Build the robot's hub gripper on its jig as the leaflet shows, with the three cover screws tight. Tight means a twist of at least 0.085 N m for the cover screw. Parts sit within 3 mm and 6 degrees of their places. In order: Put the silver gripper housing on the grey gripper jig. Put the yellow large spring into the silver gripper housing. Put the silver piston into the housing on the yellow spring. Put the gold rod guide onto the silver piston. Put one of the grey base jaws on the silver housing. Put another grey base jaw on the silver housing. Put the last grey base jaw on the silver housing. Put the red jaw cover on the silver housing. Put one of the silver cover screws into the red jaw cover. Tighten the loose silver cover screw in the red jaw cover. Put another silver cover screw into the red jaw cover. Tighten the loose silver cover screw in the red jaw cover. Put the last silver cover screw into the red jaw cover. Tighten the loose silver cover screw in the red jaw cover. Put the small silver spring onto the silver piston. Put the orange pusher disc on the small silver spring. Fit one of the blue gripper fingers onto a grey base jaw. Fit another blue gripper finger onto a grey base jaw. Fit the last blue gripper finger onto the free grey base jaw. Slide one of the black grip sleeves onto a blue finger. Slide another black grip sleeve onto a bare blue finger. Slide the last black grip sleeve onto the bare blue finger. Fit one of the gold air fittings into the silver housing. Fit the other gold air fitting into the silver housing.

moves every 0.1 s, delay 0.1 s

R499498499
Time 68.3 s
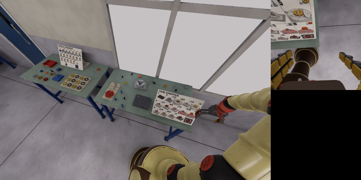C555 R641695314500600500594500466132e590548265

B500505500
B500516500
B500531499
B500544499
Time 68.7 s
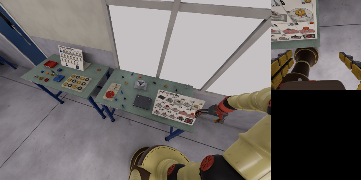C554 R640695315499600500594501465132e588548265

B500551499
B500551500
B500546500
B500535500
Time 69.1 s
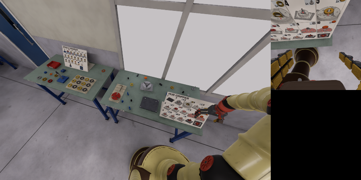C555 R641694314500600499594500466132e593548264

B500519500
hold
hold
hold
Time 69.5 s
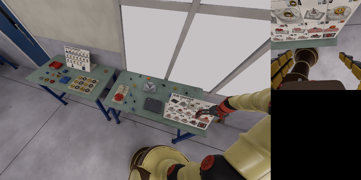C555 R643694313500600500594500466132e592548264

hold
hold
hold
hold
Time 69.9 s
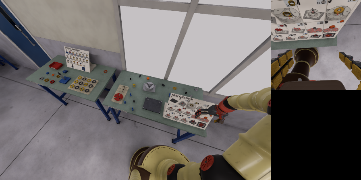C555 R641695314500600500594500466132e590548265

R500499499
hold
hold
B500502500
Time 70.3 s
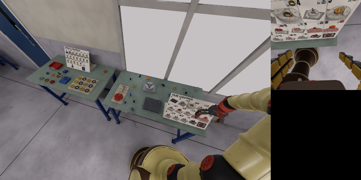C555 R641695314500600500594500466132e590548265

B500511500
B500525500
B500538500
B500542500
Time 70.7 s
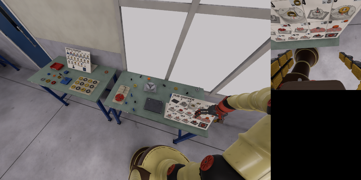C554 R639695315499600500594501466132e588548266

B500538500
B500525500
hold
hold
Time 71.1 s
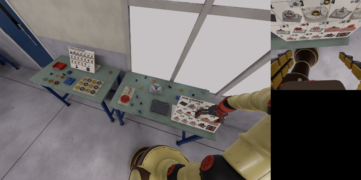C555 R643694313501600499594499466132e594548263

hold
hold
hold
hold
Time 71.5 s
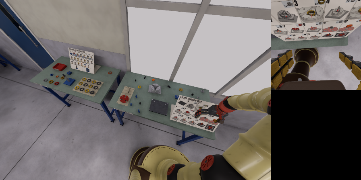C554 R640695314499600500594501466132e588548266

hold
hold
hold
hold
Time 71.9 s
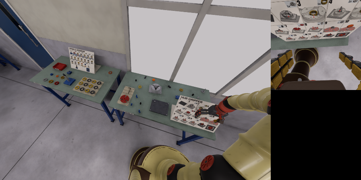C555 R641695314500600500594500466132e590548265

R486510502
R473521505
R467526505
R468524505
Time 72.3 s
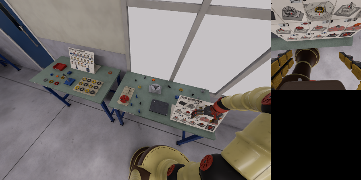C554 R634701316500600499594500465132e589550268

R469523504
R470522503
R471522502
R471522502
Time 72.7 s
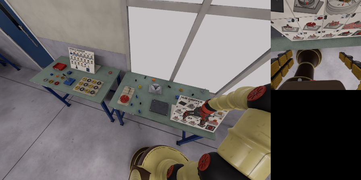C555 R622711318500600499594500465132e587553273

R470522504
R471521504
R481513503
hold
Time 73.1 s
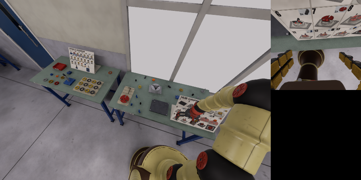C555 R611721319500600499594499465132e585557280

R500498499
hold
hold
hold
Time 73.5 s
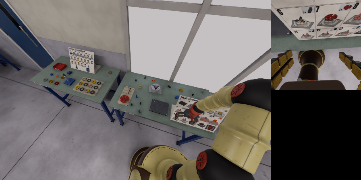C555 R610721320500600500594500466132e585558281

hold
R499498499
hold
hold
R500498499
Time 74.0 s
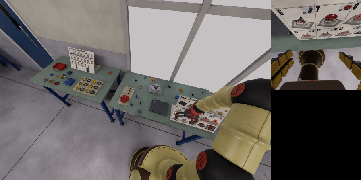C555 R610721320500600500594500466132e585558280

hold
R491497502
R474495507
R461492512
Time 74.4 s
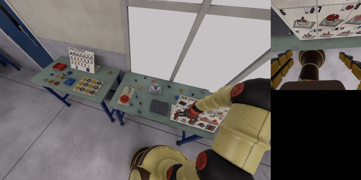C555 R607721320500600500594500465132e584558280

R456491515
R457490515
R458490515
R460489516
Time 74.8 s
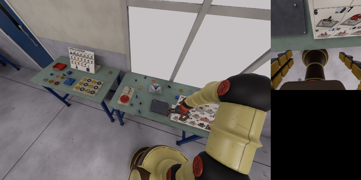C555 R590717327501600499594499465132e574555282

R460490516
R459490515
R457489514
R457488513
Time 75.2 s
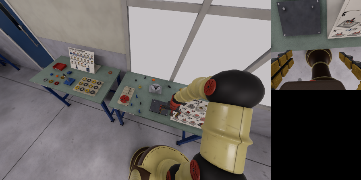C555 R573714334501600499594499465132e563553284

R458489513
R468492511
R484496505
R497498500
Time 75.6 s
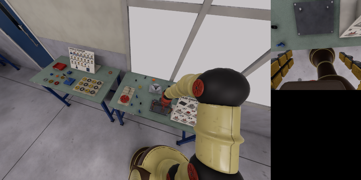C555 R558710339501600500594499466132e555552284

hold
hold
hold
hold
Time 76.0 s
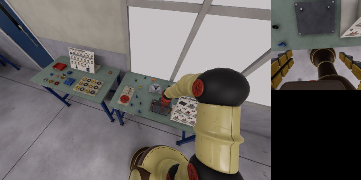C555 R558710339500600500594500466132e554552284

R499499498
hold
R501498498
hold
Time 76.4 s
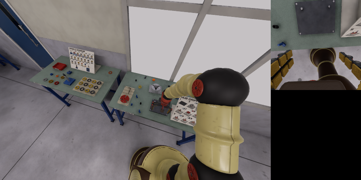C555 R557710339500600500594500466132e554552284

hold
hold
B503500500
B509500500
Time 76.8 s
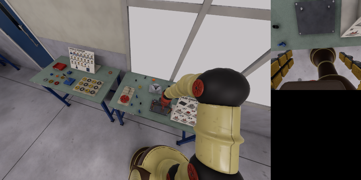C555 R558710339500600500594500466132e554552284

B516500500
B523500500
B528500499
B532500499
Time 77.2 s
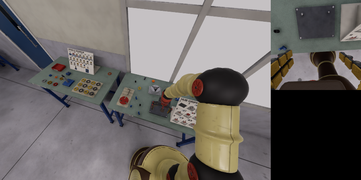C554 R558710340500600500594500466132e554552284

B536500500
B538500500
B539500499
B539500499
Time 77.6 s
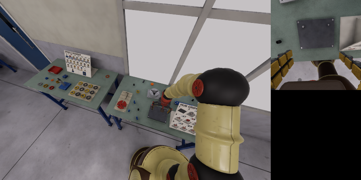C555 R558710340500600500594500466132e554552282

B537500500
B534500500
B530500499
B525500499
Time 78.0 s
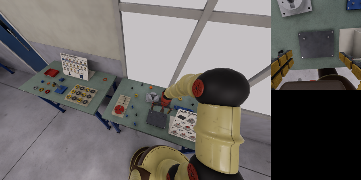C555 R557710339500600500594500466132e553551281

B519500500
B513500500
hold
hold
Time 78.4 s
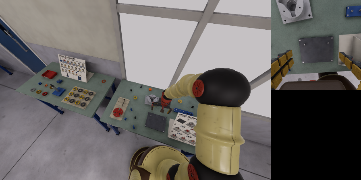C555 R557710338500600499594500466132e554551282

hold
hold
hold
hold
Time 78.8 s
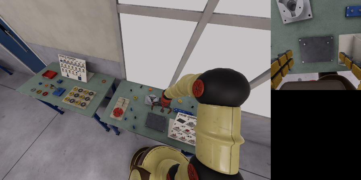C555 R558710339500600500594500466132e554551284

hold
hold
hold
R498505515
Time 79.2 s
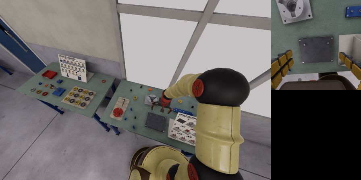C555 R558710339500600500594500466132e554552284

R496512532500499500500
R494516541
R494515541500498500500
R494512539
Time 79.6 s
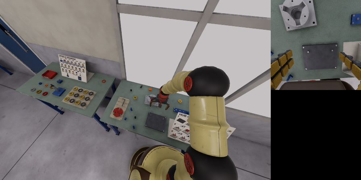C555 R556716353500600499594500467132e553558293

R495510537
R494511538502499500500
R494513539502498500500
R494514540
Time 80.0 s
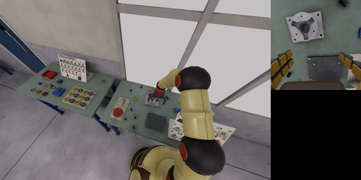C555 R553721369500600499595499468132e552567304

R494514540501499500500
R494514540501499500500
R495513536
R497507522501499501500
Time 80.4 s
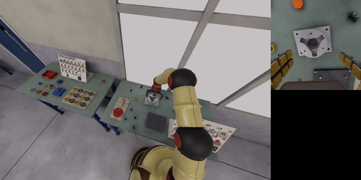C555 R551728386501600499595499470132e551579314

hold
R501497498
hold
R500499498501500500500
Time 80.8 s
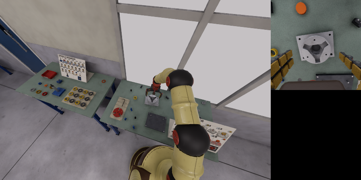C555 R550729390500600499596500471132e550583317

hold
hold
R501498499
hold
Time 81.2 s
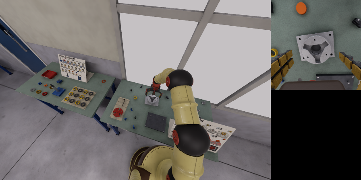C555 R550730390500600500596500471132e550583317

hold
hold
hold
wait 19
R501508498
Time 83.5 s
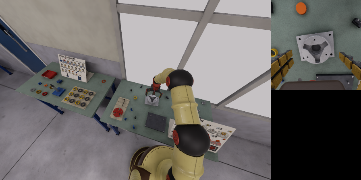C555 R550730390500600500596500471132e550583317

R502519498
R502526497
R501525498
R501522497
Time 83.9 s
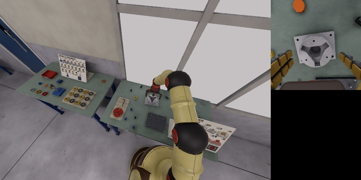C555 R550737390500600500596500471132e551588320

R501518498
R501516498
R500515498
R500510498
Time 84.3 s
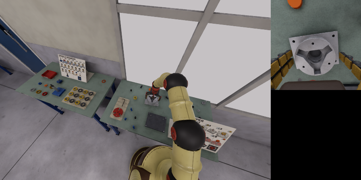C555 R551746389500600500596500471132e551595322

hold
hold
hold
hold
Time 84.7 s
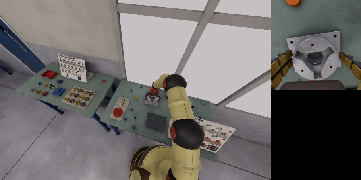C555 R550749389500600500596500471132e551597323

R501498499
R502498499
hold
hold
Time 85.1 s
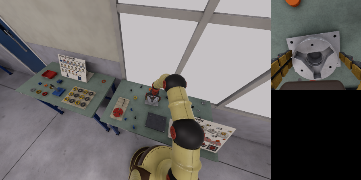C555 R551749389500600500596500471132e551597323

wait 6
R500498500500500500486
R500498502500500500460
R500498501500500500460
R500498499500500500460
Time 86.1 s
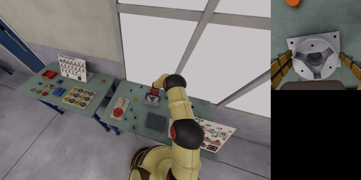C555 R551749390500600500596500471132e551597324

hold
R500498499500500500463
hold
hold
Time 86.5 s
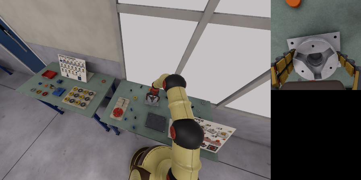C555 R550749390500600500596500471111e551597324

hold
hold
hold
hold
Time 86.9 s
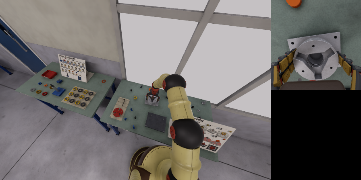C555 R550749390500600500596500471109e551597324

hold
hold
hold
hold
R501498499
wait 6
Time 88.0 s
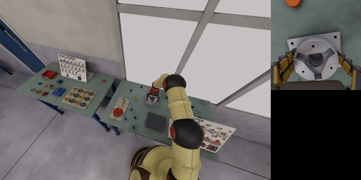C555 R551749390500600499596500471108e551597324

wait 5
R501490499
R501484499
R501477500501500500500
R501474499501499500500
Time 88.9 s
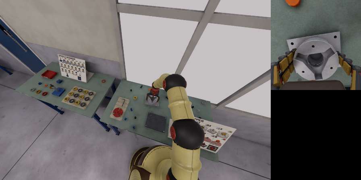C555 R551748389500600499596500471108e551596322

R502470494501496500500
R502471490500494500500
R502473490500493500500
R501477490500491500500
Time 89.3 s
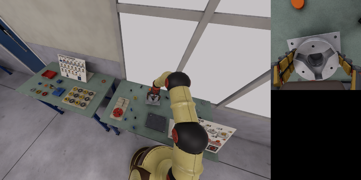C555 R551739387500600501597500476108e551588318

R501484490500487500500
R501491488499484500500
R501495486499482500500
R500494486500482500500
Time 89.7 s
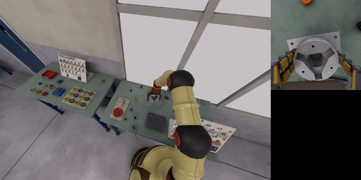C555 R551734383500600500600500494108e551583315

R501493486500482500500
R501493486500482500500
R502494486499483500500
R502493486499483500500
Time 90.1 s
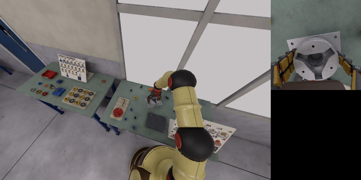C555 R551735378500600501598500522108e551581313

R502493487500482500500
R502494486500482500500
R501495485500482500500
R501495486500482500500
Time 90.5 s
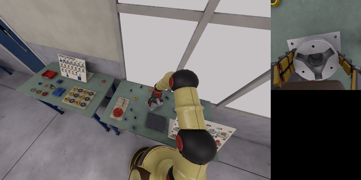C555 R552735372500600500588500547108e551578311

R500494487500482500500
R501493487499482500500
R501492488500482500500
R502493486500482500500
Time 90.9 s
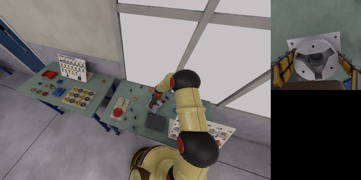C555 R552735367500600500572500569108e552577309

R502494486500482500500
R501493486500482500500
R500493487500482499500
R500493486500482499500
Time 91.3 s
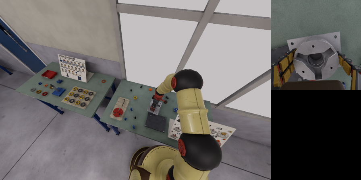C555 R552734362500600500551500586108e552574307

R501494485499482500500
R501494485500482500500
R502494486500482500500
R501494486500482500500
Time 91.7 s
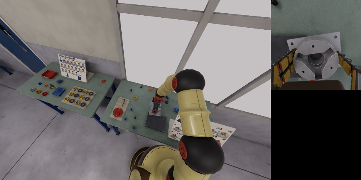C555 R553734357500600500526500597108e552573305

R502493487500482500500
R502495486500482500500
R502495487500482500500
R501494487500482499500
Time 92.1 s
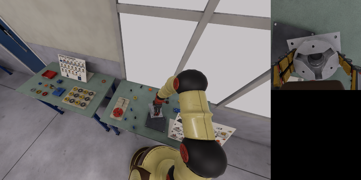C555 R553734351500600501498499600108e552571303

R500494486500482499500
R500494487500482500500
R500494487500482500500
R501493487500482500500
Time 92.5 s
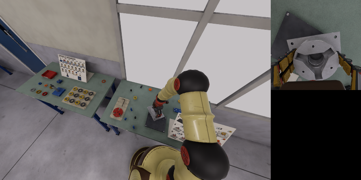C555 R553735346500600501471500596108e552570302

R501493487500482500500
R501494486500482500500
R501494486500482500500
R501494487500482500500
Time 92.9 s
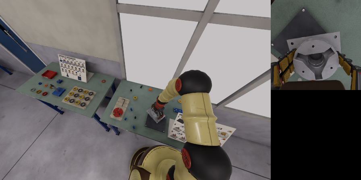C555 R553734342500600501446499584108e552568300

R502494486500482500500
R502495486500483499500
R503495485500485499500
R503496484500487500500
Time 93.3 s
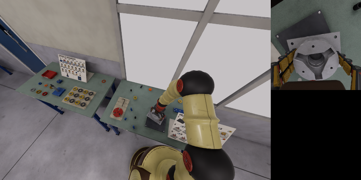C555 R554735337500600501426500567108e552567298

R505497483500488500500
R506498483500489500500
R505498483500489500500
R504498484500490500500
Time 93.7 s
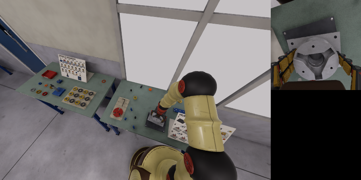C555 R556736330500600501414500552108e554567297

R502497489500493500500
hold
hold
hold
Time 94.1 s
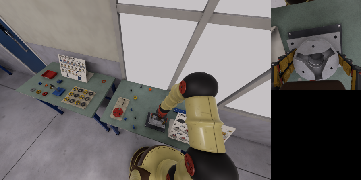C555 R556737326500600500410500543108e554567296

R501494499
hold
hold
hold
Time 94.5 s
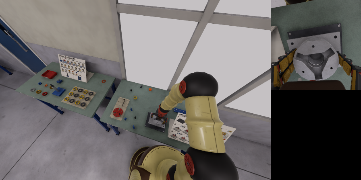C555 R557737326500600500410500543108e554567296

hold
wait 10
R500497498
R498500498
R497503497
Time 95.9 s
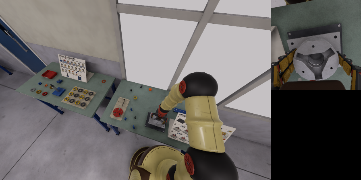C555 R556738326500600500410500543108e554567296

R496503498501499500500
R496502497
R497501497
R498498498
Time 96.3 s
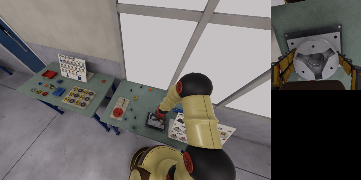C555 R555741326500600501409500542108e553570298

hold
hold
hold
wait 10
R502496499
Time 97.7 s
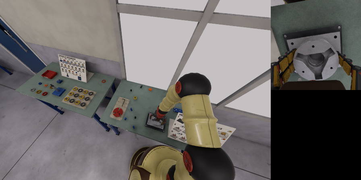C555 R554742326500600501409500542108e553571299

R503497500500501500500
hold
hold
hold
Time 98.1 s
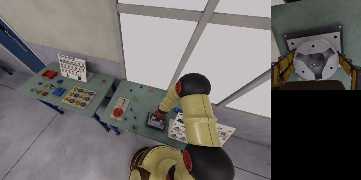C555 R555743326500600500410500543108e553572300

hold
hold
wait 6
R501495499
R501496499
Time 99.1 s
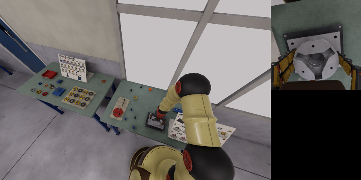C555 R555743326500600500410500543108e553572300

R501497498
hold
R500497499
R500497499
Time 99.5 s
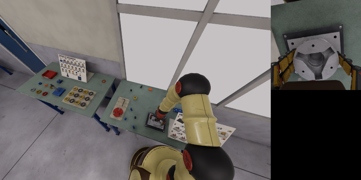C555 R555743326500600501409500542108e553572300

R501498500
R501498500
R501498500
R501498501
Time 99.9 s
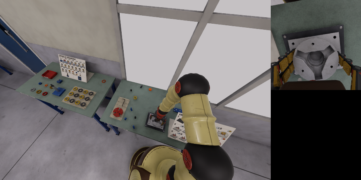C555 R555744326500600501410499543108e554573301

R501498501
R501498500
hold
R500496499
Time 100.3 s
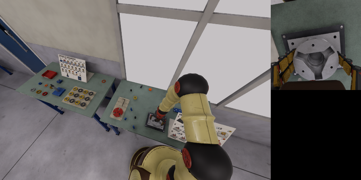C555 R555746326500600500410500543108e553574302

R500497499
R500498499
R501498499
R501499499
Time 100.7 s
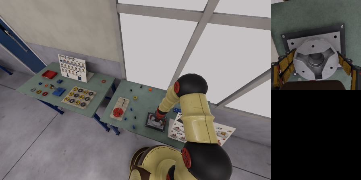C555 R555746326500600500410500543108e553575302

hold
R501494499
hold
hold
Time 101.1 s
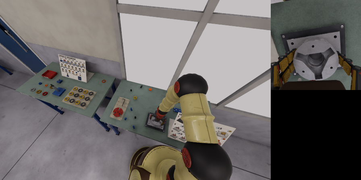C555 R555746326500600500410500543108e554575302

hold
hold
hold
hold
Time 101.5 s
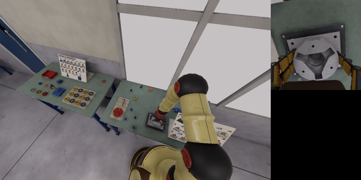C555 R555746326500600500410500543108e554574302

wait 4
R501496499
R501497499
hold
hold
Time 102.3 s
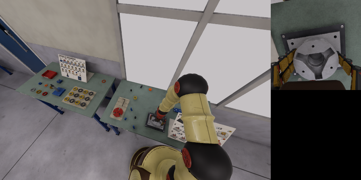C555 R555746326500600500410500543108e554575302

hold
R501494499
hold
hold
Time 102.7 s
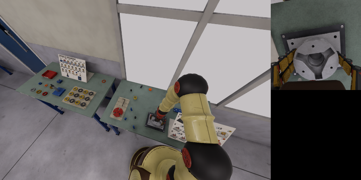C555 R555746326500600500410500543108e554575302

hold
R500494498
hold
hold
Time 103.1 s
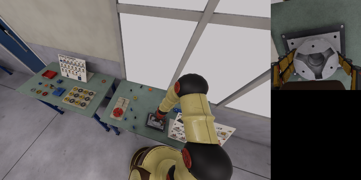C555 R555746326500600500410500543108e554574302

hold
R501498499500500500519
hold
hold
hold
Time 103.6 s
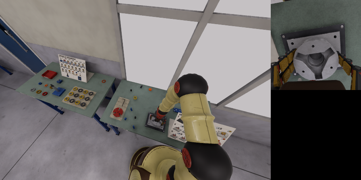C555 R555746326500600500410500543109e554575302

hold
hold
R500499498
hold
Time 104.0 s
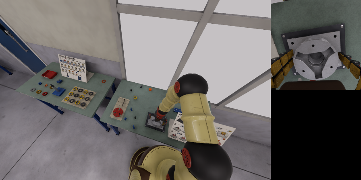C555 R555746326500600500410500543127e554574302

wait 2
R501496499
R501492499
R500486499
R500479498
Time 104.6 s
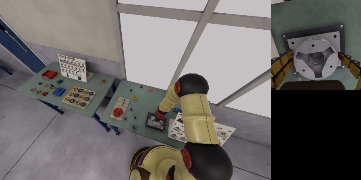C555 R555745326500600500410500543127e554574301

R500472498
R500467501500500500460
R494468510500500500460
R485472521500500500460
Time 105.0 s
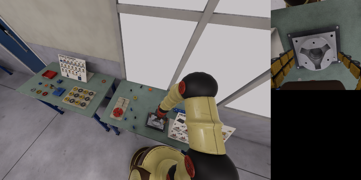C555 R555734326500600501410500543127e553565295

R477483532500501500500
R472492538500501501460
R470498540499501501460
R469497539500501501460
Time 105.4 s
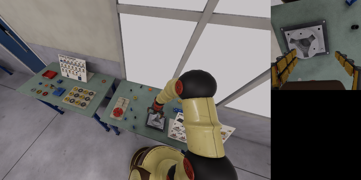C555 R546727339501600501410500544109e547562295

R469497537501502501460
R469496537501502501465
R470497539
R470497542501501500500
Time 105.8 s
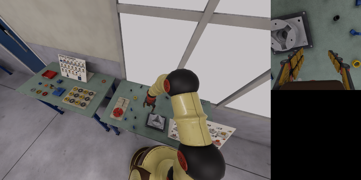C555 R533726355500600500411500546072e540567301

R470499542
R470501542501501501500
R471501542500502501500
R473500540
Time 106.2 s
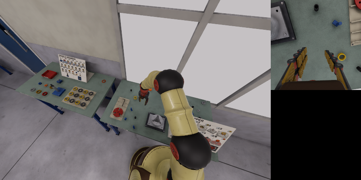C555 R520727374501600500412501547056e533575308

R475499536501501501500
R477502530502501501500
R481508523
R484514518
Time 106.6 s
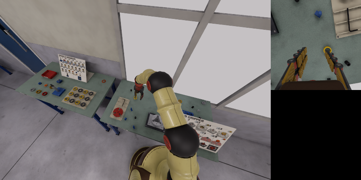C555 R510728389500600500413500549056e528585315

R489518514
R492519511
R495516507
R495511505
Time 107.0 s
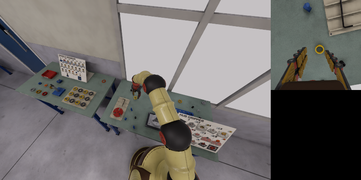C555 R504736396500600500413500549056e525595320

R497507503
R498504501
R500502499
R501499499500501500500
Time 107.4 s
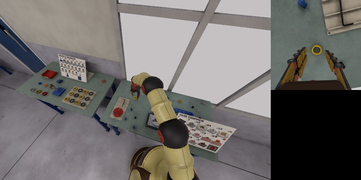C555 R503740398500600500413500549056e524600322

R501498499
hold
hold
hold
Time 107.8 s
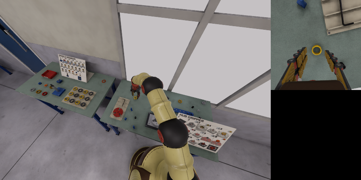C555 R503740399500600500413500550056e524600322

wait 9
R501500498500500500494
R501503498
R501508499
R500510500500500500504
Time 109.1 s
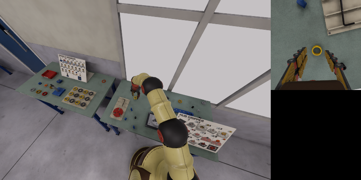C555 R503742399500600500413500550054e523601323

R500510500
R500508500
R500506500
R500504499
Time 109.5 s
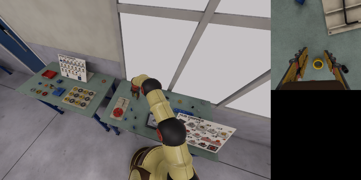C555 R502747399500600500413500550050e523605324

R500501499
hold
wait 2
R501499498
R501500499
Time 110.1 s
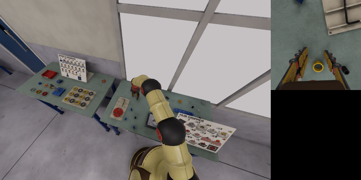C555 R502748399500600500413500550050e523606324

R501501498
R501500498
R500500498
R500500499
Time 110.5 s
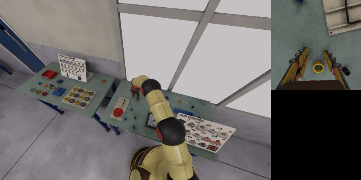C555 R502749399500600500413500550050e523607325

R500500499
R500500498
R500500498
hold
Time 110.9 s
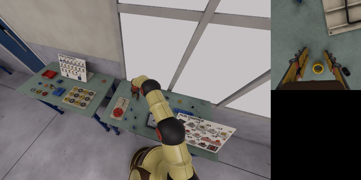C555 R502750399500600500413500550050e523608325

hold
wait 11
R501494500500500500506
R502491502
R504487507
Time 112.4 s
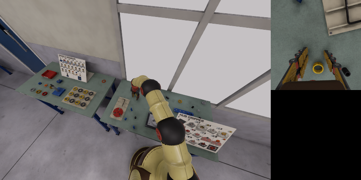C555 R502749400500600500413500550050e523608325

R507488511
R509491516
R510496517
R509498518501500501500
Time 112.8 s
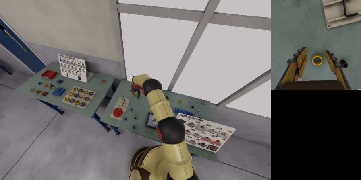C555 R505746405500600500413500550056e524608326

R507500516
R505503511
R503508504
R502508500
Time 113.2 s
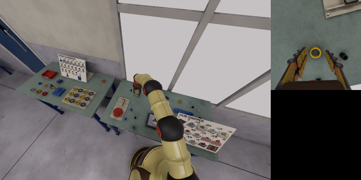C555 R507747411499600500413499550056e526613328

R501505500
hold
R501499498
hold
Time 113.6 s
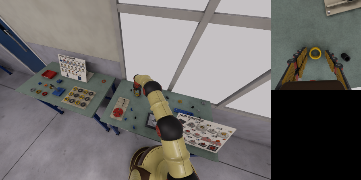C555 R507750412499600500413499550056e527616329

hold
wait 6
R500498497500500500488
hold
R501498497
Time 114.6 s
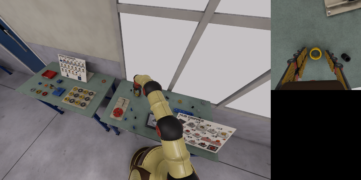C555 R507750411500600500413499550056e527616329

hold
R501498498500500500479
hold
hold
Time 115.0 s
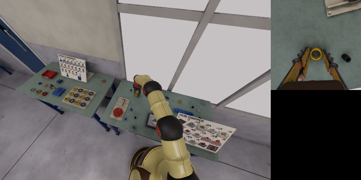C555 R507750411500600500413500550036e527616329

hold
hold
R501498498501500500494
hold
hold
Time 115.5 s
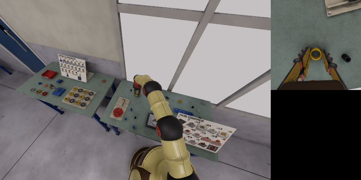C555 R508750411500600501413499550035e527616329

hold
R500498499
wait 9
R501494498
R501489498
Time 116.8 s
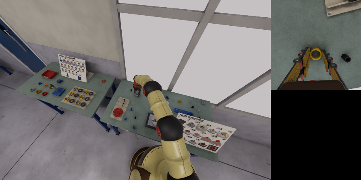C555 R507750411500600501413499550035e526616329

R502481499
R502475498
R502467498
R502462497499500500500
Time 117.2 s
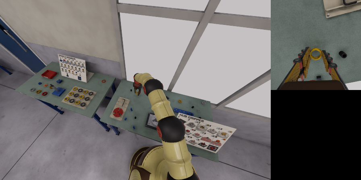C555 R508742411500600501413499550035e527610327

R506461488499502500500
R510465477499505500500
R517476466499508500500
R524488459499510500500
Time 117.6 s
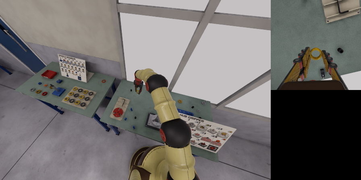C555 R511728405499600501416499554035e529596322

R529496454499511500500
R531497452499512499500
R530497453499512499500
R528497454499511500500
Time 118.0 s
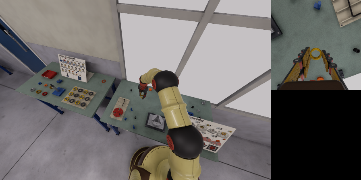C555 R522726386500600501426499567035e534582315

R527497455499511500500
R527498454499512499500
R526497453499512499500
R526496453499512500500
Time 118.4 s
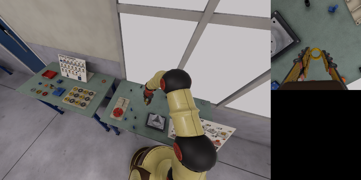C555 R533726368500600501439499579035e540573306

R525496454499511500500
R525497455499511499500
R523497458499511499500
R521498459499510500500
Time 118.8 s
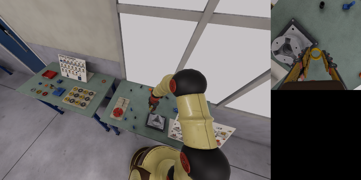C555 R543725349500600500452500588035e545565298

R520497463499509500500
R519498466499508499500
R516501473500505499500
R513506477500503500500
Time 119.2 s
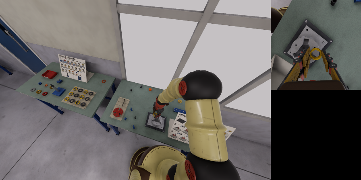C555 R551725335500600500464500593035e550561292

R510508482
R507507486
R505505489
R503503492
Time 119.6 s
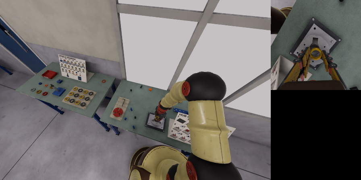C555 R554729328500600500466500594035e553561291

hold
R501499498
hold
hold
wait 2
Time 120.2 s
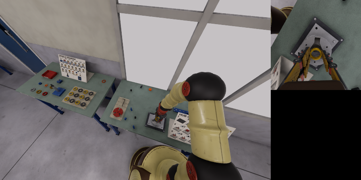C555 R555730327500600500466500594035e553562291

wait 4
R501502499
R502504499
R502505499
R501504499
hold
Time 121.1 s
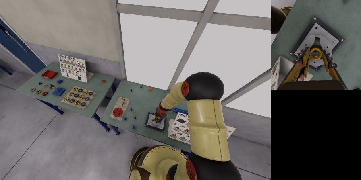C555 R555732327500600499466500594035e553563293

hold
hold
hold
hold
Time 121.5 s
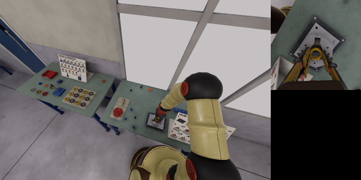C555 R555732327500600500466500594035e553564293

hold
R501499499
hold
R501500499
hold
R501500499
hold
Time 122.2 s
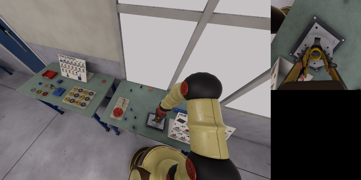C555 R555733327500600500466500594035e554564293

R501500499
R501501499
R501501499
R500498499
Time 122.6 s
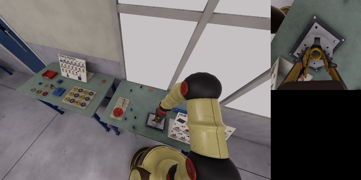C555 R555733327500600500466500594035e554565294

hold
hold
R501499498
hold
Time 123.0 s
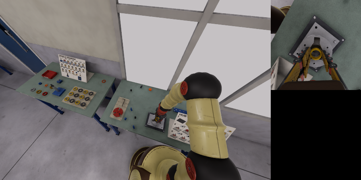C555 R555733327500600500466500594035e554565294

hold
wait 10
R500498498
R499498498
hold
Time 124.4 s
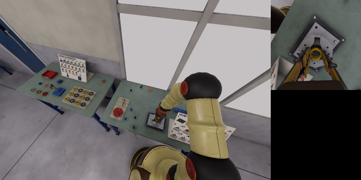C555 R555733327500600500466500594035e554565294

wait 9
R501499498500500500514
hold
hold
hold
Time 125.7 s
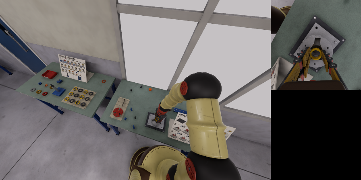C555 R555733327500600500466500594035e553565294

hold
hold
hold
hold
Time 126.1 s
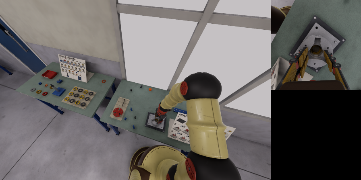C555 R555733327500600500466500594049e553565294

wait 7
R500495499
R501490499
R501484499
R501478499500500500486
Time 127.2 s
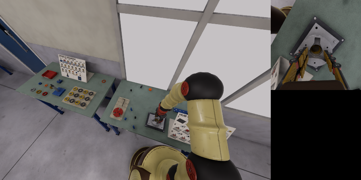C555 R555731327500600500466500594049e553563292

R501473501
R503470505500502500500
R506478509500507500500
R509488513500513500500
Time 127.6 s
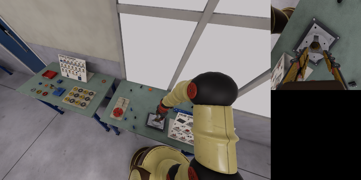C555 R556720329500600500468500595043e553556286

R513497517499517500500
R515501521500518500500
R515502521500518500500
R515501520500519500500
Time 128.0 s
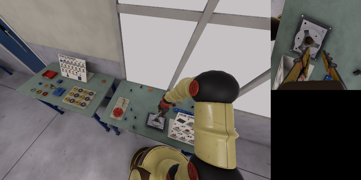C555 R561720336500600499491501600035e556557287

R515500520501519499500
R516500520501518499500
R516500521501518500500
R515500521500518500500
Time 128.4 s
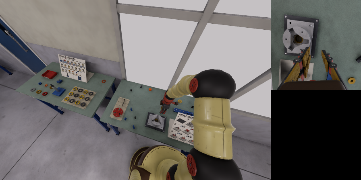C555 R567720345500600499519501598035e559560292

R515501520500518500500
R514501521501518499500
R514501520501518499500
R515500521501518500500
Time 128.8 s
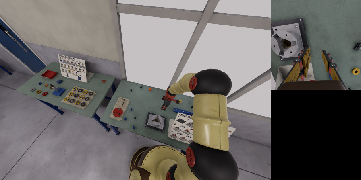C555 R573721354500600499544500590035e562564297

R515500520500518500500
R515500520500518500500
R514500519501517500500
R513500518501515500500
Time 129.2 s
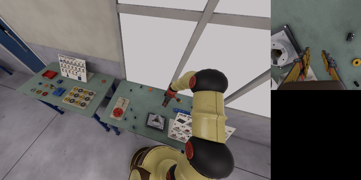C555 R579722364500600499566501575035e565568301

R512501516501514499500
R511501514500512499500
R509500512500511500500
R507498510501509500500
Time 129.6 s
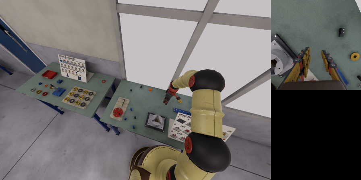C555 R583723371500600499579500561035e568572305

R506499507501507500500
R505499505501506500500
R504499503500505500500
R503499501500503500500
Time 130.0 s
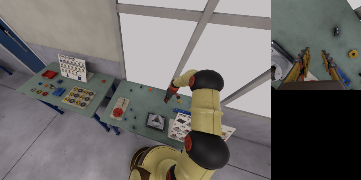C555 R585723374500600500585500552035e569574307

R502499500
hold
hold
hold
B500496500
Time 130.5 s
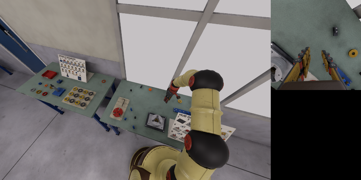C555 R586724374500600499586500550035e570575307

B500485500
B500470500
B500456501
B500446501
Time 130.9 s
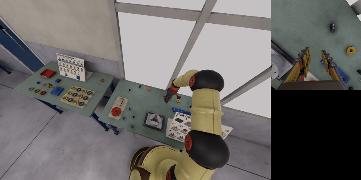C555 R588723374501600499586500550035e571574306

B500443500
B500446500
B500455500
B500467501
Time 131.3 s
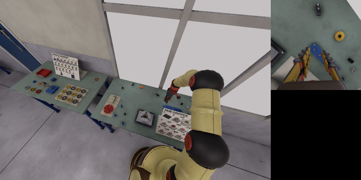C555 R585724375500600500586501550035e566575309

B500483500
hold
hold
hold
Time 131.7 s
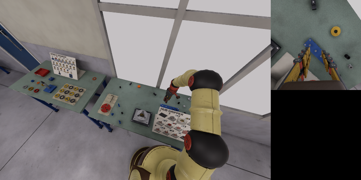C555 R585724375500600500586500551035e568575308

hold
hold
hold
hold
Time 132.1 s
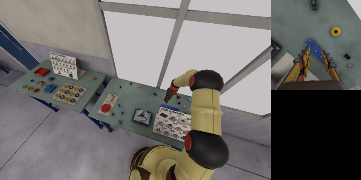C555 R586724374500600499586500550035e570575307

hold
hold
hold
hold
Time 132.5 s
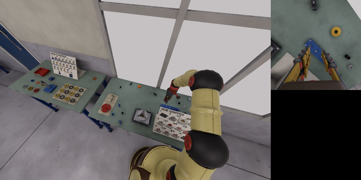C555 R586724374500600499586500551035e570575307

hold
hold
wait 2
R504498500500501500500
R510498501500502500500
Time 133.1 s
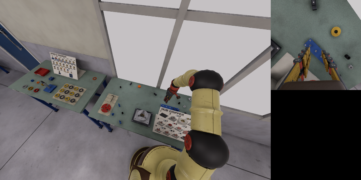C555 R586724374500600499586500550035e570575307

R517498502500503500500
R522498503500504500500
R528498504500506500500
R535498505501507500500
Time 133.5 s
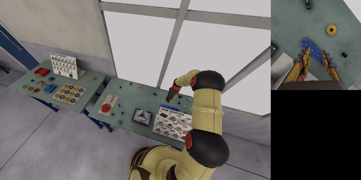C555 R592723376500600499588500547035e573576308

R541498506501508500500
R547497508500510500500
R550498509500510500500
R552499509500510499500
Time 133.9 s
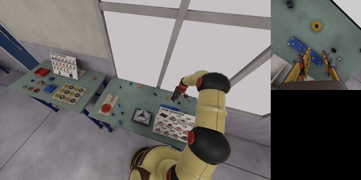C555 R608723379499600499593501536035e582580309

R553499509501510499500
R553499509501511499500
R552499510501511499500
R550499511500510499500
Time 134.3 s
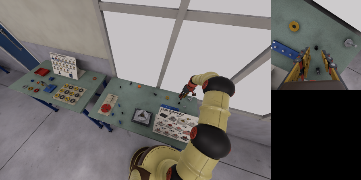C555 R630723383499600500598501521035e593588310

R547498511500509499500
R544497510501509499500
R540498509501508499500
R536500507501507499500
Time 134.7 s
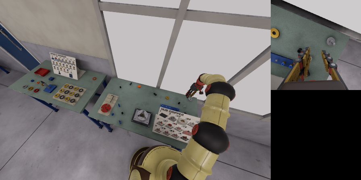C555 R650724388499600499600501507035e603599311

R529506505501505500500
R523510503
R516512501500501499500
R512509500
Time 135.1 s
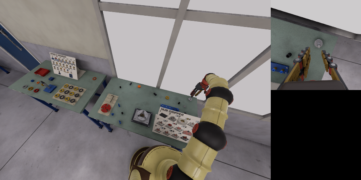C555 R663726391499600500600501500035e610611312

R508505500
R506502500
hold
hold
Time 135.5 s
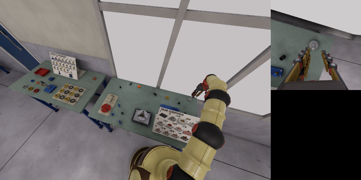C555 R668730391500600500600500499035e612617313

R498498499
hold
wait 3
R497498499
hold
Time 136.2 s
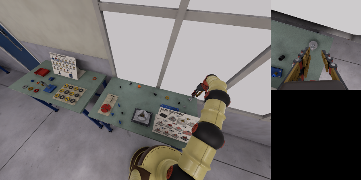C555 R668730391500600500600500499035e612617313

hold
R498498498
hold
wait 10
R497500500500500500490
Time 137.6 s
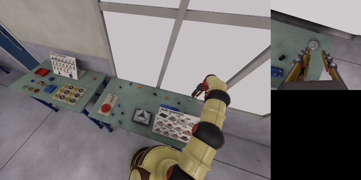C555 R668730391500600500600500499035e612616313

R495502502
R493506502
R493508502
R494510501
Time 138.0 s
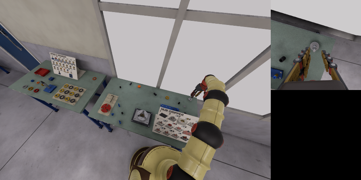C555 R666733392500600499600500499035e611618314

R496511501
R497511499
R497510498
R498506498
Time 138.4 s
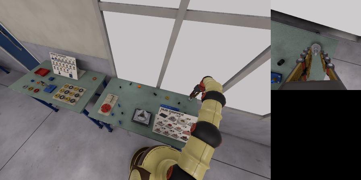C555 R665738393500600499600500499025e611622315

R499503498
R499501498
hold
hold
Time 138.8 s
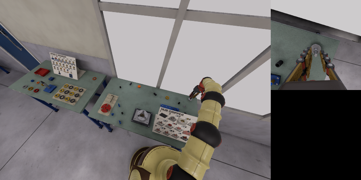C555 R665740393500600500600500499025e611623315

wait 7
R499498500500499500490
hold
hold
hold
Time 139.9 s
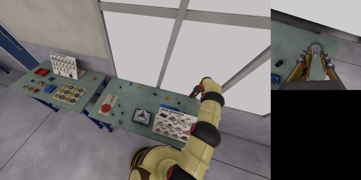C555 R666740393500600500600500500025e611624315

R498498499501500500477
hold
hold
hold
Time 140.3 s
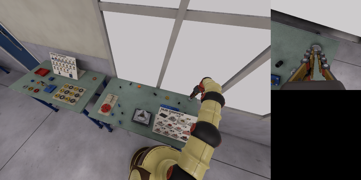C555 R666740393499600500600501500008e611624315

hold
hold
hold
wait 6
R499493499
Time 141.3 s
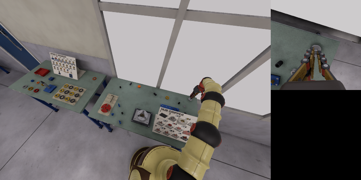C555 R666740393499600500600501500008e611624315

R499488499
R498480498500500499500
R497473497
R496464498
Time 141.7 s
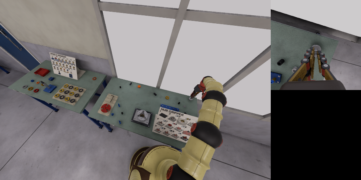C555 R665736393500600500600500500008e611621314

R493460499
R481463498500501500500
R467469496
R454480495499502500500
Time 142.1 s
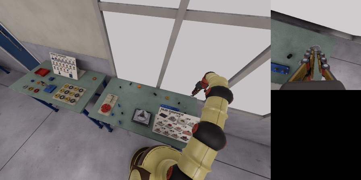C555 R660721392500600501600500499008e608608312

R447490494499502501500
R444498494499502501500
R446499494500502501500
R447498494500503500500
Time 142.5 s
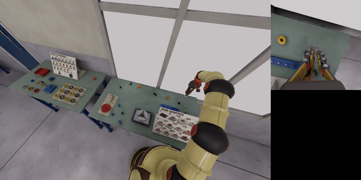C555 R639718391501600500600499497008e598594312

R447498493
R447496493499502501500
R447496494499502501500
R447494495500502501500
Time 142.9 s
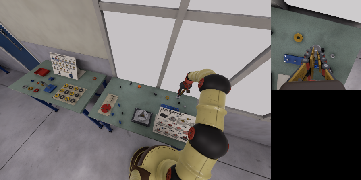C555 R617718389501600500600499493008e586585311

R447495494500502501500
R448494494500503501500
R448495494
R448496494500502500500
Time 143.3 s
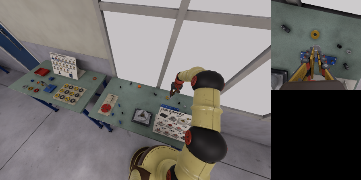C555 R595717387501600500599499489008e575578310

R447496495500502500500
R445495495499502501500
R444494496500502501500
R446495495500502501500
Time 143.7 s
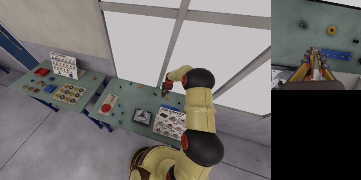C555 R572715386501600500599499487008e563574309

R448495494500502501500
R449495490500503501500
R450497484
R454499474
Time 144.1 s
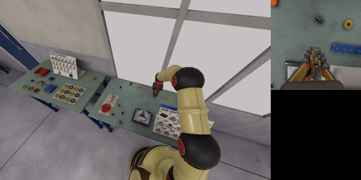C555 R550715383501600500599499483008e551572307

R460500465500501501500
R469501458
R475501454
R479500455
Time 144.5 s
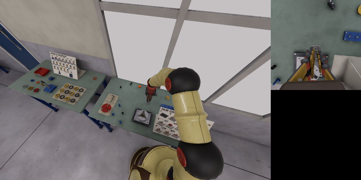C555 R534716369501600501598499482008e543566301

R480499458
R482499461
R483499464
R486499469
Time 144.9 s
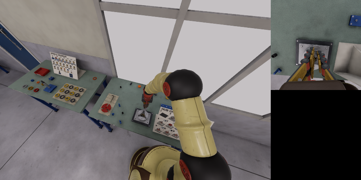C555 R525716352501600501598500482008e538561293

R489499473
R492503480
R494507485
R496508490
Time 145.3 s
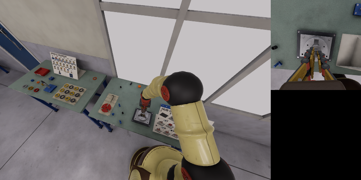C555 R521718343500600500598500482008e535559289

R498505494
R499501497
hold
hold
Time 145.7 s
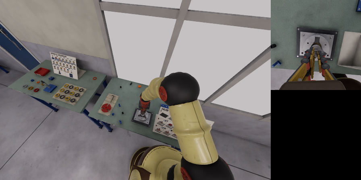C555 R519720341500600500598500482008e534560289

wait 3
R501498499
R503498499
hold
hold
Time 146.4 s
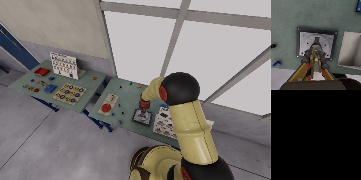C555 R520720341500600500598500482008e534560289

hold
hold
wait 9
R501501498
R501505498
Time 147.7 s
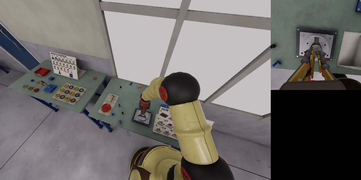C555 R520720341500600500598500482008e534560289

R501509498
R500510498
R500509498
R501506498
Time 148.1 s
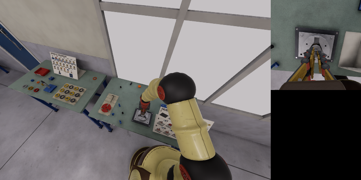C555 R520725341500600500598500482008e533563292

R501502498
hold
hold
hold
hold
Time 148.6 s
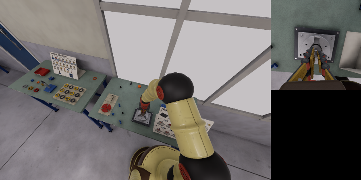C555 R520727341500600500598500482008e533564293

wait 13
R501499498
R501501498
R501501499
R500501499
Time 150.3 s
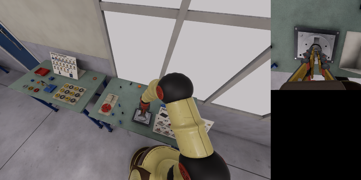C555 R520727340500600500598500482008e533565293

R500500499
R501500498
R501499498
R500500498
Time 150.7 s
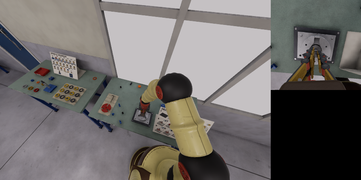C555 R520728340500600500598500482008e533565294

R500500499
R500501498
hold
R500500498
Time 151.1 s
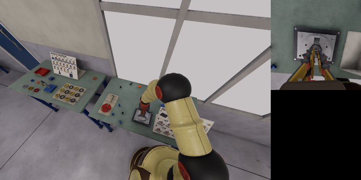C555 R520729340500600500598500482008e532566294

R501500498
R501501499
R501501499
R500500499
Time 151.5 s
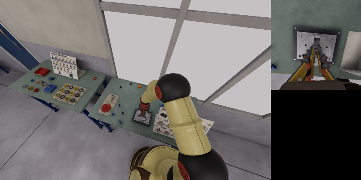C555 R520730340500600500598500482008e532567295

R500500500
hold
R500500499
R501501498
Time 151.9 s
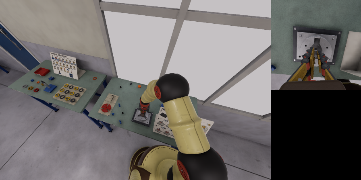C555 R520731341500600500598499482008e532567296

R501502498
R501498499
hold
hold
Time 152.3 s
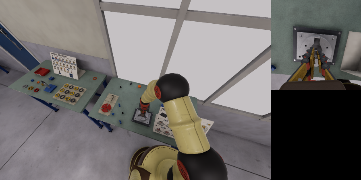C555 R520731341500600500598500482008e532567296

R501498498
hold
hold
hold
R501498498
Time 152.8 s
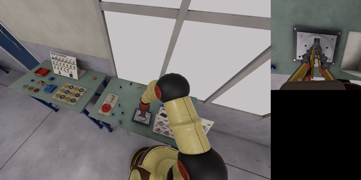C555 R520731340500600500598500482008e532567295

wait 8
R501498499500500500522
hold
hold
hold
hold
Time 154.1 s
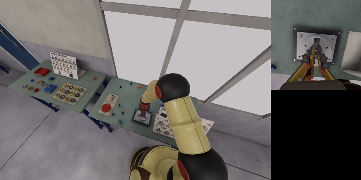C555 R520731340500600500598500482008e533567295

hold
hold
hold
hold
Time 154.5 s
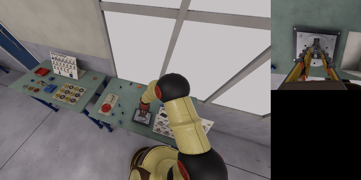C555 R520731340500600500598500482030e532567295

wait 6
R500494498
R500489498
R500482499
R501477501500500500534
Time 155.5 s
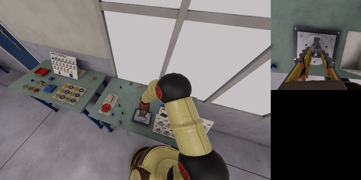C555 R520728340500600500598500482030e533566294

R505474507
R511476516
R518486527
R524496537
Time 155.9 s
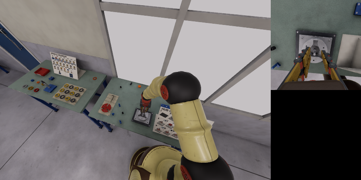C555 R523719346500600500598500482037e535561291

R529503543
R530503545
R531502543
R532500541
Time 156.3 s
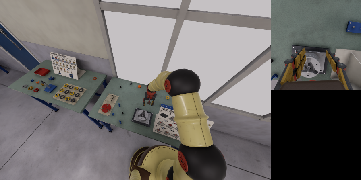C555 R535720363500600499598500482064e541566299

R537501536
R541502532
R545504527
R547505524
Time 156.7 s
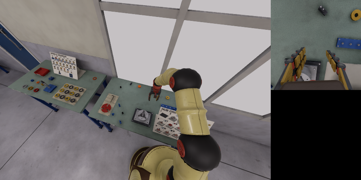C555 R550722379500600499598500482064e550573307

R548507521501499499500
R548507520
R547508518
R545508517
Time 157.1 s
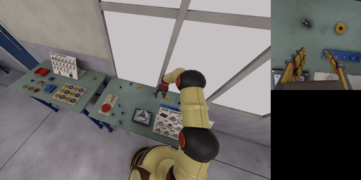C555 R570725388500600499599500483064e560580313

R543509515
R540507515
R537506513
R534507512
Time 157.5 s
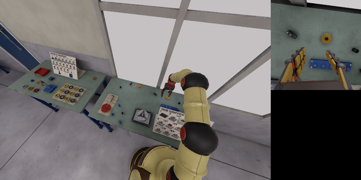C555 R587730395500600499599500483064e569589317

R528510510
R522514507
R515515504
R510512502
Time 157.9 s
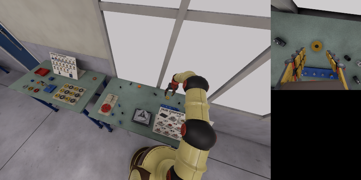C555 R598735399500600499599500483064e576597320

R506509500
R503505499
R502502498
hold
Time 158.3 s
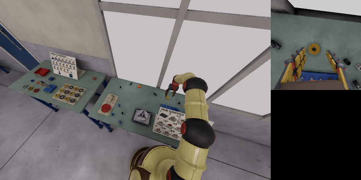C555 R600739399500600500598500483064e578601322

hold
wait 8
R499501499500500500496
R498505499
R497509499500501501500
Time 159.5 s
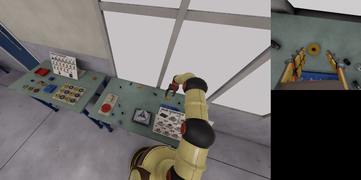C555 R601740400501600500598499483064e578602322

R497510499501501501506
R497511499
R498511499
R499510500
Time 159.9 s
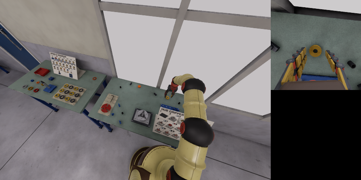C555 R599745400500600500598500482060e578605323

R499509500
R500507499
R501505498
hold
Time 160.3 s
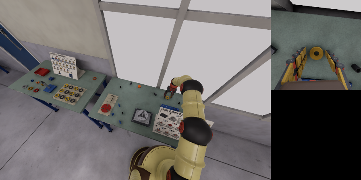C555 R598749400500600500598500482060e578609324

hold
hold
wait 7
R500499498500500500492
R501500497
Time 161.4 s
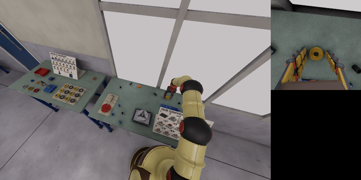C555 R599750400500600500598500482060e578609324

hold
hold
hold
R500498499500500500483
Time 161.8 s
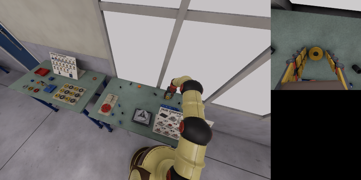C555 R599751400500600500598500482058e578609324

hold
hold
hold
hold
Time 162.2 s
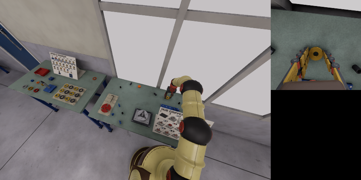C555 R599750400500600500598500482044e578609324

R501498498500500500496
hold
hold
R500498499
hold
hold
hold
hold
R500498498
hold
hold
R500498499
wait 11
R501494498
R501489499
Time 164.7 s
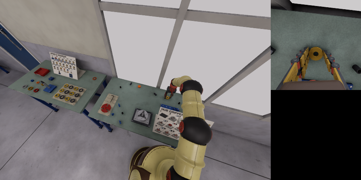C555 R599750400500600500598500482044e578609324

R500482499
R499477499
R498470498
R495466497
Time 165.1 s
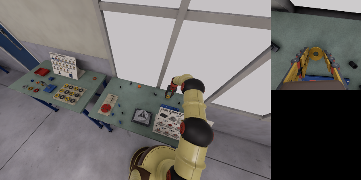C555 R598743400500600500598500482044e577605323

R484466492
R472471488
R460477484
R454483482
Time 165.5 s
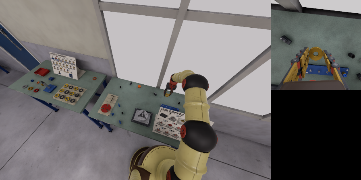C555 R590731397500600501598500482044e572593319

R452485482
R452485482
R453485482
R454485481
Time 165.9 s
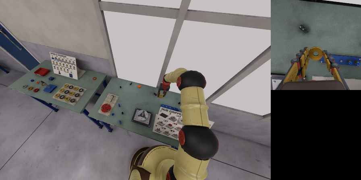C555 R570725390501600500598499482044e562583314

R455485479
R456486479
R457488477
R459491473
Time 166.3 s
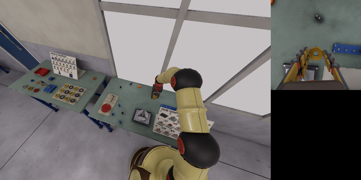C555 R551720382501600500598500482044e552575309

R463493467
R468495461
R473497458
R476498458
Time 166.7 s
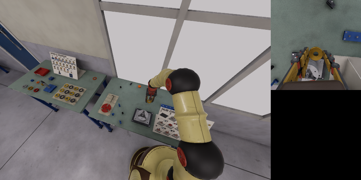C555 R535718368500600500598500482044e544568302

R479501460
R480501463
R481501466
R483500469
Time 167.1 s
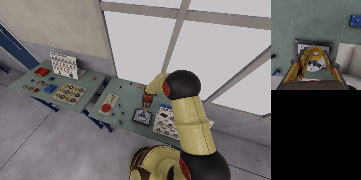C555 R526719353500600500598500482044e538563295

R486501473
R489501477
R493504483
R496507488
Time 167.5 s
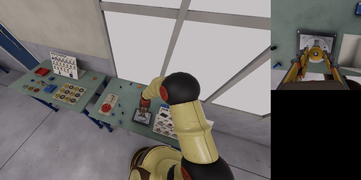C555 R520720343500600500598500482044e535561290

R499508492
R500505494
R501502496
hold
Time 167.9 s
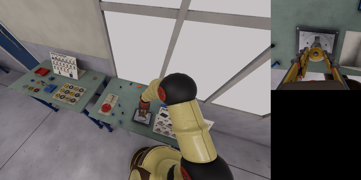C555 R519724340500600500598500482044e533562290

hold
hold
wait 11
R501500499
R502503499
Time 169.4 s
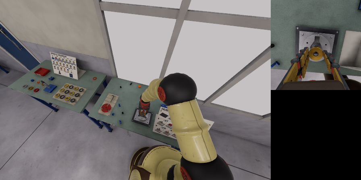C555 R519724340500600500598500482044e533562291

R502506499
R502508499
R501508499
R501508499
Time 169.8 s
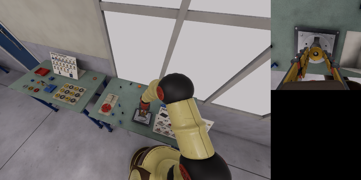C555 R520727340500600500598500482044e533564292

R501507499
R502507498
R501505498
R501503498
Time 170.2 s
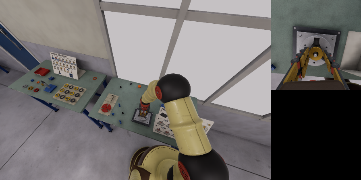C555 R520731340500600500598500482044e533567295

hold
hold
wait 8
R500500499
R499501500
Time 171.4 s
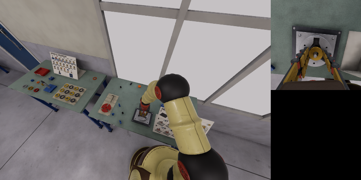C555 R520732340500600500598500482044e533568295

hold
hold
hold
hold
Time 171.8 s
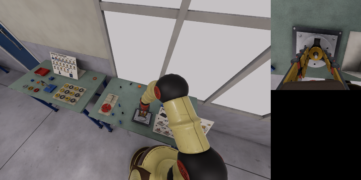C555 R520733340500600500598500482044e532569296

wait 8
R500499499
R500500499
R500500499
R501499499
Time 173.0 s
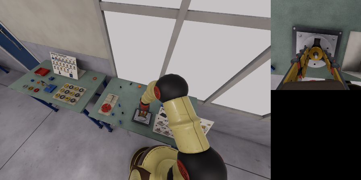C555 R520733340500600500598500482044e532569296

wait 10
R501498499
hold
hold
hold
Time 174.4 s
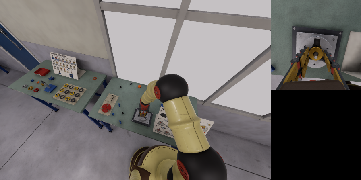C555 R520733340500600500598500482044e532569296

R500498498500500500515
R500498498500500500514
hold
hold
hold
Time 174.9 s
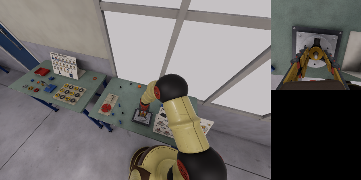C555 R520733340500600500598500482047e532569296

hold
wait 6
R501499499
hold
hold
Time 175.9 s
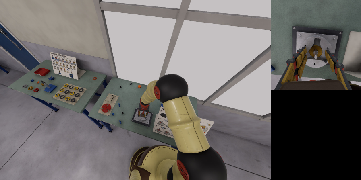C555 R520733340500600500598500482058e532569296

R501498498
hold
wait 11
R501495499
R501490500
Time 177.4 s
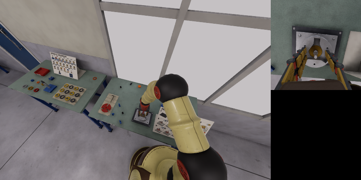C555 R520733340500600500598500482058e532569296

R501484499
R501479499500499500472
R503475506
R508476515500498500500
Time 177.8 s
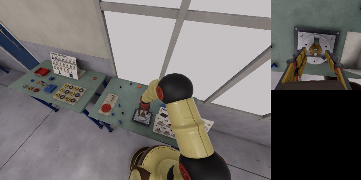C555 R520726341500600500599500483058e533565293

R514485527500496500500
R519496537500494500500
R523501543500493500500
R524500546501493500500
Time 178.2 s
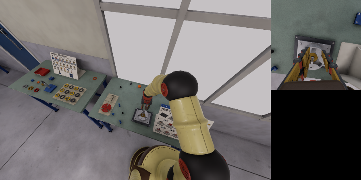C555 R526722354500600500599500489032e537564296

R524500545501493500500
R523500544501493500500
R525500543501493499500
R528500543501493499500
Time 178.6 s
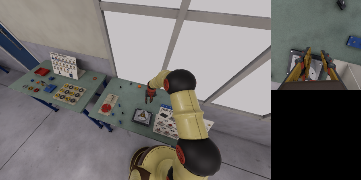C555 R536723373499600499600501500030e543571304

R534501536501493500500
R542501527501493500500
R548501512502493500500
R550501499502494500500
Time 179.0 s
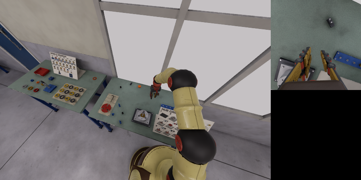C555 R552724386499600499599501510030e551579312

R550501487501495499500
R548501481500496499500
R547502478500496499500
R547504479501496499500
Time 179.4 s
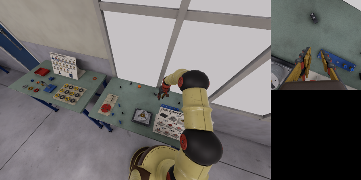C555 R572725382499600500599501517030e561579311

R548504480500496499500
R549503481500495500500
R551502480500495500500
R551502479500496499500
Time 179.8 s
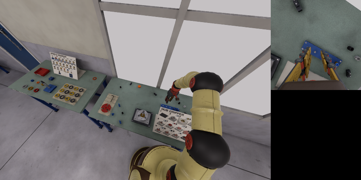C555 R592728374499600501597501524030e572578307

R551501480500496499500
R550501481500496499500
R549501482500496499500
R548501483500496499500
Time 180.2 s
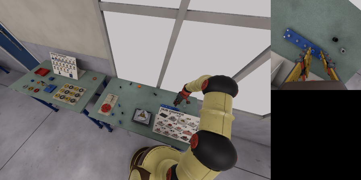C555 R613729366499600501595501530030e584579304

R544501483500496499500
R539502482500496499500
R531506480
R524512479
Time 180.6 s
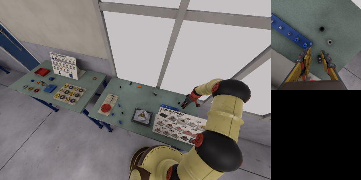C555 R630730359499600501594500535030e594581300

R516515479
R511515482500499500500
R507513485
R506511488
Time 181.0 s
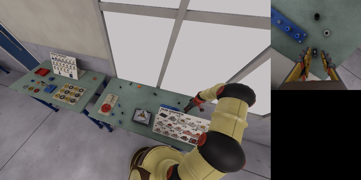C555 R637737351499600501593501536030e600584298

R504507491
R502504494
hold
hold
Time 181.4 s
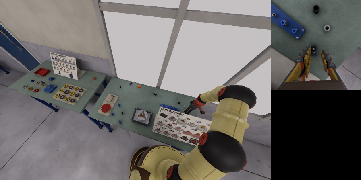C555 R639741348499600501593501536030e602586297

R499498499
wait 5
R498498500
hold
hold
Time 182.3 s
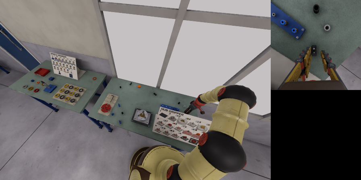C555 R639741348499600501593501536030e602586297

hold
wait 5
R498501500500500499503
R496503501
R495506501
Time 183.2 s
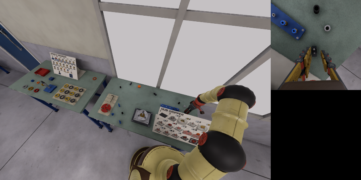C555 R638741348500600501593500536030e602586298

R496508502
R497511500500500500497
R498511499
R499508498
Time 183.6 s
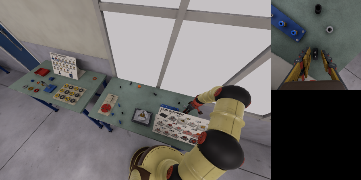C555 R637746349500600500593500536033e602589299

R499505499
hold
hold
R499498499
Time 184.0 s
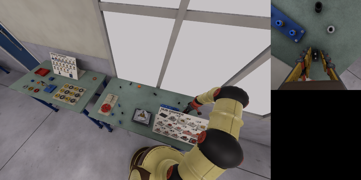C555 R637748349500600500593500536028e603592300

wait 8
R499497498500500500494
R500496497499500500500
hold
R499498499500500500504
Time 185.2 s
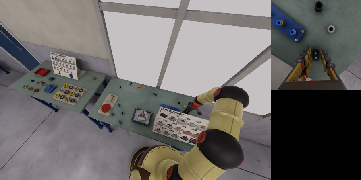C555 R637748348500600500593500536028e603591300

hold
hold
R499498499500500500486
hold
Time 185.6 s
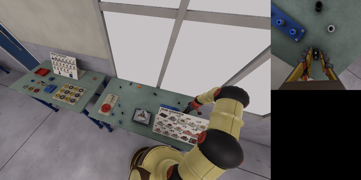C555 R637748348500600500593500536022e603591300

hold
hold
hold
R500498499500500500495
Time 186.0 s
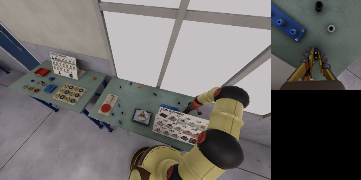C555 R637748348500600500593500536012e603591300

hold
hold
hold
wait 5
R499494499
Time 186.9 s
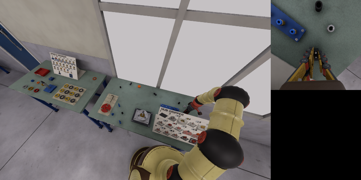C555 R637748348500600500593500536012e603591300

R499489500
R500482502
R500476503
R500469505
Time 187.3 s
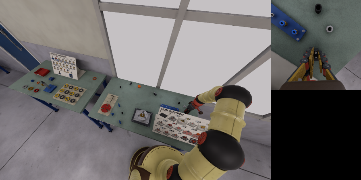C555 R637743348500600500593500536012e602589299

R495466507500501500500
R482470512500503500500
R467478516500506500500
R456487519499508500500
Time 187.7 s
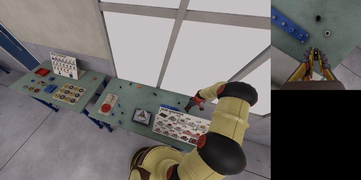C555 R633731353500600500594500533012e597581297

R451491520500508500500
R449494520500507501500
R448494519500508501500
R449493518500508501500
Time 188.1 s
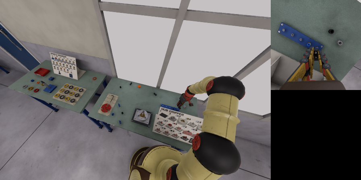C555 R613728361500600499597500522012e586577301

R450493518501508501500
R450493519501508501500
R450494519500508501500
R452494519500508501500
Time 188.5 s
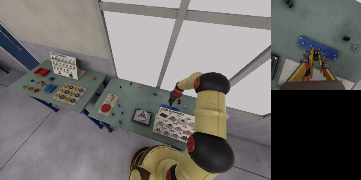C555 R592726370500600500599500510012e574576304

R453493519500508501500
R453492520501507500500
R452492520501507500500
R452494518501508501500
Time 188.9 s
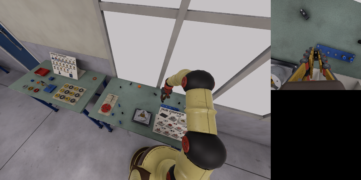C555 R571724379501600500600499499012e563576308

R453495517500508501500
R453495512500509501500
R452493505501509501500
R454493489501508501500
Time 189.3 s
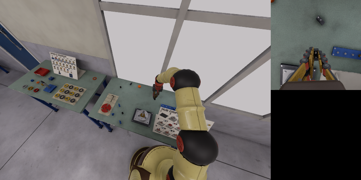C555 R551722386500600499599499487012e552578311

R458493474500507501500
R467496461500506501500
R475498454500506501500
R479499453500505501500
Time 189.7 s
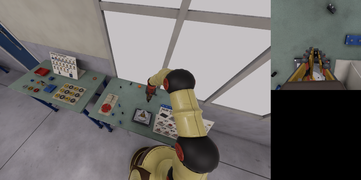C555 R535721375500600500597500477012e543572306

R481498458499504500500
R482497463499504500500
R483498467499503500500
R486500473499502501500
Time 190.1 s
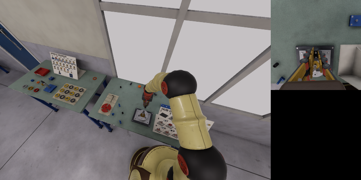C555 R527721359500600501595500470012e538566298

R490504477499502501500
R494509484
R497511490
R499509493
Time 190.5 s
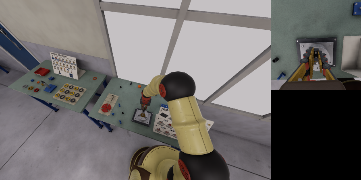C555 R522724351500600500595500468012e536565295

R500505495
R501502496
R501499497
hold
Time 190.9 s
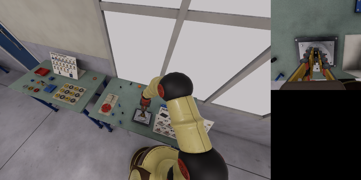C555 R522727349500600500595500468012e535567296

hold
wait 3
R501498498
R502498498
hold
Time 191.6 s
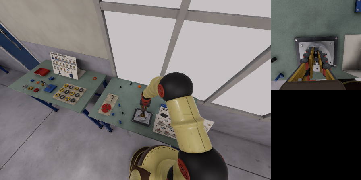C555 R522726349500600500595500468012e535567296

hold
hold
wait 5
R501500498
R501502498
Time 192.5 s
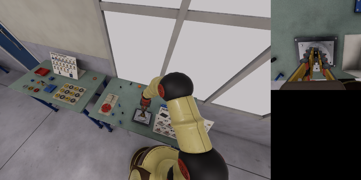C555 R523726349500600500595500468012e535567296

R501503498
R501503498
R501503498
R501502498
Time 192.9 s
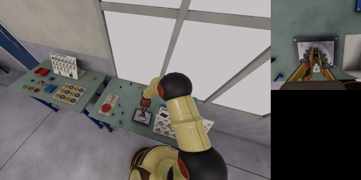C555 R523728349500600500595500468012e535568297

R501500499
hold
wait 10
R500498498
R499498498
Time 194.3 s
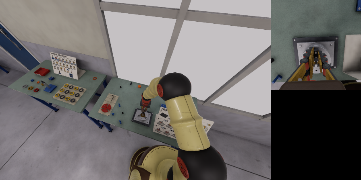C555 R523729349500600500595500468012e535569297

hold
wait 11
R501498498
hold
R500499498
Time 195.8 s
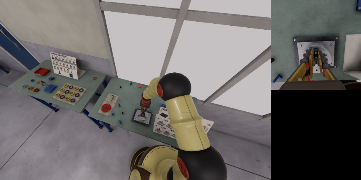C555 R523730348500600500595500468012e535569297

hold
R501500499
R501500499
R501500499
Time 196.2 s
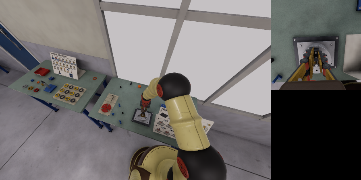C555 R523730349500600500595500468012e535569298

hold
R500500498
hold
R500500498
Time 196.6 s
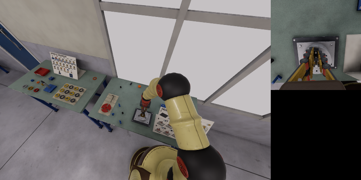C555 R522731349500600500595500468012e534569298

R500500498
R500501498
hold
R501500498
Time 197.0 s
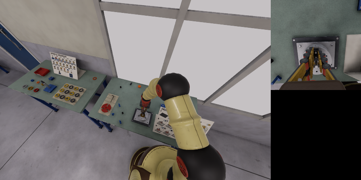C555 R522731348500600500595500468012e534570298

R501500497
R500500497
R500500497
hold
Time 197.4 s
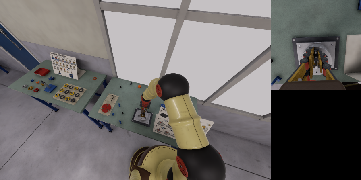C555 R522732348500600500595500468012e534570298

R500500498
R500501498
R500501498
R500501498
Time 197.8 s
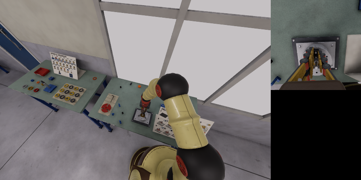C555 R522733348500600500595500468012e534571299

R500500497
R500500497
R500498498
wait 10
R500498498500501500516
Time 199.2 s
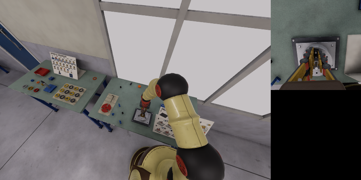C555 R522733348500600500595500468012e534571299

hold
hold
hold
hold
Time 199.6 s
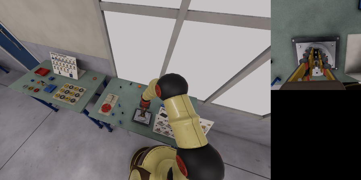C555 R522733348500600500595500468016e534571299

hold
hold
hold
hold
hold
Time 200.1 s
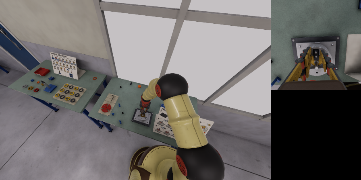C555 R522733348500600500595500468028e534571299

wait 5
R500495498
R500490498
R500483498
R502479499500499500500
R505478505500497500500
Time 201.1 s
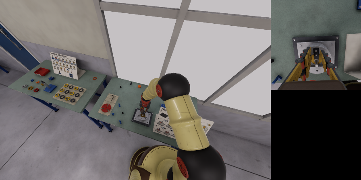C555 R522730348500600500595500468028e534569297

R509481511500494500500
R513489522500490500500
R517498530499486500500
R521504535499483500500
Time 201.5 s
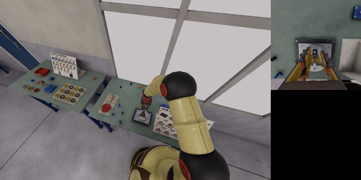C555 R525723354500600500597500476028e537566297

R523505537500482500500
R526504535501482500500
R528503535501482500500
R528503536501482500500
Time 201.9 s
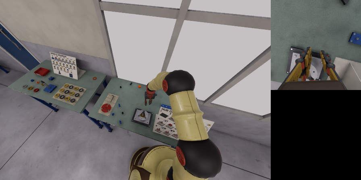C555 R535725368499600499600501501028e542572304

R526503539501482499500
R523504539501482499500
R522504537501482500500
R522504534501483500500
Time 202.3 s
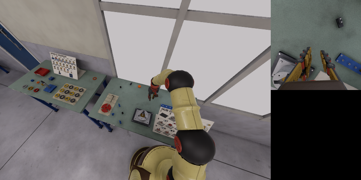C555 R545728385500600499596501528028e548581313

R523503532502483500500
R522503530502484500500
R520503529501486499500
R517507526501489499500
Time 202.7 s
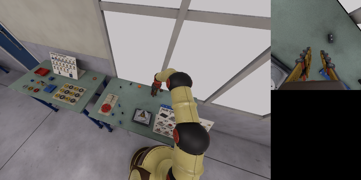C555 R555730398499600499586501551028e553590320

R514512522501493500500
R510515517501497500500
R507516512501499500500
R504514508
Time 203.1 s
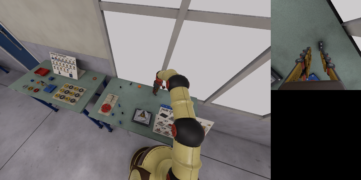C555 R561735408500600499580501560028e556601325

R502511506
R501507504
R501504502
R501501501
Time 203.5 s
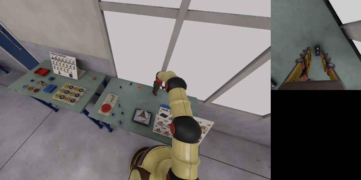C555 R562741412500600499580501560028e557607328

hold
hold
hold
hold
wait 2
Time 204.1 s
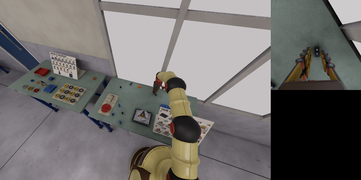C555 R562742412500600500580500560028e557608328

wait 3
R501501500500501500500
R502505501500502500500
R502508501
R502509501501501500500
R501508500
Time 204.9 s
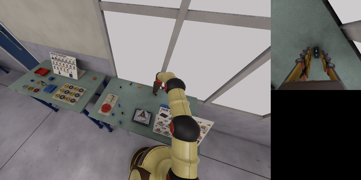C555 R562744413500600499581500559028e557611329

R501506499
hold
hold
R500498498
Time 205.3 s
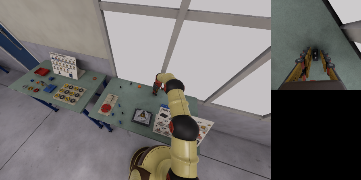C555 R563747414500600500581500559028e557613330

hold
hold
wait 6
R501498497500500500494
R501497496500499500500
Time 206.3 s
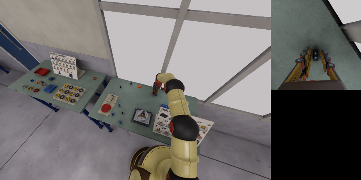C555 R563747414500600500581500559028e557613330

hold
R501497498500500500504
hold
R500499499500500500486
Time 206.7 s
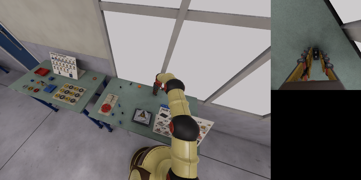C555 R563747413500600500581500559022e557613330

R500498499
hold
hold
hold
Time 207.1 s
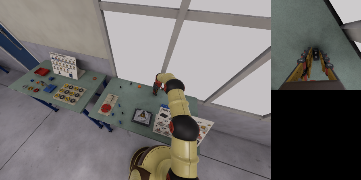C555 R563747413500600500581500559022e557613330

hold
hold
hold
hold
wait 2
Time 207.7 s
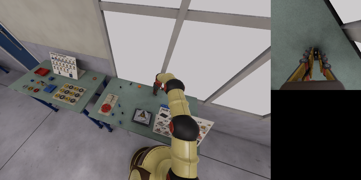C555 R563747413500600500581500559012e557613330

hold
R501498499500500500495
hold
hold
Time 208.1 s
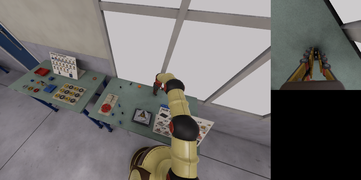C555 R563747413500600500581500559012e557613330

R500498498
hold
hold
hold
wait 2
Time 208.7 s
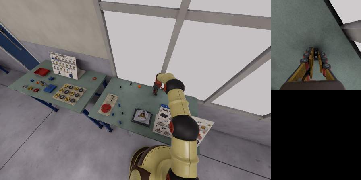C555 R563747413500600500581500559012e557613330

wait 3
R500493498
R500488497
R500480497
R499476494
R496469491500499500500
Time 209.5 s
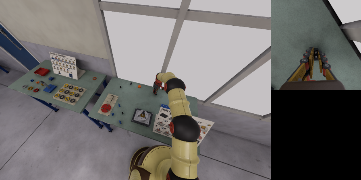C555 R562744412500600500581500559012e557609328

R492467486500497500500
R485472479500491500500
R478481471499485500500
R472487465499482500500
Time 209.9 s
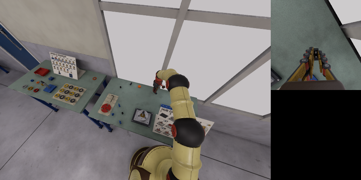C555 R559732407500600501577499564012e555597323

R470488461499481500500
R470489460500481500500
R470489461500480501500
R471489461499480501500
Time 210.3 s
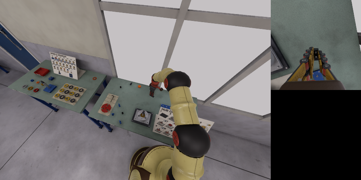C555 R547727393501600501557499582012e548584316

R471489462499481500500
R471490462499481500500
R471490461499481500500
R471489460499481500500
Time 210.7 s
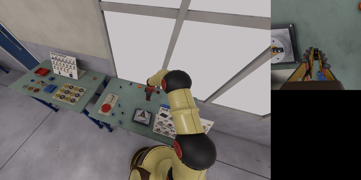C555 R534724377501600501531499595012e541575307

R470489459499481501500
R470489460499481501500
R471489461499481500500
R472489464500482500500
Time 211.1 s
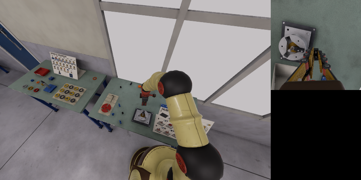C555 R521720361500600501504499600012e535567298

R475492465500484501500
R485499465499489501500
R495505467
R502510472
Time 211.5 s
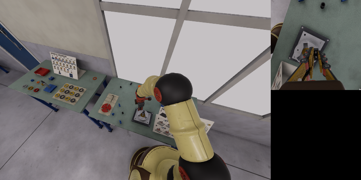C555 R512718347500600501481499598012e530562290

R505512477500500500500
R503513486500499500500
R502514493
R501511499
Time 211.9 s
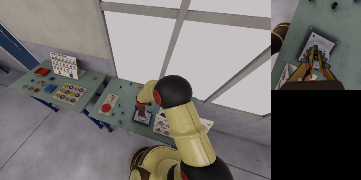C555 R512723338500600501480499598012e529563289

R501507500
R501503499
hold
hold
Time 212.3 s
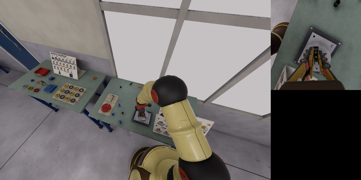C555 R512728337500600500480500598012e528565291

hold
hold
R500498499
hold
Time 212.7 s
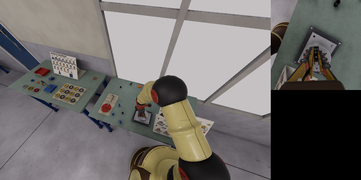C555 R512728338500600500480500598012e528565291

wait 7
R500499499
R500500499
R500501498
R500501498
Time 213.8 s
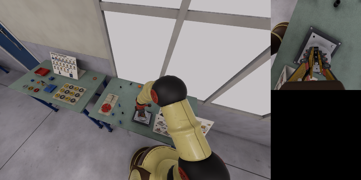C555 R512728338500600500480500598012e528566291

hold
hold
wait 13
R501499499
R500500499
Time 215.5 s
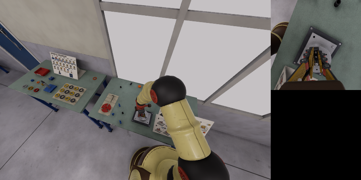C555 R512729337500600500480500598012e528566292

R500500499
hold
R501499499
hold
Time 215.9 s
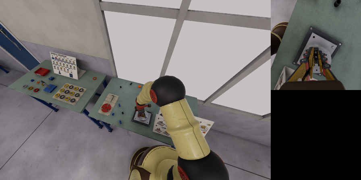C555 R512730338500600500480500598012e528567292

R501500499
R500500499
R500500499500501500500
R500500498
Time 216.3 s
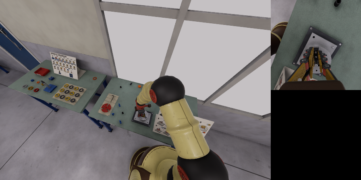C555 R512730338500600500480500598012e528567293

R500500498
R500500498
R501500498
hold
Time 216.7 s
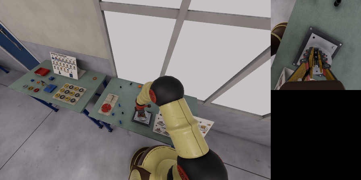C555 R512731338500600500480500598012e527568293

R501500498
R501500499
R501500499
R501499499
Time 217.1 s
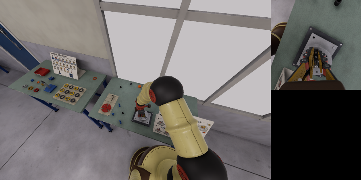C555 R512732338500600500481500598012e527568293

R501499498
R501500498
hold
R501500498
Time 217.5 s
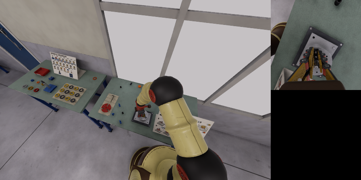C555 R512733338500600501481499598012e527569294

R501500499
R501500499
hold
R500500499
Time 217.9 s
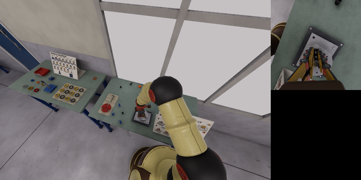C555 R512733338500600500481500598012e527569294

hold
R501498499
hold
hold
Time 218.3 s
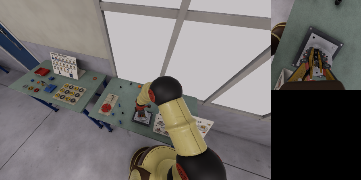C555 R512733338500600500480500598012e527569294

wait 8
R501498498500500500516
hold
hold
hold
hold
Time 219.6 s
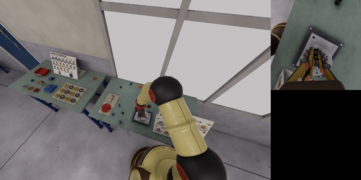C555 R512733338500600500481500598012e527569294

R500499499
hold
hold
hold
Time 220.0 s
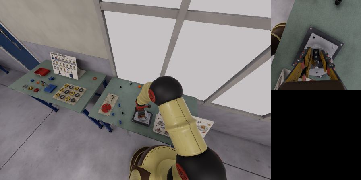C555 R512733338500600500481500598028e527569294

hold
hold
hold
R501498499
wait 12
R500494499
R500488499
R501481500
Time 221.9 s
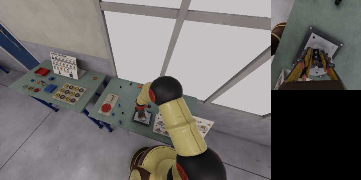C555 R512733338500600500481500598028e527569294

R502478500
R503477503500502500500
R504479507500506500500
R505485510500511500500
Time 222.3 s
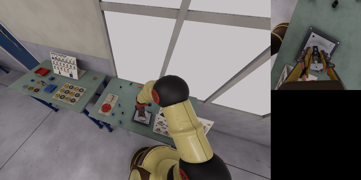C555 R512725339500600500481500598028e529564290

R506492511500516500500
R507497513500518500500
R508499516500519500500
R509499516500519500500
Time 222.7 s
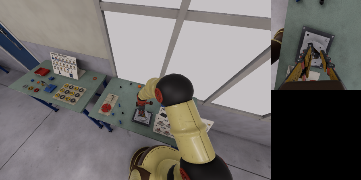C555 R514721344500600500502500600028e531563290

R509498515500519500500
R508498515500519500500
R508499514501519500500
R509500515501519500500
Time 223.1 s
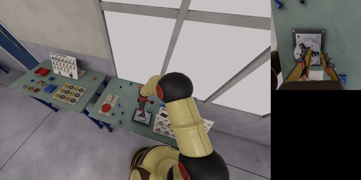C555 R518721351500600500530500595028e533565294

R509500515500519500500
R510499515500519500500
R511498516500519500500
R510498516501519500500
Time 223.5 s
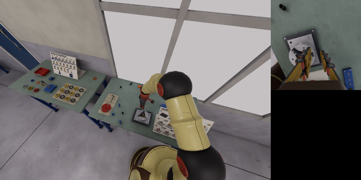C555 R521722358500600500555500583028e535567298

R509498515501519500500
R509497516500519500500
R510498516500519500500
R510499517500519500500
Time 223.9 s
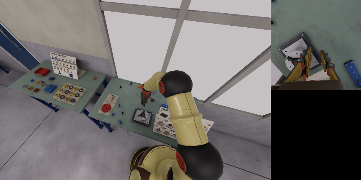C555 R525721365500600500576500565028e537569301

R510500516500519500500
R509500516501519500500
R509500515501519500500
R509499515500519500500
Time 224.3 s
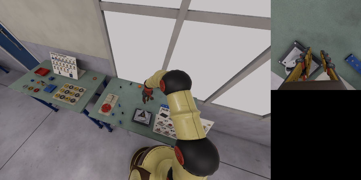C555 R529722372499600500591501541028e539572305

R509498516500519500500
R509499515500518499500
R508500514501516499500
R507500512501515500500
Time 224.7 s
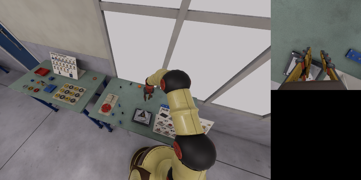C555 R532722380500600499599500514028e541576308

R506499510501513500500
R505499508500512500500
R505498507500510500500
R505498506501508500500
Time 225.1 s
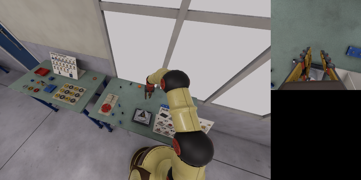C555 R534723385500600500600500494028e542578311

R505498505501507500500
R503498503500505500500
R502498502500503500500
hold
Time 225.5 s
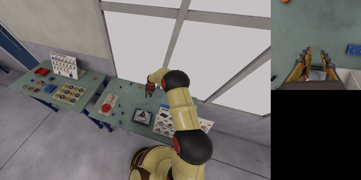C555 R536723387500600500599500484028e543579312

hold
hold
hold
hold
B500505500
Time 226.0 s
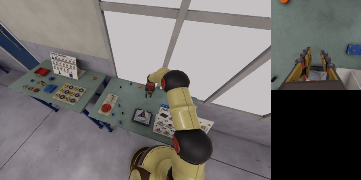C555 R536723388500600500599500483028e543580312

B500513500
B500523500
B500531500
B500539499
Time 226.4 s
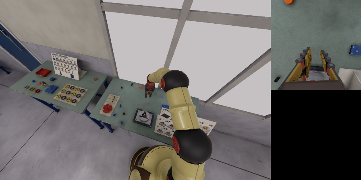C555 R535723388500600500599500483028e542580312

B500547499
B500552500
B500556500
B500558500
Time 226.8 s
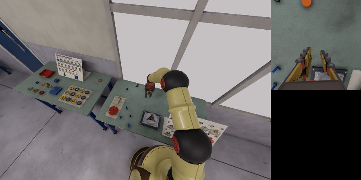C555 R536723388500600500599500483028e545580311

B500558499
B500557499
B500554500
B500550500
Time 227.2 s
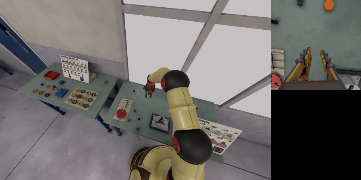C555 R537723388500600500599500483028e546579311

B500544500
B500536500
B500527500
B500518500
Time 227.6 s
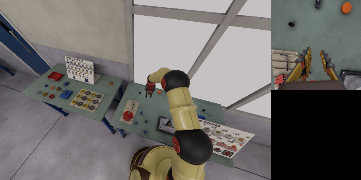C555 R538723387500600500599500483028e546579311

B500509500
hold
hold
hold
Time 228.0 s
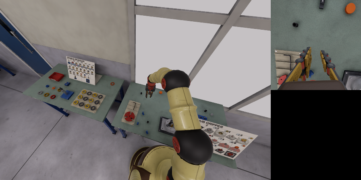C555 R537723387500600500599500483028e544579312

hold
R499499499
hold
hold
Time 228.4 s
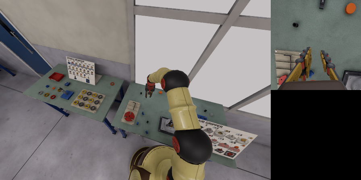C555 R536723388500600500599500483028e543580312

hold
hold
hold
hold
hold
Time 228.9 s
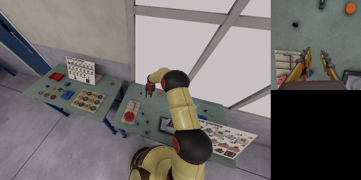C555 R537723388500600500599500483028e543580312

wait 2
R501498499
R502498502500501500500
R503499507
R505500513500502500500
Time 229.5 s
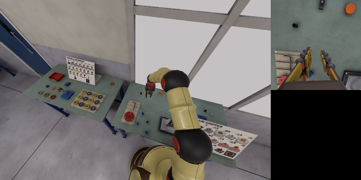C555 R537723389500600500598500482028e543580313

R508502519500503500500
R512504526500505500500
R514506531501506500500
R515507536501506500500
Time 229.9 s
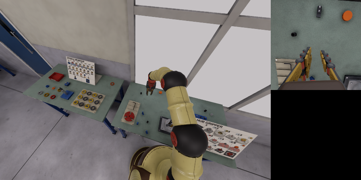C555 R541725398500600499597500477028e545585317

R516507540501507500500
R517508541501507500500
R516508540501507500500
R514507536501506500500
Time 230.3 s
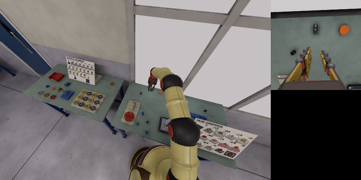C555 R547729415500600499595500468028e548599325

R513506530501505500500
R511510523502504500500
R508513517
R504515511
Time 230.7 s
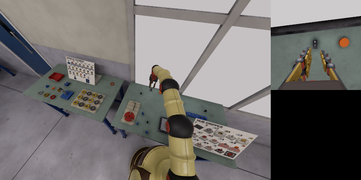C555 R552734427500600499592500461028e551615332

R502513508
R502510505
R502506502
R502502500
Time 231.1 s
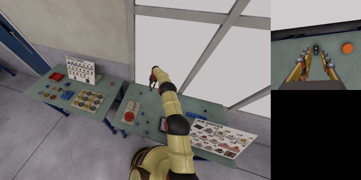C555 R553739431500600500592500461028e552625334

hold
hold
R500497498500500500500
hold
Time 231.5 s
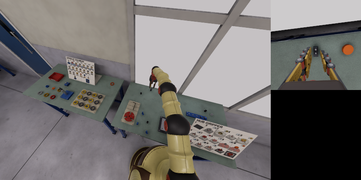C555 R553740432500600500592500461028e552626335

hold
hold
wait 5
R501501497
R501504497500501500500
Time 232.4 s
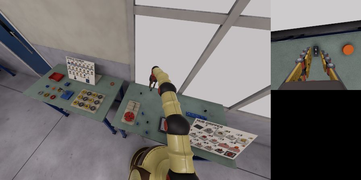C555 R553740432500600500592500461028e552627335

R502507497500502500500
R502507498
R501508498
R500507498
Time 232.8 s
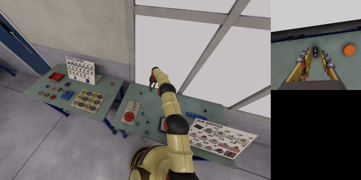C555 R554743432500600500591500459028e552630335

R500506497
R500504497
hold
hold
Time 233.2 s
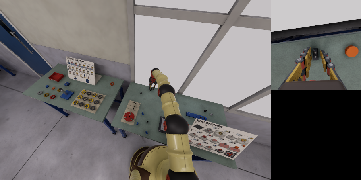C555 R553747432500600500591500459028e552632335

hold
R501498497
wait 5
R500497497
hold
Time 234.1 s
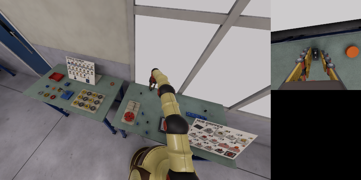C555 R554747432500600500591500459028e552633335

R500497497
hold
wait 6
R500498498501501500494
hold
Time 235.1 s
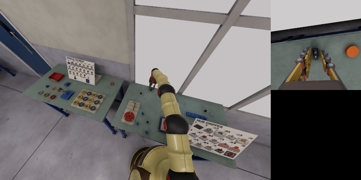C555 R553747432500600500591500459028e552632335

R500498498500501500500
R501498498500501500504
R501498498500500501490
R501497497500500501481
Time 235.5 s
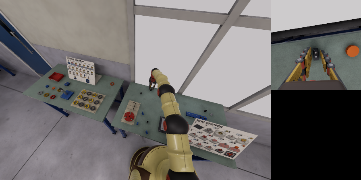C555 R553747432500600500591500458026e552632335

hold
hold
R500498498
hold
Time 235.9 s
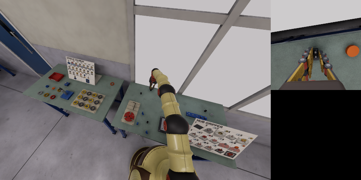C555 R553747432499600500591501458014e552632335

hold
hold
R501498497501500500495
hold
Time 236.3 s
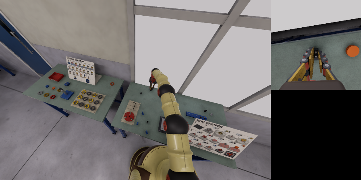C555 R553747432499600500591500458012e552633335

hold
hold
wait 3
R500498498
hold
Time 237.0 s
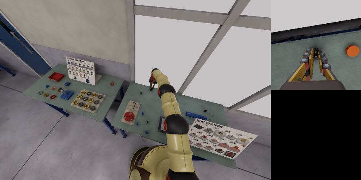C555 R553747432499600500591501458012e552632335

hold
R500498498500500500500
hold
R500496497
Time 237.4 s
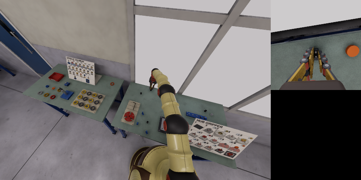C555 R553747432500600500591500458012e552632335

R500492497
R500485496
R500478495
R500472494
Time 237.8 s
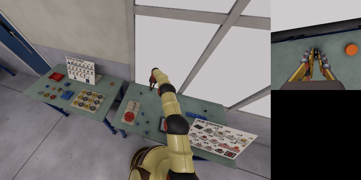C555 R553744431500600500591500458012e552629334

R499467493
R500466490500502500500
R503468484500506500500
R507475476499510500500
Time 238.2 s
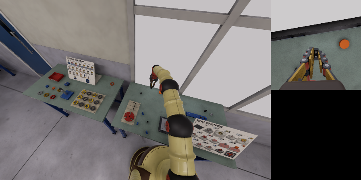C555 R553731428500600501590501456012e552617332

R511483470499515500500
R513490466499518500500
R513493465499519500500
R513493465499518500500
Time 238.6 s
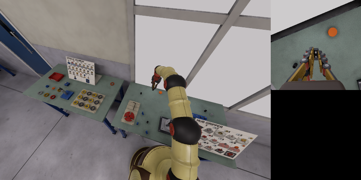C555 R557726417500600501578501437012e554601327

R514494466499518500500
R514494466500519500500
R514494464500519500500
R512493463499519500500
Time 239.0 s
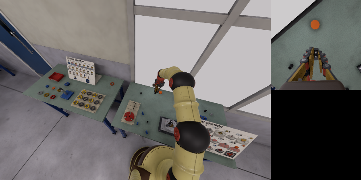C555 R563724403500600501558501418012e556590320

R511494463499518500500
R512494464499518500500
R513493464499519500500
R514492465499519501500
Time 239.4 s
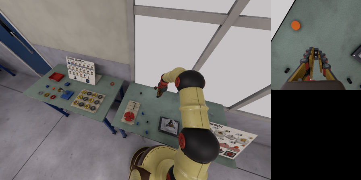C555 R567723388500600501534501406012e559580312

R514493466500518500500
R514494466500518500500
R513494465500519500500
R513495464499519500500
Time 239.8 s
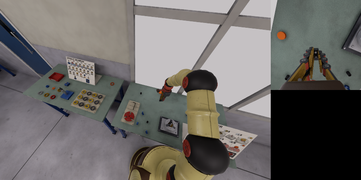C555 R573720374500600501507501400012e562573305

R512495464499518500500
R512494464499518500500
R513494463499519500500
R513495464500519500500
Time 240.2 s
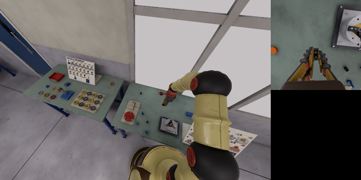C555 R578719360500600501479501402012e564566297

R512495464500518500500
R512494465499518500500
R512493465499519500500
R513494465499519500500
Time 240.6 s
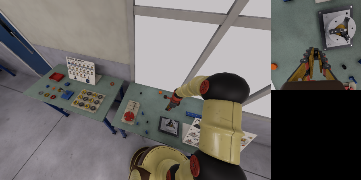C555 R583717345500600501454500411012e567561289

R513493464500518500500
R513494463500518500500
R514494462499517500500
R514496462499514500500
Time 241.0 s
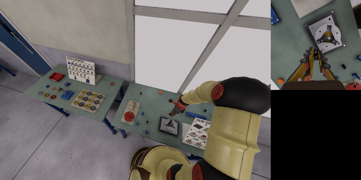C555 R588715330500600501432500427012e569556280

R511498461
R509501461
R508504464
R507509472
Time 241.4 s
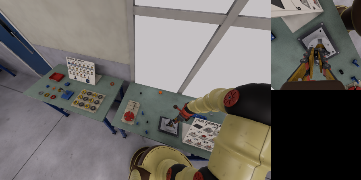C555 R593716315499600501425500434012e571553272

R504516483
R501519492
R499518498
R499513499
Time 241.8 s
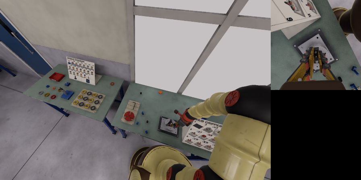C554 R594723309499600500425500434012e575556274

R499509498
R499504498
R500501498
hold
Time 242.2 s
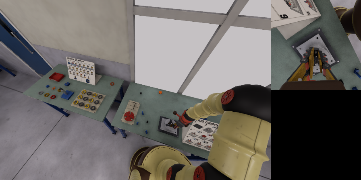C555 R593727309500600500425500434012e576559276

hold
hold
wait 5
R500499500
hold
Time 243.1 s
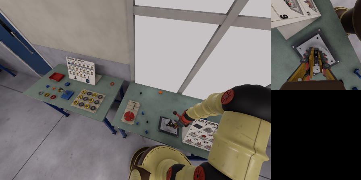C555 R594727309500600500425500434012e576559277

hold
hold
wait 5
R499500500
R498501500
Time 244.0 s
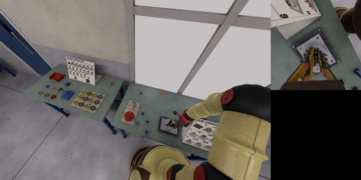C555 R594727309500600500425500434012e576559277

R497501500
R498501500
R498502500
R498502500
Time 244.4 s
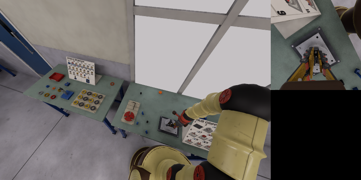C555 R593728310500600500425500434012e576560278

hold
hold
hold
hold
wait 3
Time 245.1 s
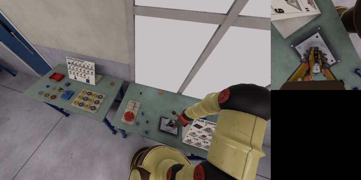C555 R592729310500600500425500434012e576561279

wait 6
R501498498
hold
R500499498
hold
R500501499
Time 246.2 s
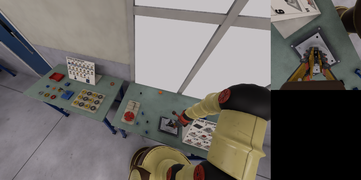C555 R592729310500600500425500434012e576561279

hold
R500500499
hold
R500499498
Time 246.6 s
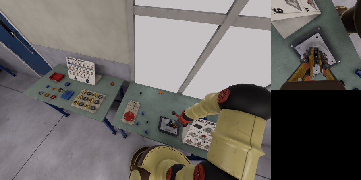C555 R592730309500600500425500434012e577561279

R500499498
R500500499
R500500499
R500501499
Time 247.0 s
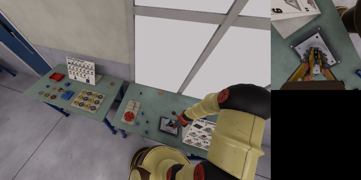C555 R592731310500600500425500434012e577562279

hold
R500500499
R500500499
R500500499
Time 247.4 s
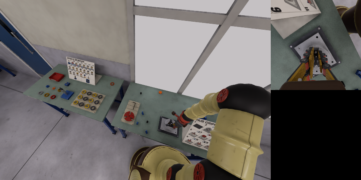C555 R592731310500600500425500434012e577562280

R500500499
R500501499
R500501499
R500500499
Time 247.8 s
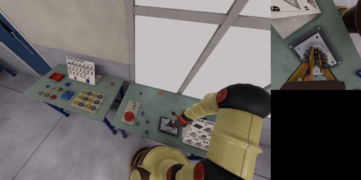C555 R592732310500600500425500434012e577563281

R500500499
R500500498
R500500498
R500500499
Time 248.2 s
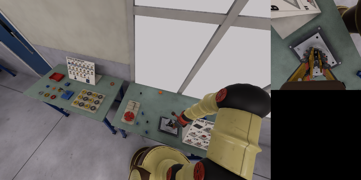C555 R592733309500600500425500434012e578564281

R499500499
R499501499
R500498499
hold
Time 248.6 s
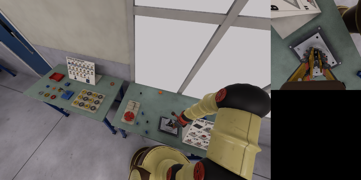C554 R592733310500600500425500434012e577564282

hold
hold
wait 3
R499499499
hold
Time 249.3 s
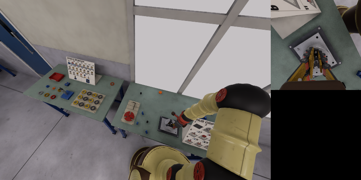C555 R592733310500600500425500434012e578564281

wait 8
R500499498500500500516
hold
hold
hold
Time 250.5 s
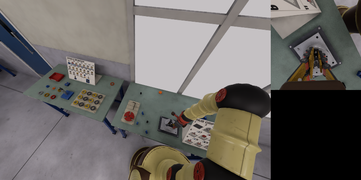C555 R592733310500600500425500434012e577564281

hold
hold
hold
hold
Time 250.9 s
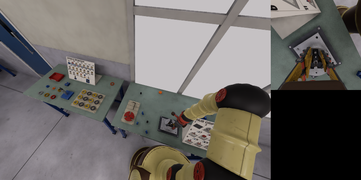C555 R592733309500600500425500434028e577564281

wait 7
R499494499
R499489499
R500483500
R501478500500500500540
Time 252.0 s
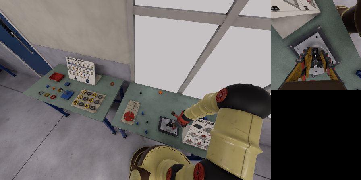C555 R592731309500600500425500434028e576562280

R494474502500498500540
R484476503500495500540
R471484508500491500540
R459494512500488500540
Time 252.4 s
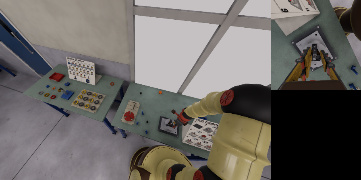C555 R589722311500600501427501431029e571556274

R452500513499486501540
R449501513500485501540
R449501513500485501540
R449501513500485501540
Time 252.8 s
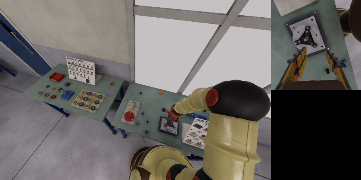C555 R570721316501600500442501419061e561555277

R450503514500484502540
R450504515500484502540
R451503516501485502538
R451502515501485501500
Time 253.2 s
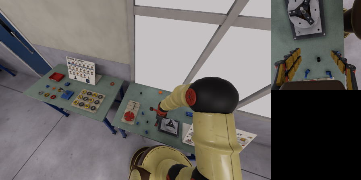C555 R549722323501600500462500408097e549557282

R450501514500485501500
R449501513500485502500
R450501512500485502500
R452501510500485502500
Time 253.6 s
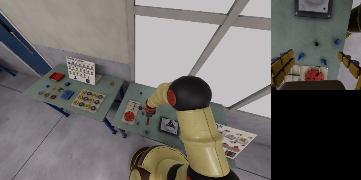C555 R528723330501600500483500401126e537559285

R453501512501485502500
R454503514501485501500
R457506514500486501500
R461508513500488501500
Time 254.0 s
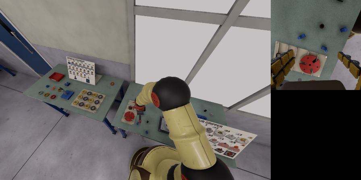C555 R508725335501600500505500400126e526563288

R467511511500492502500
R472515509
R478517507
R482517505
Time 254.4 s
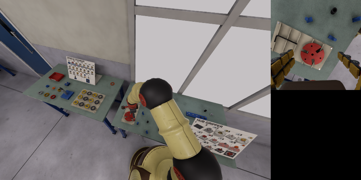C555 R494730340500600500517499402126e518570292

R486513504
R488510503
R492506502
R496505500
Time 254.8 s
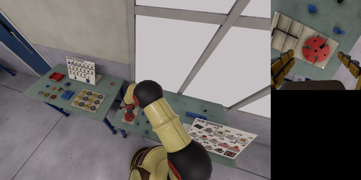C555 R487736343500600500517500401126e513576295

hold
R500499499
hold
hold
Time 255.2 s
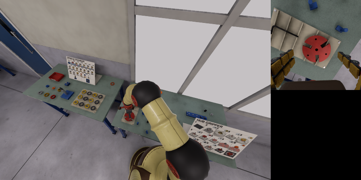C555 R486738343500600500517500401126e512577296

hold
hold
hold
R502498499
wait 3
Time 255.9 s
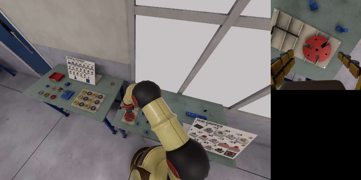C555 R486738343499600500517500401126e512577296

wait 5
R500502498500500500495
R500506498500499500500
R499510497
R499512497501499500505
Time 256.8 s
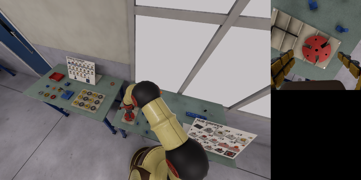C555 R486739343500600500517500402126e511579297

R499514496501498500500
R500514496
R500513498
R500512499
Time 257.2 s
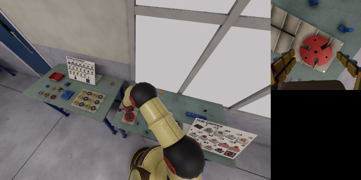C555 R485746342500600500520500402121e510583299

R501509498
R501505498
R501501498
hold
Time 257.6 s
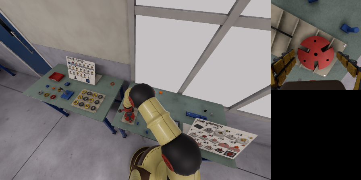C555 R485750342500600500520500402121e509586300

hold
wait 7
R501498500500500500495
R501498501
hold
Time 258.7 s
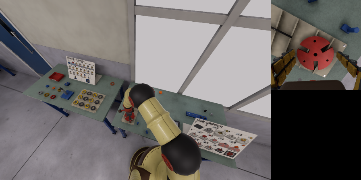C555 R485751342500600500520500402121e509587301

R501498499500499500505
R501498499500499500490
R501498499500500500500
R501498499500501500484
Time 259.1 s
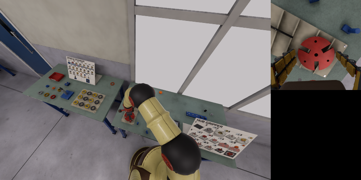C555 R485750342500600500521500402116e509587301

hold
hold
hold
hold
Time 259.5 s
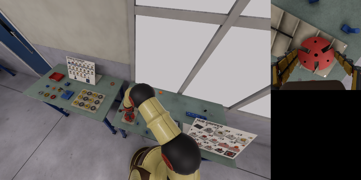C555 R485750342500600500520500402109e509587301

hold
hold
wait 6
R500495498
R500491498
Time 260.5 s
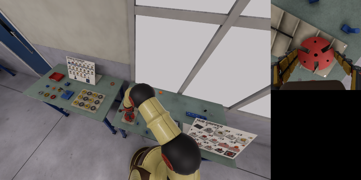C555 R485750342500600500520500402108e509587301

R500486499
R501483499
R501477499
R502472499
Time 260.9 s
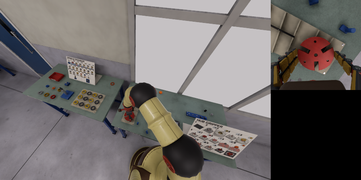C555 R485746342500600500520500402108e510583299

R502467499
R504465498
R513465495
R523469493
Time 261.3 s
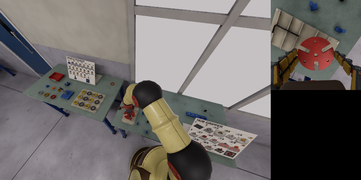C555 R486734342500600500520500402108e513574294

R536479489
R545488487
R550494486
R551495487
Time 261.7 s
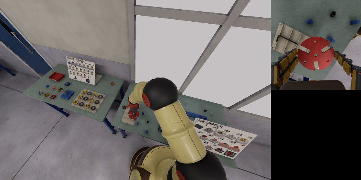C555 R500725339499600500520500402108e523565289

R551497487
R550497487
R551497487
R553496487
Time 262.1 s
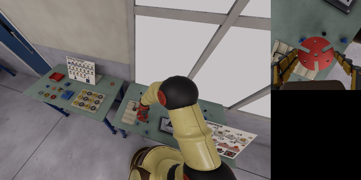C555 R520724333499600500520500402108e534561287

R554496488
R554494489
R553494488
R552494487
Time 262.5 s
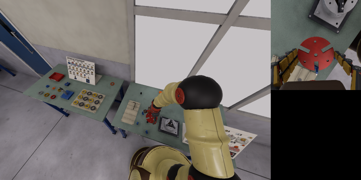C555 R542723329499600500520500402108e546558284

R551496487
R549498488
R544498488
R539497489
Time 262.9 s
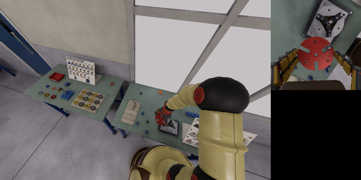C555 R563722324499600500520501402108e558556281

R535498490
R531501492
R526505493
R520508493
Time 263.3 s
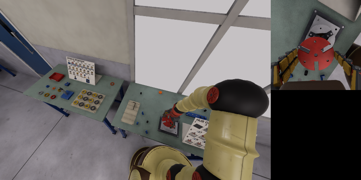C555 R578722320499600500520500402108e566556279

R515509494
R512508495
R508505496
R505503497
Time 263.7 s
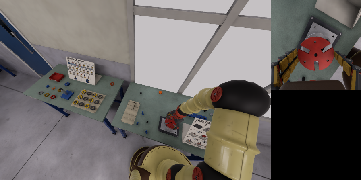C555 R584726317500600500520500402108e570559280

hold
R501499499
hold
hold
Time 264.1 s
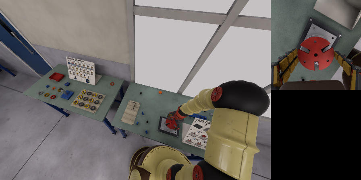C555 R586727317500600500520500402108e572560281

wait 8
R501500499
R501501498
R501502498
R501502498501501500500
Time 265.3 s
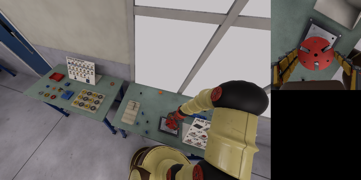C555 R586728317500600500520500402108e572561281

hold
hold
hold
hold
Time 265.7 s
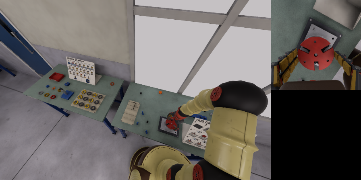C555 R586729317500600501519501402108e572561282

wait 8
R501499499
hold
R501499498
R501499498500499500500
R500500498
R500500499
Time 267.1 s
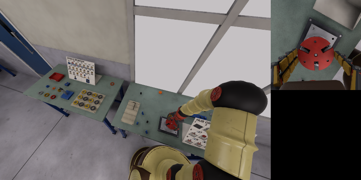C555 R586729316500600501519501402108e572561282

R501501499
R501501499
R501501498
R500500498
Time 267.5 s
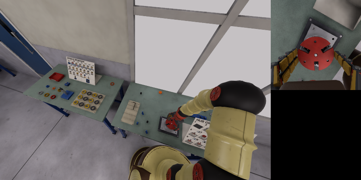C555 R586730316500600500520500402108e573562282

R500500498
R500501498
R500501499
R500500499
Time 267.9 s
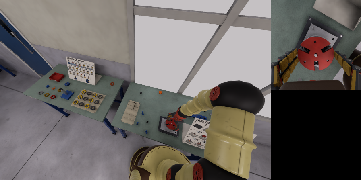C555 R586731316500600501520501402108e573563283

R500500499
R500501499
R501501499
R501501499
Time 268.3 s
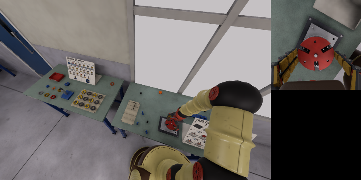C555 R586732316500600500520500402108e573563284

hold
R500500499
R500501499
hold
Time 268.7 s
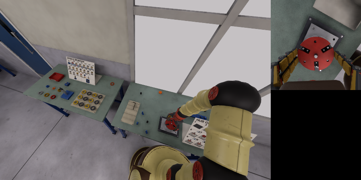C555 R586733316500600500520500402108e573564284

R501501499
R501501499
R501501499
R500500498
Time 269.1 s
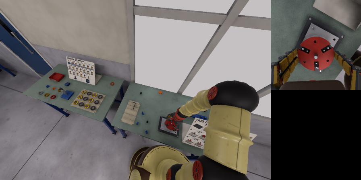C555 R586734316500600500520500402108e574565285

R500500498
hold
hold
hold
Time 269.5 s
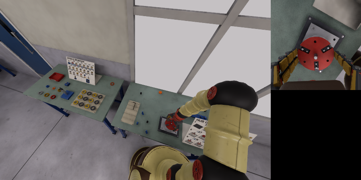C555 R586735316500600500520500402108e574566285

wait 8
R501499499
hold
R501499498
R501499498
R500500499
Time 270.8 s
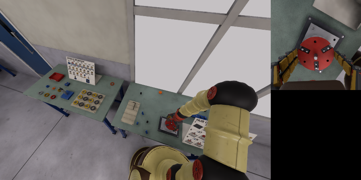C555 R586735316500600501520501402108e574566285

hold
hold
R501499500
hold
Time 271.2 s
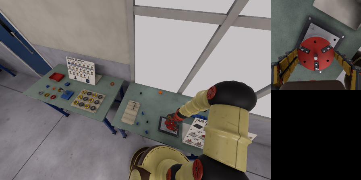C555 R586735316500600500520500402108e574566286

R501499499
R500499499
R500500499
hold
R501499499
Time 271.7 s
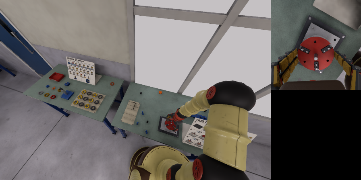C555 R586736316500600500520500402108e574567286

R501500499
hold
R500501500
hold
R501498499
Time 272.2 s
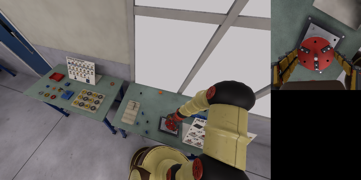C555 R586736317500600500520500402108e574567287

hold
hold
hold
hold
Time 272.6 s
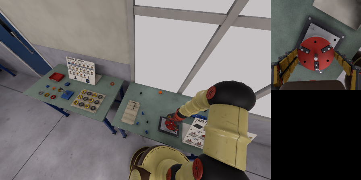C555 R586736316500600500519500402108e574567286

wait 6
R500499500500500500514
R500499500500500500513
hold
hold
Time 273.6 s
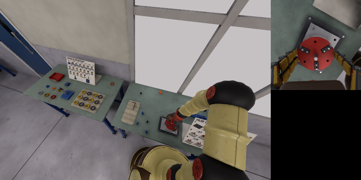C555 R586736317500600500519500402108e574567287

hold
hold
hold
hold
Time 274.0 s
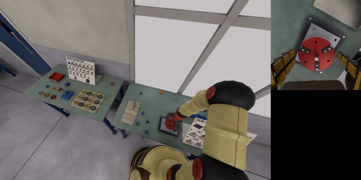C555 R586736317500600500519500402121e574567287

hold
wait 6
R500495498
R500490498
R501483499
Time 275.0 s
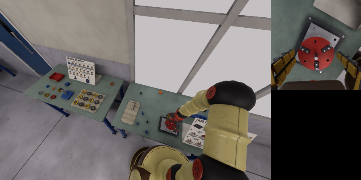C555 R586735316500600500519500402121e574566286

R501478500500500500460
R502472502500499500460
R504470507500497500460
R510476516500492500500
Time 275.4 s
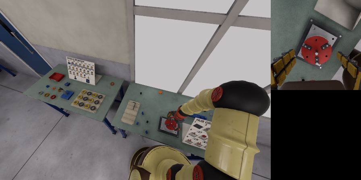C555 R586725318500600501521501402121e572560281

R516487523499486501500
R522495531499483500460
R525498534500482500460
R526498535500481500460
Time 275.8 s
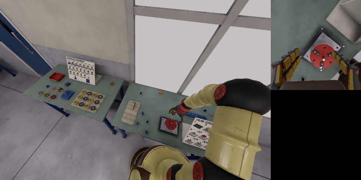C555 R593721329500600500540500408095e573559282

R526498533500481500460
R525498533501482499460
R524499533501482499460
R526499530501481500460
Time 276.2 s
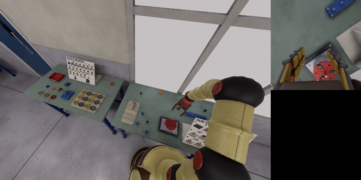C555 R604721343500600499564500423067e578564288

R530500524500482500463
R540503512501484499500
R548507501501485499500
R551510494501486500500
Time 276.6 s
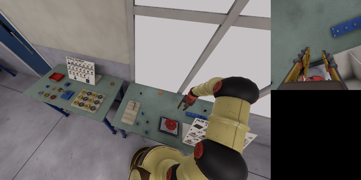C555 R618722351500600499581500442032e585570293

R551510493501487500500
R548511493500488499500
R543511494500489499500
R533515495500491499500
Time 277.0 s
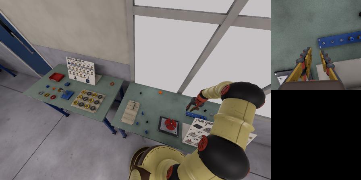C555 R638727349499600499591500458026e597577294

R524520495501493499500
R512524495
R505523497
R500520499
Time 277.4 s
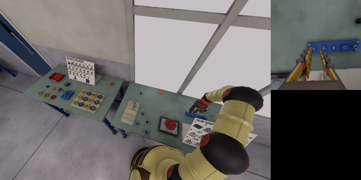C555 R647737347499600500594501466026e605585294

R499516500
R498512500500500499500
R498507500
hold
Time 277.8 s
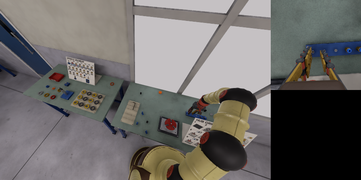C555 R648744347500600500594500466026e607591297

R499499499
hold
hold
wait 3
R497498500
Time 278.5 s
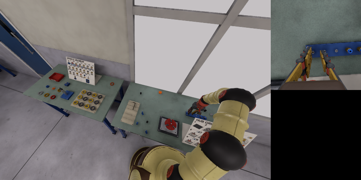C555 R648744347500600500594500466026e607591297

hold
R498498500
hold
hold
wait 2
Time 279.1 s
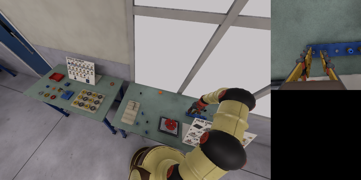C555 R647744347500600500594500466026e607591297

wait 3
R497500499500500500496
R495503499
R493504499
R493503499500500500506
R495503499
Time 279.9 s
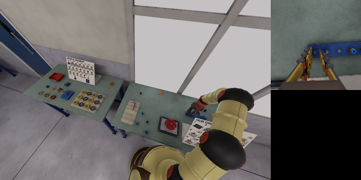C555 R646746347500600500594500466022e606592298

R497504499
hold
hold
hold
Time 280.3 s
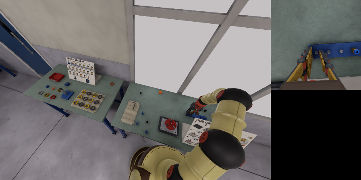C555 R645748347500600500594500466022e606593298

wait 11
R500499500500500500496
R500500500500500500484
R500500500
hold
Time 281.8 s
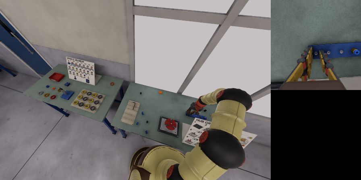C555 R645748348500600499594500466022e607594298

hold
hold
hold
hold
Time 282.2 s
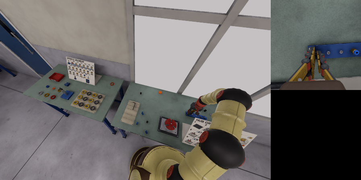C555 R645748348500600500594500466005e607594299

hold
hold
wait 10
R499495500
R499490500
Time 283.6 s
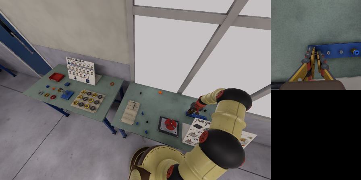C555 R645748348500600499594500466005e607594299

R498483500
R498477499
R498469499
R496465499
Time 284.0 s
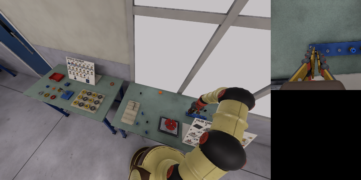C555 R645742348500600500594500466005e605590297

R484466501
R469471503500500500500
R457477506
R453481507
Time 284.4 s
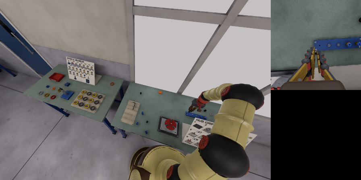C555 R638730348500600500594500466005e598579294

R451484507
R451484506
R451485501
R452486494
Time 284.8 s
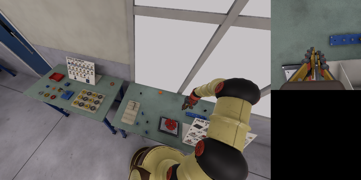C555 R619723352501600500594499466005e587571293

R455490482501500501500
R459494470
R462497462
R465498462
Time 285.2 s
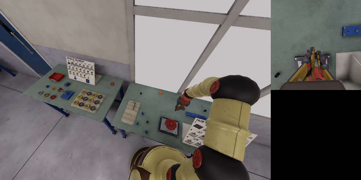C555 R600719345501600501594500466005e576563288

R468499465
R470499469
R474498473
R477499476
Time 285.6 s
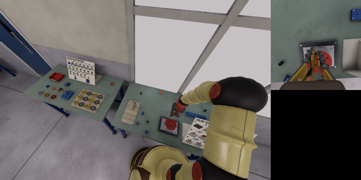C555 R586718332501600501594500466005e569558282

R483506482
R489513488
R495517493
R498515498
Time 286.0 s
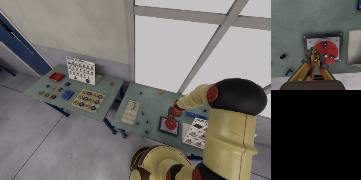C554 R579721325500600501594500466005e566557281

R500511499
R501506498500500500500
R501502498
hold
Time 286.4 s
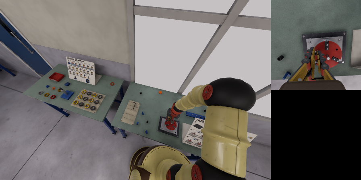C555 R578727324500600500594500466005e567561284

hold
hold
hold
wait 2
R502499498
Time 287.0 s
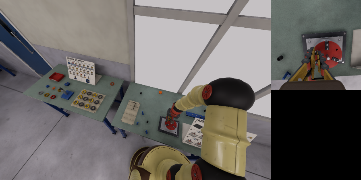C555 R578727324500600500594500466005e567561284

hold
hold
R501498498
hold
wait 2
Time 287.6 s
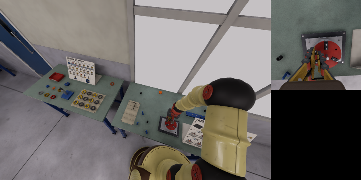C555 R578727324500600500594500466005e567561284

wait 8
R501500499
R502501499
R502502498
R502501498
R501500498
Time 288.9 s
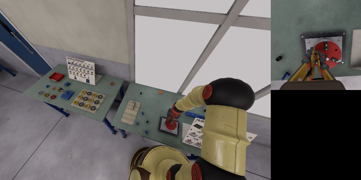C555 R579728324500600500594500466005e568562285

R501499499
hold
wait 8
R501499497
R501498497
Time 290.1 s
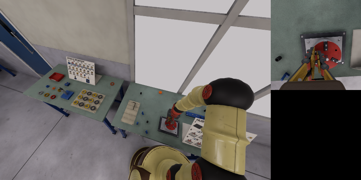C555 R579729324500600500594500466005e568562285

hold
R501497499
R501497499
hold
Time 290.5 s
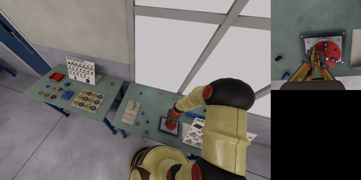C555 R579728323500600500594500466005e568562285

R500497499
R500497499
R500497499
R500497498
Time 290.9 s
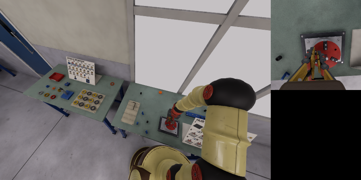C555 R579728323500600500594500466005e568561284

hold
R501498499
R501498499
hold
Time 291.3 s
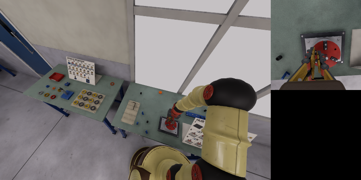C555 R579727323500600500594500466005e568561284

R501498498
R501498498
R501497498
R500497499
R500497499
hold
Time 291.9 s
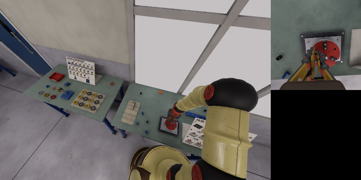C555 R579726323500600500594500466005e567561284

R501497499
hold
R501498498
hold
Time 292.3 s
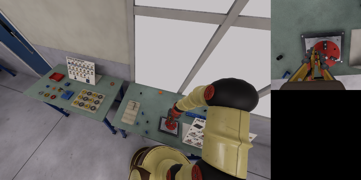C555 R579726323500600500594500466005e567560283

hold
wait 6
R501500499
R501502499
R500503499
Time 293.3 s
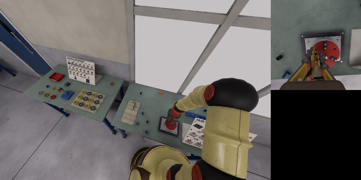C555 R579726323500600500594500466005e567560283

R500503499
R500502499
R501502499
R501501499
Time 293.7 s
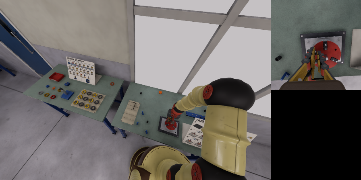C555 R579728323500600500594500466005e568562285

hold
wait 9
R500498498
hold
hold
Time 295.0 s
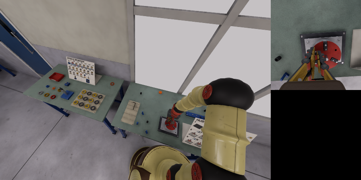C555 R579729323500600500594500466005e568562285

R500499499
R501500499
R501500499
R501500499
hold
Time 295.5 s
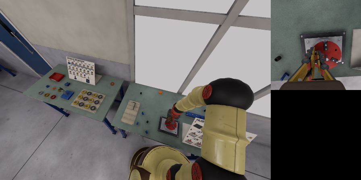C555 R579729323500600500594500466005e568562285

R500500499
hold
R500500499
R500500499
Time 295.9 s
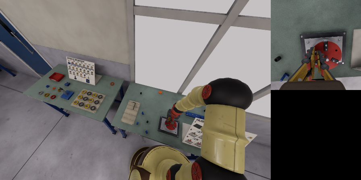C555 R579730323500600500594500466005e568563286

R500500498
R501500498
R501500498
R501500499
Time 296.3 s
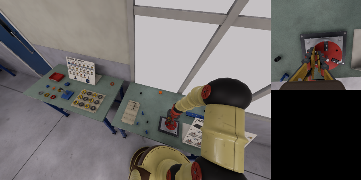C555 R579730323500600500594500466005e568563286

R500500499
R500500499
R500500498
R500500498
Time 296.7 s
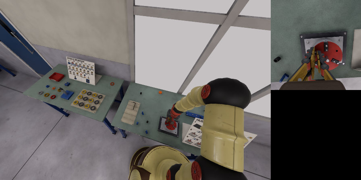C555 R579731323500600500594500466005e568564287

hold
hold
hold
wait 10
R500499498500511500500
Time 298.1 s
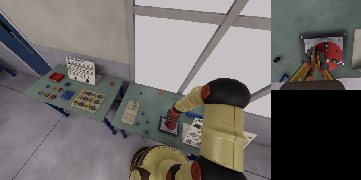C555 R579731323500600501594500466005e568564287

R500499498500525500500
R500499498500533501500
R499500498500535501500
R499500498500536501500
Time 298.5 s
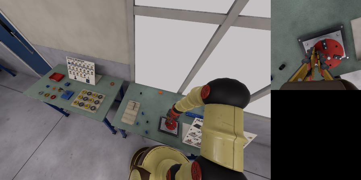C555 R579731323500600500580500440005e568564287

R499500498500536500500
R499499498500536500500
R499499498500536500500
R499500498500536501500
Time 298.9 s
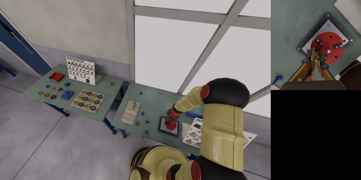C555 R579731324501600500539500408005e568564287

R499500498501536501500
R499499498501535501500
R499499499500535500500
R499500499500536500500
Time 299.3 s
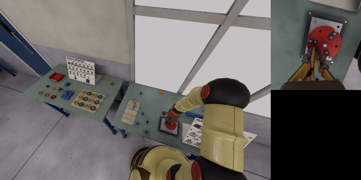C555 R579731324500600501488501401005e568564287

R499500499500536501500
R499500499500536501500
R499499499500535501500
R499499499500525500500
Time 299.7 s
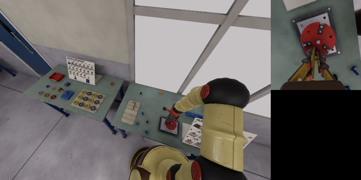C555 R579731324500600501440501420005e568564287

R500499499500511500500
hold
hold
hold
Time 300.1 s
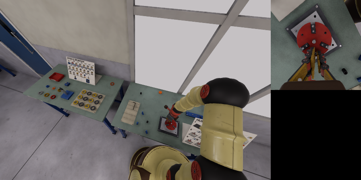C555 R579731324500600500423501436005e568564287

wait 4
R500499498500501500512
hold
hold
hold
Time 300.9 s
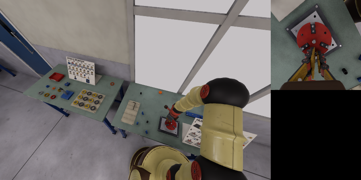C555 R579731324501600500423501436005e568564287

hold
hold
R501499499501495500500
R501499499501476500500
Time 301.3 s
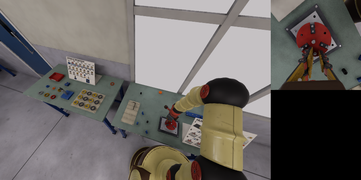C555 R579731323500600500423501436018e568564287

R501498498500457500500
R501498499500448500500
R501498499500446500500
R502499499500446500500
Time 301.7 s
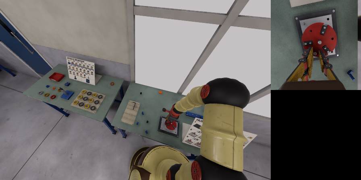C555 R579731324500600501465501406018e568564287

R502499499500446500500
R501499499500446499500
R500498499500446499500
R500498499500446500500
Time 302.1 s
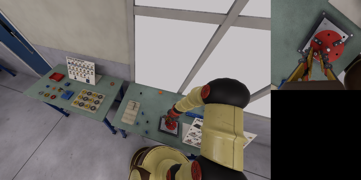C555 R579731324500600501541501409018e568564287

R501499499500446500500
R502499500500446500500
R501499500500446499500
R501499500500447499500
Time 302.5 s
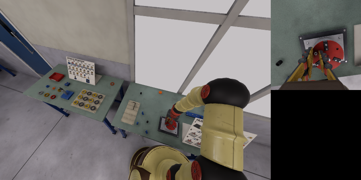C555 R579731324500600501594500465018e568564287

R500499499500447500500
R500498499500446500500
R500498499500451500500
R501498499500470500500
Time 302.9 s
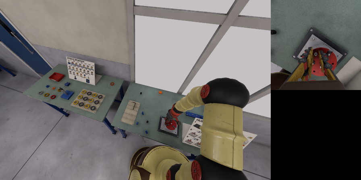C555 R579732323500600500591500541018e568564287

hold
hold
R500498499500500500482
hold
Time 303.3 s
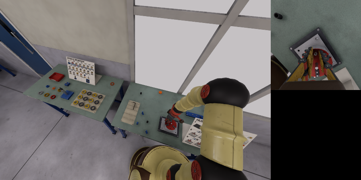C555 R579731323500600500577500564018e568564287

hold
R501499499
hold
hold
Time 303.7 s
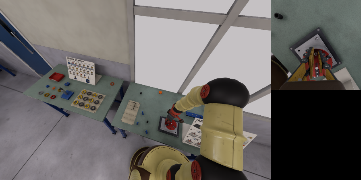C555 R579731323500600500577500564008e568564287

hold
hold
hold
hold
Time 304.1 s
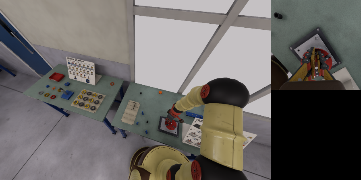C555 R579731323500600500577500564004e568564287

R500499498501519500500
R500499498501539500500
R500499498500548500500
R500499498500548501500
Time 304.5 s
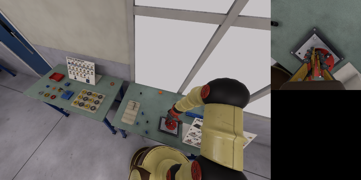C555 R579731323500600501591499541004e568564287

R500499498500548501500
R500498498500548501500
R500498498500547500500
R499498498500547500500
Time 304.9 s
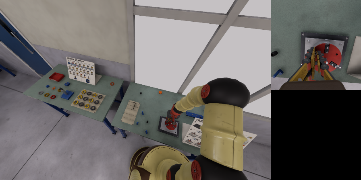C555 R579731323500600500596500473004e568564287

R500498498500548500500
R500499498501548500500
R500498499501548500500
R499498499500548501500
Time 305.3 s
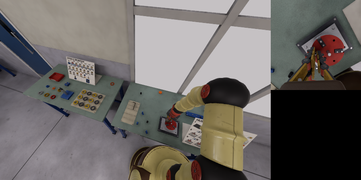C555 R579731323500600500556500417004e568564287

R499498499500548501500
R499499499500547500500
R499499499500547500500
R499499499501548501500
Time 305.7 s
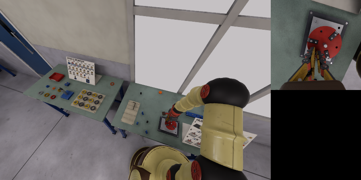C555 R579731324500600500490500400004e568564287

R500499499501548501500
R500499499500544500500
R500499499500528500500
R500499499500511500500
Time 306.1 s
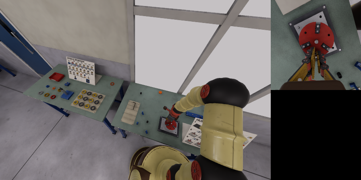C555 R579731324500600501430501429004e568564287

hold
hold
R500499499500500501514
R500499499500500501512
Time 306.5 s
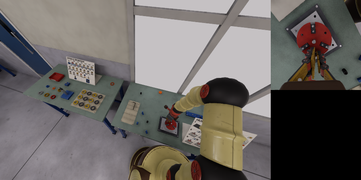C555 R579731324501600500423501436004e568564287

hold
hold
hold
hold
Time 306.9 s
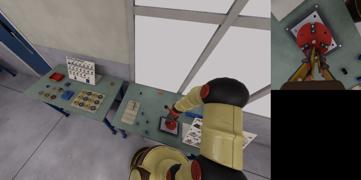C555 R579731324500600500423500436008e568564287

hold
R501499498
R501498498501496500500
R501498497501478500500
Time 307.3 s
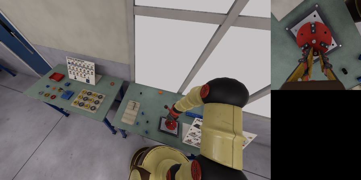C555 R579732324500600500423500436018e568564287

R501498498500459499500
R501499498500448499500
R501499499500446500500
R501499499500446500500
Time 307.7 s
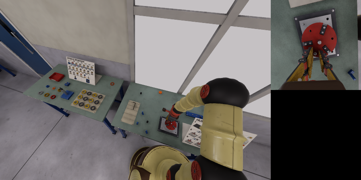C555 R579731324500600501463501407018e568564287

R501498499500447500500
R501498499500446500500
R501498499500446500500
R501499499500446499500
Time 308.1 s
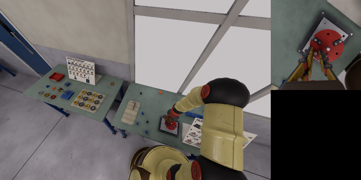C555 R579731323500600501540501408018e568564287

R501499499500446499500
R501498499500446500500
R501498499500447500500
R502498500500447500500
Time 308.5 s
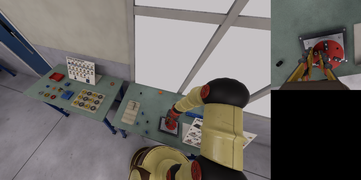C555 R579731323500600500593500464018e568564287

R501498500500446499500
R501498500500446499500
R500499499500450500500
R500499499500468500500
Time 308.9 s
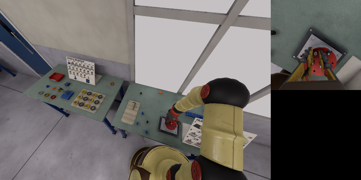C555 R579731323501600500592499540018e568564287

R501499499500488500500
R501498499
hold
hold
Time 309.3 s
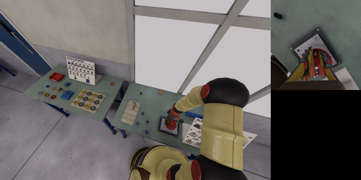C555 R579731323500600500577500564018e568564287

R500499499500500500482
hold
hold
hold
R501498498
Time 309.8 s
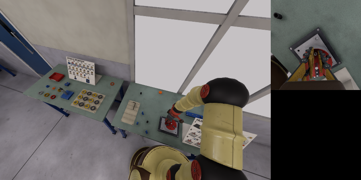C555 R579731323500600500577500564009e568564287

hold
hold
hold
hold
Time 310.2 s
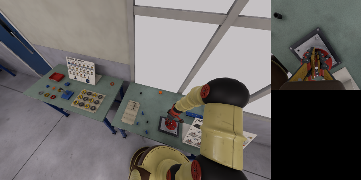C555 R579731323500600500577500564004e568564287

hold
R500498498500519500500
R500498498500539500500
R500498498501547500500
R500498498501548501500
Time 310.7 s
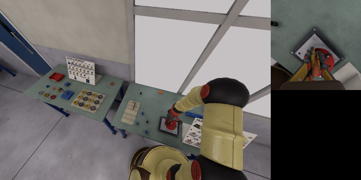C555 R579731323501600500591500541004e568564287

R500498498500548501500
R500498498500548501500
R500498498500547500500
R500498498500547500500
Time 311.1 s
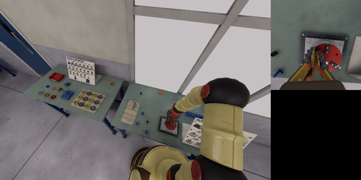C555 R579731323500600500596500473004e568564287

R500498498500548500500
R500498498500548501500
R500498498500548501500
R500498498500548500500
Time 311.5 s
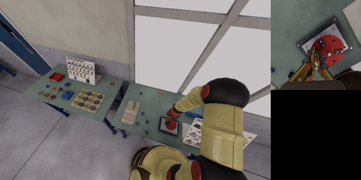C555 R579731323500600500556500417004e568564287

R500498498500547500500
R500498498500548500500
R500498498500548500500
R500498498500548500500
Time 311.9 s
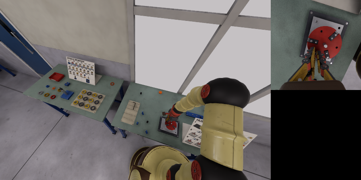C555 R579731323500600500490500401004e568564287

R500498498501548501500
R500498499501544500500
R500498499500528500500
hold
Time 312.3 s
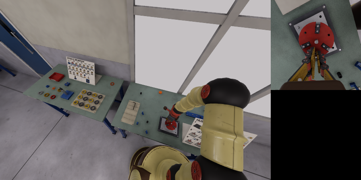C555 R579731323500600501430501429004e568564287

R500498498500502500500
hold
hold
hold
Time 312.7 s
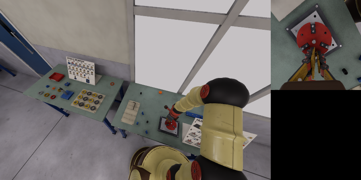C555 R579731323501600501423501436004e568564287

hold
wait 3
R500498498500500501514
R500498498500500501512
hold
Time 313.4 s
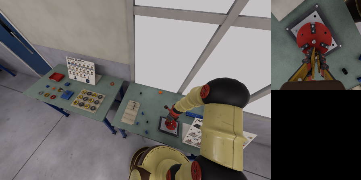C555 R579731323500600501423501436004e568564287

hold
hold
hold
hold
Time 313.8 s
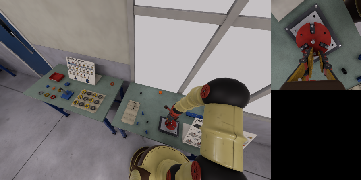C555 R579731323500600501423501436018e568564287

hold
R501498499500497500500
R501498499500480500500
R501498499500460499500
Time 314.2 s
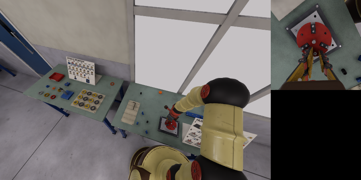C555 R579731323500600501426500433018e568564287

R501499499500449499500
R501499498500447500500
R501499498500446500500
R501498499500446500500
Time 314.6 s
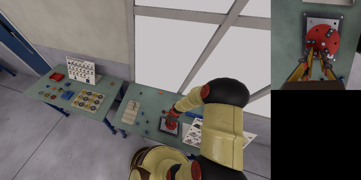C555 R579731323500600501489501401018e568564287

R501498500500446500500
R501498500500446500500
R501499499500446500500
R502499499500446499500
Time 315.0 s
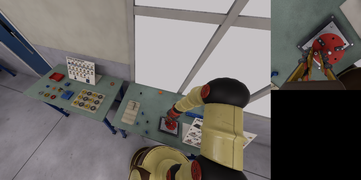C555 R579731324500600500563501423018e568564287

R502498499500447499500
R501498499500447500500
R500498499500446500500
R500499499500446500500
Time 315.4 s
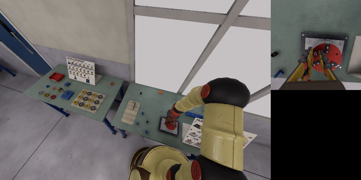C555 R579731323500600500599500490018e568564287

R500498499500446500500
R500499499500449500500
R500499500500466499500
R501499499500486499500
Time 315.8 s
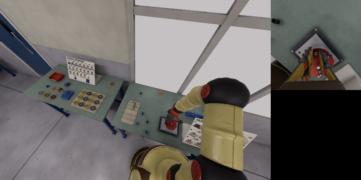C555 R579731323500600500580500560018e568564287

R501498499
hold
R500498499500500501489
hold
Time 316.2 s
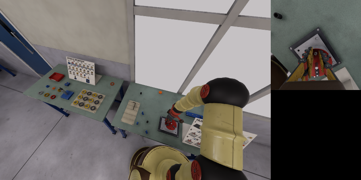C555 R579731323501600500577499564018e568564287

hold
hold
hold
R501499499501501500497
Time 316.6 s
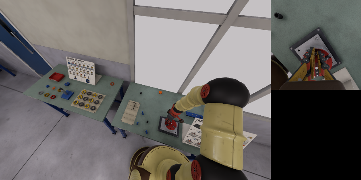C555 R579731323500600500577500564006e568564287

hold
R500499499500500500500
hold
hold
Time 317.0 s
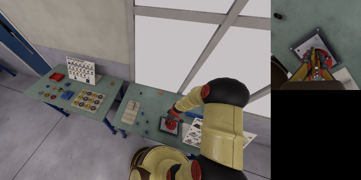C555 R579731323500600500577500564004e568564287

R500499498500519500500
R500499498501539500500
R500499497501547500500
R499499498500548501500
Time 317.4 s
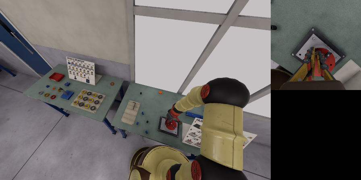C555 R579731323501600501594499533004e568564287

R499499498500548501500
R499499498500548501500
R499499498500548501500
R499499498500548501500
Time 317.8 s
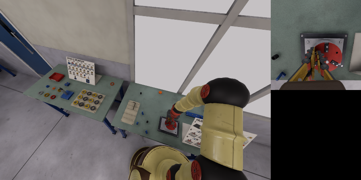C555 R579731324500600500594500465004e568564287

R499499499500548500500
R499499499500548500500
R499499499501547501500
R499499499501547501500
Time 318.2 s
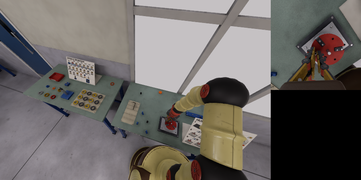C555 R579731324501600500549500413004e568564288

R499498499500548501500
R499498499500548501500
R499498499501548501500
R499498499501548500500
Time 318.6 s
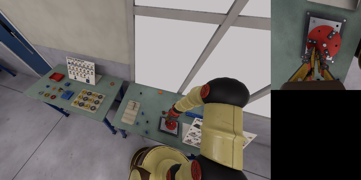C555 R579731324500600500482500402004e568564287

R499499499500548500500
R499499499500544501500
R499499499500528501500
R499499499500511500500
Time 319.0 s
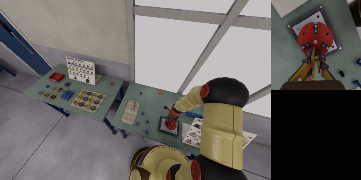C555 R579731324500600501426500433004e568564288

hold
hold
R500499499500500500500
hold
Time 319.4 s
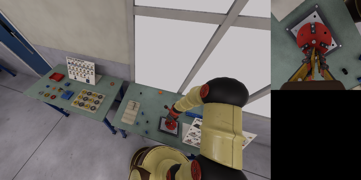C555 R579731324501600500423501437004e568564288

hold
hold
R500499499500500500500
hold
hold
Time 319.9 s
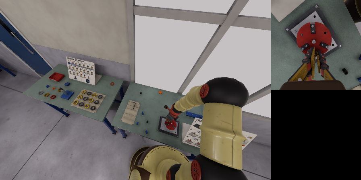C555 R579731324501600500422501437004e568564288

hold
R500499499500500500512
hold
hold
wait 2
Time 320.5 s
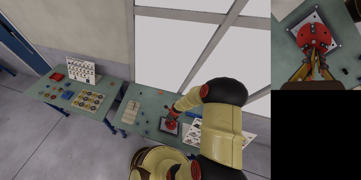C555 R579731324501600500422501437004e568564288

hold
R501498498
R501498498501489501500
R502498498501474501500
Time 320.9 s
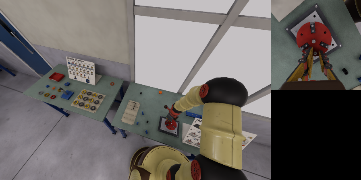C555 R579732324501600500422501437018e568564288

R502498498500464500500
R501498498500457500500
R501499499500451500500
R501499499500447500500
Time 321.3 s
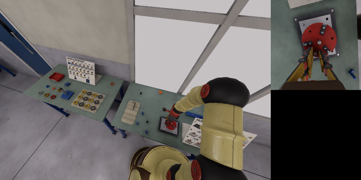C555 R579731324500600501460501408018e568564287

R500498499500446500500
R500498499500446500500
R501498499500446500500
R502499499500446500500
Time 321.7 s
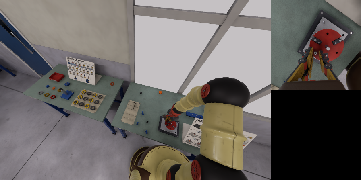C555 R579731324500600500536500407018e568564287

R502499499500447500500
R501499499500447499500
R501499499500446499500
R501499499500446500500
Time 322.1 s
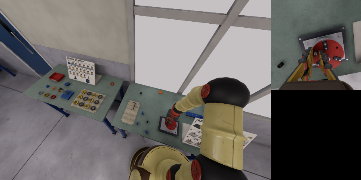C555 R579731323500600500591500459018e568564287

R501498500500446500500
R501498500500446500500
R500498499500448500500
R500499499500464500500
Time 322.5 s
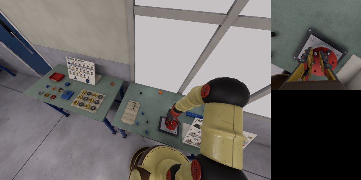C555 R579731323500600500593500536018e569564288

hold
R501499499500497500500
R501498498500500500489
hold
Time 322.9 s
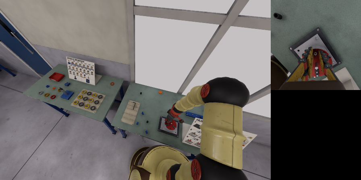C555 R579731323500600500577500564018e569564288

hold
R500499499
hold
hold
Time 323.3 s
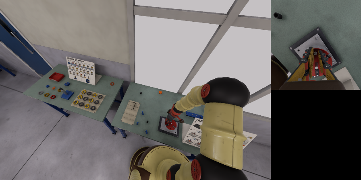C555 R579731323500600500577500564010e569564288

R501499499501500500497
hold
hold
R501499498500519500500
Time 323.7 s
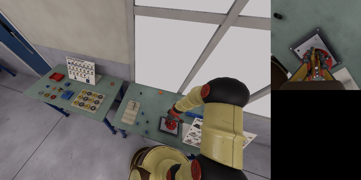C555 R579731323500600501577499564005e569564288

R500499498500538500500
R500499498500547500500
R500498498500548501500
R500498498500548501500
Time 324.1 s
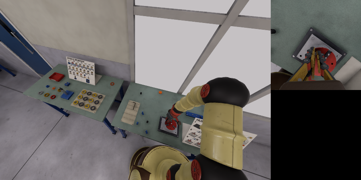C555 R579731323501600500597499525004e568564288

R500498498500548501500
R499498498500548500500
R499498498500548500500
R499498498501548501500
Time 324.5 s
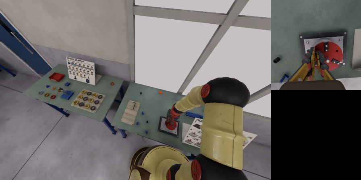C555 R579731323500600500590500456004e568564288

R499498498501548501500
R499498498500547501500
R499498499500547500500
R499498499500548500500
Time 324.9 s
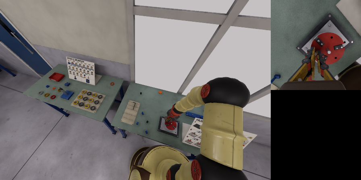C555 R579732323500600501541500409004e568564287

R499498499500548501500
R499498499501548501500
R499498499501548501500
R499498499500548500500
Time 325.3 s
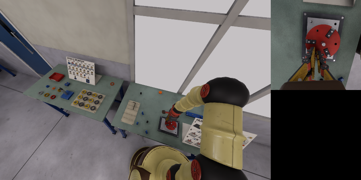C555 R579732323500600500473501404004e568564288

R499498499500544500500
R499498499500528500500
R500498499501511501500
hold
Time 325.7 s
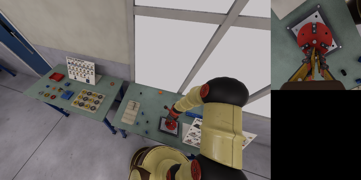C555 R579732323501600500424501435004e568564288

hold
R500498499500499500512
hold
hold
R500498499500500500500
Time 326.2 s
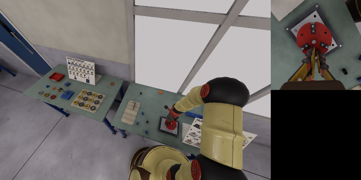C555 R579732323500600501423501436004e568564288

hold
hold
R501499499500496500500
R501499499500478500500
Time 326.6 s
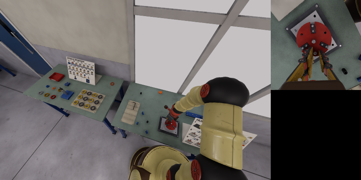C555 R579731324500600501423501436018e568564288

R501499498500459500500
R501498498500449500500
R501498499500446500500
R501498499500446500500
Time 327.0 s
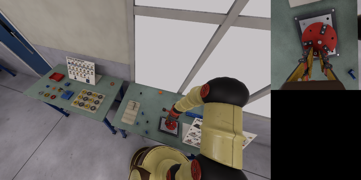C555 R579732324500600501463501407018e568564288

R501499499500446500500
R501499499500446500500
R501499499500446499500
R502498498500446499500
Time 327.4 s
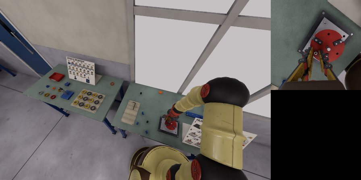C555 R579731324500600500540501408018e568564288

R502498498500446500500
R501498499500446500500
R500499500500447500500
R500499500500447500500
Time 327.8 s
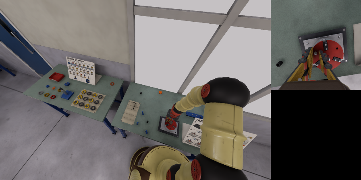C555 R579731323500600500593500463018e569564288

R501499500500446500500
R501498499500446499500
R500498498500450499500
R500499498500468500500
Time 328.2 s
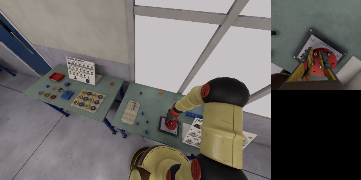C555 R579731323500600500592500540018e568564288

hold
R501499499500498500500
hold
R500498499500500500489
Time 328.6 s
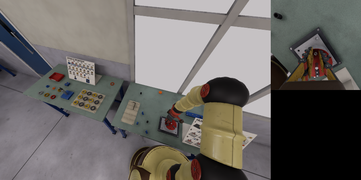C555 R579732323500600500577500564018e568564288

hold
hold
hold
hold
hold
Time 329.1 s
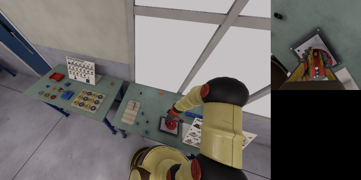C555 R579731323500600500577500564016e568564288

hold
R501499499500500500497
R500498499
hold
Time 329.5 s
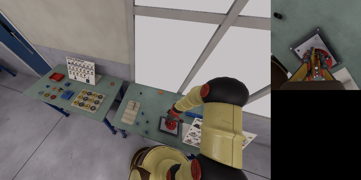C555 R579732323500600500577500564005e568564288

hold
hold
R500498498501520500500
R500498498501539501500
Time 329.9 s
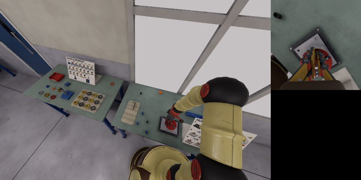C555 R579732323501600500577500564004e568564288

R500498498501547501500
R500498498500548501500
R500498498500548500500
R500498498500548500500
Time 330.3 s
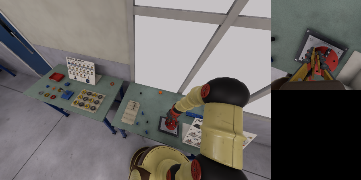C555 R579732323500600501600500508004e568564288

R499498498500548501500
R499498498500548501500
R499498498500548501500
R499498498500548501500
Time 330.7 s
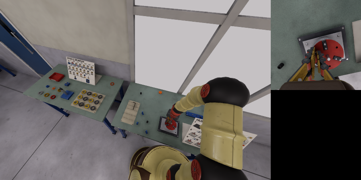C555 R579732323500600500581500442004e568564288

R499498498501548501500
R499498498501548500500
R499498498500548500500
R499498498500547501500
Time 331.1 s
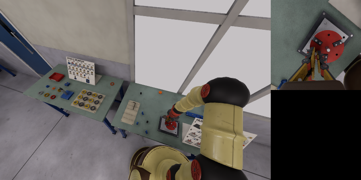C555 R579732323500600501524501403004e568564287

R499498499500547501500
R499498499500548501500
R499498499500548501500
R499498499500545500500
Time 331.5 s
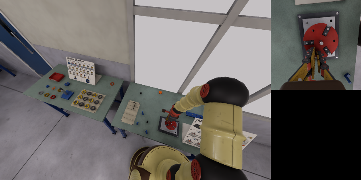C555 R579732323500600500457500410004e568564288

R500498499500528500500
R500498499501511500500
hold
hold
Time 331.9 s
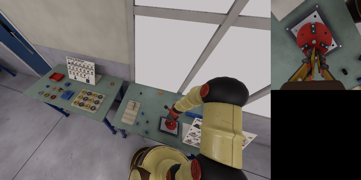C555 R579732323501600501423501436004e568564288

hold
hold
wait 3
R500498499500500501512
hold
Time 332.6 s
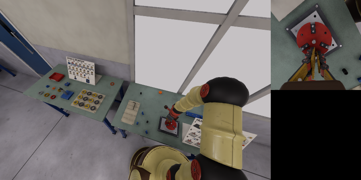C555 R579732323501600501423501436004e568564288

R500498499500500500500
hold
hold
hold
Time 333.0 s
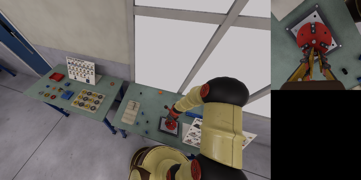C555 R579731324500600501423501436016e568564288

R501499499500498500500
R501499498500481500500
R501498498500461500500
R501498498500450500500
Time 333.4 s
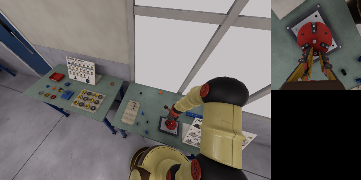C555 R579732324500600501430501428018e568564288

R501498499500449500500
R501499499500449500500
R502499499500448500500
R502499498500448500500
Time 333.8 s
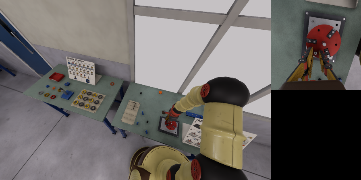C555 R579731324500600501496501400018e568564288

R502498498500448500500
R501498499500448499500
R501498500500448499500
R500498500500448500500
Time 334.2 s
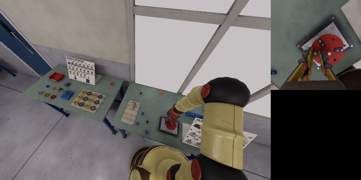C555 R579731323500600500566500425018e568564288

R501498500500448500500
R501498499500449500500
R501498499500449500500
R500498499500448500500
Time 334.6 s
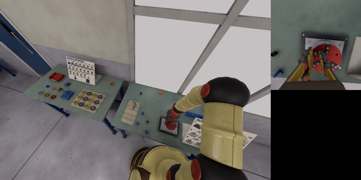C555 R579731323500600500600500491018e569564288

R500499499500448499500
R500499499500448499500
R500499499500451500500
R500499499500467500500
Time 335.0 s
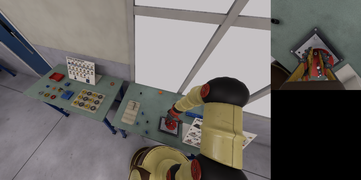C555 R579731323501600500579499561018e568564288

hold
hold
R500498498500500500500
hold
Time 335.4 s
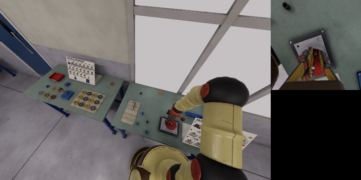C555 R579731323501600500558500582018e568564288

R501498499500500500489
R501499499
hold
hold
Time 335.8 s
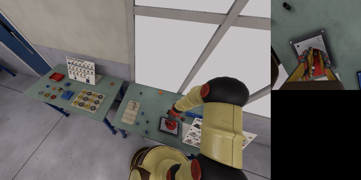C555 R579731323501600500558500582018e568564288

hold
hold
R500498499500500500497
hold
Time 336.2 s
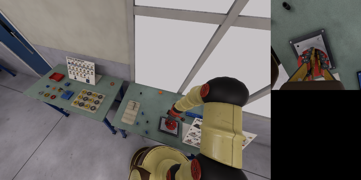C555 R579731323501600500558500582005e568564288

hold
hold
R500498498501520501500
R500498498501541501500
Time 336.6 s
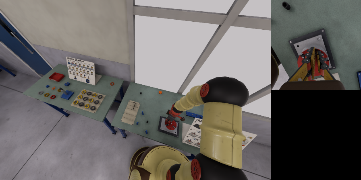C555 R579731323501600500558500582004e568564288

R500498498500550501500
R500499498500550500500
R501500499500550500507
R501499499500498500500
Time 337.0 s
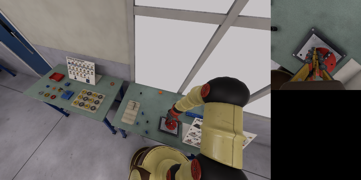C555 R579731323500600500595500530000e568564288

hold
hold
hold
hold
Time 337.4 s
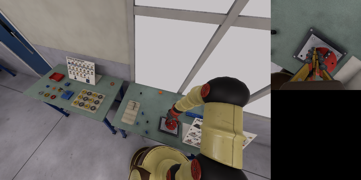C555 R579731323500600500595500532000e569564288

hold
R500499499500500500497
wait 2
R501499499500500500507
R501499499500500500520
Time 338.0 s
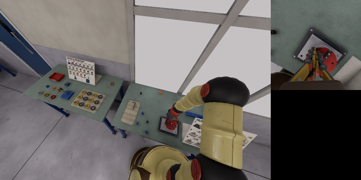C555 R579731323500600500595500532000e568564288

hold
hold
hold
hold
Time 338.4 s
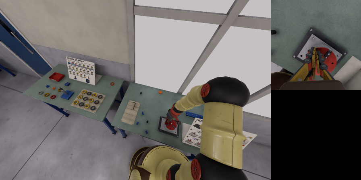C555 R579731324500600500595500532004e568564288

hold
hold
hold
hold
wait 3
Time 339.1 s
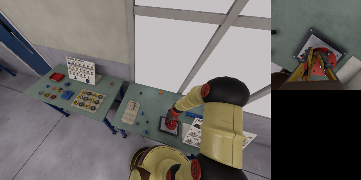C555 R579731323500600500595500532018e568564288

hold
R500498498
hold
R501498499
hold
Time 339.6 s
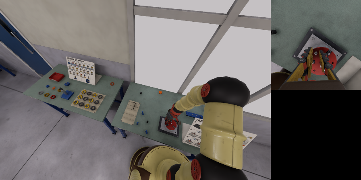C555 R579731323500600500595500532020e568564288

hold
R501498498
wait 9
R501499499
R501500500
hold
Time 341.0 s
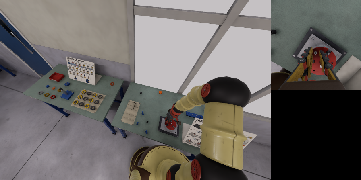C555 R579731323500600500595500532020e568563288

hold
R501499498
hold
R501500498
hold
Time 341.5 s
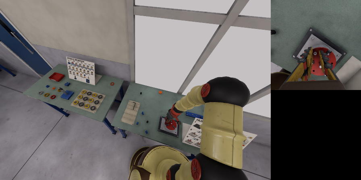C555 R579731323500600500595500532020e569564288

R501500499
R501500499
R500501499
hold
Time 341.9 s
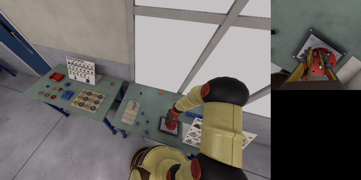C555 R579732323500600500595500532020e569564288

R500500499
R501499499
hold
hold
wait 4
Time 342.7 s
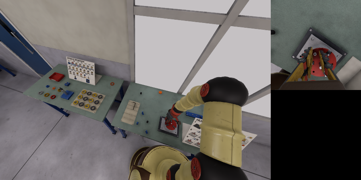C555 R579732324500600500595500532020e569565289

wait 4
R500498498
R500498498501500500486
hold
hold
R500499499
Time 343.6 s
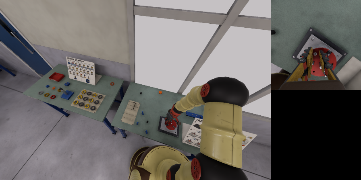C555 R579732323500600500595500532020e569564288

hold
hold
hold
hold
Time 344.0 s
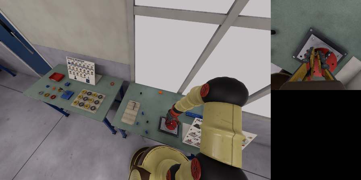C555 R579732323500600500595500532007e569565288

hold
hold
R501498499500520500500
R501498499500540500500
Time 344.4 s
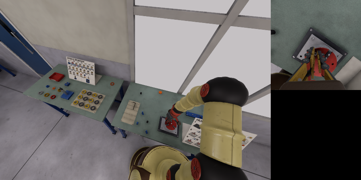C555 R579732323500600500596500529006e569565289

R501497498500549500500
R501497498501549500500
R500497498501549500500
R500497498500549501500
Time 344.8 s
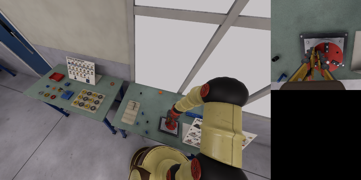C555 R579732323500600500592500461006e569564288

R500497498500549501500
R500497498500549500500
R500497498500549500500
R500497498501550500500
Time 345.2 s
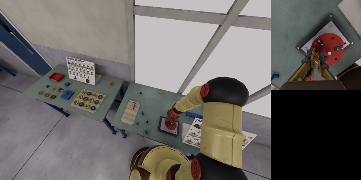C555 R579732323500600500544500410005e569564288

R500498499501550500500
R500498499500549501500
R500498499500549501500
R500497499500549500500
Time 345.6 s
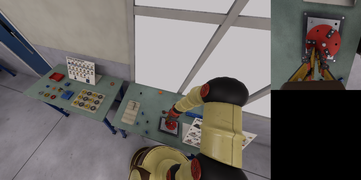C555 R579732324499600500473500404005e569564288

R500497499500549500500
R500497499500546500500
R500497499501530500500
hold
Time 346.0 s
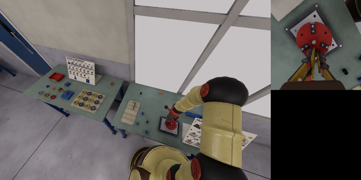C555 R579732323500600500419500441005e569564288

hold
hold
hold
hold
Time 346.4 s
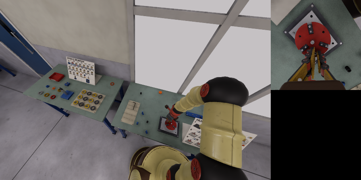C555 R579732323500600501417501445005e568564288

R500496499
hold
hold
R500498499
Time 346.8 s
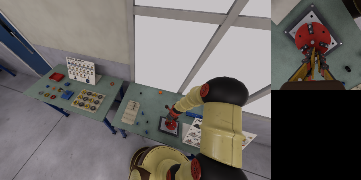C555 R579732323500600501417501444005e568564288

hold
hold
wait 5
R500499499500500500512
hold
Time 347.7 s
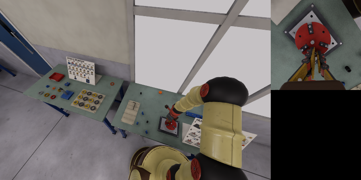C555 R579732324500600501417501444005e568564288

hold
hold
hold
hold
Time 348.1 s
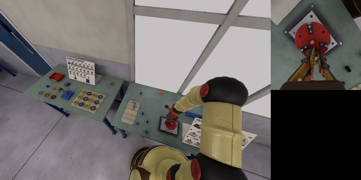C555 R579732324500600501417501444010e568564289

R501499499500495500500
R501498499500478500500
R501497498500460500500
R502497497500451500500
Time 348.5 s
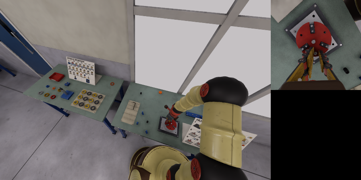C555 R579732324500600501425501434017e568564288

R502497497500450500500
R501498498500450500500
R501498499500449500500
R501498499500449500500
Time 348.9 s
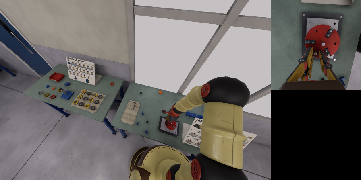C555 R579731324500600501487501401018e568564288

R501498499500450500500
R501499498500450500500
R501499498500450500500
R501499499500449500500
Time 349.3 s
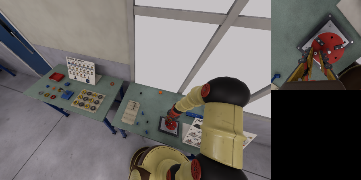C555 R579731323500600500557500418018e569564288

R501498500500449500500
R501499500500450500500
R501500500500450499500
R500500499500449499500
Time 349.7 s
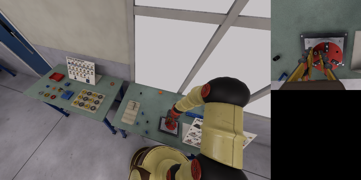C555 R579731323500600500597500478018e569564288

R499499499500449500500
R500498499500450500500
R500498499500455500500
R500498499500472500500
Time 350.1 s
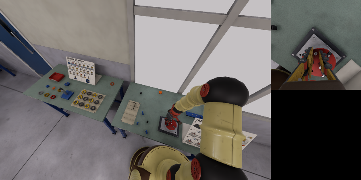C555 R579732323500600500587500549018e569564288

hold
hold
R501498499501500500489
hold
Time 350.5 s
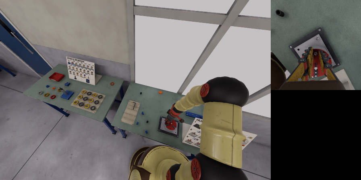C555 R579732323500600500572500569018e568564288

hold
hold
hold
R500499499
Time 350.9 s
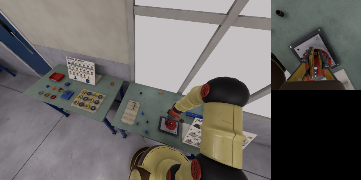C555 R579731323500600501572499569008e568564288

R500500499500500500497
hold
R500500498500500500507
R500500498500500500497
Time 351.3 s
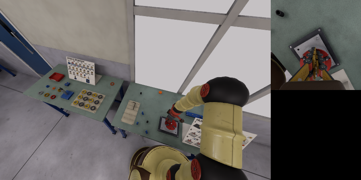C555 R579731324500600500572499569000e568564288

hold
hold
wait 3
R501499498500521501500
R501499498500541501500
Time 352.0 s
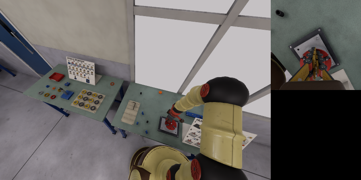C555 R579731323501600500572499569000e568564288

R501499498500550500507
R501500498500550500500
R500498499500487500500
hold
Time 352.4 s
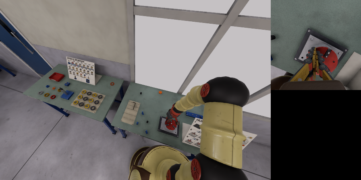C555 R579731324500600500599500511000e568564288

hold
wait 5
R501499499500500500497
R501499499500500500503
R501499498501500500512
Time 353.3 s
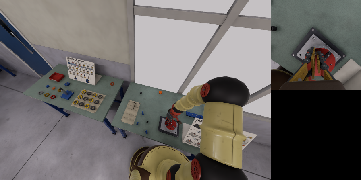C555 R579731324500600500592500540004e568564288

R501498498
R501497498
hold
R500498499
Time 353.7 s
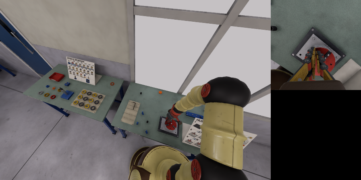C555 R579731323500600501592499540005e568563288

hold
hold
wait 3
R501500499
hold
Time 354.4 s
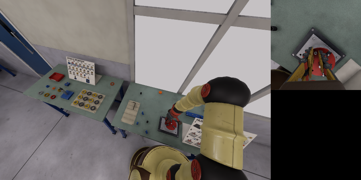C555 R579731323500600501592499540016e568563287

hold
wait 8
R501499498
R501500498
R500500498
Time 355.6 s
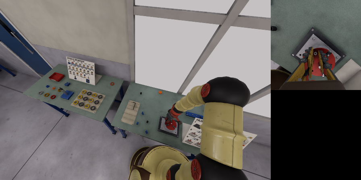C555 R579731323500600501592499540016e569564288

R500501499
R500501499
hold
R500499499
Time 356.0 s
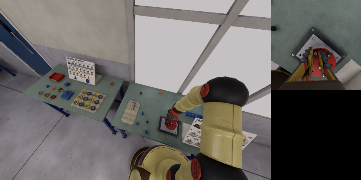C555 R579732323500600501592499540016e569564288

R501500499
R501500498
R501499499
R501499498
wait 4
R501499499500500500491
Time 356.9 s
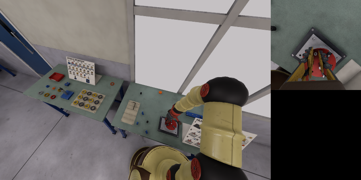C555 R579732323500600501592499540016e569564288

hold
hold
hold
hold
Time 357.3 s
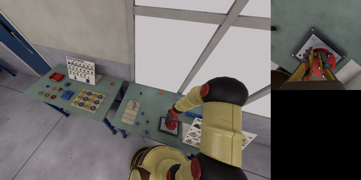C555 R579732323500600500592500540010e569565289

hold
R501498499500500500497
hold
hold
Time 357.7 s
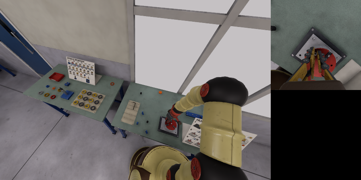C555 R579732323500600500592500540006e569565289

hold
hold
hold
hold
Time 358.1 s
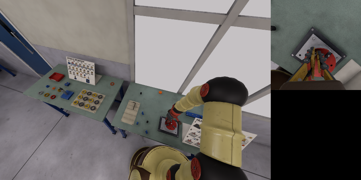C555 R579732323500600500592500540004e569565289

hold
hold
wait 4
R500498498500505501500
R500498498500521501500
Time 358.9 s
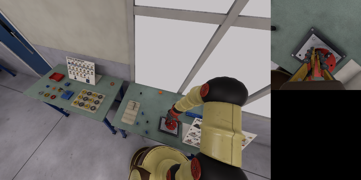C555 R579732323500600500592500539004e569565289

R500499498500536500500
R500499498500542500500
R500499498500543500500
R500499498500543501500
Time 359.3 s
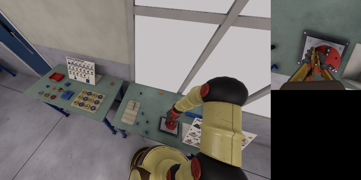C555 R579732323500600500599500490004e569565289

R500500498501543501500
R500499498501543500500
R500499498500543500500
R500499498500543501500
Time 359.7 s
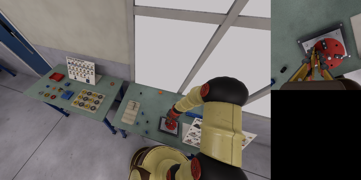C555 R579732324500600501574500433004e569564289

R500500498500543501500
R500499498500543500500
R500499498500543500500
R500499498500543501500
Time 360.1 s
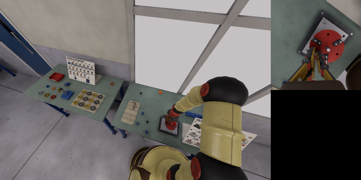C555 R579732324500600500521500402004e569564289

R500499499500543501500
R500499499500543500500
R500499499500542500500
R500499499501542500500
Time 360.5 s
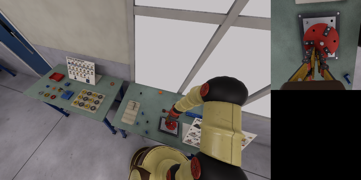C555 R579732324500600500459500409004e569564289

R500499499501543500500
R500499499500537500500
R500499499500520500500
R500499498500506500500
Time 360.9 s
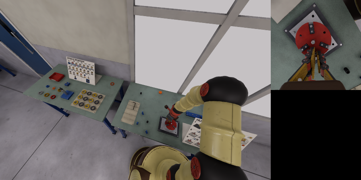C555 R579732324500600500417500444004e569564289

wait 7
R501498499500500500510
hold
hold
hold
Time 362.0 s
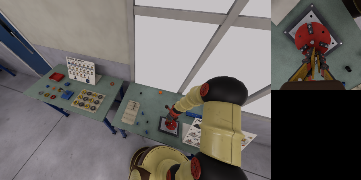C555 R579732323500600501416500445004e569564289

hold
R500499499
hold
hold
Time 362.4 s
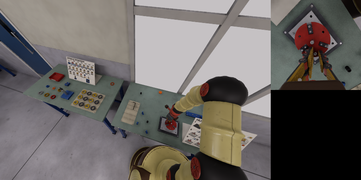C555 R579732324500600500416500445016e569564289

R501499499500494500500
R501499498500474500500
R501499498500456500500
R502499498501447500500
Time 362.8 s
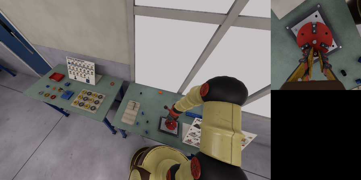C555 R579732323500600500432500426016e569564289

R502499499500446500500
R502499499500446500500
R501499499500446500500
R501499499500446500500
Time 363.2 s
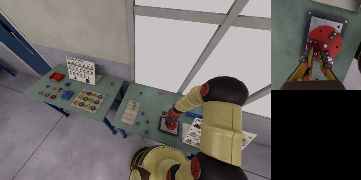C555 R579732324500600500504500400016e569564289

R501499499501446500500
R501499500501446500500
R501499500500446500500
R501500500500446499500
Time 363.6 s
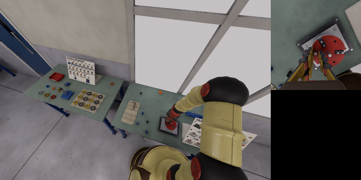C555 R579732324500600500574501432016e569564289

R501500500500446500500
R501500499500447500500
R501500498500447500500
R501500498501446500500
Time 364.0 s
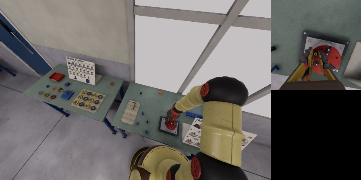C555 R579732324500600500600500504016e569565289

R501500500501452500500
R501500499500472500500
hold
hold
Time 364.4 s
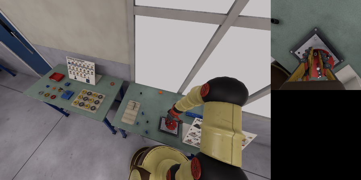C555 R579732324500600500584500555015e570565289

hold
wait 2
R500501498
hold
R501499499500500500500
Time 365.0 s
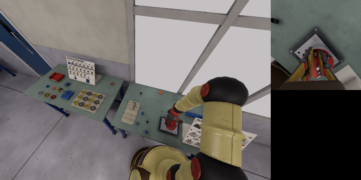C555 R579732324500600500584500555015e569565289

R501499498
hold
hold
hold
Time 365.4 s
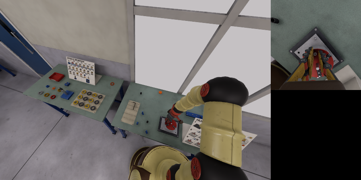C555 R579732323500600500583500555015e569565289

hold
R500499498500500500492
hold
R500499498501500500490
hold
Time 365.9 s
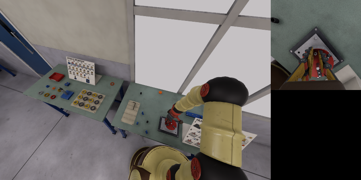C555 R579732323500600500583500555015e569565289

R501498499
hold
hold
hold
hold
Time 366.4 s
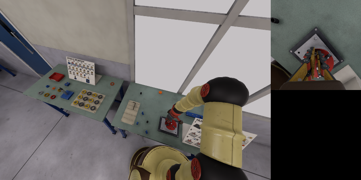C555 R579732323500600501584500555005e569564288

hold
R501499499500508500500
R501499498499525500500
R501499498500538500500
R501499498500543500500
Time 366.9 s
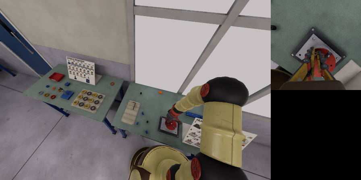C555 R579732323500600500594500534005e569565289

R501500498500543501500
R501499498500543501500
R500499498500544500500
R500499498500544500500
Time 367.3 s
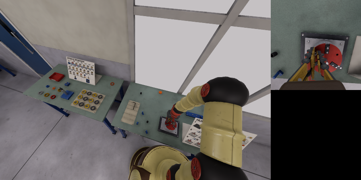C555 R579732323500600500596500472005e569565289

R500499498500543500500
R501499499500493500500
R501499499
hold
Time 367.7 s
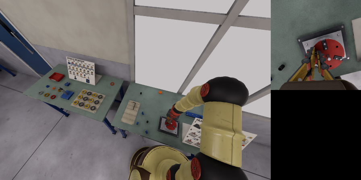C555 R579732323500600500588500453005e569564289

hold
hold
hold
hold
hold
hold
hold
hold
hold
R501499499
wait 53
R501499499500504500500
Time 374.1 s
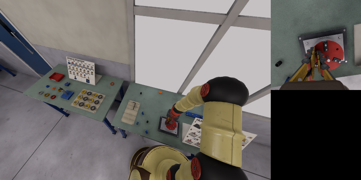C555 R579732324500600500590500456005e569564289

R501498499500507500500
R500498499500509500500
R500499499501510500500
R500499499501510500500
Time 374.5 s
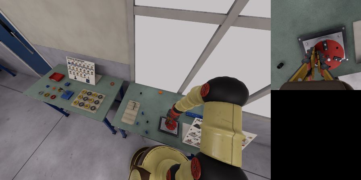C555 R579732324500600500586500448005e569564289

R500499499500509500500
R500499499500507500500
R500499498500505500500
R500499498500504500500
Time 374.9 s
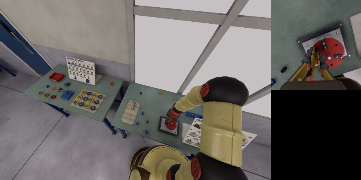C555 R579732324500600500578500438005e569564289

R501499498500503500500
R501499498500503500500
R501499498500504500500
R500499498500506500500
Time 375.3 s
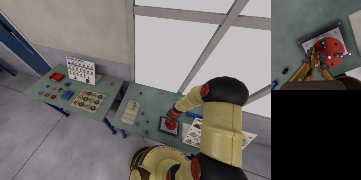C555 R579732323500600500575500434005e569564289

R500499498501508500500
R500499498501510500500
R501499498500510500500
R501499498500510500500
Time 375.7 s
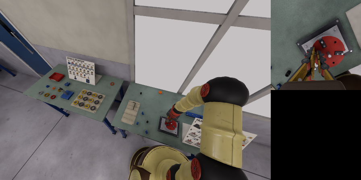C555 R579732323500600501568500427006e569564288

R501499498500510501500
R501499498500510501500
R501499498500510500500
R501499498500509500500
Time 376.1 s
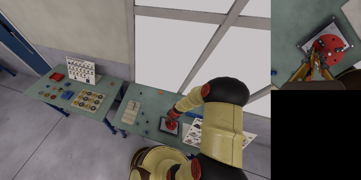C555 R579732323500600501557501418006e569564288

R501499498500509500500
R501499498500507500500
R501499498500505500500
R501499498499504500500
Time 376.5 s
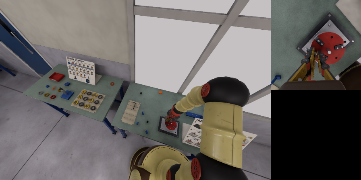C555 R579732323500600501546501411007e569564288

R501499498499503500500
R501499498500503500500
R501499498500504500500
R501499498500506500500
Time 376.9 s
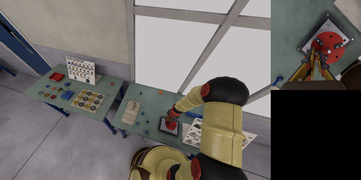C555 R579732323500600500542500409007e569564288

R500499498500508500500
R500499499500509500500
R500499499500510500500
R500499498500510500500
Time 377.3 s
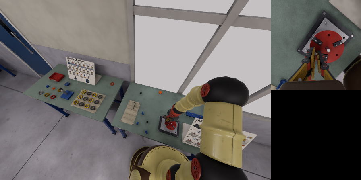C555 R579732324500600500532500405005e569564289

R500499498500509500500
R500499498500507500500
R501499498500505500500
R501499498500504500500
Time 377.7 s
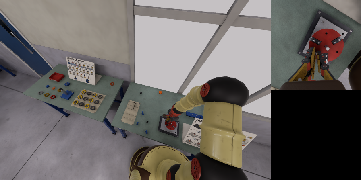C555 R579732323500600500520500402005e569564288

R501499498500503500500
R501499498500503500500
R501499498500504500500
R501499498500506500500
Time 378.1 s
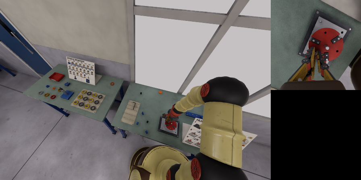C555 R579732323500600501515500401005e569564288

R501499498500508500500
R501499498500509500500
R501499498500510500500
R501499498500510500500
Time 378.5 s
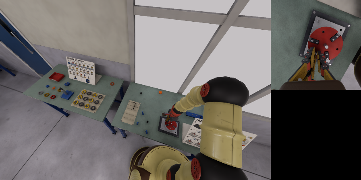C555 R579732323500600501505501400005e569564288

R501499498500510500500
R501499499500510501500
R501499499500509501500
R501499499500507500500
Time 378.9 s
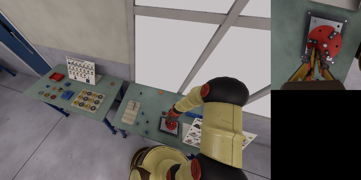C555 R579732324500600501490501400005e569564288

R501499499500505499500
R501499499500503500500
R501499499500503500500
R501499499500504500500
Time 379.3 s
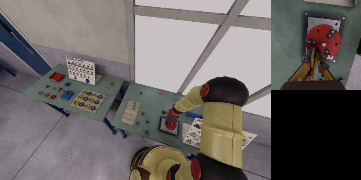C555 R579732324500600501483501401005e569564288

R501499499500504500500
R501499499500506500500
R501499499500508500500
R501499499500509500500
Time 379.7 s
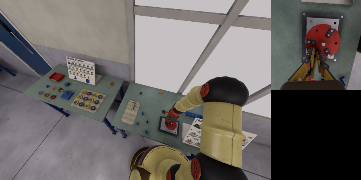C555 R579732324500600501477501403006e569564289

R501499498500510500500
R501499498500510500500
R500499499500509500500
R500499499500506500500
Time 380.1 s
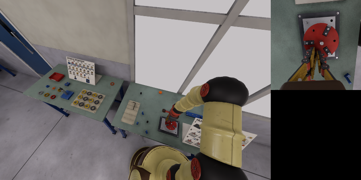C555 R579732324500600500464500407006e569564288

hold
hold
hold
hold
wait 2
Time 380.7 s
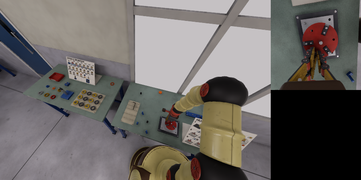C555 R579732324500600500459500409006e568564289

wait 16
R500499498500500500509
hold
hold
hold
R501500499
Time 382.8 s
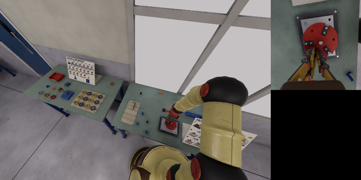C555 R579732324500600500459500409008e568564289

hold
R501499499500489500500
R501498499500468500500
R501498499500453500500
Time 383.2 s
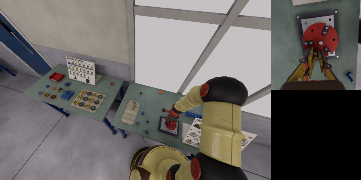C555 R579732324500600500464500407015e569564289

R502498498500448500500
R502498498500448500500
R502498499500447500500
R501498499500447500500
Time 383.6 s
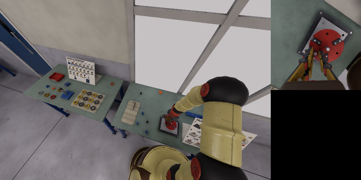C555 R579732323500600500534500406016e569564289

R501498499500448500500
R501498499500448500500
R501498500500447500500
R501498500500459500500
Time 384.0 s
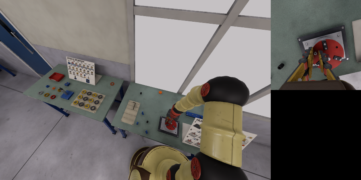C555 R579732323500600500590500456016e569564289

R500499499500479500500
hold
hold
R501498499
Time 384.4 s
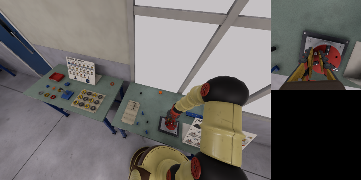C555 R579732323500600500600500493016e569564289

hold
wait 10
R500500499
hold
R501500498
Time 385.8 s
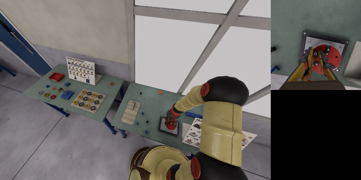C555 R579732323500600500600500493016e569564289

hold
R501500498
R501500499
R501499499
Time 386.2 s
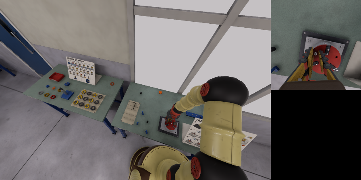C555 R579732323500600500600500493016e569564289

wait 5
R501498499500500500483
hold
hold
hold
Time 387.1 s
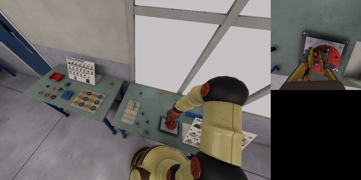C555 R579732323500600500600500493016e569564289

hold
hold
hold
hold
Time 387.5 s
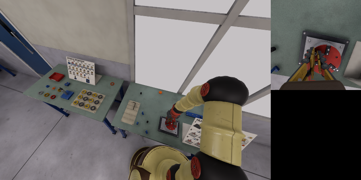C555 R579732323500600500600500493006e569564289

hold
hold
hold
hold
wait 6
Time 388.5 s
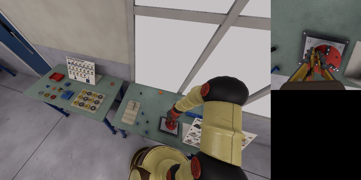C555 R579732323500600500600500492006e569564289

hold
R501498499501503500500
R501498499501506500500
R501498499500507500500
R501499499500506500500
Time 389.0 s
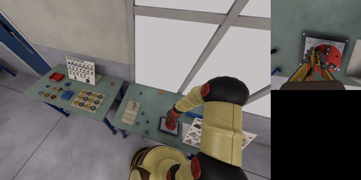C555 R579732323500600501599500487005e569564289

R501499499500506500500
R501499499500507500500
R501498499500507500500
R500498498500507500500
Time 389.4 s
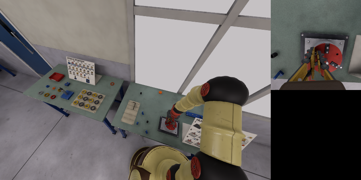C555 R579732324500600500597500477005e569564289

R501498498500507500500
R501498499500507500500
R501498499500507500500
R501498499500507500500
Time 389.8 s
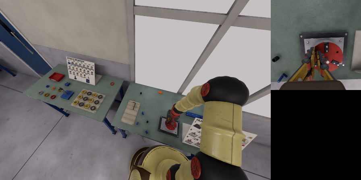C555 R579732323500600500594500467004e569564289

R501498499500507500500
R501498499500508500500
R501498499500508500500
R501498499500507500500
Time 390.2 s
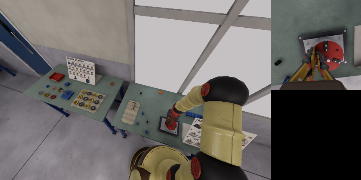C555 R579732323500600500590500457004e569564289

R501499499501507500500
R500499499501507499500
R500499499500507499500
R500499499500507500500
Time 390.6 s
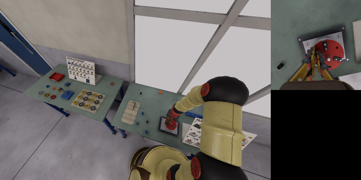C555 R579732324501600500585500448004e569564289

R500499499500506501500
hold
R500499499500503500500
R500499499500503500500
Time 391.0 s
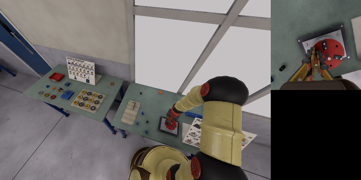C555 R579732324500600500582500443004e569564289

R500499499500503500500
R500499499501503500500
R500499499500499500500
hold
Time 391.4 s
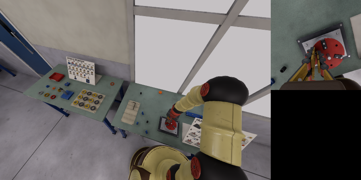C555 R579732324500600500580500440004e569564289

hold
hold
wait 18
R500499499500503500500
R501499499500506500500
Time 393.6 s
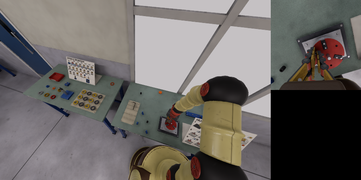C555 R579732324500600500581500441004e569564289

R501499499501507500500
R501499499501507500500
R501499499500505500500
hold
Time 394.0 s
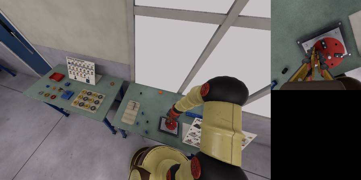C555 R579732324500600500576500435004e569564289

hold
hold
hold
hold
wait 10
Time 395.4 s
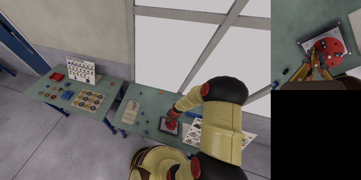C555 R579732324500600499575500433004e569564289

hold
R501499499501503500500
R501499499501506500500
R501498499500508500500
R500498499500508500500
hold
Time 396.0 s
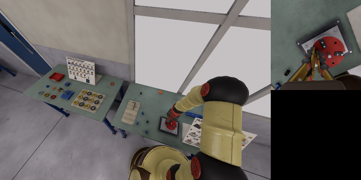C555 R579732324500600500570500429004e569564289

hold
hold
hold
hold
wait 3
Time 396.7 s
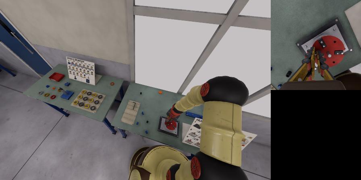C555 R579732324500600500567500426004e569564289

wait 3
R500499499500504500500
R500499499500506500500
R500499499500507500500
R500499499501507500500
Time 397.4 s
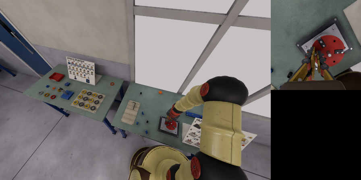C555 R579732324500600500564499423004e569564289

R500499499501505500500
hold
hold
R500499499500501501500
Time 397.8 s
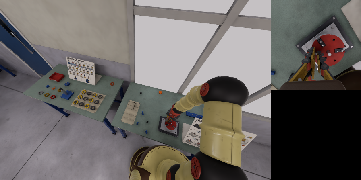C555 R579732324500600500560500420004e569564289

hold
R500499499500501500500
hold
hold
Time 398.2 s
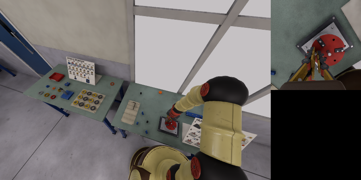C555 R579732324500600500559500419004e569564289

hold
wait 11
R500499499500500500514
R500499499500500500510
hold
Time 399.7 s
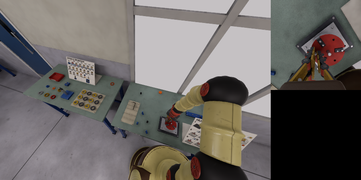C555 R579732324500600500559499419004e569564289

hold
hold
hold
hold
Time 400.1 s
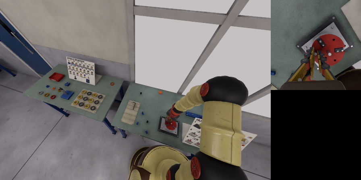C555 R579732324500600500559499419012e569564289

hold
hold
hold
R501494499
R501489498
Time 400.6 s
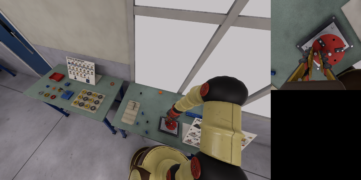C555 R579732324500600500559499419016e569564289

R501482498
R501477498500500500508
R505473502500499500500
R510473507500496500500
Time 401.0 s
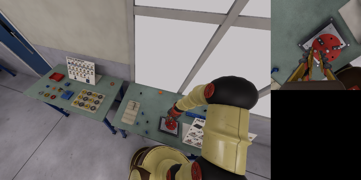C555 R579724324500600500559500419016e568560285

R519482517500490501500
R527492527500485501500
R533500533500482500500
R537502535500481500500
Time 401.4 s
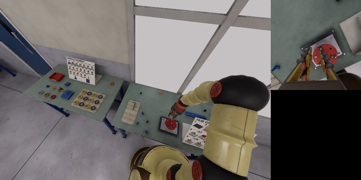C554 R588719333499600500571500430024e570557284

R537502533500481500500
R536500531501481499500
R536500529501481499500
R537500526501482499500
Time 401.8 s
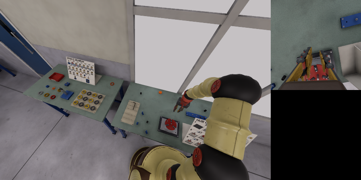C555 R603720346499600500588500453024e578564290

R543503515501484499500
R548505503501487499500
R550507495501488500500
R549507492501489500500
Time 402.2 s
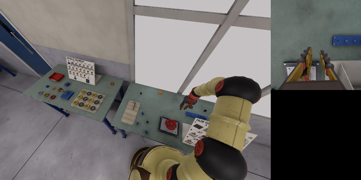C555 R621722351499600500596501473024e588570293

R548510490500489499500
R547510490500489499500
R546509489500490499500
R544508489501491499500
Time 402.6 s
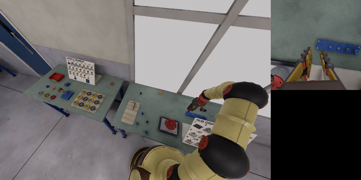C555 R641727348499600500599501490024e599577293

R534515490501493499500
R524522493500495499500
R512526496500497498500
R503526498
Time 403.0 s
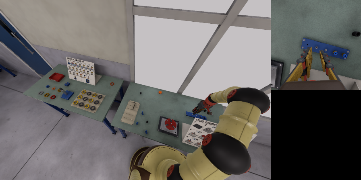C555 R655735344499600500600501499024e609584293

R498521499500500499500
R497516499
R499509500
R498506500
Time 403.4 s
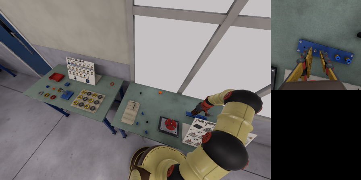C555 R655744344499600500600501499024e612591295

hold
hold
hold
hold
hold
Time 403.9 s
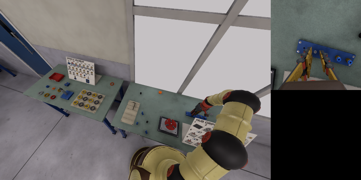C555 R655745344500600500600500499024e612593295

hold
hold
R497498500
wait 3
R499498499
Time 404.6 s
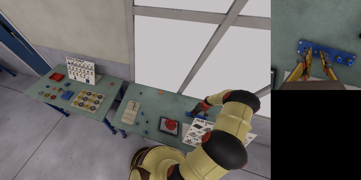C555 R655745344500600500600500499024e611593296

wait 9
R499500499500500500496
R499502499
R499504500
R499504500500500500506
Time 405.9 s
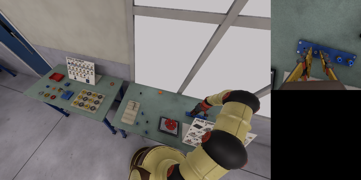C555 R655746344499600500600501499024e612593296

R499504500
R499503499
hold
hold
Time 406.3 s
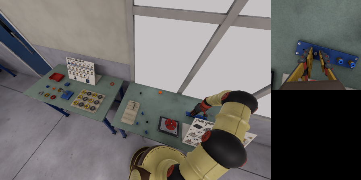C555 R655748344499600500600501499020e612595296

hold
R499498500
hold
hold
hold
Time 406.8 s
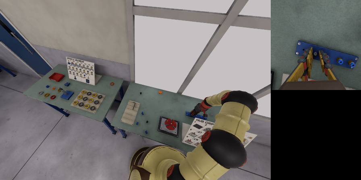C555 R655748345499600500600501499020e612595296

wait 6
R499498499500500499487
hold
hold
hold
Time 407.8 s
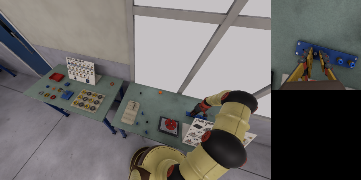C555 R655748344500600500600500499020e612595296

hold
hold
hold
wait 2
R499498499501500500497
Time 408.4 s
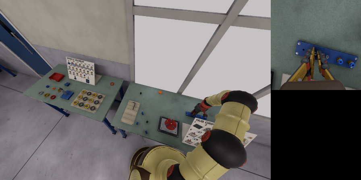C555 R655748344500600500600500499006e612595296

hold
R499499499500500500500
hold
hold
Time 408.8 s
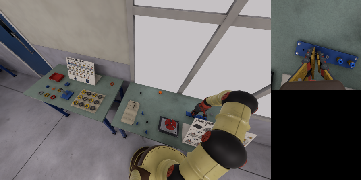C555 R655748345500600500600500499004e612595296

hold
hold
hold
hold
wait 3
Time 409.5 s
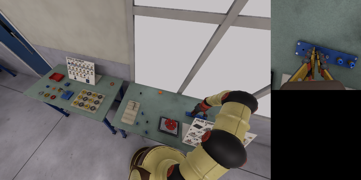C555 R655748345500600500600500499004e612595296

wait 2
R499495499
R499490498
R499483498
R499477498
R498469500
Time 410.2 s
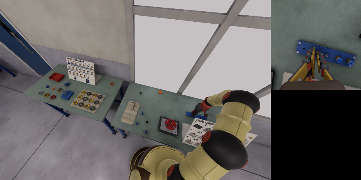C555 R655745344500600500600500499004e611593295

R496463501500499500500
R489467502500494500500
R482475503500488500500
R474485504499484500500
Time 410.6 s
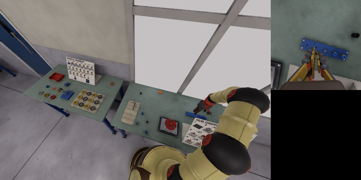C555 R653732345500600501600500503004e607583292

R471489505499482500500
R469492505499481501500
R469491506500481501500
R469489507500481500500
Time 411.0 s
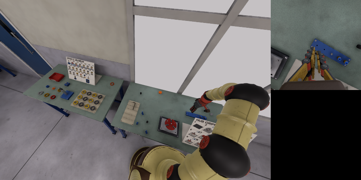C555 R643727347500600500596500528004e601578293

R469489506500482500500
R468490506500482500500
R467492506500481501500
R469492506500481501500
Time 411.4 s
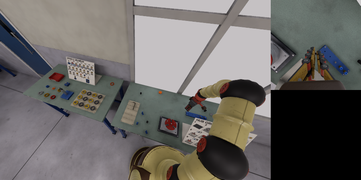C555 R630724350501600500585500553004e593573294

R470492505500481501500
R471491505500481500500
R471490504500481500500
R472491500500482501500
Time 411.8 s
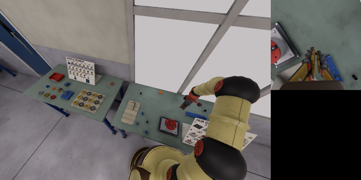C555 R617721352501600500567500574004e586570294

R474493496500482501500
R478496488500481500500
R482498481500481500500
R486499475500481501500
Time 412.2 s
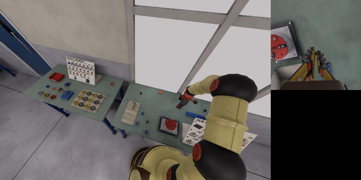C555 R607718351501600500544500590004e580566293

R488498472500481501500
R488498473500481501500
R487499473500482501500
R487500474500482500500
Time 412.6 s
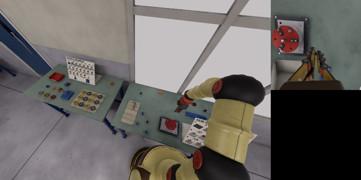C555 R601718341500600500518500598004e577562288

R487499474500481500500
R486498473500481500500
R486497471499482500500
R486497470499482500500
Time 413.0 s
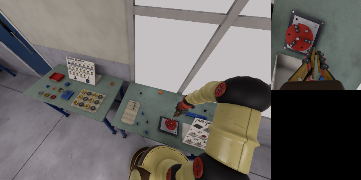C555 R595719330500600500490500600004e574558282

R486498470500481501500
R487499470500481501500
R488499472500482500500
R488499473499483500500
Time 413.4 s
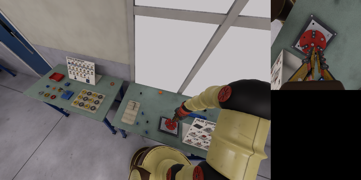C555 R590718318500600500464500593004e571555277

R488499476499484500500
R489500479500485501500
R491503483500487501500
R494508487500492500500
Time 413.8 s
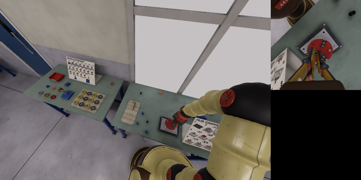C555 R585719309500600500442500582004e569553272

R496514491500496500500
R498516496
R500515500
R500511499
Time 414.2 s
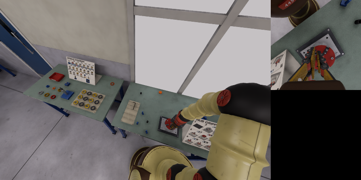C554 R583724306500600500436500577004e570556275

R500506498
hold
hold
hold
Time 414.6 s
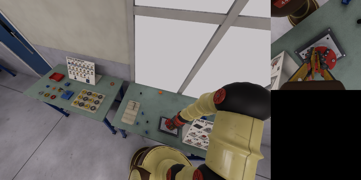C555 R582728305500600500436500577004e571558278

hold
hold
hold
hold
R502499498
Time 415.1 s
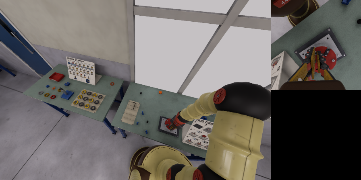C555 R582728306500600500436500577004e571558278

hold
hold
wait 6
R501500500
hold
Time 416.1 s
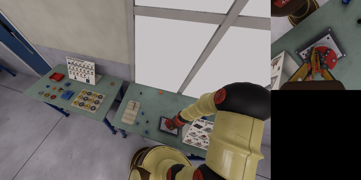C555 R583728305500600500436500577004e571558278

R501501501
R501501501
hold
hold
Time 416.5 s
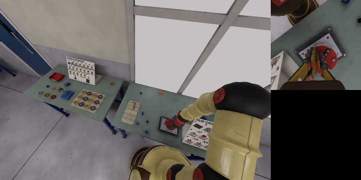C555 R583729306500600500436500577004e571559279

R500498499
hold
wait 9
R500499498
hold
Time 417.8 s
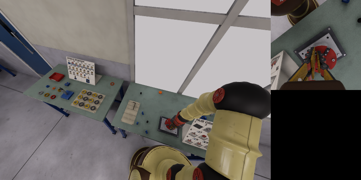C555 R583729306500600500436500577004e571559279

R500500498
hold
R500500498
R500500499
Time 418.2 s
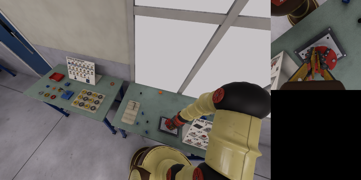C555 R583729306500600500436500577004e571559279

hold
R501500499
R501500498
R501500498
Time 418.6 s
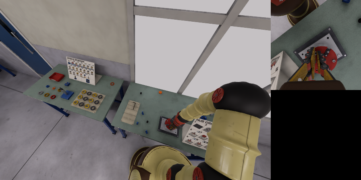C555 R583730306500600500436500577004e572560280

R500500499
hold
R500500499
R500500499
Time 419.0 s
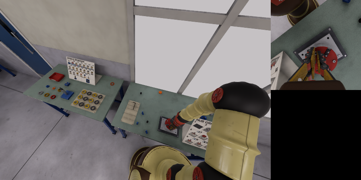C555 R583730306500600500436500577004e572560280

R500501499
hold
R501500499
R501500499
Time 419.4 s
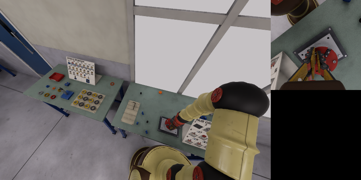C555 R583731306500600500436500577004e572561280

hold
hold
hold
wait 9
R501499498500501500500
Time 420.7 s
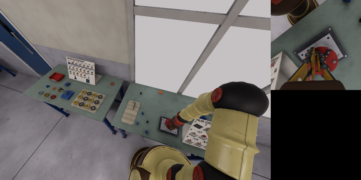C555 R583731306500600500436500577004e572561281

R501499499500514500500
R501499499500531500500
R501499499500541500500
R501499499500543500500
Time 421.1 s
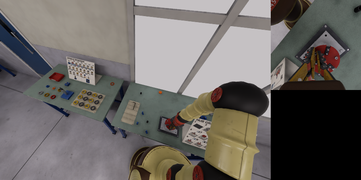C555 R583731306500600500461500592004e572561281

R501500498500543500500
R501500498500543500500
R501500498500543500500
R501499498500544500500
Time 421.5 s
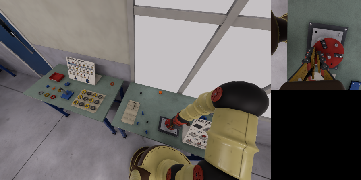C555 R583731306500600500523500597004e573561281

R501499498500544500500
R501500498500543500500
R501500498500543500500
R501499498500543500500
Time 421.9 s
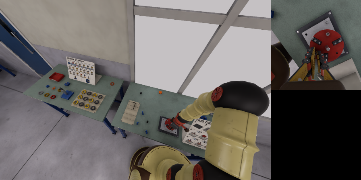C555 R583731306500600500576500565004e573561281

R501499498500544500500
R501500498500544500500
R501500498500543501500
R501499498500543501500
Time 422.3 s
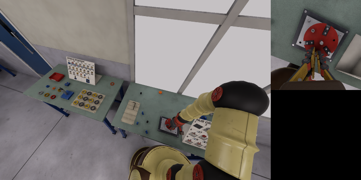C555 R583731306500600500600500507004e573561281

R501499498500543500500
R501499498500543500500
R500500498500544500500
R500500498500544500500
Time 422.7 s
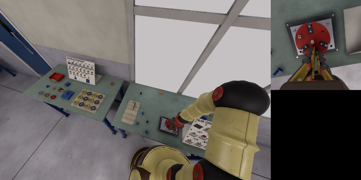C555 R583731306500600500585500447004e573561281

R500499498500543500500
R500499498500543500500
R500500498500543500500
R500500498500544500500
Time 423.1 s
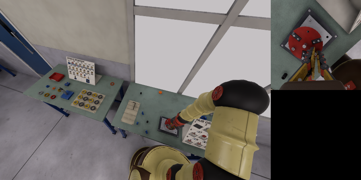C555 R583731306500600500537500407004e573561282

R500500498500544500500
R500499498500543500500
R500499498500543500500
R500500498500544500500
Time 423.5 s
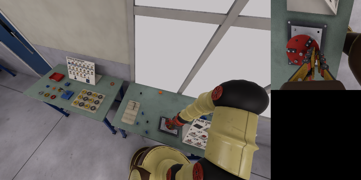C555 R583731306500600500474500403004e573561282

R500500499500544500500
R500499499500543500500
R500499499500543500500
R500500499500543500500
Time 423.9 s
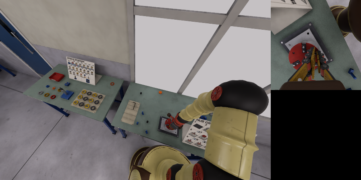C555 R583731306500600500422500438004e573561282

R501500499500542500500
R501500499500529501500
R501500498500513501500
R501500498500503500500
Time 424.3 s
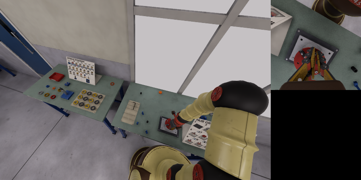C555 R583731306500600500402500482004e573561282

hold
hold
R501499499500500500500
hold
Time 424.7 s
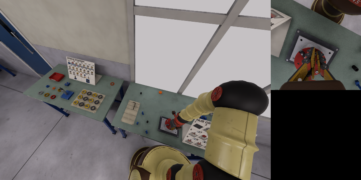C555 R583731306500600500401500484004e573561282

hold
hold
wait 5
R501499499500500500510
hold
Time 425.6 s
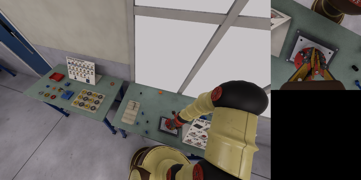C555 R583731306500600500401500484004e573561282

hold
hold
hold
hold
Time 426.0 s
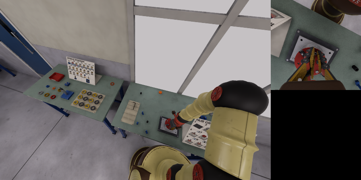C555 R583731307500600500401500484011e573561282

hold
hold
R500498498500489500500
R500499498500468500500
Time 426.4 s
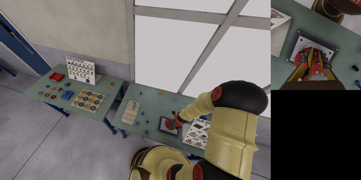C555 R583732306500600500402500482016e572561282

R501499498501452500500
R501500498500446500500
R501499498500445500500
R501498498500444500500
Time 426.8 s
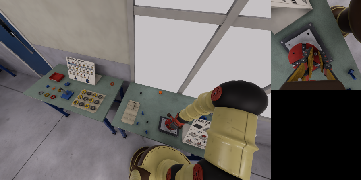C555 R583732306500600500435500424016e573561282

R502498498500444500500
R502498499500445500500
R501498499500445500500e501501499
R501499499500445500500
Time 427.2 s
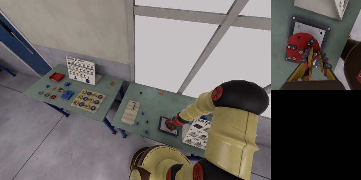C555 R583731306500600500510500401016e573561282

R501499499500445500500
R501499500500445500500
R501499499500445500500
R501499499500445500500
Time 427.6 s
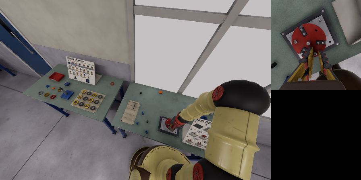C555 R583731306500600500579500438016e573560282

R501498499500445500500
R501498500500445500500
R501498500500445500500
R500499500500444500500
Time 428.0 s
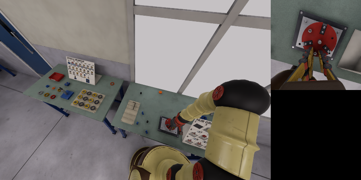C555 R583731306500600500599500514016e573560282

R500499500500444500500
R500499499500445500500
R500498499500445500500
R499498499500445500500
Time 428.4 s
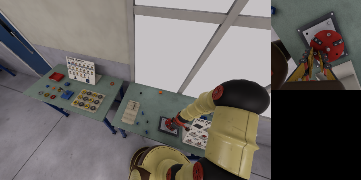C555 R583731306500600500558500581016e573560282

R500499499501445500500
R500499499501445500500
R499499498500445500500
R499498499500445500500
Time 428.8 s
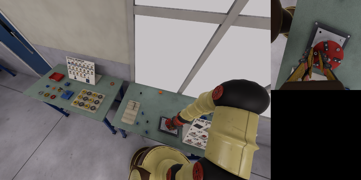C555 R583731306500600500482500598016e573560282

R499499499500455500500
R500499499500476500500
hold
hold
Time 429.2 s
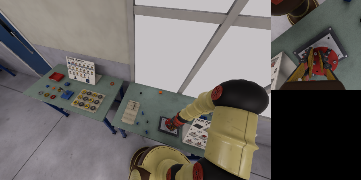C555 R583731306500600500436500577016e573560282

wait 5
R500498499
R500498499500500500491
R500498499
hold
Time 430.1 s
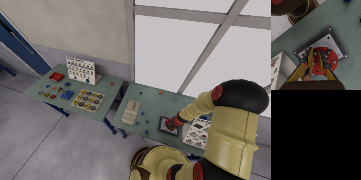C555 R583731306500600500436500577016e572560282

hold
hold
hold
R500499499501500500497
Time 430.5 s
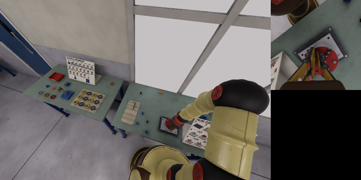C555 R583731306500600500436500577005e572560282

hold
hold
hold
R500499499500520500500
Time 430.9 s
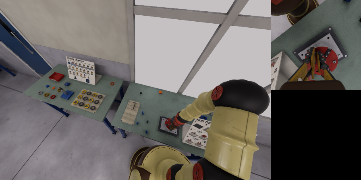C555 R583731306500600500436500577004e572560282

R501499499500541500500
R501499499500551501500
R501499499500551501500
R501499499500551500500
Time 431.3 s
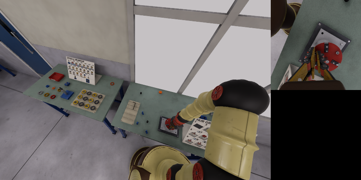C555 R583731306500600500488500599004e573560282

R501499499500551500500
R501499499500551500500
R501499499500551500500
R501499499500551500500
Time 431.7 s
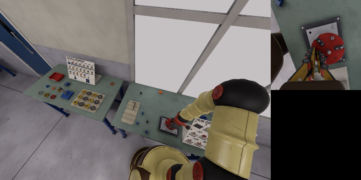C555 R583731306500600500558500582004e573560283

R501499499500552500500
R501500499500552500500
R500500498500551500500
R500500498500551500500
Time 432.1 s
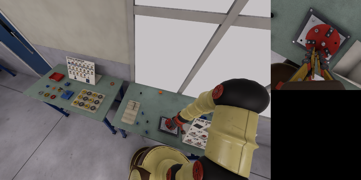C554 R583731306500600500598500520004e573560283

R500500498500551500500
R500500498500551500500
R500500498500551500500
R499500499500551500500
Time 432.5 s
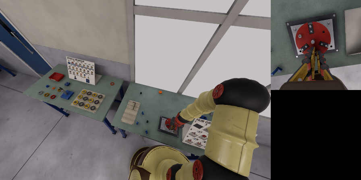C555 R582731306500600500586500448004e574560283

R499500499500551500500
R499500499500551500500
R498500499500552500500
R499500499500552500500
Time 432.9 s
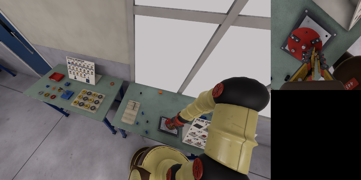C554 R582731307500600500528500404004e574560284

R499500499500551500500
R499500499500551500500
R499500499500551500500
R499500499500551500500
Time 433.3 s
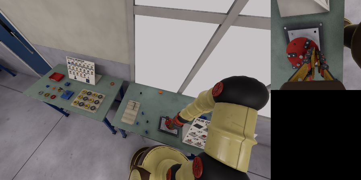C555 R583731307500600500455500411004e574560285

R499500499500551500500
R500500500500551500500
R500500500500548500500
R500500500501531500500
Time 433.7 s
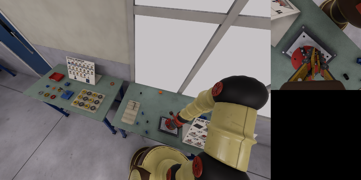C555 R583731306500600500406500465004e574560285

hold
hold
hold
R500499499500500500500
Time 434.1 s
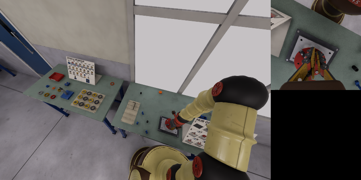C555 R583731307500600500401500483004e574560285

hold
hold
hold
R500499499500500500500
hold
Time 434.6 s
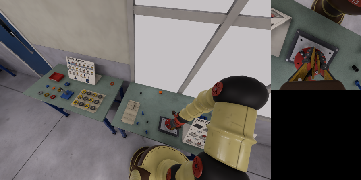C555 R583731306500600500401500483004e574560285

hold
hold
R500499499500500500510
hold
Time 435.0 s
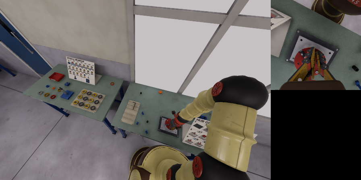C555 R583731306500600500401500484004e573560285

hold
hold
hold
hold
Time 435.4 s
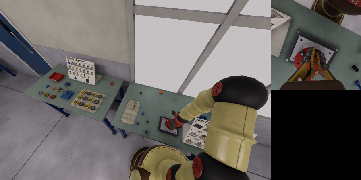C555 R583731306500600500401500484009e573559285

hold
R501498498
R501498498500495500500
R501499498500477500500
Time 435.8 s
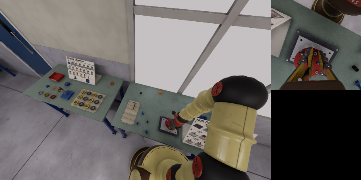C555 R583731306500600500401500483016e574560285

R500500498500459500500
R500500498500449500500e501502501
R500499498500446501500e501502500
R501498497500445501500
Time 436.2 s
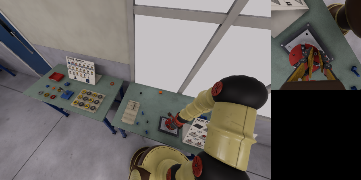C555 R583731306500600500428500430016e574559285

R502498498500445500500
R502499498500445500500
R502499499500445500500
R502498500500445500500
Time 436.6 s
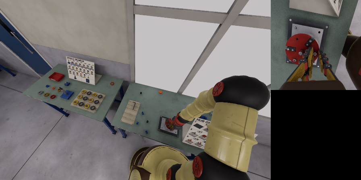C555 R583731306500600500500500400016e574559285

R502498500500445500500
R501499499500445500500
R501499499500445500500
R501499499500444500500
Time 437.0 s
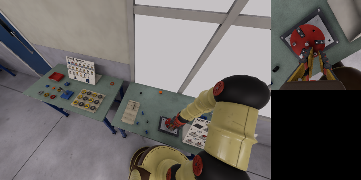C555 R583731306500600500572500431016e574559285

R501499500500444500500
R500499500500445500500
R500499500500445500500
R500499500500445500500
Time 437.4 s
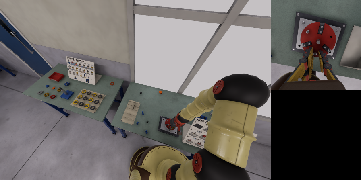C555 R583731306500600500600500504016e575559286

R500499500500445500500
R499498499500445500500
R499498499500445500500
R499499499500445500500
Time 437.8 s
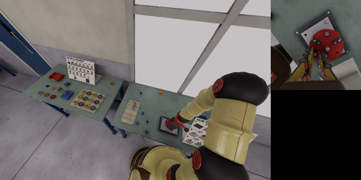C555 R582730306500600500566500575016e575559288

R500499499500445500500
R500499499500445500500
R499499499500445501500
R499499499500445501500
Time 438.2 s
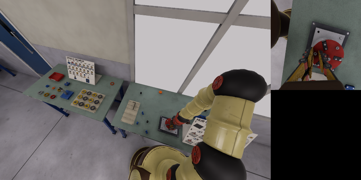C555 R583731306501600500492500600016e576558290

R500499499501447500500
R500499498501465500500
R500498498500486500500
hold
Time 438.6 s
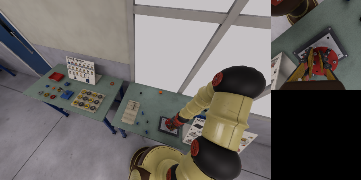C555 R583731306501600500436500577016e577558293

hold
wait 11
R500499498500500500491
hold
hold
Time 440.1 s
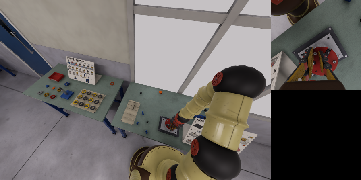C555 R583731306501600500436500577016e577558293

hold
hold
R500499499500500500497
hold
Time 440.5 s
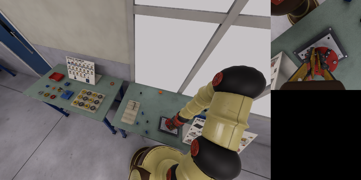C555 R583731306501600500436500577005e577558293

hold
hold
hold
hold
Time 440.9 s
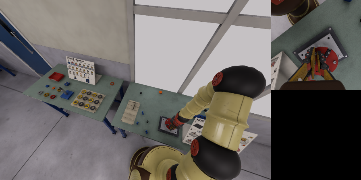C555 R583731306501600500436501577004e577558293

hold
R501499499501521500500
R501499499501542500500
R501499500500551500500
R501499500500551500500
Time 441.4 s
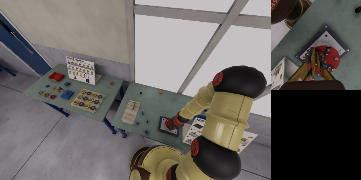C555 R583731306500600500461500592004e577558293

R501499500500551500500
R501499499500551499500
R501499499500551499500
R501499499500550500500
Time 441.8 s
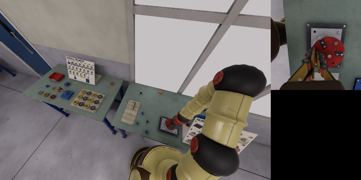C555 R582731306500600500534500594004e578557295

R501499499500550500500
R501499499500551500500
R501499499501551500500
R501500499501551500500e500502498
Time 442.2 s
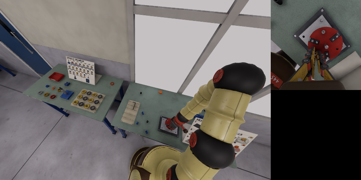C555 R582731306500600499589500546004e579557297

R500500498501551500500e501502501
R500500498500551500500e501502503
R500500498500551500500e501502502
R500499498501551500500e501502501
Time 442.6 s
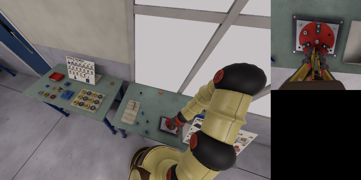C555 R582730306500600500596500473004e579557296

R500499498501550500500e501502501
R500499498501550500500e501502502
R500499498501551500500e501501502
R500499498501551500500
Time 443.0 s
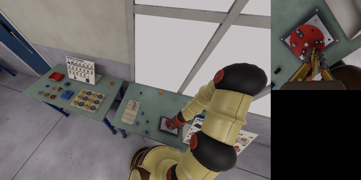C555 R582730306500600500553500415004e578557295

R500499498501551500500e500502502
R500499498500551500500e500502504
R500500499500551500500e500502504
R500500499501550500500e500502502
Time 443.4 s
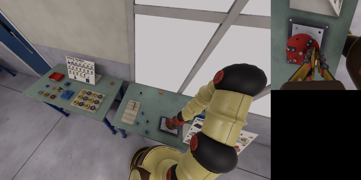C555 R583730306500600500480500402004e578557295

R500500499501550500500e500502502
R500499499500551500500e500502503
R500499499500551500500e500502503
R500499499500547500500e500502502
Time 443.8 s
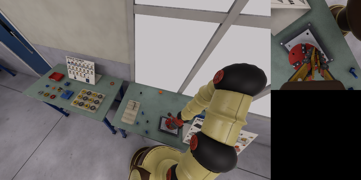C555 R583730306500600500419500441004e578557295

R501499499501530500500e500502502
Re480511454
R501499499500501499500e480511454
Re480511455
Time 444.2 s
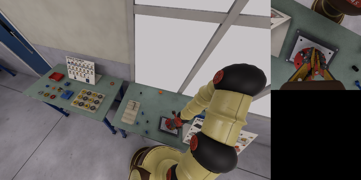C555 R583730306500600500401500483004e578557295

hold
hold
R501499499500500500510
hold
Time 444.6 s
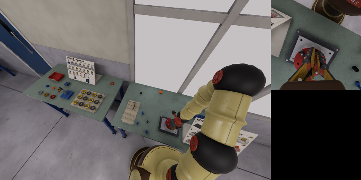C555 R583730306500600500401500483004e578557295

hold
hold
R500500498
hold
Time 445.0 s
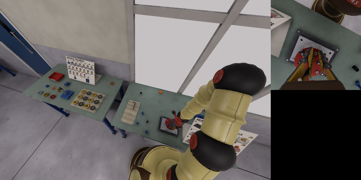C555 R583730306500600500401500483016e578557296

R500500498501496500500
R500500497500477500500
R500499497500457500500
R500499498500447500500
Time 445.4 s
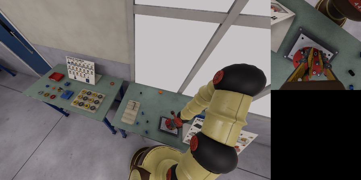C555 R583730306500600500407500462016e578557295

R501500498500445500500
R501500497500445500500
R501500497500445500500
R501499498500446500500
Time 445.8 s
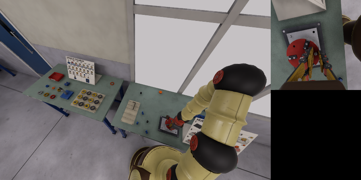C555 R583730306500600500463500407016e578557295

R501500498500446500500
R501500498500446500500
R500500498500445500500
R500500498500445500500
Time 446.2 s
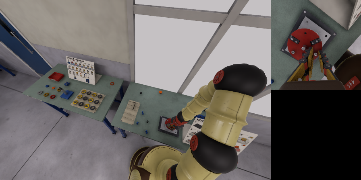C555 R583730306500600500541500409016e578557295

R501500498500446500500
R501499499500446500500
R501499499500445500500
R501500499500445500500
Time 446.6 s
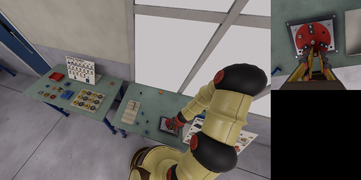C555 R583730307500600500594500467016e578557295

R500500498500446500500
R499500498500446500500
R499499498500446500500
R499500498500445500500
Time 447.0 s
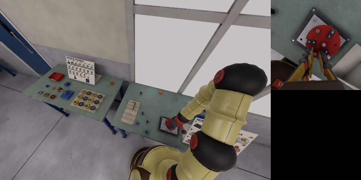C555 R583730306500600500589500545016e579557295

R499500499500446500500
R499500499500447500500
R500499499500448500500
R500498499500454500500
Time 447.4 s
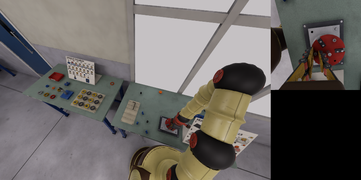C555 R583731306500600500530500595016e579557296

R500498499500462500500
R499498499500466500500
R499499499500460500500
R499499499500453500500
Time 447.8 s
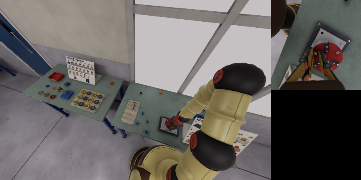C555 R583730306500600500473501596016e578557296

R500499498501463500500
R500499498501483500500
hold
hold
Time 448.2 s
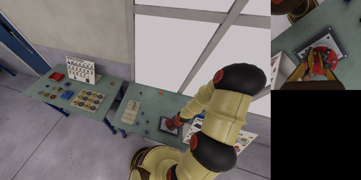C555 R583730306500600500435500576016e578557295

hold
hold
R500500497
R500501497
hold
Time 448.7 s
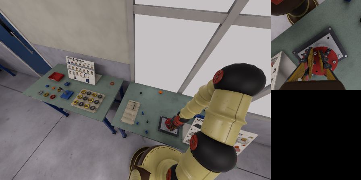C555 R583730306500600500436500577016e578557295

R500499498
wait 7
R500500498500500500484
hold
hold
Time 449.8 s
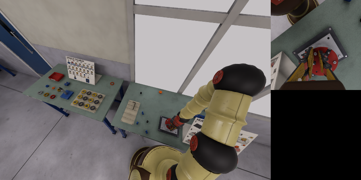C555 R583731306500600500436500577016e578557295

hold
hold
hold
hold
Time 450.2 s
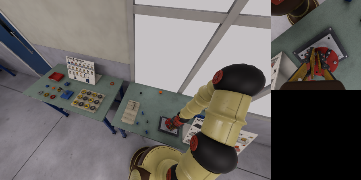C555 R583731306500600500436500577006e578558295

hold
hold
hold
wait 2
R500499498500521500500
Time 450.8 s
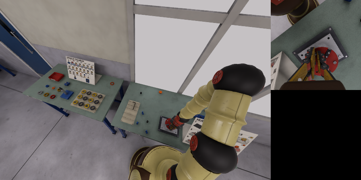C555 R583731306500600500436500577004e578557295

R500499498500541500500
R500499498500550500500
R501499498500551500500
R501499498500551500500
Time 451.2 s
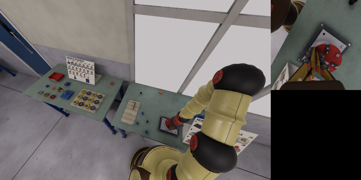C555 R582731306500600500478500598004e578557295

R501500498500551499500
R501500498500551500500
R501500497500551500500
R501500497500550500500
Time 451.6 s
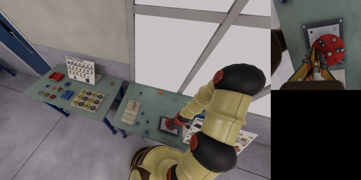C555 R582731306500600500551500586004e578558295

R500499497500550500500
R500499497500551500500
R500499497500551500500
R500499497500551500500
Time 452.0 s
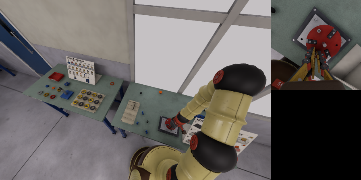C555 R582731306500600500596500529004e578557295

R500499497500550500500e501502500
R500500497500550500500e501502501
R500500497500551500500e501502503
R500500497500551500500e501502503
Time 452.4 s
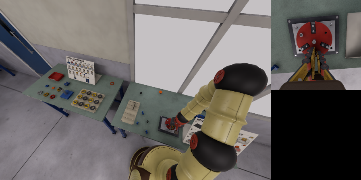C555 R582730306500600500590500456004e578557295

R500500497501550500500
R500500497501550500500e500502502
R500499497500551500500e500502505
R499499498500551500500e500502506
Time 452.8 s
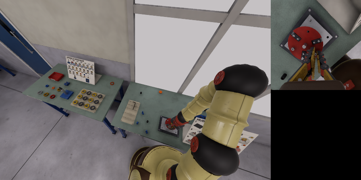C555 R583730306500600500536500407004e578557294

R499500498500550500500e500502504
R499499498500550500500e499502503
R499499499500551500500e500502503
R499499499501551500500e500502503
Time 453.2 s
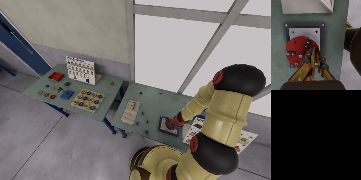C555 R582731306500600500463500407004e578558295

R499499499501550500500e499502503
R499500499500550500500e499502503
R499500499500547500500e500502504
R499500499500530500500e500502503
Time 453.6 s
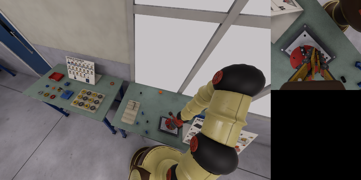C555 R582731306500600500410500457004e577558295

R499500499500511500500e481511455
Re482511455
Re482511455
hold
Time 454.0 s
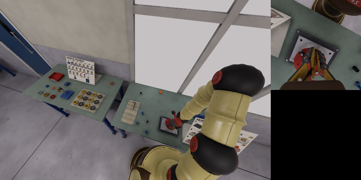C555 R582731306500600500401500483004e577558295

hold
R500500498501499500514
R500500498501499500510
hold
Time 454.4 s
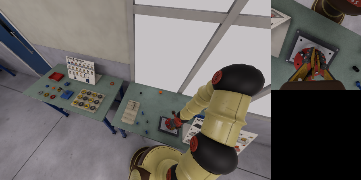C555 R582731306500600500401500483004e577558295

hold
hold
hold
hold
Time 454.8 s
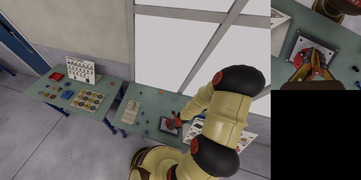C555 R583731306500600500401501483004e577558294

hold
R500500499
hold
R501500499500496500500
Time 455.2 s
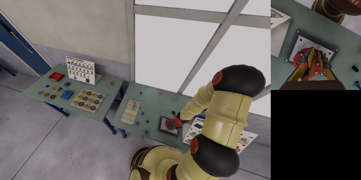C555 R583731306500600500401501483015e577558294

R501500498500477500500
R501500498500457500500
R501500498500447500500
R501500498500444500500
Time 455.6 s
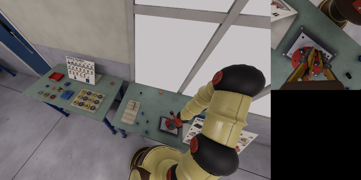C555 R583731306500600500411500454015e577558295

R501500499500444500500
R501500499500444500500
R501500499500444500500
R501500497500444500500
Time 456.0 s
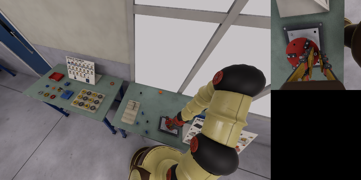C555 R583731307500600500472500404015e578558295

R501500498500445500500
R500500497499445500500
R501500499500445500500
R501501499500445500500
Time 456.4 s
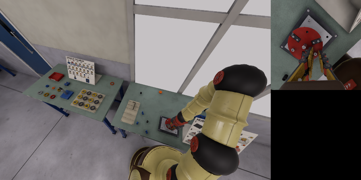C555 R582731306500600500550500414016e578557295

R501500498500446500500
R501500499500446500500
R500500499500445500500
R500500498500445500500
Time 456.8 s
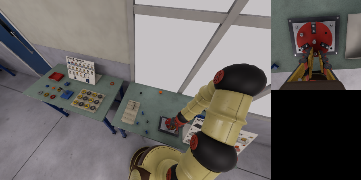C555 R583731306500600500597500476016e579557295

R499500497500446500500
R499500498500446500500
R499501499500445500500
R499500499500447500500
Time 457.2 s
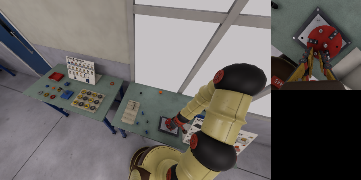C555 R583731306500600500584500554016e579557296

R499500499500459500500
R499500499500471500500
R499500499500476500500
R499500500500477500500
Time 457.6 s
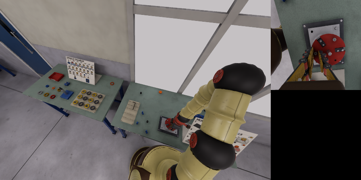C555 R582731306500600500537500593015e578557296

R499500499500475500500
R499500499500468500500
R499500498500460500500
R499500498500454500500
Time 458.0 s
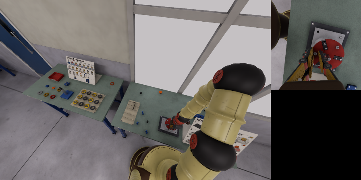C555 R583731306500600500498500600016e578558296

R499500497500450500500
R499500497500462500500
R499500498501483500500
hold
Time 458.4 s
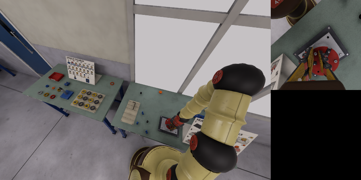C555 R583731306500600500438501579016e578558295

R500500498500500500500
hold
hold
hold
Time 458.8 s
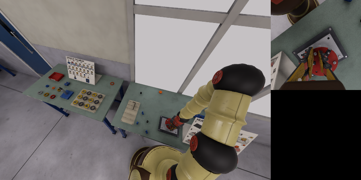C555 R583731306500600500435500576016e578558295

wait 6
R501500497500501500492
R501499497500501500492
R501500498500500500484
hold
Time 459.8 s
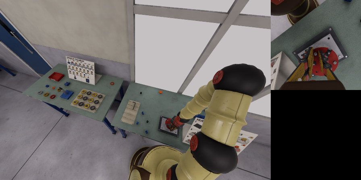C555 R583731306500600500436500577015e578557295

R500499498
R500499498
hold
hold
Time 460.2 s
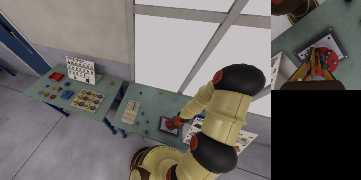C555 R583731306500600500435500576006e578558295

hold
hold
hold
hold
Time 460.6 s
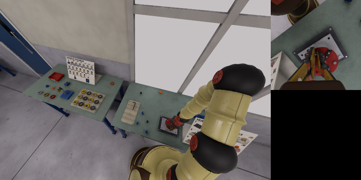C555 R583731306500600500435500576005e578558295

hold
R501499498500521500500
R501499499500542500500
R501499499500551500500
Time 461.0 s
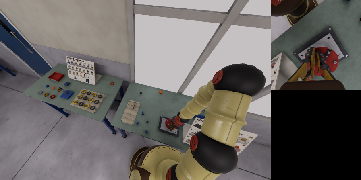C555 R583731306500600500444500583005e578558295

R501499499500551499500
R501499499501551499500
R501498498501552500500
R501498498501551500500
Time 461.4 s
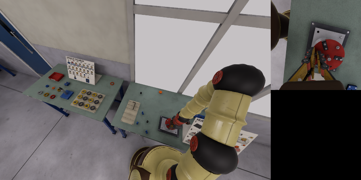C555 R583731306500600500515500599005e578558295

R501499498500551500500
R501499498500551500500
R500499498500551500500
R500499497500550500500
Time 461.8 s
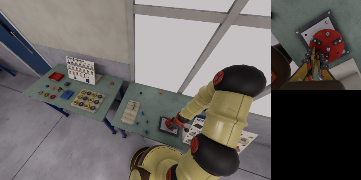C555 R582731306500600500579500562004e578558294

R500499497500550500500
R500498497500551500500
R500499497500551500500
R500499497500550501500
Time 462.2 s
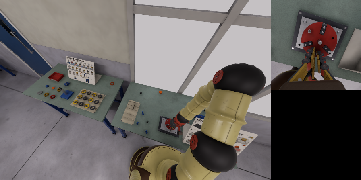C555 R582731306501600500600499492004e578557295

R500499497501550501500e502502499
R500499497501551500500e501502500
R500499497501551500500e501501503
R500499497500551500500e501501503
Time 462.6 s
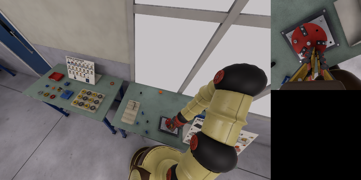C555 R582730306500600500567500426004e578557295

R500499497500551500500e501501503
R500499497501550500500
R500498497501550500500e500501502
R500498498500551500500e500501504
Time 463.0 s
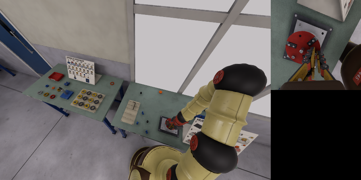C555 R583730306500600500499500400004e578557294

R499498498500551500500e500501506
R499498498500551500500e500501504
R500498498501548500500e500501503
R500499498500487500500
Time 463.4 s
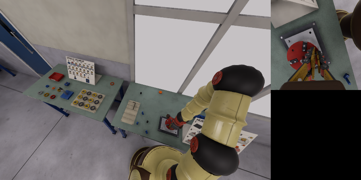C555 R583732306500600500431500427004e578558295

hold
hold
R500500498
hold
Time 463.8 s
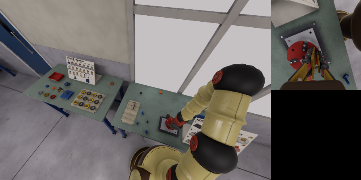C555 R583731306500600500440500420004e578558295

hold
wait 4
R500500498500503500500
R500500498500507500500
R500500498501509500500
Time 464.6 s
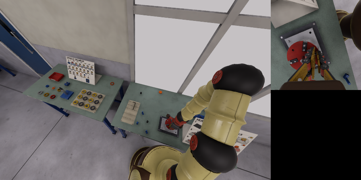C555 R583731306500600499438500422004e578558296

R500500498501508500500
R500500498500505500500
hold
hold
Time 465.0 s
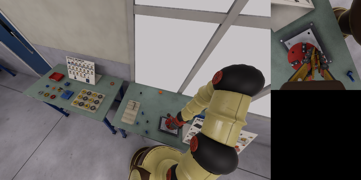C555 R583731306500600500431500427004e578558295

hold
R500500498501504500500
R500500498501507500500
R500500498500509500500
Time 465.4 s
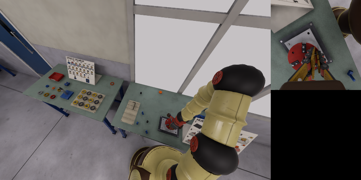C555 R583731306500600500429500430004e578558295

R500500498500509500500
hold
hold
R500500498500501500500
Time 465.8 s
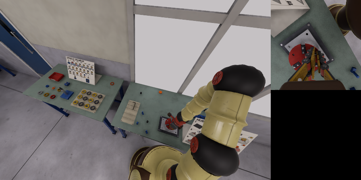C555 R583731306500600500423500436004e578558295

hold
hold
R500500498500504500500
R499500498500507500500
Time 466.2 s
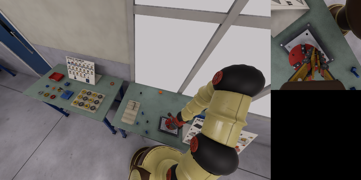C555 R583731306500600500422500437004e578558295

R500500498500509500500
R500500498500508500500
R500500498500506500500
hold
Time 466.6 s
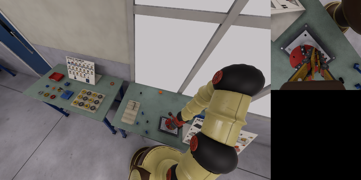C555 R583731306500600500416500445004e578558295

hold
hold
hold
hold
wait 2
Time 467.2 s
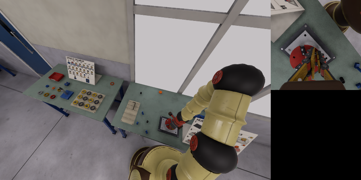C555 R583731306500600500416500447004e578558295

hold
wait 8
R500500498500500500514
R500500498500500500510
hold
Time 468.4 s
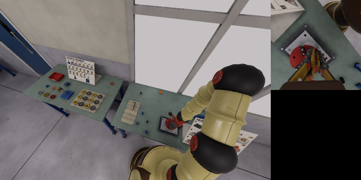C555 R583731306500600500416500446004e578558295

hold
hold
hold
hold
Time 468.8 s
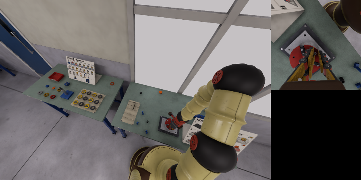C555 R583731306500600500416500447015e578558296

hold
hold
hold
hold
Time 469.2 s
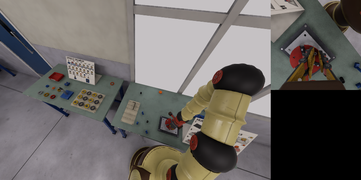C555 R583731306500600500415500447015e578558296

hold
hold
hold
hold
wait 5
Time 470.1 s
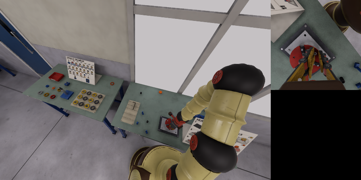C555 R583731306500600500415500447015e578558296

hold
hold
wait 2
R501500498
hold
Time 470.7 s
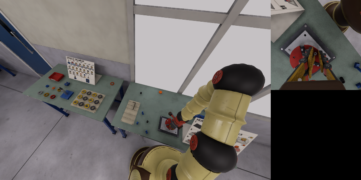C555 R583731306500600500415500447015e578558296

hold
hold
hold
hold
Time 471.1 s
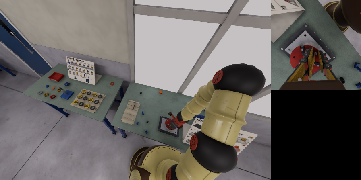C555 R583731306500600500415500447015e578558295

Re502502507
Re503502509
R500499498e503501508
R500495498e501497504
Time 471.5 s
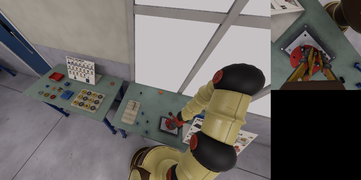C555 R583731306500600499415500447015e578558296

R500489498501500500500
R500481497
R500476498500500500506
R502474502500499500500e489482474
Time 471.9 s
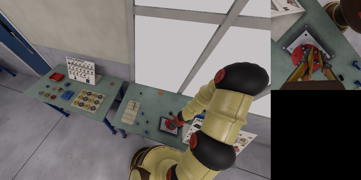C555 R583728306500600500415500447016e578554294

R504475508499495500500e487486469
R505483508497489500500e488495472
R508489511495484500500e494501488
R511496513492480500500
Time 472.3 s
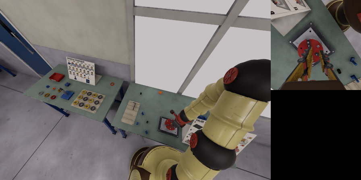C555 R584719309500600507419504442022e575547286

R519492520493475497500
R524495522495473496500
R522497522498475497500
R515498519500479500500
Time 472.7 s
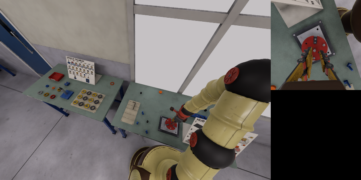C555 R588717316500600500438500422022e576547287

R511499517500480500500
R511498517501481500500
R511498517501481500500
R511498518500481500500
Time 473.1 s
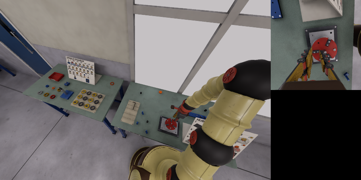C555 R593717324500600500463500407022e577549289

R511499518500481500500
R511499518501481500500
R511499517501481500500
R511498517500481499500
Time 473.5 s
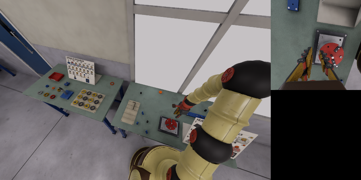C555 R597717332500600500491500400022e579552291

R511498518500481499500
R511498518501481500500
R511499517501481500500
R511499517500481500500
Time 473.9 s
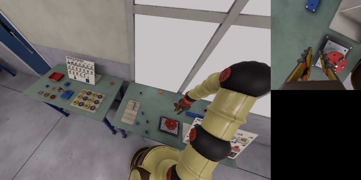C555 R602717340500600500519500402022e581555294

R510498517500481500500
R510499516500481500500
R512499515501481500500
R514500513501481500500
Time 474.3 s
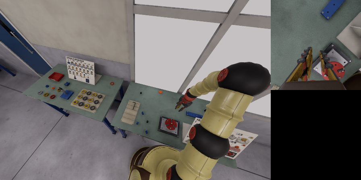C555 R606717347500600500545500411022e583558297

R519501510501482500500
R528502505500481500500
R537504500500481500500
R541506495500481500500
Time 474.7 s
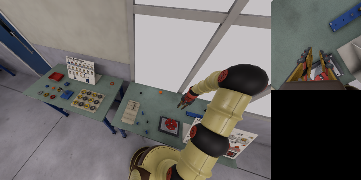C555 R614718352500600500568500427022e587561298

R542506491501481499500
R542506489501481499500
R542506488500481499500
R542507487500481499500
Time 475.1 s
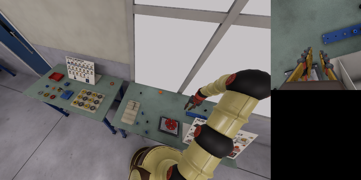C555 R631721349499600500586501449022e597566297

R542507487500481499500
R542506489500481499500
R540506491500482499500
R537506491500483499500
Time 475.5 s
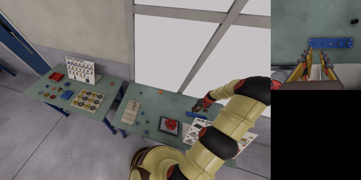C555 R649724344499600500597501474022e608572294

R531508491500485499500
R523513493500488499500
R513518495500492499500
R505522497
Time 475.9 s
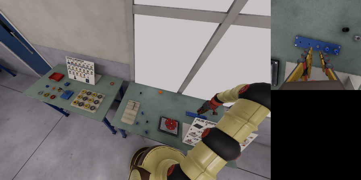C555 R663729341499600500600501496022e616578293

R500522500
R498520501
R498515501
R499511500
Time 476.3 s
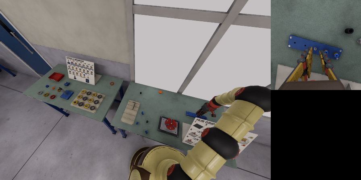C555 R664739340500600499600500499022e619586295

R499506499
hold
hold
R498498499
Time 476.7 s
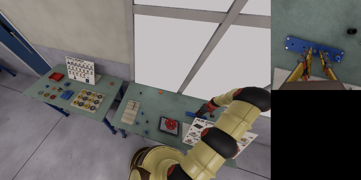C555 R664742340500600500600500499022e620588296

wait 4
R498497500
R498497501
R498497501
hold
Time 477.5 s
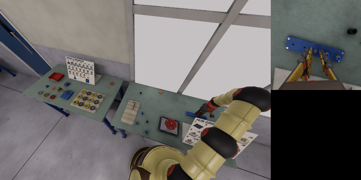C555 R664742341500600500600500499022e620588296

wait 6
R499500499500500500496
R499503500
R499504500
R498504500501500500506
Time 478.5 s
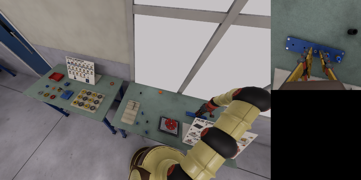C555 R664743341500600500600500499022e620589297

R498504499
R499504498
R500504499
R500504500
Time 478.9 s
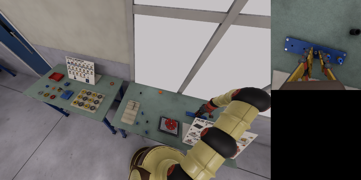C555 R664746341500600500600500499018e621590297

R499502500
hold
hold
hold
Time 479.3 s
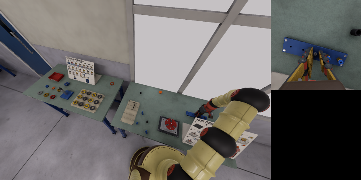C555 R664747341500600500600500499018e621592297

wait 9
R498497500500500500489
hold
R498497500
hold
hold
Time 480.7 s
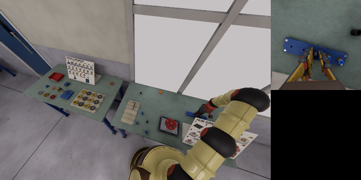C555 R664747341500600500600500499018e621592298

hold
hold
hold
hold
hold
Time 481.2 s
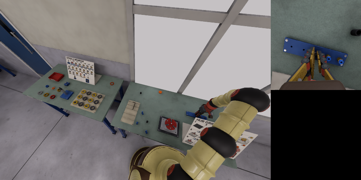C555 R664747341500600500600500499007e621591298

R499498499500500499497
hold
R499498499500500500500
hold
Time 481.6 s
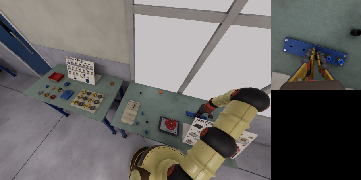C555 R664747341500600500600500499006e621591298

hold
R498493500
R498487500
R498480500
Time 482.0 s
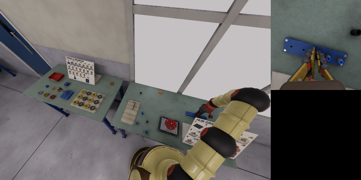C555 R664746341500600500600500499005e621591297

R498475500
R499468500
R497463500
R485465503500499500500
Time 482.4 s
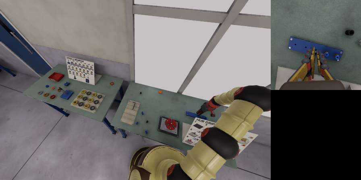C555 R664737341500600500600500499005e618584295

R469471507499497500500
R456479510499496500500
R451485513500495500500
R447489513500495501500e475487514
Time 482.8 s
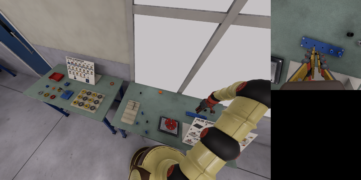C555 R653725345501600500600499503005e609573295

R446490512499495501500
R447489511500496500500
R446490508500496501500
R447488510500495501500
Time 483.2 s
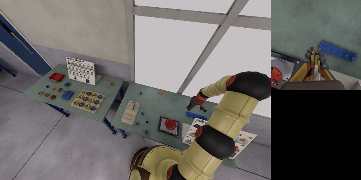C555 R632723350501600500600499510005e597568298

R449489510500495501500
R455491496500493501500
R462493478500491501500
R473496461500490501500
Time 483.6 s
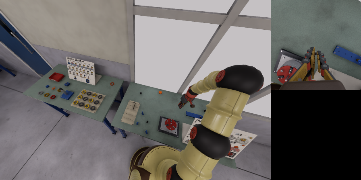C555 R611719352501600500598499518005e585562299

R482498452500490501500
R487499450500491501500
R487499454500491501500
R487500459499492500500
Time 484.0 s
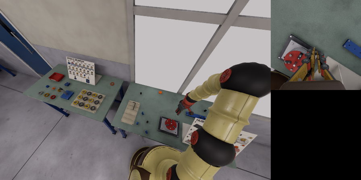C555 R602718335500600500595500531005e582555293

R488501464499493500500
R491508472499495500500
R495514481500497500500
R498518490
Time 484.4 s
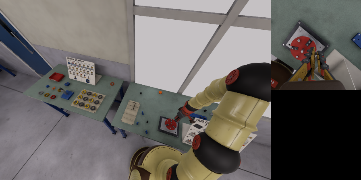C555 R597720321501600500591499541005e581552289

R500515496
R500511499
R500507499
R500503498
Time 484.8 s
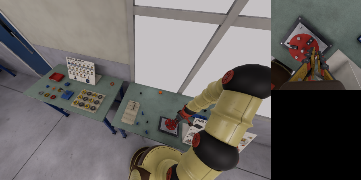C555 R596727318500600500591500542005e583556293

hold
hold
hold
hold
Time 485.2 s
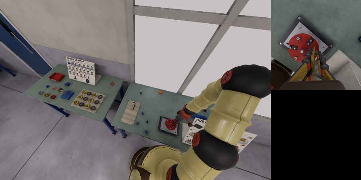C555 R596728318500600500591500542005e584557294

hold
hold
R501499499
hold
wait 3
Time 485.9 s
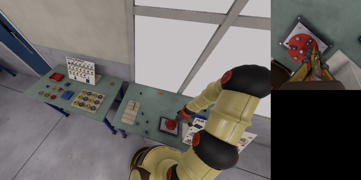C555 R596728318500600500591500542005e584557294

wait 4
R499500498
R499501498
R498501498
R499501498
R499500498
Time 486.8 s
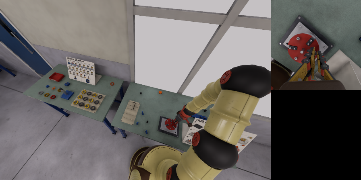C555 R596729318500600500591500542005e584558294

hold
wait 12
R500500498
hold
R500500498
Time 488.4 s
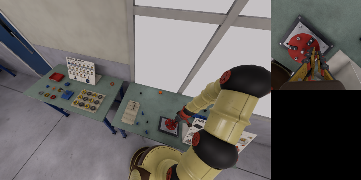C555 R595729317500600500591500542005e584558295

R500500499
hold
R500500499
R500500499
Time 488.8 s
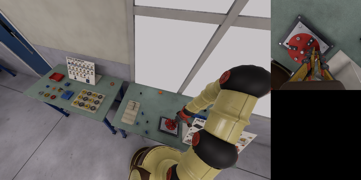C555 R595730317500600500591500542005e584559295

R500500499
R500500499
R500500499
R500500499
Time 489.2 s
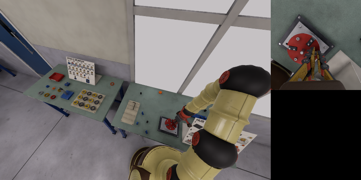C555 R595730318500600500591500542005e585559295

R500500498
R500500498
R500500499
R501500499
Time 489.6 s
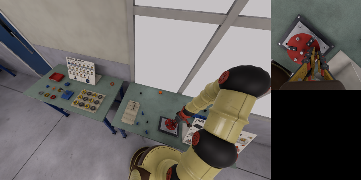C555 R595731317500600500591500542005e585560296

R500501499
R500501499
R500501499
R500498499
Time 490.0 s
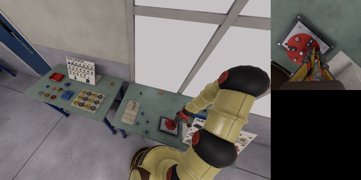C555 R595732318500600500591500542005e585560297

hold
hold
hold
hold
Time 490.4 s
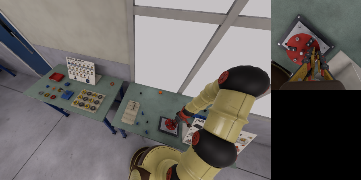C555 R595732317500600500591500542005e585560296

hold
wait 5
R500499499500505500500
R500499499500521500500
R500500499500536500500
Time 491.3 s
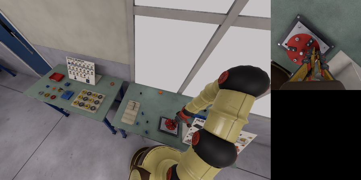C555 R595732317500600500592500540005e585560296

R500500498500543500500
R500500498500544500500
R500499498500545500500
R500499498500545500500
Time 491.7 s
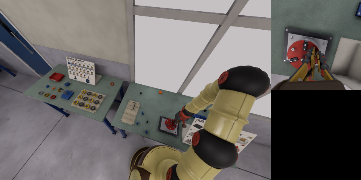C555 R595732318500600499599500484005e585560296

R500499498500544500500
R500500498501544500500
R500499499501544500500
R500499499500544500500
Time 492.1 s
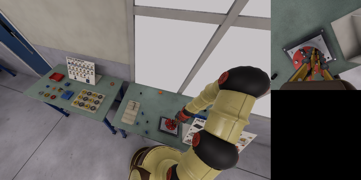C555 R596732318500600500568500427005e585560296

R500499499500544500500
R499499499500544500500
R499499499500544500500
R499499499500544500500
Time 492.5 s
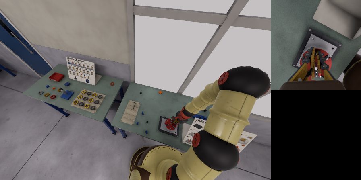C555 R596732318500600500511500401005e585561296

R499499499500544500500
R500499499500544500500
R500499499501544500500
R500500499501544500500
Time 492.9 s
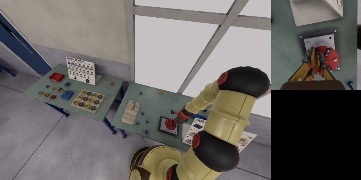C555 R596732318500600499449499414004e584561296

R500499499500544500500
R500499500500544500500
R500499500500544500500
R500499500500538500500
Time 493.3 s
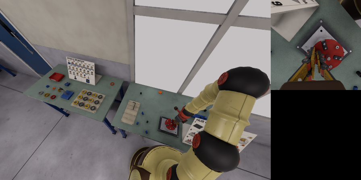C555 R596732318500600500408500462004e585561295

R500499499500522500500
hold
R500499499
R500499499500500500500
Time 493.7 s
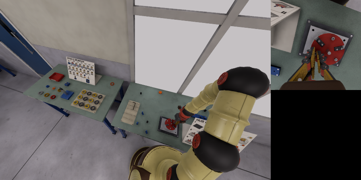C555 R596732318500600500400500497004e584561295

hold
hold
R500499499500500500510
hold
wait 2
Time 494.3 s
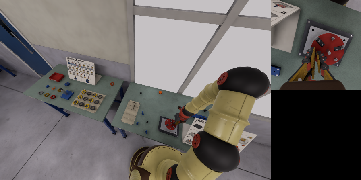C555 R596732318500600500400500497004e584561296

hold
hold
R501499499500494500500
R501499499501474500500
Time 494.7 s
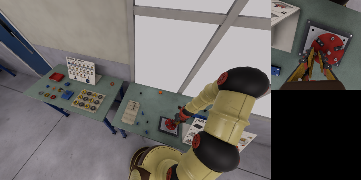C555 R596732318500600500400500496015e584561296

R501499499501455500500
R501499498500447500500
R500499498500446500500
R500499498500446500500
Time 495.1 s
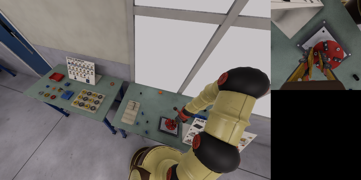C555 R596732318500600500422500438016e584561295

R500498498500446500500
R501498498500446500500
R501499499500446500500
R501499499500446500500
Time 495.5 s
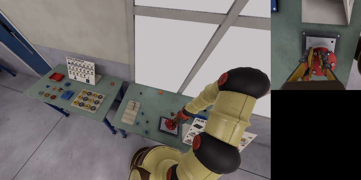C555 R596732318500600500489500401016e584561295

R501499499500446500500
R501498499500447501500
R501498499500447501500
R501498500500446500500
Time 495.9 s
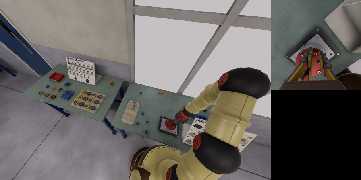C555 R596732318499600500562500422016e585561295

R501499500500445500500
R500499500500446500500
R500499499500446500500
R499499499500446500500
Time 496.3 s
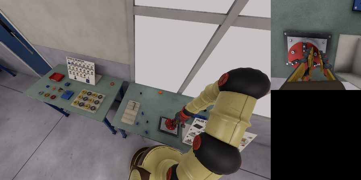C555 R596732318500600499599500489016e585561295

R499499499500453500500
R499498499501472500500
R500498499
hold
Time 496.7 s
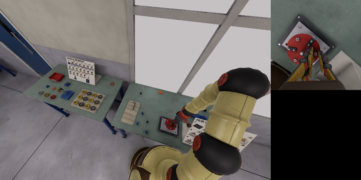C555 R595732317500600500591500542016e584561295

hold
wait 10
R501499499
R501499499500500500484
hold
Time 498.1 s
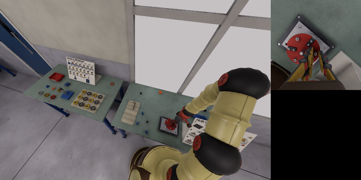C555 R596732317500600500591500542016e584561295

hold
hold
hold
hold
R501498499
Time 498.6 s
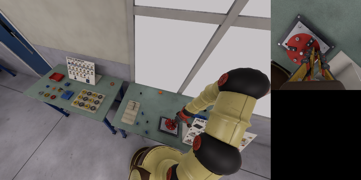C555 R595732317500600500591500542007e584561295

hold
R501498499
hold
hold
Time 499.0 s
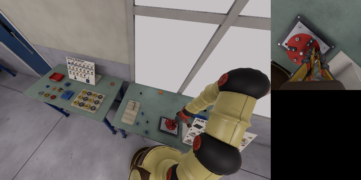C555 R596732317500600500591500542006e585561294

hold
R501498499500519500500
R501498499500539500500
R501498499500548500500
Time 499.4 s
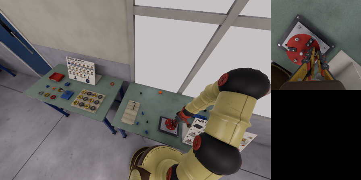C555 R596732317500600500594500533006e585561295

R501498499500549500500
R501498499500549500500
R501498499500548499500
R501498499500548499500
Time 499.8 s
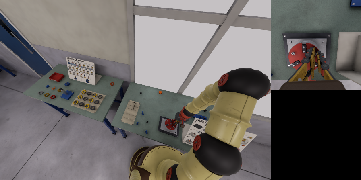C555 R596732318499600500593500463005e585561294

R501498499500548500500
R501498499501549500500
R500498499500549500500
R500498499500549500500
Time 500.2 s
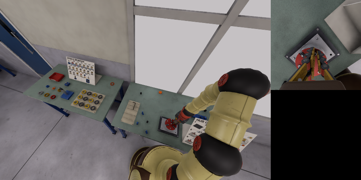C555 R596732318499600500547500412005e585561294

R500498499500548499500
R500498500500548499500
R500498500501549500500
R500498500501549500500
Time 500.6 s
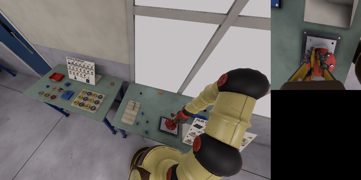C555 R596732318500600499479499402005e584561294

R500498500500549500500
R500498500500548500500
R500498500500549500500
R500498500500549499500
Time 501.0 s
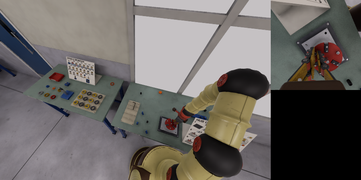C555 R596732318499600500420499440005e584561294

R500498501500545499500
R500498501501529500500
hold
hold
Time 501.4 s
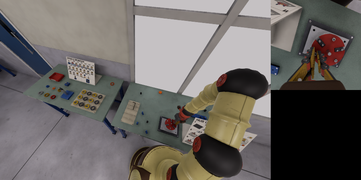C555 R596732318500600500400500495005e584562295

hold
R500498500500500500514
R500498500500500500510
hold
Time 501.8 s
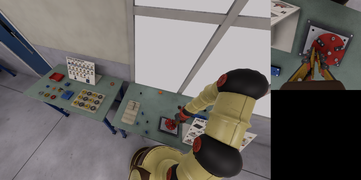C555 R596732318500600500400500497005e584562295

hold
hold
hold
R500499497500488500500
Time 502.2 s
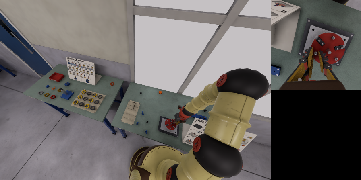C555 R596732318500600500400500497016e584561294

R500498497501467500500
R501498497501452500500
R501499498500447500500
R501499499500446500500
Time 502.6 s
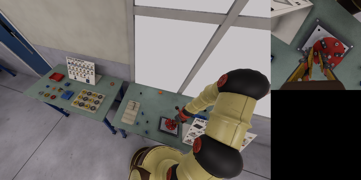C555 R596732318500600500409500458016e584561294

R501499499500446500500
R502499499500446500500
R501499498500446500500
R501499498500446500500
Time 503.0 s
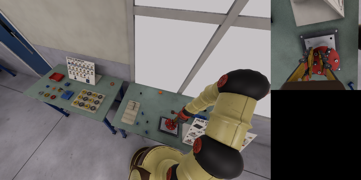C555 R596732318500600500466500406016e584562293

R501498498500446500500
R501498499500446500500
R500498499500446500500
R500499499500446500500
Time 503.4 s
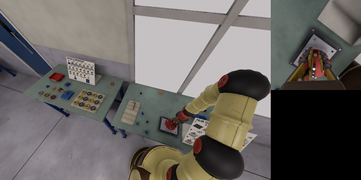C555 R596732318500600500542500409016e584561293

R501499499500446500500
R501498499500446500500
R500497500500446500500
R499498500500446500500
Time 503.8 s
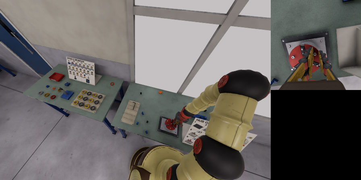C555 R596732318500600500594500466016e584562293

R499499500500446500500
R500499500500458500500
R500499500500479500500
hold
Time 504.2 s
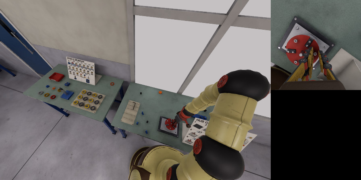C555 R596732318500600500593500538016e584562293

hold
Re507498511
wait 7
R500498499
R500497498500500500484
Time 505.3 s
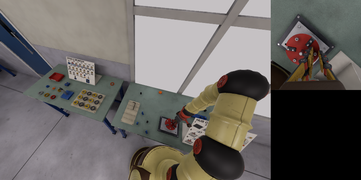C555 R596732318500600500591500542016e584562293

hold
hold
hold
hold
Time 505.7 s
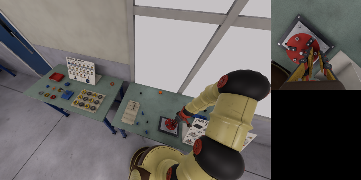C555 R596732318500600499591500542016e583561293

hold
hold
hold
hold
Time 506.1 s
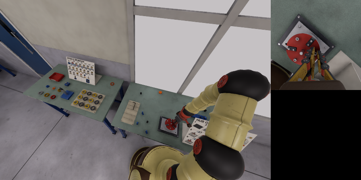C555 R596732318500600499591500542005e584561293

hold
hold
hold
hold
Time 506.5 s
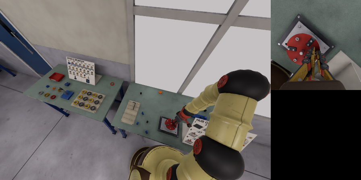C555 R596732318500600499591500542004e584561293

hold
R501499499500519500500
R501499499500539500500
R501499498500548500500
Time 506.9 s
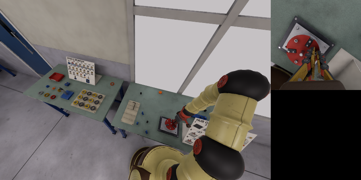C555 R596732318500600499597500525004e584561293

R501498498501549500500
R501498498500549500500
R501499499500548500500
R501498499500548500500
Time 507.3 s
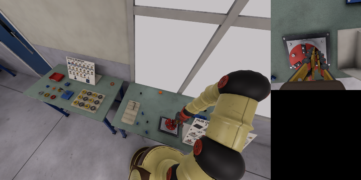C555 R596732318500600499589500455004e584561292

R501498499500548500500
R500498498500549499500
R500498498500549499500
R500498498501548500500
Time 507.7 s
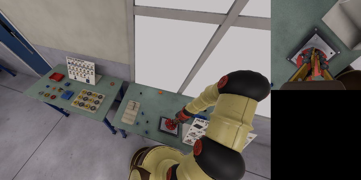C555 R596732318500600499539499408004e584562292

R500498499501548500500
R500498499500549500500
R500499499500549500500
R500499499500549500500
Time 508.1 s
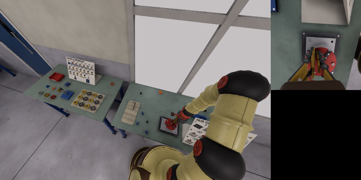C555 R596732318499600500470499405004e583562292

R500499499500548499500
R500499499500548499500
R500499499500549500500
R500499499501549500500
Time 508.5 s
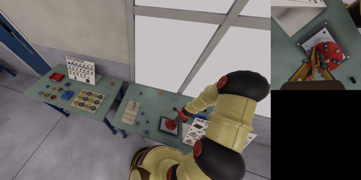C555 R596732318500600500415500447004e583562292

R500499499500545500500
R500499499500528500500
R500499499500511500500
hold
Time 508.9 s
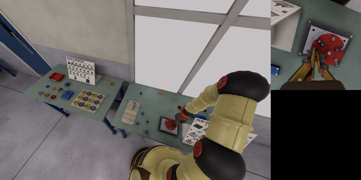C555 R596732318500600500400500496004e583562292

hold
R500499499500500500514
R500499499500500500510
hold
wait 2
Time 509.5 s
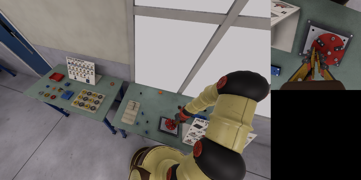C555 R596732318500600500400500497004e583562292

hold
hold
R501499499
R501498499500496500500
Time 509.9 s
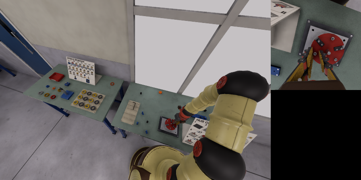C555 R596732318500600500400500497017e583562292

R500498498500478500500
R500498498501459500500
R500498498501448500500
R501498498500446500500
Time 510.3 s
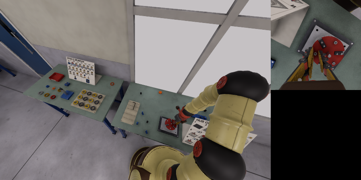C555 R596732318500600500406500467016e583562292

R501499498500446500500
R500500498500446500500
R501500499500446500500
R501499499500446500500
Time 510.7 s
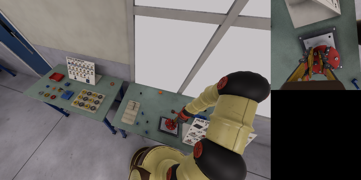C555 R596732318500600500457500410016e583562292

R502498499500446500500
R501498498500446500500
R501498499500446500500
R501498499500446500500
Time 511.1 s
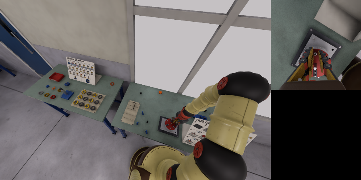C555 R596732318500600500534500406016e583562291

R501498500500446500500
R500499500500447500500
R500499500500446500500
R500499499500446500500
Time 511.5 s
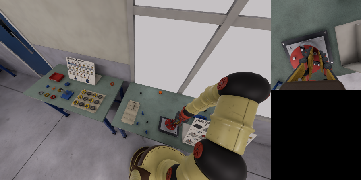C555 R596732318500600500590500457016e583562291

R500499499500446500500
R500499499500450500500
R500499499500468500500
R500498499500488500500
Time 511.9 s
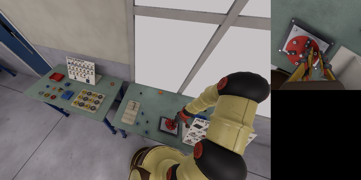C555 R596732317500600500595500532016e583562291

hold
hold
hold
R500499499
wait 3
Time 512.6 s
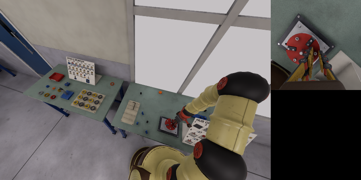C555 R596732317500600500591500542016e583562291

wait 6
R500499500500500500484
hold
hold
hold
hold
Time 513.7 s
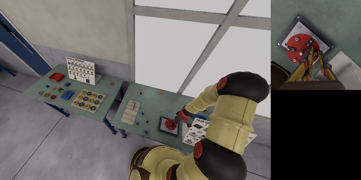C555 R596732318500600499591500542014e583562292

hold
hold
hold
hold
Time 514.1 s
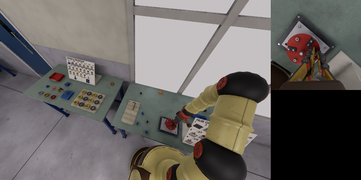C555 R596732318500600499591500542006e583562292

hold
hold
hold
R500498499500519500500
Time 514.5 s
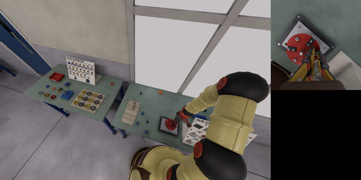C555 R596732318500600499591500542006e583562292

R500498498501539500500
R500497498501548500500
R500497499500548500500
R500498499500548500500
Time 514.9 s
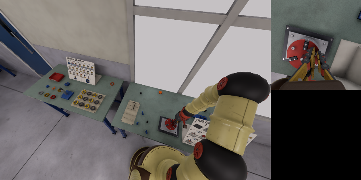C555 R595732318500600500599500489005e583562291

R500498498500549500500
R500498498500549500500
R499498498500548500500
R500498498500548500500
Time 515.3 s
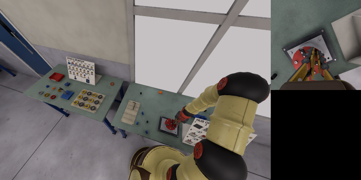C555 R596732318500600500569500427005e583562291

R500499498500549500500
R500498498500549500500
R499498498500548500500
R499498499500548500500
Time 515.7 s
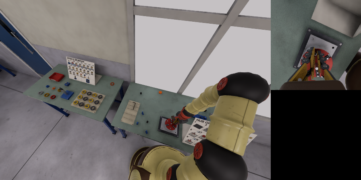C555 R596732318500600500505500400005e583562291

R499498499500548500500
R499498499500549500500
R499498499500549500500
R499498499500548500500
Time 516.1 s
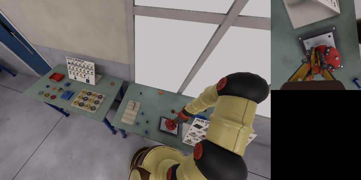C555 R596732318500600500439500421005e582562291

R499498499500548500500
R499498499500549500500
R499499499500546500500
R499499499500529500500
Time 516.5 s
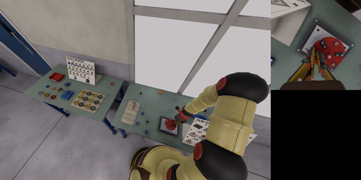C555 R596732318500600500402500480005e582562291

R499499498500511500500
hold
hold
R499499498500499500514
R499499498500499500510
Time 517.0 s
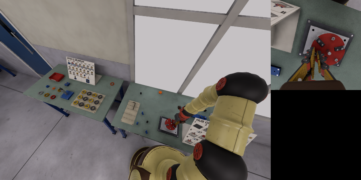C555 R596732318500600500400500497005e582562291

hold
hold
hold
Re507499510
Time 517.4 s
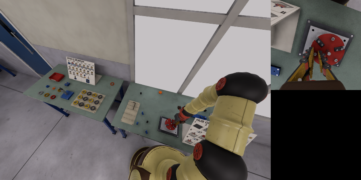C555 R596732318500600500400500497015e582562291

R501498499500497501500
R501498499500478500500
R501498499500458500500
R500498498500448500500
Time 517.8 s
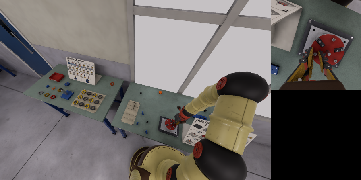C555 R596732318500600500401500484016e582562292

R500498499500447500500
R501499498500446500500
R501499498500446500500
R501499498500446501500
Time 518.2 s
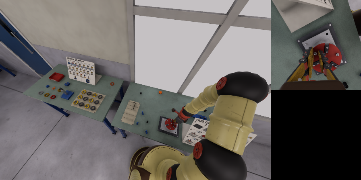C555 R596732318500600500440500420016e582562292

R501498499500446501500
R502498499500446500500
R501499499500446500500
R500499500500446500500
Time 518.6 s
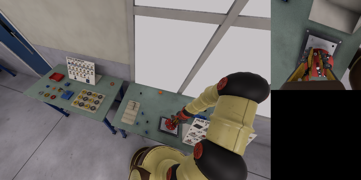C555 R596732318500600500514500401016e583562291

R500499500500446500500
R501498500500446500500
R501498499500446500500
R501498500500446500500
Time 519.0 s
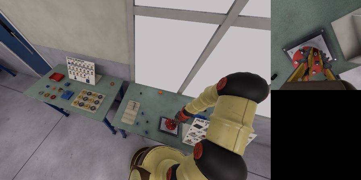C555 R596732318500600499580500441016e583562291

R501498500500446500500
R501498500500446500500
R500498500500450500500
R500499499500468500500
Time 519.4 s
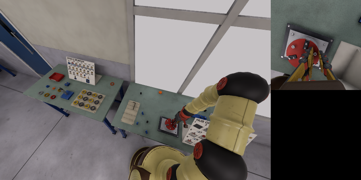C555 R596732318500600499599500515016e583562291

hold
hold
hold
hold
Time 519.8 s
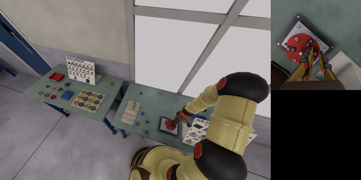C555 R596732318500600499591500542016e583562291

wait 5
R499498499500499501484
hold
R500499499500500500500
hold
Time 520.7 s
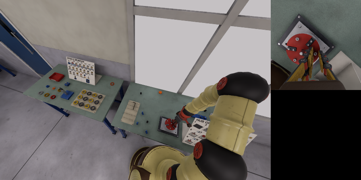C555 R596732318500600499590501543016e583562291

hold
hold
hold
hold
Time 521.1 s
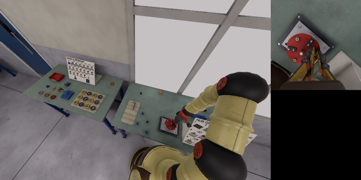C555 R596732318500600499591500542007e583562292

hold
hold
hold
hold
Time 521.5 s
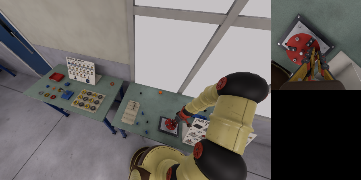C555 R596732318500600499591501542005e583563292

hold
hold
R500497499501520500500
R500497499501539500500
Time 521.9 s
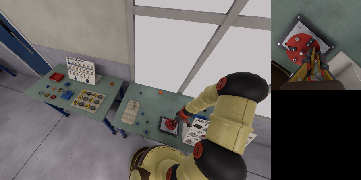C555 R596732318500600499591500542005e583563292

R500497499501548500500
R500498498500548500500
R500498498500549500500
R500498498500549500500
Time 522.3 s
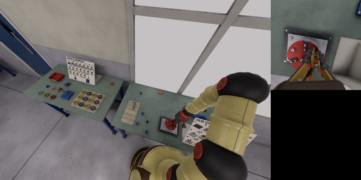C555 R595732318500600500598500481005e583562291

R499498498500548500500
R499498499500548500500
R499498498500548500500
R499498498501549500500
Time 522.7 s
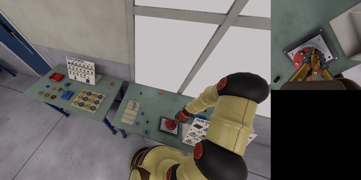C555 R595732318500600499562500422004e582562291

R499499498500549500500
R499499498500548500500
R499499498500548500500
R499499499500549500500
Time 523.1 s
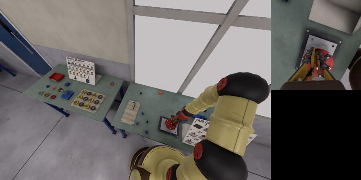C555 R596732318500600500496500400004e583562291

R499499499500549500500
R499500499500548500500
R499499499500548500500
R499499498500548500500
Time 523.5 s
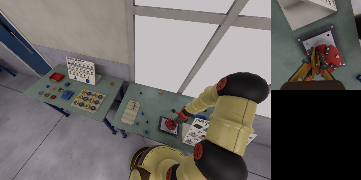C555 R596732318500600500432500427004e582562291

R500499499500548500500
R500499499500545500500
R500499499500529500500
R500498499500511500500
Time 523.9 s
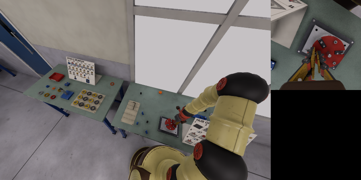C555 R596732318500600500401500487004e582562291

hold
hold
R500498499500500500514
R500498499500500500510
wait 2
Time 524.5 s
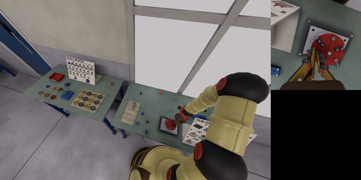C555 R596732318500600500400500496004e582562291

hold
hold
hold
hold
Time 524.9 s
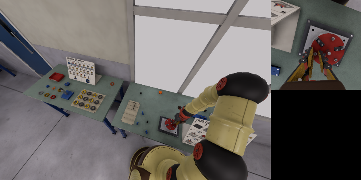C555 R596732318500600500400500496016e582562291

R500499499500497500500
R500498498500478500500
R500498498500458500500
R500498498500448500500
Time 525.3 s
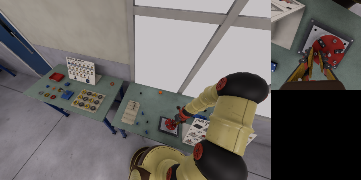C555 R596732318500600500403500475016e582562291

R500499498500447500500
R501499498500446500500
R501499498500446500500
R501499498500446500500
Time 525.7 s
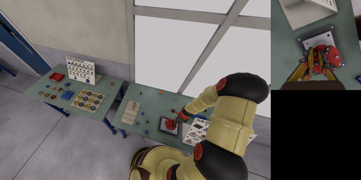C555 R596732318500600500449500414016e582562291

R501499498500446500500
R501498499500446500500
R501498499500446501500
R501498500500446501500
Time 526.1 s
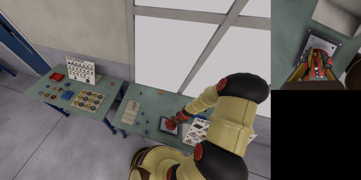C555 R596732318500600500524500403016e582562291

R500499499500446500500
R500499499500446500500
R500499499500446500500
R501498500500446500500
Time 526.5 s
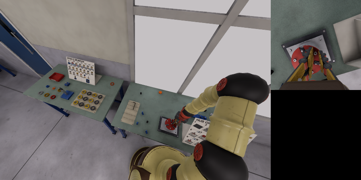C555 R595732318500600499586500449016e582563291

R500498500500446500500
R500498500500447500500
R500498499500450500500
R500498499500468500500
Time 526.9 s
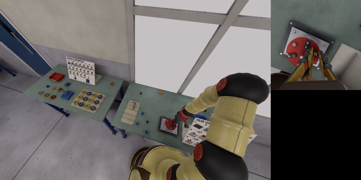C555 R595732318500600499597500524016e582563291

R500499499500488500500
R500499499
hold
R500498499501500500500
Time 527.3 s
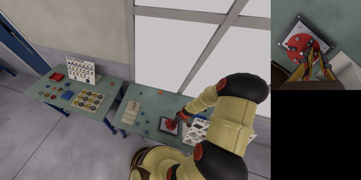C555 R595732317500600499591500542016e582563291

hold
hold
hold
hold
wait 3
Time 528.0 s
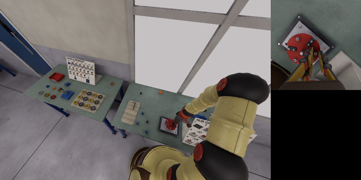C555 R595732318500600500591500542016e582562290

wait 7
R501500499
R501500499500500500484
hold
R500499499
hold
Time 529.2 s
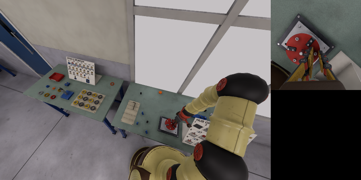C555 R596732318500600500591500542013e582563291

hold
hold
hold
hold
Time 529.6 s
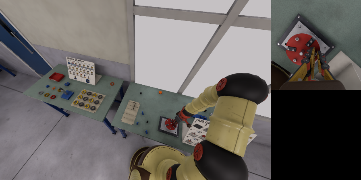C555 R596732318500600500591500542006e582563291

hold
hold
hold
hold
R501498499500520500500
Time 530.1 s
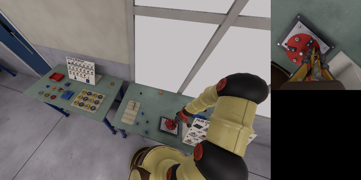C555 R596732318500600500591500542006e582563291

R501498499500539500500
R501498498500548500500
R501498498500548500500
R501498498500549500500
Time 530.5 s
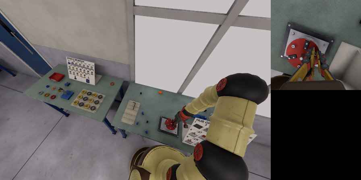C555 R596733318500600500600500499005e583563291

R501498498500549500500
R501498498500548500500
R500498498500548500500
R500498498500548500500
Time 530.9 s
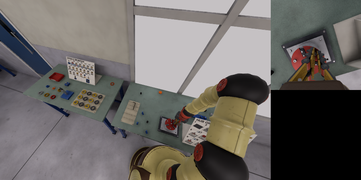C555 R596733318500600500575500434005e583563290

R500498498500548500500
R499498498500549500500
R499497498500549500500
R499497499500548500500
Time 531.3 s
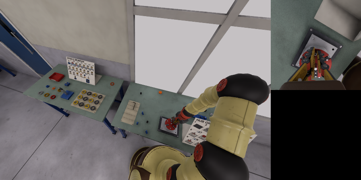C555 R596733318499600500514500401005e582563290

R499497499500548500500
R499497499500549500500
R499497499500549500500
R499497499500548500500
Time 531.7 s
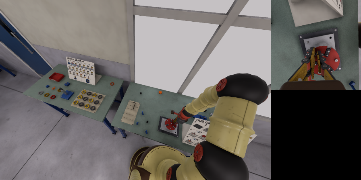C555 R596733318500600500446500416005e582563290

R499497499500548500500
R499498500500549500500
R499498500500546500500
R500498500500529500500
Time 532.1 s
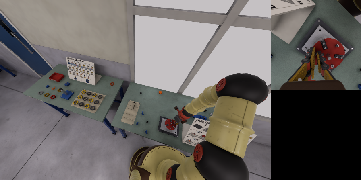C555 R596733318500600500404500471005e582563290

R500498499500511500500
hold
hold
R500498499500500500514
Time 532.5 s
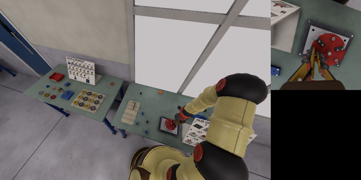C555 R596733318500600500400500497005e582563291

R500498499500500500510
hold
hold
hold
hold
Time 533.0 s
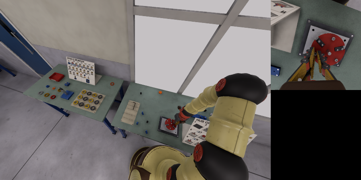C555 R596733318500600500400500497011e582563291

R500498499500496500500
R500498499500478500500
R500499498500458500500
R500499498500448501500
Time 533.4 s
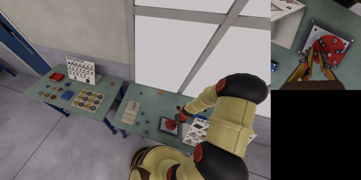C555 R596732318500600500403500476016e582563290

R501498498500447501500
R502498498500446500500
R501499498500446500500
R501499499500446500500
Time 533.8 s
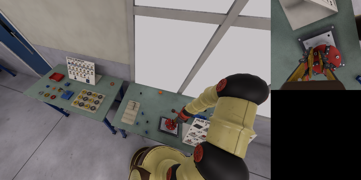C555 R596732318500600500449500414016e582563290

R501498499500446500500
R501498499500446500500
R501498499500446500500
R501498499500446500500
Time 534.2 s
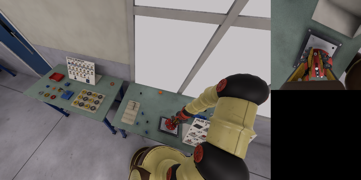C555 R596732318500600500524500403016e582563290

R500499500500446500500
R500499500500446500500
R500499500500446500500
R501499499500446500500
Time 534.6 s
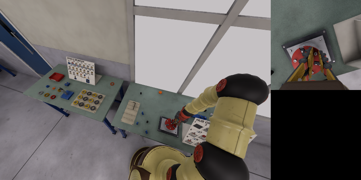C555 R596732318500600500586500449016e582563290

R500499499500446500500
R500499500500446500500
R500499500500450500500
R500499500500468500500
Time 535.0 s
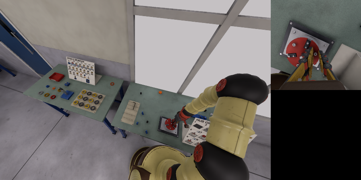C555 R596732318500600500597500525016e582563290

hold
hold
R500499498500500500500
hold
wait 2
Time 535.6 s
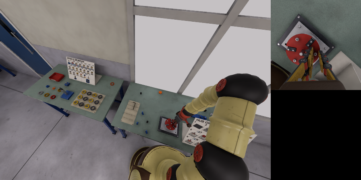C555 R596732318500600500591500542016e582563290

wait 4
R501498498
R501498497500500500484
R501498498
hold
hold
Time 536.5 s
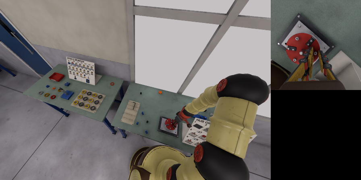C555 R596732317500600500591500542016e582563290

hold
hold
hold
hold
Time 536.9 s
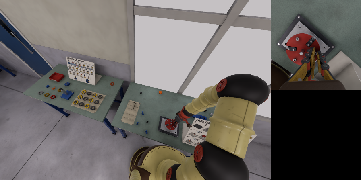C555 R596732318500600500591500542005e582563290

hold
hold
hold
hold
R501499498500520500500
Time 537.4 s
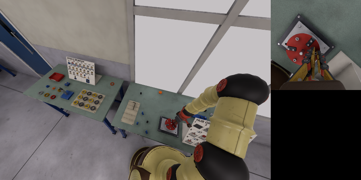C555 R596732317500600500591500542004e582563290

R501499498500539500500
R501499498500548500500
R501499498500549500500
R501499497500549500500
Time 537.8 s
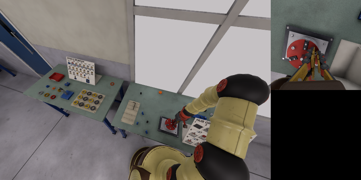C555 R596732318500600500600500490004e582563290

R500499497500549500500
R500499497500549499500
R500499497500549499500
R500499497500548500500
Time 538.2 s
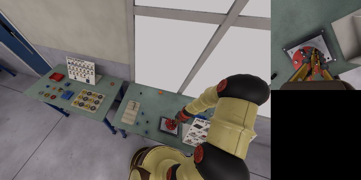C555 R596732318500600500569500428004e582563289

R500498498500548501500
R500499498500549500500
R500499498500549500500
R500499498500549500500
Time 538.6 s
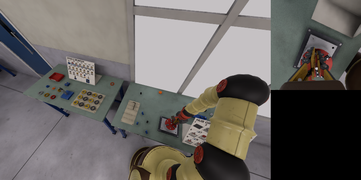C555 R596732318500600500505500400004e582563289

R500499498500548500500
R500499498500548500500
R500498498500549500500
R500498498500549500500
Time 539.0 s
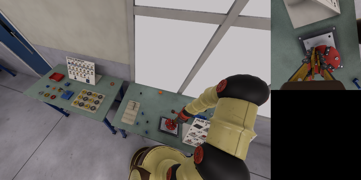C555 R596732318500600500439500421004e582563289

R500498499500548500500
R501498499500548500500
R501498499500545500500
R501498499500529500500
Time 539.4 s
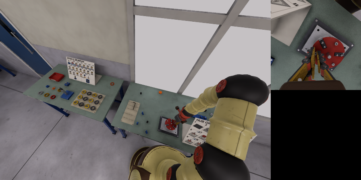C555 R596732318500600500402500479004e581563289

R501498499500512500500
hold
R501499499500498500500
hold
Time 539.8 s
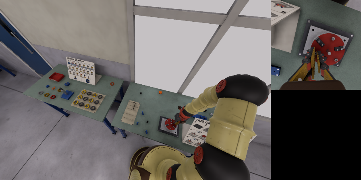C555 R596732318500600500400500496004e581563289

hold
hold
hold
hold
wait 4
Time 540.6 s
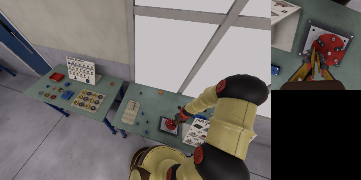C555 R596732318500600500400500495004e582563290

R501499499500503500500
R501499499500507500500
R501499499501509500500
R501499499501508500500
R501499499500505500500
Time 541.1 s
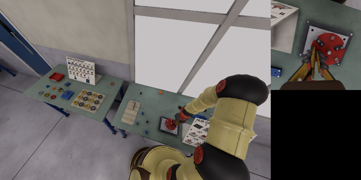C555 R596732318500600500400500502004e582563289

hold
hold
R501499499500504500500
R501499499500507500500
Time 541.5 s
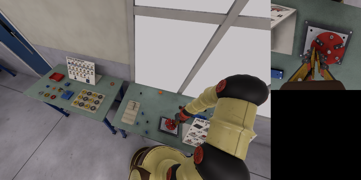C555 R596732318500600500400500506004e582563289

R501499499500509500500
R501499499501508499500
R501499499501505499500
R501499499500502500500
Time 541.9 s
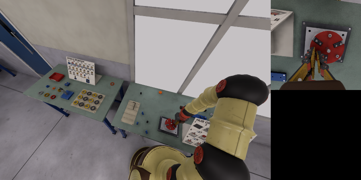C555 R596732318500600500401500517004e582563289

hold
R501499499500501500500
hold
hold
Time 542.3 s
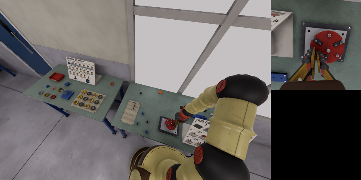C555 R596732318500600500402500518004e581563290

R501499499500504500500
R501499499500507500500
R501499499500509500500
R501499498501508500500
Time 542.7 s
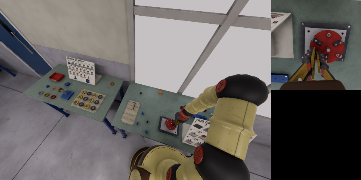C555 R596732318500600500403500523004e582563290

R501499498501506500500
hold
hold
hold
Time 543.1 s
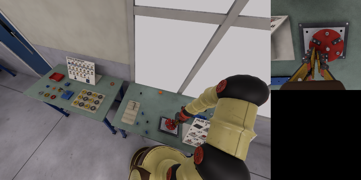C555 R596732318500600501405500531004e582563289

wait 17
R501499499500500500514
R501498499500500500510
hold
hold
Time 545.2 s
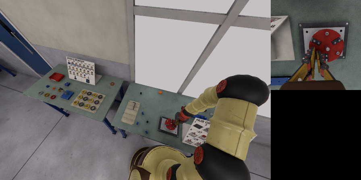C555 R596732318500600501405499531004e582563289

hold
hold
R499499498
hold
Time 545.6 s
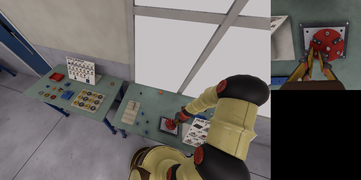C555 R596732318500600501405500531016e581563289

hold
hold
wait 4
R500494499
R500489499
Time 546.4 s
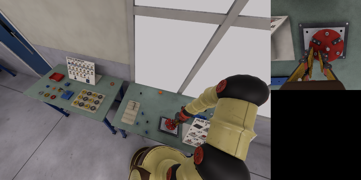C555 R596732318500600500405500531016e581563289

R501483499
R501479499500500500520
R503474503500499500500
R505474508499496500500
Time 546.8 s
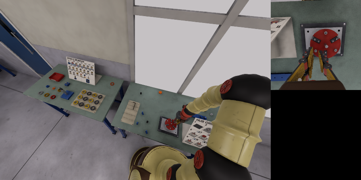C555 R596725318500600501405500531016e579558285

R510481518499491500500
R515491527500486500500
R519498534500483500500
R521500536500482500500
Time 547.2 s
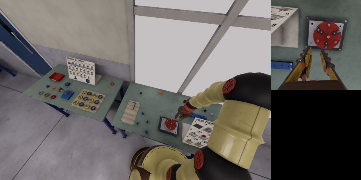C555 R601719327500600500401500516031e579555284

R520500536500481500500
R519499535500481500500
R518499534501482500500
R519499534501482499500
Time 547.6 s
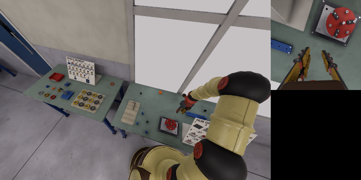C555 R609719342500600499401500488036e582561290

R525501529501482499500
R533502524501482500500
R541503512500483500500
R547503502501485500500
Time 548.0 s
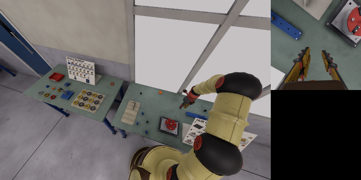C555 R621720354500600499407500463036e588568296

R551503496501486500500
R553504495501486499500
R553505496501486499500
R551505495500486499500
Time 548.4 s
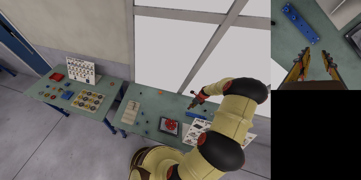C555 R642723354500600500417500444036e599574296

R552504494500486499500
R551504492500486499500
R550503493500486499500
R548504493500486499500
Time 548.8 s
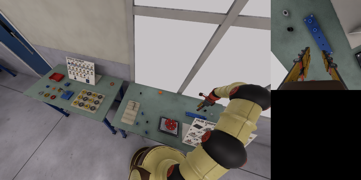C555 R664725351499600500430499428036e610582294

R548505495501486499500
R548507495501486499500
R547506495500486499500
R546505494500487499500
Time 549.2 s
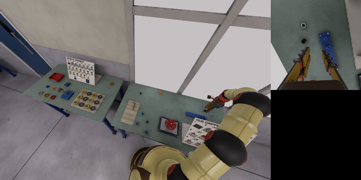C555 R685728349499600500447500415036e621593293

R543504494500488499500
R539505494500488499500
R532509495501490499500
R525515496501492499500
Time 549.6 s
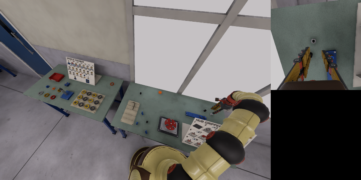C555 R703731347499600499463499407036e630605291

R514520498
R505521500
R499518499
R498514498
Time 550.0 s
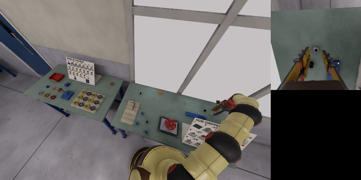C555 R708741346499600500468499405036e634617291

R498509499500500499500
R499507499
hold
R499499499
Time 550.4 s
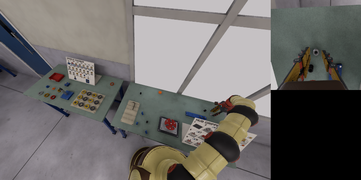C555 R709745346500600500468499405036e635621291

hold
hold
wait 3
R498497499
R497497499
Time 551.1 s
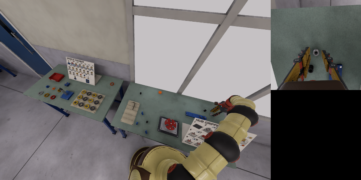C555 R708745346500600500468500405036e635621291

hold
hold
hold
hold
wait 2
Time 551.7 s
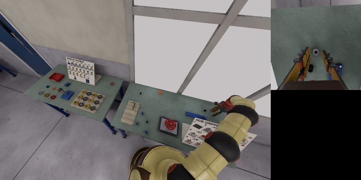C555 R708745346500600500468500405036e635621291

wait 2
R498501500500500500496
R498504500
R498506499
R498506499500500499506
R497507499
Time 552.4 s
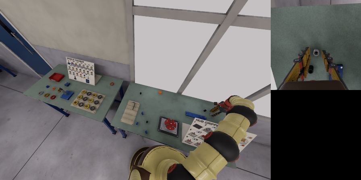C555 R708747346500600500468499405034e635623292

R497506499
R498503499
hold
hold
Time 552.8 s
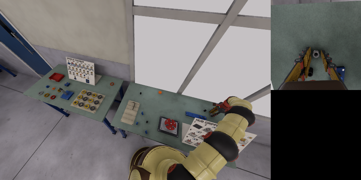C555 R708750346500600499468500405032e635625292

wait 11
R498497499500500500482
hold
hold
hold
hold
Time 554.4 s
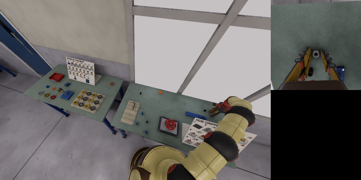C555 R708750346500600499468499405030e635624292

hold
hold
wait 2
R499498499501500500494
hold
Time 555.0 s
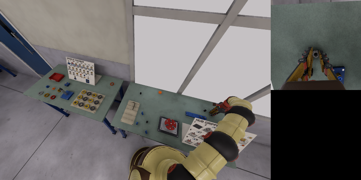C555 R708750346500600499468499405018e635624292

R498498499500500500500
hold
hold
hold
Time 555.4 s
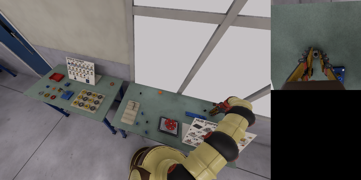C555 R708750346500600500468500405018e635624292

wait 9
R498494499
R498488499
R498480500
R497475500
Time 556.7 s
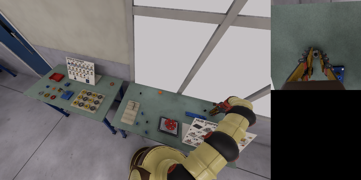C555 R707748346500600500468500405018e635623292

R494469501
R489466501
R476469503
R462477505
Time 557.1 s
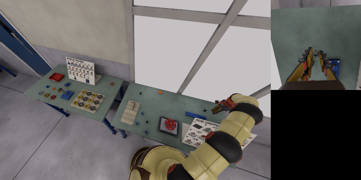C555 R706737347501600500468500405018e633612291

R450484505
R446487505
R446489504
R448490505
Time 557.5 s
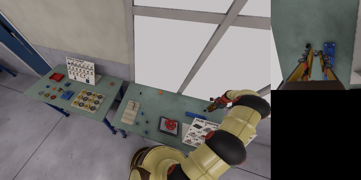C555 R687730349501600500468500405018e623596293

R448490505
R447489504500500501500
R446488505
R446488505
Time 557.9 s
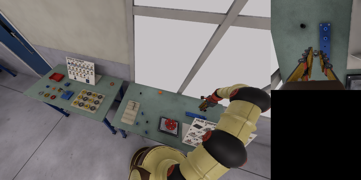C555 R666726352501600500468500405018e612585294

R446489505
R446489504
R446489504
R447489505
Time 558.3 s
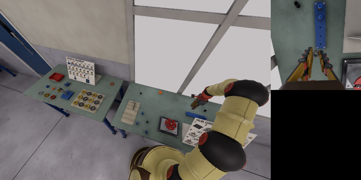C555 R644722354501600500468500405018e600576296

R448489506
R448490504
R451492494
R455494481
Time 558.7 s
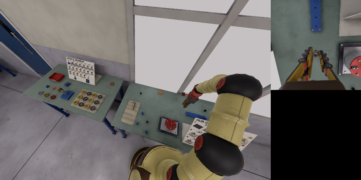C555 R622718357501600500468500405018e588569296

R462494467
R469494458
R472496453
R472499453500500501500
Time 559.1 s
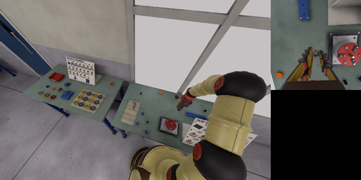C555 R606716345501600501468501405018e579561290

R473500456
R474499459
R477499464
R480501468
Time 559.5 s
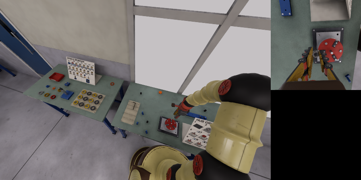C555 R594716328501600501468501405018e574554282

R484504475
R488507481
R493510489
R497512497
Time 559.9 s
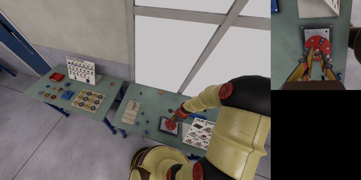C555 R587719317500600501468501405018e571553279

R500512499
R501508498
hold
R500499498
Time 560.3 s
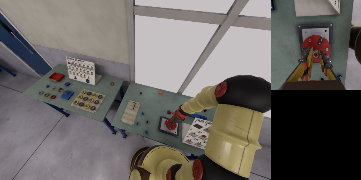C555 R586724316500600500468500405018e572556282

hold
hold
hold
hold
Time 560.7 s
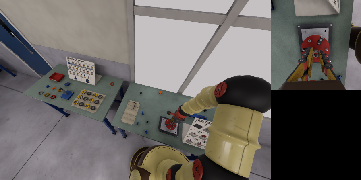C555 R586724316500600500468500405018e572556282

hold
R502499498
hold
R502499499
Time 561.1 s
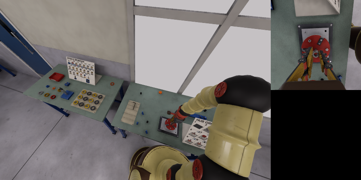C555 R586724316500600500468500405018e572556282

hold
hold
hold
hold
hold
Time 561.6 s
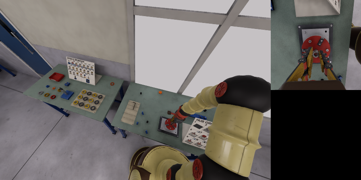C555 R587724316500600500468500405018e573556282

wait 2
R500499498
R499500498
R499501498
R499501499
R500500499
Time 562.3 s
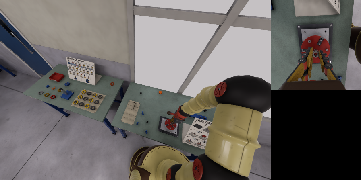C555 R586725316500600500468500405018e573557282

hold
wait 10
R501499499
R501501499
R501502499
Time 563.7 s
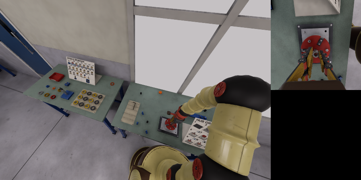C555 R586725316500600500468500405018e573557283

R500502499
R500501498
R500501497
R501501497
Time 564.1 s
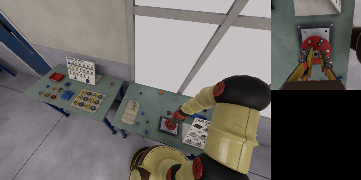C555 R586726316500600500468500405018e573558284

R501502498
hold
R500501500
R500501499
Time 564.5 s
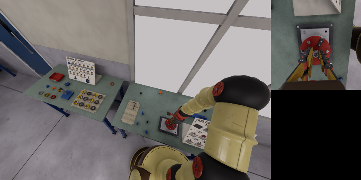C555 R586727316500600500468500405018e574559284

R500501499
R501501499
R501501499
R500501499
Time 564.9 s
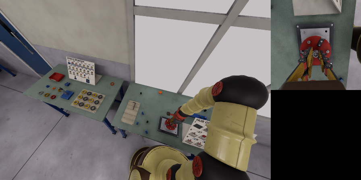C555 R586728316500600500468500405018e574560285

R500501499
R500501499
R500501499
R501501499
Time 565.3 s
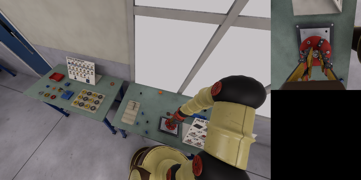C555 R586730316500600500468500405018e574560286

R501501499
R501501499
R500501499
R500501498
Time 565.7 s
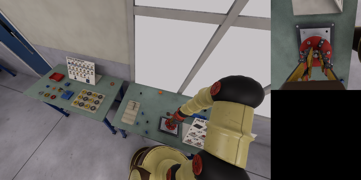C555 R586731316500600500468500405018e574561287

R500501498
R500499498
hold
hold
hold
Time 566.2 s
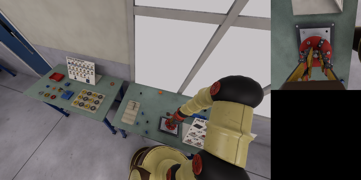C555 R586731316500600501468501405018e574561287

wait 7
R500498499500500500514
R500498499500500500507
hold
R501499499
hold
hold
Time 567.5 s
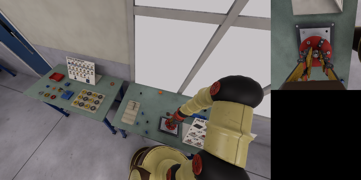C555 R586731316500600500468500405025e574561287

hold
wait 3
R501495498
R501490498
R500483498
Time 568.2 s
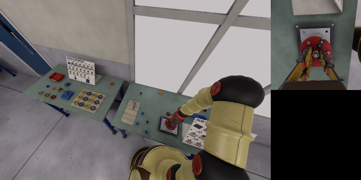C555 R586730316500600500468500405025e574561286

R499479499500500500530
R500475506500498500500
R500476514500495500500
R501484531500490500500
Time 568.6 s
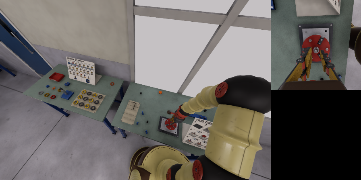C555 R586721318500600501470501405025e572555282

R500494542499485501500
R501500550499483501500
R500501552500482500500
R500500550501482500500
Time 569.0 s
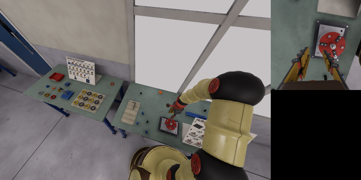C555 R586719336500600499491499400046e570557287

R499499548501482500500
R499498549501482500500
R497498551501482501500
R498500552501482501500
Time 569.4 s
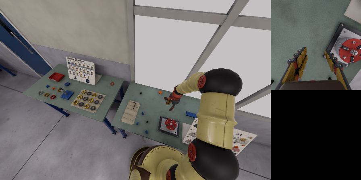C555 R585720358500600499518499402055e569564297

R500504550501482500500
R499508548501483500500
R498511548501484500500
R496513548501485500500
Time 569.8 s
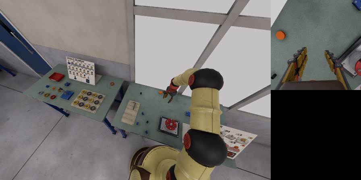C555 R585722379500600499542499409055e569574308

R496513550502485500500
R497514550502485500500
R498514549501485500500
R497512544501486500500
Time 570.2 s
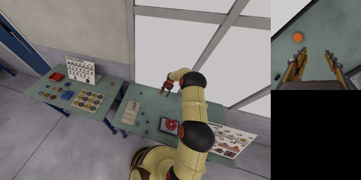C555 R583729400500600499561499421055e568589319

R497510539502487500500
R498511532502489500500
R499515525502492500500
R500519514501495500500
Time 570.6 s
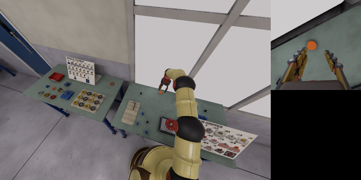C555 R582735416500600499575499433055e567605328

R501521506
R501519500
R501514499
R501509498
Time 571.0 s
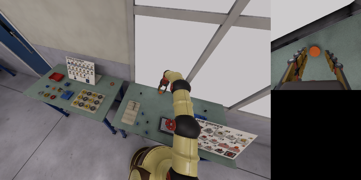C555 R582743419500600499577499436055e567616331

R500507497
hold
hold
hold
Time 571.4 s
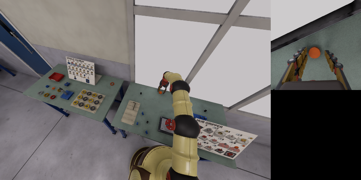C555 R582746419500600499576500435055e568618331

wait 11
R500500497501500500496
R499503497
R498505498
R498505499500500501506
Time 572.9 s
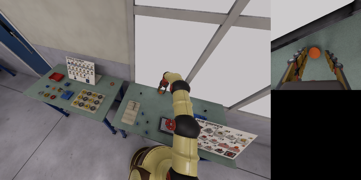C555 R582747419500600500576500435055e567618331

R498504499500500500515
R499503499500500500500
hold
R500499498
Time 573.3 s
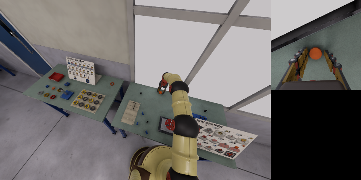C555 R581750419500600500576500435051e567620332

R500498498500500500503
hold
R500498499500500500491
hold
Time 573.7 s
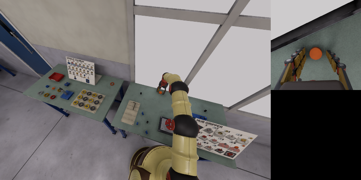C555 R581750419500600499576500435066e567621332

R501498498
hold
hold
hold
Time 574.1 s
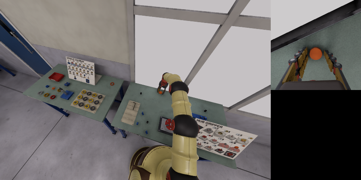C555 R581750419500600499576500435052e567621332

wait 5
R501499498501500500496
R501499499501500500478
R501499499
hold
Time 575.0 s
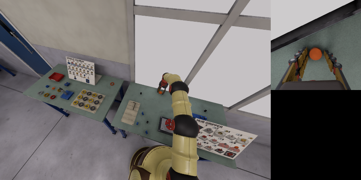C555 R581751419500600500576500435052e567621332

hold
R500498498
hold
hold
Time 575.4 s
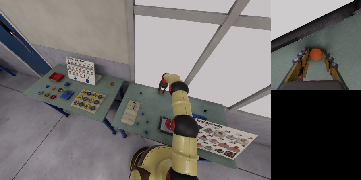C555 R581751419500600500576500435039e567621332

hold
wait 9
R500494499
R500489499
R500482498
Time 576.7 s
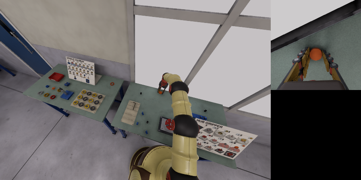C555 R581750419500600500576500435038e567621332

R501476497
R501470495
R502468489
R502470475
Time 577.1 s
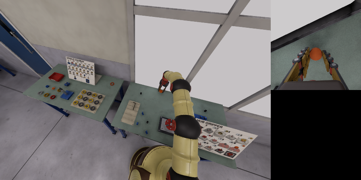C555 R581742418500600501576500435038e567613330

R503474461
R504480451
R505483448
R505485448
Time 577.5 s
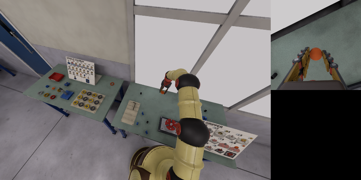C555 R582731405500600501576501436038e567595322

R504485449
R504484450
R505484451
R505484451
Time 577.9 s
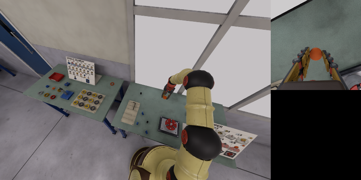C555 R583726384500600501576501436038e568579312

R504485450
R502486450
R501487449
R501490448
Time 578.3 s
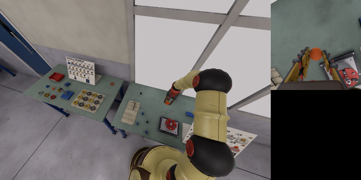C555 R584720364500600501576501435038e569567300

R501493447
R501496448
R501497450
R501497453
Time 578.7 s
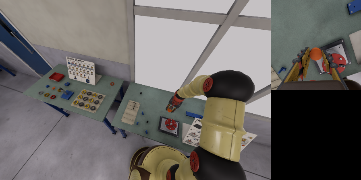C555 R584717343500600501576501435038e569558289

R501498455
R502498460499500500500
R502499464
R502503471
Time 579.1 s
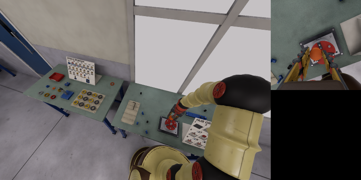C555 R584717325500600501576501436038e569554280

R502507478
R502511488e507506509
R501513495e507509514
R501511499
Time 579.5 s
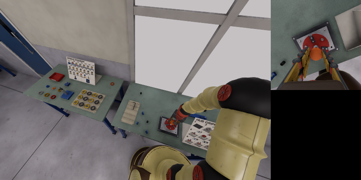C554 R585720316500600500576500435038e571554279

R501508499
hold
hold
hold
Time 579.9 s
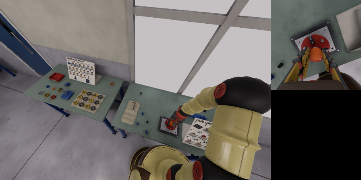C555 R585725315500600500576500436038e572557281

hold
hold
hold
hold
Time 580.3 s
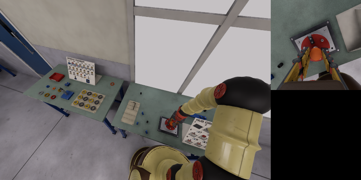C555 R585725315500600500576500435038e572557282

R500499499
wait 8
R501500500
R501501500
R501501500
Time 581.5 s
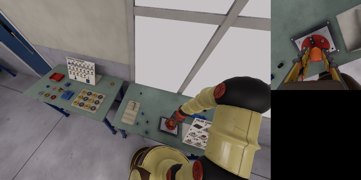C555 R585725316500600500576500435038e572557282

R501501500
R501501500
R501501500
hold
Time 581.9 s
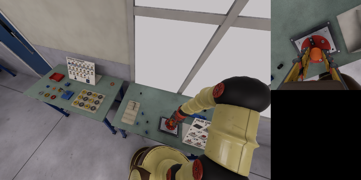C555 R585726316500600500576500435038e573558283

hold
R500499498
hold
hold
hold
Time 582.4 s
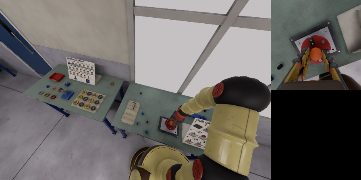C555 R585726316500600500576500435038e573558283

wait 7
R501499498
hold
R501499498
hold
R501500499
hold
R500500499
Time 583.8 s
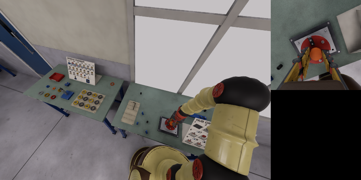C555 R586727316500600500576500436038e573559283

hold
R500501498
hold
R500498499
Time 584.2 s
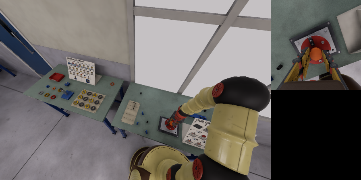C555 R586727316500600500576500436038e573559284

R500497498
hold
hold
hold
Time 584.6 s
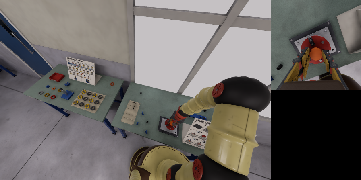C555 R586727316500600500576500435038e573559283

hold
hold
R500499498
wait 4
R500501498
R500502498
R500503498
R500504498
hold
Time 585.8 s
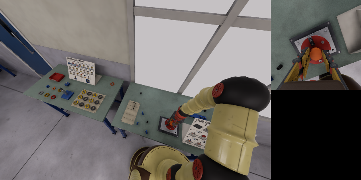C555 R586727316500600500576500435038e573559284

hold
R500502498
R500501498
R500502498
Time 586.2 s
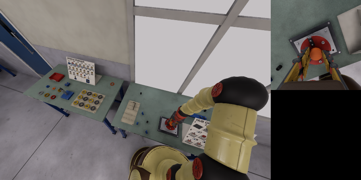C555 R586728316500600500576500435038e573560284

R500503498
hold
R500503498
R500504498
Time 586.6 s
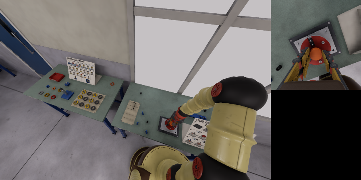C555 R586729317500600500576500435038e574560285

hold
hold
hold
hold
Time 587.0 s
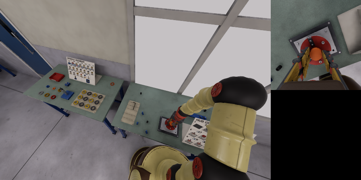C555 R586729317500600500576500435038e574560285

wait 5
R500500498
hold
hold
R499498498
hold
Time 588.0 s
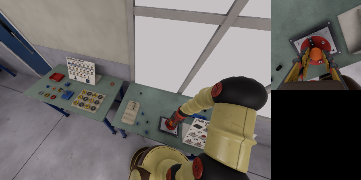C555 R586729316500600500576500435038e573560285

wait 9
R500498499500500500500
hold
hold
hold
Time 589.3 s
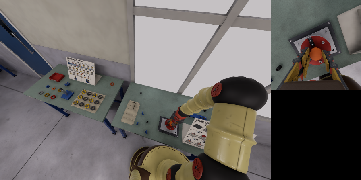C555 R585729316500600500576500435038e573560284

R500499499500500500514
R500499499500500500511
hold
hold
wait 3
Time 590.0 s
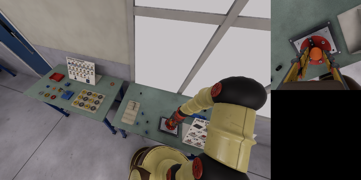C555 R585729316500600500576500435047e573560285

R501498499
hold
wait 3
R500494498
R500489498500500501500
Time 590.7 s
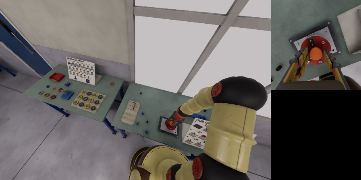C555 R586728316500600500576500435049e573560285

R499482499
R497479500500499500478
R490483505500495500500
R482490510500490500500
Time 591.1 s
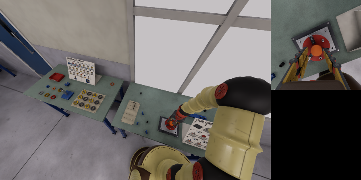C555 R584722317500600500577500436049e571556280

R475496515499486501500
R471500519500483501500
R468501520500482501500
R465501519501482501500
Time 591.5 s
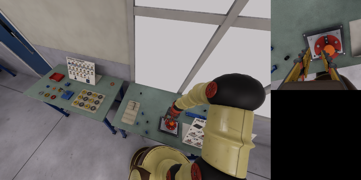C555 R574721324500600499589500454030e565555282

R464500518501481501500
R464500518501481501500
R464500519500481501500
R463501520500481501500
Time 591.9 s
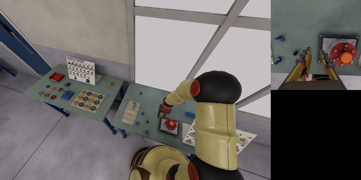C555 R559721332500600499598500480027e556557287

R462502519501481501500
R461503518501481501500
R460506517501481501500
R460508516501481502500
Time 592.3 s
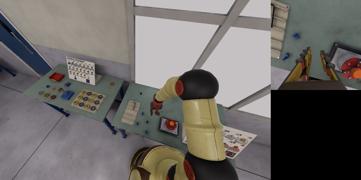C555 R542723340500600499600500508027e547560292

R462509515500482502500
R466508514500484501500
R470508513501486501500
R476509511501488501500
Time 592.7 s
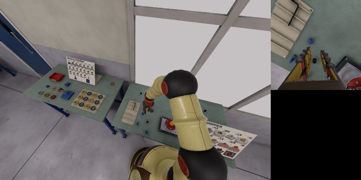C555 R527727347500600499595500533027e538565297

R484513507501492501500
R492517505501496501500
R498518501
R500515500
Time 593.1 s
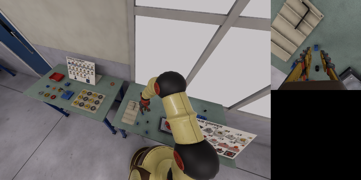C555 R521734350500600499591501542027e533571302

R500510499
R500506499
hold
hold
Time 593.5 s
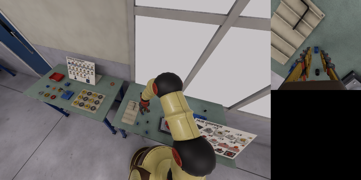C555 R521739350499600499591501542027e532575304

hold
hold
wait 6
R501502498500500500493
R501505498
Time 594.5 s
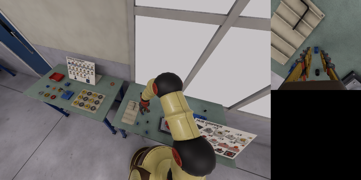C555 R521739350499600500591501542027e532575305

R501506498
R501505499
R500505498
R500505499
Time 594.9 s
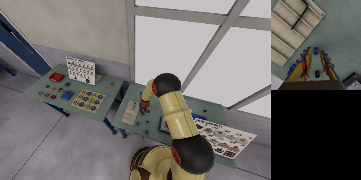C555 R521742350499600499591501542022e532577306

R500505499
R500504499
R501502499
R501500499
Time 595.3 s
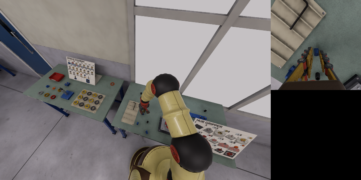C555 R521744350499600499591501542020e532579307

hold
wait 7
R501498500500500500497
R502498501500500500479
hold
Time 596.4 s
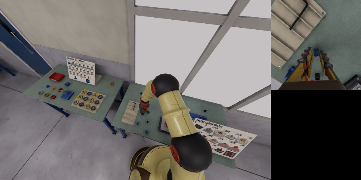C555 R521745350499600499591501542020e532580308

hold
hold
hold
hold
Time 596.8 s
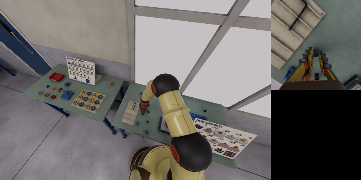C555 R521745351499600499591501542012e532580308

hold
hold
hold
hold
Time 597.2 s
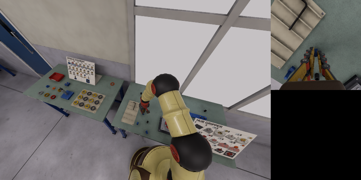C555 R521745351499600499591501542009e532580308

hold
hold
hold
hold
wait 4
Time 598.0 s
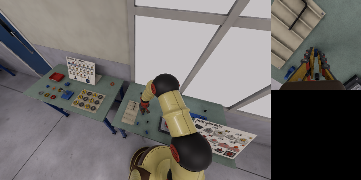C555 R521745351499600499591501542009e532580308

hold
R501494498
R501489498
R501482499
R502476499
R507472497500502500500
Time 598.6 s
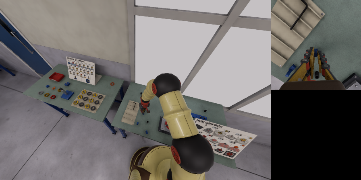C555 R521741350499600500591501542009e533577306

R514472494500505500500
R526474491500510500500
R537477488499515500500
R544479485499518500500
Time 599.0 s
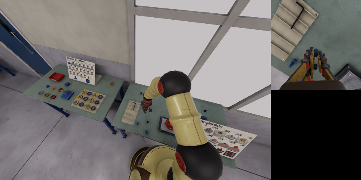C555 R527730349499600500594501535009e538568300

R547480485500519499500
R547480487500519499500
R546480490499519499500
R546481490499519499500
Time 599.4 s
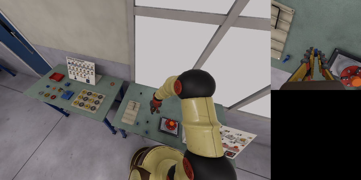C555 R545722344498600500600501509008e548561293

R547483487500519499500
R548488483500518499500
R549492480500516499500
R547496480499514499500
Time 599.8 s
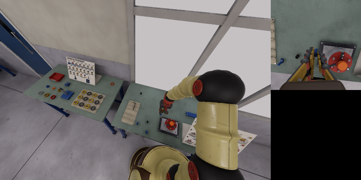C555 R565716339498600501598502481008e559555286

R544498482499512499500
R540499483499511499500
R535499485500510498500
R526503487500508498500
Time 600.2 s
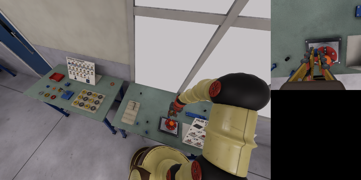C555 R583715331498600500593502463008e568554282

R517509489500505499500
R509514493
R503514497500501500500
R500511498
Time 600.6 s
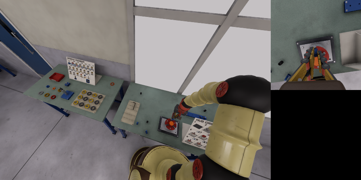C555 R591719328499600500590501456008e573556282

R500507498
hold
R500499498
hold
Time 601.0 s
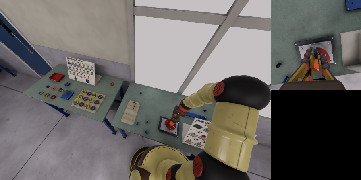C555 R591723327499600500589501455008e574559284

R500499499
hold
hold
hold
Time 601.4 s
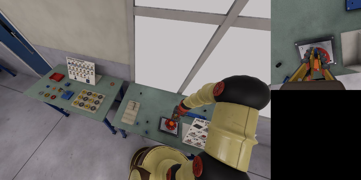C555 R591723327499600500589501455008e574559285

hold
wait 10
R499499498
R498499498
R497499497500500499500
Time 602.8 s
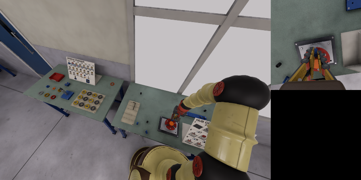C555 R590723327499600500589501455008e574559284

R497498496
R497499496
R498499496
R499499497
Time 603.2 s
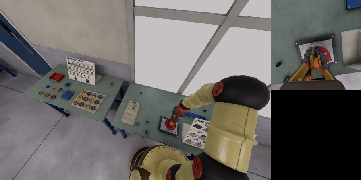C555 R589723326500600500589500455008e573558284

hold
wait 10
R500499498
hold
R499499499
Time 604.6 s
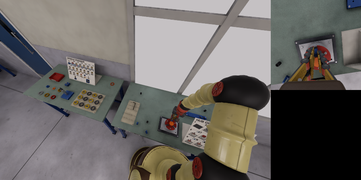C555 R589723326500600500589500455008e573558284

R500499499
R501500499
hold
R501500499
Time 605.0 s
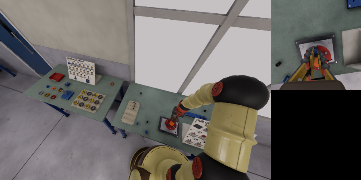C555 R589723326500600500589500455008e573559284

hold
R500500499
hold
R500500499
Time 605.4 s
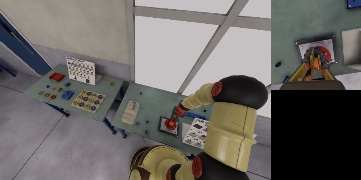C555 R589724326500600500589500455008e573559285

hold
R500500499
R499501499
R500499499
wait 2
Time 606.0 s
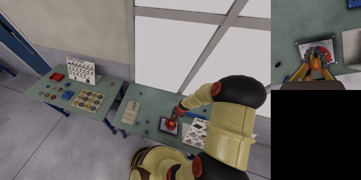C555 R589724326500600500589500455008e573559285

hold
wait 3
R499498498
hold
hold
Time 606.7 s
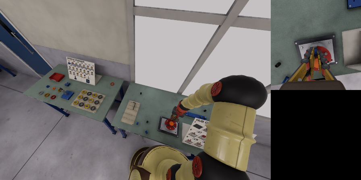C555 R589724326500600500589500455008e573559285

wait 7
R500499499
R500502499
R500504499
R500505499
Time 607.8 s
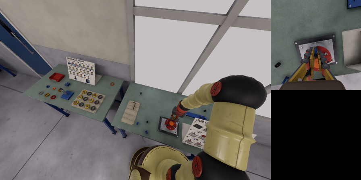C555 R589725326500600500589500455008e573560286

R500505499
hold
hold
hold
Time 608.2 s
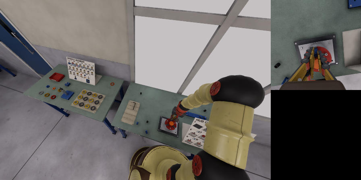C554 R589726327500600500589500455008e574561287

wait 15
R500500499
R499500498
R499499498
R499498498
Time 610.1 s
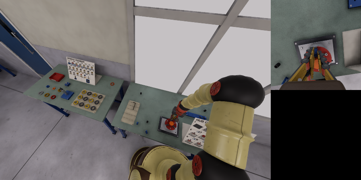C555 R589725326500600500589500455008e573560286

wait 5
R499497499
hold
hold
hold
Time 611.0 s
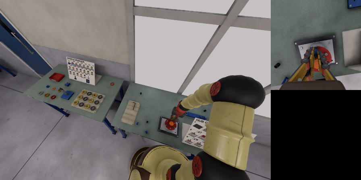C555 R588725326501600500589500455008e573560286

hold
hold
hold
hold
hold
R500498499500500500500
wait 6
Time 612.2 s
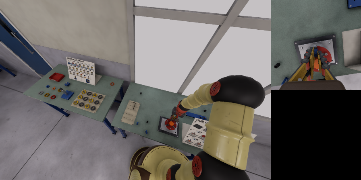C555 R589725326501600500589499455008e573560286

hold
R500499499500500500514
R500499499500500500511
hold
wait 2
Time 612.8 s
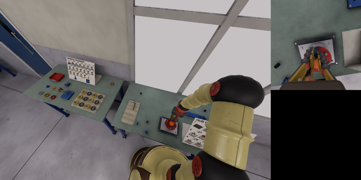C555 R589725326501600500589499455009e573560286

hold
hold
R501498498
hold
hold
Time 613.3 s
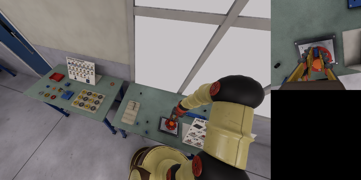C555 R589725326501600500589499455020e573560286

hold
hold
R500493499
R500487498500500501500
R501481498
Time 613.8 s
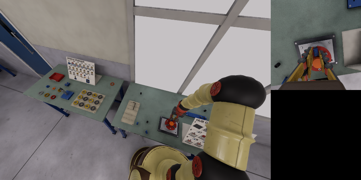C555 R589724326501600500589499455020e573560285

R501478498500500500508
R497479498500497500500
R492483499500493500500
R489490499500488500500
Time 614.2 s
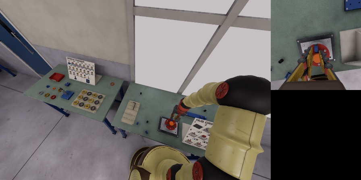C555 R588716326500600500591500458020e571554280

R487494500500484500500
R486498500499482501500
R485499499500481501500
R485499499500481501500
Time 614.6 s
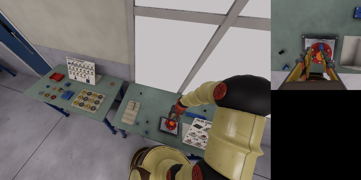C555 R582714326500600499598500480028e567552279

R484499499500481500500
R484500500500481500500
R483501500500481500500
R484500499500481501500
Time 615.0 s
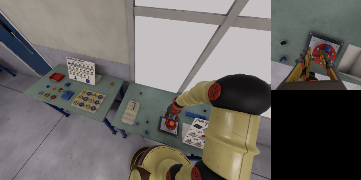C555 R575715326501600499600500508028e564552279

R485499499501481501500
R485500499501481501500
R485500498500481501500
R485500499500481500500
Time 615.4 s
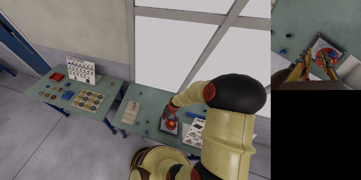C555 R568715326500600500593500536028e560552280

R485499500500482500500
R484499499500481501500
R484500499500481501500
R484499499501481501500
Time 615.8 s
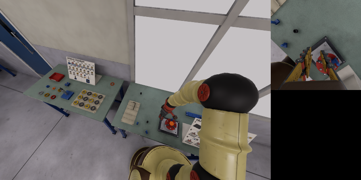C555 R562716326500600499580500560028e557552280

R484499499501481501500
R484498499500481500500
R484499499500481500500
R484500500500482501500
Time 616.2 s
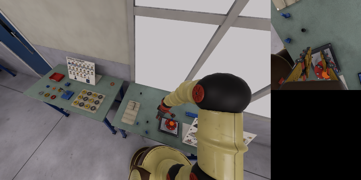C555 R555716327500600500560500580028e553552280

R485501499500482501500
R484501498500481501500
R483501497500481500500
R482502496500481500500
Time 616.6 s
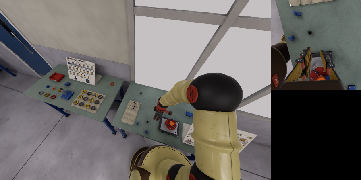C555 R548717326500600500536501593028e550553281

R482503496501481501500
R483503496501481501500
R483503496500481501500
R482503497500481500500
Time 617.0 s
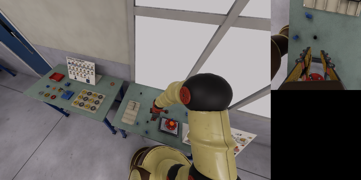C555 R541719325500600500509500600028e546554282

R481503497500481500500
R482503497500481501500
R483503496500481501500
R484502496501481501500
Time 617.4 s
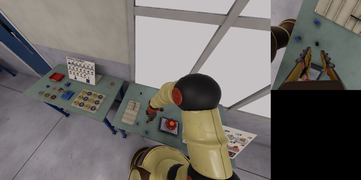C555 R533721325500600499481501598028e541555283

R483502496501481501500
R482502496500482500500
R482502496500481500500
R483502497500481501500
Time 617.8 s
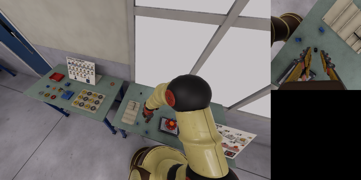C555 R526722324500600500455500589028e536557284

R483503497500481501500
R482503497500481501500
R482502496500481500500
R482503496501482500500
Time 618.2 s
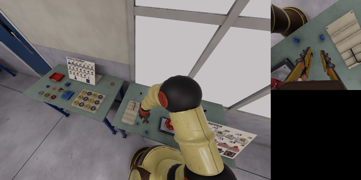C555 R518724323500600500432500573028e532558284

R482503496501482501500
R483503497500482501500
R485503499500484501500
R489505500500486501500
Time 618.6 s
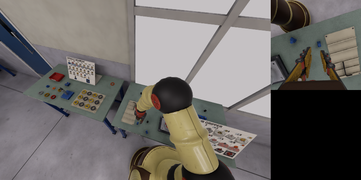C555 R511726322500600500415500552028e527560284

R492507499500488500500
R494513498500492500500
R495519498
R497520497
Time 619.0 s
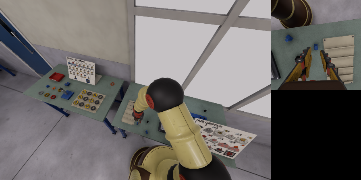C555 R507731323500600500408500539028e523563287

R498516498
R499511497
R500506497
hold
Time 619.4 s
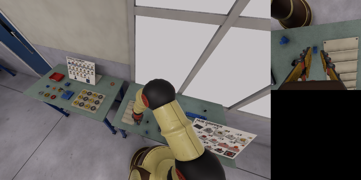C555 R506738322500600499408500539028e521569291

R501499499
hold
hold
hold
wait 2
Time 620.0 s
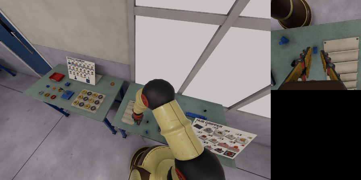C555 R506738322500600500408500539028e520570291

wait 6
R501502498500500500493
R501505498
R502507499
R502506499
R502506499
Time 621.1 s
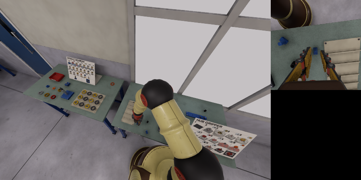C555 R506741322500600500408500539028e520572293

R502506499
R502506499
R501505499
R501503499
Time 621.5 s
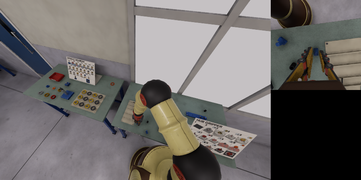C555 R507744322500600499408500539021e520574295

hold
hold
hold
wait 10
R500498498501500500497
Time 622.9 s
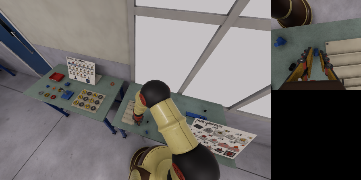C555 R507745322500600500408500539021e519575295

R499498498501500500479
hold
hold
hold
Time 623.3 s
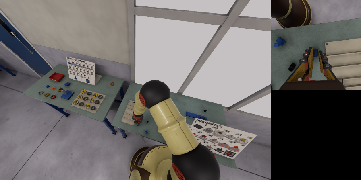C555 R507745322500600500408500539010e519575295

hold
hold
hold
hold
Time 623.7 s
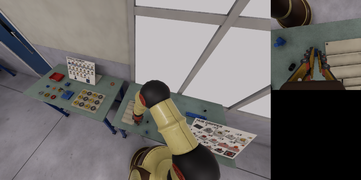C555 R507745322500600500408500540009e519575295

hold
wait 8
R500495498
R500490498
R501483499
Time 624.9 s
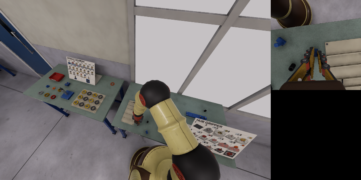C555 R507745322500600500408500540009e519575295

R502477499
R504470500
R508466499499502500500
R520471497499508500500
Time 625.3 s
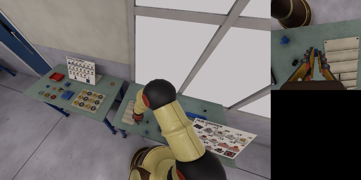C555 R507736322500600501408499540009e522568290

R531479496500514500500
R539485495500518500500
R543486495499519499500
R547486493499519499500
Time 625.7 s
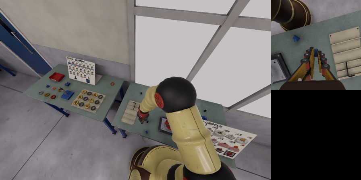C555 R518726321499600501417499555008e531559284

R548486492500519499500
R548487490500519499500
R547487490500519499500
R547487491499518498500
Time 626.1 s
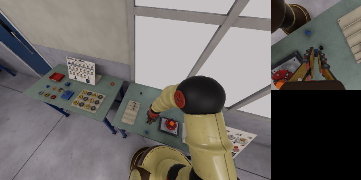C555 R537721318498600500435499576008e543554280

R547489493499518498500
R547493494499517499500
R546497495500515499500
R542497495500514498500
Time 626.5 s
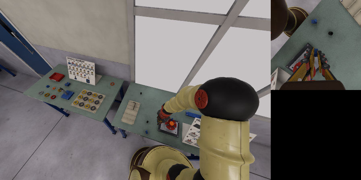C555 R556717315498600500456500590008e554551276

R537497495500512498500
R529500496500510499500
R523504498500508499500
R514509499
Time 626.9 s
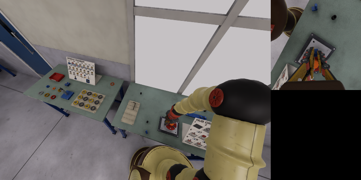C555 R571717313499600500473500596008e562551274

R506512499
R501511498
R500506499
R500502499
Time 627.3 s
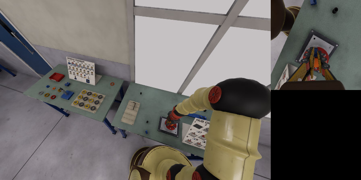C555 R575722313500600499476500597008e564554278

hold
hold
hold
hold
hold
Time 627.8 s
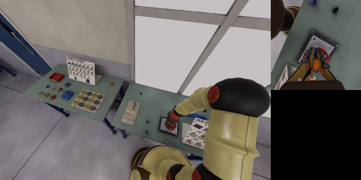C555 R575723313500600500476500597008e565555279

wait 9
R503500499
R504501499
R504502499500501499500
R503502499
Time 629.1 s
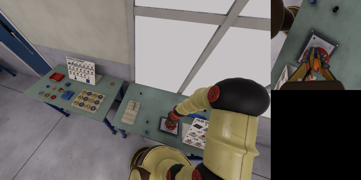C555 R576723313500600500476500597008e565556279

R502501498
hold
hold
hold
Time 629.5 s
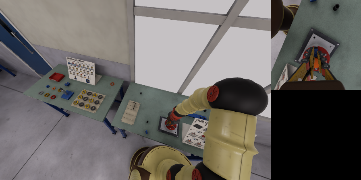C555 R576724313501600500477500597008e566556280

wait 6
R500498499
R500498500
hold
hold
hold
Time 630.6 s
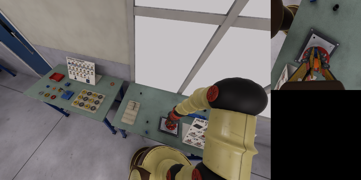C555 R576724314501600500477501597008e565556280

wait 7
R500499498
R500500498
R500500499
R500500500
R500500499
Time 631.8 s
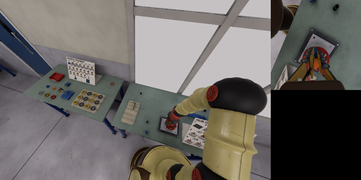C555 R576724314501600500477501597008e565556280

hold
R501500499
R501501499
hold
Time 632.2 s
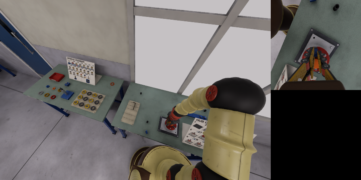C555 R576725314501600499477501597008e565557281

R501500498
hold
R500500498
hold
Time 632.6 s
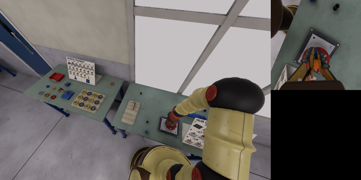C555 R576725314501600500477500597008e566557281

R500501499
R500501499
R500498499
hold
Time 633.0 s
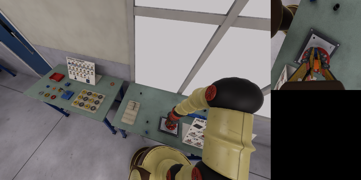C555 R576726314501600500477501597008e566557282

hold
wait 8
R501499499
R501501499
R501503499
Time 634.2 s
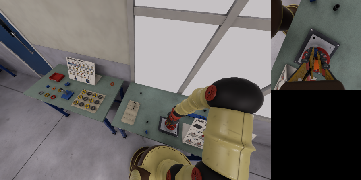C555 R576726314501600500477501597008e566557281

R501505499
hold
R501504499
hold
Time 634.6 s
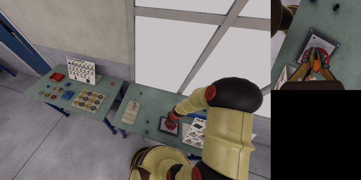C554 R576726314501600500477501597008e566558283

hold
hold
R501503499
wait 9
R501500499
R501500498
R500499498
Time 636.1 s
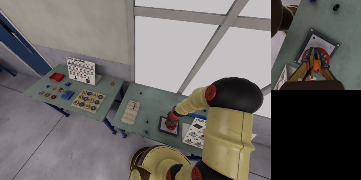C554 R576726314501600499477501597008e566558282

R500498498
R500497498
hold
hold
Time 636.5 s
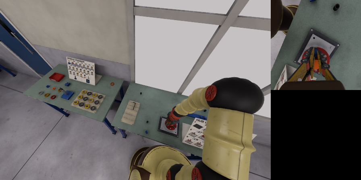C555 R576725313501600500477501597008e566557281

hold
hold
R500498498
hold
hold
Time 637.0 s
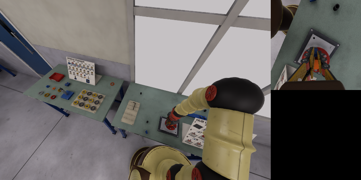C555 R575726313501600500477500597008e565557281

hold
R501498499500500500514
R501498499500500500511
hold
hold
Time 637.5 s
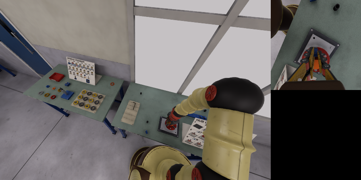C555 R576725313501600500477500597012e566557281

hold
hold
hold
R500499498
hold
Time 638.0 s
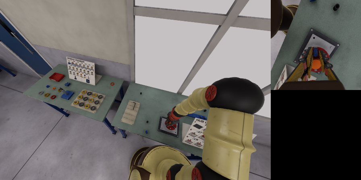C555 R576725314501600500477500597020e566557281

hold
hold
R500494499
R500489499
R501482499
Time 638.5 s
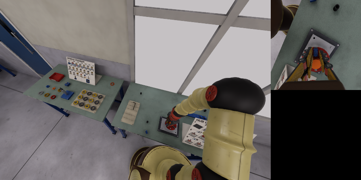C555 R575724313501600500477500597020e565557280

R501477498500500500508
R498477498500503500500
R492482496500507500500
R487490495500512501500
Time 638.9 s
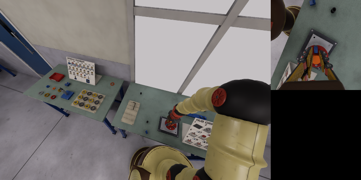C555 R575716313501600500480500598020e563551274

R484496495500516501500
R481501493500519500500
R480502493500519500500
R478502493500519501500
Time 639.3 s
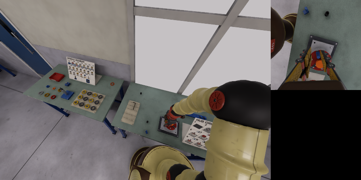C555 R567715311501600500504500600028e559549272

R478502493501519501500
R478503493501519501500
R479503493500519501500
R480504493500520501500
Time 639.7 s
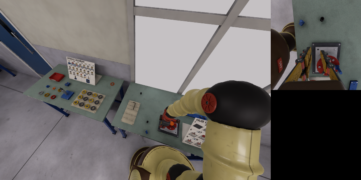C555 R558717309501600500531499595028e555550272

R481505493500520501500
R479505493500519501500
R477505493500519501500
R476506492500519501500
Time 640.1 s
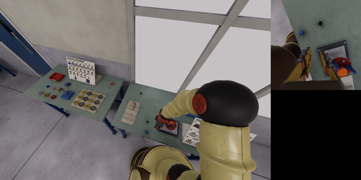C555 R548719307501600500557500582028e550551273

R475508492500519501500
R475509493500519501500
R475508494500519501500
R477508495500518501500
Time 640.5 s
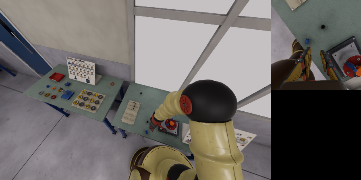C555 R538723305501600500578500563028e543553276

R479508496501516501500
R483508496501515501500
R487510496500513500500
R491516496500508500500
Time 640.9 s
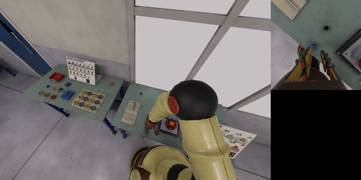C555 R530727303500600500590499543028e537556278

R494521497
R497521498500500501500
R500517500
R501511498
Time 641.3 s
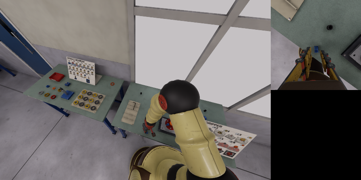C555 R527736303500600500592500539028e533563285

R501506497
hold
hold
hold
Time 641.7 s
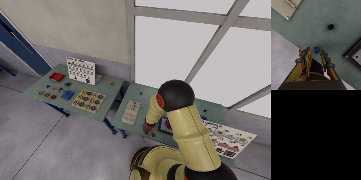C555 R527739302500600500592500539028e532566288

hold
hold
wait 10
R501502500500500500493
R502506501
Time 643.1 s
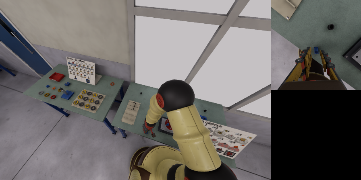C555 R527739303500600500592500539028e532566288

R502508500
R501508499500500500504
R501507499
R501507499
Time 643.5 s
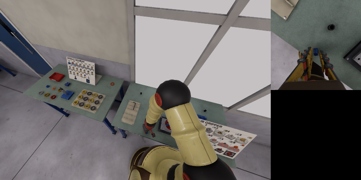C555 R528743303500600500592500539021e532569290

R501504498
hold
hold
R501498499
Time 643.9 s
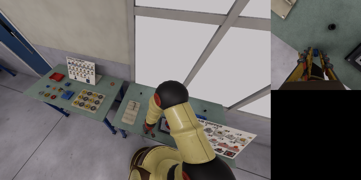C555 R528745303500600500592500539021e532572291

hold
hold
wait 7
R500499499501500500497
hold
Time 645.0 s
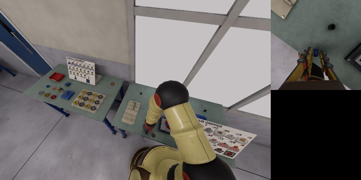C555 R528745303500600500592500539021e532572291

R501499499500500500500
R501499499500500500507
R500499499500500500490
R500498498500500500481
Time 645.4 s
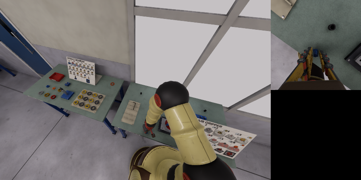C555 R528745303500600500592500539019e532572291

hold
hold
R501499499
hold
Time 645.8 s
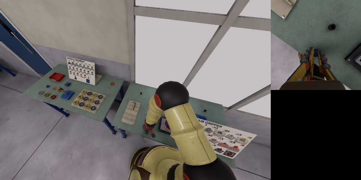C555 R528745303500600500592500539010e532572291

hold
hold
hold
hold
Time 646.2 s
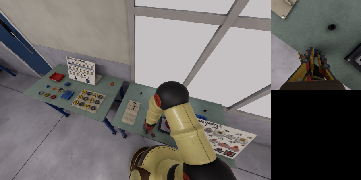C555 R528745303500600500592500539009e532572291

hold
hold
hold
hold
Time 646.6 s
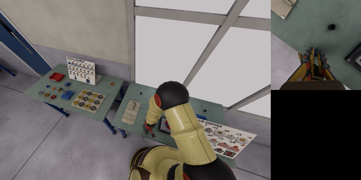C555 R528745303500600500592500539009e532572291

hold
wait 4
R500495499
R500490499
R500483498
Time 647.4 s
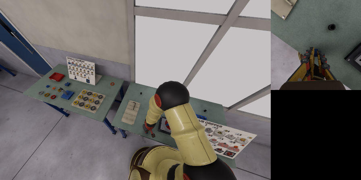C555 R528744303500600500592500539009e532571290

R502477497
R505473498500501500500
R508472498500504500500
R509478498500509500500
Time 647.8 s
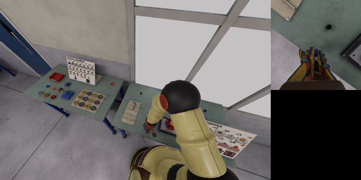C555 R529734303500600501592500538008e534564285

R510485498499515500500
R512490498499518500500
R513492499500518500500
R516493498500519500500
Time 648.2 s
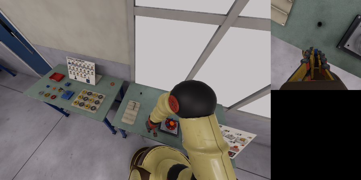C555 R533729303500600500598500517008e538558280

R517493497500519500500
R517493496500519500500
R517493496500519499500
R517492497500519499500
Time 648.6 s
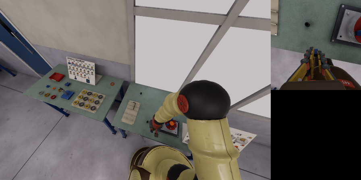C555 R539726302499600500599501489008e543556278

R516492497500519500500
R516492498500519500500
R516493498500518499500
R516493498500518499500
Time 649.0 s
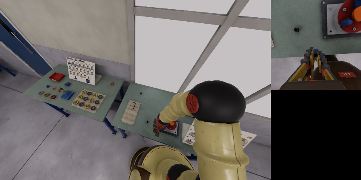C555 R546724302499600500593501462008e548553275

R516492497500519500500
R516492497500519500500
R515493497500519500500
R515493497500519500500
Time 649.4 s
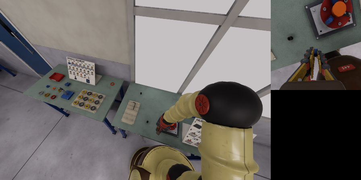C555 R553721301499600500579501439008e552551273

R516492497500519499500
R516493497500518499500
R516494497500518500500
R517494497500519500500
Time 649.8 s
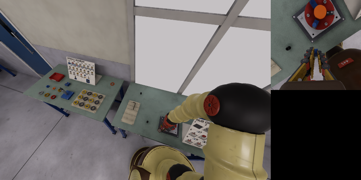C555 R559719301500600500559500419008e555549270

R517494498500519500500
R517495498500519499500
R517496498500519499500
R517497498500519500500
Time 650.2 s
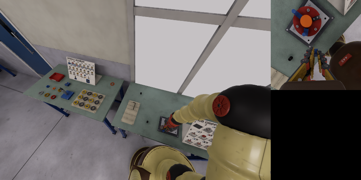C554 R566717300500600500534501406008e559548268

R517497498500518500500
R517497498500518500500
R517497497500519499500
R516498497500519499500
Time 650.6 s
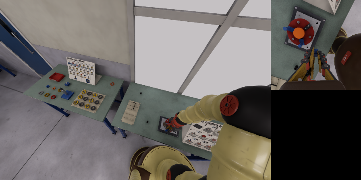C555 R573716300499600501508501400008e563548267

R515498497500519500500
R516498497500519500500
R517497497500519500500
R517497497500518499500
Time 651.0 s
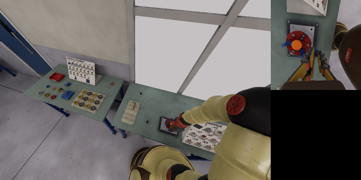C555 R580716299499600501480500402008e566548266

R516496498500518499500
R515497500500519500500
R515498502500519500500
R514498505499519500500
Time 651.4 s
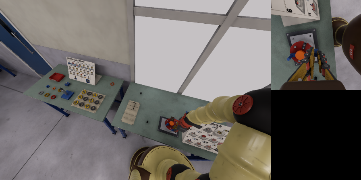C554 R586715299499600501454500411008e569548265

R513497508500518499500
R511497510500517499500
R509497509500516500500
R507498509500515500500
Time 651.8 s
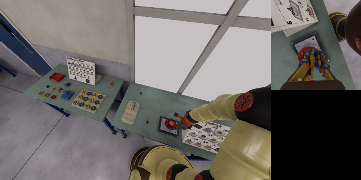C555 R591715303500600500432500426008e571549267

R506501508500513500500
R505505506501510500500
R504508505501507500500
R502512502
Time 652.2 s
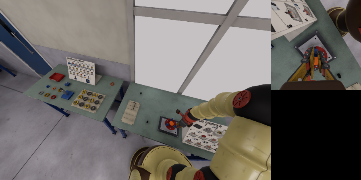C555 R594716306500600500420500439008e573550269

R500514500
R499512499
R500508498
hold
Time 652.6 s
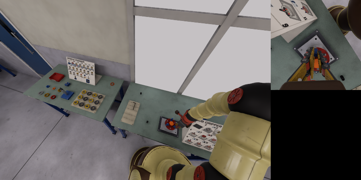C555 R594722307500600500420500441008e576554274

R500500498
hold
hold
hold
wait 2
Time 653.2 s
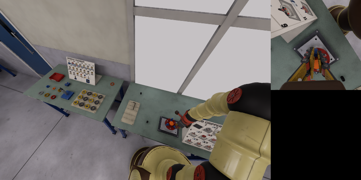C555 R594723307500600501420500441008e576555275

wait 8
R499498500500501500500
R499498502499502499500
R499498502499502499500
R498498502499502500500
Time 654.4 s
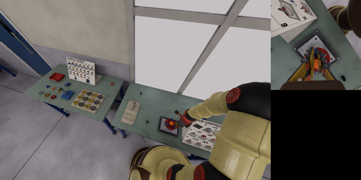C555 R594723307501600500419500442008e576555275

R499498502500502500500
R500498502500502499500
R500498501
R500498500500501500500
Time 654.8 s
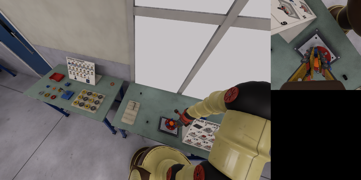C555 R593722308501600499417500444008e575555276

R500499499
hold
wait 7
R500499498
R500500498
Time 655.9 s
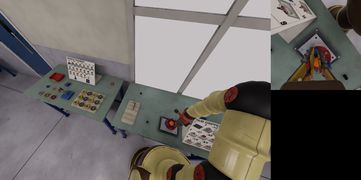C555 R593722309501600499417500445008e575555276

hold
hold
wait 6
Re495506495
R499499499
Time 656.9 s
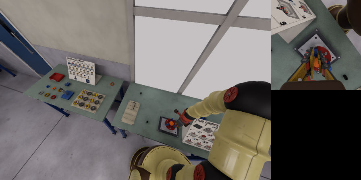C555 R593723308501600499417500445008e575555276

hold
hold
R500500500
hold
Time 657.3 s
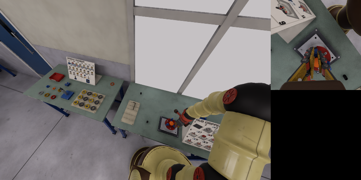C555 R593723308501600499417500445008e575556275

R500500499
R500500499
hold
R500500499
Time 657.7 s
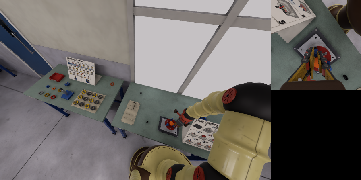C555 R593724309501600499417500445008e575556276

hold
R500501499
hold
R500498499
hold
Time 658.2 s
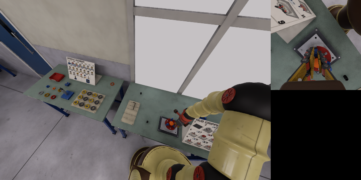C554 R593724309501600499417500445008e575557277

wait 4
R500499499
hold
hold
hold
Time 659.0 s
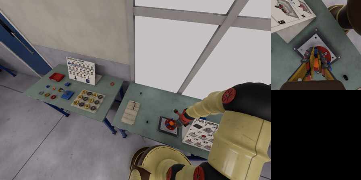C555 R593724309501600499417500445008e575557276

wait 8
R501498498
R501499498
R500500499
R500501499
hold
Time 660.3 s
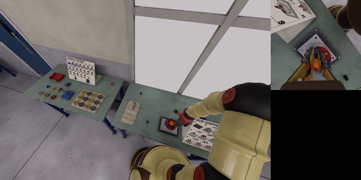C555 R593724309501600499417500445008e575557276

R500500499
hold
R500500499
R500500499
R500500499
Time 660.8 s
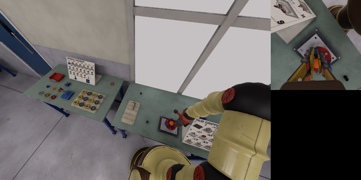C555 R593725309501600499417500445008e575557277

R500500499
hold
hold
R500500499
hold
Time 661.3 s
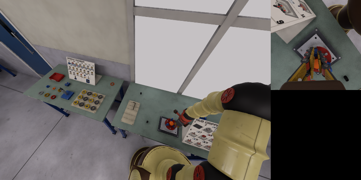C555 R593725309501600499417500445008e575558277

R500499499
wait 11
R500500499
R500502499
R500503499
R500503499
hold
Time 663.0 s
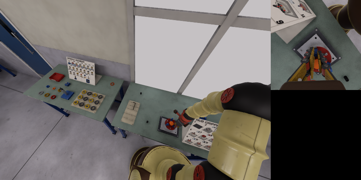C554 R593725309501600499417500445008e576558278

hold
R500504499
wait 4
R500503499
hold
hold
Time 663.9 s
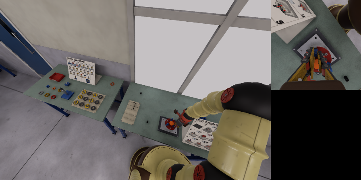C554 R593725309501600499417500445008e576558278

R500504499
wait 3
R501499499
hold
R501498500
R500496500
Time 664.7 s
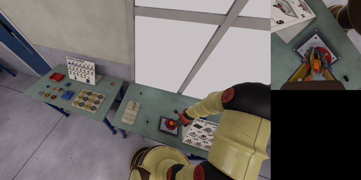C555 R593725309501600499417500445008e576558277

hold
hold
hold
hold
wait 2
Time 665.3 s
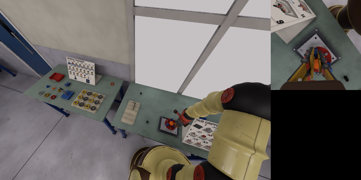C555 R593725309501600498417500445008e575558277

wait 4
R500499499
hold
hold
hold
R500498499500500500515
hold
hold
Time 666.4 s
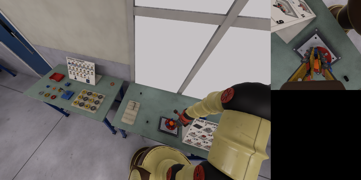C555 R593725309501600498417500445008e575558277

hold
R500499498
hold
hold
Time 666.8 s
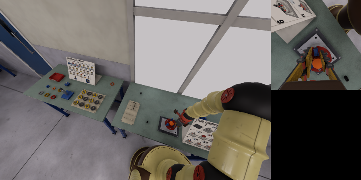C555 R593725309501600499417500445024e575558277

hold
R500494498
R501488498500500500505
R501481498
R499477498500500500512
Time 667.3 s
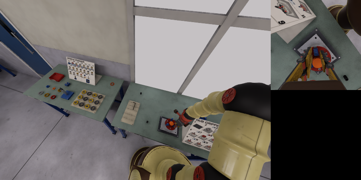C555 R593723308501600499417500445024e575556275

R488479502
R476485508500501500500
R463493513500502501500
R456498517501503501500
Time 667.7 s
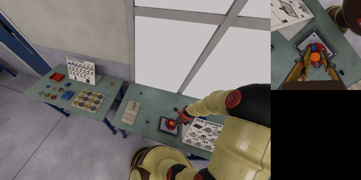C554 R588716310501600499416500445035e569551271

R453500516501503501500
R452500513501503501500
R450500512
R450502511501502502500
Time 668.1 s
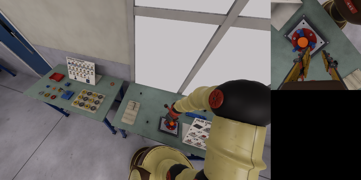C555 R570715317502600499414501449036e559551273

R451508510501503502500
R454515509501503502500
R460522509501502502500
R466526508500502502500
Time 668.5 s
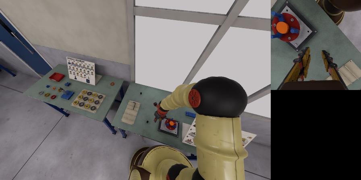C555 R549719322501600500412501452036e549554279

R471526507500502501500
R476523505501502501500
R483522502
R490523500
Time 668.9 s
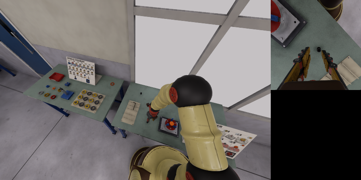C555 R537730325501600500411501454036e541562288

R496521499
R499517500
R499512499
R499507499
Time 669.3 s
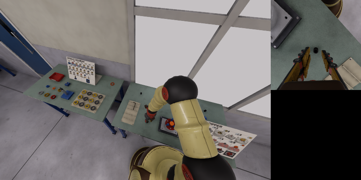C555 R534739326500600500411500454036e539569295

R500503498
hold
hold
hold
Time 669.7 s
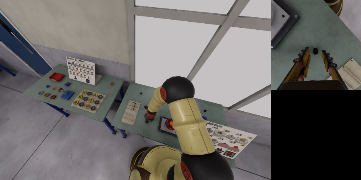C555 R533741326500600500411500454036e538571296

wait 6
R501501500500500500503
R500504501
R500508502
R499511502
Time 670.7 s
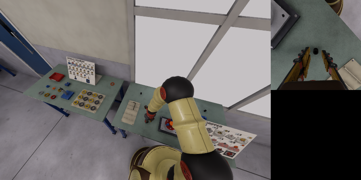C555 R533742326500600500411500454036e538572297

R500511501500500500503
R500509500500500500495
R500506500
R500504499
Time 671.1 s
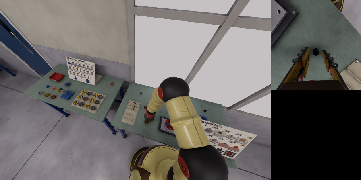C555 R533747327500600500411500454039e537577300

R500501499501500500505
hold
hold
R501499498
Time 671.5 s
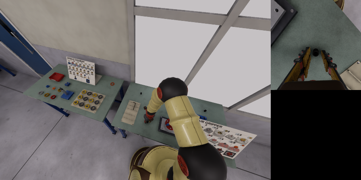C555 R533749327500600501411500455034e537578301

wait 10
R501498498500500500494
R502499497
hold
R501499498500500500504
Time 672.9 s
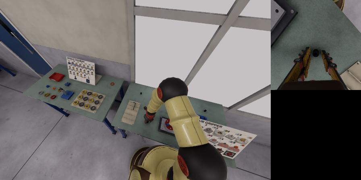C555 R533749327500600501411500454034e537578301

hold
hold
hold
R501498499
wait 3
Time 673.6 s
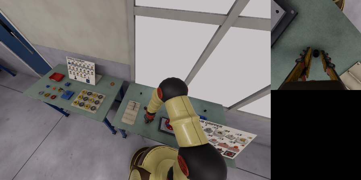C555 R533749327500600500411500454028e537578301

R500499499500500501481
hold
R501498499500500500500
hold
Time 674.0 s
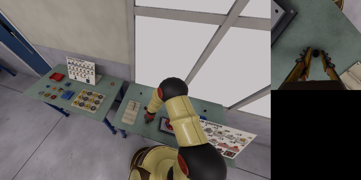C555 R533749327500600500411500454026e537578301

hold
R500499498
hold
hold
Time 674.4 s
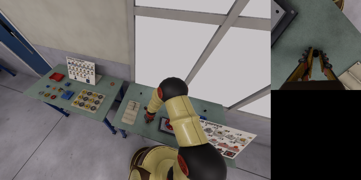C555 R533749327500600500411500454017e537578301

hold
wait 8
R501494499
R501489499
R501483499
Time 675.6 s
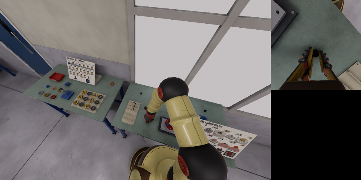C555 R533748327500600500411500454016e537578301

R502477498
R505469498
R510463497
R520461494
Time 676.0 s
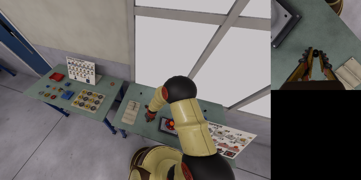C555 R535738326500600501411500454016e539570295

R529461491
R535459489
R537458488
R540463487499501499500
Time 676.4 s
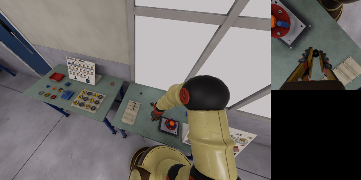C555 R546721323499600501411500454016e547557283

R544470486
R548482485
R550493484
R549498484
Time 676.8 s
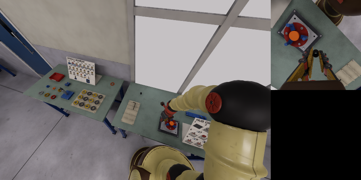C554 R565711318499600501411499455016e556548271

R546498484
R541498486
R536498488
R531498489
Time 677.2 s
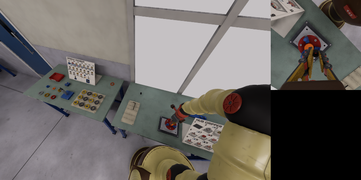C555 R582711312499600500411499455016e564548267

R527499490
R520503493
R514506495
R507507496
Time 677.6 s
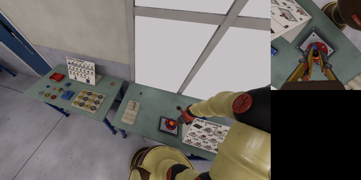C554 R592711309499600500411500455016e570548266

R503506498
R501503499
hold
hold
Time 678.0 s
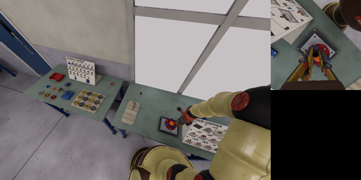C555 R593714308500600500411500455016e571550268

R500499498
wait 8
R500501500
R500504501
R499506500
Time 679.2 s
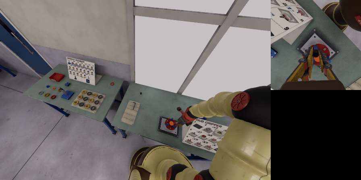C555 R593714308500600500411500455016e572550268

R499505500
R499505499
R500504498
R500503498
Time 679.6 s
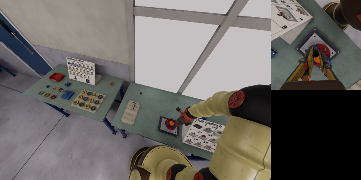C555 R593717309500600500411500455016e573552271

hold
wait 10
R501498499
R501499499
hold
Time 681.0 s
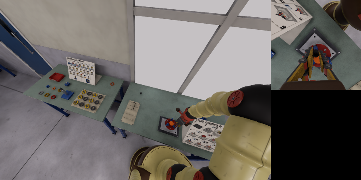C555 R593718309500600500411500455016e573553271

R500500499
hold
R501500499
R501500499
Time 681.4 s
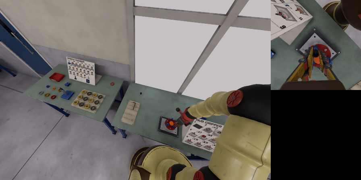C555 R593718309500600500411500455016e573553272

R501501499
hold
R500499499
hold
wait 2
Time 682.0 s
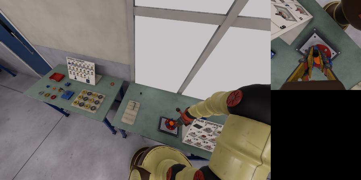C555 R593719309500600500411500455016e573553272

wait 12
R501500498
hold
R500501499
hold
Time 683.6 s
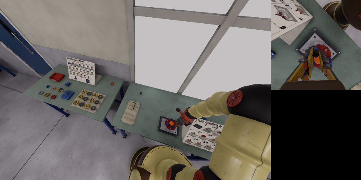C555 R593719309500600500411500455016e574553272

R499502499
hold
R500499499
hold
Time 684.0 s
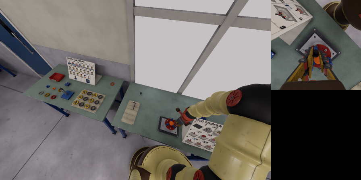C554 R593719309500600500411500455016e573553273

hold
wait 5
R500499498
hold
hold
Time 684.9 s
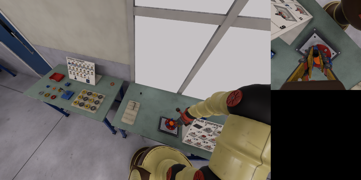C555 R593719309500600500411500455016e573553272

hold
hold
R500498499
hold
hold
R500499499
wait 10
R500500499
R500501499
R500502499
hold
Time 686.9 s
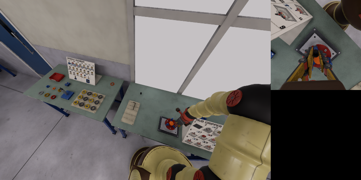C554 R593719309500600500411500455016e574553273

hold
R500501499
hold
R500501498
R499501498
R499501499
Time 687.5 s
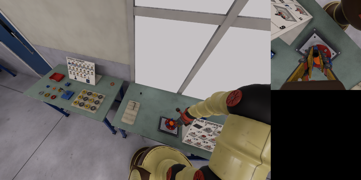C554 R593719309500600500411500455016e574554273

R499501500
hold
R500502500
hold
R501501501
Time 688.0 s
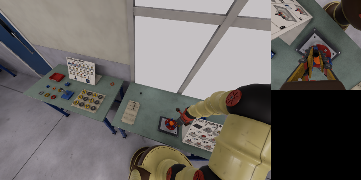C554 R593719309500600500411500455016e573554273

R501501500
R501501499
hold
R501501498
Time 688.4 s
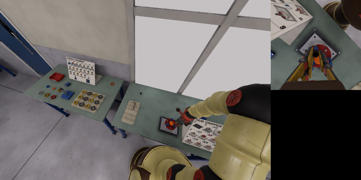C554 R593719309500600500411500455016e574554273

R500501497
R499501497
R500500499
hold
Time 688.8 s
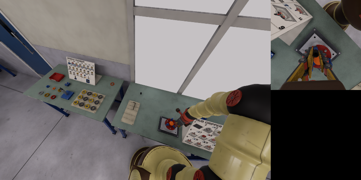C555 R593720308500600500411500455016e574554272

R501500499
R501502499
R500503499
R500503499
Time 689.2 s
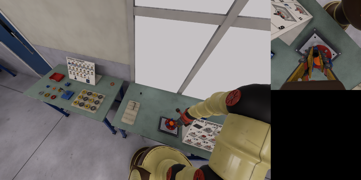C555 R593721309500600500411500455016e574554273

R500503499
R500504499
R500504499
R500503499
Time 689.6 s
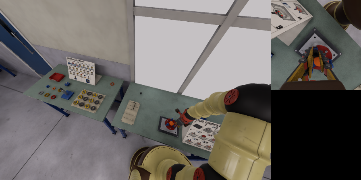C555 R593723309500600500411500455016e575556275

R500503499
R500503499
R501503499
R501502499
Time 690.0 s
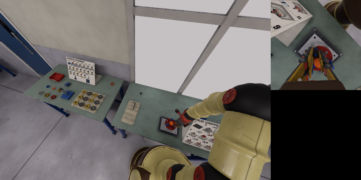C555 R593725309500600500411500455016e576557276

R500503499
R500503499500500500500
hold
R501501499500500501500
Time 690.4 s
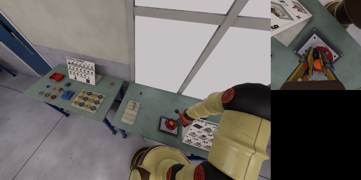C555 R593726309500600500411500455016e576558277

R500502498
R500502498
R500503499
hold
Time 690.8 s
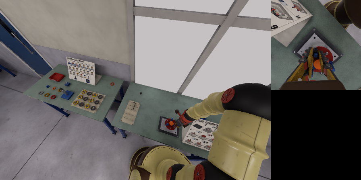C554 R593727309499600500411499455016e577559278

R500504499
hold
R500503498
hold
R500503498499500500500
R500502498
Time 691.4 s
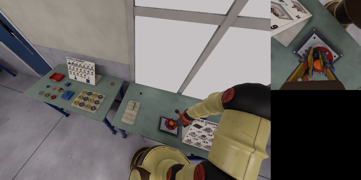C554 R594727309499600500411499455016e577559278

R500499499501500500500
hold
hold
hold
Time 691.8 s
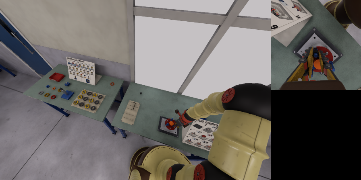C555 R593727309499600500411499455016e577559278

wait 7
R500501499
R500503498
R500504498
hold
hold
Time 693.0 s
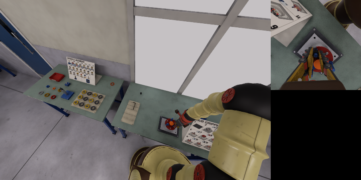C554 R594727309499600500411499455016e577559278

hold
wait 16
R500499499
R500500499
R500499498
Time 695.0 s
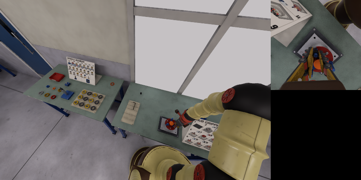C554 R593727309499600500411499455016e577559278

R500497498
hold
hold
hold
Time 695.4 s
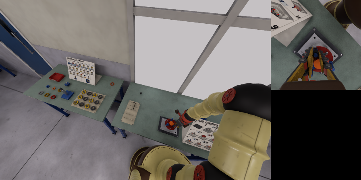C555 R593726308499600500411499455016e577558277

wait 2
R500500499
R500503499
R500505499
R500507499
R500508499
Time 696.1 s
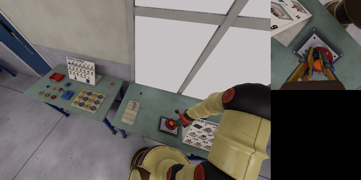C554 R593727309499600500411499455016e577559278

hold
hold
hold
hold
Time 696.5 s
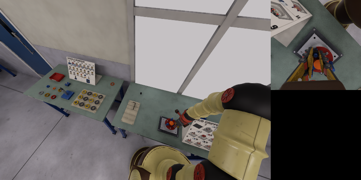C554 R594727310499600500411499455016e578559279

R500507498
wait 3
R500508498
hold
R500507498
hold
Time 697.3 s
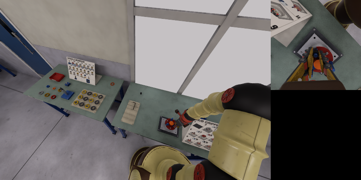C554 R594727309499600500411499455016e578559279

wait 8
R500500499
R500501499
R500500498
R500498498
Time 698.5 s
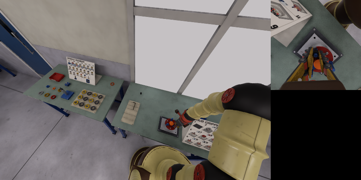C555 R593727309499600500411499455016e577559278

R500497498
hold
hold
hold
hold
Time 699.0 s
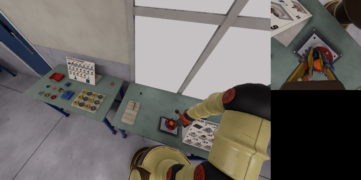C555 R593726308499600500411499455016e577558277

R501500499
R501501499
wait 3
R500499499500500500514
R500499499500500500512
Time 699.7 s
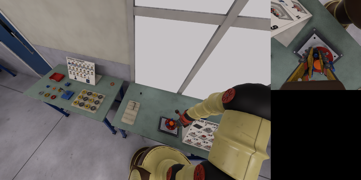C555 R593727308499600500411499455016e577559277

hold
hold
hold
hold
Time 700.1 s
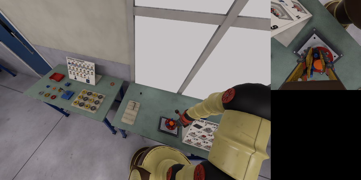C555 R593727308499600500411499455027e577559277

hold
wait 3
R500495498500500500504
R500489498
R500482498
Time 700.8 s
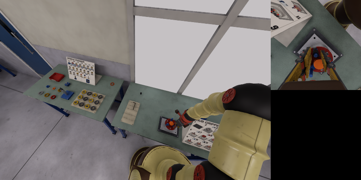C555 R593726308499600500411499455029e577558277

R499476499500500500507
R496473503500498500500
R492474508500495500500
R487483519500489500500
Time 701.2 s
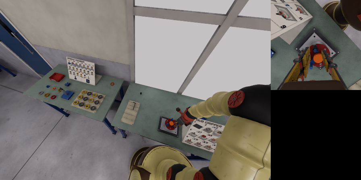C554 R592716309499600500412500453036e573552271

R482493530500484500500
R478499535499482501500
R477501536500481501500
R476500533501481501500
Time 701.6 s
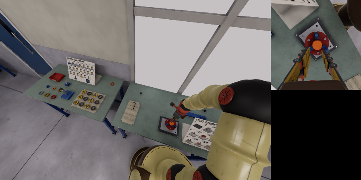C555 R585713322499600499424499435036e568552274

R475498531501481500500
R476496533501481500500
R476498536501481501500
R477499537500481501500
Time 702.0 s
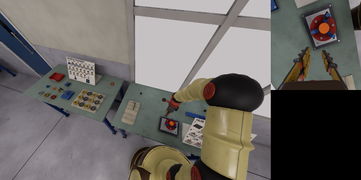C555 R574713337500600499445500416036e563554282

R478500536500481501500
R478499534501481501500
R478499532501481501500
R477499532501481500500
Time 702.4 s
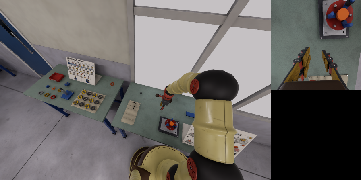C555 R564714352500600499471499404036e558558289

R476501533501481500500
R477506533501481501500
R479510533501481501500
R479511533501481501500
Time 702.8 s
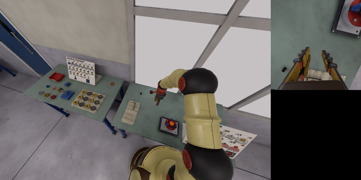C555 R555716367500600499499499400036e553564298

R478510532501481501500
R477509533501481501500
R478509534501481500500
R477509534501481500500
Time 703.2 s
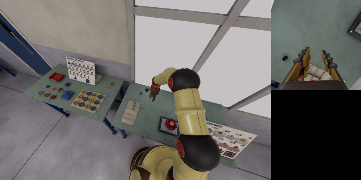C555 R545721381500600499527499404036e548573307

R477509533501481501500
R477509531501481501500
R478509531501481501500
R477508530501481500500
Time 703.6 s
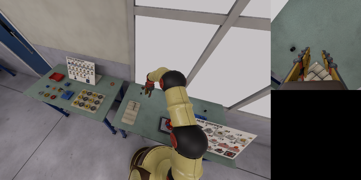C555 R535725395500600499552499415036e543584316

R477506529501481500500
R479506528501482501500
R481506527501484501500
R483508523501486501500
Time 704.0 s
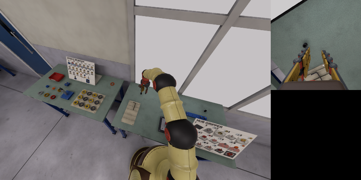C555 R526729408500600498573499432036e538595323

R485510518501487500500
R490516510501492500500
R495520504
R499520500
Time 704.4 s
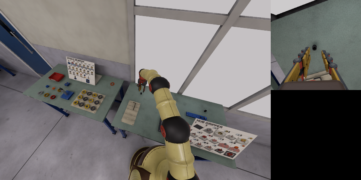C555 R520735415500600498583499444036e535606327

R501515499
R501510498
R501506498
R500502499
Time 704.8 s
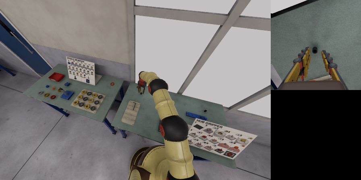C555 R520742415500600499583499444036e534611329

hold
hold
hold
R501498498
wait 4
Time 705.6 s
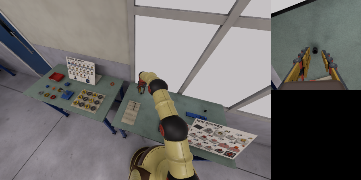C555 R520743415500600499582499443036e534612329

R501497498
hold
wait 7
R500501499501499500503
R499506500501499500496
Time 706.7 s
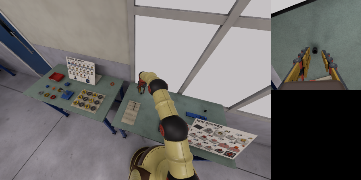C555 R520743415500600499582499443036e534612329

R499510500500500500500
R500511500
R501508499
R501505498
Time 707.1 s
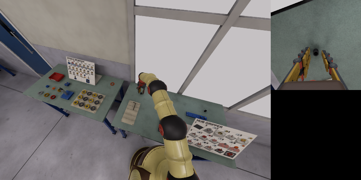C555 R520747416500600499583499444033e534616330

hold
R501499498
hold
hold
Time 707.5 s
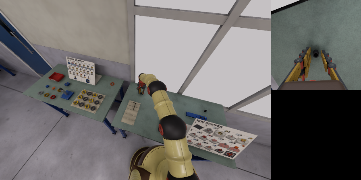C555 R520749416500600500583500444032e534617330

R500497499
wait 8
R501498498500500500477
hold
hold
hold
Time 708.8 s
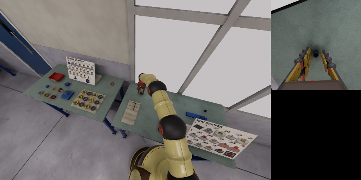C555 R520749415500600499583499444032e534617330

hold
hold
hold
hold
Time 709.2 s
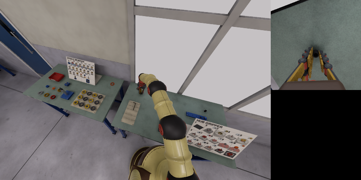C555 R520749415500600499583499444017e534617330

hold
hold
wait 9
R501493498
R501488498
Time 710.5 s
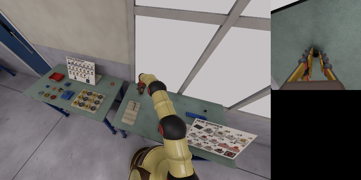C555 R520749415500600499583499444017e534617330

R500481498
R501477496
R505472493
R512469486
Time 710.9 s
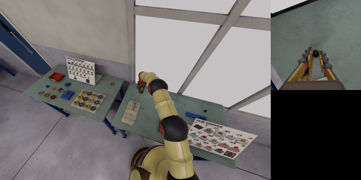C555 R520741415500600500583500444017e534612329

R520472475
R526477465
R530481460
R531481461
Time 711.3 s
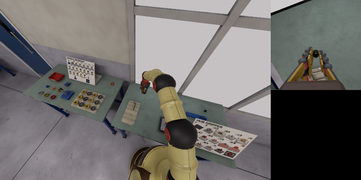C555 R528731404500600500583500444017e538596323

R532483460499500500500
R532485458
R533484459
R533482460
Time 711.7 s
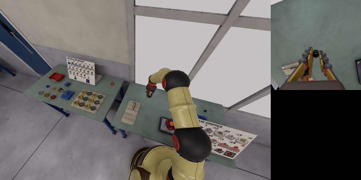C555 R541725387500600501583501444017e545581314

R533482460
R533483459
R533483460
R532482461
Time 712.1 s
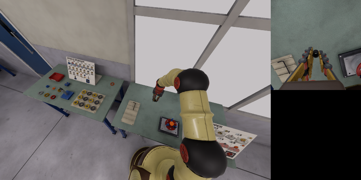C555 R555718371499600501583501444017e552570303

R532483461
R533485460500500500500
R533490457
R533494457
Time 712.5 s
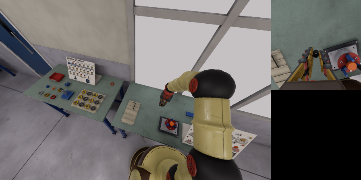C555 R568712355499600501583501444017e559560292

R530496459
R527496463
R525497467
R524498471
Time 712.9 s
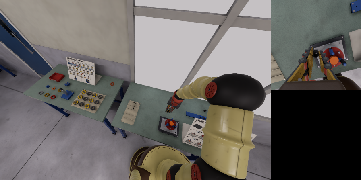C555 R579711339499600501583501444017e564555282

R522498474
R519498478
R514501483
R509504488
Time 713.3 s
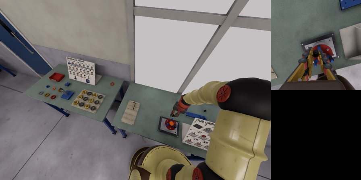C555 R588711329499600501583501444017e568553277

R505505493
R501505497
hold
hold
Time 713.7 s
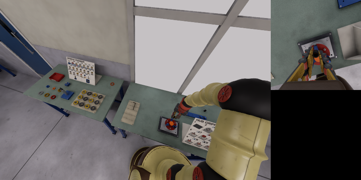C555 R589714327499600500583501444017e570554277

hold
hold
R501499498
hold
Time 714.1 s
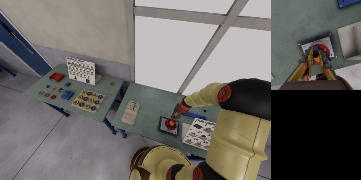C555 R589713327500600500583501444017e570554277

hold
hold
hold
hold
R500499499
hold
R500499499
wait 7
R500501498
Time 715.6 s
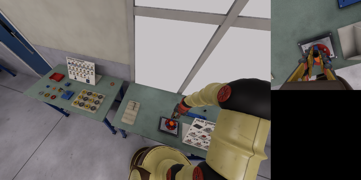C555 R589714327500600500583501444017e570554277

R500503497
R500505497
R500505498
R500505498
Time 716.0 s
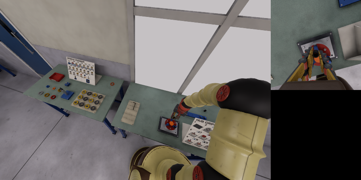C555 R589716326499600500583501444017e571555278

R500504499
R500502499
hold
hold
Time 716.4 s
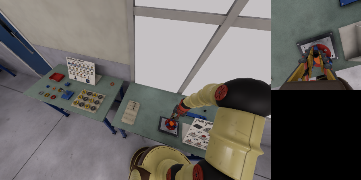C555 R589718326500600500583501444017e571556279

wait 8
R501499499
hold
R501499498
R501499498
R501500498
hold
R500500498
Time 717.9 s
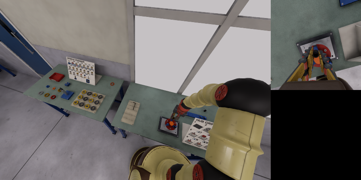C555 R589718326500600500583501444017e571556279

R500500499
R500500499
R500500499
hold
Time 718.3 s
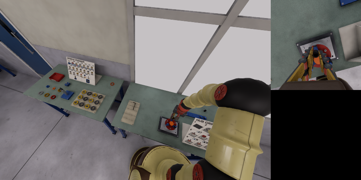C555 R589719326500600500583501444017e571557280

R501500498
R501500498
R501501498
hold
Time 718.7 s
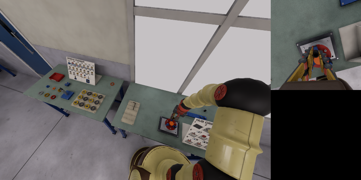C555 R589719326500600501583501444017e572557280

R500499498
hold
hold
hold
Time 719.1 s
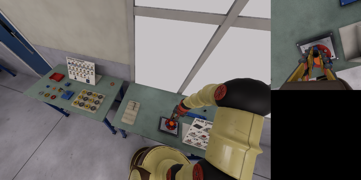C555 R589719326500600500583501444017e571557280

hold
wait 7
R501500498
R501501499
hold
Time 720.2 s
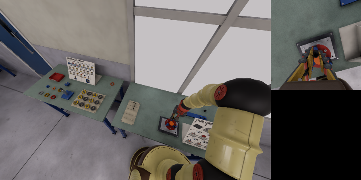C555 R589719326500600501583501444017e572557280

R500501498
hold
R501502498
R501502499
R501501498
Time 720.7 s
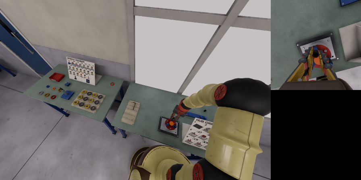C555 R589719326499600501583501444017e572557280

R501501497
R501501497
R500500498
R500500498
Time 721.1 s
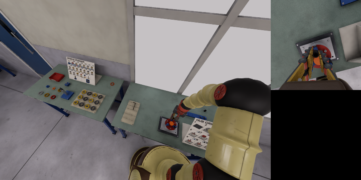C555 R589720326499600501583501444017e572557280

R500501498
R500502499
R500503499
R501503499
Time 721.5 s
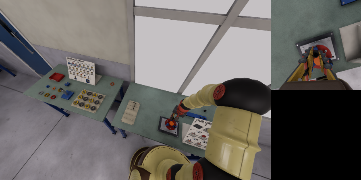C555 R589721326499600500583501444017e572558281

R501502499
R501502499
R500504498
R500505498
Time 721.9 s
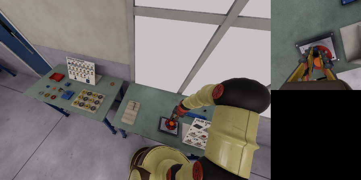C555 R589723326499600500583501444017e572559282

R500505499
R501504499
R501504499
R501504499500500500500
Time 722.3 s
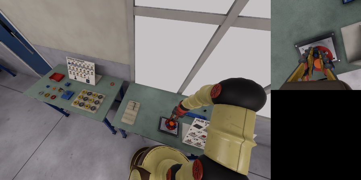C555 R589725326499600500583501444017e573561284

R500504498
R500504498
R500504499
R500505498
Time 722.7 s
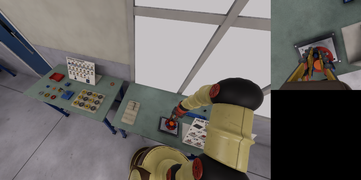C555 R589727326500600500583500444017e574562285

R500506498499500501500
hold
R500505498499500500500
R500505497499500500500
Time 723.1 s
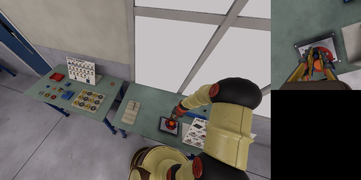C554 R589727327499600499583500444017e574563287

hold
R500504497499500500500
R501499499500500500500
hold
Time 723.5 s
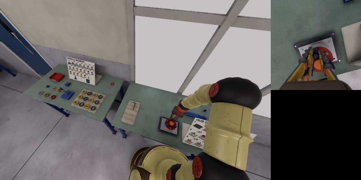C554 R589727327499600498583500444017e574563287

hold
R500499498
hold
hold
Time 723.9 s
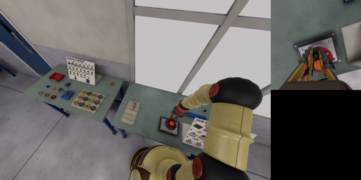C555 R589727326499600498583500444017e574562286

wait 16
R500501498
R500502498
R501503498
R501504499
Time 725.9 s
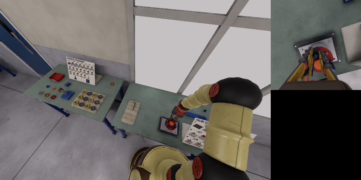C555 R589727327499600499583500444017e574562286

R501505499
R501506498
R500508498
hold
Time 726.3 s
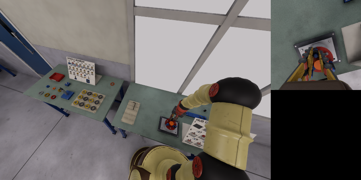C554 R590727327499600498583500444017e574563287

R501509497
R501510497
hold
R500511497
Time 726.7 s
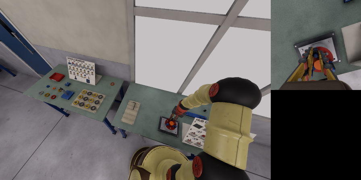C554 R590727328499600499583500444017e575563288

hold
hold
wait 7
R500508497
R500505497
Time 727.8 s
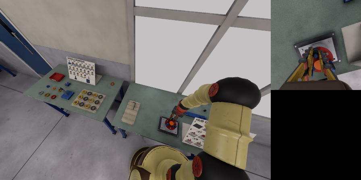C554 R590727328499600498583500444017e575563288

R500502497
R500499497500500500515
R500499497500500500512
hold
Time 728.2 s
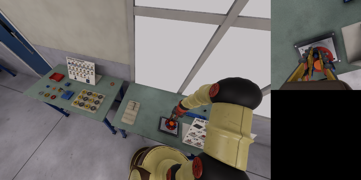C555 R589727326499600498583500444017e574562286

hold
hold
hold
hold
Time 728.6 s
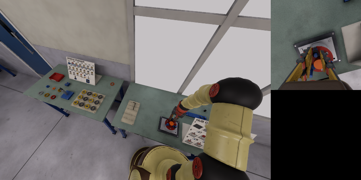C555 R589727326499600498583500444028e574562286

hold
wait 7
R501495499
R501490499
R500482498
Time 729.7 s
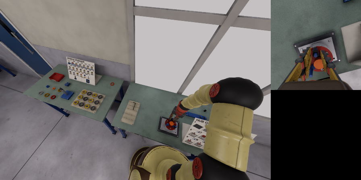C555 R589726326499600498583500444029e573562285

R500476498500499500507
R505473504500497500500
R511476512500494500500
R521486525500490500500
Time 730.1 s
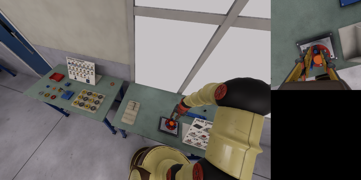C555 R590716328499600499584500446029e572556281

R529496535500486500500
R534499543501483500500
R534498544501482500500
R534498540501482499500
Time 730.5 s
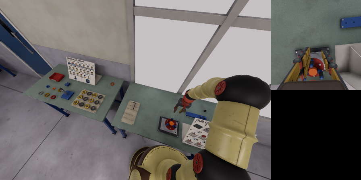C555 R602714343499600499594500465036e576560285

R535500534502482499500
R540503524502483499500
R547506515501483500500
R552509505501483500500
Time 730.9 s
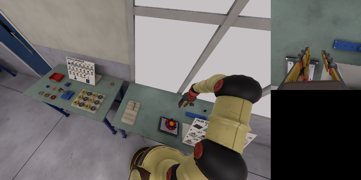C555 R618716355500600499600500491036e584567292

R554510499501484499500
R553509496501484499500
R552508497501484499500
R552508499501484499500
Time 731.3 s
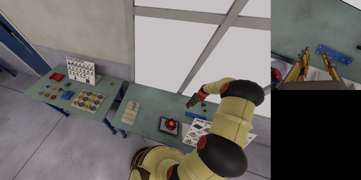C555 R640720356499600500599501515036e596575295

R551509500501484499500
R551510501500484499500
R553509502500485498500
R553508501500485498500
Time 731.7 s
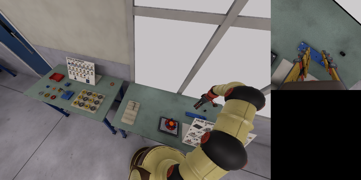C555 R662725356499600499593501538036e608586295

R551508500501484499500
R548508499501485499500
R544508499501486499500
R537509499501488499500
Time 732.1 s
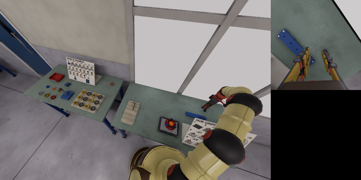C555 R684729356499600500582501557036e620599296

R529511499500490498500
R517516500500494498500
R506519500
R499520499
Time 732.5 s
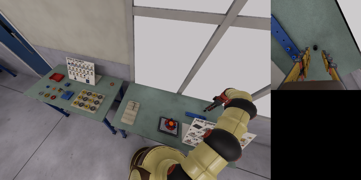C555 R695736356499600500574501567036e626611296

R498516499
R498511499
R499506499
R499502499
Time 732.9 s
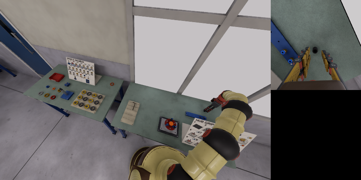C555 R695742356500600500574500567036e628617296

hold
hold
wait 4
R497497500
hold
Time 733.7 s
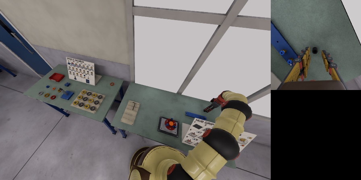C555 R695743356500600500575500567036e628617297

R497497499
hold
hold
hold
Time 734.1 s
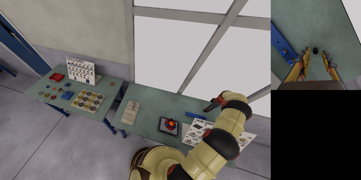C555 R694743356500600500575500567036e628617297

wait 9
R498502499500500500503
R497506499500500500496
R496510498
R496511498
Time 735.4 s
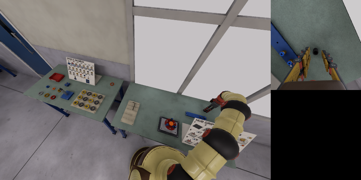C555 R694745356500600500575500567036e628618297

R498509498500500500506
R499505499
R500501499
hold
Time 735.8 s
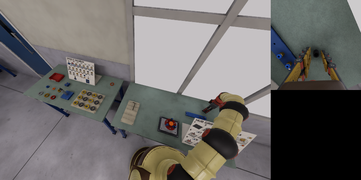C555 R694749356500600500575501567032e628621297

hold
hold
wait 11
R498498499501500500477
hold
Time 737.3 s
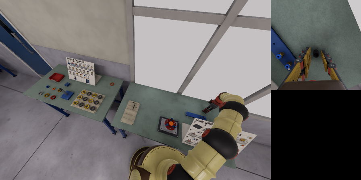C555 R694749356500600500575500567032e628621297

hold
hold
hold
hold
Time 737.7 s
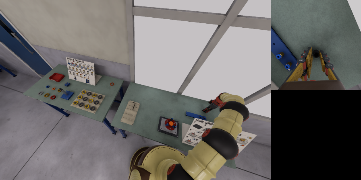C555 R694749356500600500575500567018e628621297

hold
hold
hold
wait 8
R498494499
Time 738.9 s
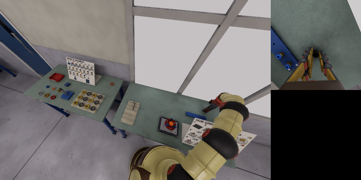C555 R694749355500600500575500567017e628621297

R498489499
R498482499
R498476499
R495469500
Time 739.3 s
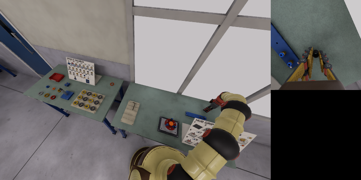C555 R693745355500600501575500567017e628618296

R490465501499499500500
R475469501499496500500
R461477500499494500500
R452483500500493500500
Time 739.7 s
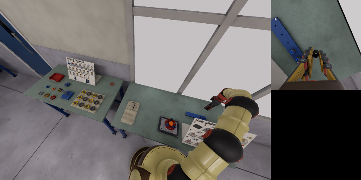C555 R687733356500600500572500569017e623606296

R449485500500492500500
R447485499500492501500
R447485497499493501500
R449485498499493501500
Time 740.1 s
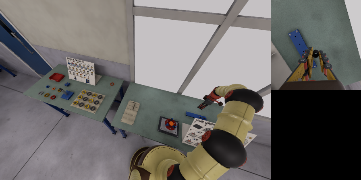C555 R666727356501600501564499577017e613591296

R449488500499493501500
R449489502500492501500
R448489502500492501500
R447486502500493501500
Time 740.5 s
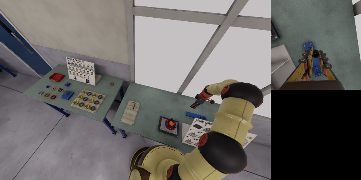C555 R645722357501600500555499583017e601581296

R445485502500493501500
R447484502500492501500
R449486501499492501500
R452486499499493501500
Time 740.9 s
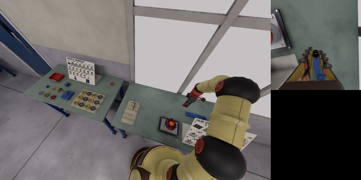C555 R623717358501600500545500589017e589572295

R453486494500493500500
R456488482500492501500
R460490470500491501500
R466493461500491501500
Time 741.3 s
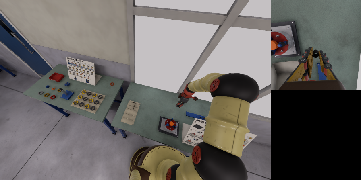C555 R604712353501600500535500594017e578564291

R470495455500491501500
R472496455499492501500
R472497458499492501500
R474498462499492501500
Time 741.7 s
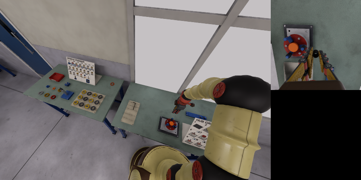C555 R591711336501600500523499597017e571556282

R476499464499493500500
R478498467499494500500
R479498469500494501500
R483498473500495501500
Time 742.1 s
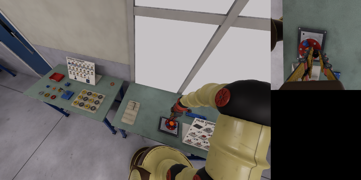C555 R581711322501600500513500599017e565551273

R487498477500496501500
R491501484499497500500
R495505489499498500500
R499506494
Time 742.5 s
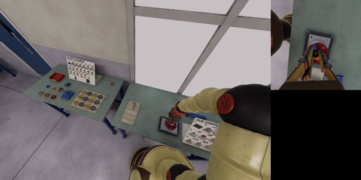C554 R576711315501600500508500600017e562549269

R501505497
hold
hold
hold
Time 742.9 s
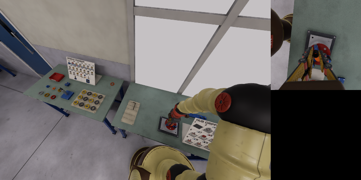C555 R575713313501600499507501600017e562550270

hold
R501499499
hold
hold
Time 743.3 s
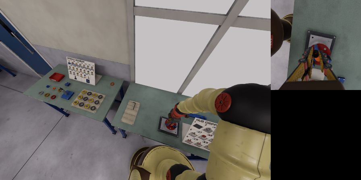C555 R576713313501600499507501600017e562550270

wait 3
R501499498
R502499498
hold
hold
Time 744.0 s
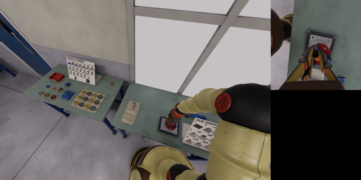C555 R576713313501600499507501600017e563550270

R501499499
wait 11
R501501499
R500503500
R500504500
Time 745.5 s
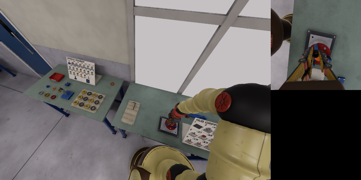C555 R576714313501600499507501600017e563550270

R500504499
R500504499
R500504499
R500504498
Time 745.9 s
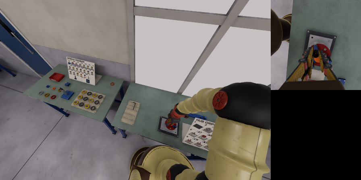C555 R576716314501600499507501600017e563552272

R501503498
R501501498
hold
hold
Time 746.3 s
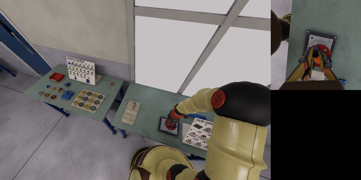C555 R576718314501600499507501600017e564553274

R500499499
hold
hold
hold
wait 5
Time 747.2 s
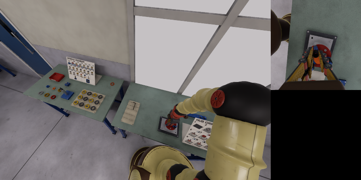C555 R576718314501600499507501600017e564553274

hold
R500499498
hold
R500500498
hold
R500500499
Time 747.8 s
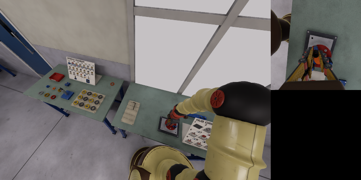C555 R575718313501600499507501600017e564553274

R500500499
hold
R501500499
hold
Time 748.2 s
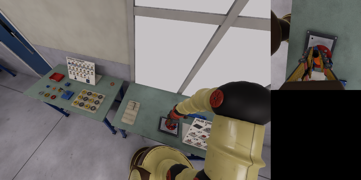C555 R575719313501600499507501600017e564553274

R501500498
hold
R501500498
R501501499
R501499499
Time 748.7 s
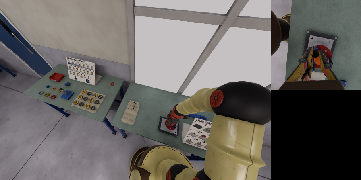C555 R575719313501600500507500600017e564554275

hold
hold
hold
hold
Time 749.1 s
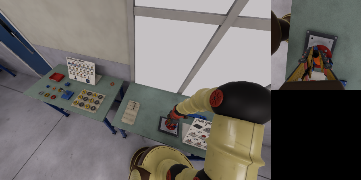C555 R576719313501600499507501600017e564554275

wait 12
R501499498
R501500498
R501501499
R501502499
R500502499
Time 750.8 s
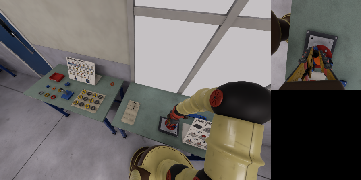C555 R576720313501600499507501600017e564554275

R500502498
R501501498
R501501498
R501502498
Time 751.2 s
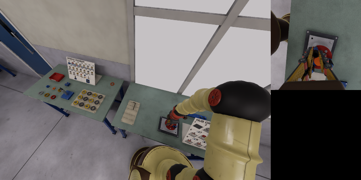C555 R576721313501600499507501600017e564555276

R500502498
R500502499
R501502499
R501501498
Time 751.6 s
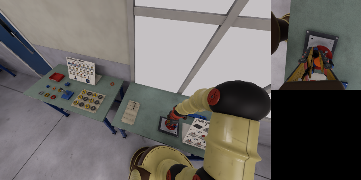C555 R576722313501600499507501600017e564556277

R501501498
R500501499
R501502499
R501501499
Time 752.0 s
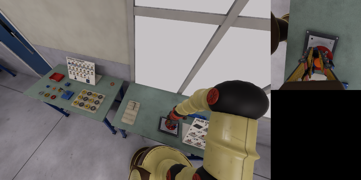C555 R576724313501600499507501600017e565557278

R501501499
R500501499
R500501498
R501501498
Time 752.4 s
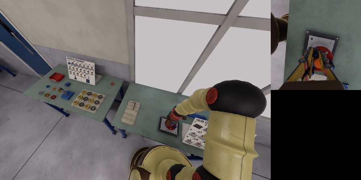C555 R576725313501600499507501600017e565557279

R501502498
R501502499
R501502499
R500501498
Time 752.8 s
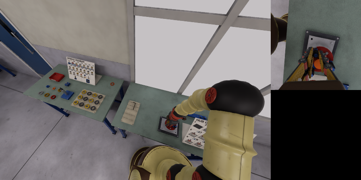C555 R576726313501600500507500600017e565558280

R500501498
R500501498
R501502498
R501502498
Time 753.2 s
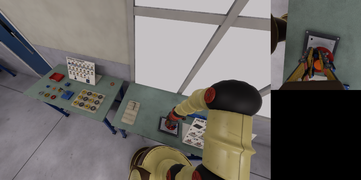C555 R576727313501600500507500600017e565559280

hold
hold
R500501499
R501501499
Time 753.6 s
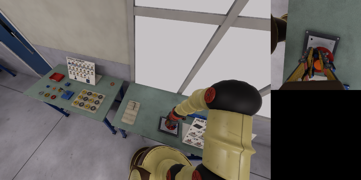C555 R576727314501600500507500600017e566559281

R502501498
R501501497
hold
R500501497
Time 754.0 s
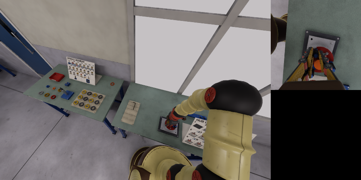C555 R576727313501600500507500600017e566559281

R499502498
hold
R499501498
hold
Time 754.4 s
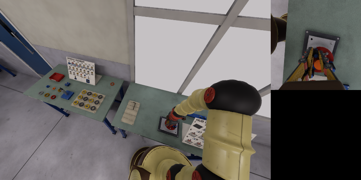C555 R575727314501600500507500600017e565559281

R500501499
R500501500
R501502499
R502501499
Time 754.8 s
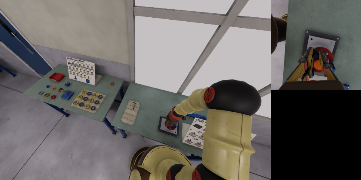C554 R575727314501600499507501600017e565559281

hold
R502501498
R503501498
R503501497
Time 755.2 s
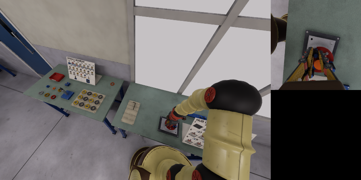C555 R576727314500600499507501600017e566559281

R502501497
R501501496
R501501495
R500501495
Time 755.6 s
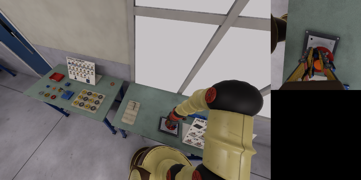C555 R576727313500600500507500600017e566559280

R499502495
R499502494
R498501494
R497502495
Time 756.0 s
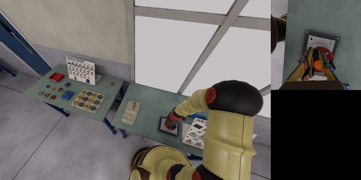C555 R576727313501600501507499600017e566559280

R496502495
hold
R498502496
R498502498
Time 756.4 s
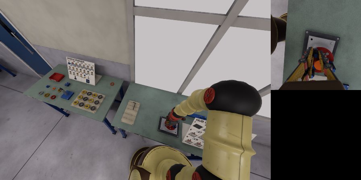C555 R575727313501600500507499600017e564559280

hold
R499502498
R499502500
hold
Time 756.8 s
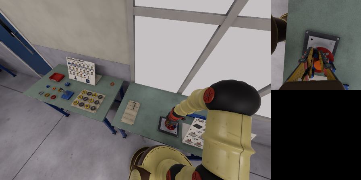C555 R575727314501600500507500600017e564559281

R501502501
hold
R502501501
R503501501
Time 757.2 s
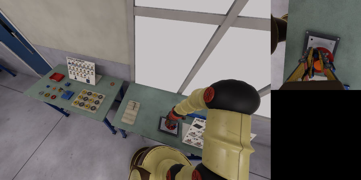C554 R575727314501600499507501600017e565559282

R504501501
R505501501
hold
R504501499
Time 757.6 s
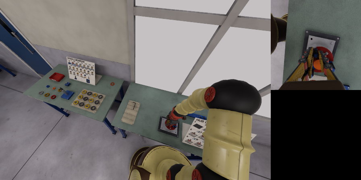C554 R576727314500600499507501600017e567559282

R504501498
R503500497
hold
R502501496
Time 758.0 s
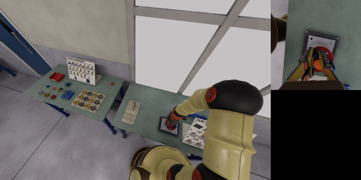C555 R577727314500600500507500600017e567559281

R502501495
R501501494
R500501494
R499501494
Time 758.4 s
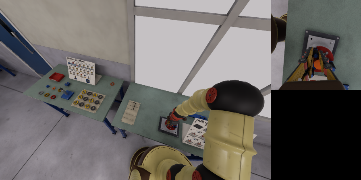C555 R577727313500600501507499600017e567559280

R499501493
R497502493
R496502493
R496502494
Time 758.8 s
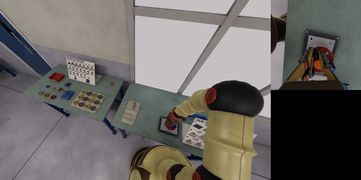C555 R576727313501600501507499600017e565559279

R496502494
hold
R497502496
hold
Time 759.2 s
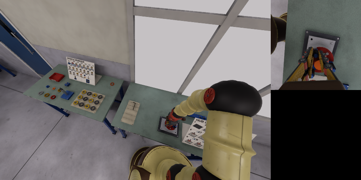C555 R575727313502600501507499600017e564559280

R497502497
R497502498
R498502499
hold
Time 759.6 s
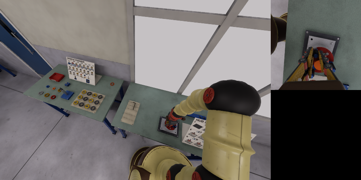C555 R575727313502600500507500600017e564559281

R499502500
R500502501
R501502500
hold
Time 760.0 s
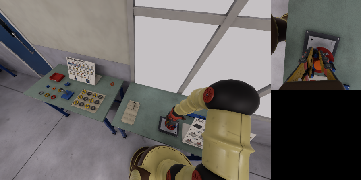C554 R575727314501600499507501600017e565559282

R502501500
hold
R502501499
hold
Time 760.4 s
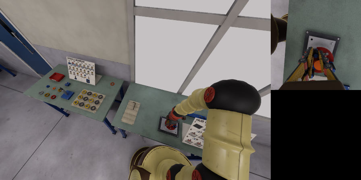C554 R576727314500600499507501600017e566559282

R503501500501502500500
hold
R502501499501499500500
R501501498501496500500
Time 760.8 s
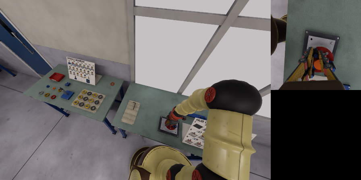C554 R576727314500600499509501600017e566559281

R500501499
R500501499500500500500
R500501499500503500500
R499501498500503500500
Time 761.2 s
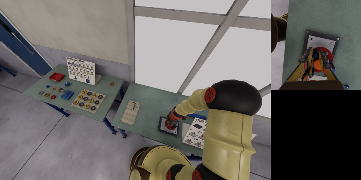C554 R576727314500600500507500600017e566559281

R499501499500501500500
R500501499500497500500
R500501498
hold
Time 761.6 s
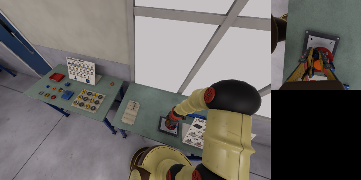C555 R576727314501600499506501600017e565559281

R499501498500502500500
R500501498500504500500
R501501498500502501500
R501501497500498501500
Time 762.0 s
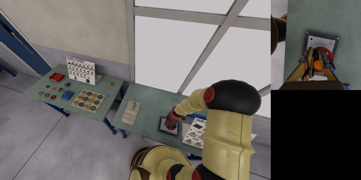C555 R576727314501600499509500600017e565559281

R500501497500496500500
R500502497500498500500
R501501497500501500500
R500501497500504500500
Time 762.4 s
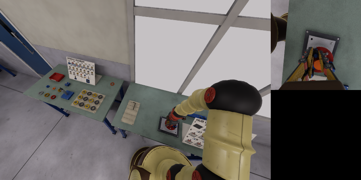C555 R576727313501600500506500600017e566559281

hold
R499502497500499500500
R499502497500496501500
hold
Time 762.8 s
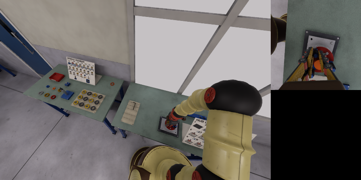C555 R575727313501600500507500600017e565559281

R500501498499501500500
R499501499499503500500
hold
R500502499500500501500
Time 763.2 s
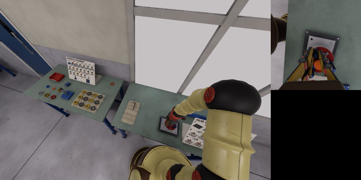C555 R575727314501600499508501600017e565559281

R502502499501497501500
R502501499
R502501500500500500500
R502501500500503500500
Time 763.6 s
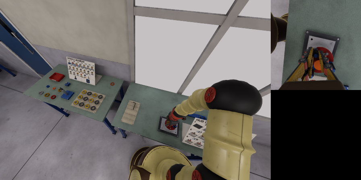C554 R576727314500600500506500600017e566559281

R503501499
hold
R503501498500498499500
R502501498500496499500
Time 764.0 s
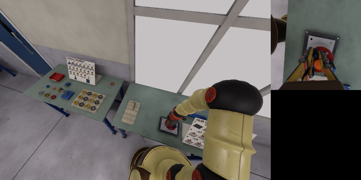C555 R576727314500600500508500600017e566559281

R500501497500498500500
R500501497500502500500
R500501496500504500500
R499501496
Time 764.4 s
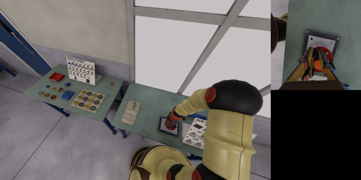C555 R576727313500600500507500600017e566559281

R498501496500499500500
R497501496499496500500
R497501497
R498502497499501501500
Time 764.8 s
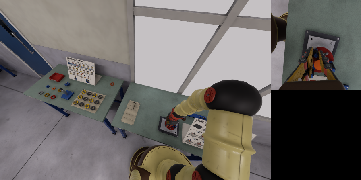C555 R575727313501600500506500600017e565559280

R499502497500504501500
R499502498
R499502499500499501500
R499501500500497501500
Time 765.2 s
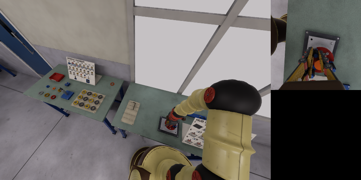C554 R575727314501600500509500600017e565559281

R500501500500497500500
R500502501500500500500
R501501502500503500500
R502501501501503501500
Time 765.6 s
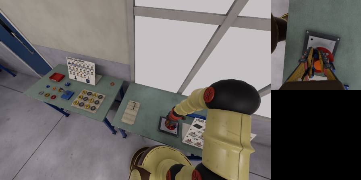C554 R575727314501600499507501600017e565559282

R502501501501501501500
R503501502501497500500
R504501501
R504501501
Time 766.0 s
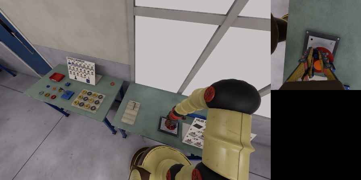C554 R576727314500600498506502600017e566559282

R504501500501502500500
R503500500501504499500
R503500499501502499500
R502501498501498499500
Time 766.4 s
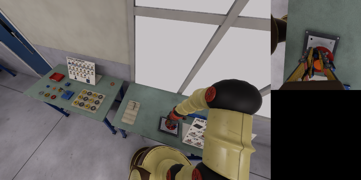C554 R577727314500600499509501600017e567559282

R503501497501496499500
R502500497
R502500497500501500500
R501501496500504500500
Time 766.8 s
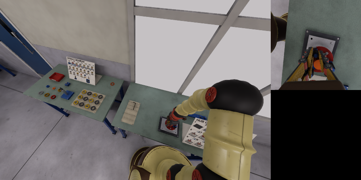C555 R577727313500600500506500600017e567559281

R501501495
R499501495500499499500
R499501495499496500500
R498501495
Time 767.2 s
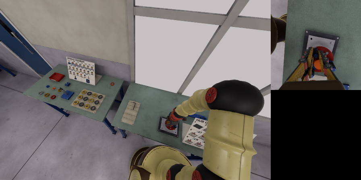C555 R576727313501600501507499600017e566559280

R497501494499501500500
R497502494499503500500
R496502495
R497502495498500501500
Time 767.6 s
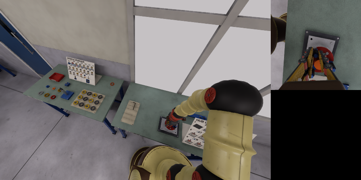C555 R575727313501600501508499600017e565558280

R498502496499497501500
R498502496499497501500
R497502497499500501500
R497502498499503501500
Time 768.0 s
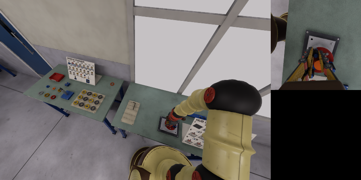C555 R575727313501600500506499600017e565559280

R498502498499503501500
R498502499500501501500
R498502500500498501500
R498502500500496501500
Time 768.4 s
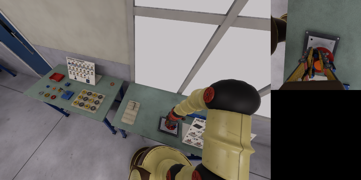C554 R575727314501600500508500600017e564559281

R499501501500498501500
R499501502500502501500
R500501502501504501500
R501501502501502501500
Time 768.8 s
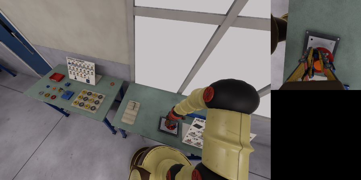C554 R575727314501600499508501600017e565559282

R501501502501498501500
R502501502501496500500
R503501502
R503501501502501500500
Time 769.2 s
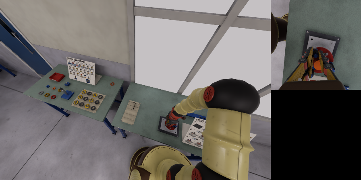C554 R576727314500600498505502600017e566559282

R504501501502504500500
hold
hold
hold
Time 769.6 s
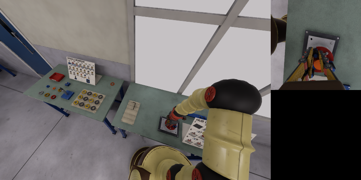C554 R576727314500600499509501600017e567559282

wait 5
R502500500501499499500
R502500500501498499500
R501500499
hold
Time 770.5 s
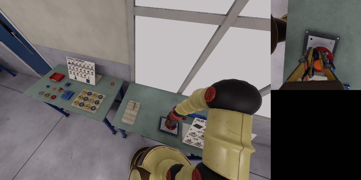C554 R576727314500600499508501600017e567559282

hold
R501500499
hold
R501500499500500500500
hold
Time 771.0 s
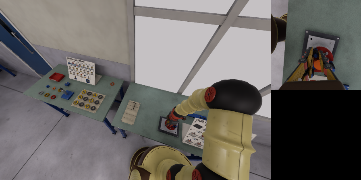C555 R576727314501600500507500600017e566559281

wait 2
R501501499
R501502499
R501503499
hold
R501504499
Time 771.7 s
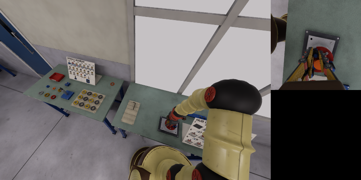C554 R576727314500600500507500600017e566559282

hold
hold
R501503499
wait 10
R501499499
R501499499500500500514
R501499499500500500512
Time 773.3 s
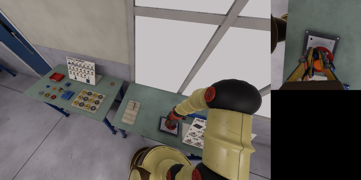C554 R576727314500600499507501600017e566559282

hold
hold
hold
hold
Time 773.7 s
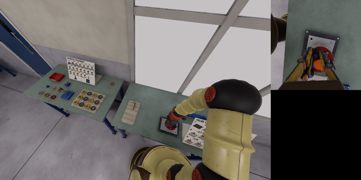C555 R576727314500600499507501600025e566559281

hold
hold
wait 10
R500495498
R500490498
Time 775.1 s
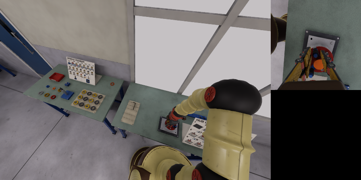C555 R576727314500600499507501600029e566559281

R501482499
R503477501500500500497
R507475506500502500507
R511476514500505500500
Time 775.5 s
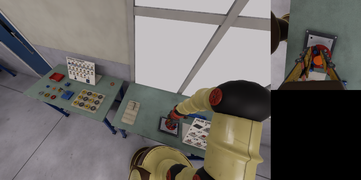C555 R577719314501600500508500600029e565555276

R519484526500510500500
R527493535500514500500
R531499540500517500500
R533499541501517500500
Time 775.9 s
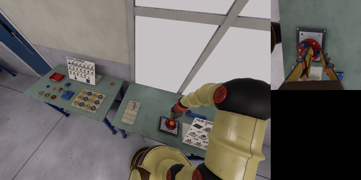C554 R585714327500600499523501597026e567553277

R533497540501517500500
R533496539501517500500
R534497539501517500500
R536498538501517499500
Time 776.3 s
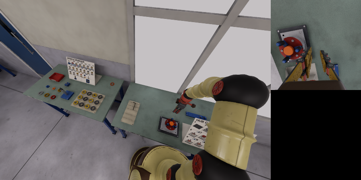C555 R599714343499600500547501588026e574559285

R541501528501517499500
R546503515501518499500
R549505499501517500500
R550506489501516499500
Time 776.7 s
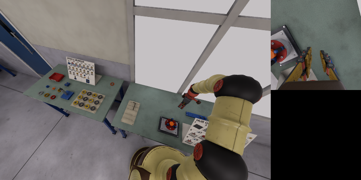C555 R616715353500600500568501573026e583566291

R550509484501516499500
R551510485500516499500
R551511486500516499500
R549512486500516499500
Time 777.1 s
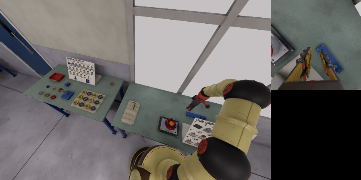C555 R637719349499600500583501556026e595572291

R549511485500516499500
R549509485500515499500
R547508486500515499500
R543508487500514499500
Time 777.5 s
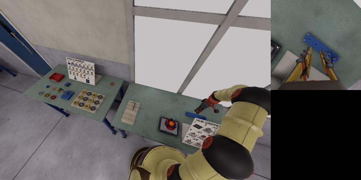C555 R658725343499600500594501535026e607579289

R536510489500512499500
R527514491500510499500
R516519495500506499500
R506522498
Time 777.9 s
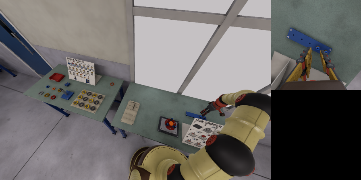C555 R672731339499600500598501519026e616587288

R500521499
R498516500
R498510500
R499506499
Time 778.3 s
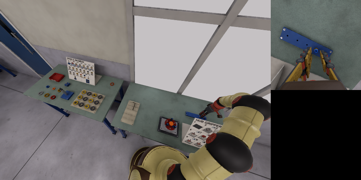C555 R673739339499600500598501518026e619594289

hold
hold
R498498499
hold
hold
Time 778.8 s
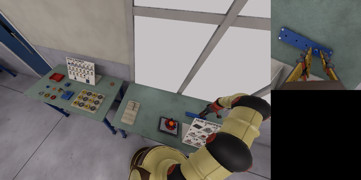C555 R673741338500600500598500518026e619595290

hold
hold
hold
R497498500
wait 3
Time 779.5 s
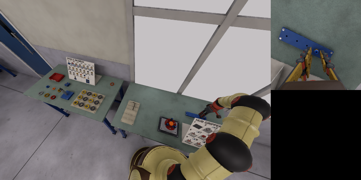C555 R673741339500600500598500518026e619595290

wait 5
R499500498
R500503498
R501507498
R502509499
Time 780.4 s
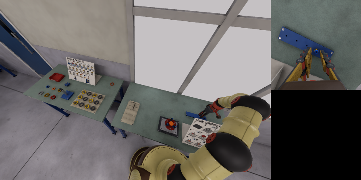C555 R673742338500600500598500518026e620595290

R501510499
R501509500
R499506500
R499502500
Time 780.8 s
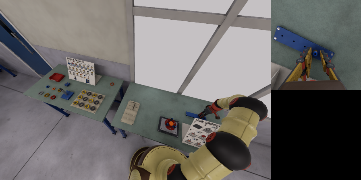C555 R674747338499600500598501518026e621599291

R498500499
hold
hold
hold
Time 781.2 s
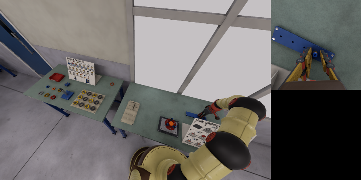C555 R674748338500600500598500518026e621600291

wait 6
R498499499500500500495
R497500499
hold
R498499500500500500505
hold
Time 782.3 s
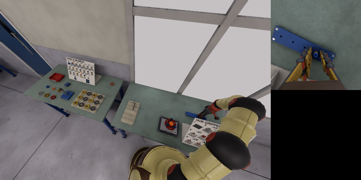C555 R673748338500600500598500518024e621600291

hold
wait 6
R499498499501500499485
hold
R498498499500500500500
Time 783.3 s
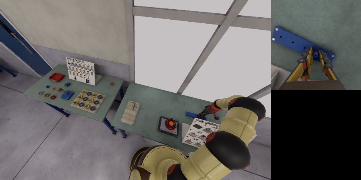C555 R673748338500600500598500518021e621600291

hold
hold
R499498499
hold
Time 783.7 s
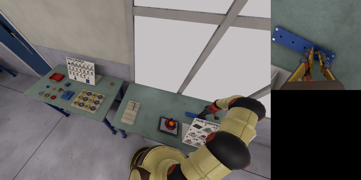C555 R673748338500600500598500518013e621600291

hold
hold
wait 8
R499497499
R499495499
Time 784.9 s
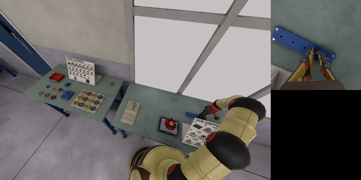C555 R673748338500600500598500518012e621600291

R499494499
R499494499
R499494499
R499493499
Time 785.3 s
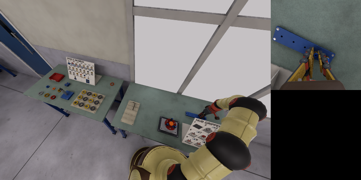C555 R673747338500600500598500518012e621599291

R499493500
R499493500
R499494500
hold
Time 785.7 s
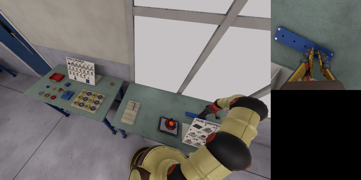C555 R673745338500600500598500518012e621598290

hold
hold
R499494499
R499490498
R499483499
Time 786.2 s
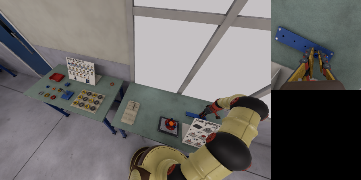C555 R673744338500600500598500518012e620597290

R497478500
R492472502500501500500
R484470503500502500500
R472473507500505500500
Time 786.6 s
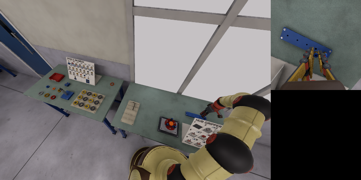C555 R672736339500600500598500518012e618591289

R460480509499507500500
R453484511499508501500
R451484513500508501500
R449484512500508501500
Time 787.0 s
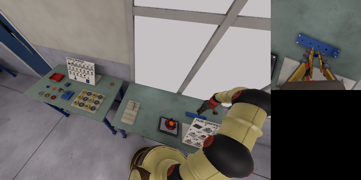C555 R658727343501600500600499509012e608581290

R448485511500509501500
R449484511500509501500
R450483512500508501500
R450483511500508501500
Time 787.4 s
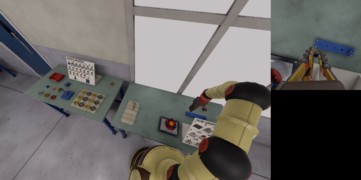C555 R637721348501600500600499496012e596573291

R449484510500509501500
R449486505500510501500
R450488499500510501500
R451492490500512501500
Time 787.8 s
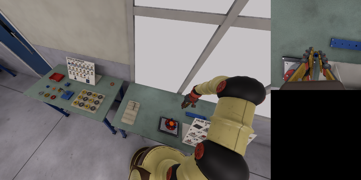C555 R617715352501600500599499483012e584566291

R452496483500513501500
R453499479500514501500
R454499478500514501500
R454498479500513501500
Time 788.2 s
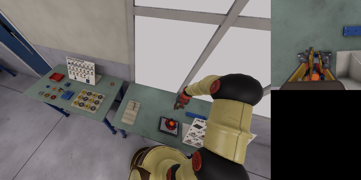C555 R596714347501600500594499465012e573560287

R453497481500513501500
R453497481500514501500
R455497478500514501500
R465498469500513501500
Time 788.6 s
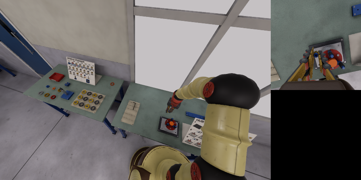C555 R577713339501600500585499447012e563556283

R476500460500513501500
R488501453500513501500
R496501451499511501500
R499509455499509501500
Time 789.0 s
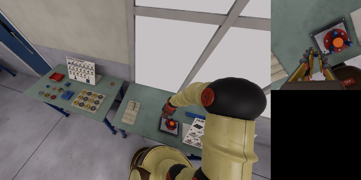C555 R566714325501600501573500432012e558552275

R499518465499507501500
R499527480499504500500
R500531492
R501530498
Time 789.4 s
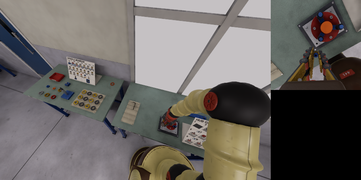C554 R565721311500600500566500425012e559554276

R502526499
R502520498
R501515497
R501509498
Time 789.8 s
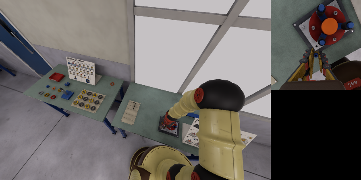C555 R565733310500600499566499425012e561562284

R500507499
hold
hold
hold
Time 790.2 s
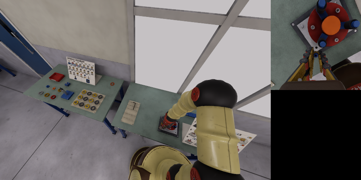C555 R565737310500600499566499425012e561566287

hold
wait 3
R501499499
R502499499
hold
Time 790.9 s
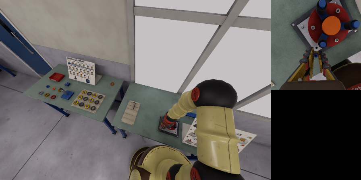C555 R565737310500600499566500425012e561565287

hold
R501499498
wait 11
R501501499
R501503500
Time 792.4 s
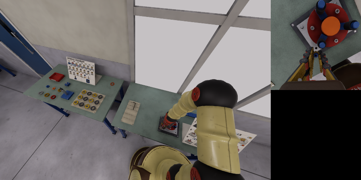C555 R565737310500600499566500425012e561566287

R502505500
R502505500
R502504499
R502503499501500500500
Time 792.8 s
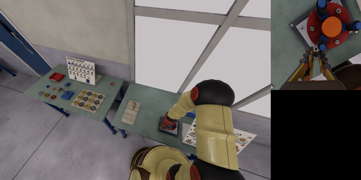C555 R566739310500600499566499425012e562568289

R503504499
R503505498
R502503498
hold
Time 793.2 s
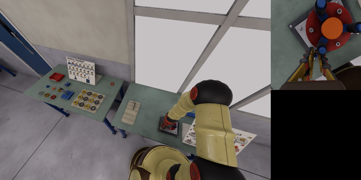C555 R567742311500600500566500425012e563570290

hold
hold
hold
hold
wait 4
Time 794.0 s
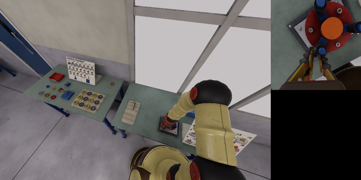C555 R567742310500600500566500425012e563570290

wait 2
R500498499
R499499500
hold
R500500499
R501500499
R501500499
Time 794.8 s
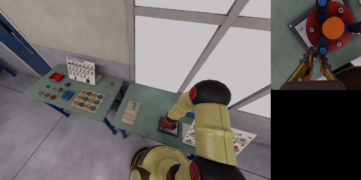C555 R566742311500600500566500425012e563570291

R501500499
hold
R501500499
R501500499
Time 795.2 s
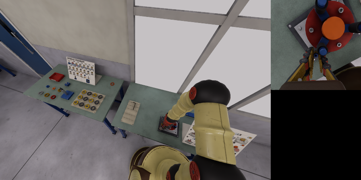C555 R566743311500600500566500425012e563571291

hold
R501500499
hold
R500500499
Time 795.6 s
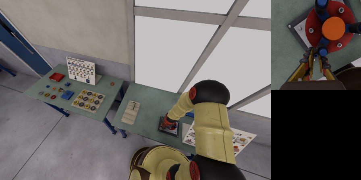C555 R567744311500600500566500425012e563571292

R500500499
hold
R501498499
hold
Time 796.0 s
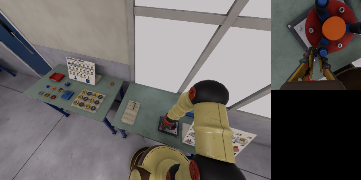C555 R567744311500600500566500425012e563572292

hold
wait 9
R499499498
R499499497
hold
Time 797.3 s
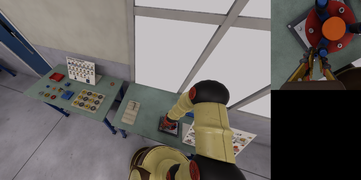C555 R567744311500600500566500425012e563572292

R500499499
hold
hold
hold
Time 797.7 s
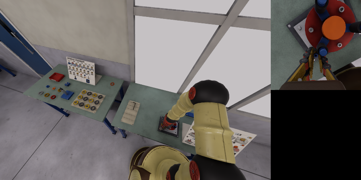C555 R566744311500600500566500425012e563572292

hold
hold
R500499498
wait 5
R500498498
hold
R500499499
hold
R500501500
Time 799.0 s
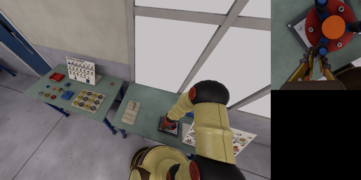C555 R566744310500600500566500425012e563571292

hold
R500501499
R500498499
hold
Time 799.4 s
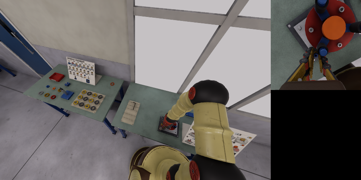C555 R566744311500600500566500425012e563572292

R500499499
hold
hold
hold
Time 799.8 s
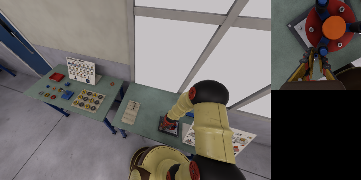C555 R566744311500600500566500425012e563572292

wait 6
R500500499
R500501499
hold
hold
R500501499
hold
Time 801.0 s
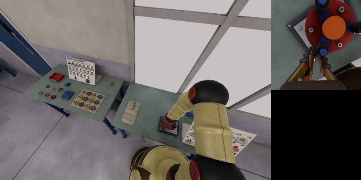C555 R566744311500600500566500425012e563572292

hold
R500501499
R500501498
hold
R499501498
hold
R500501498
hold
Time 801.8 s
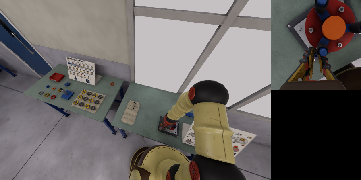C555 R566744311500600500566500425012e563572292

hold
R500501498
R500502498
hold
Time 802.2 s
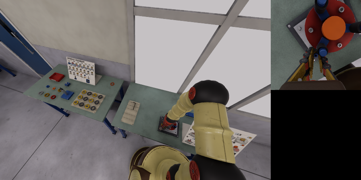C555 R566744311500600500566500425012e563572292

R500503498
hold
R501501498
R501501498
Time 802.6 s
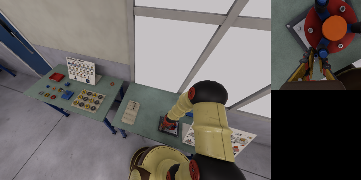C555 R566745310500600500566500425012e563573292

R500502499500500499500
R500503498
hold
R501504498
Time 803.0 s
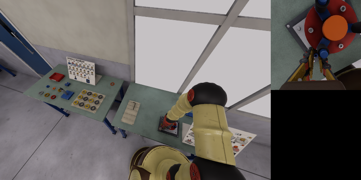C554 R567746311501600500566499425012e563574292

hold
hold
R501504498500500501500
R500503498
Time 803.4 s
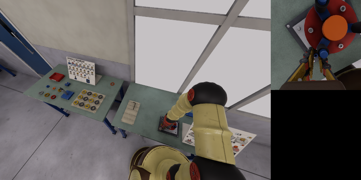C554 R567746311501600500566499425012e563574292

R501499499500500500500
hold
hold
hold
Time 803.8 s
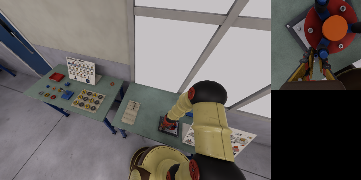C555 R567746311500600500566500425012e564573293

hold
hold
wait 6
R501498499
hold
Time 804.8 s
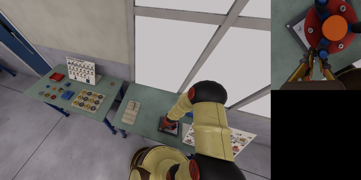C555 R567746311500600500566500425012e564573293

R501497499
hold
hold
hold
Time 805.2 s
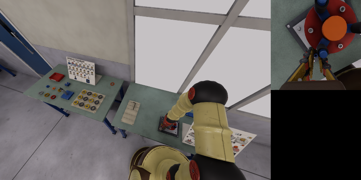C555 R567745311501600500566500425012e563573292

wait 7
R501497499
hold
R501496499
R501495498
R501494498
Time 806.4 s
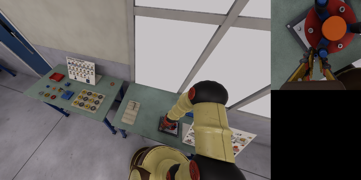C555 R567745311501600500566500425012e563572292

R501495498
hold
hold
R500498500
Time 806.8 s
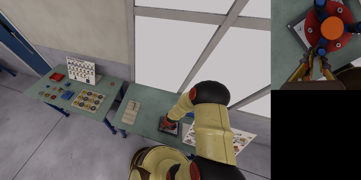C555 R567743310501600500566500425012e563571291

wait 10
R500499499
hold
R500500499
hold
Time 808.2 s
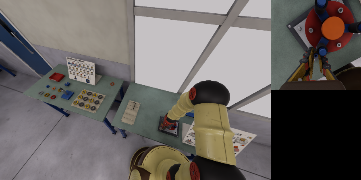C555 R567743311501600500566500425012e563571291

R500500498
R500500498
R500501498
hold
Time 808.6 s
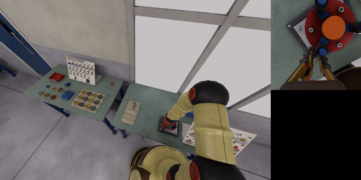C555 R567744310501600500566500425012e563572291

R500501499
R500498499
hold
hold
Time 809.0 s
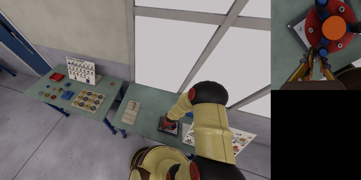C555 R566744311501600500566500425012e563572291

R500499498
hold
hold
hold
hold
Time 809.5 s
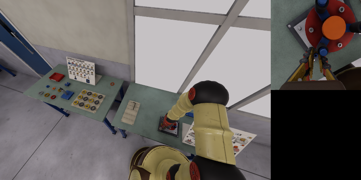C555 R566744311501600500566500425012e563572291

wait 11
R500500498
hold
R500501498
hold
hold
R500499499
hold
hold
hold
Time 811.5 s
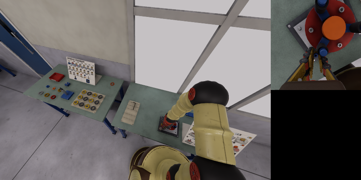C555 R566744311501600500566499425012e563572291

hold
hold
R500499498
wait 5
R500502498
R500504498
R500505498
hold
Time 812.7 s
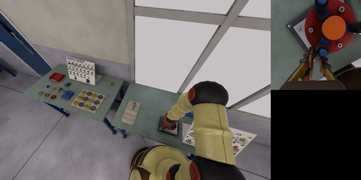C555 R566745311501600500566500425012e563573292

R500501498
R500502498
R500504498
hold
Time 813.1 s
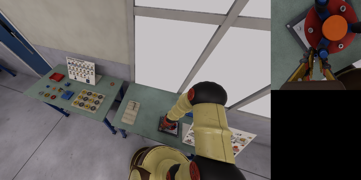C555 R566746311501600500566500425012e563573292

R500505498
hold
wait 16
R500500498
R500501498
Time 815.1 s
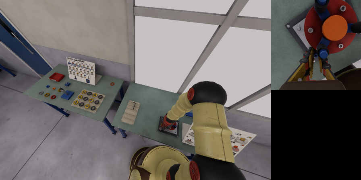C554 R567746311501600500566500425012e563574293

R500500498
hold
R500499498
hold
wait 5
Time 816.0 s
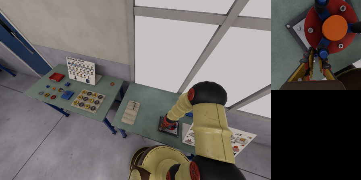C555 R566746311501600500566500425012e563573292

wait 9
R500498498
hold
R500497498
hold
hold
hold
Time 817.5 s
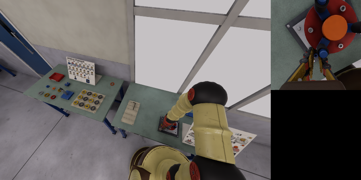C555 R566745310501600500566500425012e563573291

hold
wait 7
R501498498
R501497498
R501496498
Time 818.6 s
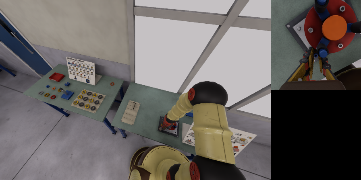C555 R567745310501600500566500425012e563573291

R501496498
R501496498
R501496498
hold
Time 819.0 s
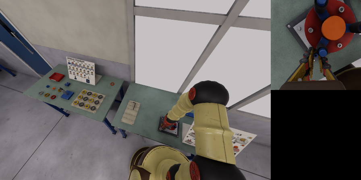C555 R567744310501600500566500425012e563572291

hold
hold
hold
hold
hold
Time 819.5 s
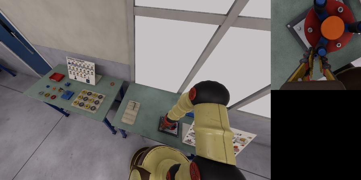C555 R567744310501600500566500425012e563572291

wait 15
R500499499
hold
R500499499
R500499499
R500500499
hold
R500501499
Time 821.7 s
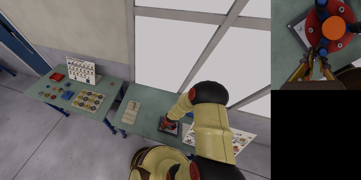C555 R567744311501600500566500425012e563572291

hold
R500500498
R500500498
hold
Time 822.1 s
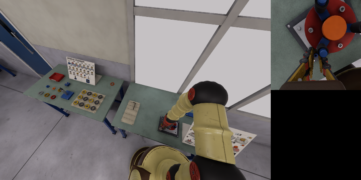C555 R566745311501600500566500425012e563573291

R500500498
hold
R500500498
hold
R500500499
R500499499
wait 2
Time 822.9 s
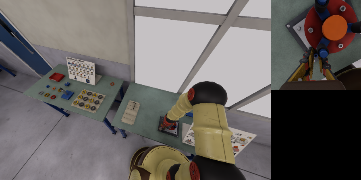C555 R566745311501600500566500425012e563573292

hold
hold
hold
hold
hold
R500499498
hold
hold
hold
hold
hold
R500500498
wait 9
R501501498
hold
hold
R501501498
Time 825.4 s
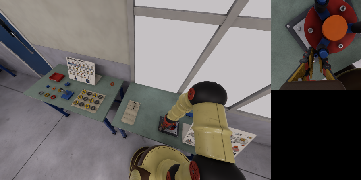C555 R567746311501600500566500425012e563573292

hold
hold
hold
hold
hold
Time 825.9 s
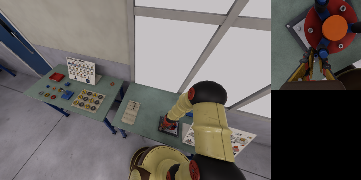C555 R567746311501600500566500425012e563573293

hold
hold
hold
hold
hold
hold
hold
R501500499
R501501498
hold
R501500498
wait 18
R501499498
hold
hold
hold
hold
R501498499
R500499499
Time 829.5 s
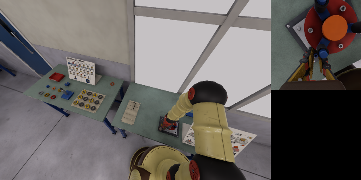C555 R567746311501600500566500425012e563573292

hold
hold
hold
hold
hold
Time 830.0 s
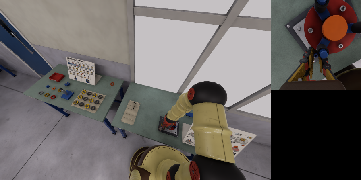C555 R566746311501600500566500425012e563573292

R500499498
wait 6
R501499498
hold
R501498498
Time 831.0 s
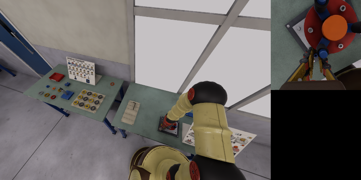C555 R567746311501600500566500425012e563573292

hold
hold
hold
R500498498
hold
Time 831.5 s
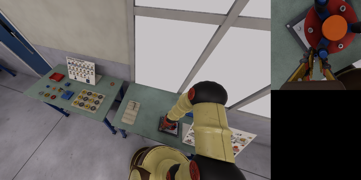C555 R567746310501600500566500425012e563573292

hold
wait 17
R500498498
R500497499
R500496499
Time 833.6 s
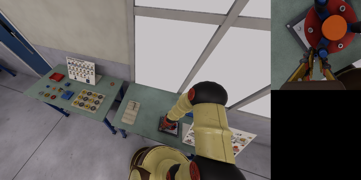C555 R567745310501600500566500425012e563573291

R500495499
R500495499
R500495499
hold
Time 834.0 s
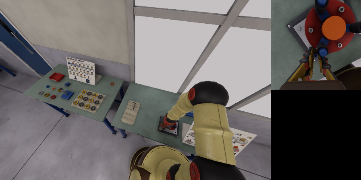C555 R566744311501600500566500425012e563572291

hold
hold
hold
hold
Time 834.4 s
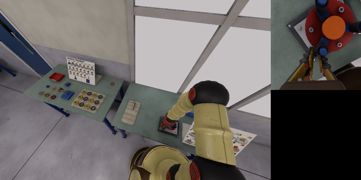C555 R566744311501600500566500425012e563572291

R501498499
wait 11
R500499498
R500500498
R501501499
hold
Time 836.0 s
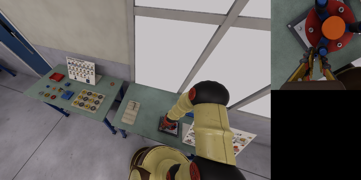C555 R566744311501600500566500425012e563572291

R501500498
R500500498
R500500498
R500500499
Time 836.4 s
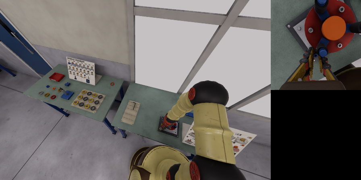C555 R567744311501600500566500425012e563572291

hold
R501500499
R501500498
R501500498
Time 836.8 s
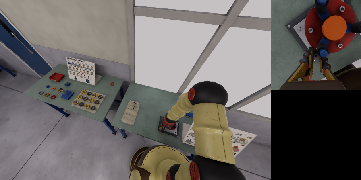C555 R567745311501600500566500425012e563573292

R501500498
R500500498
R501498499
hold
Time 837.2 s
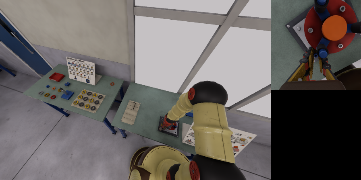C555 R567745311501600500566500425012e563573292

R501499498
hold
hold
hold
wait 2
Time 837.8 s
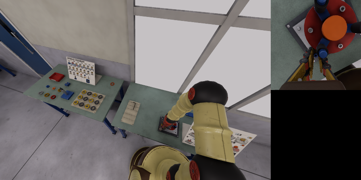C555 R567745310501600500566500425012e563573292

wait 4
R500501498
R500504498
R500505499
R501506498
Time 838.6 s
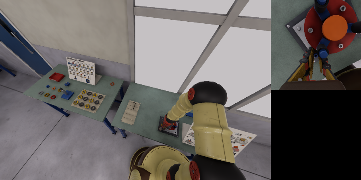C555 R567746311501600500566500425012e563573292

hold
R501507498
hold
hold
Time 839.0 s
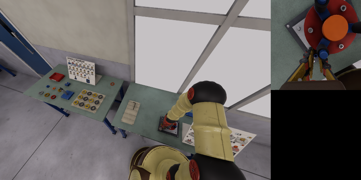C554 R567746311501600500566500425013e564574293

R500506498
hold
R501507498
hold
hold
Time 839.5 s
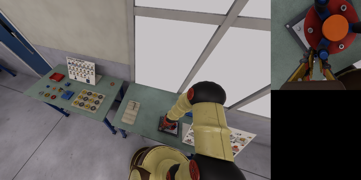C554 R567746311501600500566500425013e563574294

hold
hold
hold
R500507498
hold
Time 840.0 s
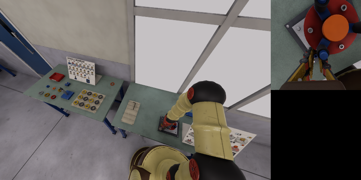C554 R567747311501600500566500425012e564574294

hold
hold
hold
hold
hold
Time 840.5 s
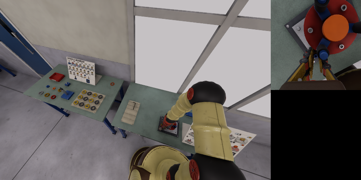C554 R567747312501600500566500425012e563574294

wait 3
R500501499
R500502499
R500501498
R500500498
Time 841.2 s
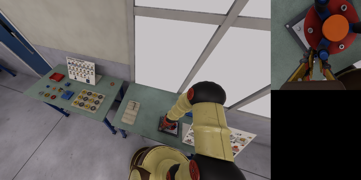C555 R567747311501600500566500425012e563574293

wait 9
R500499498
hold
hold
hold
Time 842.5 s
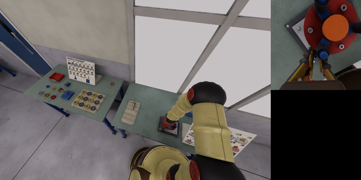C555 R567747311501600500566500425012e563574292

hold
hold
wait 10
R500498499
R500496499
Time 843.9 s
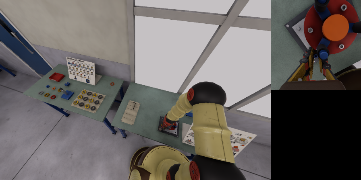C555 R567747311501600500566500425012e563574292

R500495499
R500495499
R500496499
R500495499
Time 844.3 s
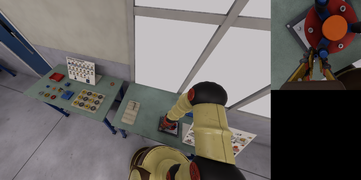C555 R566745311501600500566500425012e563573291

hold
hold
R501499499
hold
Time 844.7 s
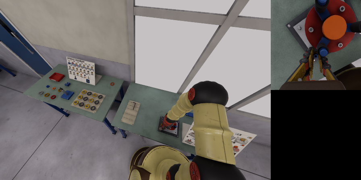C555 R566745311501600500566500425012e563572291

hold
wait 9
R501499498
R501500498
R501501499
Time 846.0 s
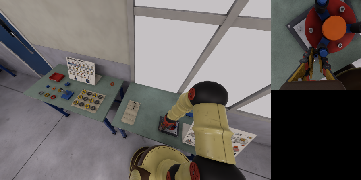C555 R567745311501600500566500425012e563572291

hold
R501500499
R501500499
hold
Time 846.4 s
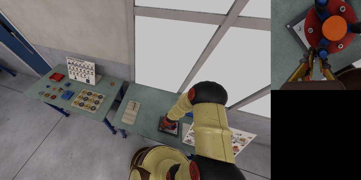C555 R567745311501600500566500425012e563573292

hold
R500500499
hold
R501500499
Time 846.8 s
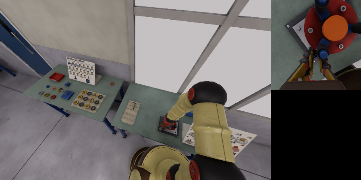C555 R567746311501600500566500425012e563574292

R501500499
R500500498
R500500498
R501498498
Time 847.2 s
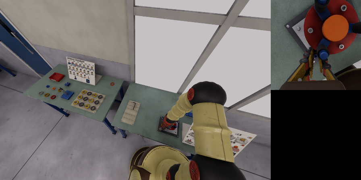C555 R567746311501600500566500425012e563574292

hold
hold
hold
hold
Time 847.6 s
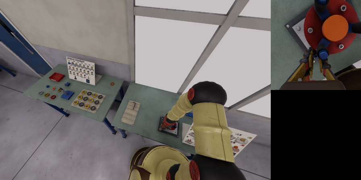C555 R567746310501600500566500425012e563574292

hold
hold
hold
R500499498
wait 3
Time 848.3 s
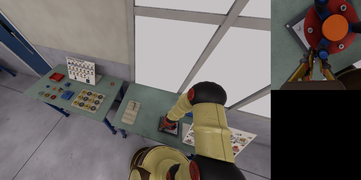C555 R567746310501600500566500425012e563574292

R500501499
hold
R500502499
hold
hold
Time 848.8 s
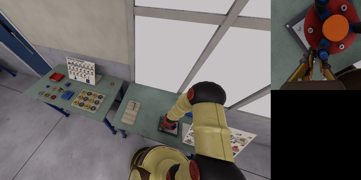C555 R567747311501600500566500425012e563574293

hold
R501502498
hold
hold
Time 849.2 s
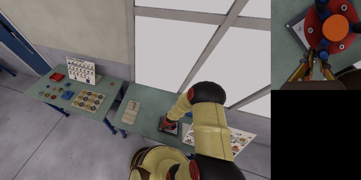C555 R567747311500600500566500425012e563574293

hold
R500501498
hold
hold
hold
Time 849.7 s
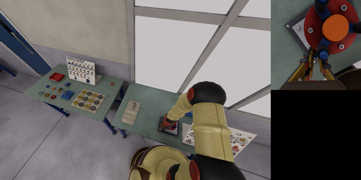C555 R567747311501600500566500425012e563574293

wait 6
R500499499
R500500499500500500514
R500500499500500500507
hold
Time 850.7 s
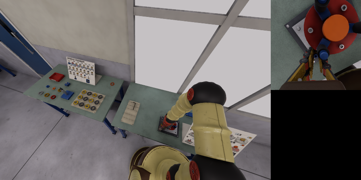C555 R566747311501600500566500425012e563574292

hold
hold
hold
R501500498
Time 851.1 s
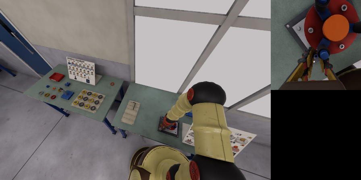C555 R567746311501600500566500425018e563574292

R501498498
R500496498
hold
hold
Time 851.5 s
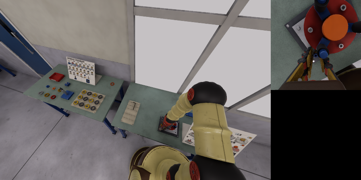C555 R566746310501600500566500425019e563574292

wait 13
R501499499500500500487
hold
hold
R500498499
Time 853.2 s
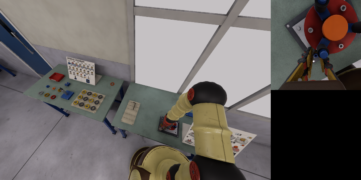C555 R567746311501600500566499425020e563574292

hold
hold
hold
hold
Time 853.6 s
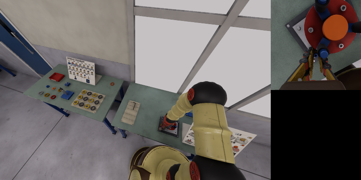C555 R566746311501600500566499425013e563574292

hold
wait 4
R501501498
R501503499
R500504499
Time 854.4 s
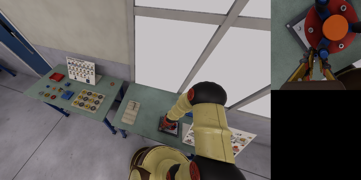C555 R567746311501600500566500425012e563574292

hold
R500503499
hold
hold
hold
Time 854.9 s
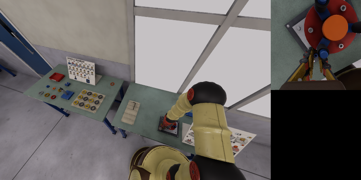C554 R566746311501600500566499425012e563574293

R500502499
hold
hold
hold
R500503499
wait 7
R501500499
R501501498
hold
R501501498501500500514
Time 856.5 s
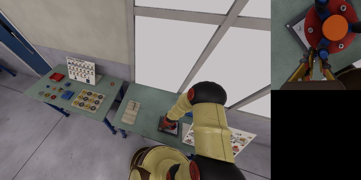C555 R567746311501600500566499425012e563574292

R501501498500500500509
R501501498500500500500
hold
hold
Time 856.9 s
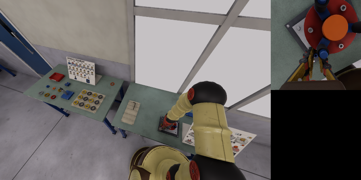C555 R567746311501600500566500425016e563574292

hold
hold
hold
hold
hold
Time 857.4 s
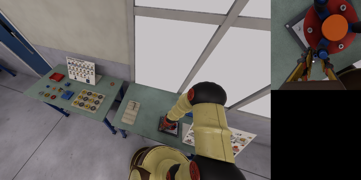C555 R567746310501600500566500425022e563574292

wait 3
R501497499
R501494499
R500493499
R500493499
R500493499
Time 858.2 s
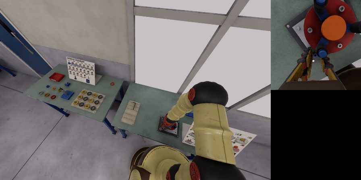C555 R567745310501600500566500425022e563573291

R500493499
R500493499
R500493499
R500493499
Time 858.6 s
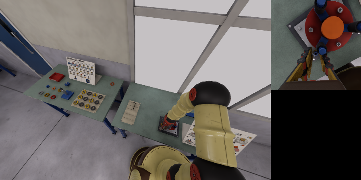C555 R567742310501600500566500425022e563571290

R500493499
R500495499
hold
hold
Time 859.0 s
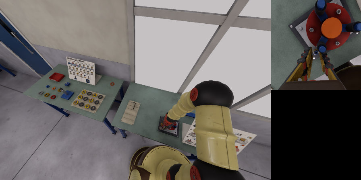C555 R566740311501600500566500425022e562569289

hold
R501494499
R500489499
R500482498
R499476497
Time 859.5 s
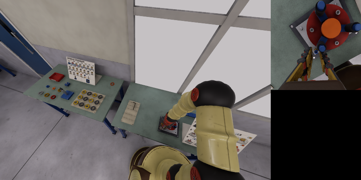C555 R566738311501600500566500425022e562567287

R500469498
R501464499500500500504
R503458501
R505455508500502500500
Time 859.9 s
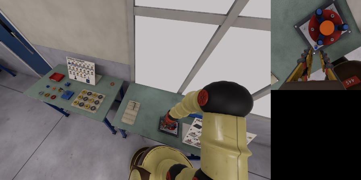C555 R566727310501600501566500425022e560558278

R513467525499508501500
R520484540499513501500
R526496548499515501500
R529499547500516500500
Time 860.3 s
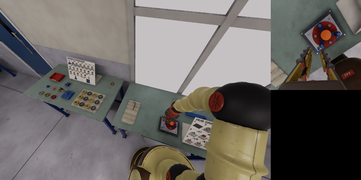C554 R571713321500600500558500418026e561551274

R530499544500516500500
R531499539500515500500
R538499532501515500500
R545500524501514499500
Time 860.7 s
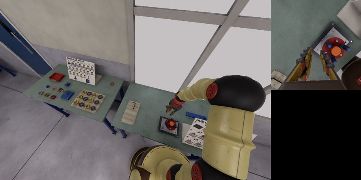C555 R583714339499600499538499408026e567557283

R550500521501513499500
R550501520501513499500
R550502520501513499500
R550502518501513499500
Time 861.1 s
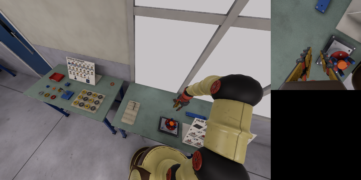C555 R603715349499600499519500402026e577563289

R551503510500512499500
R552505501500511499500
R551508492501509499500
R551508487501508499500
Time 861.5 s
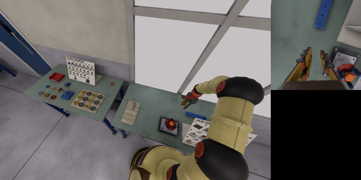C555 R624717354499600499501499400026e588570292

R550507484501508499500
R549506483500508499500
R549507483500508499500
R550507483500508499500
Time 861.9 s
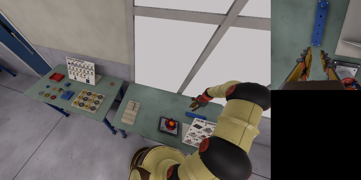C555 R645721348499600500489500401026e600575290

R551508483500508499500
R551508483500508499500
R547508485500507499500
R543507487500507498500
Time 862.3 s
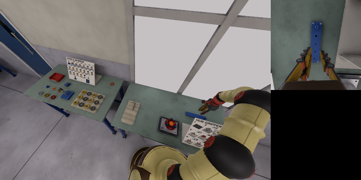C555 R667725341498600500477500403026e612583287

R535509488500506498500
R527512490500505499500
R515518493
R505523496500501499500
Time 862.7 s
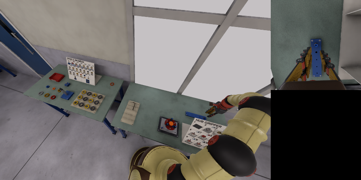C555 R683729336499600500468500405026e621591286

R499521498
R498516499
R499511500
R499508500
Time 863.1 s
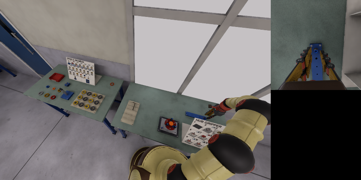C555 R684739335499600500467500405026e624597287

hold
hold
hold
hold
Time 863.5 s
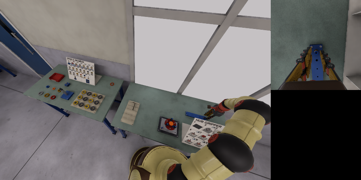C555 R684741336500600500467500405026e624599287

hold
hold
hold
R498498499
R497498500
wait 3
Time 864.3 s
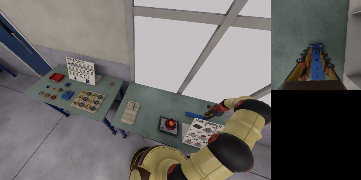C555 R684741336500600500467500405026e624599287

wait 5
R497502499
R495506499
R495511499
R497512499
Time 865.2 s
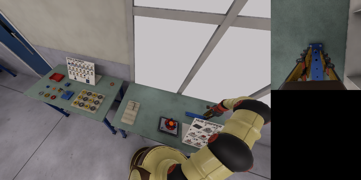C555 R683743336500600500467500405026e624600288

R498511498
R499506499
R498502499
R498499499
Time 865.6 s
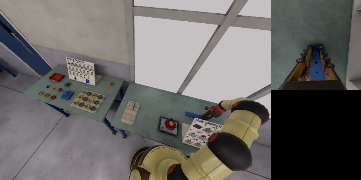C555 R683748336500600500467500405026e625603288

hold
hold
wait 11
R499498500500500500495
R499497500
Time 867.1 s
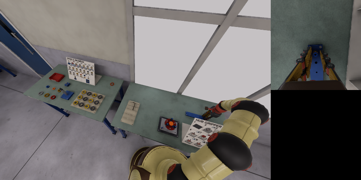C555 R683748336500600500467500405026e625603288

hold
R499497499500500500505
R499498499
hold
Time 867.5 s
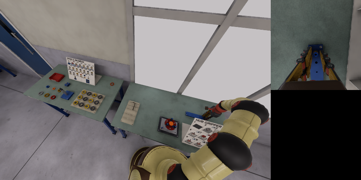C555 R683748336499600500467500405022e625603288

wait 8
R499498499500500500486
hold
hold
hold
hold
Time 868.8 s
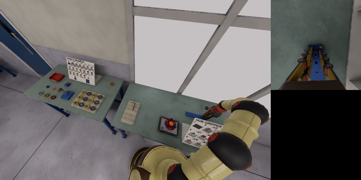C555 R683748336499600500467499405021e625603288

hold
hold
hold
hold
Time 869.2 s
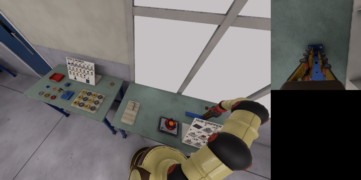C555 R683748336499600500467499405013e625603288

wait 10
R498497500
R498495500
R498493499
R498492499
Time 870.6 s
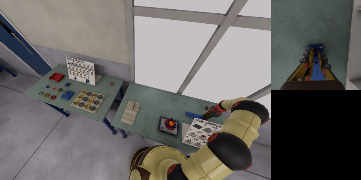C555 R683747336499600500467499405013e625603288

R499492499
R500492499
R500493499
hold
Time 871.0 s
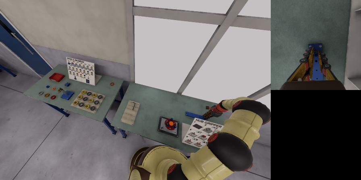C555 R683745336499600500467500405013e625601288

hold
hold
R499493500
R498488500
R498481499
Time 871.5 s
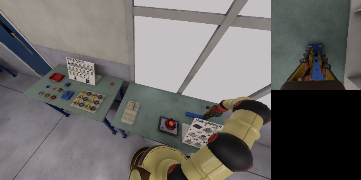C555 R683744335499600500467499405013e625600288

R497476498
R491471500500502500500
R482470503500504500500
R467475507500507500500
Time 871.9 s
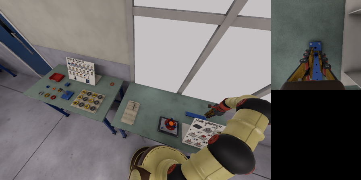C555 R682735336499600500466500406013e622593286

R455481510500510500500
R449486513499511500500
R451486515500511500500
R452485515500512501500
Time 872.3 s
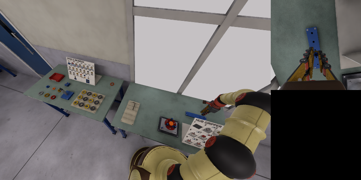C555 R666727340501600500455500411013e612583288

R451483513500512501500
R450483512500512501500
R448485512500511501500
R447485512500511501500
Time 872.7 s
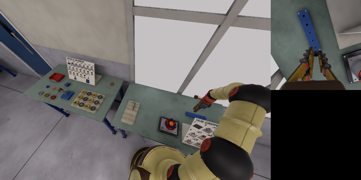C555 R646721346501600500440501420013e600574289

R447484513500512500500
R448484514500512500500
R450485511500512501500
R455487496500513501500
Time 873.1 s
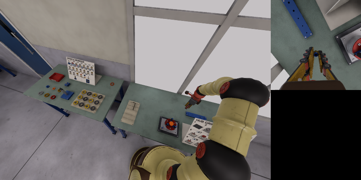C555 R625715352502600500427501431013e587568290

R462490478500515501500
R470493460501516501500
R477494451501517501500
R481496447500517501500
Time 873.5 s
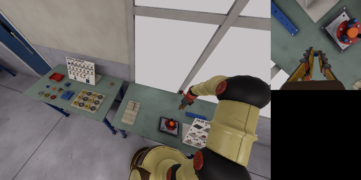C555 R608711345501600500414501448013e578560284

R482497448499516501500
R484499448499515501500
R487500448499512500500
R493501447499509500500
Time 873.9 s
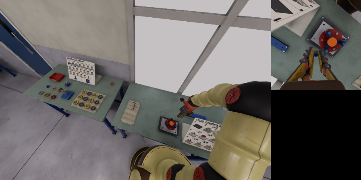C555 R600710324501600501405501470013e573553273

R498503448499506500500
R501513456499504500500
R502525468499502500500
R501534484
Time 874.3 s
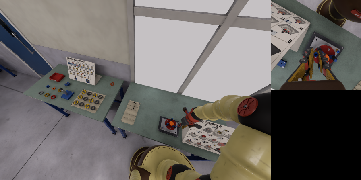C554 R599713304501600501402501480013e573550264

R501535496
R500531500
R500525498
R499520497
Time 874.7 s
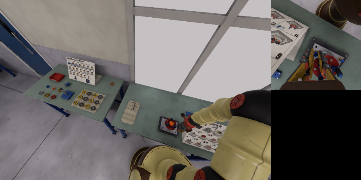C555 R599728300500600499402500480013e580559272

R499515498
R499510498
R500506499
R501503500
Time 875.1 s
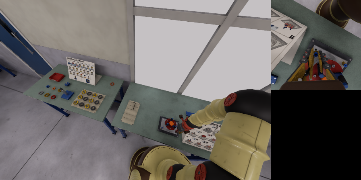C555 R598735299501600500402501480013e583565277

hold
hold
hold
hold
hold
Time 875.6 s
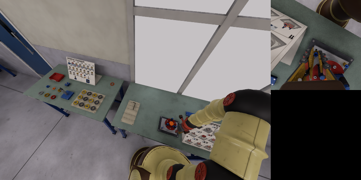C555 R599737299501600500402501480013e583566278

hold
R501499499
hold
hold
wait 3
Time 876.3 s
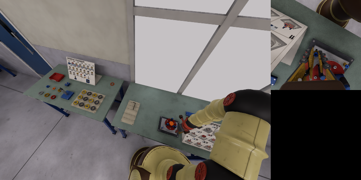C555 R599737299501600500402501480013e583566278

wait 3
R499501499
R499504500
R499506500
R498505500
R498505499
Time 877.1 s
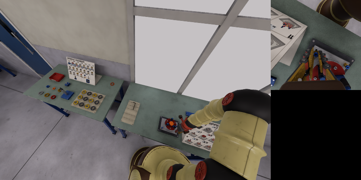C555 R599738300501600500402501480013e584568279

R499505500
R499505500
R499505500
R500503499
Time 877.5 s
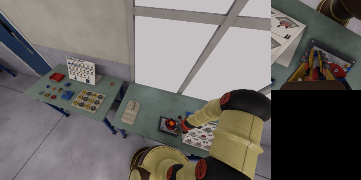C555 R598741300501600500402501480013e585570281

hold
hold
hold
hold
hold
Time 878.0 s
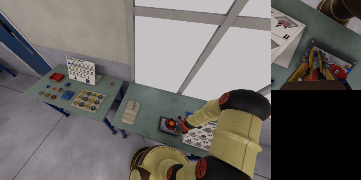C555 R598742300501600500402501480013e585571281

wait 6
R500498500
R501499500
hold
R500500499
R499500499
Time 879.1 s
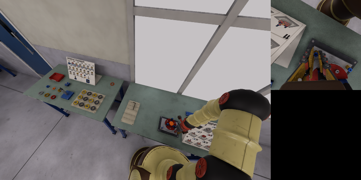C555 R598742300501600500402501480013e585571281

R499500499
R500500499
R500500499
R500500498
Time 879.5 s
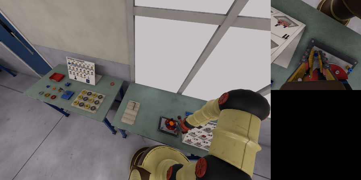C555 R598743300501600500402501480013e585571282

R500500499
R500500499
R500501499
R500499499
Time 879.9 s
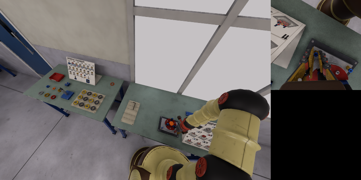C555 R598744300501600500402501480013e586572282

hold
R500497499
hold
hold
hold
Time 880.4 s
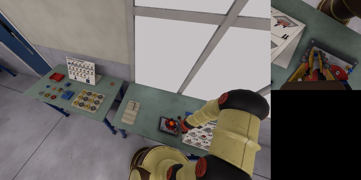C555 R598744300501600500402501480013e585572282

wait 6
R500500499
R500502498
R500503498
R500503498
R500503498
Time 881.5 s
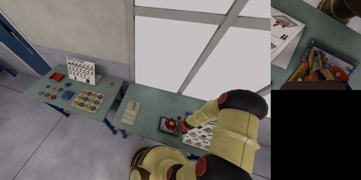C555 R598745300501600500402501480013e586573282

R500503498
hold
hold
hold
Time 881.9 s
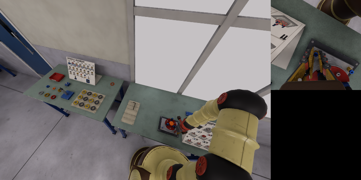C554 R598745300501600500402501480012e586573283

hold
R500503498
hold
hold
hold
R500502498
hold
hold
R500503498
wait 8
R500500499
R500501499
R500500499
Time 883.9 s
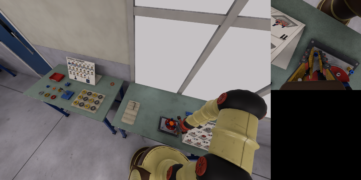C555 R598745300501600500402501480012e586573283

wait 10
R500499499
R500498498
hold
hold
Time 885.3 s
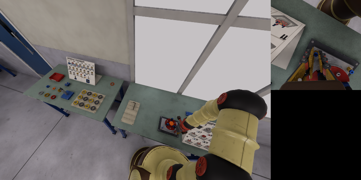C555 R598745300501600500402501480013e586573283

hold
R500498499
hold
hold
hold
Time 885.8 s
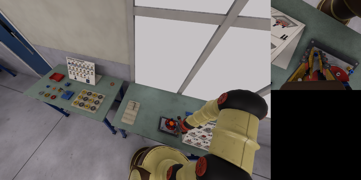C555 R598745300501600500402501480013e586573282

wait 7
R500498499
R500496499
R499496499
R499496499
R500496499
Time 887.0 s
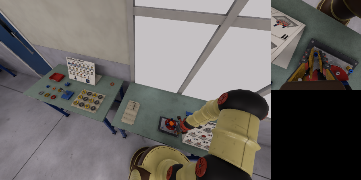C555 R598744300501600500402501480013e585572282

R500496499
hold
hold
hold
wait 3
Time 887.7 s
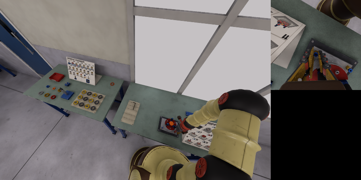C555 R598743300501600500402501480013e585572282

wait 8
R500499499
R500500499
R500501499
hold
R500500498
R500500498
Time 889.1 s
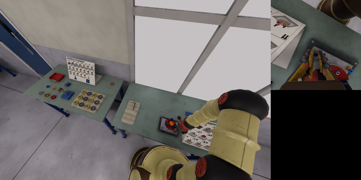C555 R598744300501600500402501480013e586572282

R500500498
R500500498
R500501498
hold
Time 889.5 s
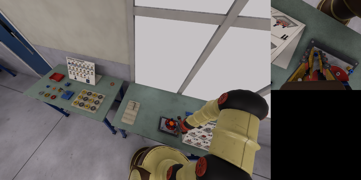C555 R598744300501600500402501480013e586573282

R500500499
R500499499
hold
hold
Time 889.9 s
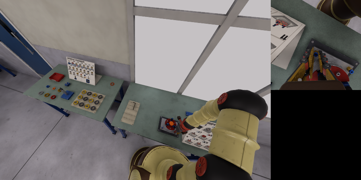C555 R598745300501600500402501480012e586573282

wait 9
R500501498
R500502498
R500503498
hold
hold
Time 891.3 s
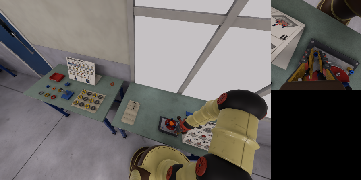C555 R598745300501600500402501480012e586573283

hold
R500503498
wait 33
R500500498
R500501498
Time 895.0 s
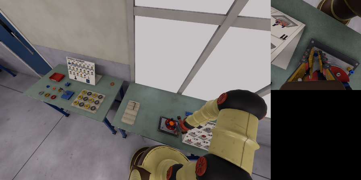C554 R598745300501600500402501480012e586573283

R500502498
R500502498500501500514
R500502498500501500509
hold
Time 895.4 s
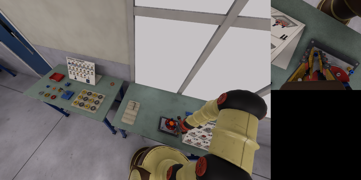C555 R598745300501600500402501480012e586573283

hold
hold
hold
hold
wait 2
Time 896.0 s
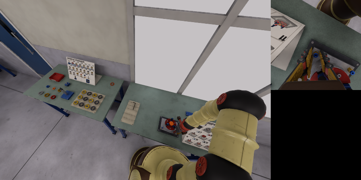C555 R598746300501600500402501481022e586574283

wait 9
R500496499
R500493499
R499492499
R499492499
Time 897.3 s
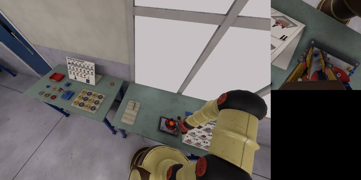C555 R598745300501600500402501481022e586573282

R499491500
R500491500
R500491499
R500492499
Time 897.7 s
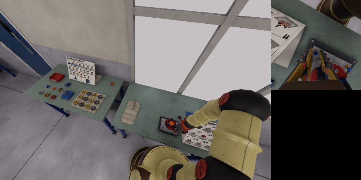C555 R598742300501600500402501481022e584570281

hold
hold
hold
hold
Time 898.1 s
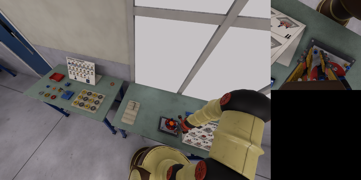C555 R598740300501600500402501481022e584569280

R500495498
R501491498
R501485498
R502480498500500500505
R502472498
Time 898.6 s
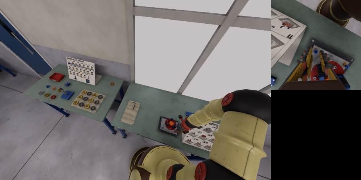C555 R598737300501600500402501481022e583566277

R502466497
R502460498
R499457498500500500540
R492457502500500501540
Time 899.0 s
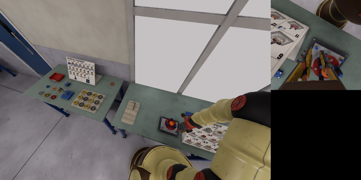C555 R599724299501600500402501481026e577556268

R485460507500500501540
R481467511499499501540
R481473513
R484478512
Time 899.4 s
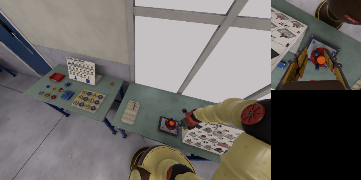C554 R594707302501600501402501481057e568546259

R488479511500500501500
R490483507
R493486504
R494490502
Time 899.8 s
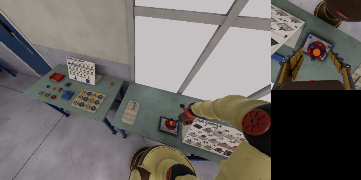C555 R589699307501600500402501480080e563543254

R496493501
R498496500500500501500
hold
hold
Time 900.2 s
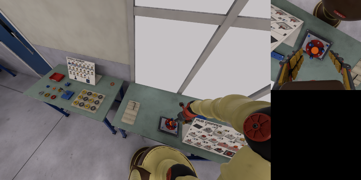C554 R587696308500600500402500480080e561541253

hold
hold
hold
hold
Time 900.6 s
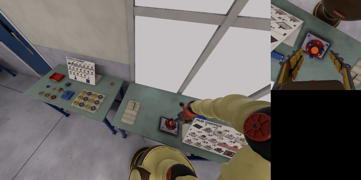C554 R587696308500600500402500480080e561541253

hold
hold
hold
hold
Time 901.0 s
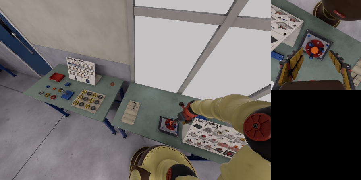C554 R587696308500600500402500480080e561541253

done
